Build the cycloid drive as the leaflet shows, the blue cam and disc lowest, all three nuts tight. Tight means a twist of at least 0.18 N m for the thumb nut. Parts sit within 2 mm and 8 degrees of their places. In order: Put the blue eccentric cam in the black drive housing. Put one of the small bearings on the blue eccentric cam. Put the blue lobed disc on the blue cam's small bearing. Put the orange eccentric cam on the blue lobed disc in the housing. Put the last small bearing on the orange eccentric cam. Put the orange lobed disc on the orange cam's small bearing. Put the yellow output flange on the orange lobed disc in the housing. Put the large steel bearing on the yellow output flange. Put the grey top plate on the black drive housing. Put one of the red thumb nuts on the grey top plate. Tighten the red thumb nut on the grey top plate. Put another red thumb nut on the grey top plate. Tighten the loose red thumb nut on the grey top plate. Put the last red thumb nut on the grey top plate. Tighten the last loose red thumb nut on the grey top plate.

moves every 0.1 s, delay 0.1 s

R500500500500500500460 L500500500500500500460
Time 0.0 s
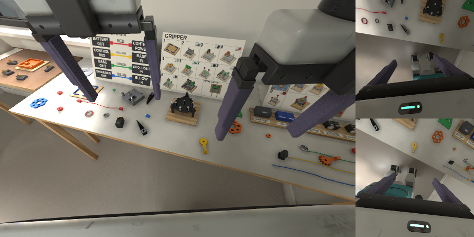C553 R539550279499600500600501507128e607477253 L472547300494600499599506508128e404501278

R509505501500506500460 L490506497500499500460
R523513503500516500460 L474515491500498500460
R535519505500525500460 L461522486500497500500
R542522507500530500460 L454525483500497500500
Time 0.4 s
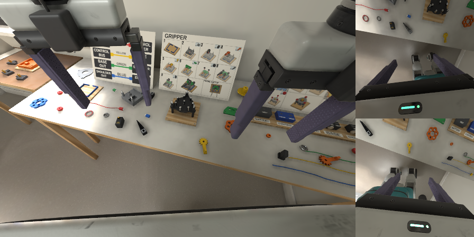C553 R545554280499600500600501490089e611480251 L464552298495600499599505510116e398504276

R545525509500532500462 L451527482499496501460
R547526512500533499500 L450528480499496501462
R546526511500533499500 L451529481499497501500e463525456
R543524509500531499500 L452528482499497501500
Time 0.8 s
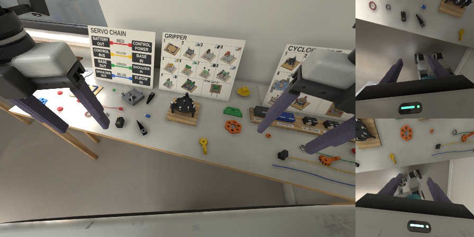C553 R564565285498600500583502445088e625492244 L443564289495600499599505516074e379515261

R537521507501527498500 L459524485500497501500
R530517507501522498500 L467520488500497501500
R520510505500514498500 L478512492
R509504503 L491504497
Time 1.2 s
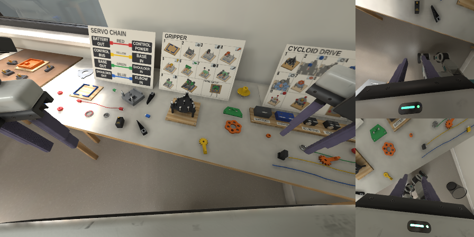C553 R578574288498600501558502418050e634507238 L426574283495600498598505520050e368526242

R503501501
hold
L500500500
hold
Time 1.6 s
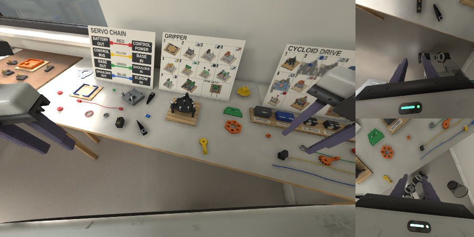C553 R579574289499600501556501417050e635508238 L425574282494600498598506520050e368527239

hold
B500500504
B500500515
B500500529
B500500543
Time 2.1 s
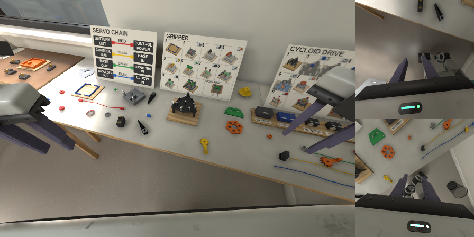C553 R579574289499600501556501417050e634508238 L425574282494600498598506520050e368527239

R499500501 L499500500 B500500554
B500500563
L499500499 B500500569
L500500499500499500500 B500500572
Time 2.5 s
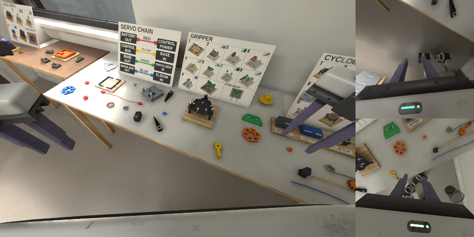C553 R579574289499600501556501417050e634507238 L425574282494600498598506520050e368527239

B500500571
B500500567
B500500561
B500500552
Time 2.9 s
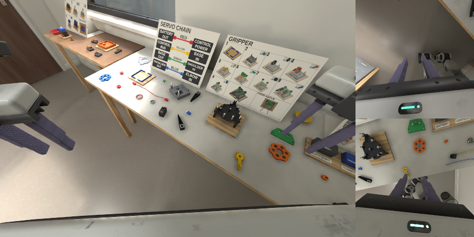C553 R579574289499600501556501417050e634507238 L425574282494600498598506521050e368527239

B500500540
B500500526
R500500499 L501500501 B500500512
R501500499 L501500501500501500500 B503500507
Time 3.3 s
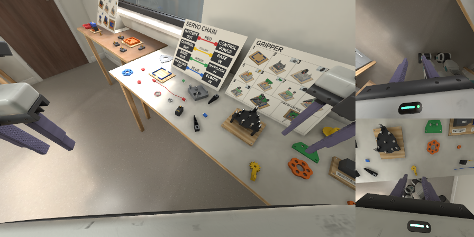C553 R579574289499600501556501417050e634507238 L425574282494600498598506521050e368527239

B509500513
B517500526
R499500502 L499501501 B525501539
B532502549
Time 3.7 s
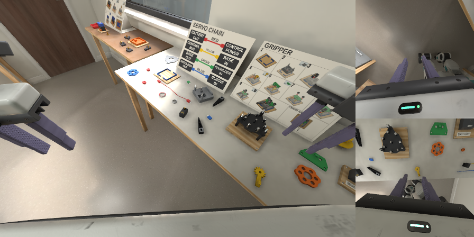C552 R579574289499600501556502417050e634508238 L425574282494600499598506520050e368527240

R499500501 B538502558
L499500500 B542502565
B545503571
B548503574
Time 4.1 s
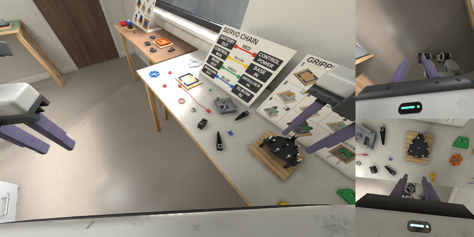C553 R579574289499600501556501417050e634507238 L425574282494600499598506520050e367527239

L499501500 B549503576
R499500501 L500501500499499500500 B548504575
B547504573
L499500500500500500500 B544503569
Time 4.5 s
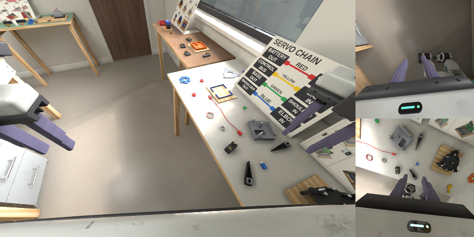C553 R579574289499600501556501417050e634507238 L425575282494600498598506521050e367527239

R500500500 B540502563
B535502555
B529501545
R500500499 B522501534
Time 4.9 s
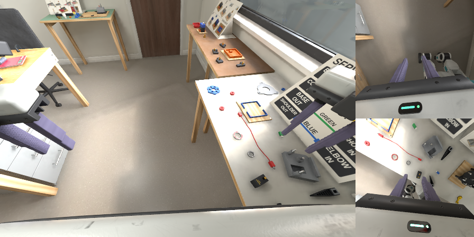C553 R579574289499600501556501417050e634506238 L425575282494600498598506521050e368527239

B514500523
L501499499 B507500511
R501499498 B505500503
L501500500 B513500500
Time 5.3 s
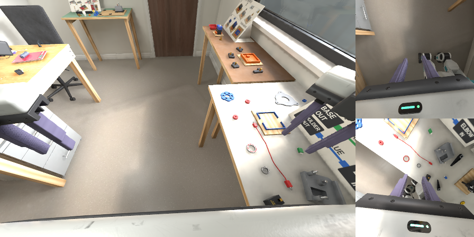C553 R579574289499600501556501417050e634507238 L425575282494600498598506521050e368527239

B525500502
B537500503
B547500504
B555500505
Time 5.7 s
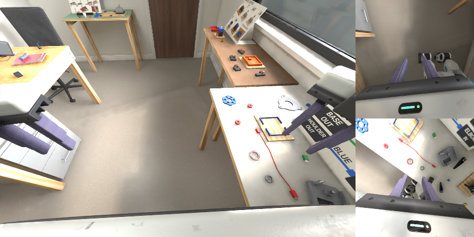C552 R579574289499600501556501417050e635508238 L425575282494600498598506521050e368527240

L500500501 B560500506
B563501506
B564501505
B562500505
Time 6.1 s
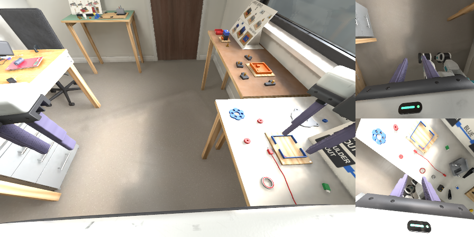C553 R579574289499600501556501417050e634508238 L425575282494600498598506521050e368527239

B559500505
B553500505
B545500504
B535500503
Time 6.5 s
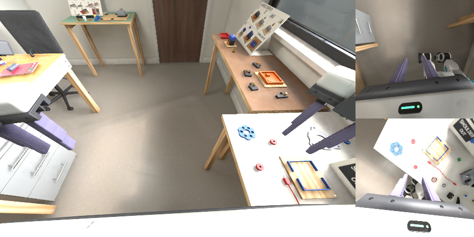C553 R579574288499600501556501417050e634507238 L425575282494600498598506521050e368527239

B525500502
B513500501
hold
hold
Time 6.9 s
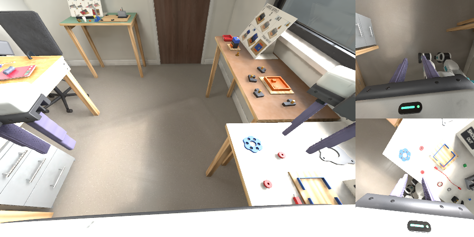C553 R579574288499600501556501417050e635507237 L425575282494600498598506521050e368527239

R511503499500512500500 B500500500
R522508500500524500500
R527510501500529500500
R528511501500531500500e505517483
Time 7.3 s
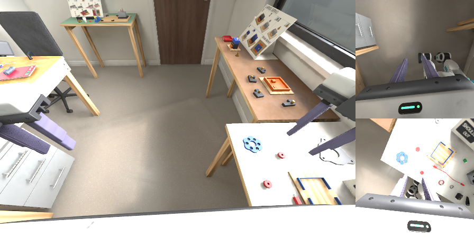C553 R584576289499600501540501408050e637514235 L425575282494600498598506521050e368527239

R529511501500533499500e497488477
R530510500500535499500
R531510500500535499500
R532511500500535500500
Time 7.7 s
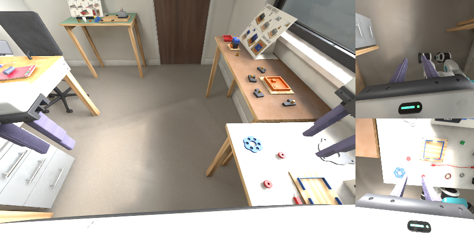C553 R596580290500600501491501400050e637513227 L425574282494600498598506521050e368527240

R532511500500535500500
R532510500500535499500
R532510501500534499500
R533511501500534499500
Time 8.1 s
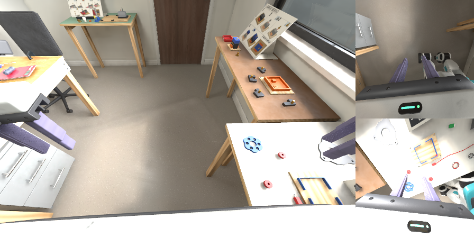C553 R610585291500600501441500419050e634507221 L425574282494600498598506521050e368527240

R532511501500534499500
R530511501501533499500
R526509500501529500500
R521507500500523500500
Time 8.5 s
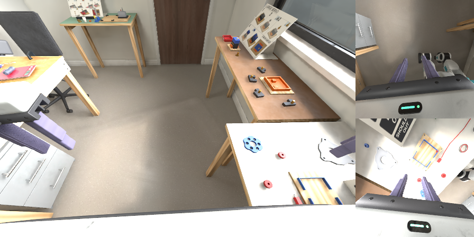C553 R624590293501600500409501459050e633504220 L425574282494600498598506521050e368527240

R512504500500514499500
R504502500
hold
hold
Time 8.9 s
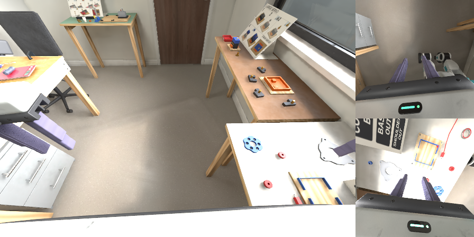C553 R631592293501600500402501482050e633504220 L425574282494600498598506521050e368527240

hold
R518501503499492498488
R538502506497483496500
R550504508496477494500
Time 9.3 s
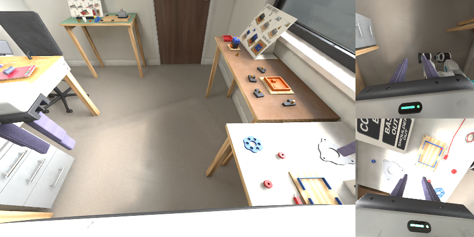C553 R636592294503600500404503473050e633504221 L425574282494600498598506521050e368527240

R556504509495474493500
R559503509494474493500
R560503510494474493500
R559504509493473493500
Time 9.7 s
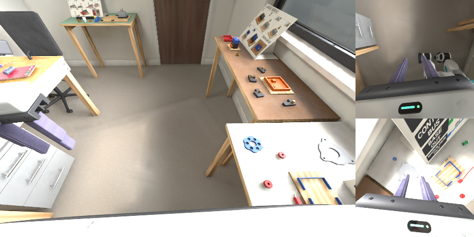C553 R660594298513599495421507439038e637513228 L425574282494600498598506521050e368527240

R557505508492473493500
R552509508493476494500
R547514507493480495500e502570522
R534528505494486496500e497565522
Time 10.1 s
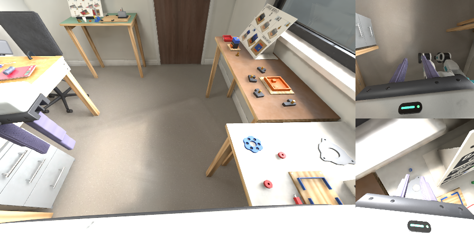C553 R683597301523597491450504413038e640529237 L425574282494600498598506521050e368527239

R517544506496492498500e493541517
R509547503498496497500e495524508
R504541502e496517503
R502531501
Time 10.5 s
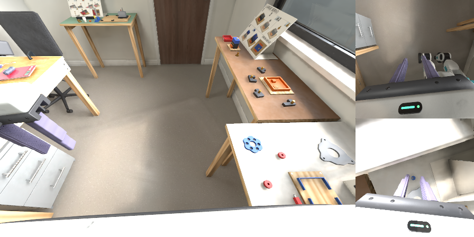C553 R690616302526596489460500408038e638550244 L425575282494600498598506521050e368527239

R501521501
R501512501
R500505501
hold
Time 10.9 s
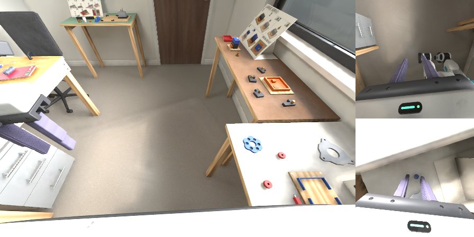C553 R690624302527596489460500408038e637554245 L425575282494600498598506521050e368527239

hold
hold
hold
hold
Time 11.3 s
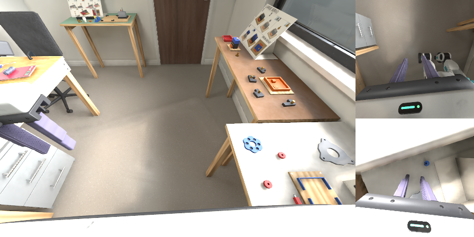C553 R690624302527596489460501408038e637554245 L425575282494600498598506521050e368527240

R505500493498501497500
R509499487497503494500
R511499484496504492500
R512499483495504492500
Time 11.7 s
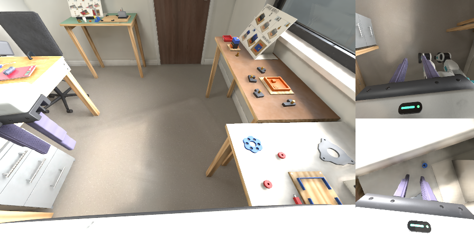C553 R692624299533593485458501409038e637553244 L425575282494600498598506521050e368527240

R512500483495504492500
R511500484496503492500
R509499487497502493500
R507499491498502495500
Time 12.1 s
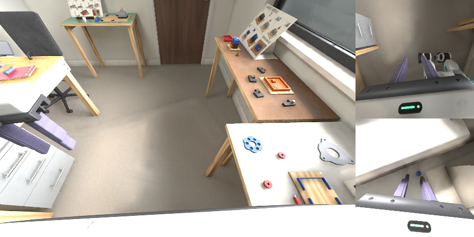C553 R697624292543588478453500412038e638551242 L425575282494600498598506521050e368527240

R504500496
hold
hold
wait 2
R501500498498501498491
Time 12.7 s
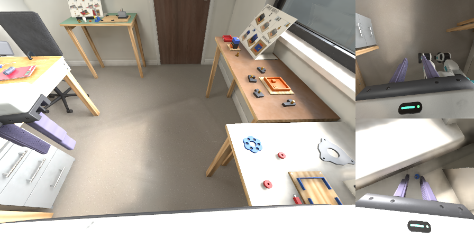C553 R699624291545586476452501412038e638551241 L425575282494600498598506521050e368527240

R503500496497502496500
R504500494496503494500
R504500493496503493500
R504500494496503494500
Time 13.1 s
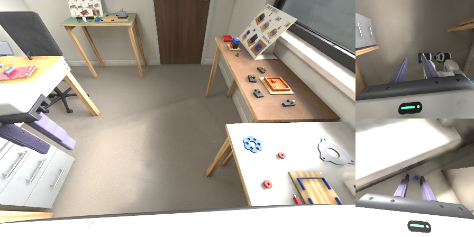C553 R700624289549582471450500414033e638553242 L425575282494600498598506521050e368527240

R503500496497502495500
R502500497497502496500
R502500497498501497500
hold
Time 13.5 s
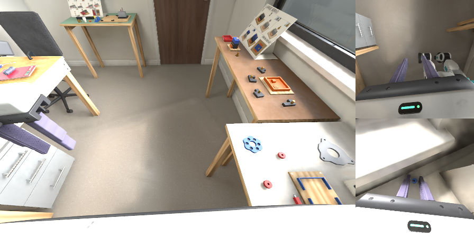C553 R701624287554577466446500416029e637556244 L425575282494600498598506521050e368527240

R501500500500500499500
R500500500
hold
hold
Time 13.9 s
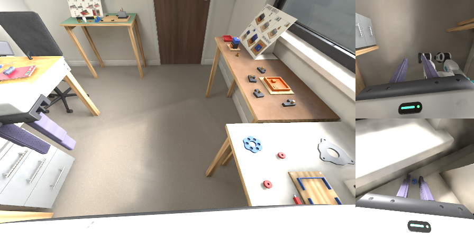C553 R701625287555576465446501416029e637556244 L425575282494600498598506521050e368527240

hold
R500503500
R501505500
R500507500
R500506500500500500471
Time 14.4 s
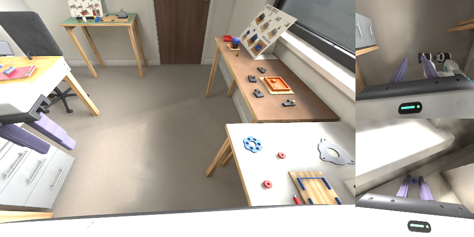C553 R702626287555576465446501416029e636557244 L425575282494600498598506521050e368527240

hold
hold
hold
hold
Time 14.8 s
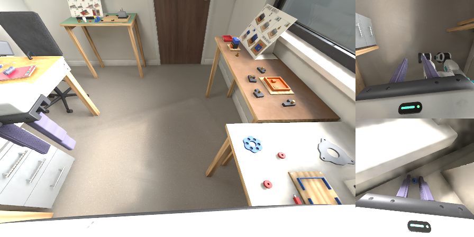C553 R702627287555576465446501416026e636557245 L425575282494600498598506521050e368527240

hold
R499499500
R496496502
R492492505
R483491511
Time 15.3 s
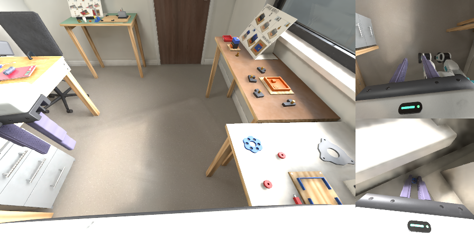C553 R701627287555576465446501416018e636557244 L425575282494600498598506521050e368527240

R475492517
R469494520
R464495520
R456497521
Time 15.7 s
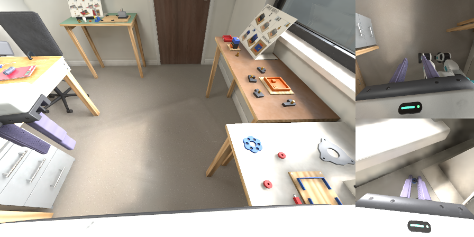C553 R691623294556576465446501416018e636557246 L425575282494600498598506521050e368527240

R449499522e494507514
R445500522e494503518
R444500522e493500522
R445500522e491499526
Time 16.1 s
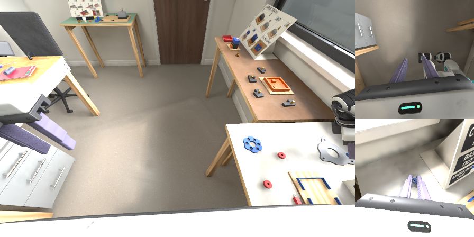C553 R669622303556575465446501416018e633560251 L425575282494600498598506521050e368527240

R448499522e490498528
R453499520e490497527
R460500517e490496524
R472504511e491497518
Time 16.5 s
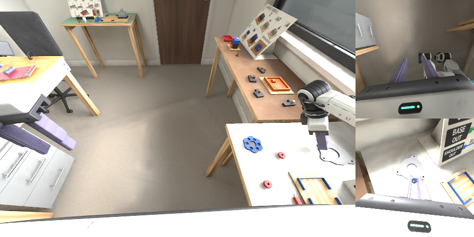C553 R646622312556575465446501416018e629559263 L425574282494600498598506521050e368527240

R483509505e493501510
R492511502
R496511501
R499507500
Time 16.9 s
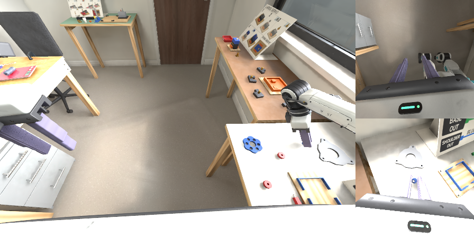C553 R637625315555575465446500416018e626560268 L425575282494600498598506521050e368527239

hold
hold
hold
R500501500
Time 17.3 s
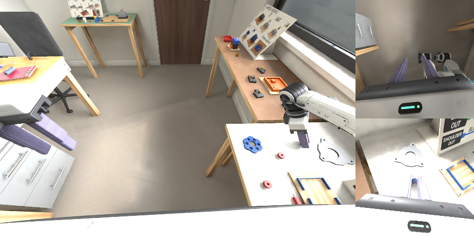C553 R637627315555576465446501416018e626561268 L425575282494600498598506521050e368527239

R500503500
R500503500
R500502500
hold
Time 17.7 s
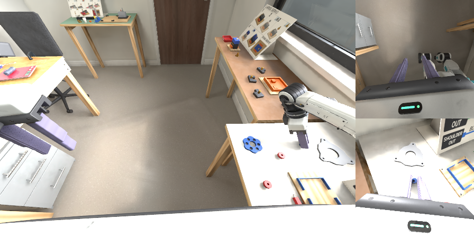C553 R637628315555576465446501416018e625561268 L425575282494600498598506521050e368527239

R499502500500500500520
hold
hold
hold
R500499500
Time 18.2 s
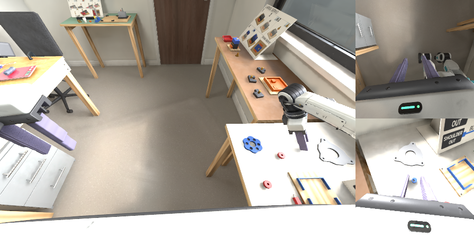C553 R637628315555575465446500416038e625561268 L425575282494600498598506521050e368527239

R500496500502501502500
R500494500504502504500
R500497500507503507500
R500500500510504510500
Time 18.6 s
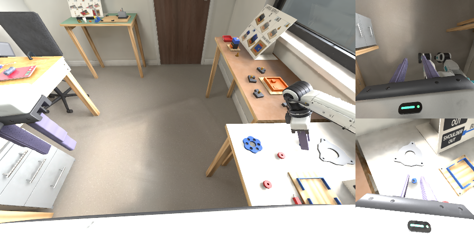C553 R637627315551579467444502417038e627560267 L425575282494600498598506521050e368527239

R500501500512505511500
R499501501512506512500
R499500501512506513500
R499500501512506513500
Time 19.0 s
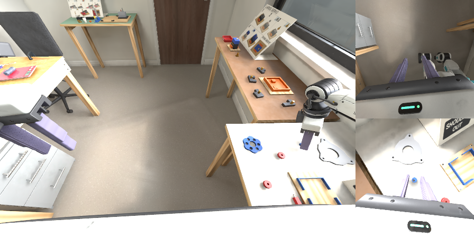C553 R637626315534591479437505422038e633555258 L425575282494600498598506521050e368527239

R498499501511506513500
R498499501511506514500
R499499501510506513500
R499499501509506512500
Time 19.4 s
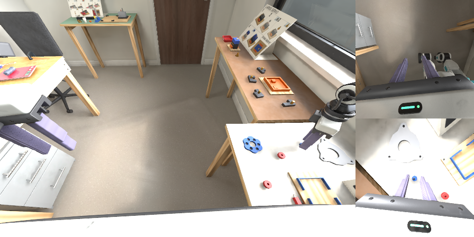C553 R637625315514599492429504429038e638547248 L425575282494600498598506521050e368527239

R499499501507504509500
R500499501504503506500
R499499500502501504500
hold
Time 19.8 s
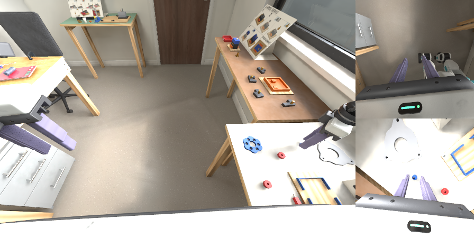C553 R637625316501600500425501434038e639542242 L425575282494600498598506521050e368527239

R500500500
hold
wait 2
R500504500
R500508500
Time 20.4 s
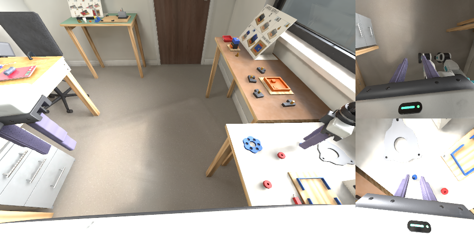C553 R637625316500600501425501434038e639542242 L425575282494600498598506521050e368527239

R501509500
R501507501500501500462
hold
hold
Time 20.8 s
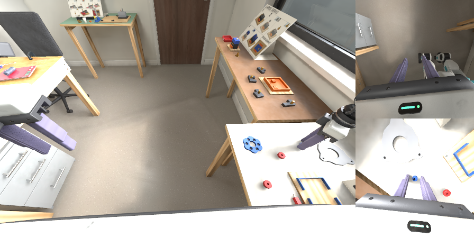C553 R637628316500600501425501434038e639543242 L425575282494600498598506521050e368527239

hold
hold
hold
R500497499
R500483499
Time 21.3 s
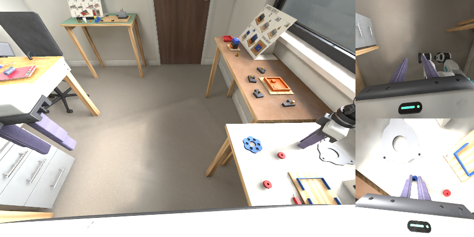C553 R637628316500600501425501434018e639543242 L425575282494600498598506521050e368527239

R500467499
R499454499500499500500
R495448500500497500500
R484450503500492500500
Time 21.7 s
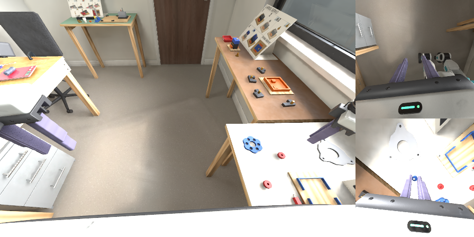C553 R637612315501600502426502433018e640539240 L425575282494600498598506521050e368527239

R472458505499486500500
R459475507499479500500
R449489508499474500500
R444497509499472501500
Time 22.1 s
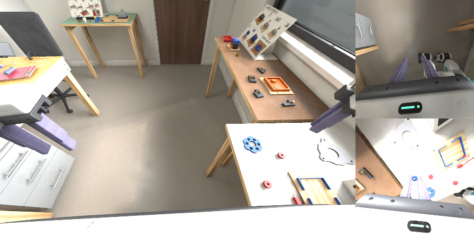C553 R622597317501600501444502417018e640539242 L425575282494600498598506521050e368527240

R444498510500471501500
R444498510500471501500
R444498510500471500500
R444498510500472500500e482515538
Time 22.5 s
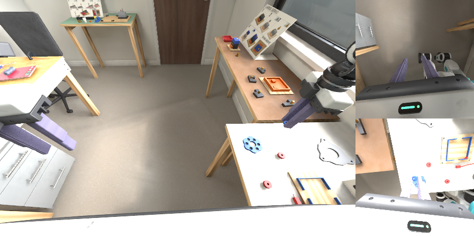C553 R597596320500600501485501401018e636548254 L425575282494600498598506521050e368527240

R445498509500472500500e481505537
R444497509500471501500e480497537
R443497510500471501500e478490538
R445497510500473501500e475487537
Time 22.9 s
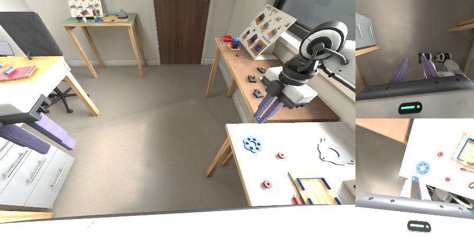C553 R573594323500600501529501404018e627550271 L425574282494600498598506521050e368527240

R449497510500475501500e473490534
R457498508500479501500e476490527
R468499505500484500500e481492519
R483499503500491501500
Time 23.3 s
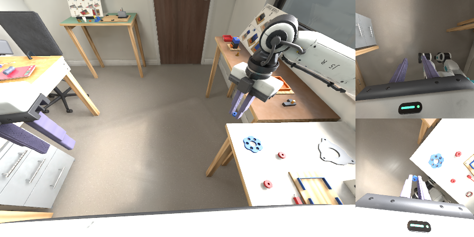C553 R553593326500600500561500421018e615546286 L425574282494600498598506521050e368527240

R495500501500497501500
hold
hold
hold
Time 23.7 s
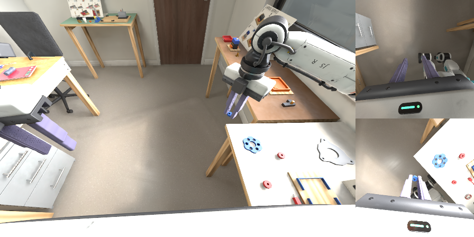C553 R550593327499600500565501424018e612545288 L425575282494600498598506521050e368527239

B497500495
B490500486
B481500476
L501499499 B474501467
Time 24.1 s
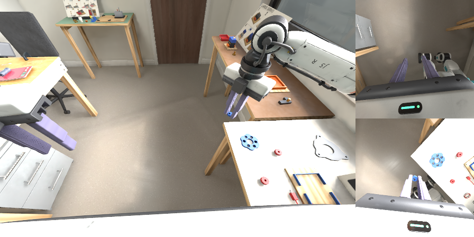C553 R550593326499600500565501424018e612545290 L425575282494600498598506521050e368527239

R501500499 B467501458
R501500499 B461502450
B456502442
B451503436
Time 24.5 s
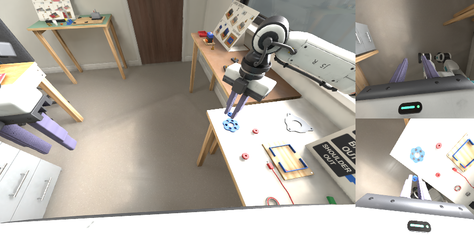C553 R550593326499600500565501424018e611545292 L425575282494600498598506521050e367527239

L500500500 B447504431
B444504427
B441504423
R501500500 B440504421
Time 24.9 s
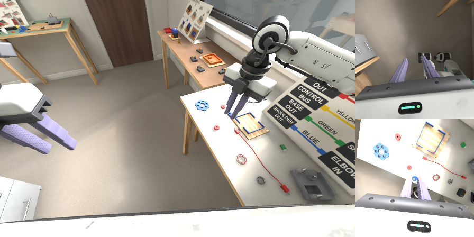C553 R550593326499600500565501424018e610545294 L425575283494600498598506521050e367527239

B439505421
L500500500 B440505421
B441504423
B444504426
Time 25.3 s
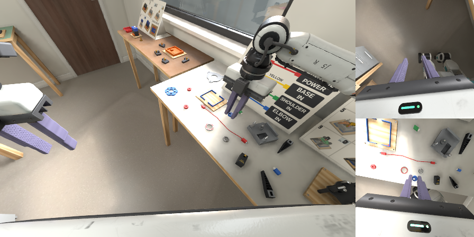C553 R550593327499600501565501424018e610545294 L426575283494600498598506521050e367527239

B447503431
R499500500 B451503436
B456502442
B461502449
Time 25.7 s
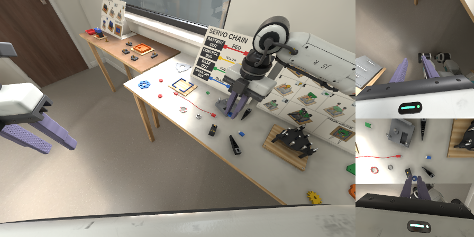C553 R550593327499600501565501424018e611546293 L426575283494600498598506521050e367527240

R499500501 B468501458
L499501500 B474501466
B481501475
R499501501 L499500500 B489500485
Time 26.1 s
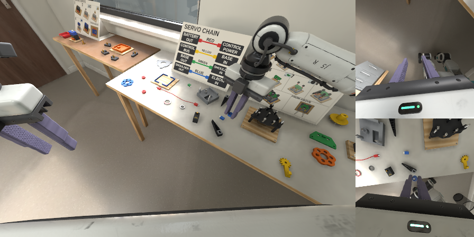C553 R550593327499600501565501424018e612545290 L425575283494600498598506521050e367527240

L499500500 B497500494
R499501501 B505500492
B513500481
B520499467
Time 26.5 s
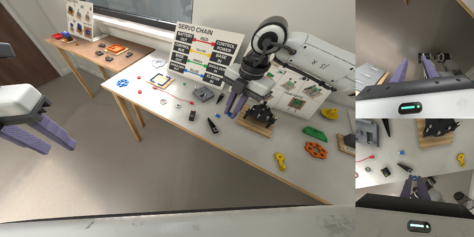C552 R550593327499600501565501424018e612546288 L425575282494600498598506521050e368527238

R502501501 L501500502 B527498454
B534498444
B539498436
B542498430
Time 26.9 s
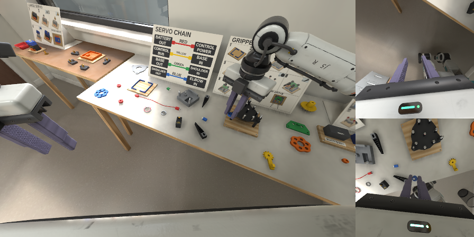C552 R550593327499600501565501424018e611546288 L425575283494600498598506521050e367527234

R501500500 L501500500 B544497426
B545497426
B544497428
B541497431
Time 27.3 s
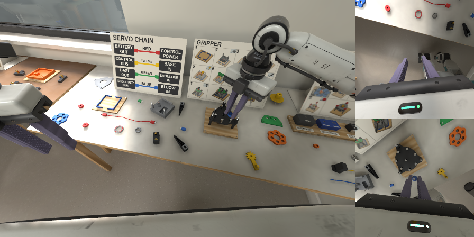C553 R550593326499600500565501424018e611545288 L426575282494600498598506521050e367527233

B537497438
R500500499 B532498447
B526499457
B518500469
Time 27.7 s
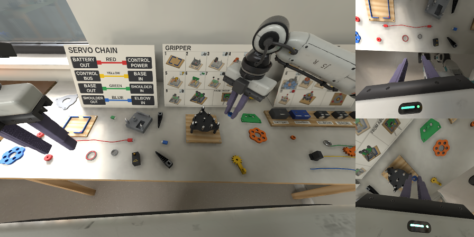C553 R550594326499600500565501424018e612545288 L425575282494600498598506521050e367527236

R499499499 B510500483
R499499499
R499499500 L499500498
L499500499
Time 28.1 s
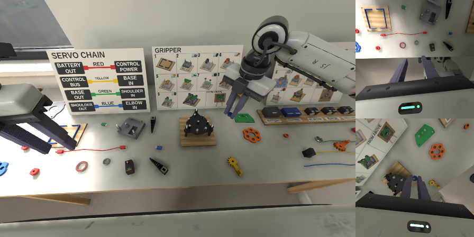C553 R550593326499600500565501424018e613545288 L425575282494600498598506521050e368527240

hold
hold
R485500502500498500500 L500500500
R469499504500496500500
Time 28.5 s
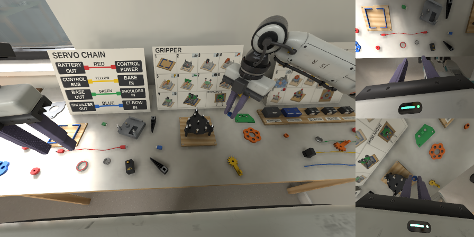C553 R549593327499600500565501424018e612545288 L425575282494600498598506521050e368527239

R458499506500494500500e470489523
R454499508500493500500
R459503507501494500500
R467509505501495501500
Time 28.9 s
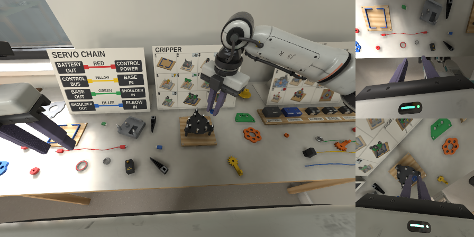C553 R531593329500600499572500430018e600542297 L425575282494600498598506521050e368527240

R478516503
R488520501
R495519501500499500500
R498516501
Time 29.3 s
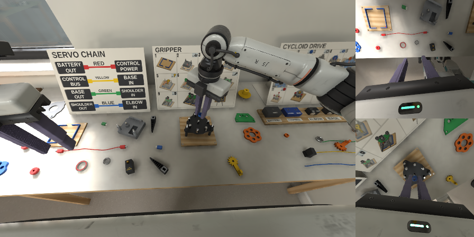C553 R523600330499600500574501433018e591545301 L425575282494600498598506521050e368527240

R499512500
R500509499
R501507499
R501506499
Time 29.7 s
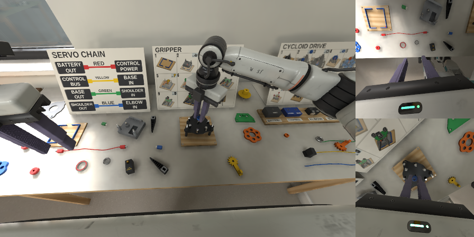C553 R522605330499600500575501434018e591548300 L425575282494600498598506521050e368527240

hold
R500501500
hold
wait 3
R500500500500501500500
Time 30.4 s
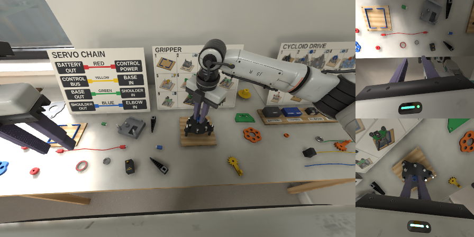C553 R523606330499600500575501433018e591548300 L425575282494600498598506521050e368527240

R501501499501502500500
R501502499501503500500
R501502499500503500500
R501503500
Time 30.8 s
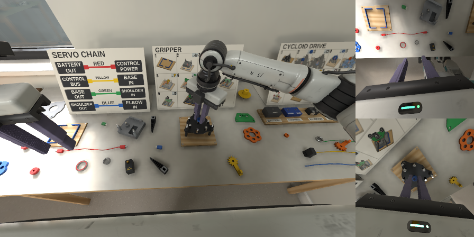C553 R523607330499600501572501431018e592549300 L425575282494600498598506521050e368527240

R501505500
R500506500
R500506501
R500505501
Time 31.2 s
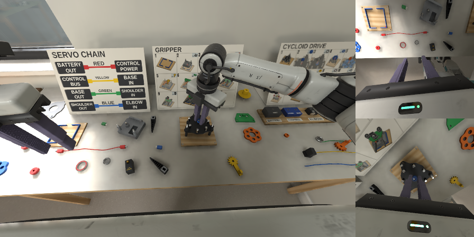C553 R523609330499600501572501430018e592550300 L425575282494600498598506521050e368527240

R500505500
R500505500
R500506500
R500505501
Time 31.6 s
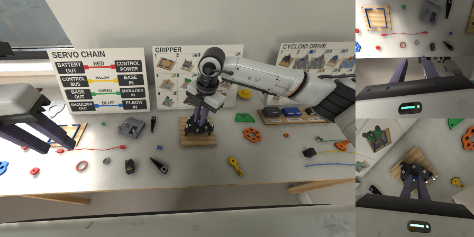C553 R523611330499600501572501430018e592551300 L425575282494600498598506521050e368527240

R500505501
R500506501
R500505501
hold
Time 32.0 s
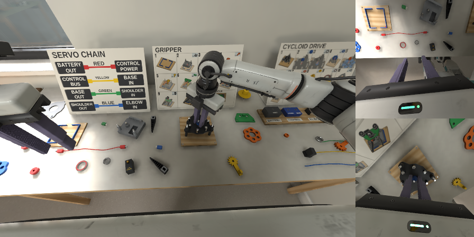C553 R523613330499600500572501430018e592552299 L425575282494600498598506521050e368527240

hold
R500500500
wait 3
R500500501500500500514
R500500500500500500512
hold
hold
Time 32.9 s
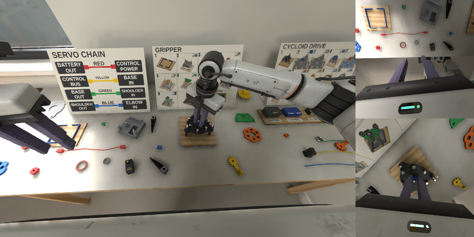C553 R523613330499600501572501430018e592552299 L425575282494600498598506521050e368527240

hold
hold
R500496500 L500506501500499500497
R500487499 L501519505500497500507
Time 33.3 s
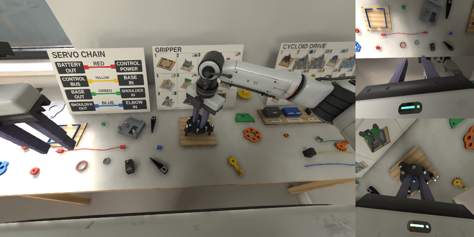C553 R523613330499600501572501430030e592552299 L425575282494600498598506521050e368527240

R501475499 L502533509500496500500
R501463498 L503543512500494500500
R509459494500501500500 L503548513501493500500
R526469485500503500500 L505549514501493500500
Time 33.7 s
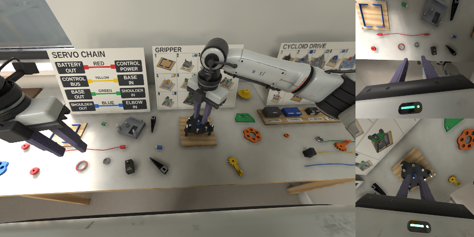C553 R523603329499600501572501430030e592547300 L426588286494600497596507527047e368530242

R541482477500505500500 L506549513501494500500
R548493473499506500500 L505548512501495500500e504510513
R549499471499506500500 L503544508501496500500e504509511
R549501472499506500500 L502536504e503509507
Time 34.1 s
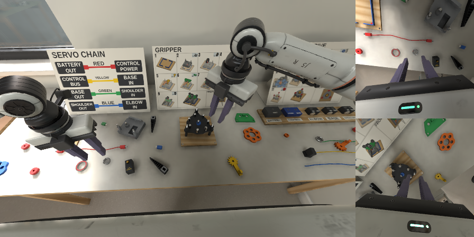C553 R539593321499600502567502426030e608543292 L428610291494600496593507536047e370536248

R549501473499505500500 L501527501e502508504
R549501473499505499500 L501520501
R545502475499505499500 L500514501
R536501480499504500500
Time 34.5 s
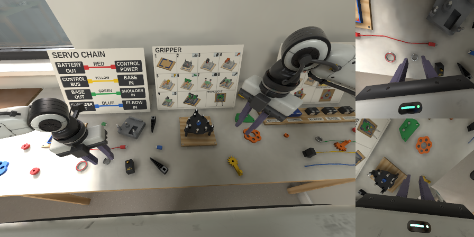C553 R560593309499600502561502420030e626542273 L429623292494600496593507537047e371539251

R525500486499503500500 L500501501
R512500494
hold
hold
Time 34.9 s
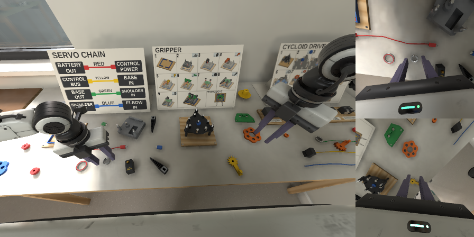C553 R572594303498600502557502418030e634541261 L429624292494600497593506537047e371540251

hold
L500504499
L499509499500500499500
R500500500 L499509499
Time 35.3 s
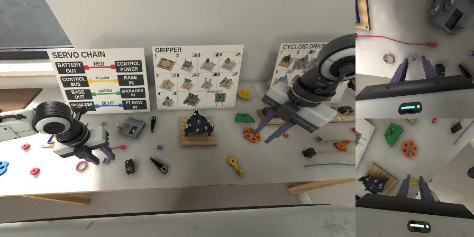C553 R572594303499600501557502418030e634541261 L429625292494600497593506537047e371540251

L499507499501500500460
L500504500501500500460
L500501500500500500460
L500500500500500500467
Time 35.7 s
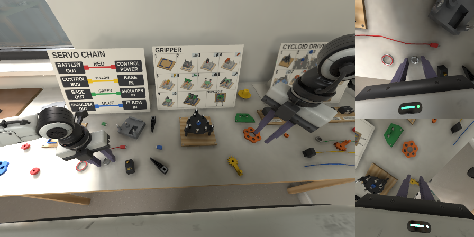C553 R572594303499600501557501418030e634541261 L428628292495600498593505537033e371541251

hold
hold
L499496500
L499480500
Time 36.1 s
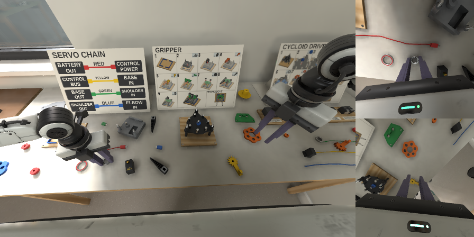C553 R572594303499600501557501418030e634541261 L428628292495600498593505537027e371541251

L500462501
L500449500
L503444501
L514446506499501500500e507480514
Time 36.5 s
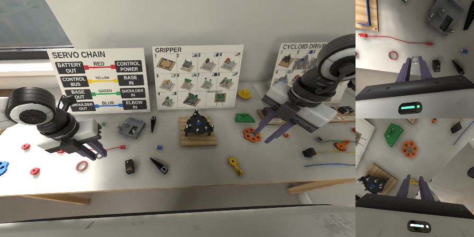C553 R572594303499600501557501418030e634541261 L428610292495600498593505538027e370537248

L528454511499503500500
L543470516499504500500
L554486519499505500500
L557496521500505500500
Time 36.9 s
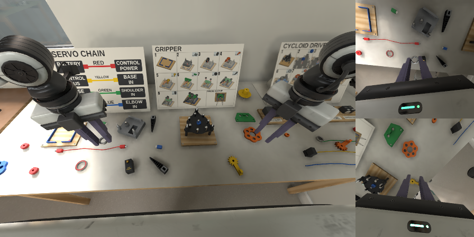C553 R572593303499600501557502418030e634540261 L442593298495600497594506533027e376528260

L558498522501505499500
L558500522501505499500e548494542
L558501523501505499500e551495537
L557501524501505499500e552498532
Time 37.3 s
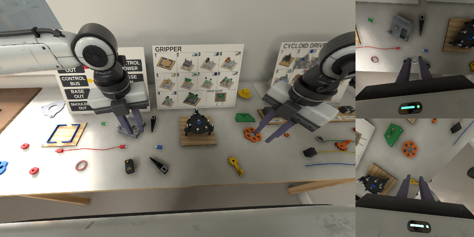C553 R572593303499600501557501418030e634540261 L468592308494600497596506526027e395525282

L557501523501505499500e554500527
L557500523501505499500e554501521
L557500523501506499500e556502516
L557500523501506499500e558503512
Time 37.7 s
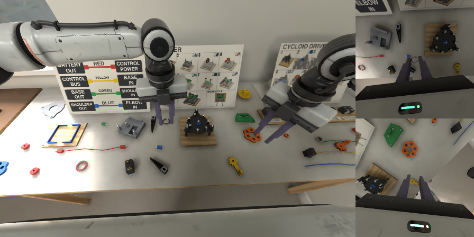C553 R572593303499600501557501418030e634540261 L492592318494600497598506518027e420525295

L557501522501505499500e559504507
L552504521502504499500e555505502
L544507519502504499500e549507499
L530513514501503499500
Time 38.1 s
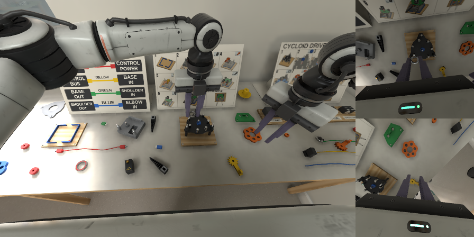C553 R572593303499600501557501418030e633541261 L516593327494600498599506511027e446527298

L517520508501502499500
L508523504
L503519503
L500514502
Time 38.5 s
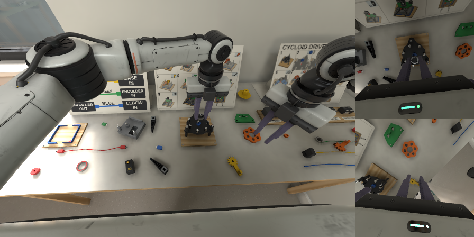C553 R572594303499600501557501418030e634541261 L523602330494600498599506508027e457533298

L500509501
L500507500
L500506500
L500504500
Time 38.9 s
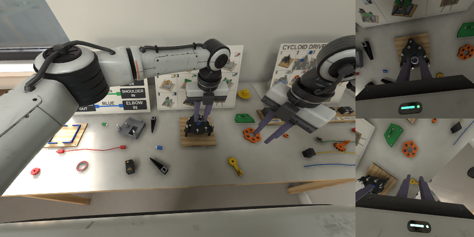C553 R572594303499600501557502418030e634541261 L523606331495600499600505508027e457535298

hold
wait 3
L499504500
L498508501
L499509501
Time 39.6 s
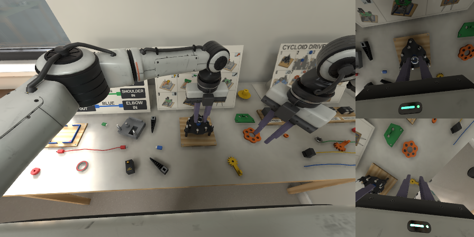C553 R572594303499600501557502418030e634541261 L523608331495600499600505508027e457536298

L500508500
L500506500
L500505500
hold
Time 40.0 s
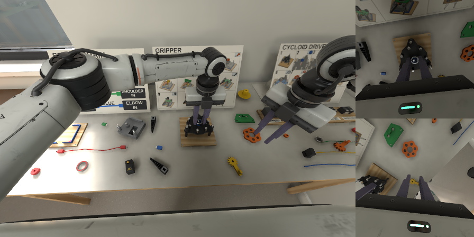C553 R572594303499600501557501418030e634541261 L522611331495600499600505508027e457538298

hold
hold
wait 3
L500502500
L500503500
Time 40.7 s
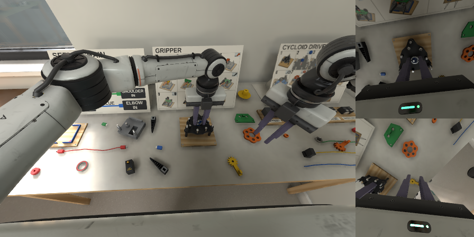C553 R572594303499600501557501418030e634541261 L523612331495600499600505508027e457539298

hold
L500502501
L500504501
L500505500
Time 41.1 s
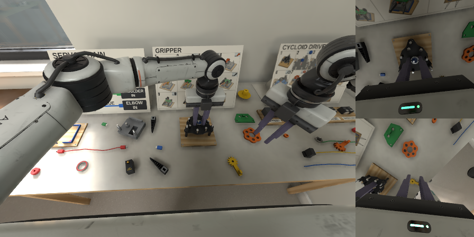C553 R572594303499600501557502418030e634541261 L522613331495600499600505508027e457539298

L500504500
L500503499
hold
hold
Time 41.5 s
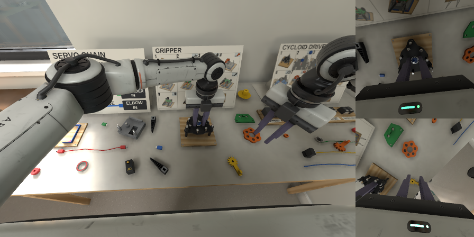C553 R572594303499600501557502418030e634541261 L523614331495600499599505508027e457540298

hold
hold
hold
L500502499
hold
hold
L500502498
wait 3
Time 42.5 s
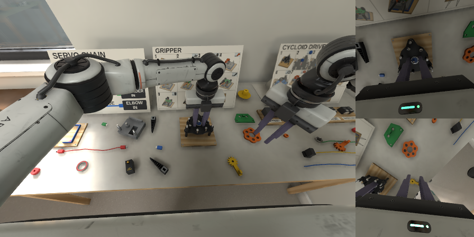C553 R572594303499600501557502418030e634541261 L523614331495600499600505508027e457540298

hold
hold
L500502498
hold
hold
hold
L500500500500500500500
hold
hold
hold
L500500500500500500514
L500500500500500500510
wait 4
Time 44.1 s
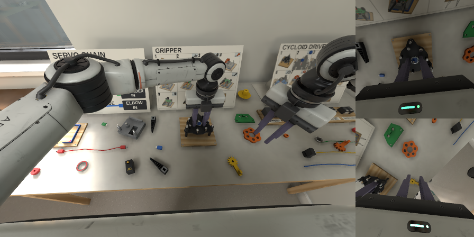C553 R572594303499600501557502418030e634541261 L523614331495600499600505508037e457540298

L500496500
L500485499
L499472499
L498461498
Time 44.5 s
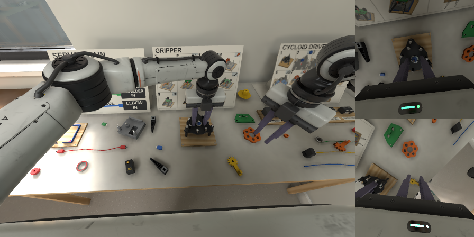C553 R572594303499600501557501418030e634541261 L523612330495600499600505508037e456539298

L489459497499498500540
L469471493499496500540e465481503
L453485489499494500540
L445494487500493500540
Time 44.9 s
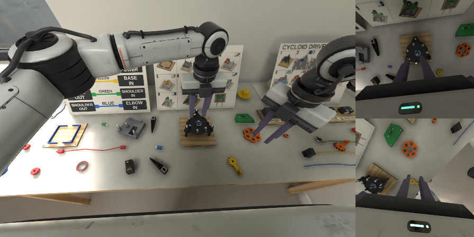C553 R572594303499600501557502418030e633541261 L516596329495600499599505511037e448530299

L443497486499492500540
L443499486499492501524e444497490
L443500487499492501500e447497486
L442501488499492501500e447499481
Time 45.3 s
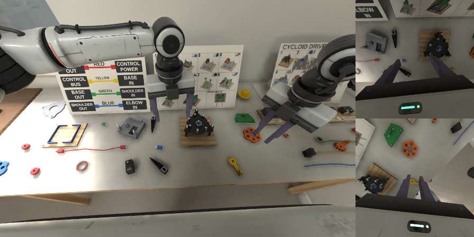C553 R572594303499600501557502418030e634541261 L492594322495600499597505523101e422528296

L441501488499492500500e448501476
L440500488499492500500e450501472
L441500487499492501500e452502468
L442502487499493501500e456503465
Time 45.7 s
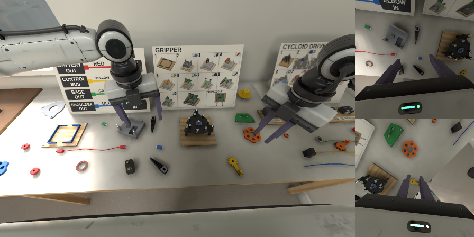C553 R572594303499600501557502418030e634541261 L466593317496600499594504534101e399528285

L442503488499493501500e460504462
L441502489499492501500e463504459
L441502489499492501500e467505457
L442501488499492500500e471505455
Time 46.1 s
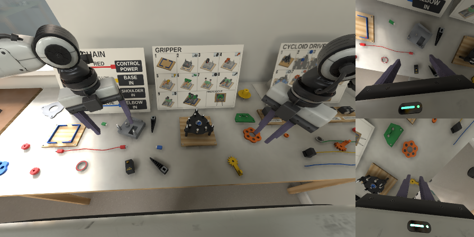C553 R572594303499600501557502418030e634541261 L441594311496600498589505545101e380529267

L442500487499492500500e475505454
L442499487499492501500
L443500487500492501500
L443500487500492501500
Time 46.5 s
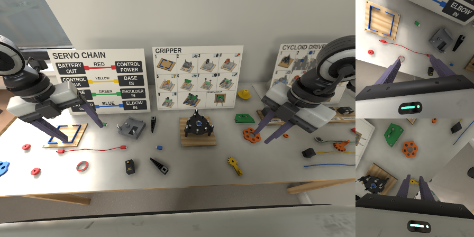C553 R572594303499600501557502418030e634541261 L416594305497600497583505555101e369533247

L443500487500493501500
L443501487499493501500
L443501487499492501500
L443501487500492501500
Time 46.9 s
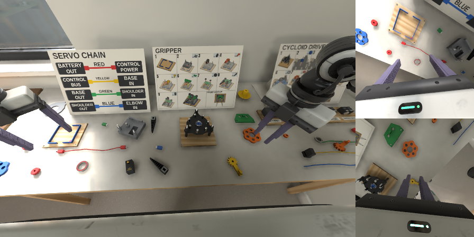C553 R572594303499600501557502418030e634541261 L391595298497600496576505564101e365535229

L443501487500492501500
L443500488500492501500
L442499489500492501500
L442499488500492501500
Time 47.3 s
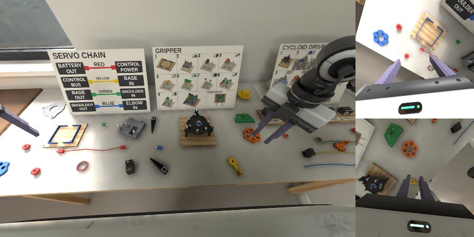C553 R572594303499600501557502418030e634541261 L366595292497600496568505573101e365536218

L442499488500492501500
L442499488500492501500
L445504489500493501500
L450516490500494501500
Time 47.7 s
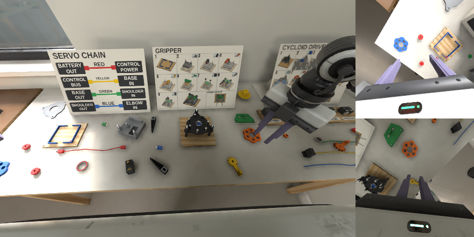C553 R572594303499600501557502418030e634541261 L340594286498600495559505581101e365536216

L460530492500495501500
L478544496500497501500
L492551499
L498547501500499502500
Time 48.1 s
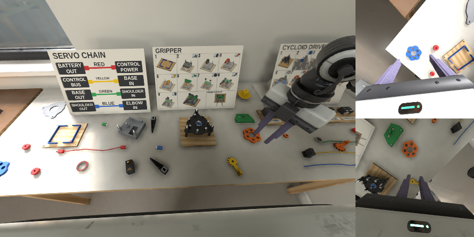C553 R572594303499600501557502418030e634541261 L324607282499600495553505585101e365537221

L500537502
L501527501
L501518500
hold
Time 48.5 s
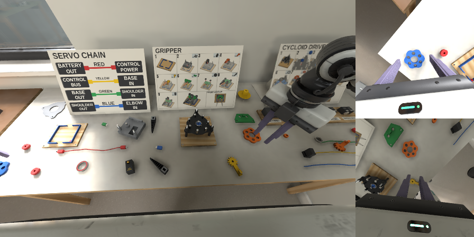C553 R572594303499600501557502418030e634541261 L323624282498600494552506585101e365538224

L500502500
hold
hold
hold
L500504499
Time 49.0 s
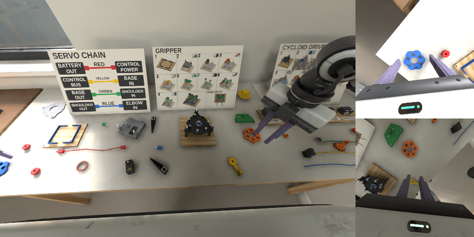C553 R572594303499600501557501418030e634541261 L323626282497600495552506585101e365539224

L499508498
L499508499
L500506500500501500460
L500503500500500500460
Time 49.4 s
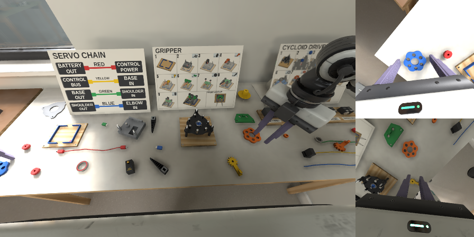C553 R572594303499600501557501418030e634541261 L323629282497600495552506585101e365539225

L500501500500500500460
hold
L500500500500500500460
L500500500500500500490
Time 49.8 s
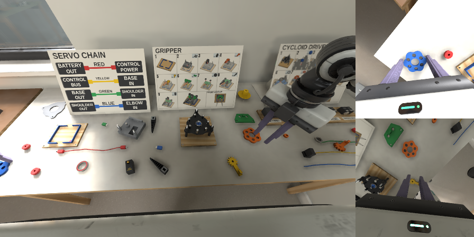C553 R572594303499600501557501418030e634541261 L323629281497600495552506585080e365539225

L500497500500500500490
L500481501500500500490
L499462502
L499449501
L503445502500501499500
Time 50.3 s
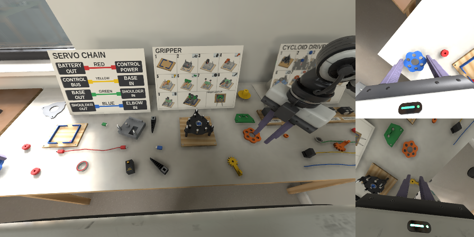C553 R572594303499600501557501418030e634541261 L323621282497600495552506585080e365538223

L515447504500505499500
L529453506499510500500
L543470509499516500500
L555487512499519499500
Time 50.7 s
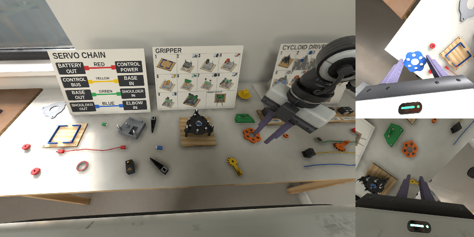C553 R572594303499600501557501418030e634541261 L329598284497600496559505581080e365536218

L560497512499521499500
L561499512500521499500
L562500512500521499500
L563501511500522498500
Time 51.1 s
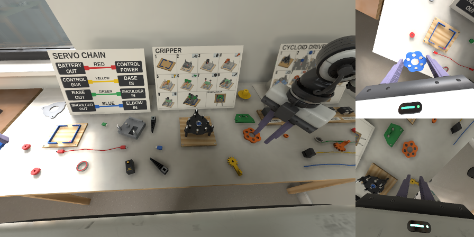C553 R572594303499600501557501418030e634541261 L353594290495600496580506560080e365536216

L562501511499522498500
L560500512499521499500
L561501513500521499500
Re501500500 L562502513500521499500e503499532
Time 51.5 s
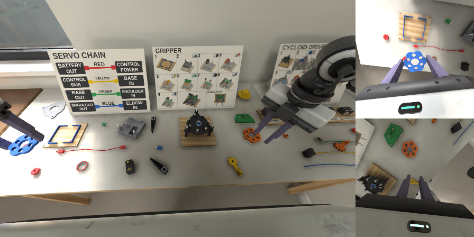C553 R572594303499600501557501418030e634541261 L379594296494600498595506531080e365536223

L561501514500521499500
L559499515500521499500
L558500513499521499500
L559499513500521499500e515499546
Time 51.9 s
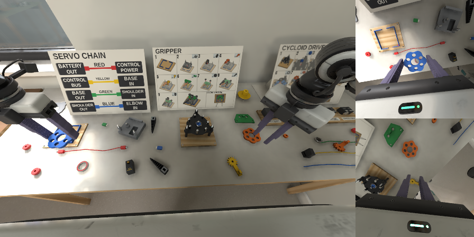C553 R572595303499600501557501418030e634541261 L405595303494600499600506500080e367537239

L559500512500521499500e519497546
L558500512501521499500e524499546
L558501512500521499500e528500546
L558500513500521499500e533500545
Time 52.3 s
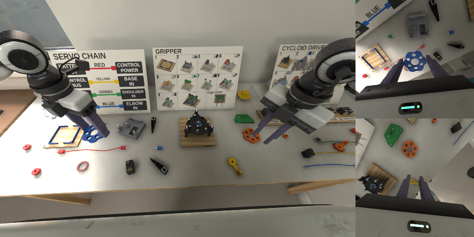C553 R572595303499600501557501418030e634541261 L431595309494600501594506468080e376537260

L559500513501521500500e538499544
Re500501500 L559500514501521500500e542498541
L559499514500520499500
L558499514500520499500
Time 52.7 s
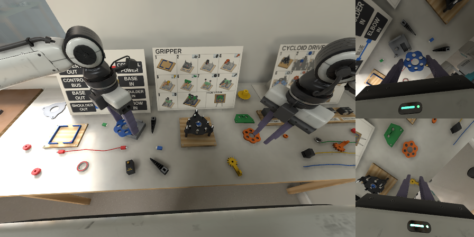C553 R572595303499600501557501418030e634541261 L457595316494600503579506439080e392536281

L558500514501521499500
L558501515501521499500
L559501515501521499500e554497519
L559500514501521499500
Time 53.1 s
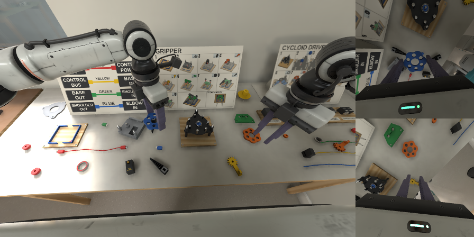C553 R572595303499600501557501418030e634541261 L483595323496600503556505417080e415536294

L558499514501521499500
L557499514501520499500
L553501514501518499500
L546505512501516499500
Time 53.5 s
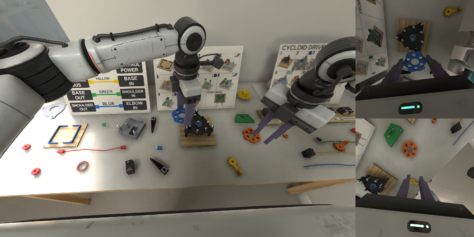C553 R572595303499600501557501418030e634541261 L509594329497600504527504404080e441535299

L532513509501512499500
L518520506501507499500
L507522503501503499500
L502520501
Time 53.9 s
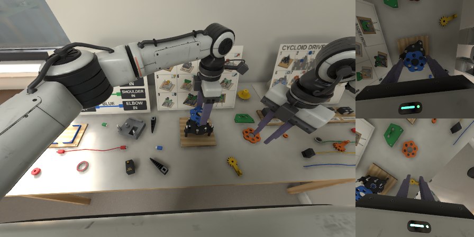C553 R572595303499600501557501418030e633541261 L525600333499600505509505400080e458538297

L500514500e498504500
L499509499
L499507500
L499507500
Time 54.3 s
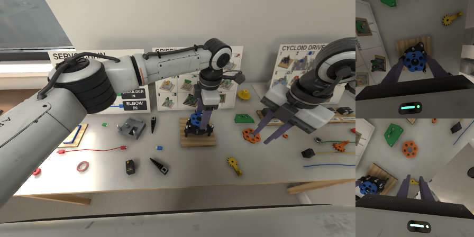C553 R572595303499600501557502418030e634541261 L525606333499600505508505400080e458541297

L500504501
hold
hold
hold
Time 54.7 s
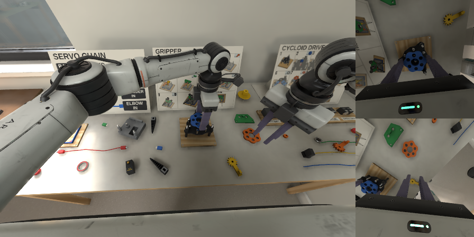C553 R572595303499600501557501418030e634541261 L525608333499600505508505400080e459542297

hold
L500500500
L501502500501500501500
L501504499
L501504499
L500504500
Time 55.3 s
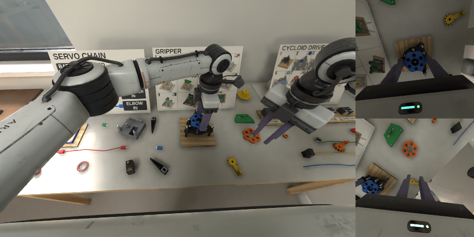C553 R572595303499600501557501418030e634541261 L525609333498600506508506401080e459542297

L500505500
L500505500
L500505500
L500505499
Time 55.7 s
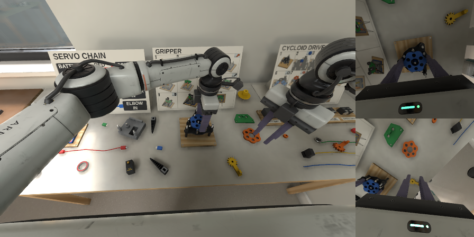C553 R572595303499600501557501418030e634541261 L525611333498600506508506401080e459543297

L500504499
L500503500
L500502500
L500502500
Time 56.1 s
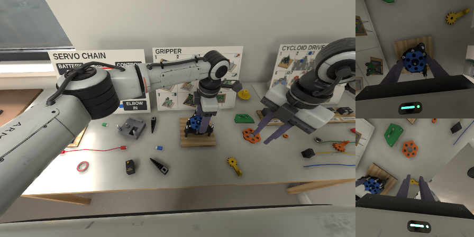C553 R572595303499600501557501418030e634541261 L526613333498600506508506401080e459544297

L500503500
L500504500
L500505500
L500504500
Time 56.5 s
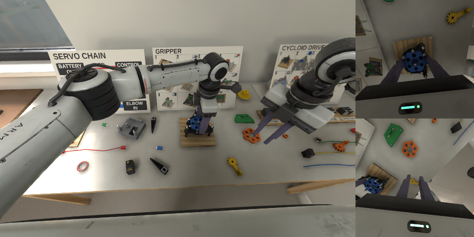C553 R572595303499600501557501418030e634541261 L525615333498600506508506401080e459545297

L500502500
hold
hold
L500501500500500500514
L500501500500500500504
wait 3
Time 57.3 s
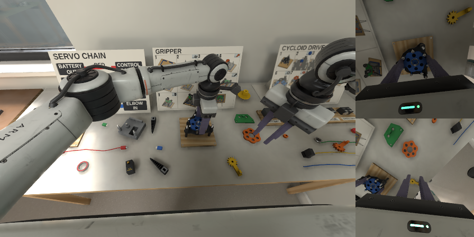C553 R572595303499600501557502418030e634541261 L525615333499600506508506400080e459545297

hold
R509500503500504500508 L500493500
R524501509500511500500 L500482500
R538502514500516500500 L498469500
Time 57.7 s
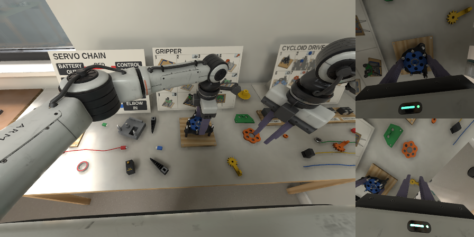C553 R573595304499600501555501417030e634541260 L526615333499600506508506401084e459545297

R547503517500520500500 L496457500500499500500e494476503
R551503519500522500500 L483460501500497500500e481476504
R553504520500522499500 L463473500500494500500
R553504521501522499500 L447486500499491500500
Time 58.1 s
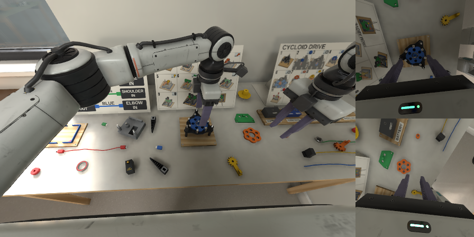C553 R592595312499600501529501404038e637539252 L522598333499600507510507401084e454535298

R552503521501522499500 L441494500499490500500
R551508519500522499500 L441499499499490501500
R547517517500520499500 L441501499499490501500e447500492
R535529513501515499500 L440501500499490500500e448499488
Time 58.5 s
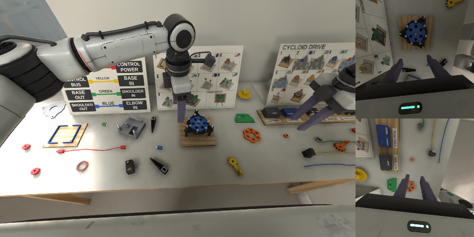C553 R615598321499600501496501400038e638539250 L498594332498600507524507403084e431535298

R518542506501508499500e499505502 L438501499499490500500e449500484
R506546502500503499500 L438501499499490501500
R501540501 L439500500499490501500
R499533500 L440501500499490501500
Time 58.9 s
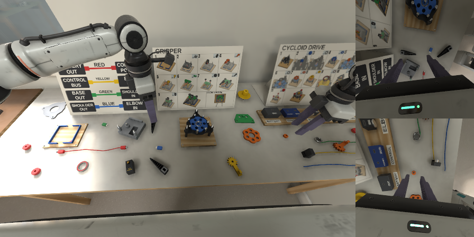C553 R625615325500600501481501402038e637543251 L471595332497600506538507408084e408536291

R499523500 L441500500500490500500
R500514500 L441500500500490500500
R500506500e500501501 L441501501499489501500e470498473
L441502501499490501500e473497473
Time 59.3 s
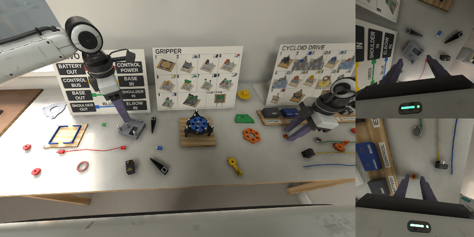C553 R625626325500600501481501402038e636545253 L444595331497600506552506415084e390537278

L441501501500490501500
L441500500500490501500
L443499500500490500500
L449498500500491500500
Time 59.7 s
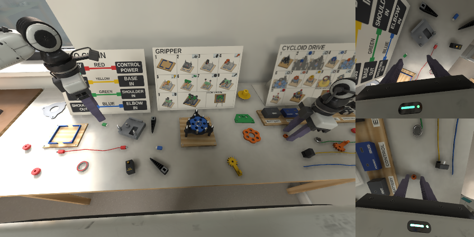C553 R625626325500600501481501402038e637544253 L418595331495600504565506424084e379536266

L460499499500493501500
L474500499500496501500
L489500500
hold
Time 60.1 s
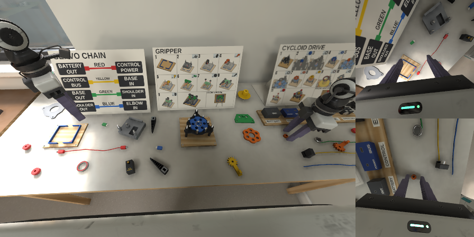C553 R625626325500600501481501402038e637544253 L400594330495600504572506431084e375537259

hold
hold
hold
R500504502e500506501 Le500505501
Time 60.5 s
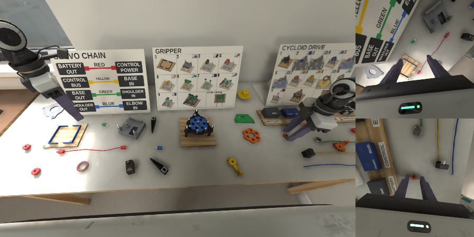C553 R625626325500600501481501402038e636544253 L400594330495600504573506431084e375537259

R501508504
R501508503 L500500500
R500506501500500500462
hold
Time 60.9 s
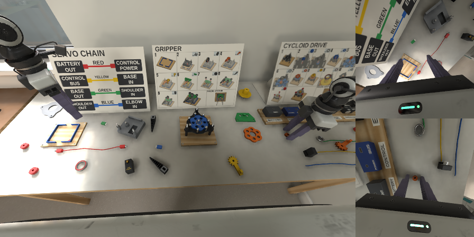C553 R625626326500600501481501402038e636544254 L400592330495600504573506431084e375536259

hold
R500500501
hold
hold
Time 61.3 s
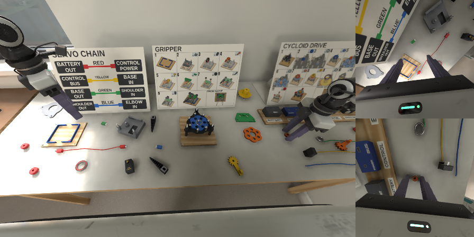C553 R625627326500600501481501402038e636545254 L400592330495600504573506431084e375536259

R500500500
hold
R500497500
R500483499
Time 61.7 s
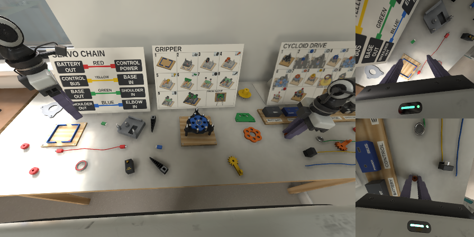C553 R625627326500600501481501402018e636545254 L400592330495600504573506431084e375536259

R500465499
R500452500
R498447501
R489448501500501500500
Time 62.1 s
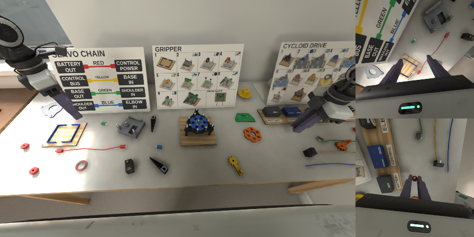C553 R625610326500600502481502402018e637542252 L400592330495600504573506431084e375536259

R477454501500502500500
R463468502499503500500
R451483504499504500500
R444494505499504500500
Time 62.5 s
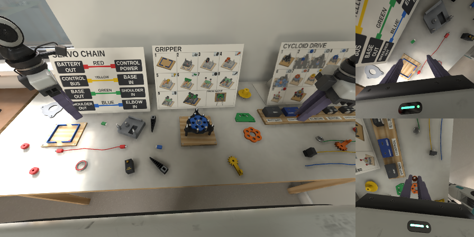C553 R613593327501600502477502403018e636539254 L400592330495600504573506431084e375536259

R442499505500504501500
R443500505500504501500
R444500505500504501500
R443500504500504501500e481502531
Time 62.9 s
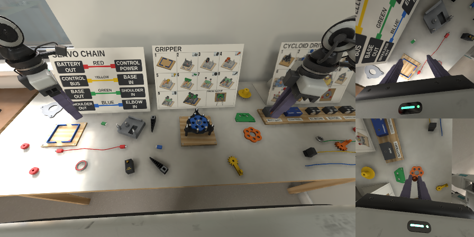C553 R587592329501600501471501404018e631541266 L400592330495600504573506431084e375536259

R442500503500504501500e478501532
R443500503500504500500
R444500503500504500500
R445499504500504501500
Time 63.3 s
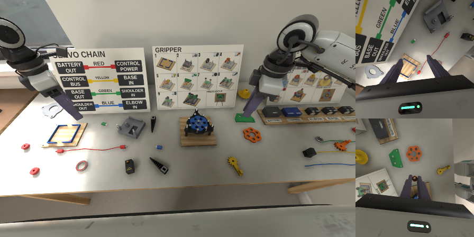C553 R562593330501600501465501406018e621543280 L400593330495600504573506431084e375536259

R445498504500504501500
R445499503500504501500
R445500503501504500500
R451504503501503500500
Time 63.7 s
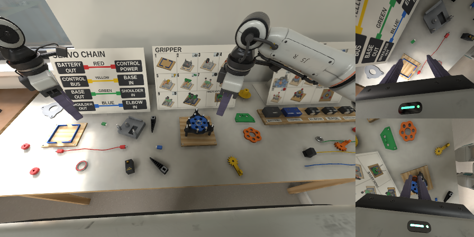C553 R538592331501600500459501409018e605545293 L400593330495600504573506431084e375536259

R459508502501503501500
R472514501
R484519501500501501500
R493520501
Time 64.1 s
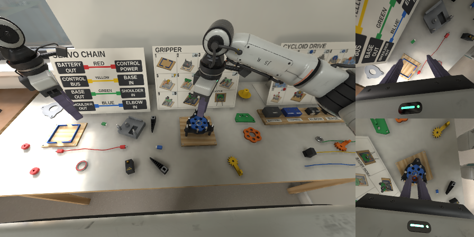C553 R522597332501600501456501410018e592546300 L400593330495600504573506431084e375536259

R498518501
R500514500
R500509500
R500506499
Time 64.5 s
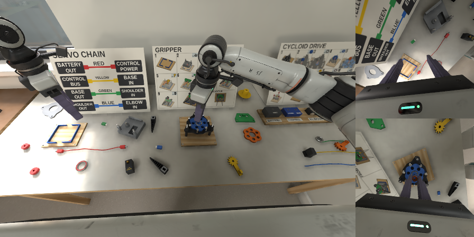C553 R521604332500600501456501410018e590550300 L400593330495600504572506431084e375536259

R500506499
hold
hold
hold
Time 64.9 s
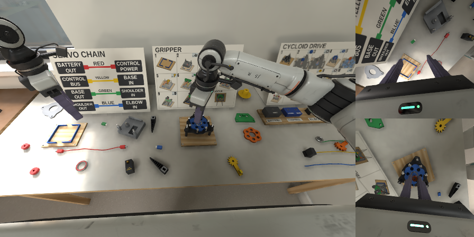C553 R521606332500600501456501410018e591551300 L400593330495600504573506431084e375536259

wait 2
R500501500
R500503500
R500505500500501500500
R500505501
R500505501
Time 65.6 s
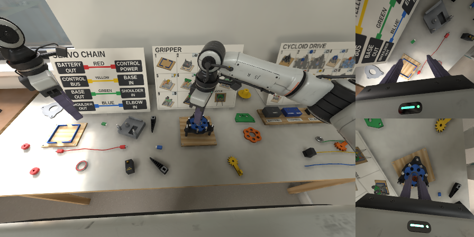C553 R521607332500600501455501411018e591552300 L400593330495600504573506431084e375536259

R500506501
R500506501
R500506501
R500505501
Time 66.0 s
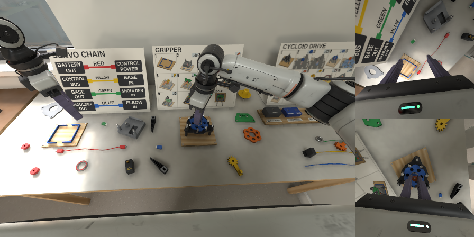C553 R521609332500600501455501411018e590553300 L400593330495600504573506431084e375536259

R500505501
R500504501
hold
hold
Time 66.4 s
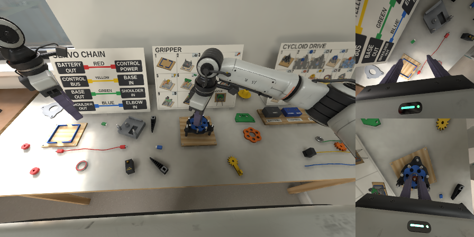C553 R521611332500600501455501411018e590554300 L400593330495600504573506431084e375536259

R500500500500500500500
hold
hold
hold
R500500500500500500515
R500500500500500500512
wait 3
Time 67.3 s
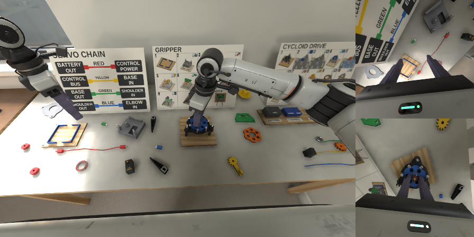C553 R521611332500600501455501411033e590553299 L400593330495600504573506431084e375536259

hold
R500496500
R500486500
R500473500
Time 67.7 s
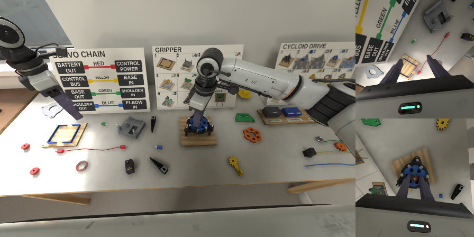C553 R521611332500600501455501411030e590553299 L400593330495600504573506431084e375536259

R503462500
R513461500500501500517e509476500
R534474498500504499500
R551487496500506500500
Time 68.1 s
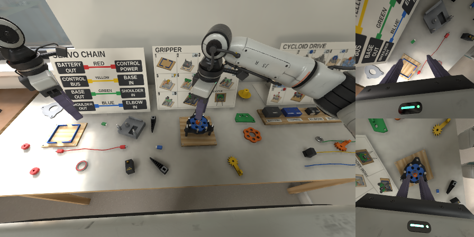C553 R523596332500600501454501411030e593546300 L400593330495600504573506431084e375536259

R556496495500507500500
R556500494499507500500
R557502494499506500500
R558502494500506500500
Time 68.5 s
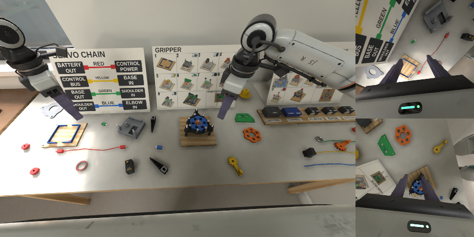C553 R547593330500600502446501416047e611544290 L400593330495600504573506431084e375536259

R558501494500507499500
R558500495499507499500
R558500494499507499500
R558501494500507499500
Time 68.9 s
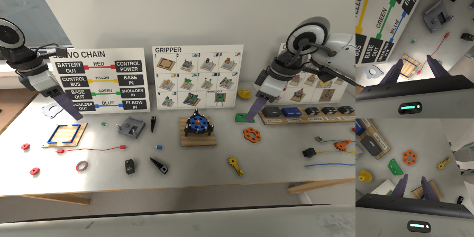C553 R572593328500600501438501422047e626543274 L400593330495600504573506431084e375536259

R557500495500507500500
R557499496500507500500
R556499496500506499500
R556500495500506499500
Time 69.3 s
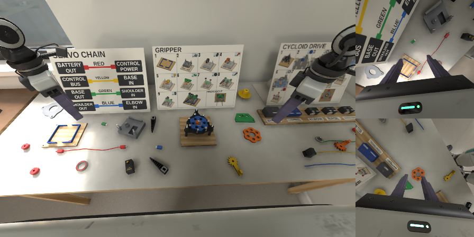C553 R598593327500600501430501429047e634541260 L400593330495600504573506431084e375536259

R557501495500507499500
R558501496500507499500
R557500495500507500500
R557500494500507500500
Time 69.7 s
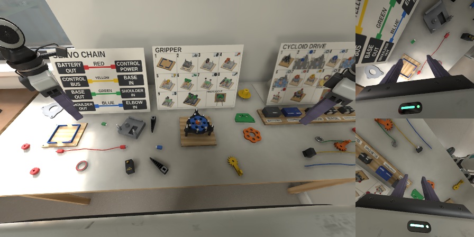C553 R623594325501600501423501436047e638539251 L400593330495600504573506431084e375536259

R556500493500506499500
R552505494500506499500
R547517495500506499500
R537531497500505499500
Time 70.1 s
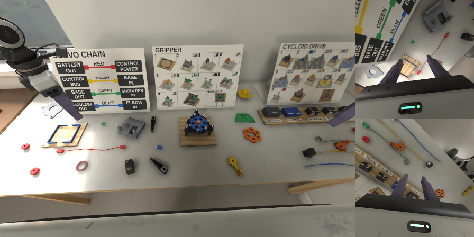C553 R648594323500600501417500444047e638539248 L400593330495600504573506431084e375536259

R522545499
R509550500
R502545500
R500535501
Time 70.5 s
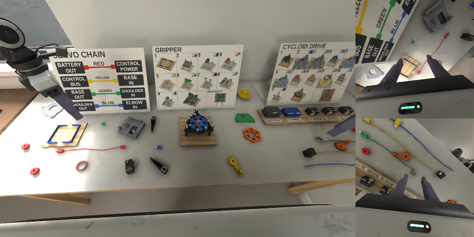C553 R659612322500600500415500448047e638542250 L400593330495600504573506431084e375536259

R501525501e499502504
R501517501
R501508501
hold
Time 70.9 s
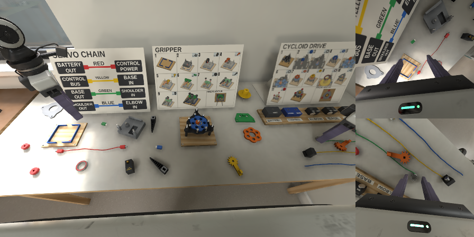C553 R660623322501600501415501448047e637543251 L400593330495600504573506431084e375536259

hold
hold
hold
R501503501
R502507502
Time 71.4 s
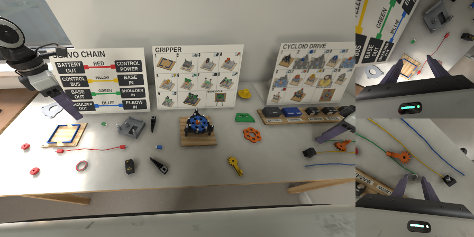C553 R660624322501600501415501448047e637544252 L400593330495600504573506431084e375536259

R502508502
R501506500500500500460
R500503500500500499460
R500501500500500499460
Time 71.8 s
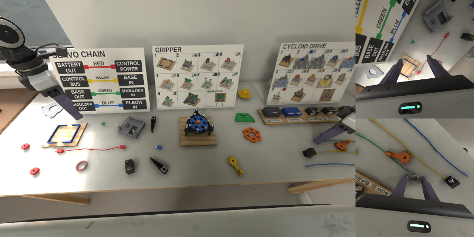C553 R660627323501600501415501448047e636545253 L400593330495600504573506431084e375536259

R500500500500500500460
R500500500500500500473
hold
R500497500
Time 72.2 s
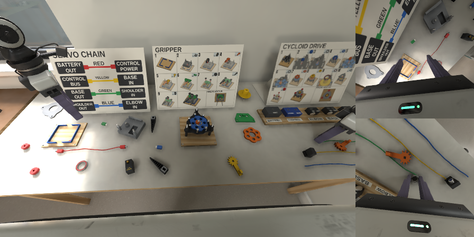C553 R660627323502600501415502448027e636545253 L400593330495600504573506431084e375536259

R500482500
R501464500
R500450499
R497444499500499501500
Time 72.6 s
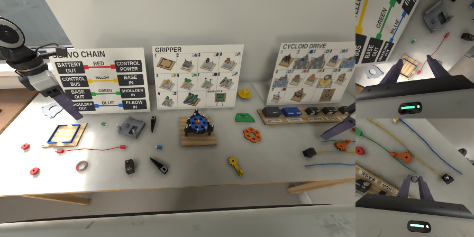C553 R660617323502600501415502448027e637543251 L400593330495600504573506431084e375536259

R486446500499496501500
R471454502499492500500
R456470504499487500500
R445485504499484501500
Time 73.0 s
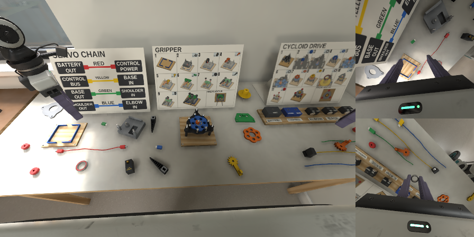C553 R652595323502600501420502441027e638538248 L400593330495600504573506431084e375536259

R441495505500483501500
R439500505500482501500
R439501505500482501500
R440501505499482501500
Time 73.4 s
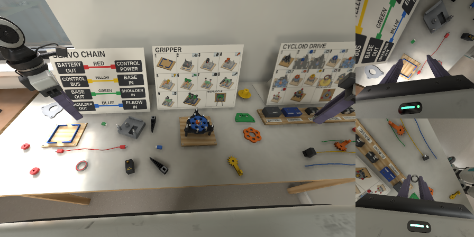C553 R626592324502600502438502422027e638538249 L400593330495600504573506431084e375536259

R440501506499482501500e494502521
R440502506500482501500
R440500507500482501500
R440499507499482501500
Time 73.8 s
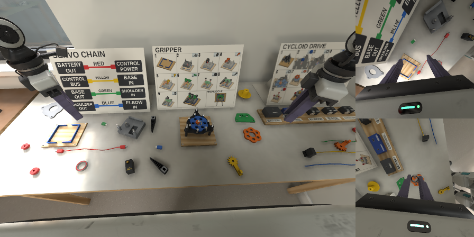C553 R599593326501600502462502408027e635540258 L400593330495600504573506431084e375536259

R440499507500482501500
R439499506500483501500
R440500506500483500500
R441501507500482500500e471501537
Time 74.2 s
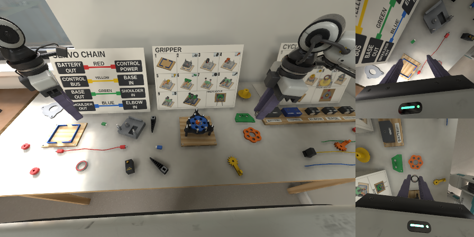C553 R572592328500600501488501401027e627542273 L400593330495600504573506431084e375536259

R441500505500482501500
R441498503500483501500
R441499504500482501500
R441500506501482501500
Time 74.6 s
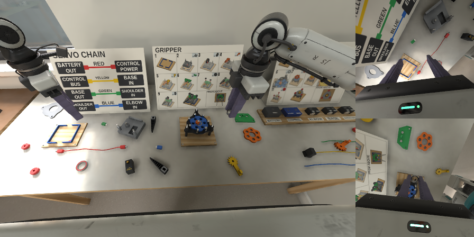C553 R546592329500600501515501401027e612543289 L400593330495600504573506431084e375536259

R445502505501484500500
R453505504501487500500
R468512503500491501500
R482519502500494501500
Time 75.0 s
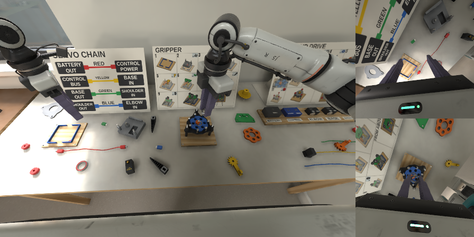C553 R524594330500600501537501407027e594544300 L400593330495600504573506431084e375536259

R492521501
R497519500
R499515499
R501510500
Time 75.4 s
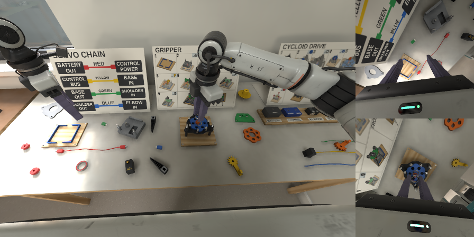C553 R521603330500600501540501408027e590548301 L400593330495600504572506431084e375536259

R501508500
R500507500
R500504500
hold
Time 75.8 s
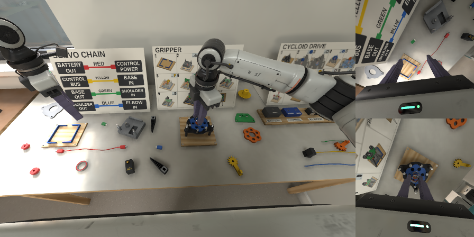C553 R521606330499600501540501408027e590549300 L400593330495600504573506431084e375536259

hold
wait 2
R501503499
R501506498
R501506499
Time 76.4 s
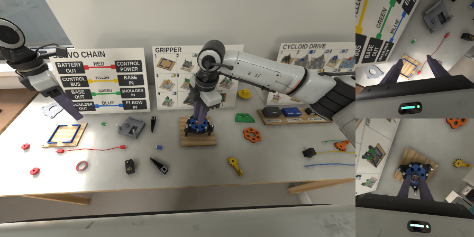C553 R521607330500600501540501408027e591550300 L400593330495600504573506431084e375536259

R501504500500499500500
hold
R500501500
hold
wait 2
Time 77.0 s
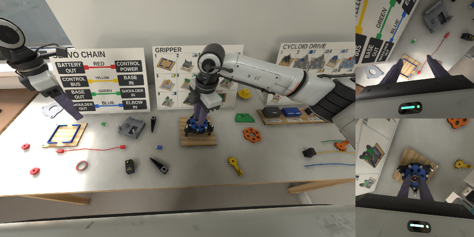C553 R522608330500600501541501409027e591551300 L400593330495600504573506431084e375536259

R500501499
R499503499
R499503500
R500503500
R500504500
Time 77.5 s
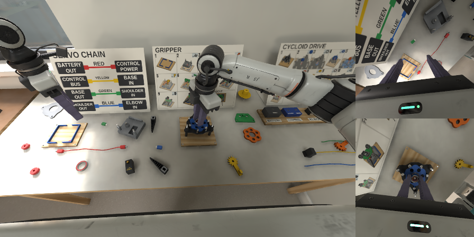C553 R521609330500600501541501409027e591551300 L400593330495600504573506431084e375536259

R500505500
R500500500
hold
hold
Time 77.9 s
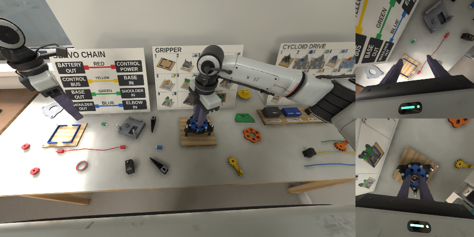C553 R521609330500600501541501409027e591551300 L400593330495600504573506431084e375536259

hold
hold
hold
R500498500
R500497500
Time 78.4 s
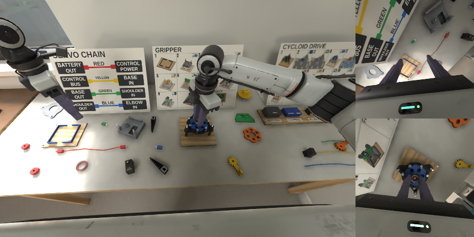C553 R521609330500600501541501409027e591551300 L400593330495600504573506431084e375536259

hold
hold
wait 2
R500502500
R500504501
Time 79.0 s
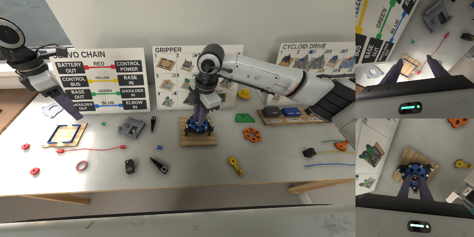C553 R521609330499600501541501409027e591551300 L400593330495600504573506431084e375536259

hold
R500503500
R500504499
R501504499
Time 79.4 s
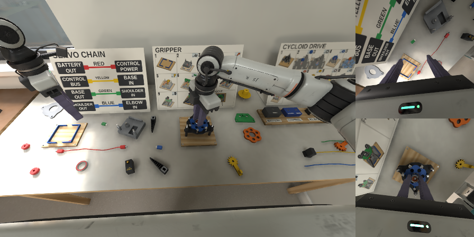C553 R521610330500600501541501409027e591551300 L400593330495600504573506431084e375536259

R501504500
R500503500
R500502500
hold
hold
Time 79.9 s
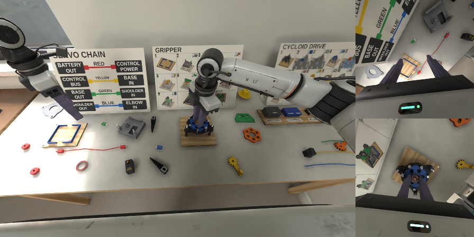C553 R521611330499600501541501409027e591552300 L400593330495600504573506431084e375536259

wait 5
R500502501
hold
R500502502
hold
hold
hold
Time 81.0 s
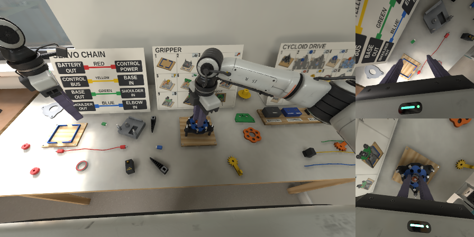C553 R521611330500600501541501409027e591552300 L400593330495600504573506431084e375536259

hold
R500503502
hold
hold
hold
R500500501500500500500
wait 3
R500500500500500500500
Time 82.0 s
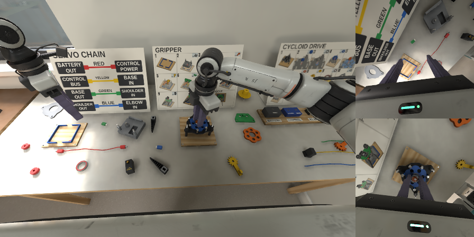C553 R521611330500600501541501409027e591552300 L400593330495600504573506431084e375536259

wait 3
R500500500500500500515
R500500500500500500510
hold
hold
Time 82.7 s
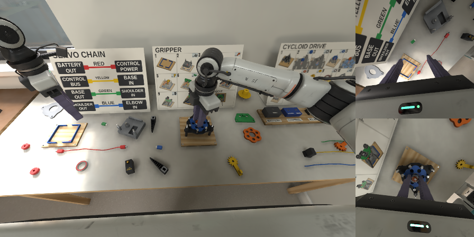C553 R521611330500600500541501409027e591552300 L400593330495600504573506431084e375536259

hold
hold
R500497500
R499487502501501500500
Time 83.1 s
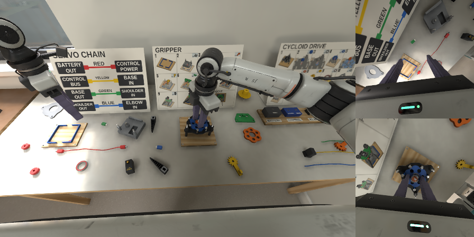C553 R521611330500600500541501409037e591552300 L400593330495600504573506431084e375536259

R500476502
R503464500
R512460499500502500540
R530472496500508500540
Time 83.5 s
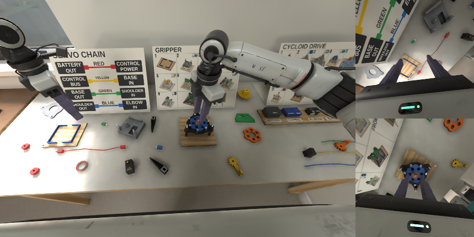C553 R522599331499600502540502408037e591547300 L400593330495600504573506431084e375536259

R547488494499513500540
R557497495499515500540
R558500496500515500540
R557502495500514500540
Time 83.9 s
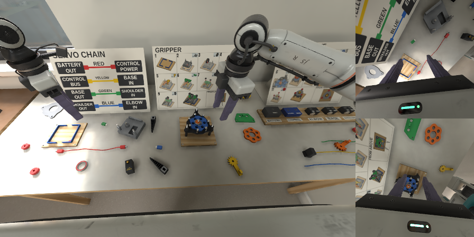C553 R543593329499600502521502402066e605544293 L400593330495600504573506431084e375536259

R556503494499514500525
R558501493499515499500
R558502493499515499500
R553512494500513500500
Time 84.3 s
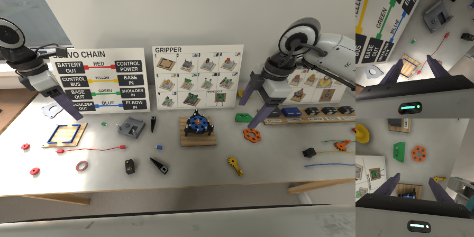C553 R568594327500600502499502400101e622544279 L400593330495600504573506431084e375536259

R543526495500511500500
R525541497500507499500
R510550499500503499500
R502547500
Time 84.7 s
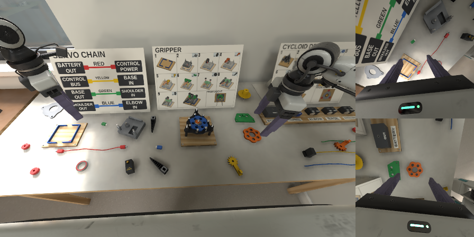C553 R584608326500600501485501401101e630545266 L400593330495600504573506431084e375536259

R500538500
R500527501
R500519501
R500510501
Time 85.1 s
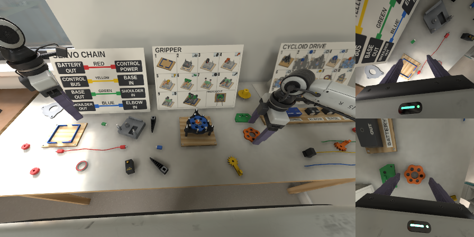C553 R584623326500600501485501401101e630550266 L400593330495600504573506431084e375536259

hold
hold
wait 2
R500503500500501500500
R500507499500502500500
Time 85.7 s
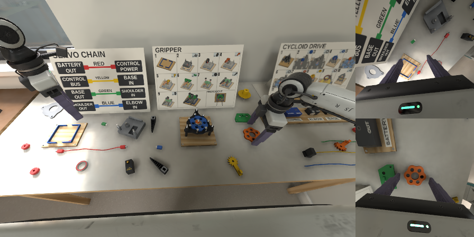C553 R584625326500600502485502401101e630551266 L400593330495600504573506431084e375536259

R500509499500502500500
R500507499500502500500
R500504500
hold
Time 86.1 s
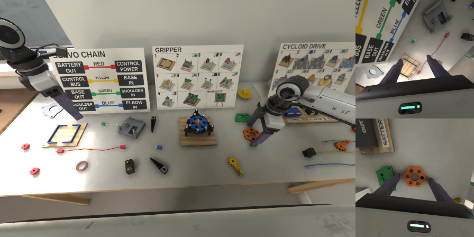C553 R584628326500600502482502402101e630552266 L400593330495600504573506431084e375536259

R500500500
R500500500500500500460
R500500500500500500460
R500500500500500500460
hold
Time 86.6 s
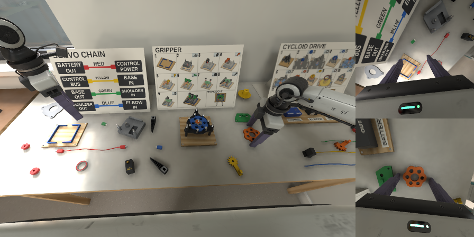C553 R584628326500600502482502402100e629552266 L400593330495600504573506431084e375536259

R500500500500500500460
R500500500500500500490
R500497500500500500490
R501483500500500500490
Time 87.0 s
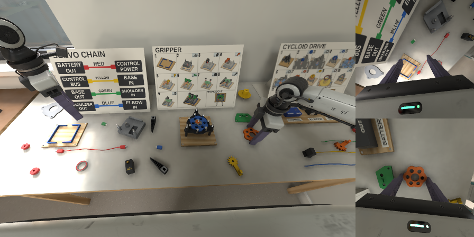C553 R584628326500600502482502402080e629552266 L400593330495600504573506431084e375536259

R501466500e503486499
R500453499
R498447499
R490447501499497500500
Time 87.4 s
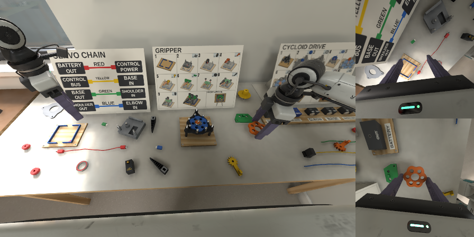C553 R584612326500600502482502402080e631547265 L400594330495600504573506431084e375536259

R479452502499493500500
R463467502499489500500
R452482503499485500500
R446493505500483500500
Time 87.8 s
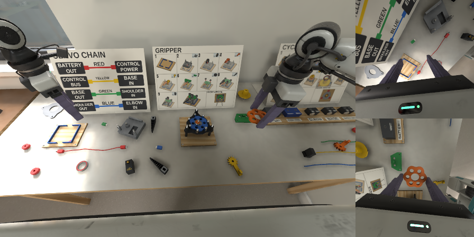C553 R572594326500600501495501400080e627544272 L400594330495600504573506431084e375536259

R444498506500483500500e470500535
R444501505500483500500
R444502504500483500500
R444501503500483501500
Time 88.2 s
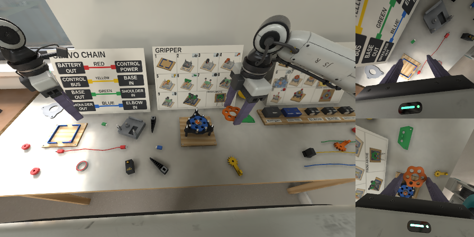C553 R548593328500600501521501402080e613544287 L400594330495600504573506431084e375536259

R445500503501483501500
R452502503501485501500
R461507503500488501500
R474514502500492501500
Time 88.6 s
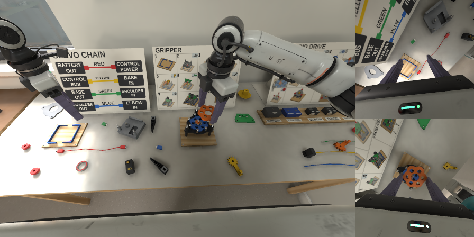C553 R526594328500600501544501410080e596545299 L400594330495600504573506431084e375536259

R485519501501495500500
R493520501
R497517501500499501500
R500512501
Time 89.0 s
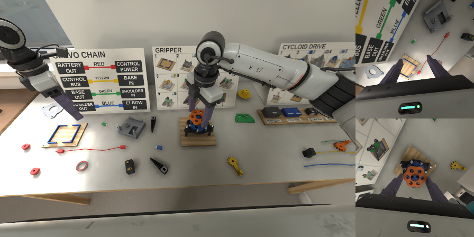C553 R520602329500600501549501413080e589548301 L400593330495600504572506431084e375536259

R501509500
R500507500
R501506500
hold
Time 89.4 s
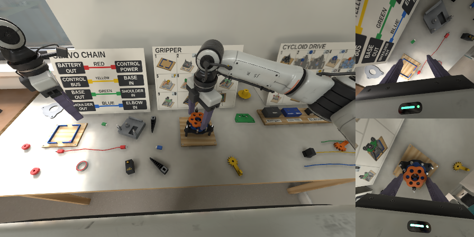C553 R520606329499600501550501413080e590550300 L400594330495600504573506431084e375536259

R500501500
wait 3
R500501501
R500503501
R500504501
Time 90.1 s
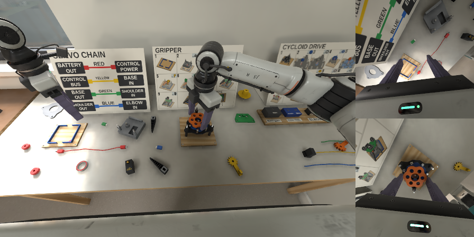C553 R520607329499600501550501413080e590551300 L400594330495600504573506431084e375536259

R500505500
R500505500
R500504500
R500503500
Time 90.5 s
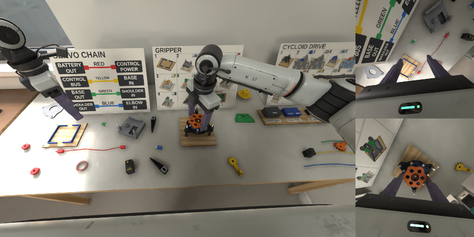C553 R520609329499600501550501413080e590551300 L400593330495600504573506431084e375536259

R500503501
R500503501
R500503500
R500504500
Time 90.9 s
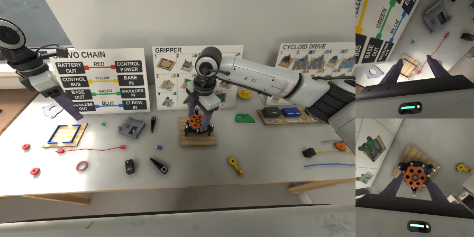C553 R520610329499600501550501413080e590552300 L400593330495600504573506431084e375536259

R500505500
R500504500
hold
hold
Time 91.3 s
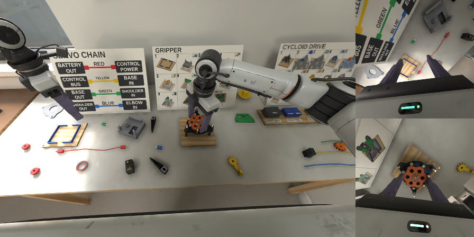C553 R520612329499600501550502413080e590553300 L400593330495600504573506431084e375536259

R500502500500500500514
R500502500500500500505
hold
hold
hold
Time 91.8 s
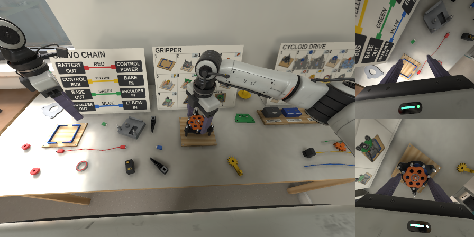C553 R520612329499600501550502413094e590553300 L400594330495600504573506431084e375536259

hold
hold
hold
R500493500
R500481500
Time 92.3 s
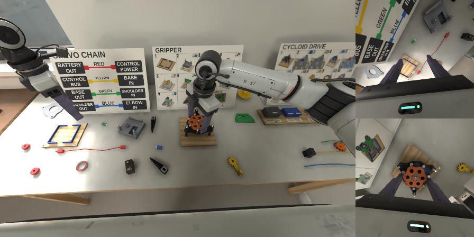C553 R520612329499600501550502413085e590553300 L400593330495600504573506431084e375536259

R502468500
R504458498500501499500
R517462495500502499500
R538477490500503500500
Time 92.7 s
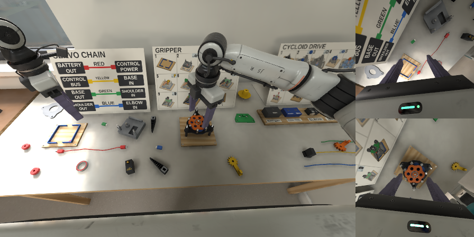C553 R521599329499600502549502413085e590547301 L400593330495600504573506431084e375536259

R553491485499503500500
R557497483499503500500
R557499483499504500500
R556500482499504500500
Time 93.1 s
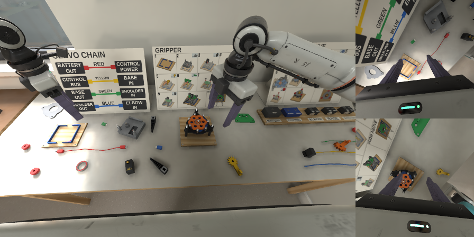C553 R541593324499600502545502411085e608544291 L400593330495600504573506431084e375536259

R556501481499504499500
R556501481499504499500
R556500482499504500500
R556500483500504500500
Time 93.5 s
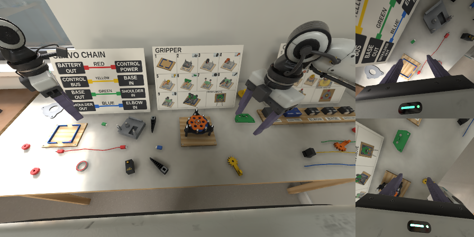C553 R566593316499600502540502408085e627543273 L400594330495600504573506431084e375536259

R556501482500504499500
R557501482499503499500
R558501482499503499500
R558500482500504500500
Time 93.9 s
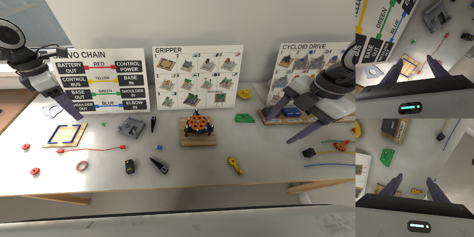C553 R591593309499600502534502406085e638539250 L400594330495600504573506431084e375536259

R557499482500504500500
R556498483500504499500e502492463
R556500483499504499500e500495469
R556501483499504499500e499494473
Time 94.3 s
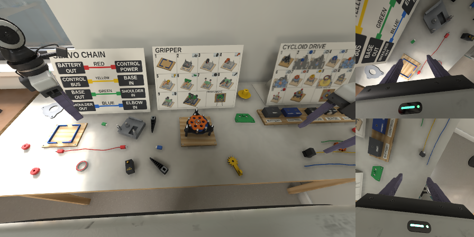C553 R616592302499600502529502404085e641533231 L400593330495600504573506431084e375536259

R556502483500504499500e498493477
R554502484500504499500e498495482
R548502486500503499500e498497488
R538502489500503499500e499498493
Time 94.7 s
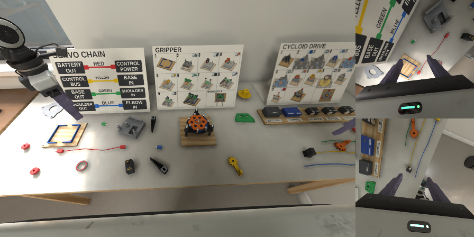C553 R641593295499600501523502403085e640531220 L400593330495600504573506431084e375536259

R525501493
R511500497
hold
hold
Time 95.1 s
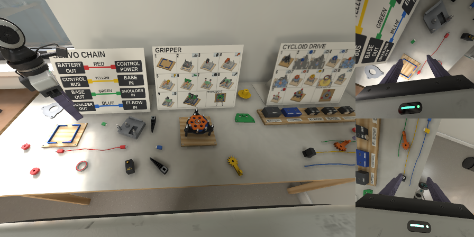C553 R652594291499600501521502402085e640531218 L400593330495600504573506431084e375536259

hold
B500500503
B500500512
B500500525
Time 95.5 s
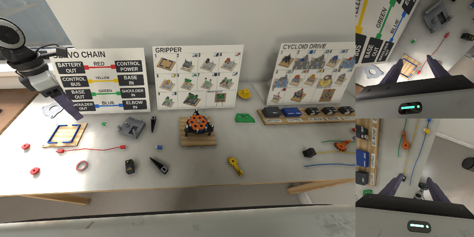C553 R652594291500600501521501402085e640531218 L400593330495600504573506431084e375536259

R499500501 L499500500 B500500539
L499500499 B500500550
R499500501 L499500499 B500500559
R500499501 B500500566
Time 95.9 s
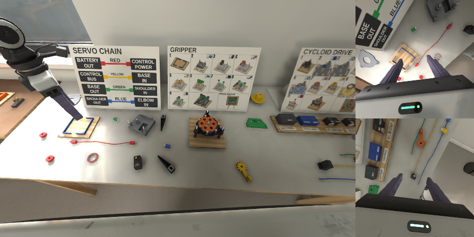C553 R652594292500600501521501402085e640531218 L400593330495600504573506431084e375536259

R500499501 L499500500 B500500571
B500500574
B500500573
B500500570
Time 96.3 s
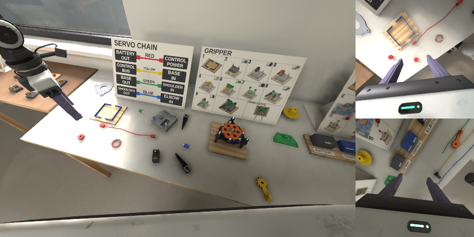C553 R652594292500600501521501402085e640531219 L399593330495600504573506431084e375536258

B500500565
B500500557
B500500547
L501500500 B500500536
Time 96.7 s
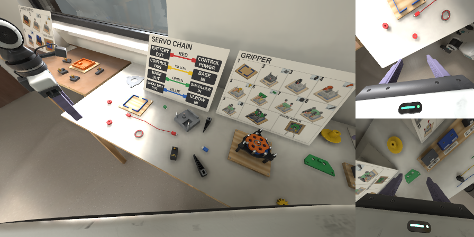C553 R652594292500600501521501402085e640531219 L399593330495600504573506431084e375536258

R501501499 B500500523
L501500501 B500500510
R501500498 L502500501
hold
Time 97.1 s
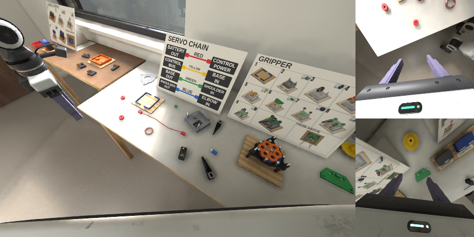C553 R652594292500600501521501402085e640531219 L400593330495600504573506431084e375536259

R500500500 L500500500
hold
hold
hold
R515500505500507500467
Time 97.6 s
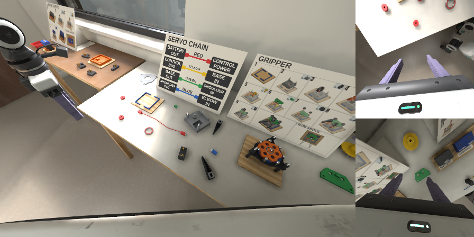C553 R652594291500600501521501402085e640531218 L400593330495600504573506431084e375536259

R532500511500514500500
R541500519500519500500
R544501525500521500500
R544502527500521499500
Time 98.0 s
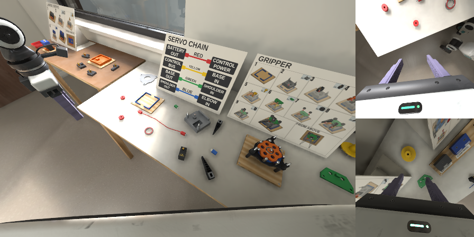C553 R666594298499600501498501400067e641532226 L400593330495600504573506431084e375536259

R541504525500520498500
R530517519500514498500
R516535511500508499500
R507540505
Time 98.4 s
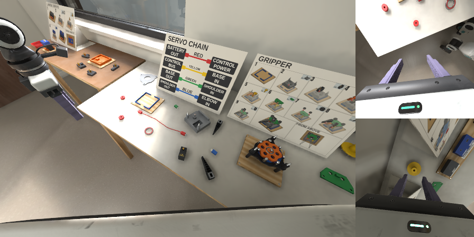C553 R680599308499600501474500404052e639538246 L400593330495600504573506431084e375536259

R503535502
R501526500
R501519499
R501511500
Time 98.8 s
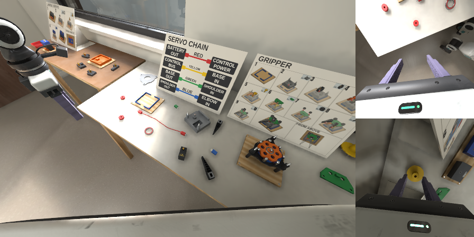C553 R682613308500600501472501404052e638542250 L400593330495600504573506431084e375536259

hold
hold
hold
hold
R500508498
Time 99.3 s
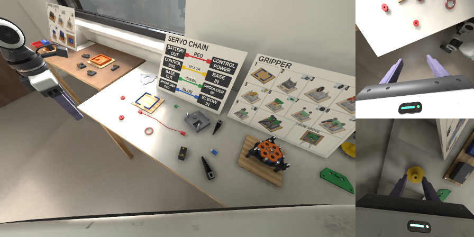C553 R682615309500600501472501404052e638542250 L400593330495600504573506431084e375536259

R500515497
R500516497
R500513499500500500460
R500508500500500500460
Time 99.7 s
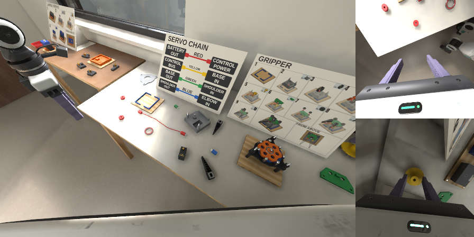C553 R682621308500600501472501404052e637544250 L400593330495600504573506431084e375536259

R501503500500500499460
hold
R500500499500500500460
R500500500500500500472
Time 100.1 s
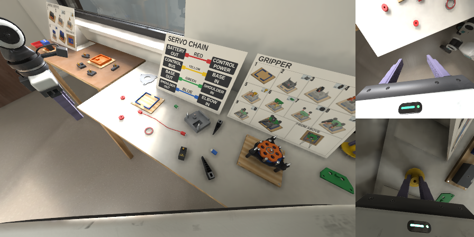C553 R682622308501600501472501404027e637544250 L400593330495600504573506431084e375536259

R500497500
R500481500
R500463500
R500449498
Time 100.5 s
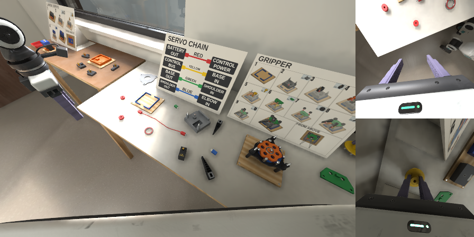C553 R682617307501600501472501404027e638543249 L400593330495600504573506431084e375536259

R498443495500499501500
R489444492500493501500
R477451489500486500500
R464470483500478500500
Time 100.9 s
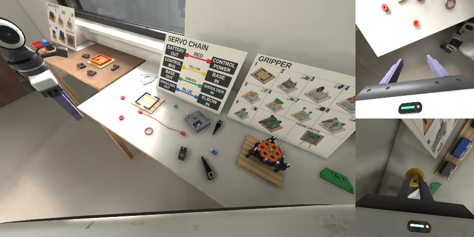C553 R679593305501600502479502402027e639537243 L400593330495600504573506431084e375536259

R453489478499472501500e502489456
R446499479499468502500e500492460
R441501485499467502500e498495469
R439502494499467502500
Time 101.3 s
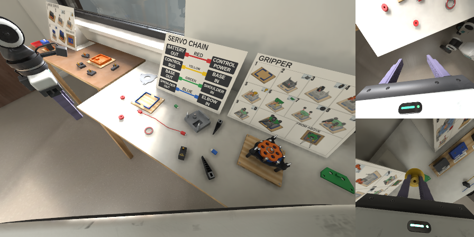C553 R659587296501600502522502402027e640532225 L400593330495600504573506431084e375536259

R438503502499467502500
R438501505499468502500
R437500505499468501500
R436500505500468501500
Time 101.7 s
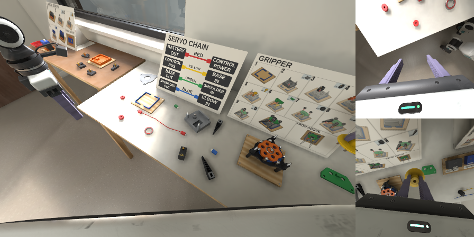C553 R633587295500600501565501424027e640531221 L400593330495600504573506431084e375536259

R436500506500468502500
R437499506499467502500
R438499505499468501500
R442501505500470501500
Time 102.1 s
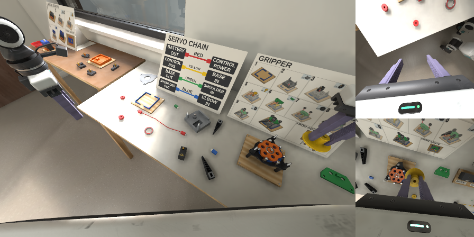C553 R606587297500600501593501464027e641533230 L400593330495600504573506431084e375536259

R450505503500474501500
R466512502500482501500e496504524
R481519501500490501500
R492522500500496501500
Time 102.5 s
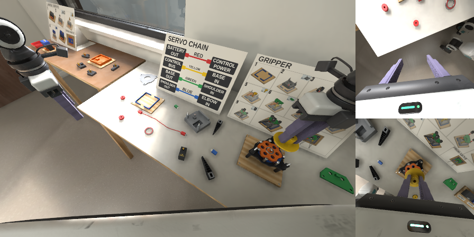C553 R588591297499600500600501496027e639538244 L400594330495600504573506431084e375537259

R497520500
R500513501
R501509500
R501507500
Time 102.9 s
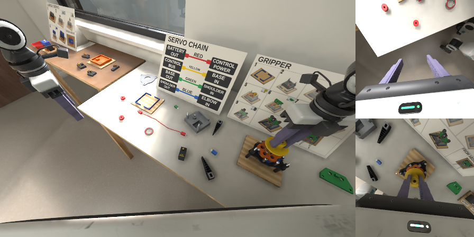C553 R587599298499600500600501498027e639539245 L400594330495600504572506431084e375536259

R500506500500499500500
R500504500
hold
hold
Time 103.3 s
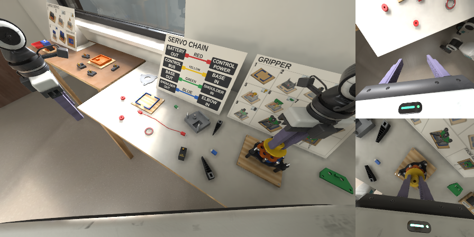C553 R587601298499600500600501499027e639539245 L400594330495600504573506431084e375536259

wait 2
R501500500
R501502499500501500500
R501504499
R501505500
R501505500
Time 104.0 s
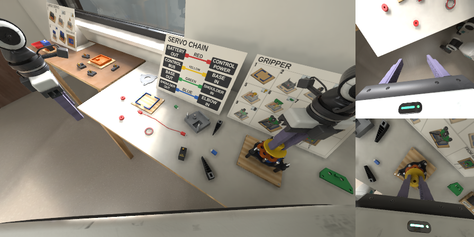C553 R588602297499600500600501498027e639539244 L400594330495600504573506431084e375536259

R500505500
R500505500
R500505500
R500505500
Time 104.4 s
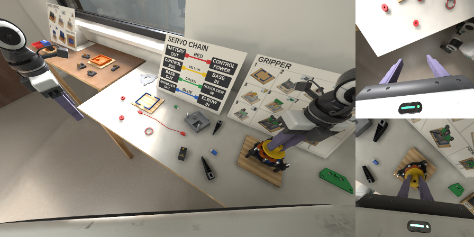C553 R588604297499600500600501498027e639539244 L400594330495600504573506431084e375536259

R500504500
R500504500
R500505500
R500506500
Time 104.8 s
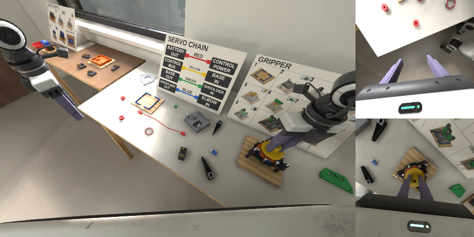C553 R588606297499600500600501498027e639539244 L400594330495600504573506431084e375536259

R500505499
R500503499
hold
hold
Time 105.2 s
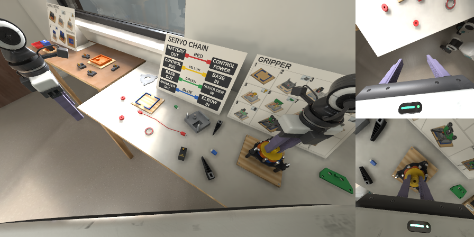C553 R588608297499600501600501498027e639540244 L400594330495600504573506431084e375536259

R500500500500500500500
hold
hold
hold
R500500500500500500515
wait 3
R500496500
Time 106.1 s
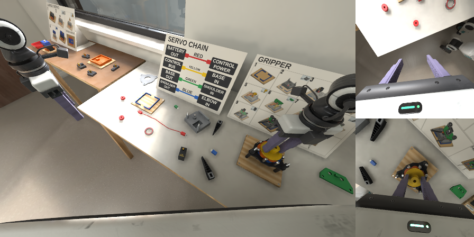C553 R588608297499600501600501498042e639540244 L400594330495600504573506431084e375536259

R500486499
R497475500
R488468503500499500500
R475471507499498500519
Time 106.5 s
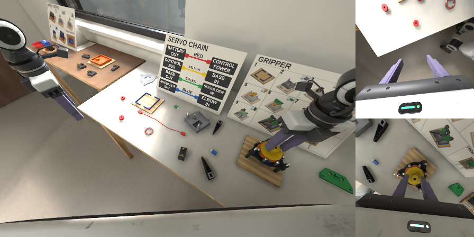C553 R587602297499600501600501498042e639539244 L400594330495600504573506431084e375536259

R458484512499497500500
R446496516500496500500
R442500517500496500500
R442500517500496500500e463511557
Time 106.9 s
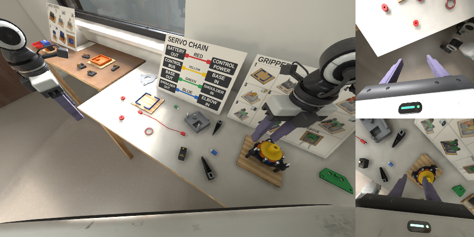C553 R570594302499600500600501503061e632545263 L400594330495600504573506431084e375536259

R442500516500496500500e460500552
R441500516500496501500e457495547
R441501516500495501500e454490542
R441501517500495501500e453489536
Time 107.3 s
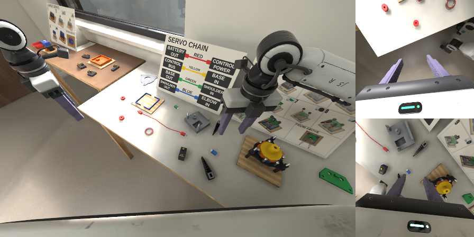C553 R545594309499600500600501509061e613546287 L400594330495600504573506431084e375536259

R442501517501496501500e450493531
R443501516501496501500
R443500515501496501500
R442499514501496501500
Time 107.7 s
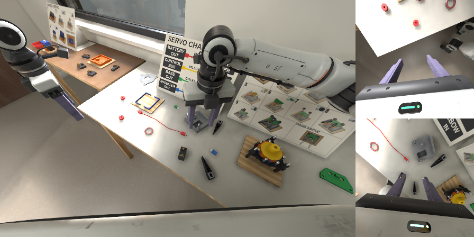C553 R519594315500600499599500515061e591543301 L400594330495600504573506431084e375536259

R442500514501495501500
R442500516501495501500
R441500516501496501500
R442504516501496502500
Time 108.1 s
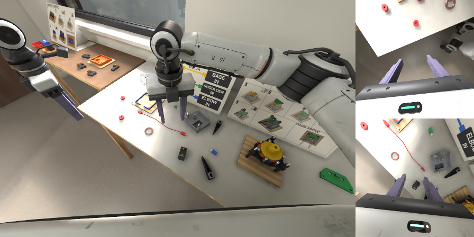C553 R494594321500600499598500522061e565541306 L400594330495600504573506431084e375536259

R446515516501496502500
R456528514501496501500
R474544509
R490552505
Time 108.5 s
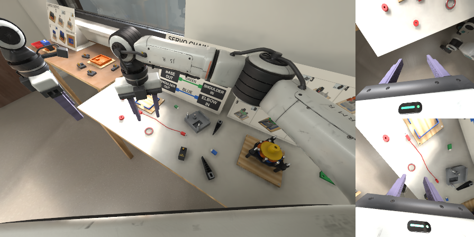C553 R471600327500600499596500528061e540541303 L400594330495600504573506431084e375536259

R499548503
R501538501
R501527501
R501517500
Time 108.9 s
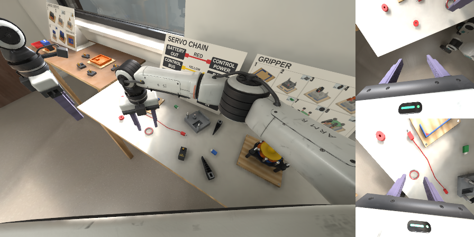C553 R468620328499600500596501528061e536551300 L400594330495600504572506431084e375536259

R501508500
hold
hold
hold
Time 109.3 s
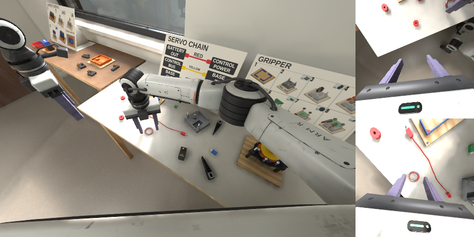C553 R469625328499600500596501528061e537553300 L400594330495600504573506431084e375536259

hold
R498504501
R496508501
R497509500
R500507500500500500460
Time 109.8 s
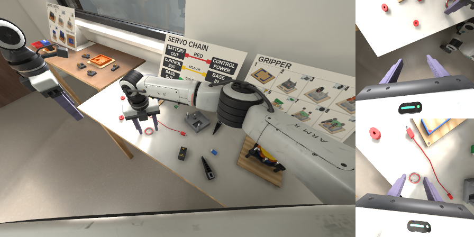C553 R468627328499600500596501528061e535554299 L400594330495600504573506431084e375536259

R500504500500500500460
R500501500500500500460
hold
R500500500500500500460
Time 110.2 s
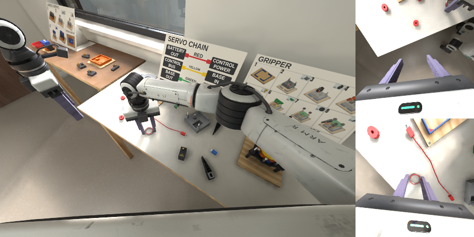C553 R468628328499600500596501528041e535554299 L400594330495600504573506431084e375536259

hold
R499497500
R499480500
R498462499
R500449499
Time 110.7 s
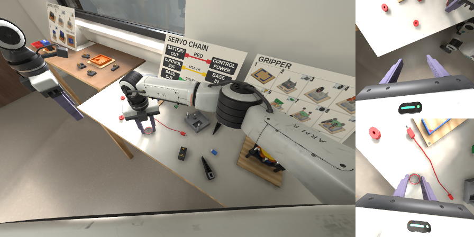C553 R467625328499600500596501528041e535553299 L400594330495600504573506431084e375536259

R504443499
R516445496499502500500
R529454492499503500500e533484510
R544470489499505500500
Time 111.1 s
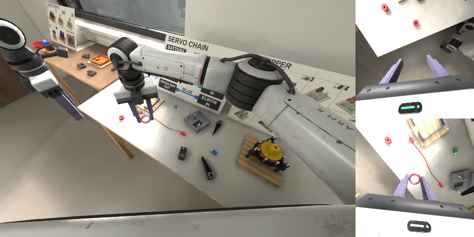C553 R470601327498600500596501527041e540541303 L400594330495600504573506431084e375536259

R554486486499506499500
R560497484499507499500
R561501483499507499500
R560502481498507499500
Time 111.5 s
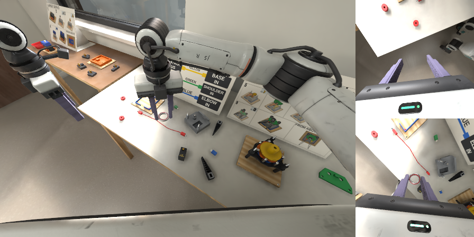C553 R492594322498600501598502519041e564541306 L400595330495600504573506431084e375537259

R558502481498507499500
R557502482499507499500
R558502482499506499500
R559502483499506500500
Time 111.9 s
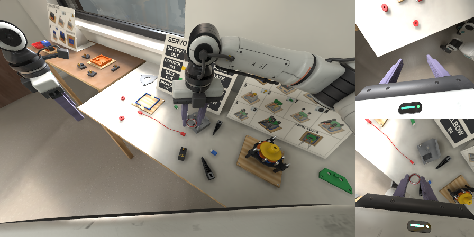C553 R517594314498600501600502509041e590543301 L400595330495600504573506431084e375537259

R559502485499507500500
R558501485498507499500
R558500484498507499500
R560500485499507499500
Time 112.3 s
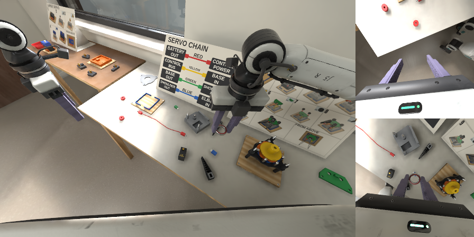C553 R543594308498600501600502499041e613543287 L400594330495600504573506431084e375537259

R561501485499507499500
R561501484500506499500
R559501483500506499500
R552500486499506500500
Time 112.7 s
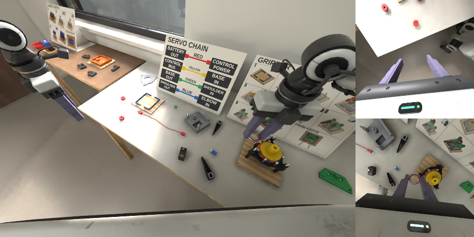C553 R569594302498600501599502489041e632541264 L400595330495600504573506431084e375537259

R542502489499505500500
R525508493500503499500
R510514497
R503513500
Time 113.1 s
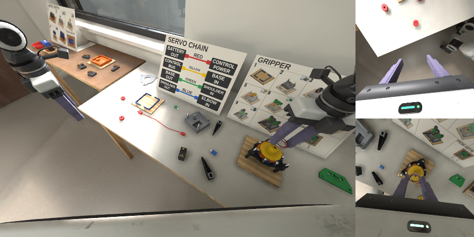C553 R587595297498600501598502482041e639538244 L400594330495600504573506431084e375537259

R501509500
R500507500500501500500
R499507500
hold
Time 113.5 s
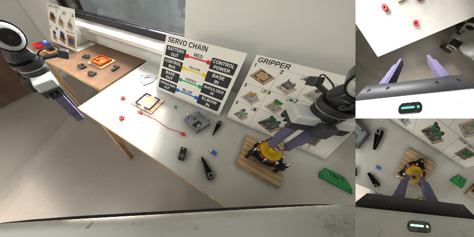C553 R588600297499600501598501481041e639538244 L400594330495600504573506431084e375537259

hold
R500500500
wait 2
R500501500
R499503501
R499504502
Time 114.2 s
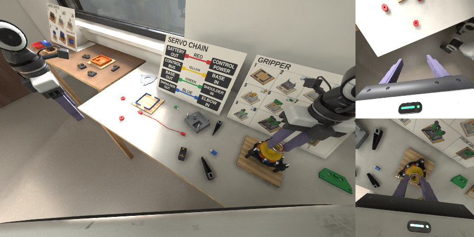C553 R588601297499600501598501481041e639538244 L400594330495600504573506431084e375537259

R500503501
R500503500
R500503499
R500504500
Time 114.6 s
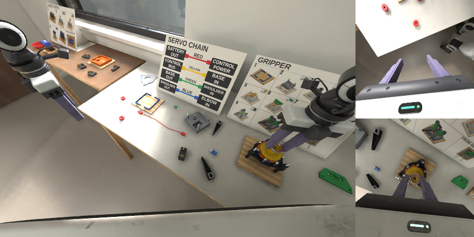C553 R587603297499600500598501481041e639538244 L400594330495600504573506431084e375537259

R500505500
R500505500
R500505500
R500506500
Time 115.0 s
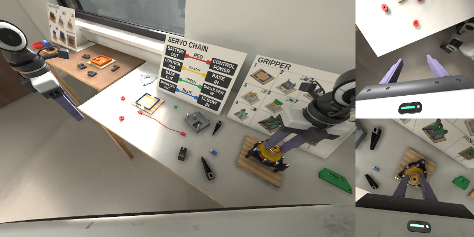C553 R587605297499600500598501481041e639539244 L400594330495600504573506431084e375537259

R499506500
R500505500
R500505500
R500505500
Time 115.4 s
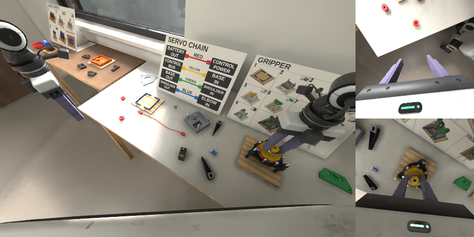C553 R587608297499600500598501481041e639539245 L400594330495600504573506431084e375537259

R500505500
R500504499
hold
hold
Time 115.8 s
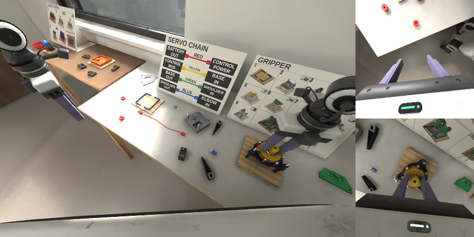C553 R587610297499600501598501481041e639539245 L400594330495600504573506431084e375537259

hold
R500501500500500500515
R500501500500500500511
hold
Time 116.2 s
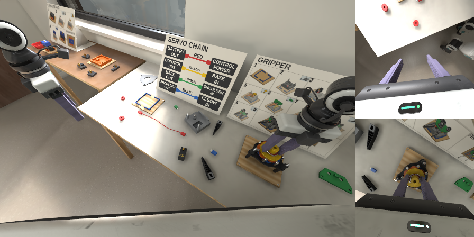C553 R587610297499600501598501481041e639539245 L400595330495600504573506431084e375537259

hold
R500500500
R501491500
R501479501
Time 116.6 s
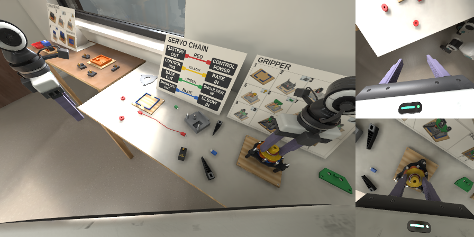C553 R587609297499600500598501481052e639539244 L400595330495600504573506431084e375537259

R506469503500502500500
R514463506500504500500
R529473511499509500500
R545489515499514500500
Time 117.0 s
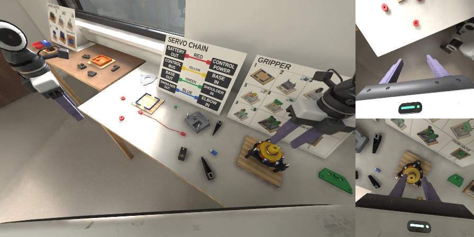C553 R592595299499600501597501476052e639537243 L400595330495600504573506431084e375537259

R554499518500517500500
R555501519500517500500
R548501517500515499500
R537501514501511499500
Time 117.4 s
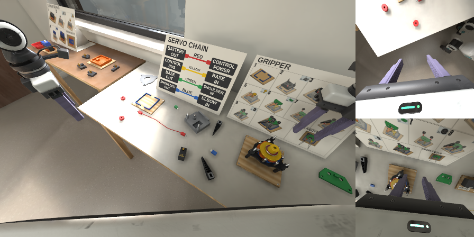C553 R614594307498600500588502453052e640536239 L400594330495600504573506431084e375537259

R522500509501507499500
R509500504
hold
hold
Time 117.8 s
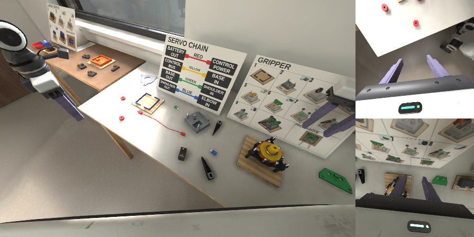C553 R622594311499600501584502446052e640536239 L400594330495600504573506431084e375537259

hold
B497500505
B490500518
B481499534
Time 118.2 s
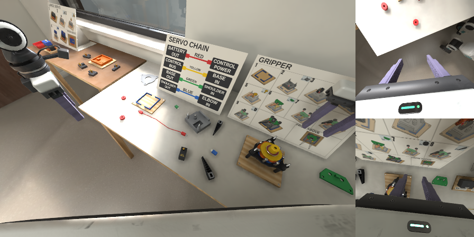C553 R622595310499600501584501446052e640536238 L400595330495600504572506431084e375537260

R499499499 L498499498 B472499548
R499499500 B466499558
L499500498 B462498565
L500500499 B461497569
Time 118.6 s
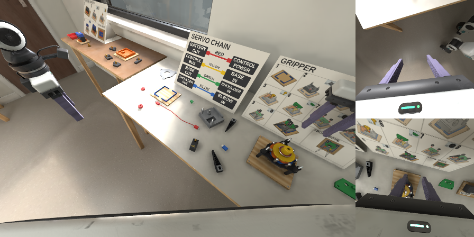C553 R622594311499600501584501446052e641536238 L400594330495600504573506431084e376537264

R500500500 B462497568
B465498562
B470499552
B477499540
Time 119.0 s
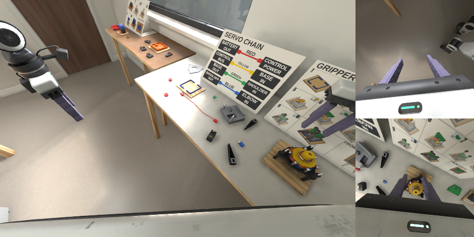C553 R621594311499600501584501446052e641536239 L400594330495600504573506431084e375537263

R501501500 B485499526
R502501500 L501501502 B495500512
R502501499 L502501502 B505500506
L501501502 B516500512
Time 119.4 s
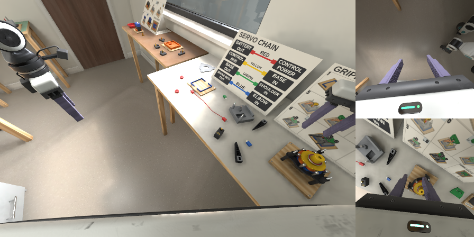C552 R622594311499600501584501446052e640536239 L400594330495600504572507431084e375537259

B527500522
R498501502 L499501501 B536501532
L499501501 B544502540
R499500502 L499501500 B552503547
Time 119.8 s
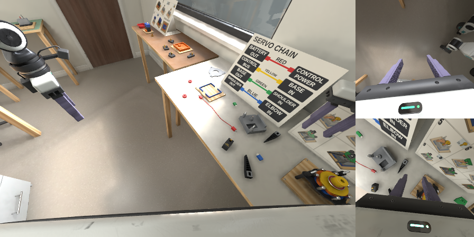C553 R621595311499600501584502446052e640536234 L400594330495600504573507431084e375537259

B558503552
L499501501 B562503556
B565503558
B566504559
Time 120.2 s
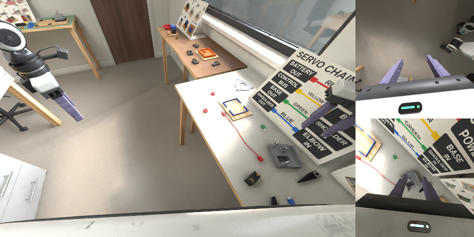C553 R621595311499600501584501446052e641536233 L400594330495600504573506431084e376537258

B565504558
B562503555
L500500499 B557503551
B551502546
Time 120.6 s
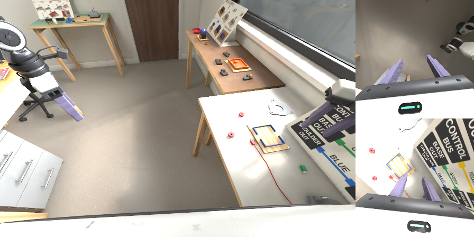C553 R622595311499600501584501446052e641536233 L400595330495600504573506431084e376537258

B543502539
B535501531
B525501523
L501499500 B515500514
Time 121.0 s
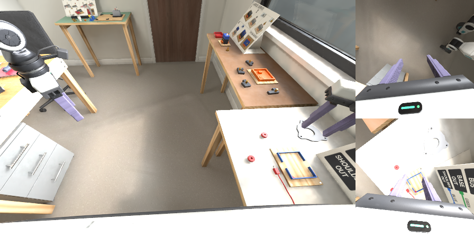C553 R622595311499600501584501446052e640536237 L400595330495600504573506431084e375537258

R501499498
hold
hold
hold
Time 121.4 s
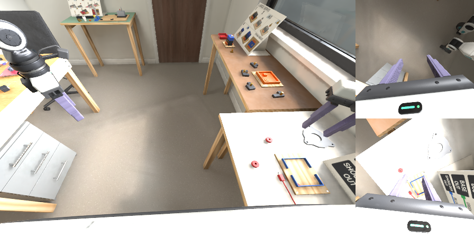C553 R622594311499600501584501446052e640536240 L400594330495600504573506431084e375537259

hold
hold
hold
R514507504500507500540
R529514509500513500540
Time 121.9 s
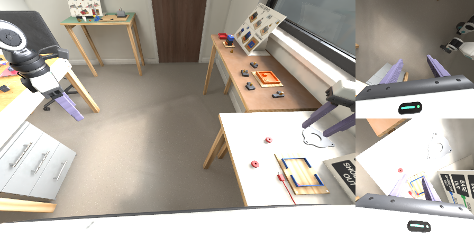C553 R622594311499600501584501446052e640536239 L400595330495600504573506431084e375537259

R540519512500518500540
R546521514500520500540
R548523515500521500540
R547525515501521499540
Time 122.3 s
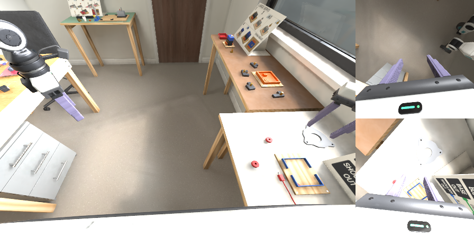C553 R637602316499600501568501427072e639538242 L400594330495600504573506431084e375537259

R543528514501519499530
R536531512500516499500
R521533508500509499500
R507532503
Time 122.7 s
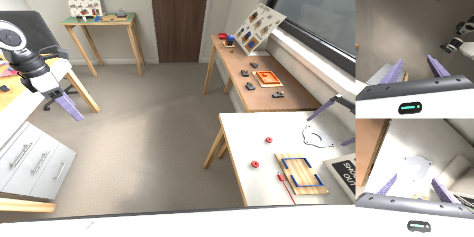C553 R656614322498600501544501410122e637543252 L400594330495600504573506431084e375537259

R501525500
R500518500501500499500
R500510501
hold
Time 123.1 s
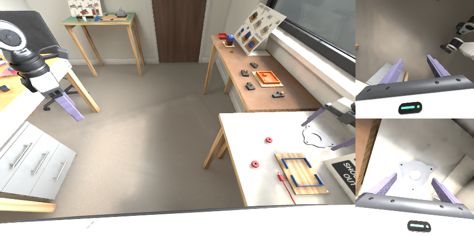C553 R657626323499600501542501409122e636546254 L400595330495600504573506431084e375537259

hold
hold
hold
R501505499
R501510498500500500460
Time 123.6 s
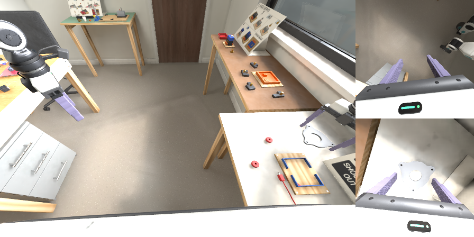C553 R657626323500600501542501409122e636547254 L400595330495600504573506431084e375537259

R500508499500500500460
R500502500500500500460
hold
R500500500500500500460
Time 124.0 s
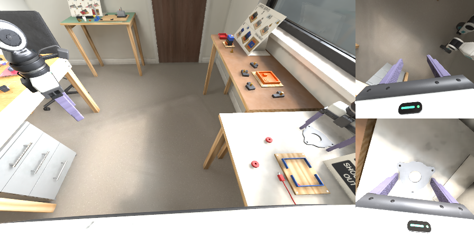C553 R658629323500600501542501409102e636547254 L400595330495600504573506431084e375537259

R500500500500500500490
R500497500500500500490
R500480500500500500490
R499461500
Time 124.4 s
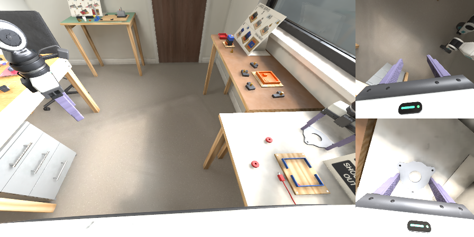C553 R657628323500600501542501409101e636547254 L400595330495600504573506431084e375537259

R499446499
R497440498
R491443493500502500500
R482452486500504500500
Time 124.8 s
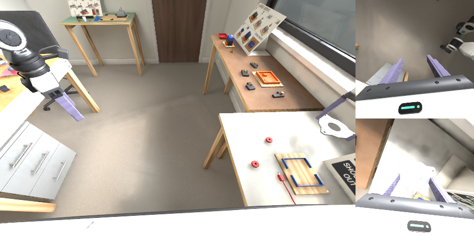C553 R656604322500600502542502409101e637542251 L400595330495600504573506431084e375537259

R470471474499508501500
R460490464499511501500
R457500456499511501500
R458501453499511502500e501486453
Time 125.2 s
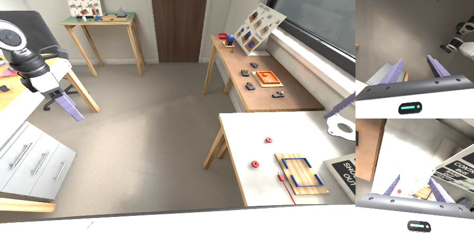C553 R643594310502600502530502405101e640536238 L400595330495600504573506431084e375537259

R460501453499511502500e498488456
R463501456499511502500
R469501463499509502500
R476502471499507501500
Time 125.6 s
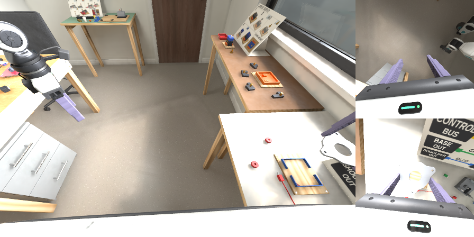C553 R627594290501600502514502401101e640530218 L400595330495600504573506431084e375537259

R487502485
R496501495
hold
R500500500500501501500
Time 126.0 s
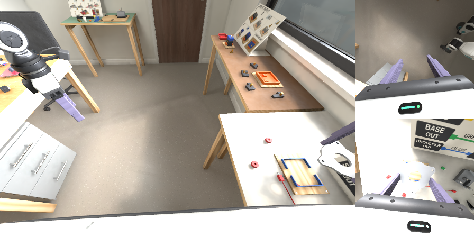C553 R622595285501600501509501400101e638528211 L400595330495600504573506431084e375537259

hold
R500500500500500500500
B499500499
B495500489
B488500472
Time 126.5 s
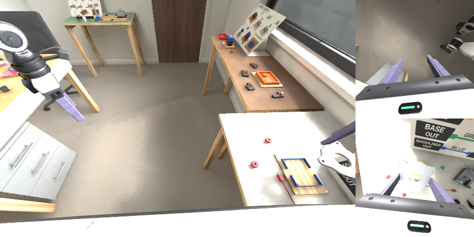C553 R622595285500600501509501400101e638528211 L400595330495600504573506431084e375537259

L502499500 B482501456
R501500498 B479501450
B481501455
B486500469
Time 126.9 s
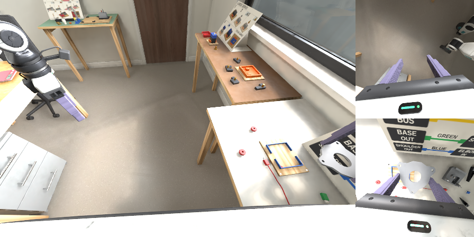C553 R622595285500600501509501400101e638528211 L400595330495600504572506431084e375537259

B494500486
R499500502 L498501500 B500500492
B502500486
B501500474
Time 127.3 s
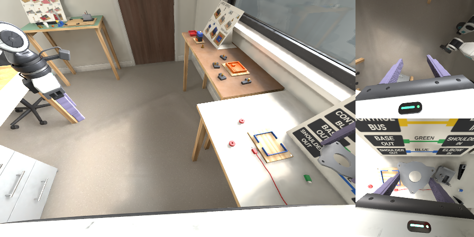C553 R622595285500600502509502400101e638528211 L400595330495600504573507431084e375537259

R501500498 L502499500 B501500464
R501500498 B501500454
B500500446
L501500501 B500500438
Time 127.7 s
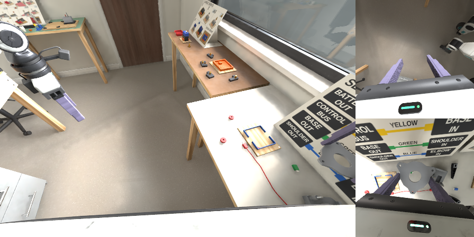C553 R622595284500600501509501400101e638528211 L400595330495600504572506431084e375537259

R501500499 B501500432
B501500428
B501500425
B501500422
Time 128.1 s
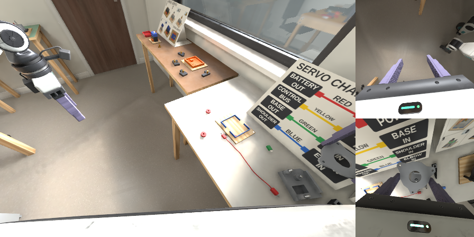C553 R622595284500600501509501400101e638528211 L400595330495600504573506431084e375537259

B501500421
B501500423
B501500425
B501500429
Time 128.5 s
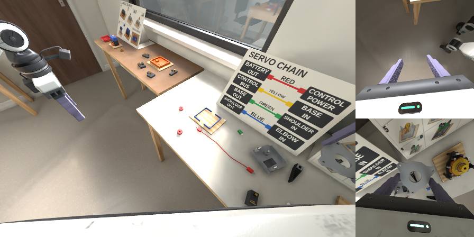C553 R622595284500600502509502400101e638528211 L400595330495600503572506431084e375537259

B501500434
B500500440
B500500448
B501500457
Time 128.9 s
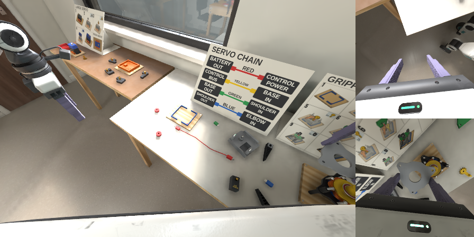C553 R622595284500600502509502400101e638528211 L400595330495600503573506431084e375537259

L499500500 B501500466
R499499501 L499501500 B500500476
L499500499 B500500486
R499500501 L499500498
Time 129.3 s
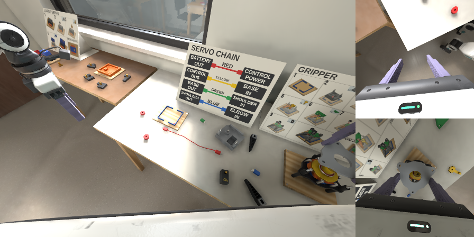C553 R622595284500600502509502400101e638528211 L400595330495600504572506431084e375537259

hold
hold
hold
R498509498500501500500e499507498 Le500506500
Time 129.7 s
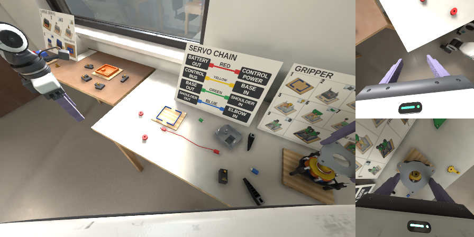C553 R622595285500600501509501400101e638528211 L400595330495600504573506431084e375537259

R496517496500503500500e499507497
R497514497
R499508499
R500508499
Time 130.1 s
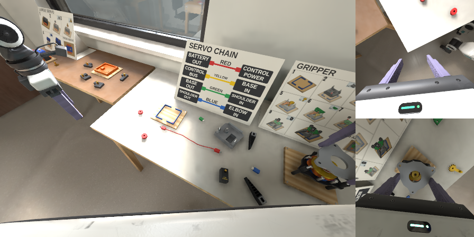C553 R621597284500600501506501400101e638528211 L400593330495600504573506431084e375536259

R500507500
hold
hold
R500500500
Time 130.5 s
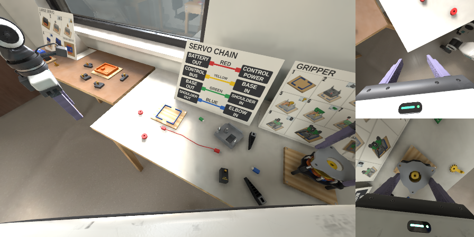C553 R621600284500600501506501400101e638527211 L400593330495600504573506431084e375536259

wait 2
R501502500
R501505501
R501505501
R500504500
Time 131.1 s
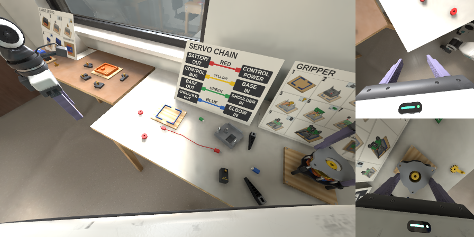C553 R621601284500600501506501400101e638527211 L400593330495600504573506431084e375536259

hold
R500501500
hold
hold
hold
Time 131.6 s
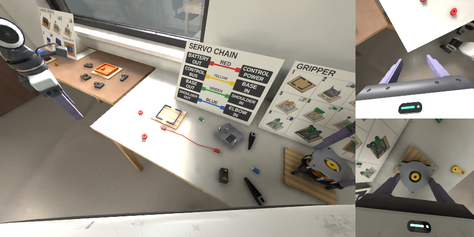C553 R621602284500600501506501400101e638527211 L400593330495600504573506431084e375536259

hold
R500502500
R500504500500501500500
hold
R499502500
R499503500
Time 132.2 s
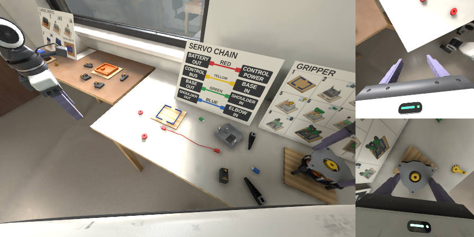C553 R621603284500600501505501400101e638527212 L400593330495600504573506431084e375536259

R500505500
R500505501
R500505501
R499505500
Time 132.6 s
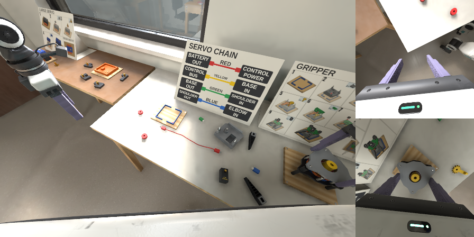C553 R621605284500600501506501400101e638527212 L400593330495600504573506431084e375536259

R499505500
R499505501
R500504501
hold
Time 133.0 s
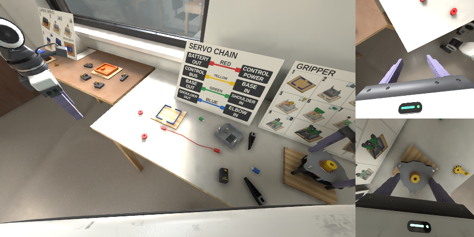C553 R621608284501600501506501400101e638527213 L400593330495600504573506431084e375536259

R500500500
hold
hold
hold
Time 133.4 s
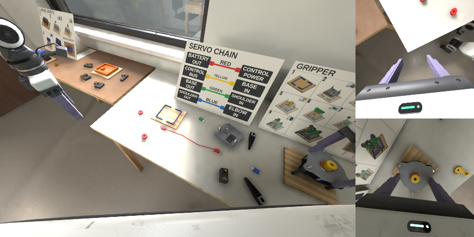C553 R621608284500600501506501400101e638527213 L400593330495600504573506431084e375536259

hold
hold
R499500501500500500514
R499500501500500500513
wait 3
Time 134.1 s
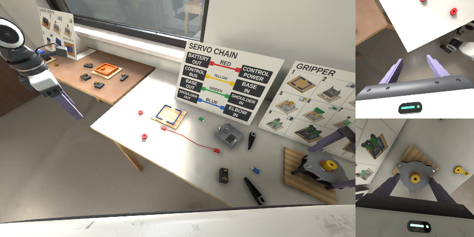C553 R621608284500600501506501400114e638527213 L400593330495600504573506431084e375536259

hold
R500495500
R500483500
R496472501500499500500
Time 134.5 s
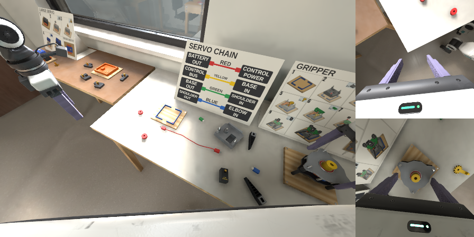C553 R621606284500600501506501400114e638527213 L400593330495600504573506431084e375536259

R488465503500496500500
R475470507500493500460
R457485511500488500460
R445496514499485500460
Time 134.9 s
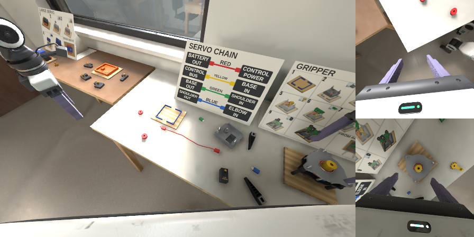C553 R613593286500600502514502401114e639528214 L400593330495600504573506431084e375536259

R442500515499485500500
R441500515500485501460
R440500514500484501465
R441500513500484501500
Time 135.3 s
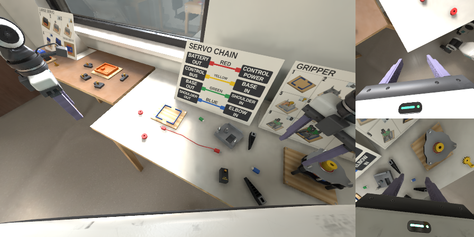C553 R587592292501600501536501407074e640535235 L400593330495600504573506431084e375536259

R443501513500484501500e482516563
R444502513500485501500e474513563
R444501515500485501500e467513562
R443501516500484501500e460512559
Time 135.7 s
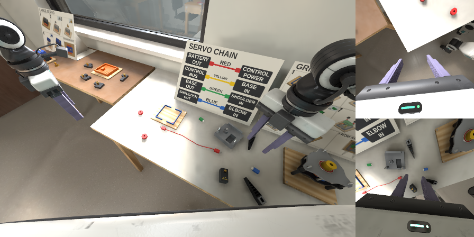C553 R562593297500600501557501418046e632542264 L400593330495600504573506431084e375536259

R442500516500484501500e457504553
R442500515501485501500e455495547
R442500516501485501500e451493542
R441500515500484501500e448488537
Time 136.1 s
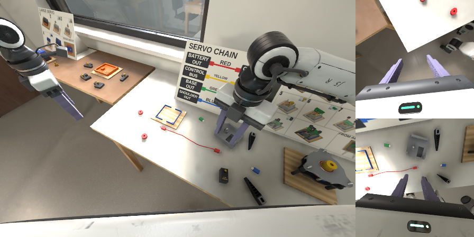C553 R537593303500600501575501434046e612544288 L400593330495600504573506431084e375536259

R441500515500484501500e447487531
R441500515501484501500
R442500515501484501500
R442500515501484501500
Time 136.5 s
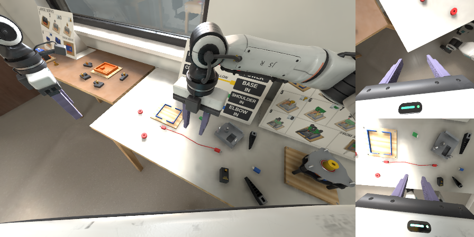C553 R511592309500600500589500454046e588539302 L400592330495600504573507431084e375536259

R442500515501485502500
R442501515501485502500
R443502516501484501500
R444506516501484501500
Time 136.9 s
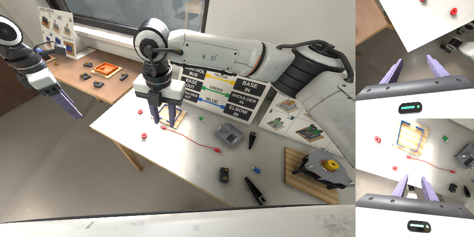C553 R486592315500600500597500476046e563538306 L400592330495600504573507431084e375536259

R445513515501485501500
R455525512501488501500
R474541507501493502500
R489549503
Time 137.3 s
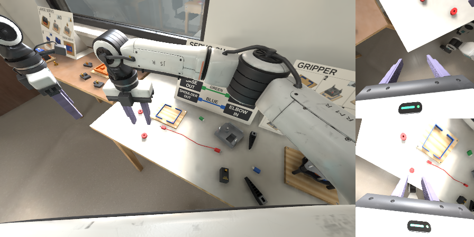C553 R466600319500600500600500496046e539539303 L400592330495600504573506431084e375536259

R496545502
R498536501
R500527500
R501517501500500500500
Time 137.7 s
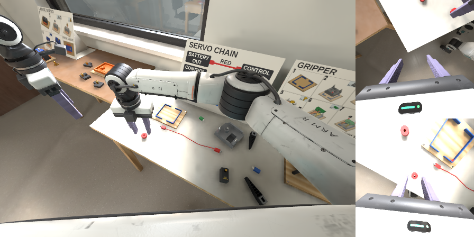C553 R464618320499600500600501497046e536548300 L400592330495600504573506431084e375536259

R501507501
hold
hold
hold
hold
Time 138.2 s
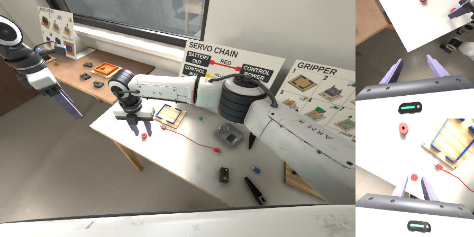C553 R464621320499600500600501497046e535550300 L400592330495600504573506431084e375536259

R500506499500503500500
R500511499500506500500
R499512500500506500500
R500509500500505500460
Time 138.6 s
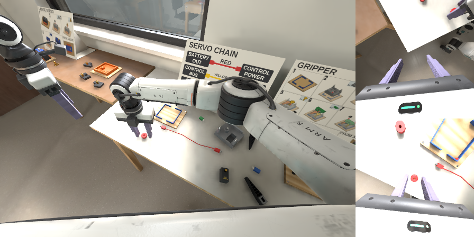C553 R464624320499600500600501491046e535551300 L400592330495600504573506431084e375536259

R500505500500503500460
R500502500500501500460
R499500500500500500464
hold
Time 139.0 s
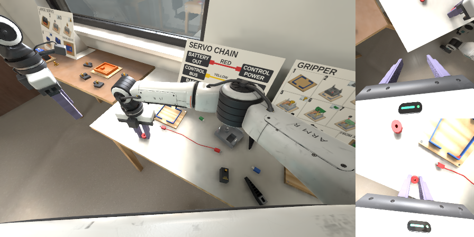C553 R464626320499600500599501488025e535553299 L400592330495600504573506431084e375536259

R500500500
R500497500
R500482500
R500464500
R502451500
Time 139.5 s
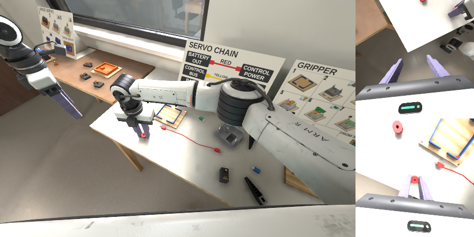C553 R463623320499600500599501488025e535551300 L400592330495600504573506431084e375536259

R505445499
R515447498
R527454496500501500500
R541470493
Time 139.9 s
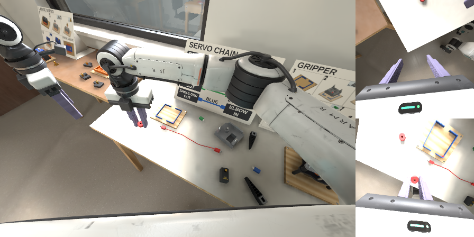C553 R467600319499600501599501488025e540539303 L400592330495600504573506431084e375536259

R552486491499502499500
R557495491
R559498490498502499500
R560500490
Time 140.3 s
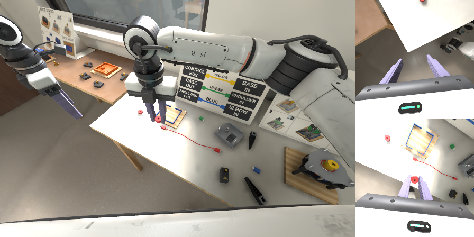C553 R487591316498600502599502486025e561536306 L400592330495600504573506431084e375536259

R561501491499502499500
R560502492499502499500
R558502492499502499500
R558502491499502499500
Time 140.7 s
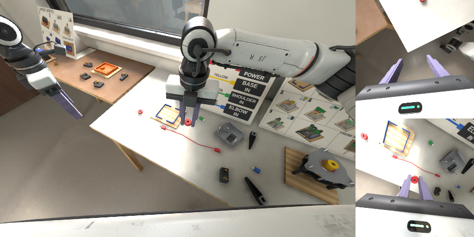C553 R513591313498600501598502483025e587537303 L400592330495600504573506431084e375536259

R559502491
R560502491499502500500
R559502490
R559502491499502499500
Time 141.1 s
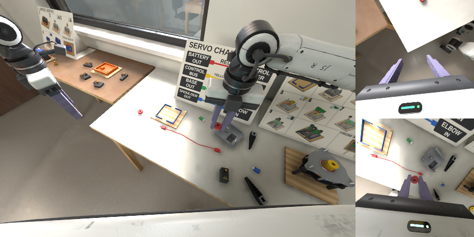C553 R539591310498600501598502480025e611539290 L400592330495600504573506431084e375536259

R558502492
R558502492499502499500
R559501492
R560500491500502499500
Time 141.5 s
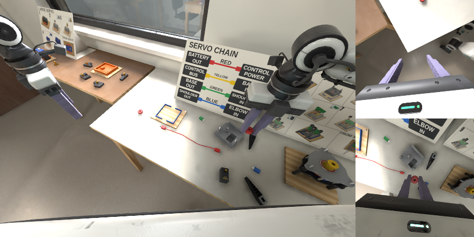C553 R565592306498600501597502478025e629539270 L400592330495600504573506431084e375536259

R560499490500502499500
R559499490500502499500
R558500490500502499500
R558501491500502499500
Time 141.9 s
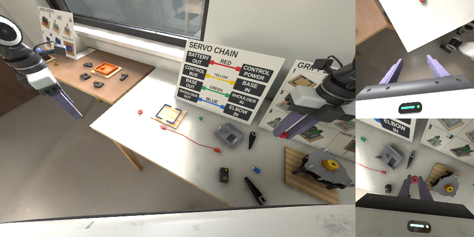C553 R591592303498600501597502475025e639537246 L400592330495600504573506431084e375536259

R558501491
R557500491500502499500
R554501491
R545504492500501499500e500500482
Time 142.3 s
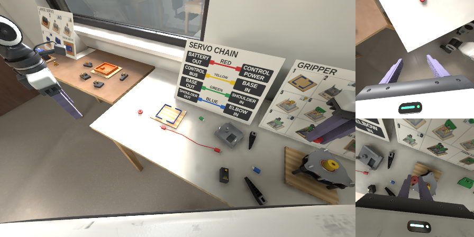C553 R616592299498600501596502472025e641534229 L400592330495600504573506431084e375536259

R534507494500501499500
R519511498
R506515500
R500513501
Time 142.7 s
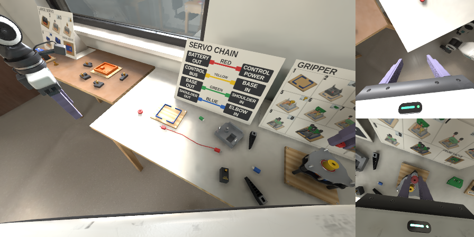C553 R632595297499600501596502471025e640534224 L400591330495600504573506431084e375536259

R499508501
R499507500
R499507500
hold
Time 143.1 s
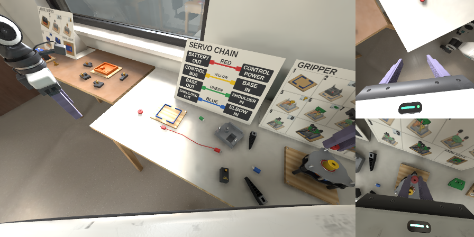C553 R632599297499600501596501471025e640534224 L400592330495600504573506431084e375536259

hold
hold
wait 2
R500501499
R501503498
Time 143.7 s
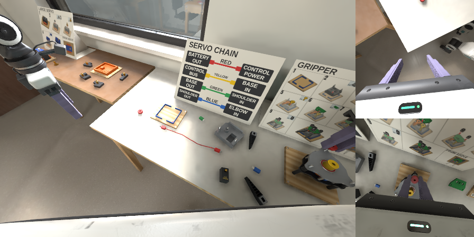C553 R631600297499600501596501471025e640534224 L400592330495600504573506431084e375536259

R501504498
R500505499
R499505500
R499505499
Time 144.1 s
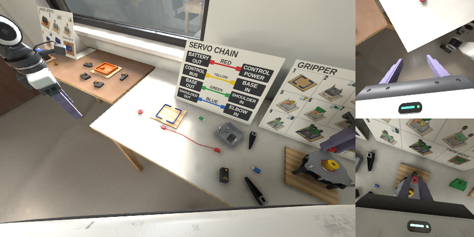C553 R632602296499600501596501471025e640533223 L400592330495600504573506431084e375536259

R499504499
hold
hold
hold
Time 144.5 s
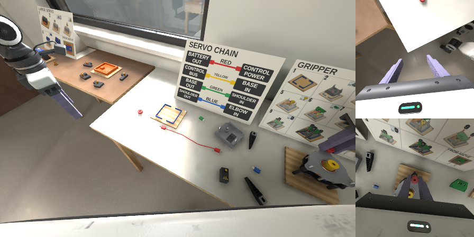C553 R632603296499600501596501471025e640533223 L400592330495600504573506431084e375536259

R499500499499523501500
R499500499499547501500
R499500499500555501500
R499500499500555501500
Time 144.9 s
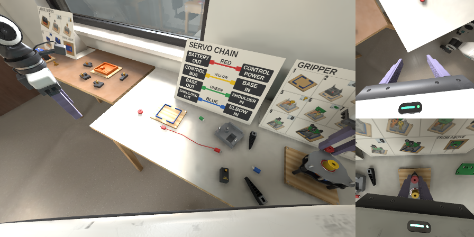C553 R631603297500600501574501432025e640533223 L400592330495600504573506431084e375536259

R499500499500555501500e501503499
R499499499500555501500
R499499499500555501500
R499499499500555500500
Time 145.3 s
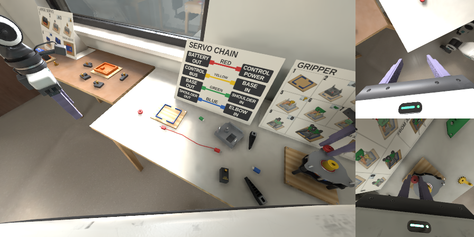C553 R630604298501600501500501400025e640534223 L400592330495600504573506431084e375536259

R499499500500555500500
R499499500501555500500
R499499500501555500500e500502499
R499499500500554500500e500503500
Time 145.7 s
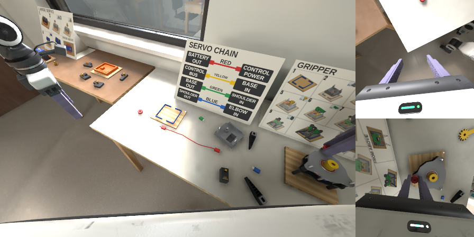C553 R630604299501600500425501433025e640533224 L400592330495600504573506431084e375536259

R499500501500554500500e501502500
R499500501500555500500
R499500501500555500500
R499500501500555500500
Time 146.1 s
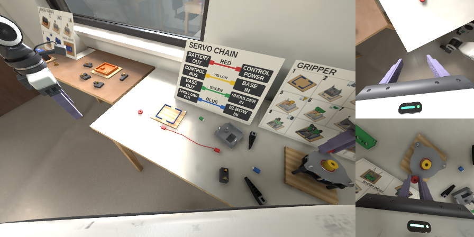C553 R631604300501600499401501510025e640534224 L400592330495600504573506431084e375536259

R500499501500555500500
R500499501500554500500
R500499501500554500500
R500499501500555499500e501503499
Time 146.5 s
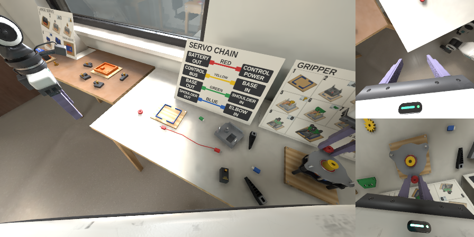C553 R633604299500600499440501580025e640533224 L400592330495600504573506431084e375536259

R500499500500555499500
R500499500500555500500
R500499500500555500500
R500499500500555500500
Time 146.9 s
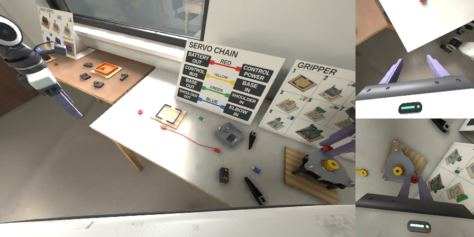C553 R633604298499600499519501598025e640534223 L400592330495600504573506431084e375536259

R500499499500555500500
R500499499500552500514
R500499499500541500508e500503500
R500499499500524500500
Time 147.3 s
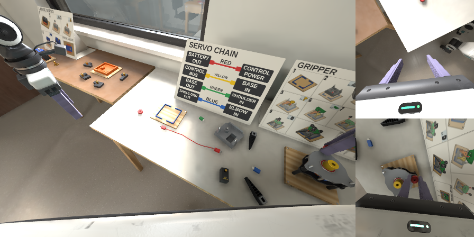C553 R633604297499600500583501555025e640533223 L400592330495600504573506431084e375536259

R500499499500493500500
R500499499500464500500
R500500500500450500500
R500501501500448500500
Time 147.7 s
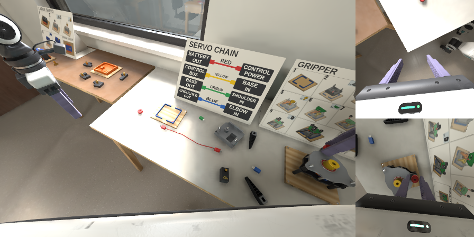C553 R633603297499600500569501573033e640533223 L400591330495600504573506431084e375535259

R499501501500449500500
R500500500500449500500
R500499500500448500500e501502501
R500500500500448500500e500503500
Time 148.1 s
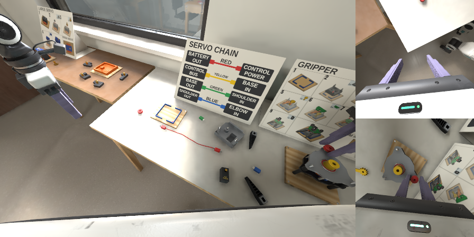C553 R633603298499600499497501600033e640532224 L400591330495600504573506431084e375536259

R500500500500449500500e500502500
R500501499500449500500
R500500500500449500500
R500500500500449500500
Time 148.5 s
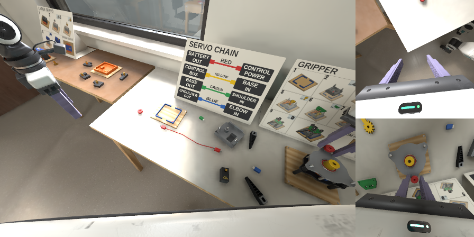C553 R632603299500600499427501569033e640533224 L400591330495600504573506431084e375535259

R500500500500449500500
R500499500501449500500
R500499500501448500500
R500500500500448500500
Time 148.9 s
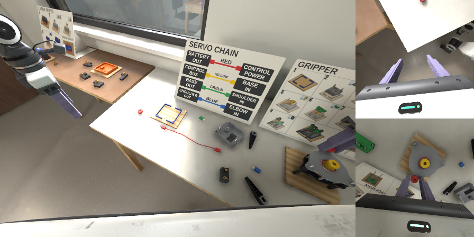C553 R631603300501600500400501498033e640533224 L400591330495600504573506431084e375535259

R500501500500449500500e501503501
R500500500500449500500e500504500
R500499500500449500500
R500500499500449500500
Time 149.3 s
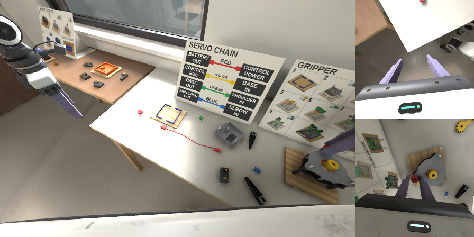C553 R630603299501600501431501428033e640533223 L400591330495600504573506431084e375535259

R500501500500449500500
R500501500500449500500
R500500500500449500500
R500500500500448500500
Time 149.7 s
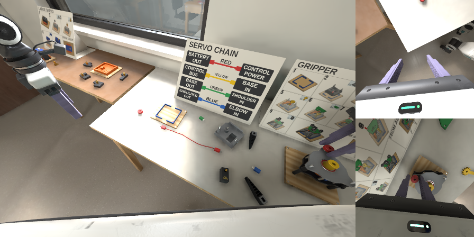C553 R630603297500600502501502400033e640533223 L400591330495600504573506431084e375535259

R500500500500448500500e501503501
R500500500500449500500e500504501
R500500501500449500500
R500500500500449499484
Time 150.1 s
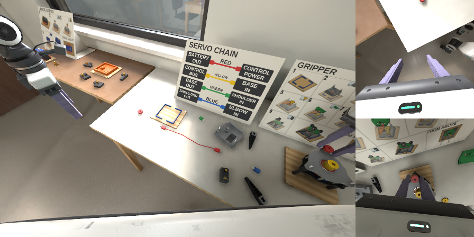C553 R631604296499600501572502430033e640534223 L400592330495600504573506431084e375535259

R500499500500449499500
R501500500500452500500
R500500500500470500500
R500500500500490500500
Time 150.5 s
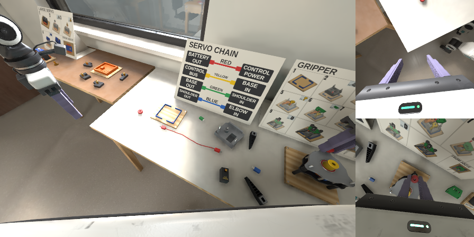C553 R632603296499600500600501494025e640533223 L400592330495600504573506431084e375536259

hold
hold
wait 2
R499500500500522500500
R499500500500545500500
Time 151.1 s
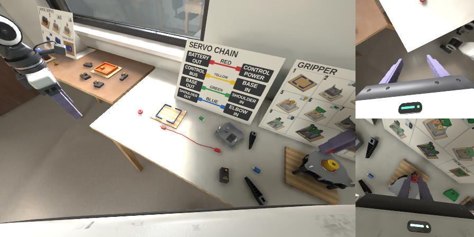C553 R632603296499600500600501498025e640533223 L400591330495600504573506431084e375536259

R500500500500553501500e501503500
R500500500500553500500
R500500500500553500500
R500500500500554500500
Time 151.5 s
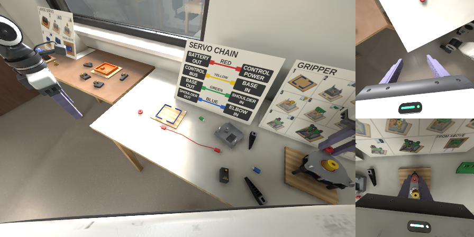C553 R631604296500600501573501431025e640534223 L400592330495600504573506431084e375536259

R500500500500554500500
R500500500500553500500
R500500500500553500500
R500500500500554500500e501503499
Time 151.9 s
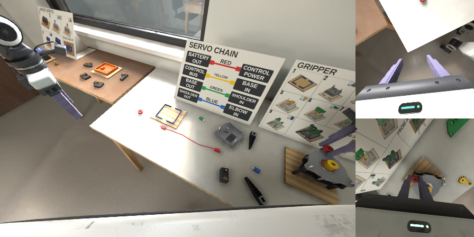C553 R630604298500600501500501400025e640533224 L400592330495600504573506431084e375536259

R500500500500554500500
R500500500500553500500
R500500500500553500500
R500500500500553500500
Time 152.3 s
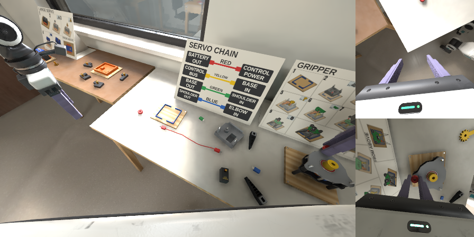C553 R630604299501600500427501431025e640534224 L400592330495600504573506431084e375536259

R500500499500553500500
R500500499500554500500
R499500499500554500500e500503500
R499500500500553500500
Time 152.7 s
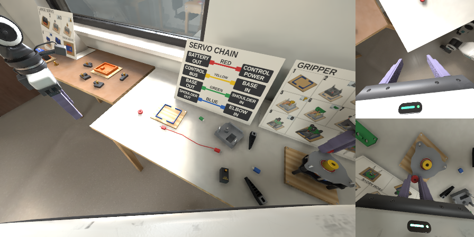C553 R631604300501600500400501506025e640533224 L400592330495600504573506431084e375536259

R499499499500553500500
R499499499500554500500
R499499499500554500500
R499499500500553500500
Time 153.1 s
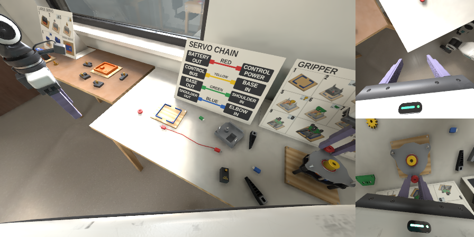C553 R633603299501600499436501577025e640533223 L400591330495600504573506431084e375535259

R499499500499553500500e501502501
R499499499499553500500e501503500
R499499499500553500500e500502500
R499499500500554500500
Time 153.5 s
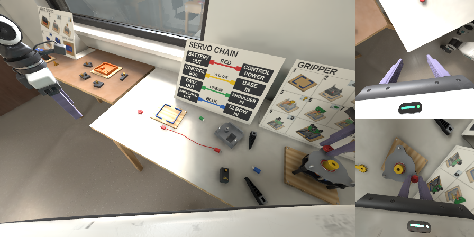C553 R633604298500600499511501599025e640534223 L400592330495600504572506431084e375536259

R499499499500554501500
R499499499500551501515
R499499499500540500508
R499499499500524500500
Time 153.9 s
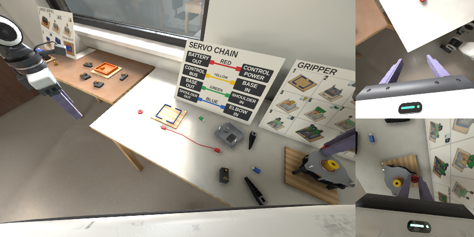C553 R633604297499600500579501561025e640533223 L400592330495600504573506431084e375536259

R499499500500493500500
R500500500499463500500
R501500500499450500500
R501500500500449500500e501503500
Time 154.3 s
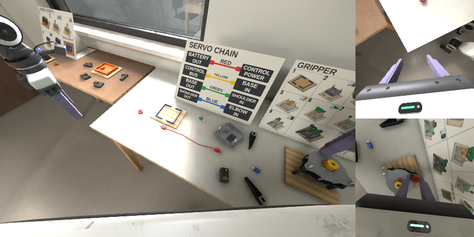C553 R633604297499600499575501566033e640533223 L400592330495600504573506431084e375536259

R500500500500449500500e500504499
R500500500500448500500
R500501500500449500500
R500500500500449500500
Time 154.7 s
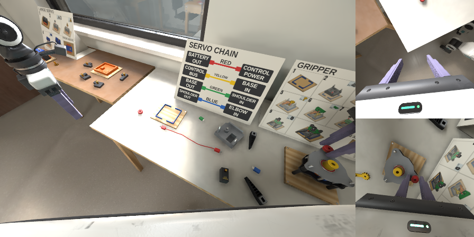C553 R633604298500600498507502600033e640534223 L400592330495600504573506431084e375536259

R501500500500449500500
R500500500500449500500
R500500501500449500500
R500500501500448500500e501503500
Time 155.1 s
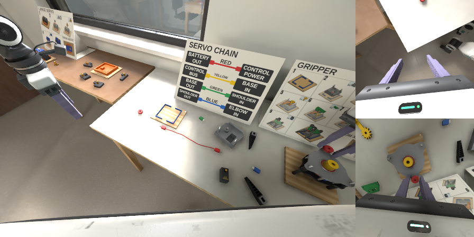C553 R633604299501600499435502576033e640533224 L400592330495600504573506431084e375536259

R500500501500448500500
R500500500500449500500
R500501499500449500500
R500500500500449500500
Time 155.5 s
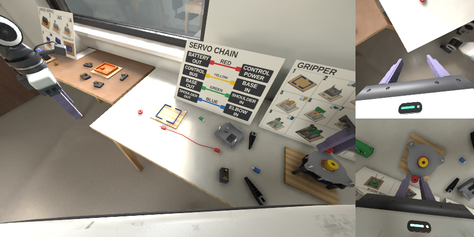C553 R631604300502600500400502508033e640534224 L400592330495600504573506431084e375536259

R500500501500449500500
R500500500500449500500
R500499500500449500500e500503500
R500499500500448500500
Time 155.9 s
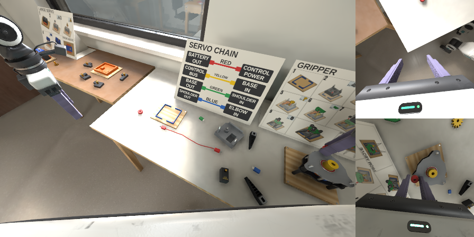C553 R630604299502600501424502435033e640533223 L400592330495600504573506431084e375536259

R500500500499448500500
R500500500499449500500
R500500500500449500500
R500500499500449500500
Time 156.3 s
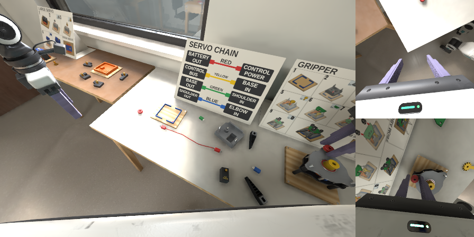C553 R630603298501600501492501400033e640533224 L400591330495600504573506431084e375535259

R500500499500449500500
R500500500500449500500e501503500
R500500501500449500500
R500500501500448500484
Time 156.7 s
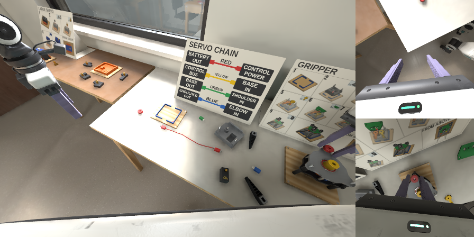C553 R631603296499600501564501423033e640533223 L400591330495600504573506431084e375536259

R500501499499448500500
R500500500500452500500
R500500500500471500500
R500500500500490500500
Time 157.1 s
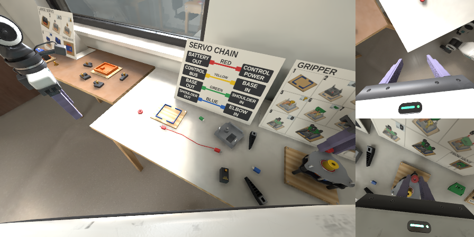C553 R632604296499600500599501489025e640533223 L400592330495600504573506431084e375536259

hold
R500500500500500500491
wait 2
R500500500500523500500
R500500500500546500500e501503499
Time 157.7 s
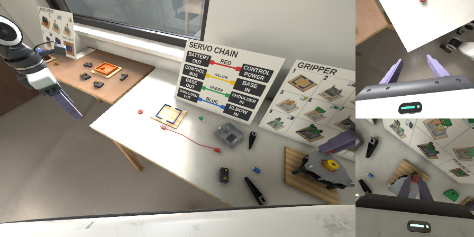C553 R632604296499600500600501498025e640533223 L400592330495600504573506431084e375536259

R500500500500553500500
R500500500500553500500
R500500500500553500500
R500500500500553500500
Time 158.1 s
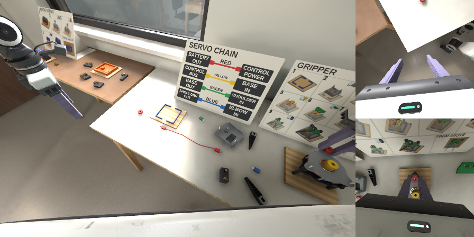C553 R631604296499600501572501431025e640534223 L400592330495600504573506431084e375536259

R500500500500553500500
R500500500500554500500
R500500500500554500500e501503500
R500500500500553500500
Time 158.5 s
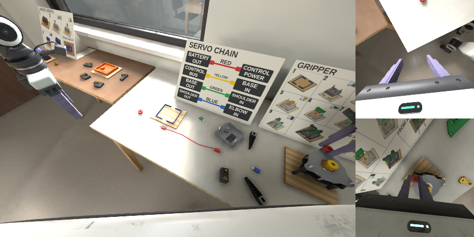C553 R630604298500600501500501400025e640533223 L400592330495600504573506431084e375536259

R500499499500553500500
R500499499500554500500
R500499499500554500500
R500499499500553500500
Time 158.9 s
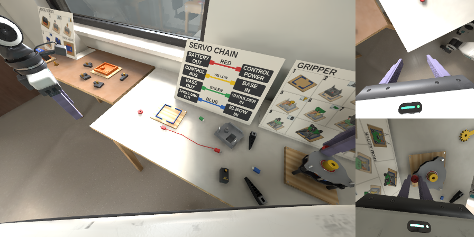C553 R630604299501600501427501432025e640534223 L400592330495600504573506431084e375536259

R500499499500553500500
R500500499500554500500e500503500
R500500499500554500500
R500499499500553500500
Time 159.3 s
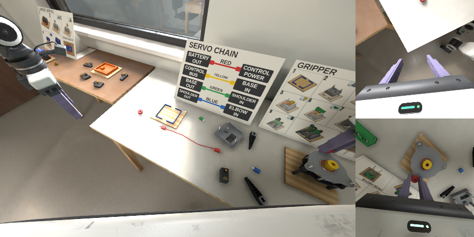C553 R631604300501600500400501506025e640533224 L400592330495600504573506431084e375536259

R500499499500553500500
R499499499500554500500
R499499499500554500500
R499499499500553500500
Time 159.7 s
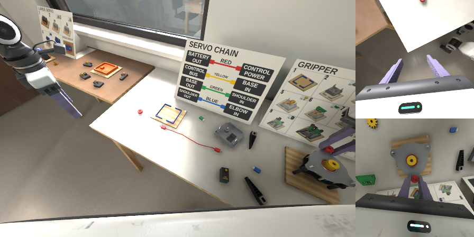C553 R633603299501600499436502577025e640533224 L400591330495600504573506431084e375535259

R499499499500553500500e501502499
R499499499500553500500e500503499
R499499499500553500500e500501499
R499499499500554500500e500501499
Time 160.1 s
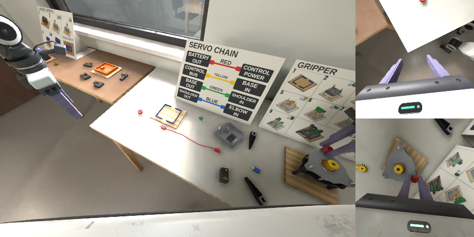C553 R633604298500600498511502599025e640533224 L400592330495600504572506431084e375536259

R499499500500554500500
R499499500500551500514
R499499500500540500508
R500499500501524500500
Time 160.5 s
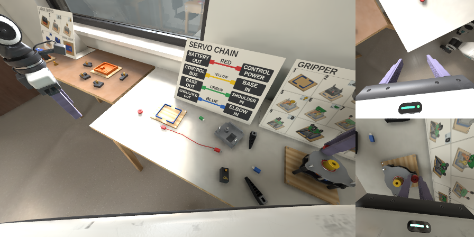C553 R633603297499600499579502561025e640533224 L400591330495600504573506431084e375535259

R500499500501493500500
R500500499500463500500
R500500500499450500500
R500500500500449500500
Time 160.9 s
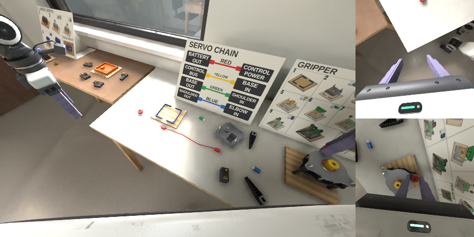C553 R633603297499600500575501566033e640533223 L400591330495600504573506431084e375535259

R500500500500449500500e501502499
R500500500500449500500e500504500
R500500501500449500500
R500501500500448500500
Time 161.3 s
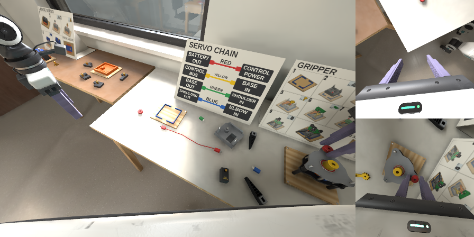C553 R633603298499600499507501600033e640533224 L400591330495600504573506431084e375536259

R500500500501448500500
R500500499500449500500
R500499500500449500500
R500499501500449500500
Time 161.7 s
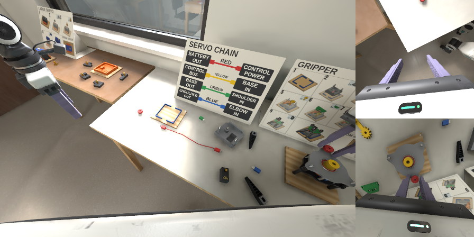C553 R633603299501600499435502576033e640533224 L400591330495600504573506431084e375535259

R500500500500449500500e501502500
R500500500500449500500e500503499
R500500500501448500500e500501499
R500501499500448500500e500500499
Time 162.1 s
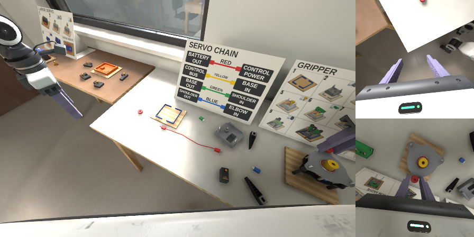C553 R631603300501600500400501508033e640534224 L400592330495600504573506431084e375536259

R500500500500449500500
R500500501500449500500
R500500500500449500500
R500500500500449500500
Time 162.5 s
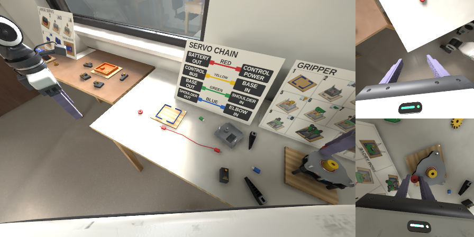C553 R630604299501600501424502435033e640534223 L400592330495600504573506431084e375536259

R500500500500449500500
R500500500500449500500e500503500
R500500500500449500500
R500500500500449500500
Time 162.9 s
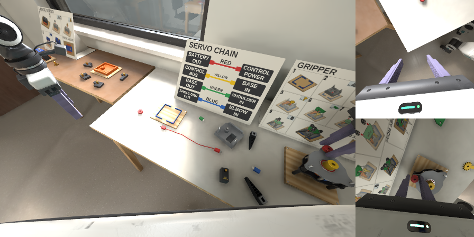C553 R630603298500600502491502400033e640533223 L400592330495600504573506431084e375536259

R500500500500448500500
R500500500500448500500
R500500500499449500500
R500500500500449500484
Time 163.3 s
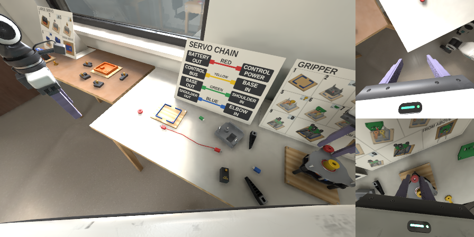C553 R631603296499600502565502424033e640533223 L400591330495600504573506431084e375535259

R500500500500449500500e501502499
R500500500500452499500e500504500
R499500501500470500500
R499501500
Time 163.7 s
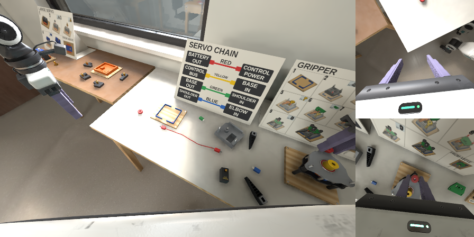C553 R632603296499600501599501489026e640533223 L400591330495600504573506431084e375536259

R499501500500499500500
hold
hold
hold
R499501500500523500500
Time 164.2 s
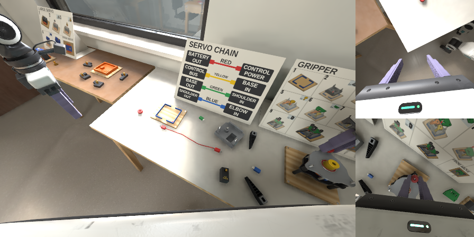C553 R632603296499600500600501498025e640533223 L400591330495600504573506431084e375535259

R499501500500545500500
R499500500500553500500
R500500500500554500500
R500500500500554500500
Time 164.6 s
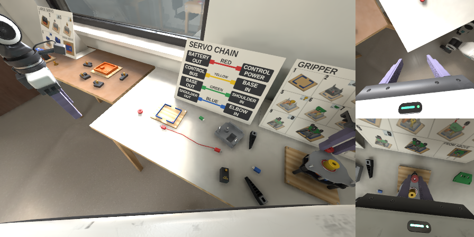C553 R631603296499600501585501448025e640533223 L400591330495600504573506431084e375535259

R500501500500554500500
R500500501500554500500e501502501
R500500501500553500500e501504500
R500500500500553500500
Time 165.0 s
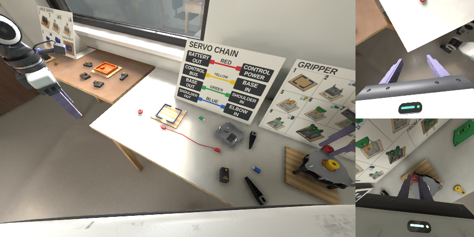C553 R630603297500600501520501402025e640533224 L400591330495600504573506431084e375535259

R500500500501554500500
R500500500500554500500
R500500500500553500500
R500500500500553500500
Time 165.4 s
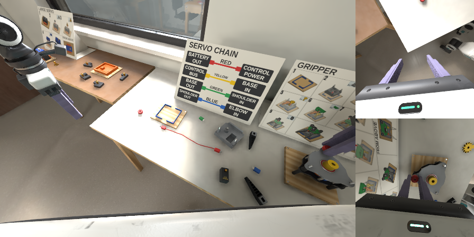C553 R630604299501600501442501418025e640534224 L400592330495600504573506431084e375536259

R500500499500553500500
R500500499500553500500e500502498
R500500499500554500500e500503498
R499500499500554500500e501502499
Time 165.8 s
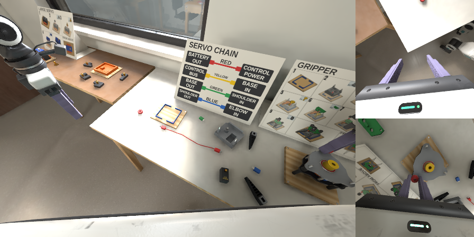C553 R631603300501600500401501485025e640533224 L400591330495600504573506431084e375536259

R499500499500553500500
R499500499500553500500
R499500499500554500500
R499500499500554500500
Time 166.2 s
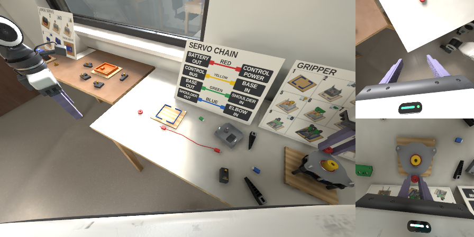C553 R632604300501600499421501562025e640534224 L400592330495600504573506431084e375536259

R499500499500553500500
R499500499500553500500
R499500499500553501500e500503500
R498500499500553501500
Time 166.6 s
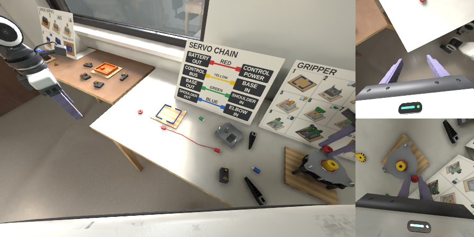C553 R633604298500600499491501600025e640533223 L400592330495600504573506431084e375536259

R499500499500553500500
R499500499500554500500
R499500499500552500515
R499500500500540500508
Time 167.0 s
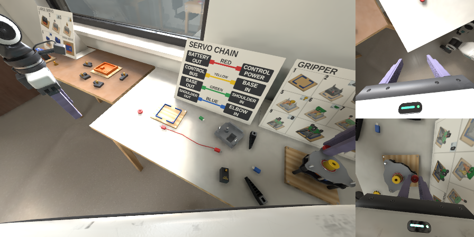C553 R633603297499600500566501575025e640533223 L400591330495600504573506431084e375535259

R499500500500523500500
R499499500500491500500
R500500500500461500500e501503500
R500500500500448500500e500504500
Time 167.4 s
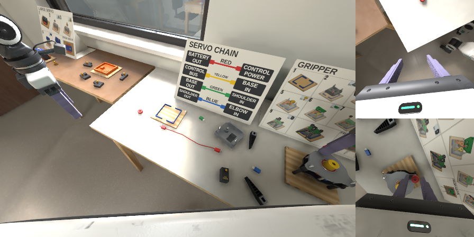C553 R633603297499600500585501552040e640532223 L400591330495600504573506431084e375535259

R500500501500445500500
R500500500499445500500
R501500500500445500500
R501500499500445500500
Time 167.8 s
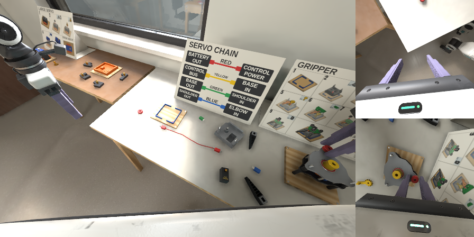C553 R633603298500600499521502598033e640533224 L400591330495600504572506431084e375536259

R500500500500446500500
R500500500500446500500
R500500500500445500500e501503499
R500500500500445500500
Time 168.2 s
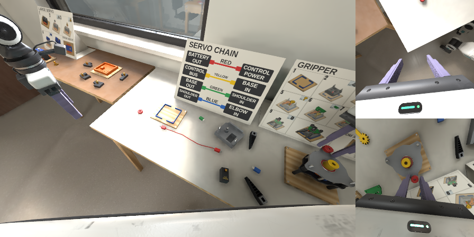C553 R633603299501600498442502581033e640533224 L400591330495600504573506431084e375536259

R500500500500445500500
R500500500500446500500
R500500500500446500500
R500500500500445500500
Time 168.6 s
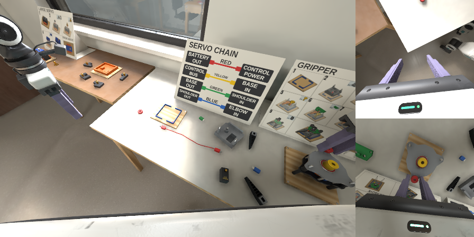C553 R631604299502600499401502512033e640533224 L400592330495600504573506431084e375536259

R500500501500445500500
R500500501500446501500e501503500
R500500500500446501500
R500500500500445500500
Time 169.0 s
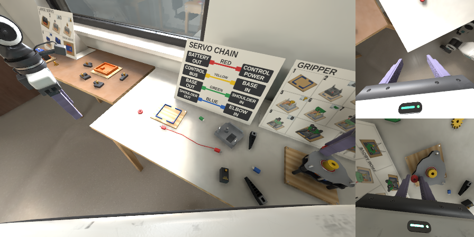C553 R630604299501600501424501434033e641534224 L400592330495600504573506431084e375536259

R500501499500445499500
R500500500500446500500
R500500500500446500484
R500500500500445500500e500503500
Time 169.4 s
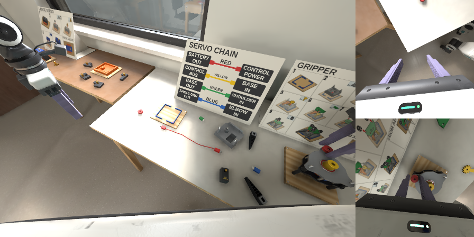C553 R630604297500600501497501400033e640533223 L400592330495600504573506431084e375536259

R500500500500449500500
R500500500500469500500
R500500500500489500500
hold
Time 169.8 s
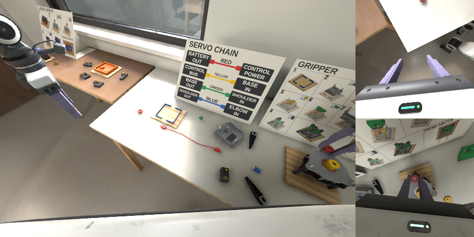C553 R630603296499600501561502421026e640533223 L400591330495600504573506431084e375535259

hold
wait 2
R500499500500522500500
R500499500500545500500
R500499500500552500500
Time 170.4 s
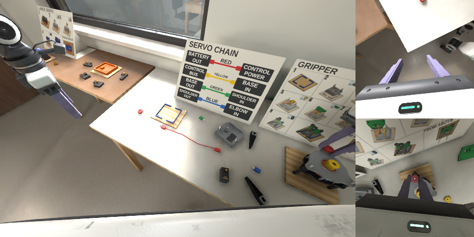C553 R630603297499600502552502414026e640533223 L400591330495600504573506431084e375535259

R500499500500552500500
R500499500500553500500
R500499500500553500500e501502501
R500499499500553500500e500504500
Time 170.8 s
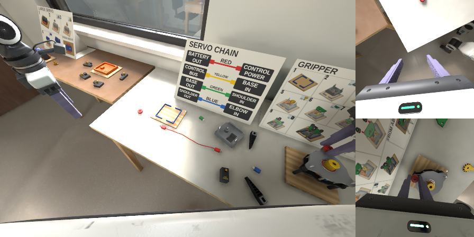C553 R630603298501600502475502403026e640532223 L400591330495600504573506431084e375535259

R500499499500553500500
R501499499500553500500
R500499499500553500500
R500499499500553500500
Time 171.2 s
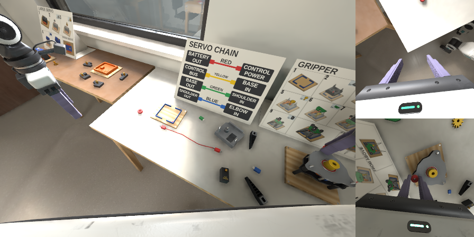C553 R630603299501600501413502451026e640533223 L400591330495600504573506431084e375535259

R499499499500552500500
R499499498500552500500
R499499498500553500500e501502499
R499499498499553501500e500503500
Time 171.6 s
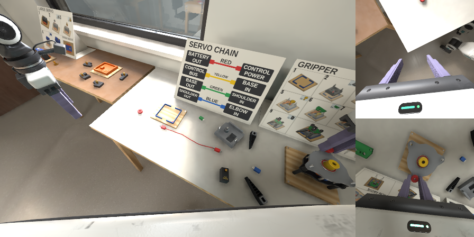C553 R632603300502600500404502528026e640532223 L400591330495600504573506431084e375535259

R499499499499553501500e500501501
R499499499500553500500
R500499500500553500500
R500499500500553500500
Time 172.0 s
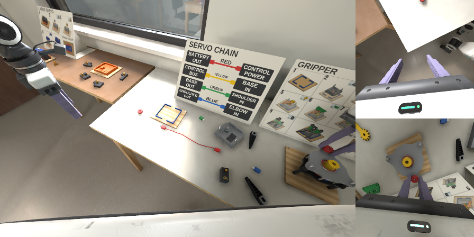C553 R633603299500600499454501589025e640533223 L400591330495600504573506431084e375535259

R500500500500495500500
R500500500500473500500
hold
hold
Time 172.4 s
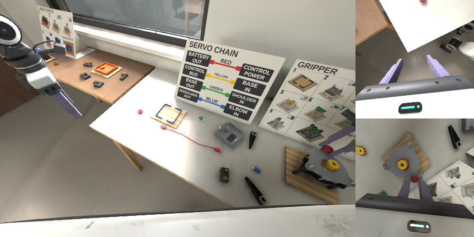C553 R633603299500600499469501595025e640533224 L400591330495600504573506431084e375535259

hold
R500500500500508500500
R500500500500516500500
R500500500500519500500
R500500500500518500500
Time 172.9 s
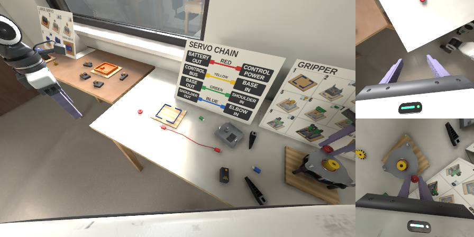C553 R633603299500600499479501598025e640532224 L400591330495600504573506431084e375535259

R500500500500511500500
hold
hold
R500500500500508500500
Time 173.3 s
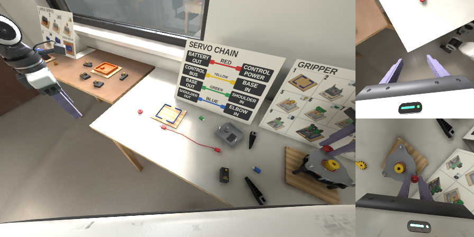C553 R633603298500600499495501600026e640532224 L400591330495600504573506431084e375535259

R500500500500514500500
R500500500500514500500
R500500500500512500500
R500500500500508500500
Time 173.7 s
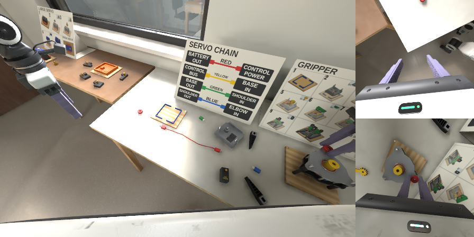C553 R633603298500600499509501600026e640532224 L400591330495600504573506431084e375535259

hold
hold
R500500500500507500500
R500500499500513500500
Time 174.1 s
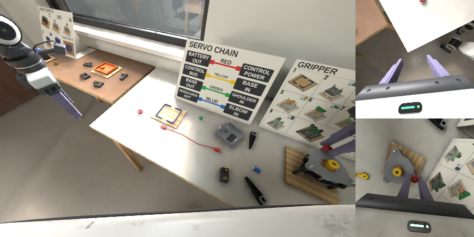C553 R633603298499600499516501599026e640532224 L400591330495600504573506431084e375535259

R500500499500514500500e500503499
R500500499500513500500
hold
hold
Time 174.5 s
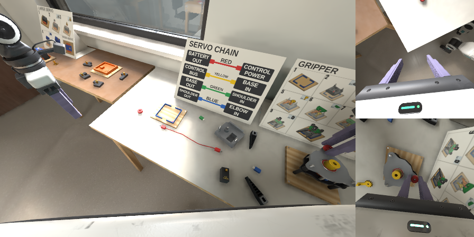C553 R633603298499600499535501594026e640532223 L400591330495600504573506431084e375535259

R500500499499501500500
hold
hold
R500500499500517500500
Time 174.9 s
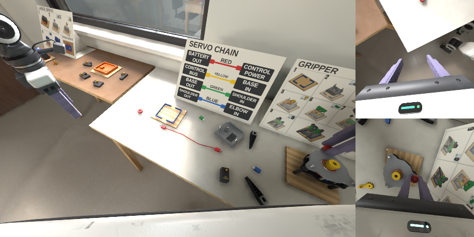C553 R633603298499600499537501593025e640532223 L400591330495600504573506431084e375535259

R500500499500534500500
R501500499499540500500
R500500500500490500500
R499500500
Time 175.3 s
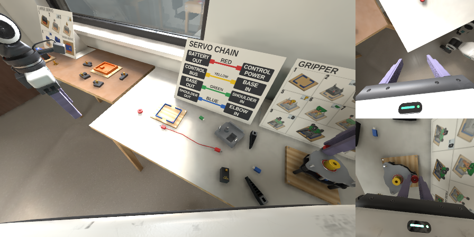C553 R633603297499600500570501572027e640532223 L400591330495600504573506431084e375535259

hold
hold
hold
R500500500500520500500
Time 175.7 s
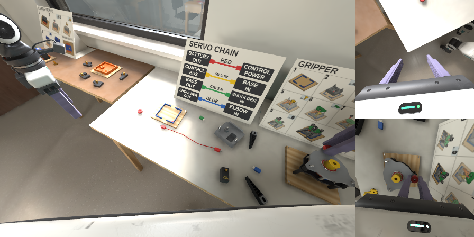C553 R633603297499600500551501586025e640532223 L400591330495600504573506431084e375535259

R500500500500540500500
R500500500500544500500
R500500500500539500500
R500500500500524500500
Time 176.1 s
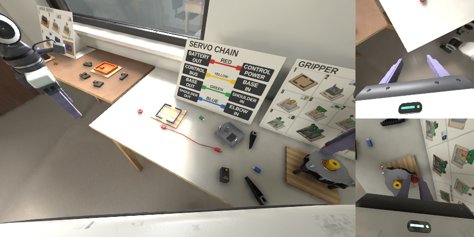C553 R633603297499600500583501555026e640531223 L400591330495600504573506431084e375535259

hold
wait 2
R499500499500501500515
R499500499500501500513
hold
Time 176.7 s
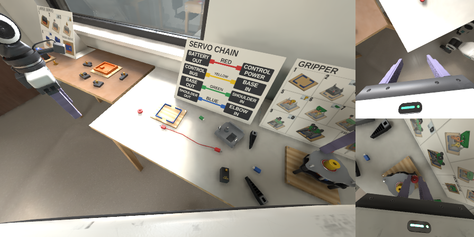C553 R633603297499600500593500537025e640531223 L400591330495600504573506431084e375535259

hold
hold
hold
R500494501e501504499 L507500504500493500462
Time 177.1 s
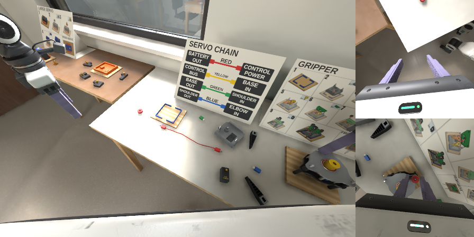C553 R632603297499600500593501537038e640531223 L400591330495600504573506431084e375535259

R500483500 L520501511500481500500
R500475501 L531502517500472500500
R499472500 L537503519500467500500
R499477501 L538502520500464500500
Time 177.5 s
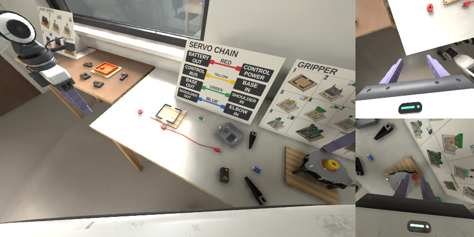C553 R632597297499600500593500537038e640532223 L407592334494600502587506452074e379536265

L538502521500463500500
L539502522501464500500
Re500501500 L540502522501464500500e529498526
R500500500 L540502522501463500500e531498525
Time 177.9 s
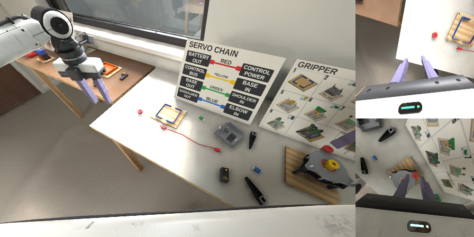C553 R632591297499600500593500537038e640533223 L424593343493600498600507505046e390537278

L539502521501463500500e533499523
L539505520500464499500e534501521
L539509521500464499500e537503520
L532522517501471500500
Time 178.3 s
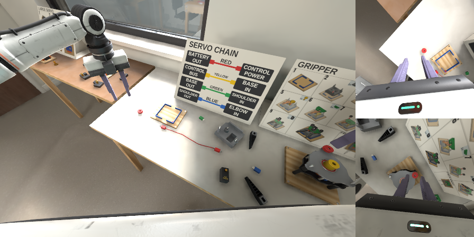C553 R632591297499600500593500536038e640533224 L442594351495600495582507557046e404536289

L518540510501484500500
L506548505501494500500
L501543502
L501533500
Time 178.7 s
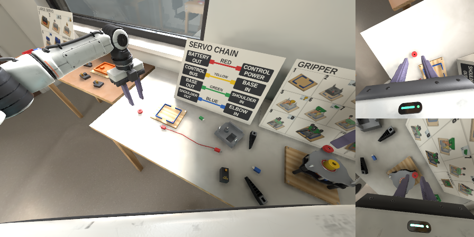C553 R632591297499600500593500537038e640533224 L451609356496600494562507578046e415543293

L500524500
L499516500
hold
hold
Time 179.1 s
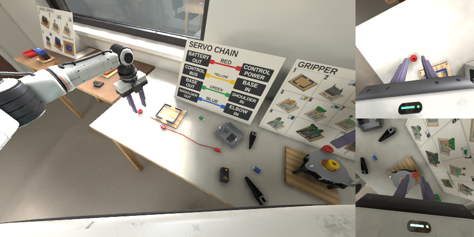C553 R632591297499600500593501537038e640533224 L452620356497600494562507578046e415549293

hold
hold
hold
Re500492499 L499505498500497500500e500499499
L498511497500494500500
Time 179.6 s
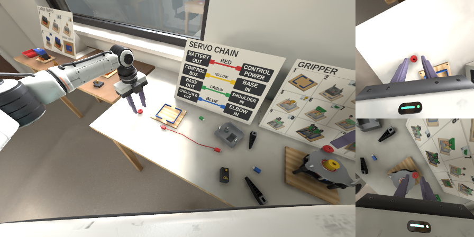C553 R632591297499600500593501537038e640533224 L451621356497600495562506578046e415549293

L498513498
L498512499
L499506500
hold
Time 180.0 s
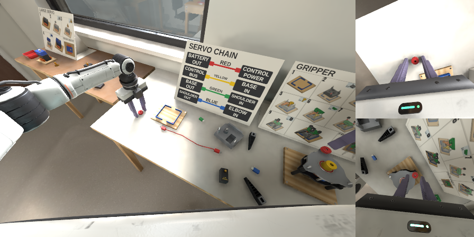C553 R632593297499600500593501537038e640533223 L451628355497600494558506581046e415553292

hold
L501500500500500500460
L501500500500499500460
L500500500500500500460
L500500500500500500500
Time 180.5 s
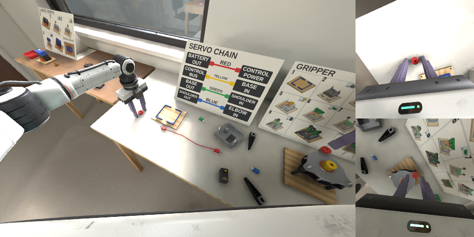C553 R632593297499600500593501537038e640533223 L451628355497600494558506581046e415553292

L500500500500500500475
hold
L501491500
L502476499
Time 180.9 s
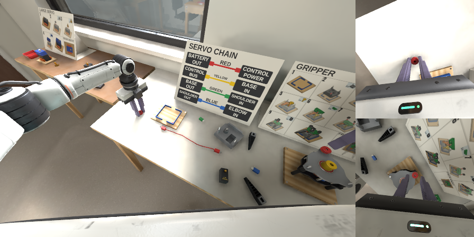C553 R632593297499600500593501537038e640533223 L451628355497600494558506581025e415553292

L504463496500499500500
L508457490500497500500
L514457484499496500500e493479500
L520461477499494500500e494480500
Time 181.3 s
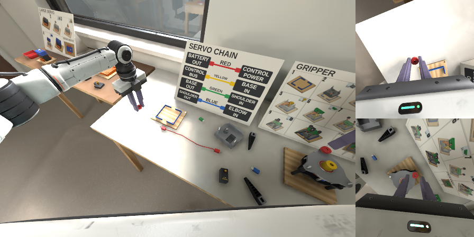C553 R632593297499600500593501537038e640533223 L453614353497600495556506582025e412547292

L525467474499493500500
L527472474499493500500
L525477477499493500500
L518482481499495500500
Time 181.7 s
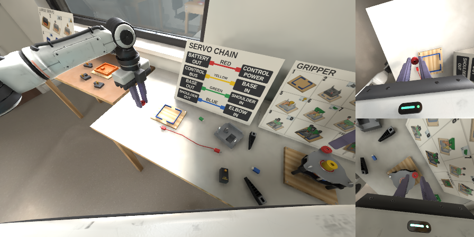C553 R632592297499600500593501537038e640533224 L463598343497600495548506587025e411540292

L511488488499497499500
L505494495
hold
hold
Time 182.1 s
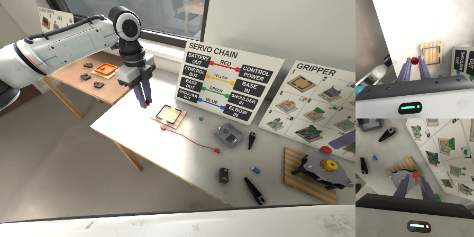C553 R632593297499600500593501537038e640533224 L469592338498600494543506590025e411538292

L500501500
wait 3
L501501500
hold
hold
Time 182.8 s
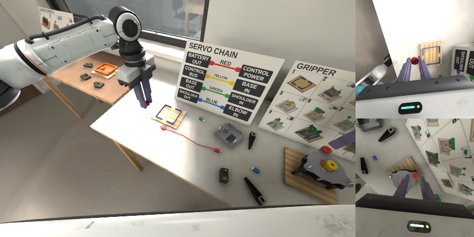C553 R632593297499600500593501537038e640533224 L469592337498600494543507590025e412538293

hold
B499500502
B496500508
B491500518
B486500528
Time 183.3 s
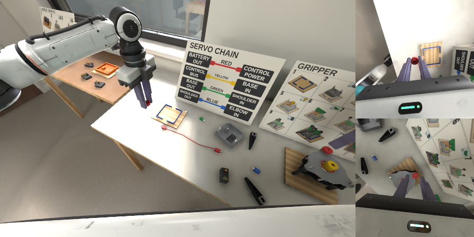C553 R632593297499600500593501537038e640533223 L469593337498600493543507590025e412538292

R499499500 L498499499 B481499536
B476499544
B473499552
B470498559
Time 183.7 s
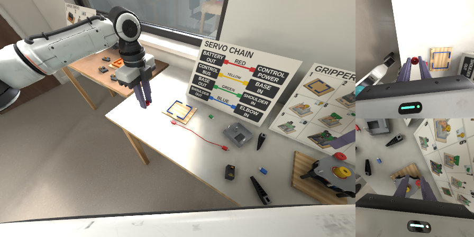C553 R632593297499600500593501537038e640533224 L469592337498600494543507590025e411538292

R499500501 B467498565
L500500500 B464498570
B461498573
L499500500500499501500 B460497577
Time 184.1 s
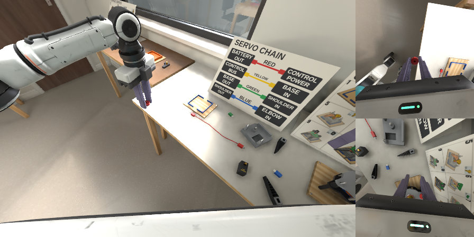C553 R632593297499600500593501537038e640533224 L469592337498600494543506590025e411538292

B459497579
B459497580
B459497579
B460497578
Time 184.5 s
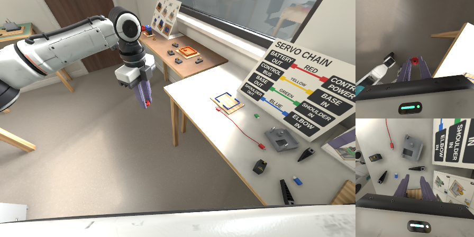C553 R632593297499600500593501537038e640533224 L468593337498600494543507590025e411538292

B461497576
B462497573
B465498568
B468498562
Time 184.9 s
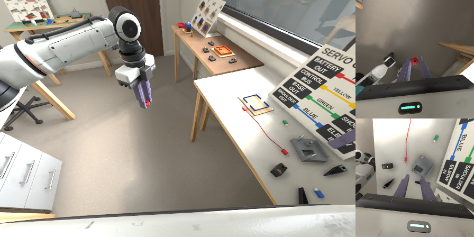C553 R632592297499600500593501537038e641533224 L469593338498600494543507590025e412538292

B471498555
L501500500 B475499548
R501500499 B479500541
B484500532
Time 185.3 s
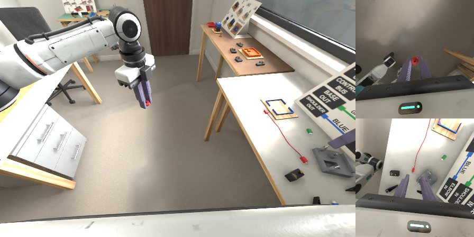C553 R632593297499600500593501537038e640533224 L469592338498600494543507590025e411538293

B488499523
L501500501 B493500514
R501501499 L502500501500501500500 B497500505
B495500494
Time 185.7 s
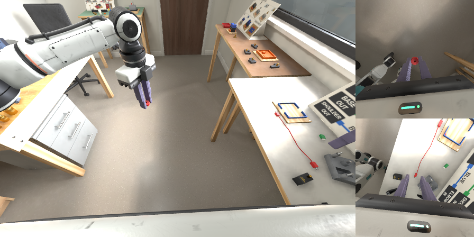C553 R632592297499600500593501537038e640533224 L469592338498600494543507590025e412538293

B488500483
B480501471
R501499498 L501499498 B472501461
B465501451
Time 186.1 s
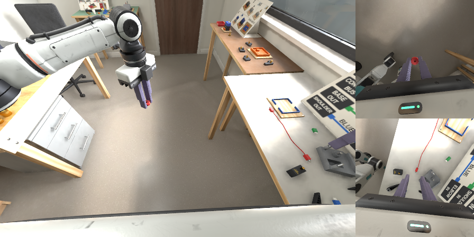C553 R632593297499600500593501537038e640533223 L469592338498600493543507590025e412538292

R501500499 B459502443
L501499499 B454503436
R500499498 B450503430
L500499500 B448504426
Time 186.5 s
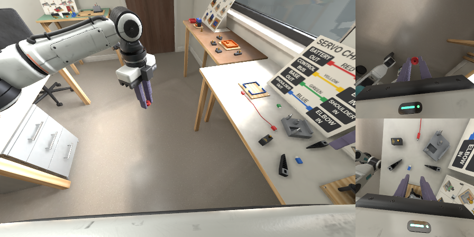C553 R632593296499600500593501536038e640532223 L469593337498600493543507590025e412538292

B447504424
L500500500 B446504423
B447504424
R500500500 B449504427
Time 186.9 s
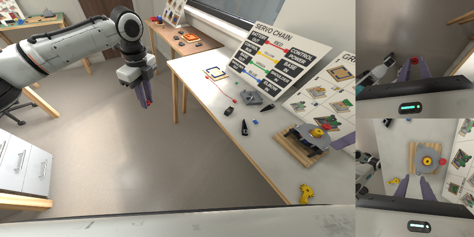C553 R632593296499600500593501537038e640532223 L469592338498600494543507590025e412538293

B452503431
B456502437
B461502445
B467501454
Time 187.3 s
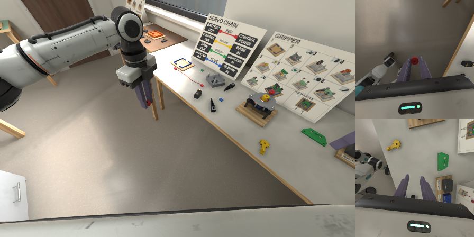C553 R632593296499600501593501537038e640532223 L469592338497600494543507590025e412538293

B474501464
R499500502 L499501501500500499500 B482501474
L498501501 B490500485
R499500502 B498500493
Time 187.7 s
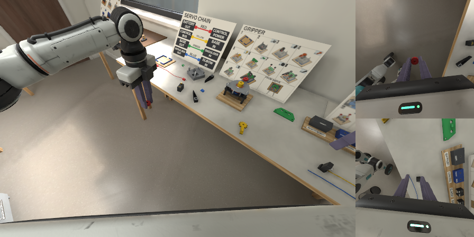C552 R632593297499600501593501537038e640533223 L469592338498600494543506590025e412538293

B507500490
B517500478
B526499464
R501501500 B535498453
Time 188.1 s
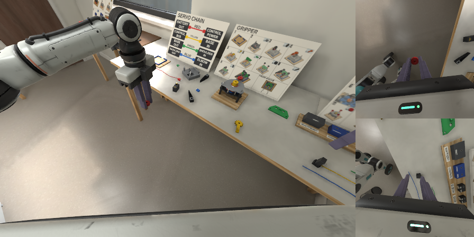C552 R632592297499600500593500537038e641533224 L469592338499600494543506590025e412538293

L501500501 B542497443
L501500501 B547497435
R501501500 B550497429
L501500500 B552497427
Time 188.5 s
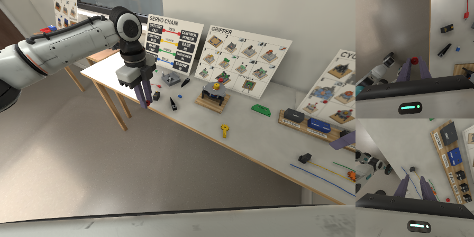C553 R632592296499600500593500537038e641532223 L469592338498600494543506590025e412538293

B553496426
R500500500 B552496428
B549497432
B544498438
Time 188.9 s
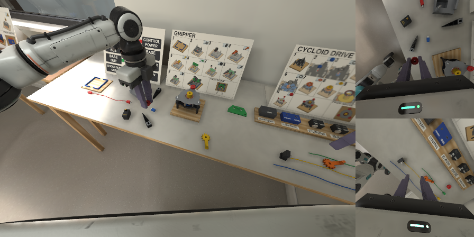C553 R632593296499600500593500536038e640532223 L469593338498600494543507590025e412538292

B538498447
B531498458
R500500500 B522499470
L499499499 B512500483
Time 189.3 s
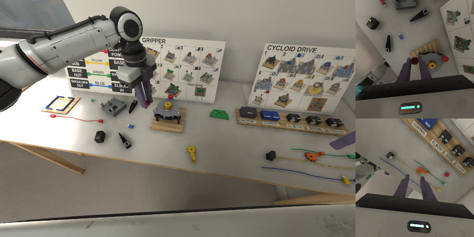C553 R632593296499600500593501537038e640532222 L469593338498600494543507590025e412538292

R498499500 L498499498
hold
hold
hold
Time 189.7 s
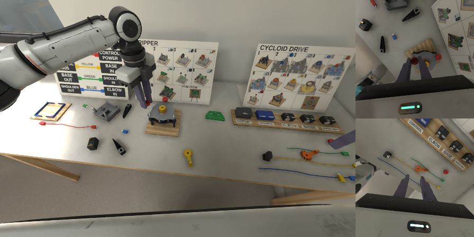C553 R632592297499600500593501537038e640533223 L469592338498600494543506590025e412538293

hold
hold
L501500499500489500500
L502499498500477500500
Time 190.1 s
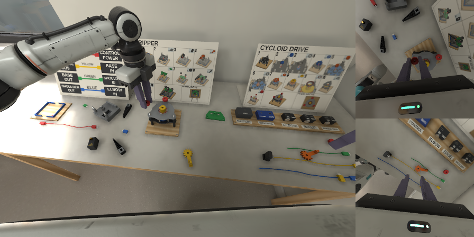C553 R632593297499600500593501537038e640533223 L469592337498600494543506590025e412538292

L502499497500472500500
L502500497500471500500
L502505497500476500500
L501511498500483500500
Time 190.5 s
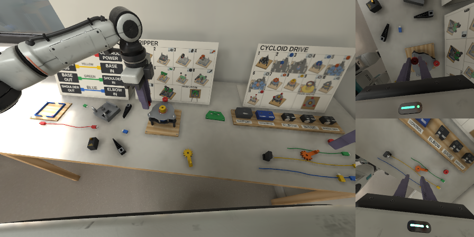C553 R632593297499600500593501537038e640533223 L470592336501600494506506600025e412539292

L501515499500490500500
L500516500
L500512501
L500508500
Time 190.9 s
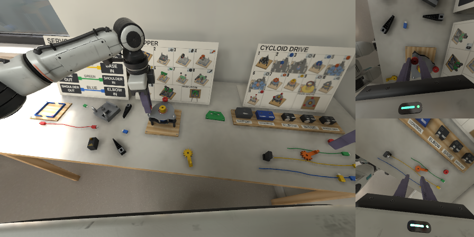C553 R632593297499600500593501537038e640533223 L471598336502600494489506599025e411542292

L500507500e500500500
L500506500
L500503500
hold
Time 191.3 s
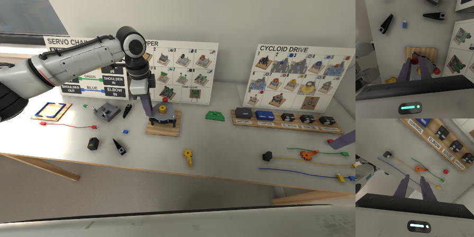C553 R632593297499600500593501537038e640533223 L471602336502600494489506599025e411543292

L500500500
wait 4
L500499500
hold
hold
hold
L499500500
L498501499
L497503500
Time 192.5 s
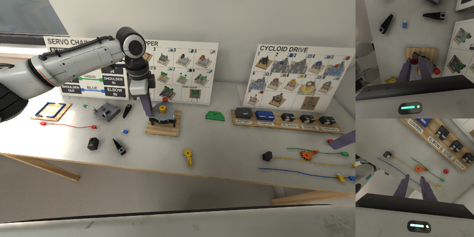C553 R632593297499600500593501537038e640533223 L471602336502600494489506599025e411543292

L498504500
L500505500
L500504500
L500504500
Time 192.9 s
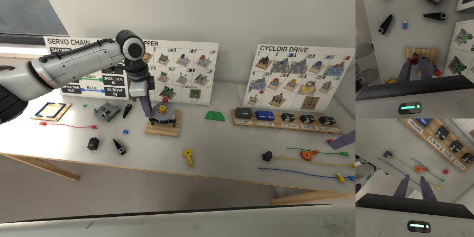C553 R632593297499600500593501537038e640533223 L470604336502600494489506599025e410544292

L500504500
L500503500
hold
L500501500
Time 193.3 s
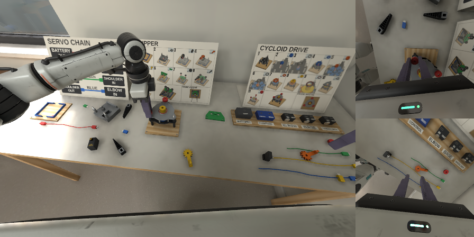C553 R632593297499600500593501537038e640533223 L470605336502600494489506599025e411545292

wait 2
L499500500500523500500
L499500500500546500500
L499500500500554500500e499496500
L500500500500554500500e499495500
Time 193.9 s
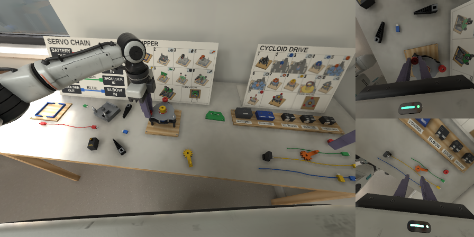C553 R632593297499600500593501537038e640533223 L470605336500600494523506597025e411545292

L499500500500554500500e499496500
L499500499500555500500e499497500
L499500499500555500500e499498500
L499500499500554500500e500498500
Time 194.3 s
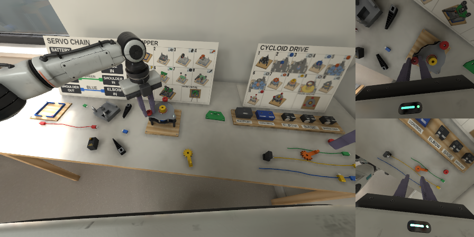C553 R632592297499600500593501537038e640533223 L469605336495600496587506549025e410542292

L499500499500554500500e500498500
L499500499500555500500e499497500
L498500499500555500500
L498500499500554500500
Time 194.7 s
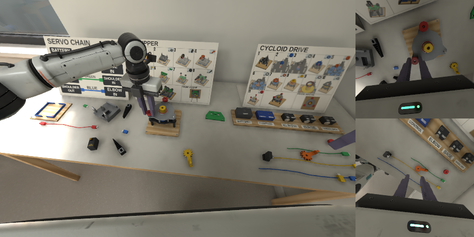C553 R632593297499600500593501537038e640533223 L469605338494600501595506469025e411541292

L498500499500554500500
L498500499500555500500
L498500499500555501500e500496500
L498500499500554501500e500495500
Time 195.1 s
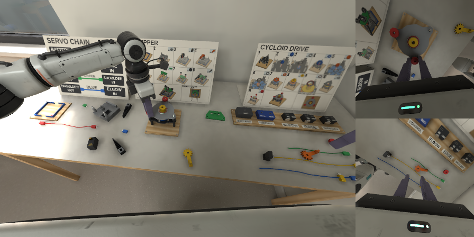C553 R632592297499600500593501537038e640533223 L470604339497600505541506409025e410541292

L498500499500554500500e499497500
L498500499500555501500e498499499
L498500500500555501500e500499500
L498500500500554500500e499497500
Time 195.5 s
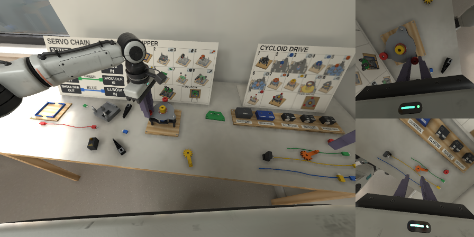C553 R632593297499600500593501537038e640533223 L471605339502600506460506408025e410541292

L498500500501554500500
L498499500501555500500
L498499500500555500500
L498499500500554500500
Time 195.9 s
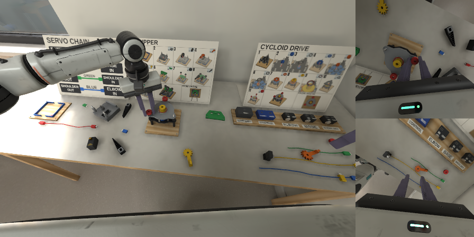C553 R632592297499600500593501537038e640533223 L472604338506600503406506467025e410539292

L498499501501554500500e499496500
Re500497500 L498499501500552500515e499495500
L498499500500541500508
L498499500501524500500
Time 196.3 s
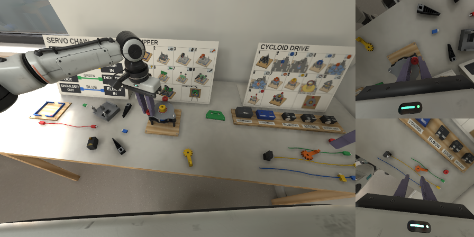C553 R632592297499600500593501537038e640532223 L472604337506600498412507546025e410539292

L498499500500493500500
L501500500500464500500
L501500500500451500500
L501500500500448500500e500499500
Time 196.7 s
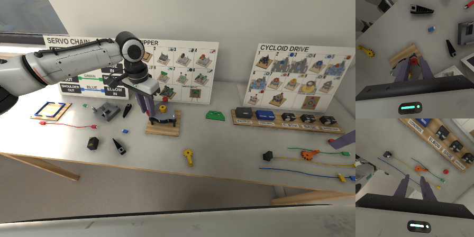C553 R632592297499600500593501537038e640532223 L471604337506600498409506541033e410540292

L500500500500448500500e500498500
L500500500500449500500e500499500
L500500500500449500500
L499501500500449500500
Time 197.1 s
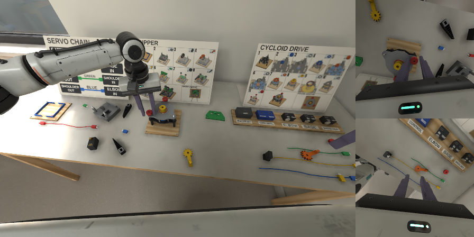C553 R632592297499600500593501537038e640532223 L471604338506600503407506465033e410540292

L500501500500449500500
L500500500500449500500
L501500500500448500500e502499501
L500500500500448500500e502499501
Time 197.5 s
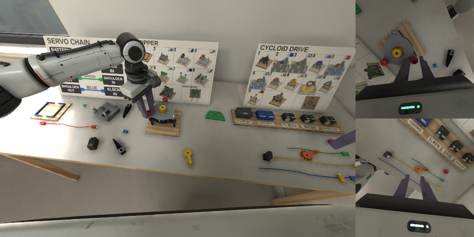C553 R632592297499600500593501537038e640532223 L470605339502600506458507409033e410541291

L500500500500449500500e502500501
L500500500499449500500e502500501
L500500500499449500500e502501501
L500500500500449500500e500501500
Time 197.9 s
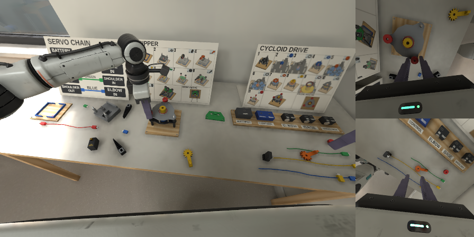C553 R632593297499600500593501537038e640532223 L469605339497600505534506406033e410541292

L500500500500449500500
L500500500500449500500
L500500500500448500500
L500500499500448500500e500501500
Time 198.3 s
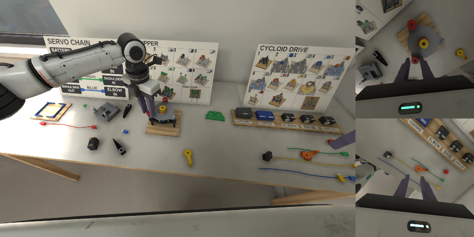C553 R632593297499600500593501537038e640532223 L468605338494600502590506457033e410542292

L500500499500449500500e499498500
L500500500500449500500
L500500500500449500500
L500500500500449500500
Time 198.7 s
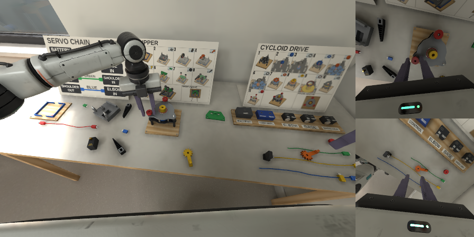C553 R632592297499600500593501537038e640532223 L468604336494600497594506534033e410542292

L500500500500449500500
L500500500500449500500e499501499
L500500500500449500500e499500499
L500500500500448500484e499501499
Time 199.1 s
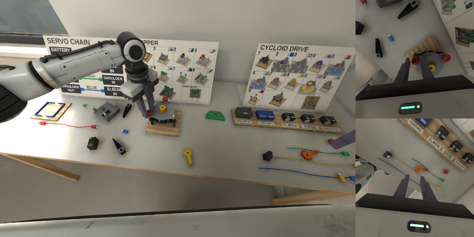C553 R632592297499600500593501537038e640532223 L469605336498600494543506590033e410544292

L500500500500448500500e500503500
L500500500500452500500e500502500
L501500500500471500500
L500500500500490500500
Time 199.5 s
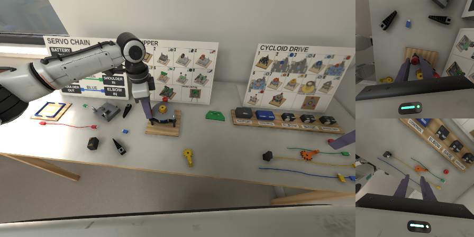C553 R632593297499600500593501537038e640532223 L470605336503600494469506595025e410545291

hold
hold
hold
hold
L500500500500523500500
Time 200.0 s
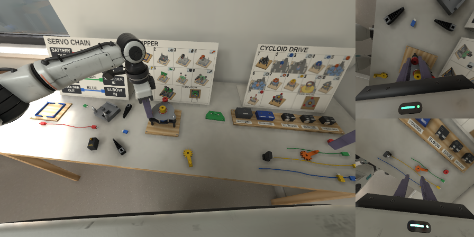C553 R632593297499600500593501537038e640532223 L471605336503600494460506592025e410545291

L501500500500545500500
L501500500500553500500
L500500499500554499500e499497500
L500499499500554499500e498495500
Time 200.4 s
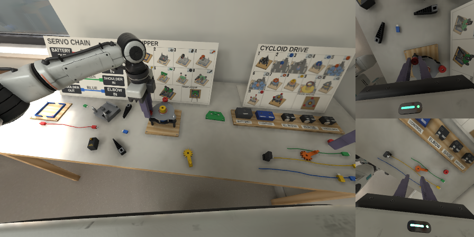C553 R632593297499600500593501537038e640532223 L470605336499600494523506597025e411545292

L500499499500553500500e499496500
L500499498500553500500e499497500
L500499498500554500500e500497500
Re500500500 L500499498500554500500e500498500
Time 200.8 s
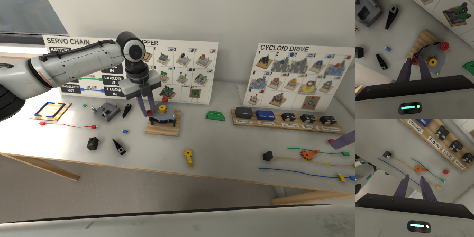C553 R632592297499600500593501537038e640532223 L469604337495600496586506550025e410542291

L500499498500553500500e500498500
L499499497500553501500e499498500
L498499497499554501500e500498500
L498499498499554501500e500498500
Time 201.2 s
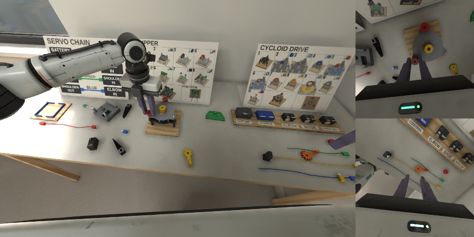C553 R632592297499600500593501537038e640532223 L469605338494600502596506472025e410542292

L498499498499553501500e500497500
L497499498500553501500e499498500
L497499499500553501500e499496500
L497499499500553501500
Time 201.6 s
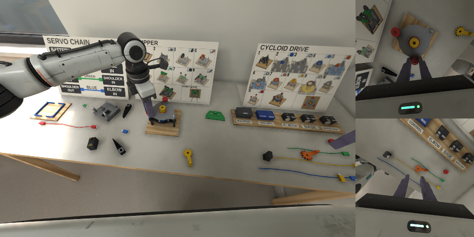C553 R632592297499600500593501537038e640532223 L470605339497600505545506411025e410541292

L497499499500553501500
L497499500500553501500
L497499500501553501500
L497499500501553501500e499495500
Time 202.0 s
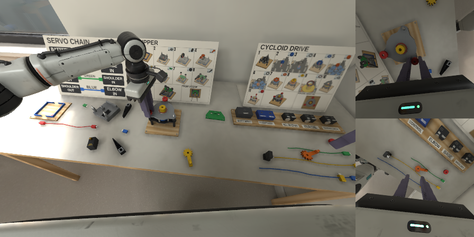C553 R632592297499600500593501537038e640532223 L471604339502600506467506406025e410541292

L497499501500553501500
L497499501501554501500
L498499501501554500500
L498499501501553500500e499496500
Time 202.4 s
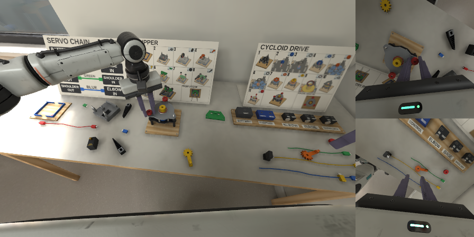C553 R632592297499600500593501537038e640532223 L472604337506600503408506460025e410540292

L498499502501553500500
L499499502500553500500
L499499502501551500514
L499499502501540500508
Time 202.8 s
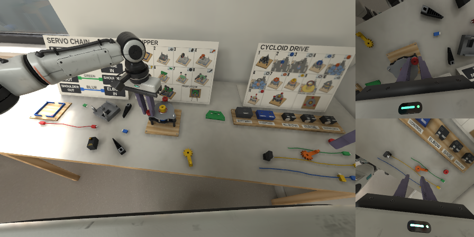C553 R632592297499600500593501537038e640532223 L472604336506600498408506538025e410539292

L500499501500524500500
L500499500500493500500e500497500
L500500500500463500500e500497500
L499500500500450500500e500499500
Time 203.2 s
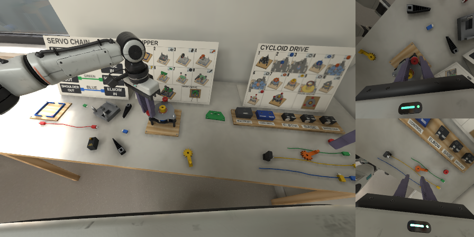C553 R632593297499600500593501537038e640533223 L471605336506600498414506550033e410540292

L500501500500449500500e500502500
L500500500500449500500e500501500
L500500500500449500500e500501500
L500500500500449500500e500501500
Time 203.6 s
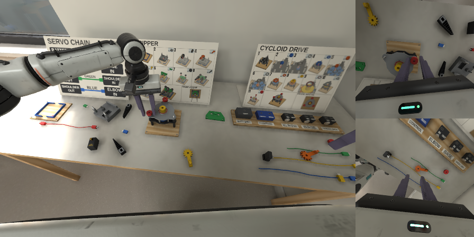C553 R632593297499600500593501537038e640533223 L471605338506600502403506475033e410540292

L500500500500448500500e500501500
L500499500500448500500e500501500
L500500500500449500500e500501500
L500500500500449500500e501502500
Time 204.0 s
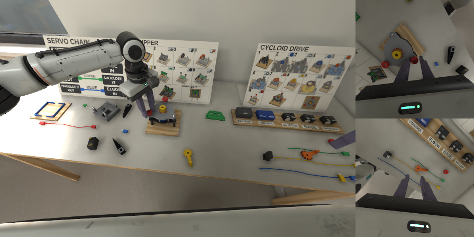C553 R632592297499600500593500537038e640532223 L471604339502600506450507414033e410540292

Re500497500 L500500500500449500500e502501501
L500500500500449500500e502500501
L500500500499449500500e502501501
L500499500500448500500
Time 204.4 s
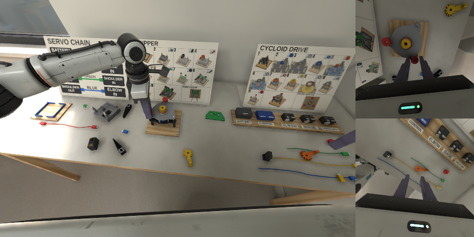C553 R632593297499600500593501537038e640533223 L470605339498600506525506403033e410541292

L500501499500448500500
L500500499500449500500
L500500500500449500500e500500500
L500500500500449500500e500499500
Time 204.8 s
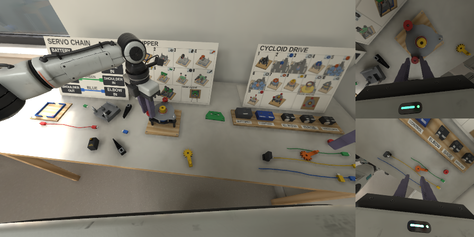C553 R632593297499600500593501537038e640532223 L469605338494600503586506449033e410542292

L500500500500449500500e500501500
L500500500500449500500e500502500
L500500500500449499500e500502500
L500499500500448499500e499503499
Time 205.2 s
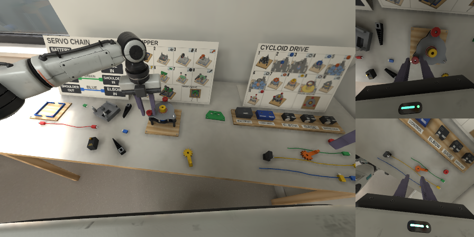C553 R632592297499600500593501537038e640532223 L468604337494600498597506524033e410542292

L499501499500448500500e500502500
L500501500500449500500e500501500
L501499501500449500500e500501500
L500500500500449500500e500502500
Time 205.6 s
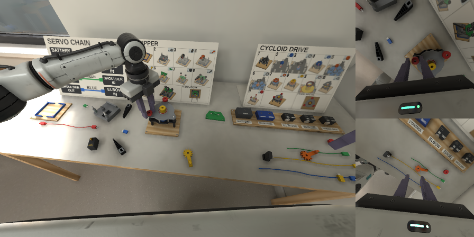C553 R632593297499600500593501537038e640533223 L469605336498600494552506585033e410543291

L500501500500449500484e500503500
L500500501500449499500e499502499
L500500500500452500500
L500500500500470500500
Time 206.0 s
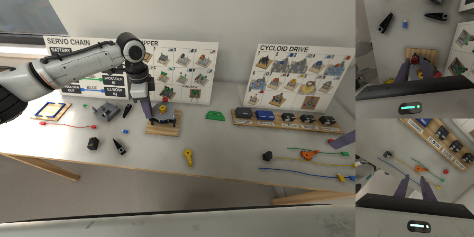C553 R632593297499600500593501537038e640533223 L470605336503600494477506597032e410545291

hold
hold
L500501501500500500500
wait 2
L500501501500523500500
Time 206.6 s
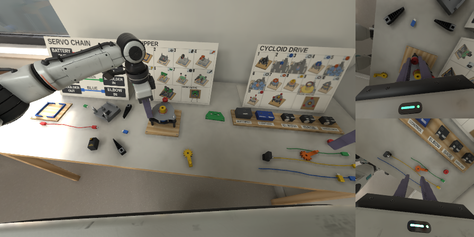C553 R632593297499600500593501537038e640532223 L471605336503600494460506591025e410545292

L500501501500546500500
L500501500500554500500
L501501500500554500500e499495500
L501500499500553500500
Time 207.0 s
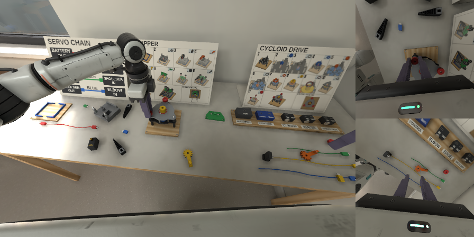C553 R632593297499600500593501537038e640532223 L470605336500600494513506599025e410545292

L501500499500553500500
L501500499500554500500
L500500498499554500500
L500500498499553500500e500497500
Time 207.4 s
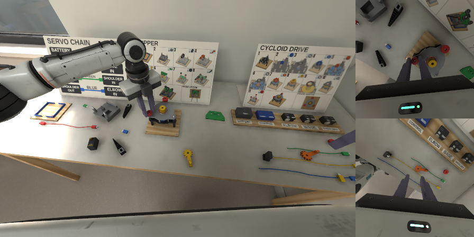C553 R632593297499600500593501537038e640532223 L469605336495600496581506559025e411543292

L500500498499553500500e499495500
L500500498499554500500e500497500
L499500498500554500500e499499500
L499500498500553500500e499498500
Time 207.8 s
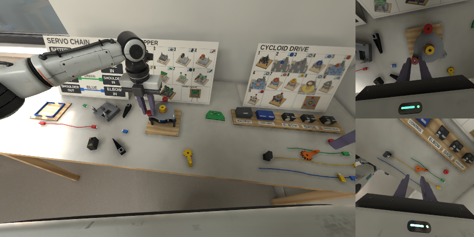C553 R632593297499600500593501537038e640532223 L469605338494600500598506482025e411542292

L498500498500553501500e500499500
L498500498500554501500e500497500
L497500498500554501500
L497500499500553501500
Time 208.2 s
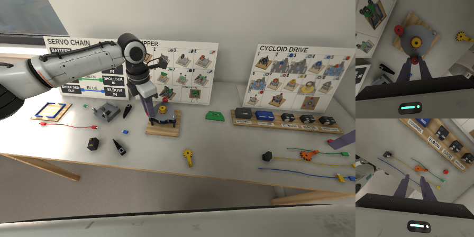C553 R632593297499600500593501537038e640532223 L470605339497600505554506416025e410542292

L497500499500553501500
L497500499500553501500
L497500499500553501500e499496500
L497500500501553501500e499495500
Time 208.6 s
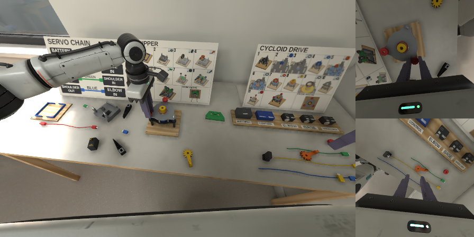C553 R632593297499600500593501537038e640532223 L471605339502600506476506403025e410542292

L497500500501553501500e499497500
L497500500501553501500e499497500
L498500501500553501500
L498500501500554501500
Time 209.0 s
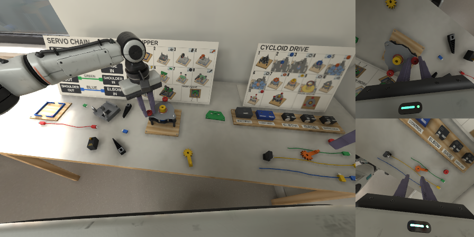C553 R632592297499600500593501537038e640532223 L472604338505600504413507451025e410539292

L498500501501554500500
L499500501501553500500
L499500501500551500514e500497500
L499500501500540500508e500496500
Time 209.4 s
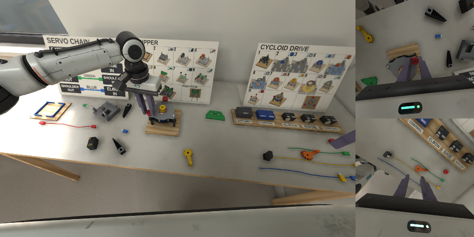C553 R632592297499600500593501537038e640532223 L472604337507600499405507529025e410540292

L500500500501524500500
L500500500501493500500
L500500500500464500500
L500500500499450500500
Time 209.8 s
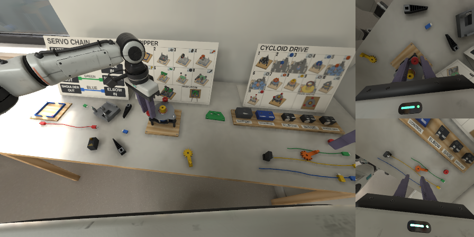C553 R632593297499600500593501537038e640532223 L471605336506600498418506557039e410540291

L500500500500448500500e500499500
L500500500500449500500e500497500
L500500500500449500500
L500500500500449500500
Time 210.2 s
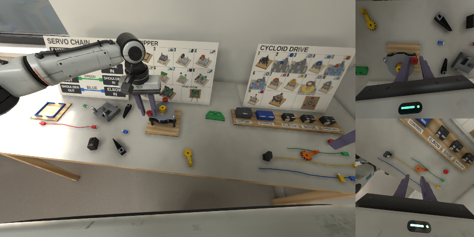C553 R632593297499600500593501537038e640532223 L472605337506600502401506484033e410540292

L500500500500449500500
L500500500500448500500e502500501
Re500502500 L500500501500448500500e502499501
L500500501500449500500e502500501
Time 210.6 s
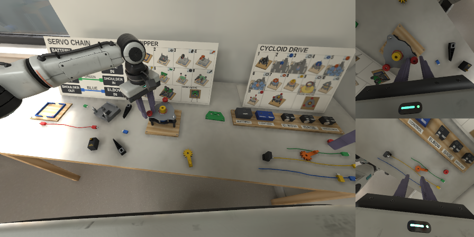C553 R632593297499600500593501537038e640532223 L471606338503600506441506419033e410541292

L500501500500449500500e500501500
L499500500500449500500
L499500500499449500500
L500499500500449500500
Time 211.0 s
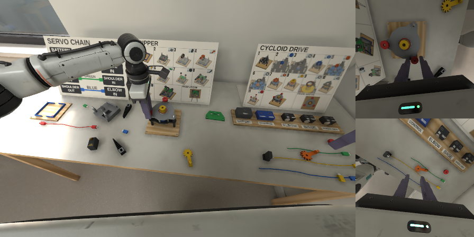C553 R632593297499600500593501537038e640533223 L470605339498600506515507401033e410541292

L500500499500449500500e500500500
L500500500500448500500e500499500
L500500501500448500500e500501500
L501500500500449500500e501503500
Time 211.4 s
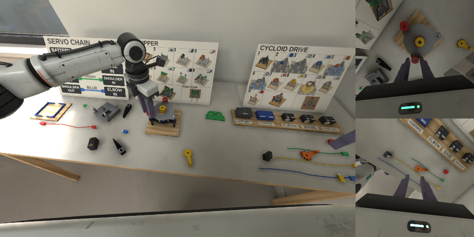C553 R632593297499600500593501537038e640533223 L468605338494600503580506441033e410542292

L500500499500449500500e500501500
L500500499500449500500e500501500
L500501500500449500500e499503499
L500500500500449499500e500502500
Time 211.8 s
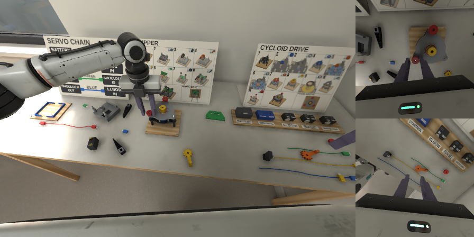C553 R632592297499600500593501537038e640533223 L468605337494600498599507515033e410542292

L500500500500449499500e498502499
L500500500500448500500e500502500
L500500500500448500500e500502500
L500500500500449500500e500502500
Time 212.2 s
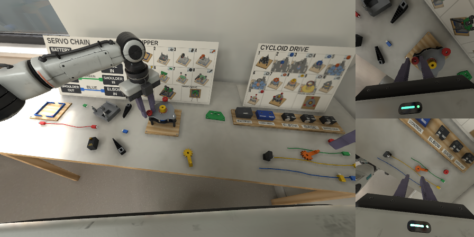C553 R632592297499600500593501537038e640533223 L469604336497600495560506580033e410543292

L500500500500449500484e499502499
L500500500500449500500e499502499
L500500500500452500500e499502499
L500500500500470500500
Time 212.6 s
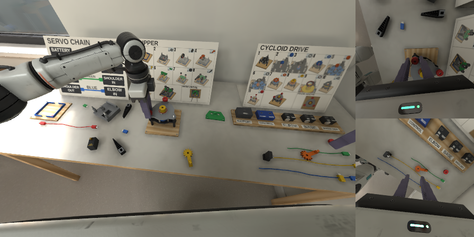C553 R632592297499600500593501537038e640533223 L470605336502600494486506599033e410544292

hold
hold
hold
L500500500500500500492
hold
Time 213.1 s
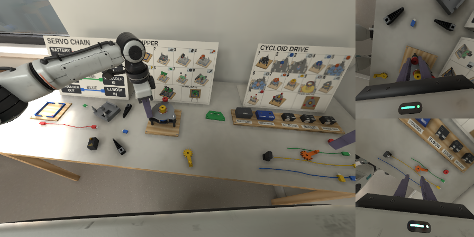C553 R632592297499600500593501537038e640533223 L471605336503600495461506592025e410544291

hold
L500500500500523500500
L500500500500545500500
L500500500500553500500
L501500499500553500500e500496500
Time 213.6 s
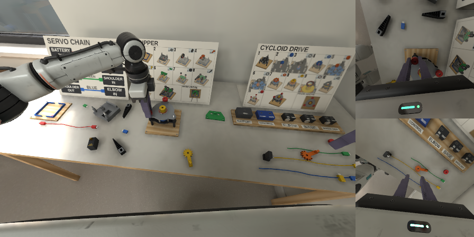C553 R632592297499600500593501537038e640533223 L470605336501600494503506600025e410544291

L501500499500553500500e499495500
L500500499500554500500e499496500
L500500498500554500500e499498500
L500500498499553500500e500498500
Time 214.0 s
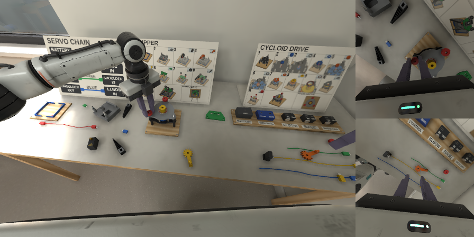C553 R632593297499600500593501537038e640533223 L469605336496600496575506566025e410543292

L500500498499553500500e500498500
L500500498499554500500
L499500498499554500500
L499500497500553500500
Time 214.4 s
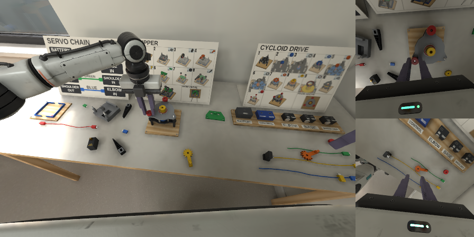C553 R632592297499600500593501537038e640533223 L469605338494600500599506491025e411542292

L498500498500553501500e499497500
L498500498499554501500e500495500
L498500498499554501500
L497500498500553501500
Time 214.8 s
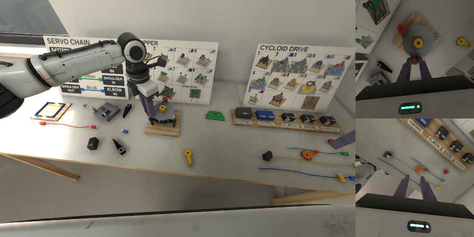C553 R632593297499600500593501537038e640533223 L470605339496600505562506422025e410542292

L497500498500553501500
L497500499500553501500
L497499499500553501500e499496500
L497499500500553501500e499495500
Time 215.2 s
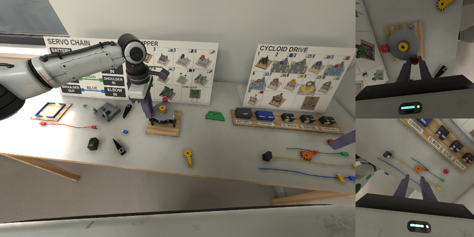C553 R632593297499600500593501537038e640533223 L471605339501600506486506401025e410542292

L497499500501553501500e499496500
L497499500501553501500e498497499
L497499501501553501500e498498499
L497499501501554500500e499498500
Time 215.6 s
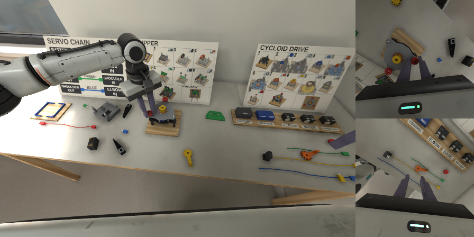C553 R632593297499600500593501536038e640533223 L472605338505600504419506442025e410540292

L498499501501554500500e499498500
L498499501501553500500e499497500
Re500498500 L499499501501553500500
L499499501501551500514
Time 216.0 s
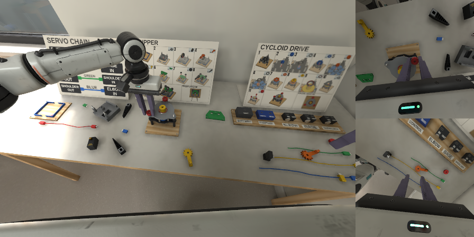C553 R632592297499600500593501537038e640533223 L472604337506600499402506520025e410539292

L499499502500540500508
L500499502500524500500
L500499502501491500500
L500500500500460500500
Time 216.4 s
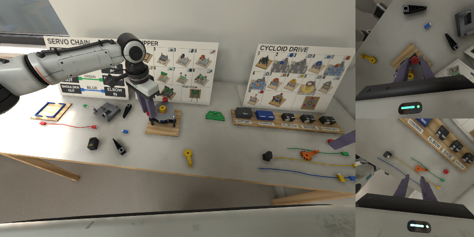C553 R632593297499600500593501537038e640533223 L471605336505600497422506562039e410539292

L500500499500447500500
L500500500500446500500
L500500500500446500500e500499500
L500500500500445500500e500498500
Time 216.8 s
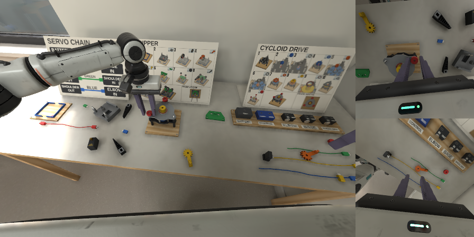C553 R632593297499600500593501537038e640533223 L472605338506600502401506489033e410541292

L500500500500445500500e500499500
L500500500500445500500
L500500500500445500500
L500500499500445500500
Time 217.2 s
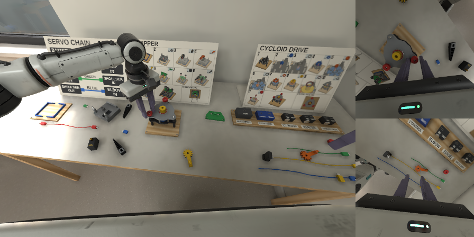C553 R632593297499600500593501537038e640533223 L471605339503600506442506419033e410541292

L500500500500445500500e501499501
Re500501500 L500500500500445500500
L500499500500446500500
L500500500500446500500
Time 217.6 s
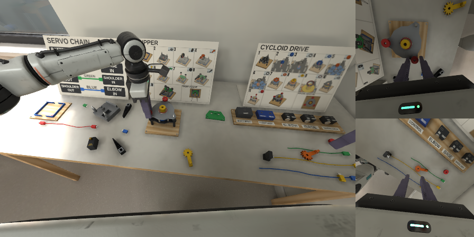C553 R632592297499600500593501537038e640533223 L470605339498600506521507403033e410540292

L500501499499445500500
L500500500499445500500
L500500500500445500500
L500500500500445500500e500501500
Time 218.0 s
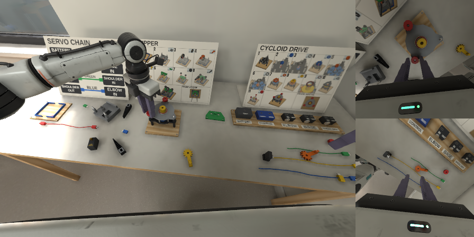C553 R632593297499600500593501537038e640533223 L469605338494600502587506450033e411542292

L500500500500445500500e500500500
L500500500500445500500e500501500
L500500500500446500500e500502500
L500500500500446500484e500502500
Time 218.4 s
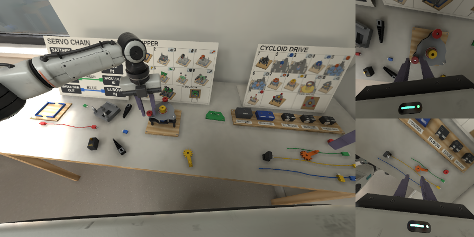C553 R632593297499600500593501537038e640533223 L469605337494600497595506531033e411542292

L500500500500445500500e499502499
L500500500500449500500e499502499
L500500500500468500500
hold
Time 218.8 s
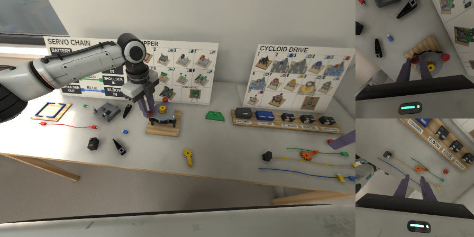C553 R632593297499600500593501537038e640533223 L470605336498600494547506588026e411543292

hold
hold
L499500499500500500500
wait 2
L499500499500523500500
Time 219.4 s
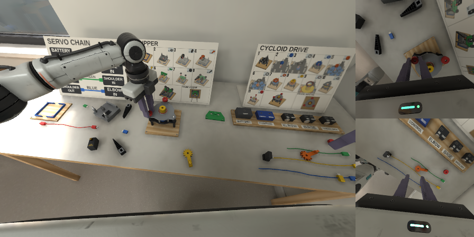C553 R632593297499600500593501537038e640533223 L470605336498600494544506590026e410544291

L499500499500545500500
L499500499500552500500
L499500500500553500500e501496501
L499500499500554500500e500495501
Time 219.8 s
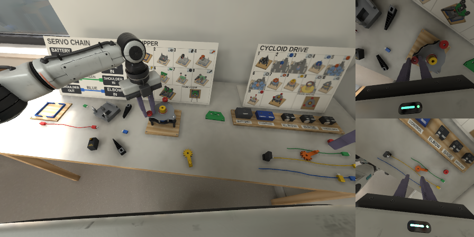C553 R632593297499600500593501537038e640533223 L469605336496600496588506547026e410544291

L498500499500554501500e499496500
L498500499500554501500e500498500
L498500499500554501500e500498500
L498500499500554501500e500498500
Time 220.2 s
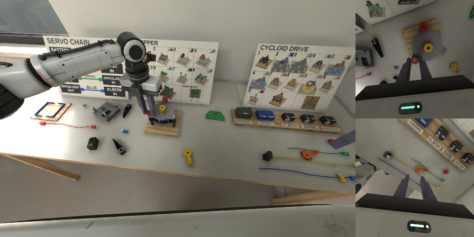C553 R632592297499600500593501537038e640533223 L469605338494600501595506469026e410542292

L498500499500554501500e500498500
L498500499500553501500e500497500
L498500500500553501500e500498500
L498500500500554501500e500499500
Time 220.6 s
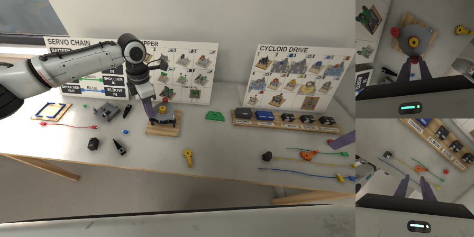C553 R632593297499600500593501537038e640533223 L470605339497600505544506410026e410542292

L498500500500554501500e500498500
L498500500501554501500e499497500
L498500500501554500500e499499500
L498500500500554500500e499498500
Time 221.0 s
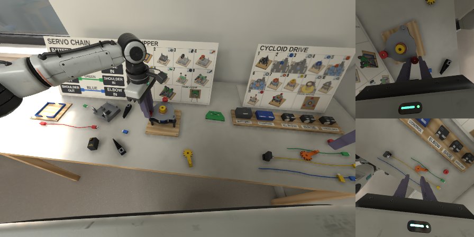C553 R632593297499600500593501537038e640532223 L471605339501600506466506406026e410540292

L500500500500552500500
L501500498500540500500
L500500498500526500500
L500500500500493500500
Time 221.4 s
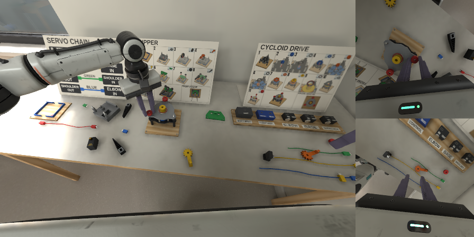C553 R632592297499600500593501537038e640533223 L471604339505600504416507446025e410540292

hold
hold
hold
hold
L499500500500508500500
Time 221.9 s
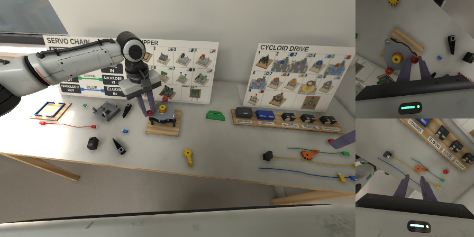C553 R632592297499600500593501537038e640533223 L471604339504600505422506438025e410540292

L499500500500516500500
L500500500500519500500
L500500499500518500500
L500500499500512500500
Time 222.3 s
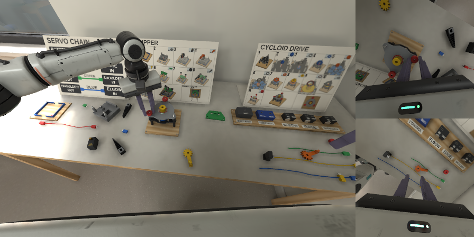C553 R632592297499600500593501537038e640533223 L471604339505600504411507455026e410540292

hold
hold
L500500499500507500500
L500500499500513500500
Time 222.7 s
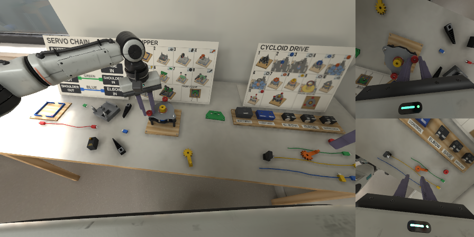C553 R632592297499600500593501537038e640533223 L471604339506600504408507462026e410540292

L500500499500515500500
L500500499500513501500e502496501
Re500500500 L499500499499508501500
hold
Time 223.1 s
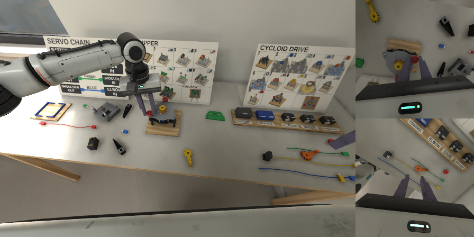C553 R632593297499600500593501537038e640533223 L472605338506600503402506480026e410541292

L499500499500501500500
hold
hold
L499500499500521500500
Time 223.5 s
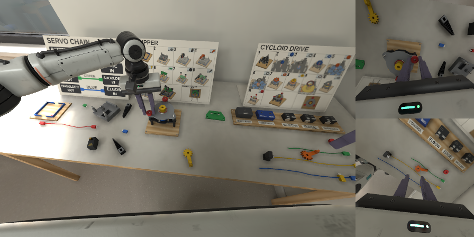C553 R632592297499600500593501537038e640533223 L472604338506600503402507481026e410540292

L499500499500542500500e499497500
L499500499499549500500e500496500
L498500499499547500515
L500500500500487500506
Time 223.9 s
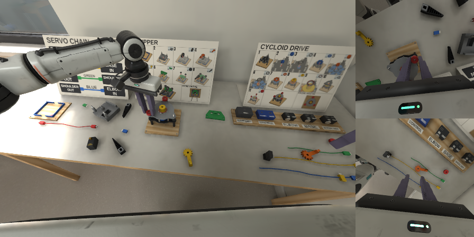C553 R632592297499600500593501537038e640533223 L472604337507600498408507537027e410539292

R500501499
R500501500
hold
L500500500
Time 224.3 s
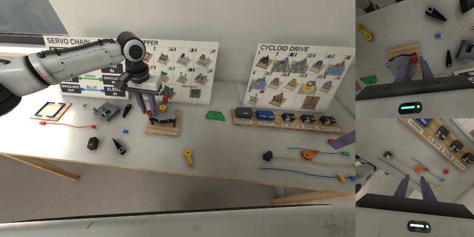C553 R632592297499600500593501537038e640533223 L472604338507600500402507518033e410540292

L500500500501499500500
L500501499501495500500
L499502498500489500500
L500501498499480500500
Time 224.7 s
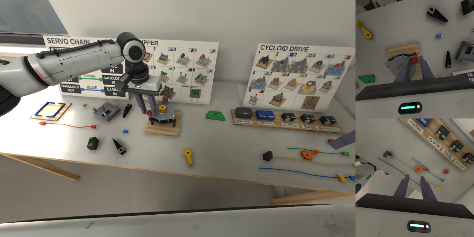C553 R632592297499600500593501537038e640533223 L472605337507600501401507513033e410540292

L500500499500478500500
L500500500500487500500
hold
hold
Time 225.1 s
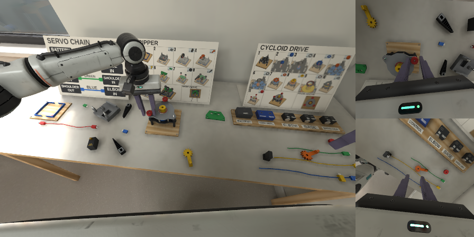C553 R632592297499600500593501537038e640533223 L472605338506600502401507489033e410541292

L501500500500500500485
hold
hold
hold
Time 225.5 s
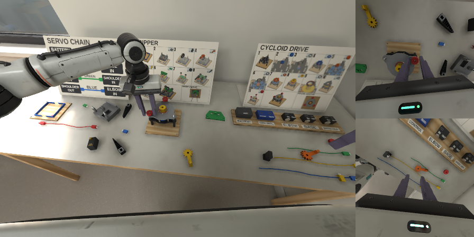C553 R632592297499600500593501537038e640533223 L472605338506600502401507489032e410541292

hold
hold
L500500500500503500500
L500500500500509500500e499496500
L500500500500515500500
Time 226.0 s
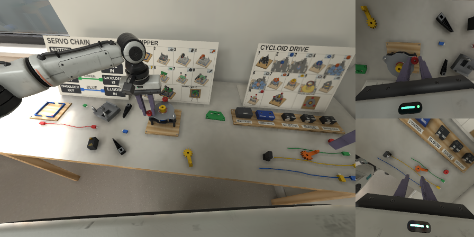C553 R632592297499600500593501537038e640532223 L472605337506600502401507492026e410541292

L500500500500517500500
L500500500500515500500
L500500500500509500490
hold
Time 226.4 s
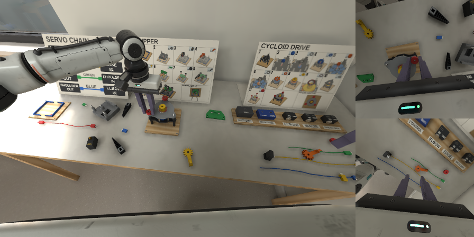C553 R632591297499600500593501537038e640533223 L472603337507600501401507513026e410538292

hold
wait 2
L500500500500505500500
L500500500500508500500
L500500500500506500500
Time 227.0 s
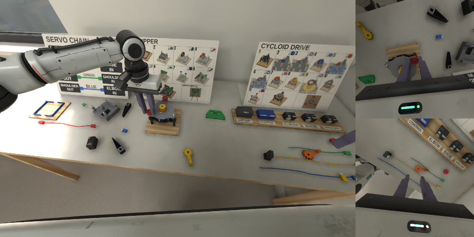C553 R632591297499600500593501537038e640533223 L472603337507600500402506517026e410539292

hold
hold
L500500500500501500514
L500500500500501500512
hold
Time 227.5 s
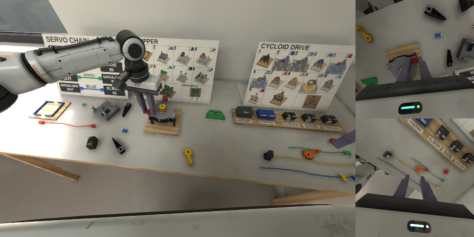C553 R632591297499600500593501537038e640533223 L472603337507600500402506521026e410539292

hold
hold
hold
R508500504500500500508 L500493500
R522502510500499500500 L500482500
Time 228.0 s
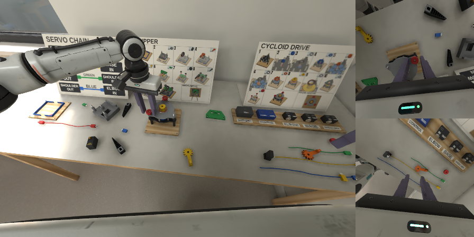C553 R632591297499600500593501537038e640533223 L472603337507600500403506522038e410539292

R535504517500497500500 L496475496
R543505523500497500500 L488473490
R547504525500497500500 L477478482
R548504524500497499500 L465489474e463492478
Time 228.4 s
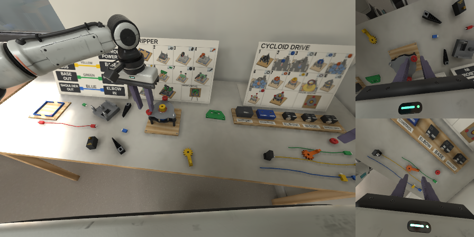C553 R645592304499600500592501539046e641534230 L470594335507600500403506522038e407534290

R547509522500498499500 L459498469499501500500
R545517521500498499500 L458502467499501500500
R536528516501498498500 L463503471
R520540509 L470502477
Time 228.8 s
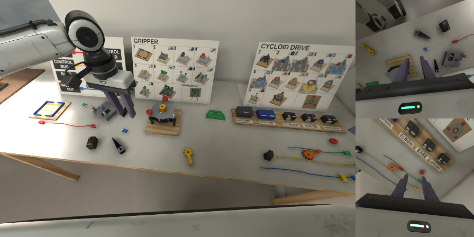C553 R666597314497600499590503543046e639538246 L453591322507600501403507523038e390533278

R509542504 L480500484
R504537502500500499500 L491500493
R501529501e498503504
R500522500
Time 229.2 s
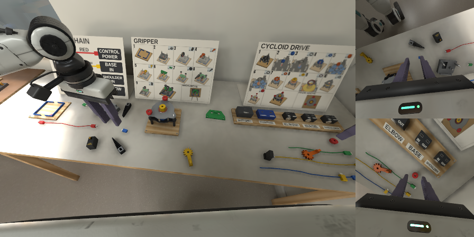C553 R671613317498600499590502543046e637542251 L445591315507600501403507523038e382534270

R500513500
R500506500
hold
hold
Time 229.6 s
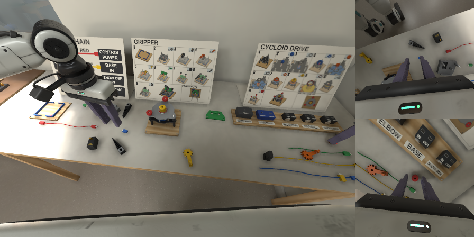C553 R671621317499600499590501544046e637544252 L444593315507600500403507523038e382535270

hold
hold
R501504499500496500500
R502509498500493500500
R502512499500495500500
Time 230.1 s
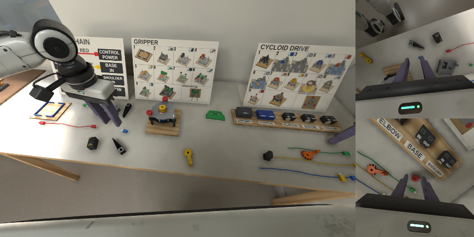C553 R671622316499600499589501546046e637544252 L444592315507600500403507523038e382535270

R501512500500498500460
R500507500500499500460
R500502500500500500460
R500500500
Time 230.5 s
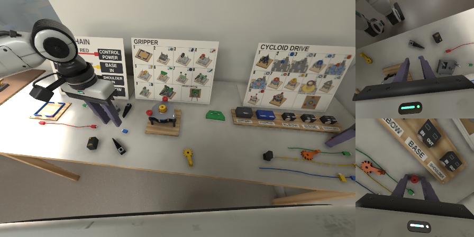C553 R672626316499600499587501550046e636545253 L444592315507600500403507523038e382535270

R500500500500500500463
hold
R500497500
R499481499
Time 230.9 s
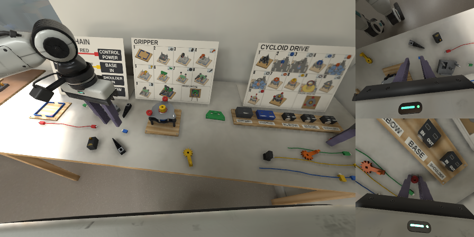C553 R672626316499600499587501550025e636545253 L444592315507600500403507523038e382535270

R499462498
R499448498
R497443500500498500500
R491444501500491500500
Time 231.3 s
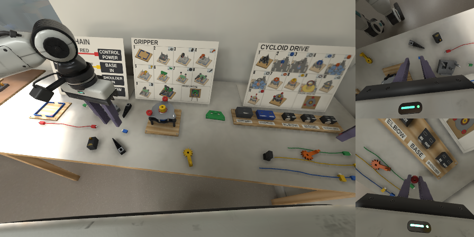C553 R672612316499600500587501550025e638541250 L444592315507600500403507523038e382535270

R485451501499483500500
R476470502499473500500
R468490503499465501500
R465499505500462501500
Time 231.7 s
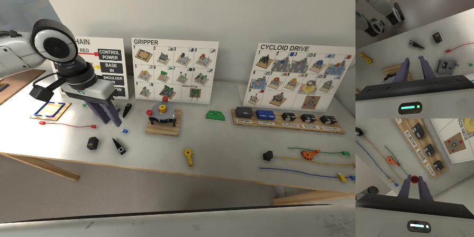C553 R665591317500600500571500570025e639538247 L444592315507600500403507523038e382535270

R464500506500461501500
R463500505500461500500
R463501505500462501500
R464501505500462501500
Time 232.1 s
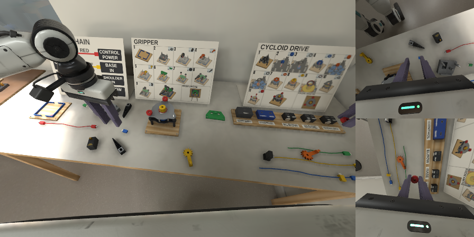C553 R650591319501600499520501598025e639537245 L444592315507600500403507523038e382534270

R465500505500462501500
R465500504500462500500
R465501503499462500500
R465501503499462500500
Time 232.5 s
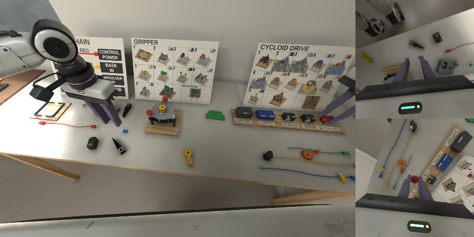C553 R634591322501600499462501593025e639538247 L444592315507600500403507523038e382534270

R465500504500462501500e498499509 Le500500499
R465499504500462501500e498499511
R464499505500462501500e496501514
R464500505500462500500e495502516
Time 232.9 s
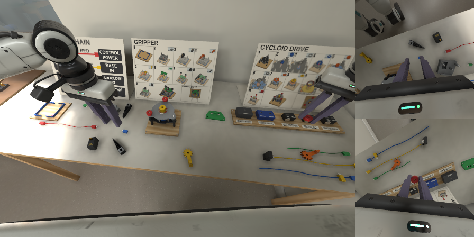C553 R618591324501600499417501556025e637539251 L444593315507600500403507523038e382535270

R464501505500462500500
R464501505500462501500
R464500505500462501500
R464500504500462500500
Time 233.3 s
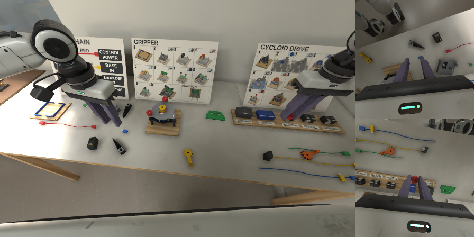C553 R601592326501600500400501501025e635540258 L444593315507600500403507523038e382535270

R466500503500465500500
R479499501500478501500
hold
R500500500
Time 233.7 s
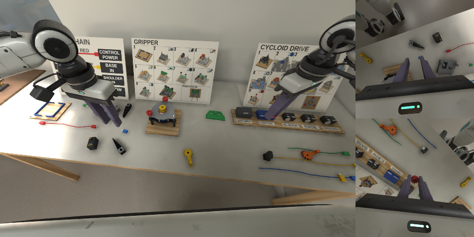C553 R587592327501600501411502454025e631541266 L445593315507600500403507523038e383535270

hold
R498500501500497499500
R486500502500484499500
R472500504500469500500e490499518
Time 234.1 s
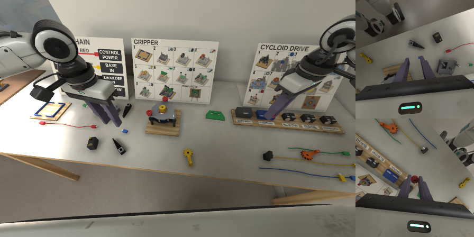C553 R586591327501600501412501452025e631541266 L444593315507600500403507523038e382535270

R465500504500463500500e487499522
R465500503500462500500e486501521 L500500500
R466499503500462500500e484502522
R465499504500462501500e483501522
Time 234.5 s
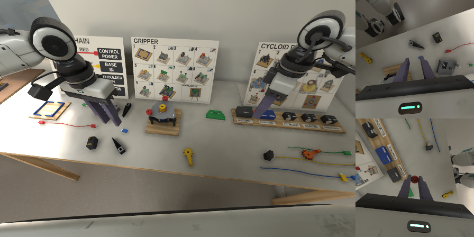C553 R572591327501600501448501415025e626541274 L444592315507600500403507523038e383535270

R465500504500462501500e481502522
R465500504500462501500e479500522
R465501503500462500500
R464501503501462500500
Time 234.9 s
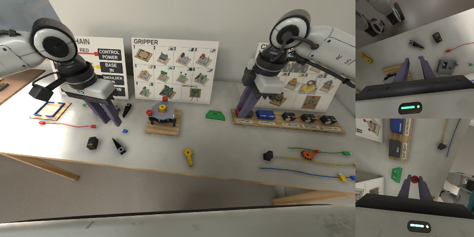C553 R556591328500600501504501400025e617542284 L445592315507600500403506523038e382535270

R464500504500462500500
R464500504500461500500
R463500505500461501500
R463501505501462501500
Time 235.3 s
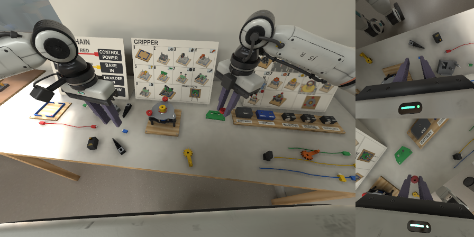C553 R541591328500600501559501419025e606542293 L445593315507600500403506523038e382535270

R464500504501462500500
R464500504500462500500
R464499504500462500500
R465499504501462501500
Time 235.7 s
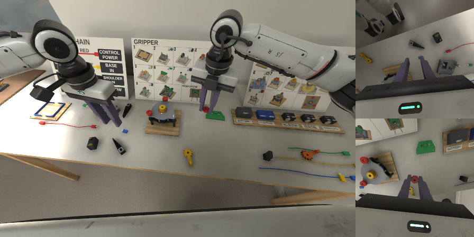C553 R526592330499600500594501465025e593542300 L445593315507600500403506523038e382535270

R465499504501461501500
R465500505500461500500
R465500505500462500500
R466500504501463500500
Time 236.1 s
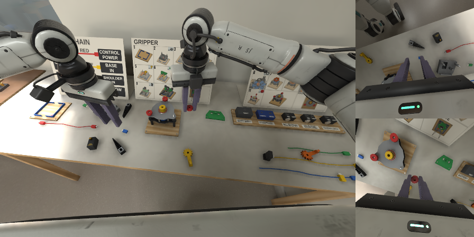C553 R511591331499600499597501523025e579540305 L444593315507600500403506523038e382535270

R470503504501468501500
R476508504501475501500
R487514502501486500500
R496517500500495500500
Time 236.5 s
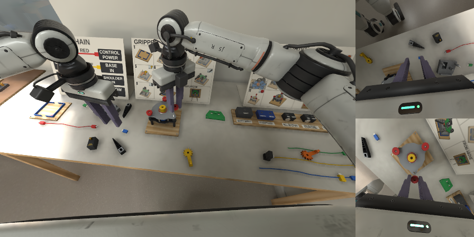C553 R499593333499600499575501566025e566540306 L445593315507600500403506523038e383535270

R499513500
R500509500
R501507500
R501506500
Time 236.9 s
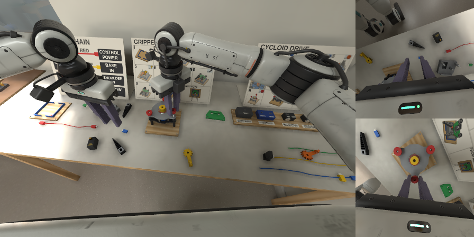C553 R497599334499600499572502569025e565542306 L445593315507600500403507523038e382535270

R500504500
hold
hold
hold
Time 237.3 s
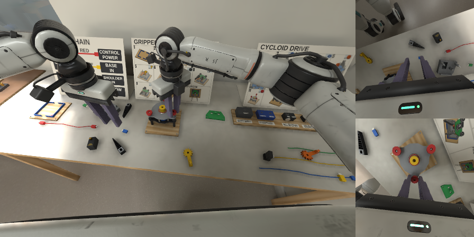C553 R498601334499600499572501569025e566543306 L444593315507600500403507523038e382535270

hold
R501500500
R501502501
R501504502
R500505501
R500504500
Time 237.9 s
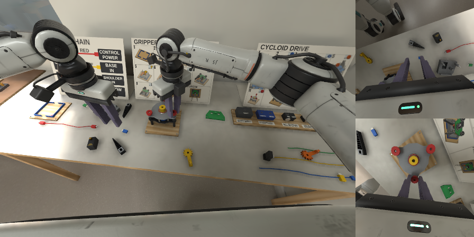C553 R498602334499600499572502569025e566544306 L444593315507600500403507523038e382535270

R500504500
R501505500
R500505500
R500503500
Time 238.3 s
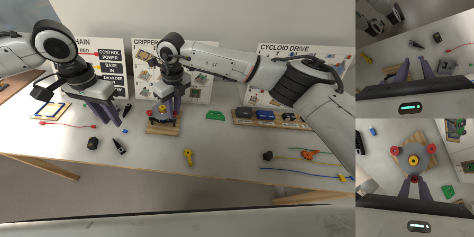C553 R498604334499600499572502569025e566545306 L445593315507600500403507523038e382535270

hold
hold
R500502500500523500500
R500502500500546500500
R500502500500554500500
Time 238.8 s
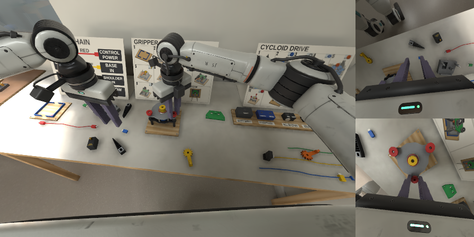C553 R498604334499600499581501559025e566545306 L445593315507600500403507523038e382535270

R499502500500555500500
R499502500500555500500
R499502500500555500500
R499502500500555500500
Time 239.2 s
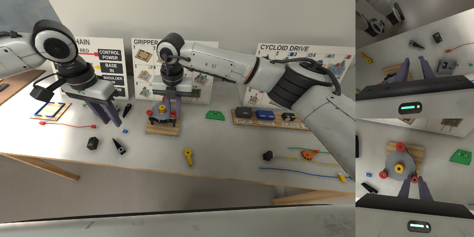C553 R497604333499600500598501481025e565546306 L444593315507600500403507523038e382535270

R499502500500556500500
R499502500500556500500e498508499
R499502501500555500500e498509499
R499502501500555500500
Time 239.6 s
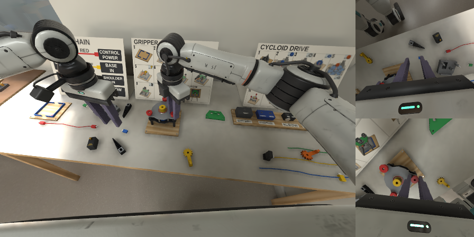C553 R495604334499600501551501414025e565548306 L444593315507600500403507523038e382535270

R499502501500556500500
R499502501500556500500
R499502501500555500500
R499502502500555500500
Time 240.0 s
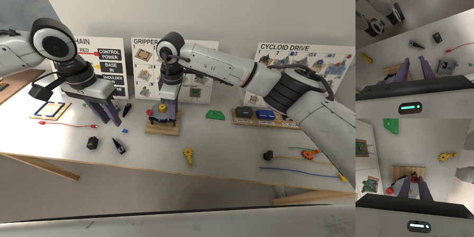C553 R495603335501600501471501404025e565550305 L444592315507600500403506523038e382535270

R499502502500556500500
R499502502500556500500
R499502502500556500500
R499502502501556500500e500501500
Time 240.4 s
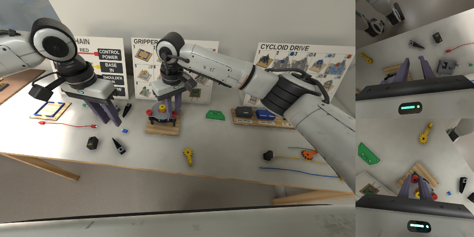C553 R496603336501600500410501457025e564552305 L444592315507600500403506523038e382535271

R499502502501555500500
R499502502501555500500
R499502502501556500500
R499502502501556500500e501497500
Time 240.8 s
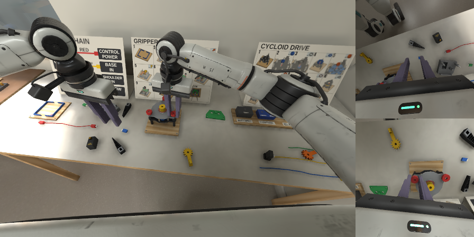C553 R497603337501600499407502537025e564553305 L444592315507600500403506523038e382535270

R499502502500556500500e501496501
R500501502500555500500e499502499
R500501502501553500515e498506498
R500501501501542500508e499505499
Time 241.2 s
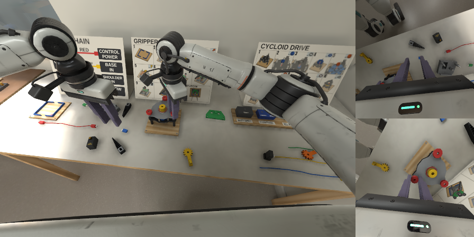C553 R498603336500600498465502594025e564553305 L445592315507600500403507523038e382535270

R500501501500525500500
R500501501500494500500
R500501501500464500500
R500501501500451500500
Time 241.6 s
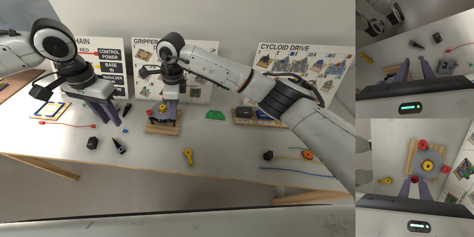C553 R498603335500600499497501600025e564554304 L445592315507600500403507523038e382535270

R500501501500449500500
R500501501500448500500
R500500500500448500500
R500500500500449500500
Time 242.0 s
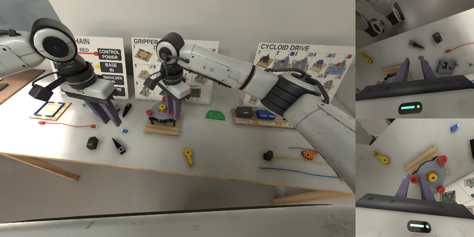C553 R497604336501600499429502570033e564551305 L445592315507600500403507523038e382535270

R500500500500449501500
R500500500500449501500
R500500500500449500500
R500500500500449500500
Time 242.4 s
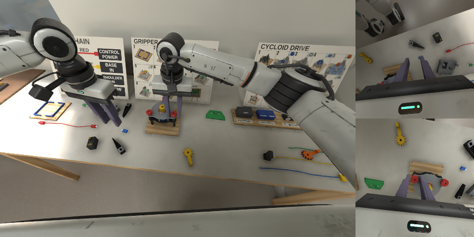C553 R496604337501600500400501500033e565549305 L445592315507600500403507523038e382535270

R499500500500448500500
R500500500500448500500
R500500500500449500500
R501500500500449501500
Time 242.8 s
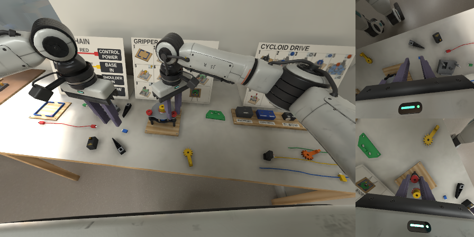C553 R495604336501600501430501429033e565547306 L445592315507600500403507523038e382535270

R500500500500449501500
R500500500500449500500
R500500500500449500500
R500500500500449500500
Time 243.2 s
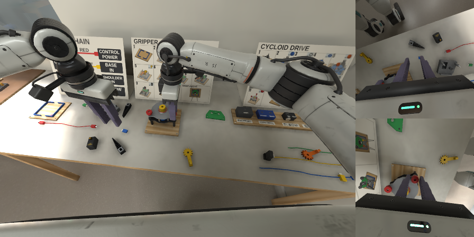C553 R495604335500600501500501400033e566545306 L444592315507600500403507523038e382535270

R500500500500448500500
R500500500500448500500
R500500501500449500500
R500500500500449500500
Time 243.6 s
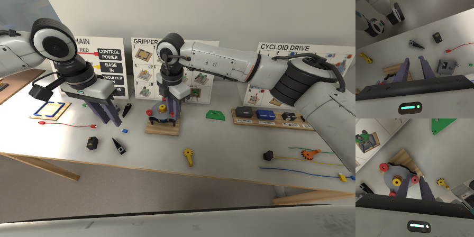C553 R496604334499600501571501429033e566544306 L445592315507600500403507523038e382535270

R500500500500449500500
R500500500500449500500
R500500500500449500500
R500500500500449500500
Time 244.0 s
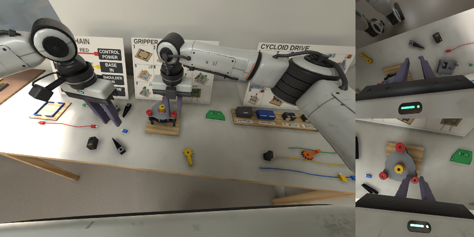C553 R497604333499600500600501499033e566542306 L445592315507600500403507523038e382535270

R500499500500449500484
R500500500500448500500
R500500500500452500500
R501500500501471500500
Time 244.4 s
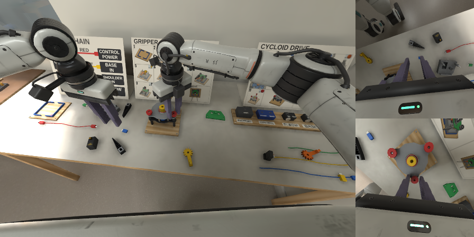C553 R498604334499600499571502570025e566541306 L445592315507600500403507523038e382535270

R501501500501490500500
hold
R501501500500500499500
hold
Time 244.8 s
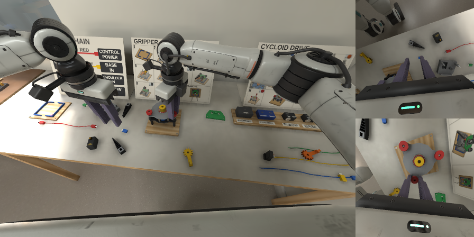C553 R498604334499600499551501586025e566541306 L445592315507600500403507523038e383535270

hold
R501500500500523500500
R501500500500545500500
R501500500500553499500e497505500
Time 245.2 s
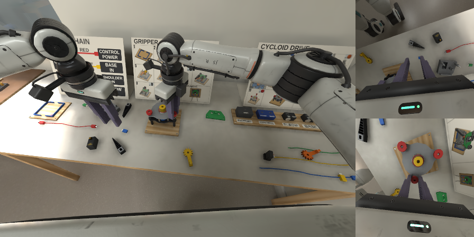C553 R498604334499600499562501579025e566541306 L445592315507600500403507523038e383535270

R500500500500554499500
R500501500500554500500
R500501500500553500500
R500501499500553500500
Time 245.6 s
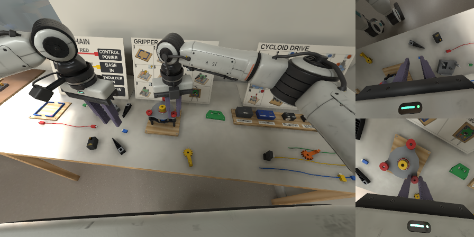C553 R497604333499600500600501509025e566543306 L445592315507600500403507523038e382535270

R499501499500554500500
R499501499500554500500
R499501500500553500500
R499501500500553500500
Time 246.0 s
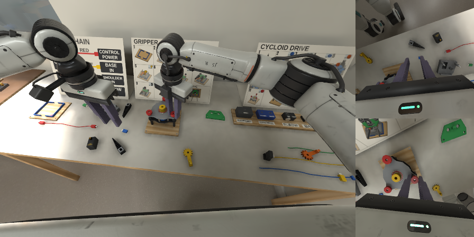C553 R496604334499600501575501434025e566544306 L444592315507600500403507523038e382535270

R498501500500553500500
R498500500500553500500
R499500500500553501500
R499500501500553501500
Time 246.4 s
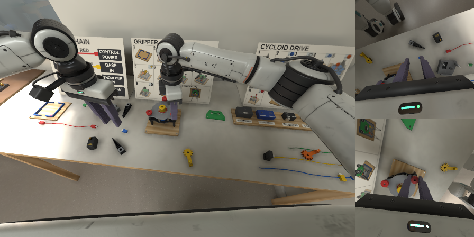C553 R495604334501600501504501400025e565545306 L444592315507600500403506523038e382535270

R499500501500554500500
R499500501500554500500
R498500501500553500500e499507499
R498500502501553500500e498508499
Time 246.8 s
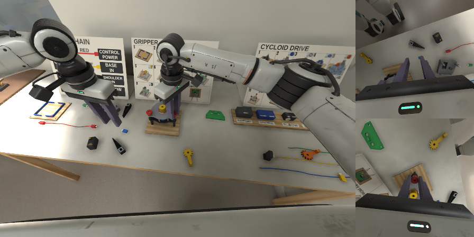C553 R495604336501600500430501428025e566547306 L444592315507600500403507523038e382535270

R499500502501554500500
R499500502501554500500
R499500502501553500500
R499500502501553500500
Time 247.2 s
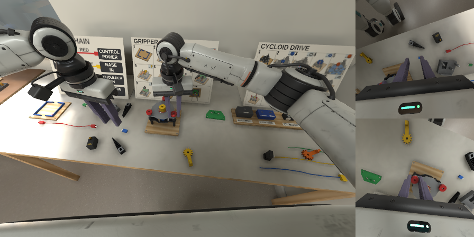C553 R496604336501600499400501502025e565549306 L444592315507600500403507523038e382535270

R499500502501554500500
R499500502500554500500
R500499502500553500500
R500499502500553500500
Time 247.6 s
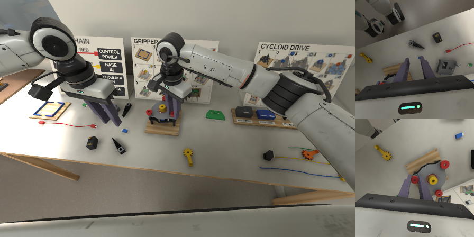C553 R497604336500600499432501574025e564551305 L444592315507600500403507523038e382535270

R500499501500552499515
R500499501500541499508
R500499501500524500500
R500499501500492500500
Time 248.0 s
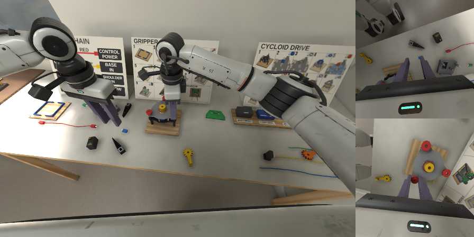C553 R498604335500600499499501600025e564553305 L445592315507600500403507523038e382535270

R500501500500463500500
R500500500500451500500
R500500499500449500500
R500500500500449500500
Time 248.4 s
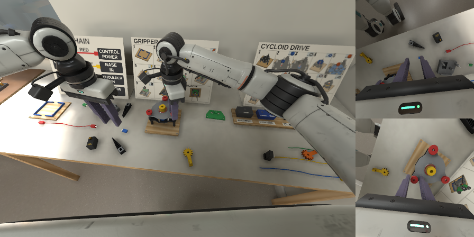C553 R498603336500600499461501592033e564552305 L445592315507600500403507523038e382535270

R500500500500448500500
R500500500500448500500
R500500499500449500500
R500500500500449500500
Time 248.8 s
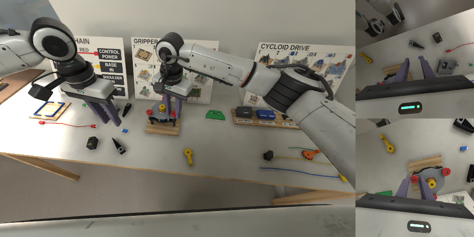C553 R497603337501600499407502537033e565549305 L445592315507600500403507523038e382535270

R500500500500449501500
R500500500500449501500
R500500500500449500500
R500500500500449500500
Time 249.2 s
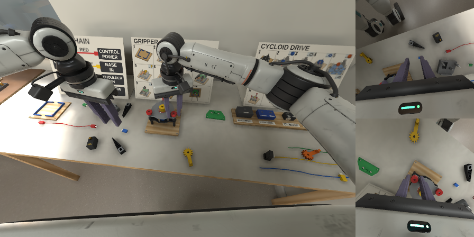C553 R495604336501600500408501462033e565547306 L445592315507600500403507523038e382535270

R499500500500448500500
R500500500500448500500
R500500500500449500500
R500500501500449500500
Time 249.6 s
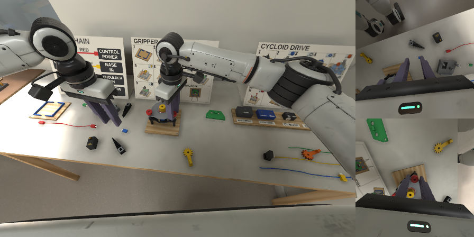C553 R495604335501600501462501407033e565545306 L444592315507600500403507523038e382535270

R500500501500449500500
R500500500500449500500
R500500500500449500500
R500500500500449500500
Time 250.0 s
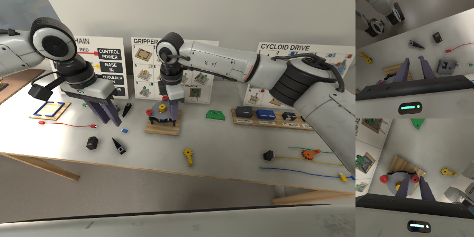C553 R495604334500600501538501407033e566544306 L445592315507600500403507523038e382535270

R501500500500449500500
R501500499500448500500
R500500499500448500500
R500500500500449500500
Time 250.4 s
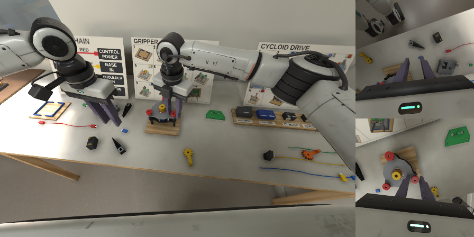C553 R496604333499600501592502461033e566542306 L445592315507600500403507523038e382535270

R500500500500449500500
R500500500500449499500
R500500500500449499484
R500500500500449500500
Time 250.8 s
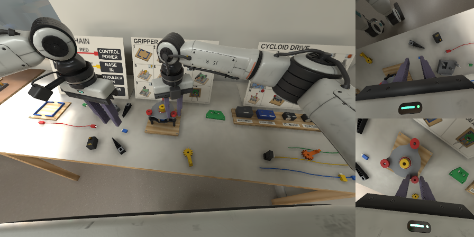C553 R497604333499600500593501537033e566541306 L444592315507600500403507523038e382535270

R500500500500452500500
R500500500500470500500
hold
R500500500500499500500
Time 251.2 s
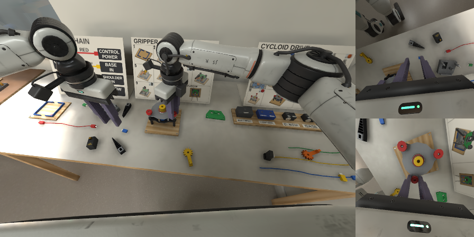C553 R498604334499600499552501585025e566541306 L444592315507600500403507523038e382535270

hold
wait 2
R500500500500522500500
R500500500500545500500e499505500
R500500500500553500500
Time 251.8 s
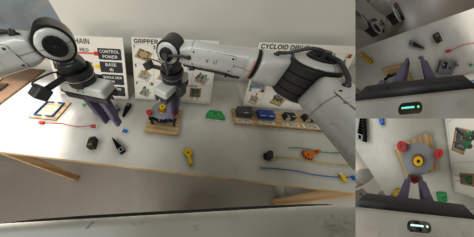C553 R498604334499600499562501579025e566541306 L445592315507600500403507523038e382535270

R500500500500553500500
R500500500500553500500
R500500500500553500500
R500500500500554500500
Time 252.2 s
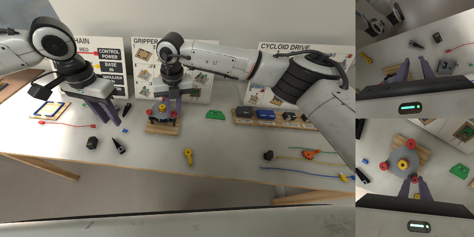C553 R497603333499600500600501510025e566542306 L444592315507600500403507523038e382534270

R500500500500554500500
R500500500500553500500
R500500500500553500500
R499500500500554500500
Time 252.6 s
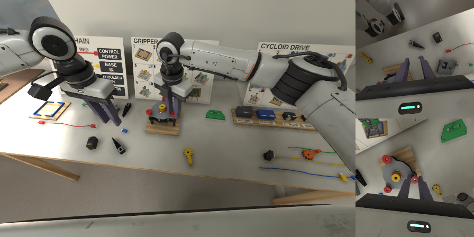C553 R496603333499600501575501434025e566543306 L444592315507600500403507523038e382534270

R499499500500554500500
R499499500500553500500
R499499500500553500500e499507499
R499499500500553500500
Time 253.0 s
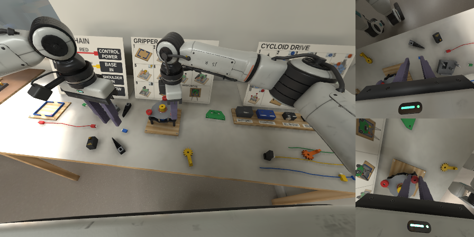C553 R495603334500600501504501400025e566544306 L444592315507600500403507523038e382534270

R499499501501553500500
R499499501501554500500
R499499501501554500500
R499499501501553500500
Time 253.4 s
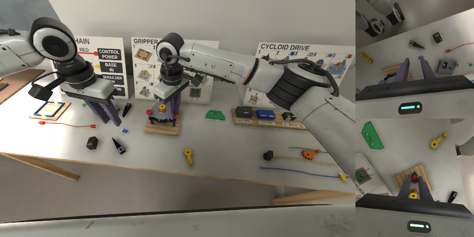C553 R495604336501600500430501428025e565547306 L445592315507600500403507523038e382535270

R499499501501553500500
R499499501501554500500
R499499501500554500500
R499499501500553500500
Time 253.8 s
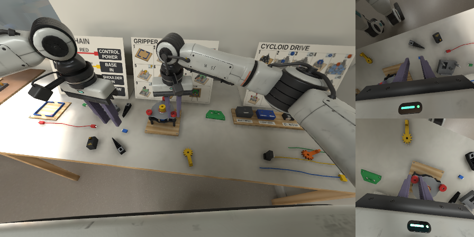C553 R496604336501600500400501502025e565549305 L444592315507600500403507523038e382535270

R499499501501553500500
R499499501501553500500
R500499501500554500500
R500499501500554500500e498508498
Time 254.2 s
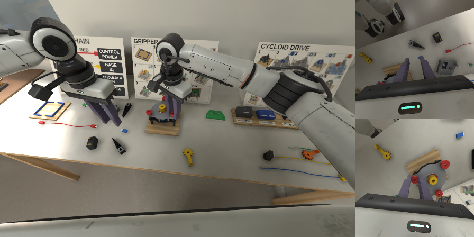C553 R497604336501600499432501573025e565550305 L444592315507600500403507523038e382535270

R500499501500551500515
R500499501500540500508
R500499501500524500500
R500499501500493500500
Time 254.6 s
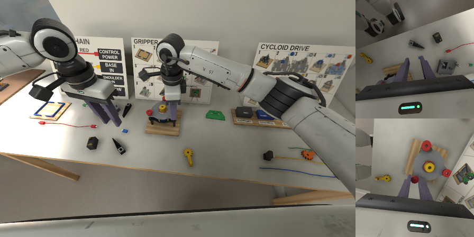C553 R498604335500600498499502600025e564554304 L445592315507600500403507523038e382535270

R500500499500464500500
R500500500500451500500
R500500500500448500500
R500500500500448500500
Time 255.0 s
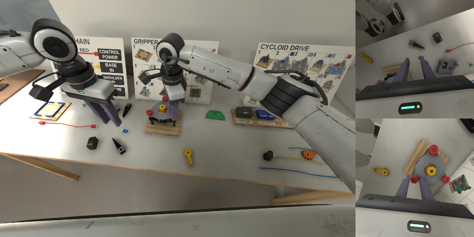C553 R498604336500600499461501592033e564552305 L445592315507600500403507523038e382535270

R500500500500449500500
R500500501500449500500
R501500501500449500500
R501500500500449500500
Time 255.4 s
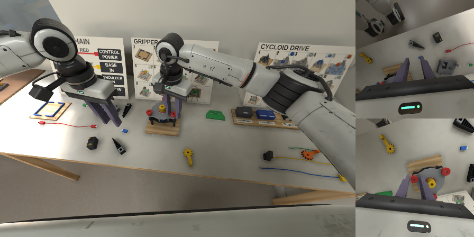C553 R497604337501600499407501538033e564549305 L444592315507600500403507523038e382535270

R500500500500448501500
R499499500500448501500
R500499499500449500500
R500500499500449500500
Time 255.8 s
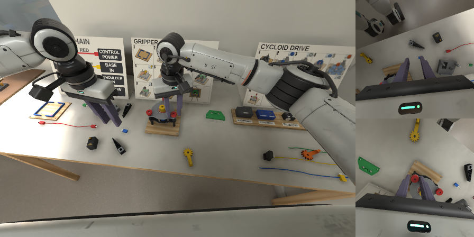C553 R495604337501600500408501461033e565547306 L444592315507600500403507523038e382535270

R500500500500449500500
R500500501500449500500
R500500500500449500500
R500500500500449500500
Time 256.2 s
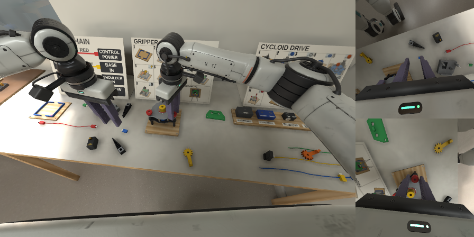C553 R495604335501600501461501408033e565545306 L444592315507600500403507523038e382535270

R500500500500448500500
R500500500500448500500
R499500500500449500500
R499500500500449500500
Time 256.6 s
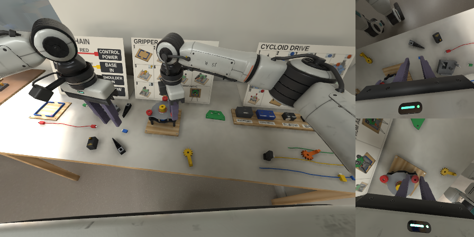C553 R495604334500600501538501408033e566544306 L445592315507600500403507523038e382535270

R500500500500449500500
R501500500500449500500
R500500499500449500500
R500500499500449500500
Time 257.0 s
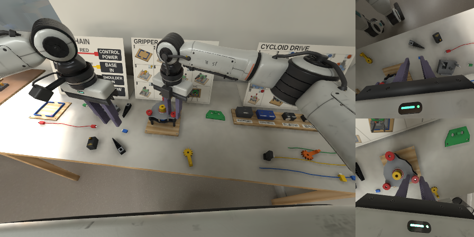C553 R496604333499600501592501461033e566543306 L445592315507600500403507523038e382535270

R500500500500448500500
R500500501500448500500
R500500501500449499484
R500500500500449499500
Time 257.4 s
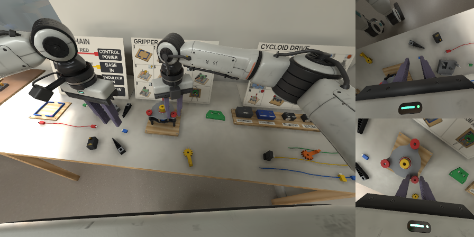C553 R497604334498600500593502538033e566542306 L445592315507600500403507523038e382535270

R500500499500452500500
R500500500500471500500
R501500500500490500500
hold
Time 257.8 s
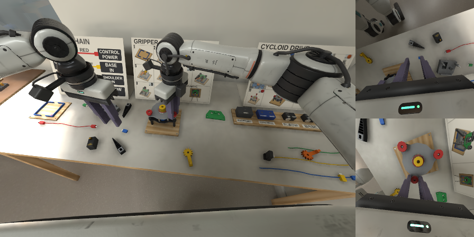C553 R498604334499600499552501585026e566541306 L445592315507600500403507523038e382535270

hold
hold
hold
R501500500500523500500
R500500500500545500500e499506500
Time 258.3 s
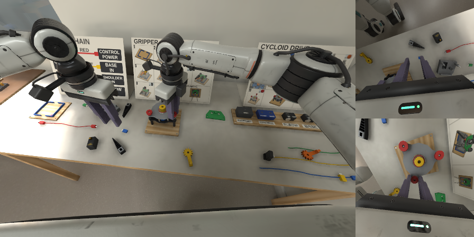C553 R498604334499600499554501584026e566541306 L445592315507600500403507523038e383535270

R500500500500553500500
R500500500500554500500
R500500500500554500500
R500500500500553500500
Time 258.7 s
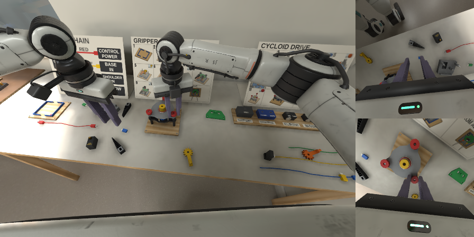C553 R497603334499600500598501519026e566542306 L444591315507600500403506523038e382534270

R499500500500553500500
R499500500500553500500
R498500500500553500500
R498500500500554500500
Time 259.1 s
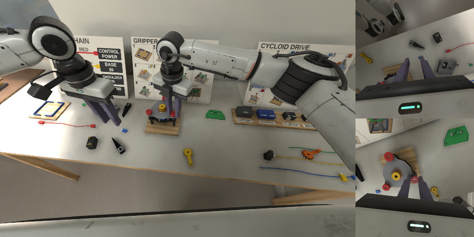C553 R496603334499600501582501442026e566543306 L444591315507600500403506523038e382534270

R498500500500554500500
R498500500500553501500
R498500501500553501500
R498500501501553501500
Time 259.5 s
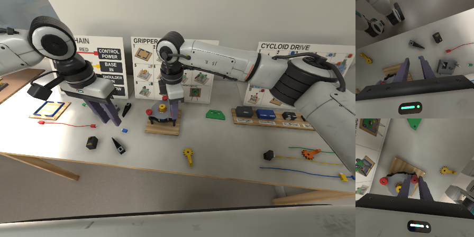C553 R495603334500600501514501401026e566544306 L444591315507600500403507523038e382534270

R498500501501553500500e498506499
R498500502501554500500
R498500502501554501500
R498499502501553501500
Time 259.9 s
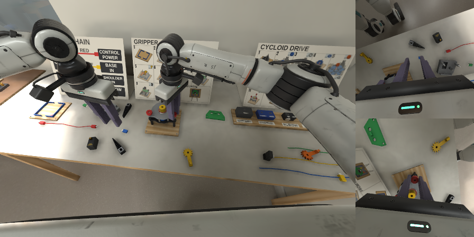C553 R495604335501600500438501422026e565547306 L445592315507600500403507523038e382535270

R498499502501553500500
R498499502501554500500
R499499502501554500500
R499499503501553500500
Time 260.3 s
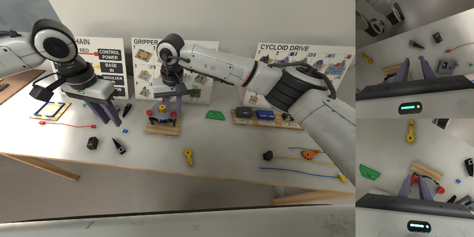C553 R496604336501600499400501492026e565548306 L444592315507600500403507523038e382535270

R499499503501553500500
R500499503501554500500
R500499503501554499500
R500499502501554499500
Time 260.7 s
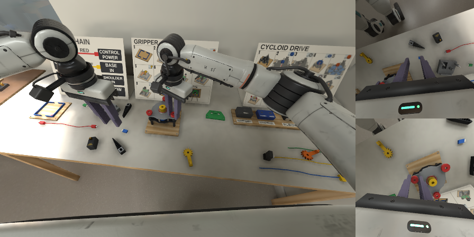C553 R497604336500600499425501566026e565550305 L445592315507600500403507523038e382535270

R501499502501554500500
R501499502500551500514
R501499501500540500507e498508499
R501499501500524500500
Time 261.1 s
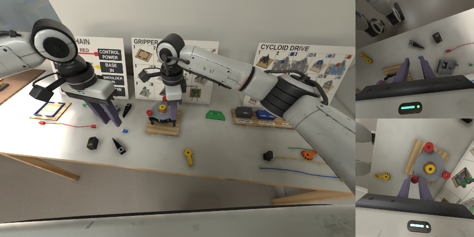C553 R498604335500600498493502600026e564552305 L445592315507600500403507523038e382535270

R501499501500492500500
R501500500501461500500
R500501500501447500500
R499500500500445500500
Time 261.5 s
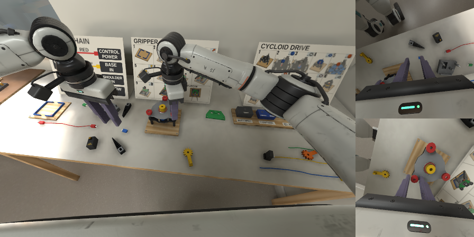C553 R498603336500600499468501595033e564552305 L444592315507600500403507523038e382534270

R500500500500445499500
R500499500500445500500
R500499500500446500500
R500500500500446500500
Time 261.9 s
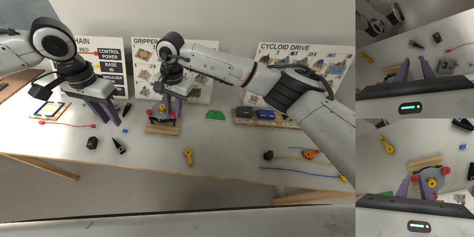C553 R497603337501600500408501540033e565549305 L445592315507600500403507523038e382535270

R500500500500445500500
R500500500500445500500
R500500500500446500500
R500500500500446500500
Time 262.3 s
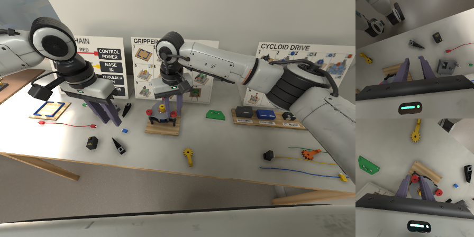C553 R495603336501600501409502459033e565547306 L445592315507600500403507523038e382535270

R500500500500445500500
R500500500500445500500
R500501500499446500500
R500500500499446500500
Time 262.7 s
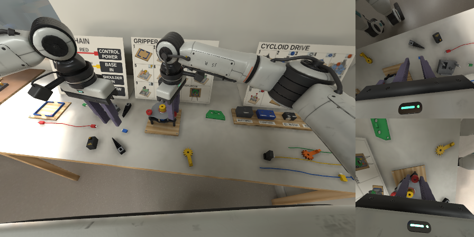C553 R495603335501600501469502405033e566545306 L445592315507600500403507523038e382535270

R500500500500445500500
R500500500500445500500
R500500500500446500500
R499500500500446500500
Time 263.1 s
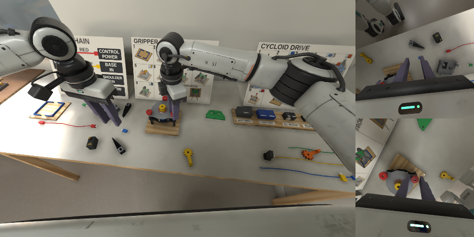C553 R495603334500600501549501413033e566543306 L445592315507600500403507523038e382535270

R500500500500446500500
R500500500500445500484
R500500500500445500500
R500500500499449500500
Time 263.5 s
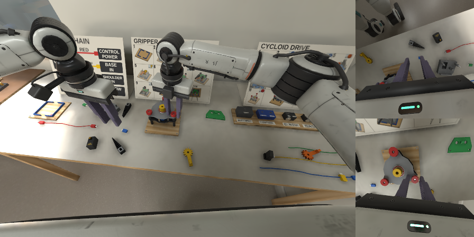C553 R496603333499600501597501478033e566542306 L445592315507600500403507523038e382535270

R499500501500469500500
R500500501500489500500
hold
hold
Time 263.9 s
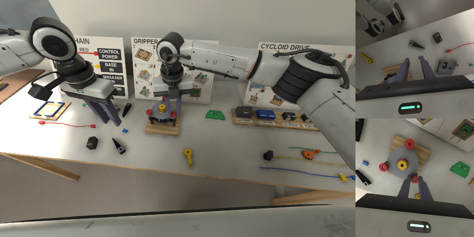C553 R497603333499600499599501516026e566542306 L444592315507600500403507523038e382535270

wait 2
R500500501501523500500
R500500501501545500500
R500500501500552500500
R500500501500553500500
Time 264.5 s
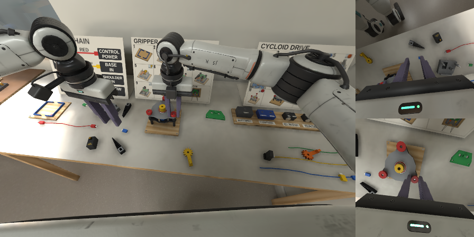C553 R497603333499600500599501483025e566542306 L444592315507600500403507523038e382535270

R499500501500554500500e499506499
R499500501500553500500
R499500501500553500500
R499500501500553500500
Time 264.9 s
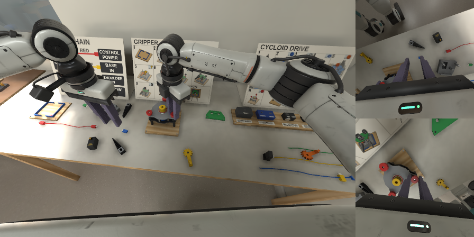C553 R495605334499600501557501418025e566545306 L445593315507600500403507523038e382535270

R499500501500553500500
R499499501500554500500
R499499501501554500500
R499499501501553500500
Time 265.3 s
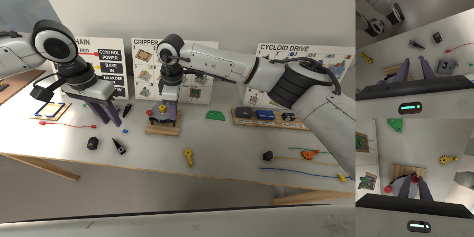C553 R495604335501600501480501402025e565546306 L444593315507600500403507523038e382535270

R499499501501553500500
R499499501501553500500
R499499502501553500500
R499499502501553500500
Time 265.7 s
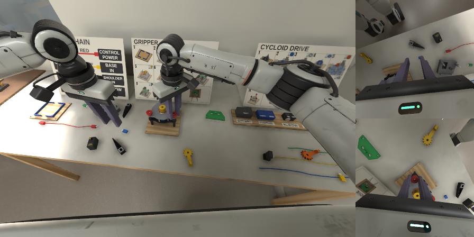C553 R495604336501600500416501446025e565547306 L444593315507600500403507523038e382535270

R499499502501553500500
R500499502501554500500
R500499502501554500500
R500499502500553500500
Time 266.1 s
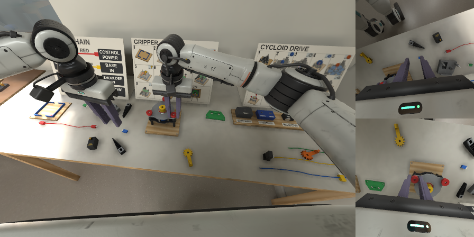C553 R497605336501600499403501523025e565549305 L444593315507600500403507523038e382535270

R500499501500553500500e498508499
R500499501501554500500
R500499501500554499500
R500500500500495500500 L500500500
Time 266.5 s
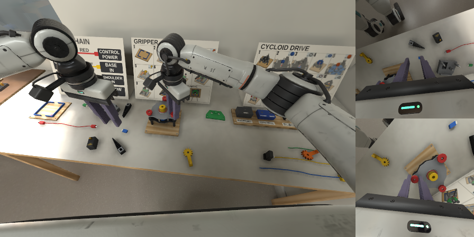C553 R498604336500600499449501586026e565552305 L444592315507600500403507523038e382535270

hold
hold
hold
hold
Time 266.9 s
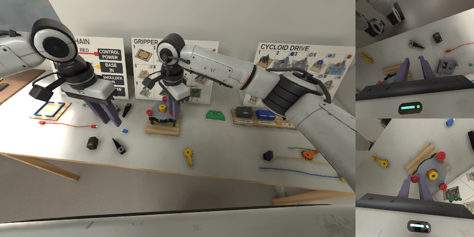C553 R498604336500600499445501584026e565551305 L444592315507600500403507523038e382535270

R500500500500519500500
R500500500500537500500
R500501499500544500500
R500501500500541500500
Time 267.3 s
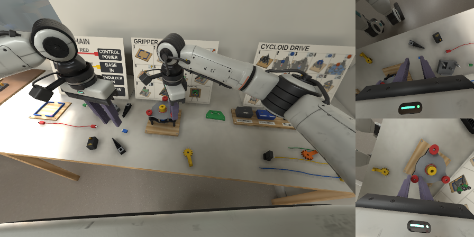C553 R498604336500600499477501597027e565552305 L444592315507600500403507523038e382535270

R500501500500525500500
R500500500500509500500
hold
hold
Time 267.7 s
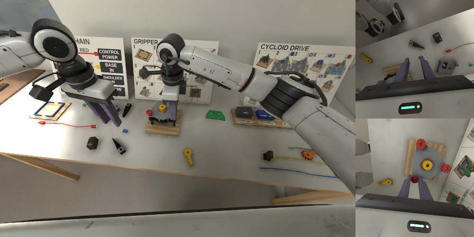C553 R498604335500600499508501600025e564553305 L444592315507600500403507523038e382535270

R500500500500501500515
R500500500500501500513
hold
hold
R500495500
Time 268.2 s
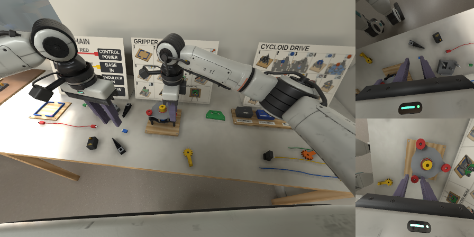C553 R498604335500600499508501600040e564553305 L444592315507600500403507523038e382535270

R500485500
R501475498500498500500
R503470493500495500500e504481503
R507473482500488500540e515474503
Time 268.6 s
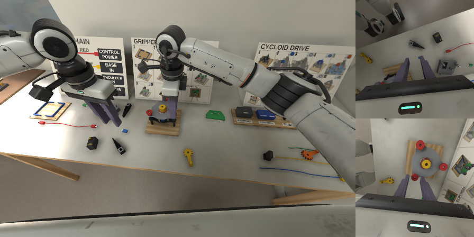C553 R498598335500600499507501600038e564550305 L444592315507600500403507523038e382535270

R512481466500478500540e526471501
R514488456499471500540e530476498
R515492454499470500540e526478497
R513495459499473499540e519485497
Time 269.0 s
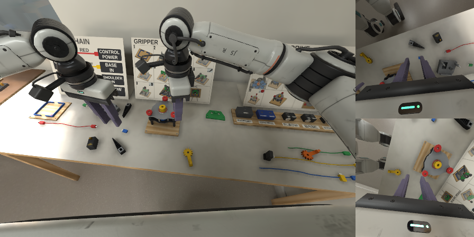C553 R503589322500600500478500597038e574539306 L444592315507600500403507523038e382535270

R509495467499479499538
R505497478498486500500
R503499491
R501500498
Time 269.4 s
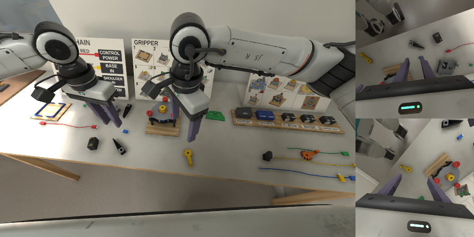C553 R507588309500600500448500586090e580536305 L444593315507600500403507523038e382535270

R500500500500500500500
hold
hold
hold
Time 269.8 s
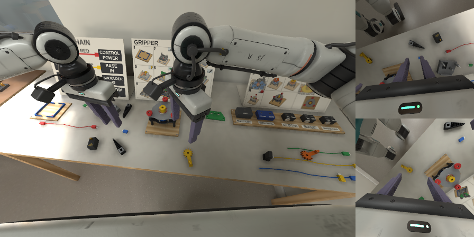C553 R507588308500600499447501585090e580536304 L444593315507600500403507523038e382535270

hold
hold
hold
hold
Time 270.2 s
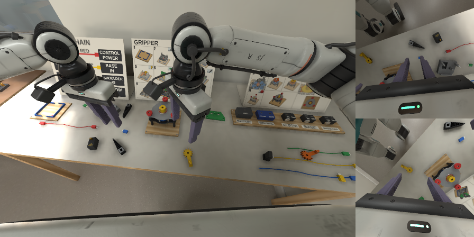C553 R507588308500600499447501585090e580536304 L444593315507600500403507523038e382535270

hold
hold
hold
hold
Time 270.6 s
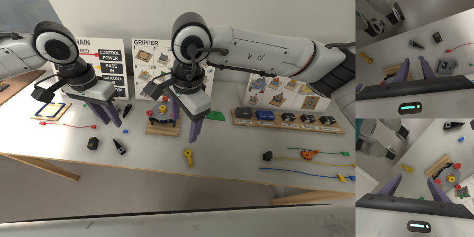C553 R507588308500600499447501585090e580536304 L444593315507600500403507523038e382535270

done
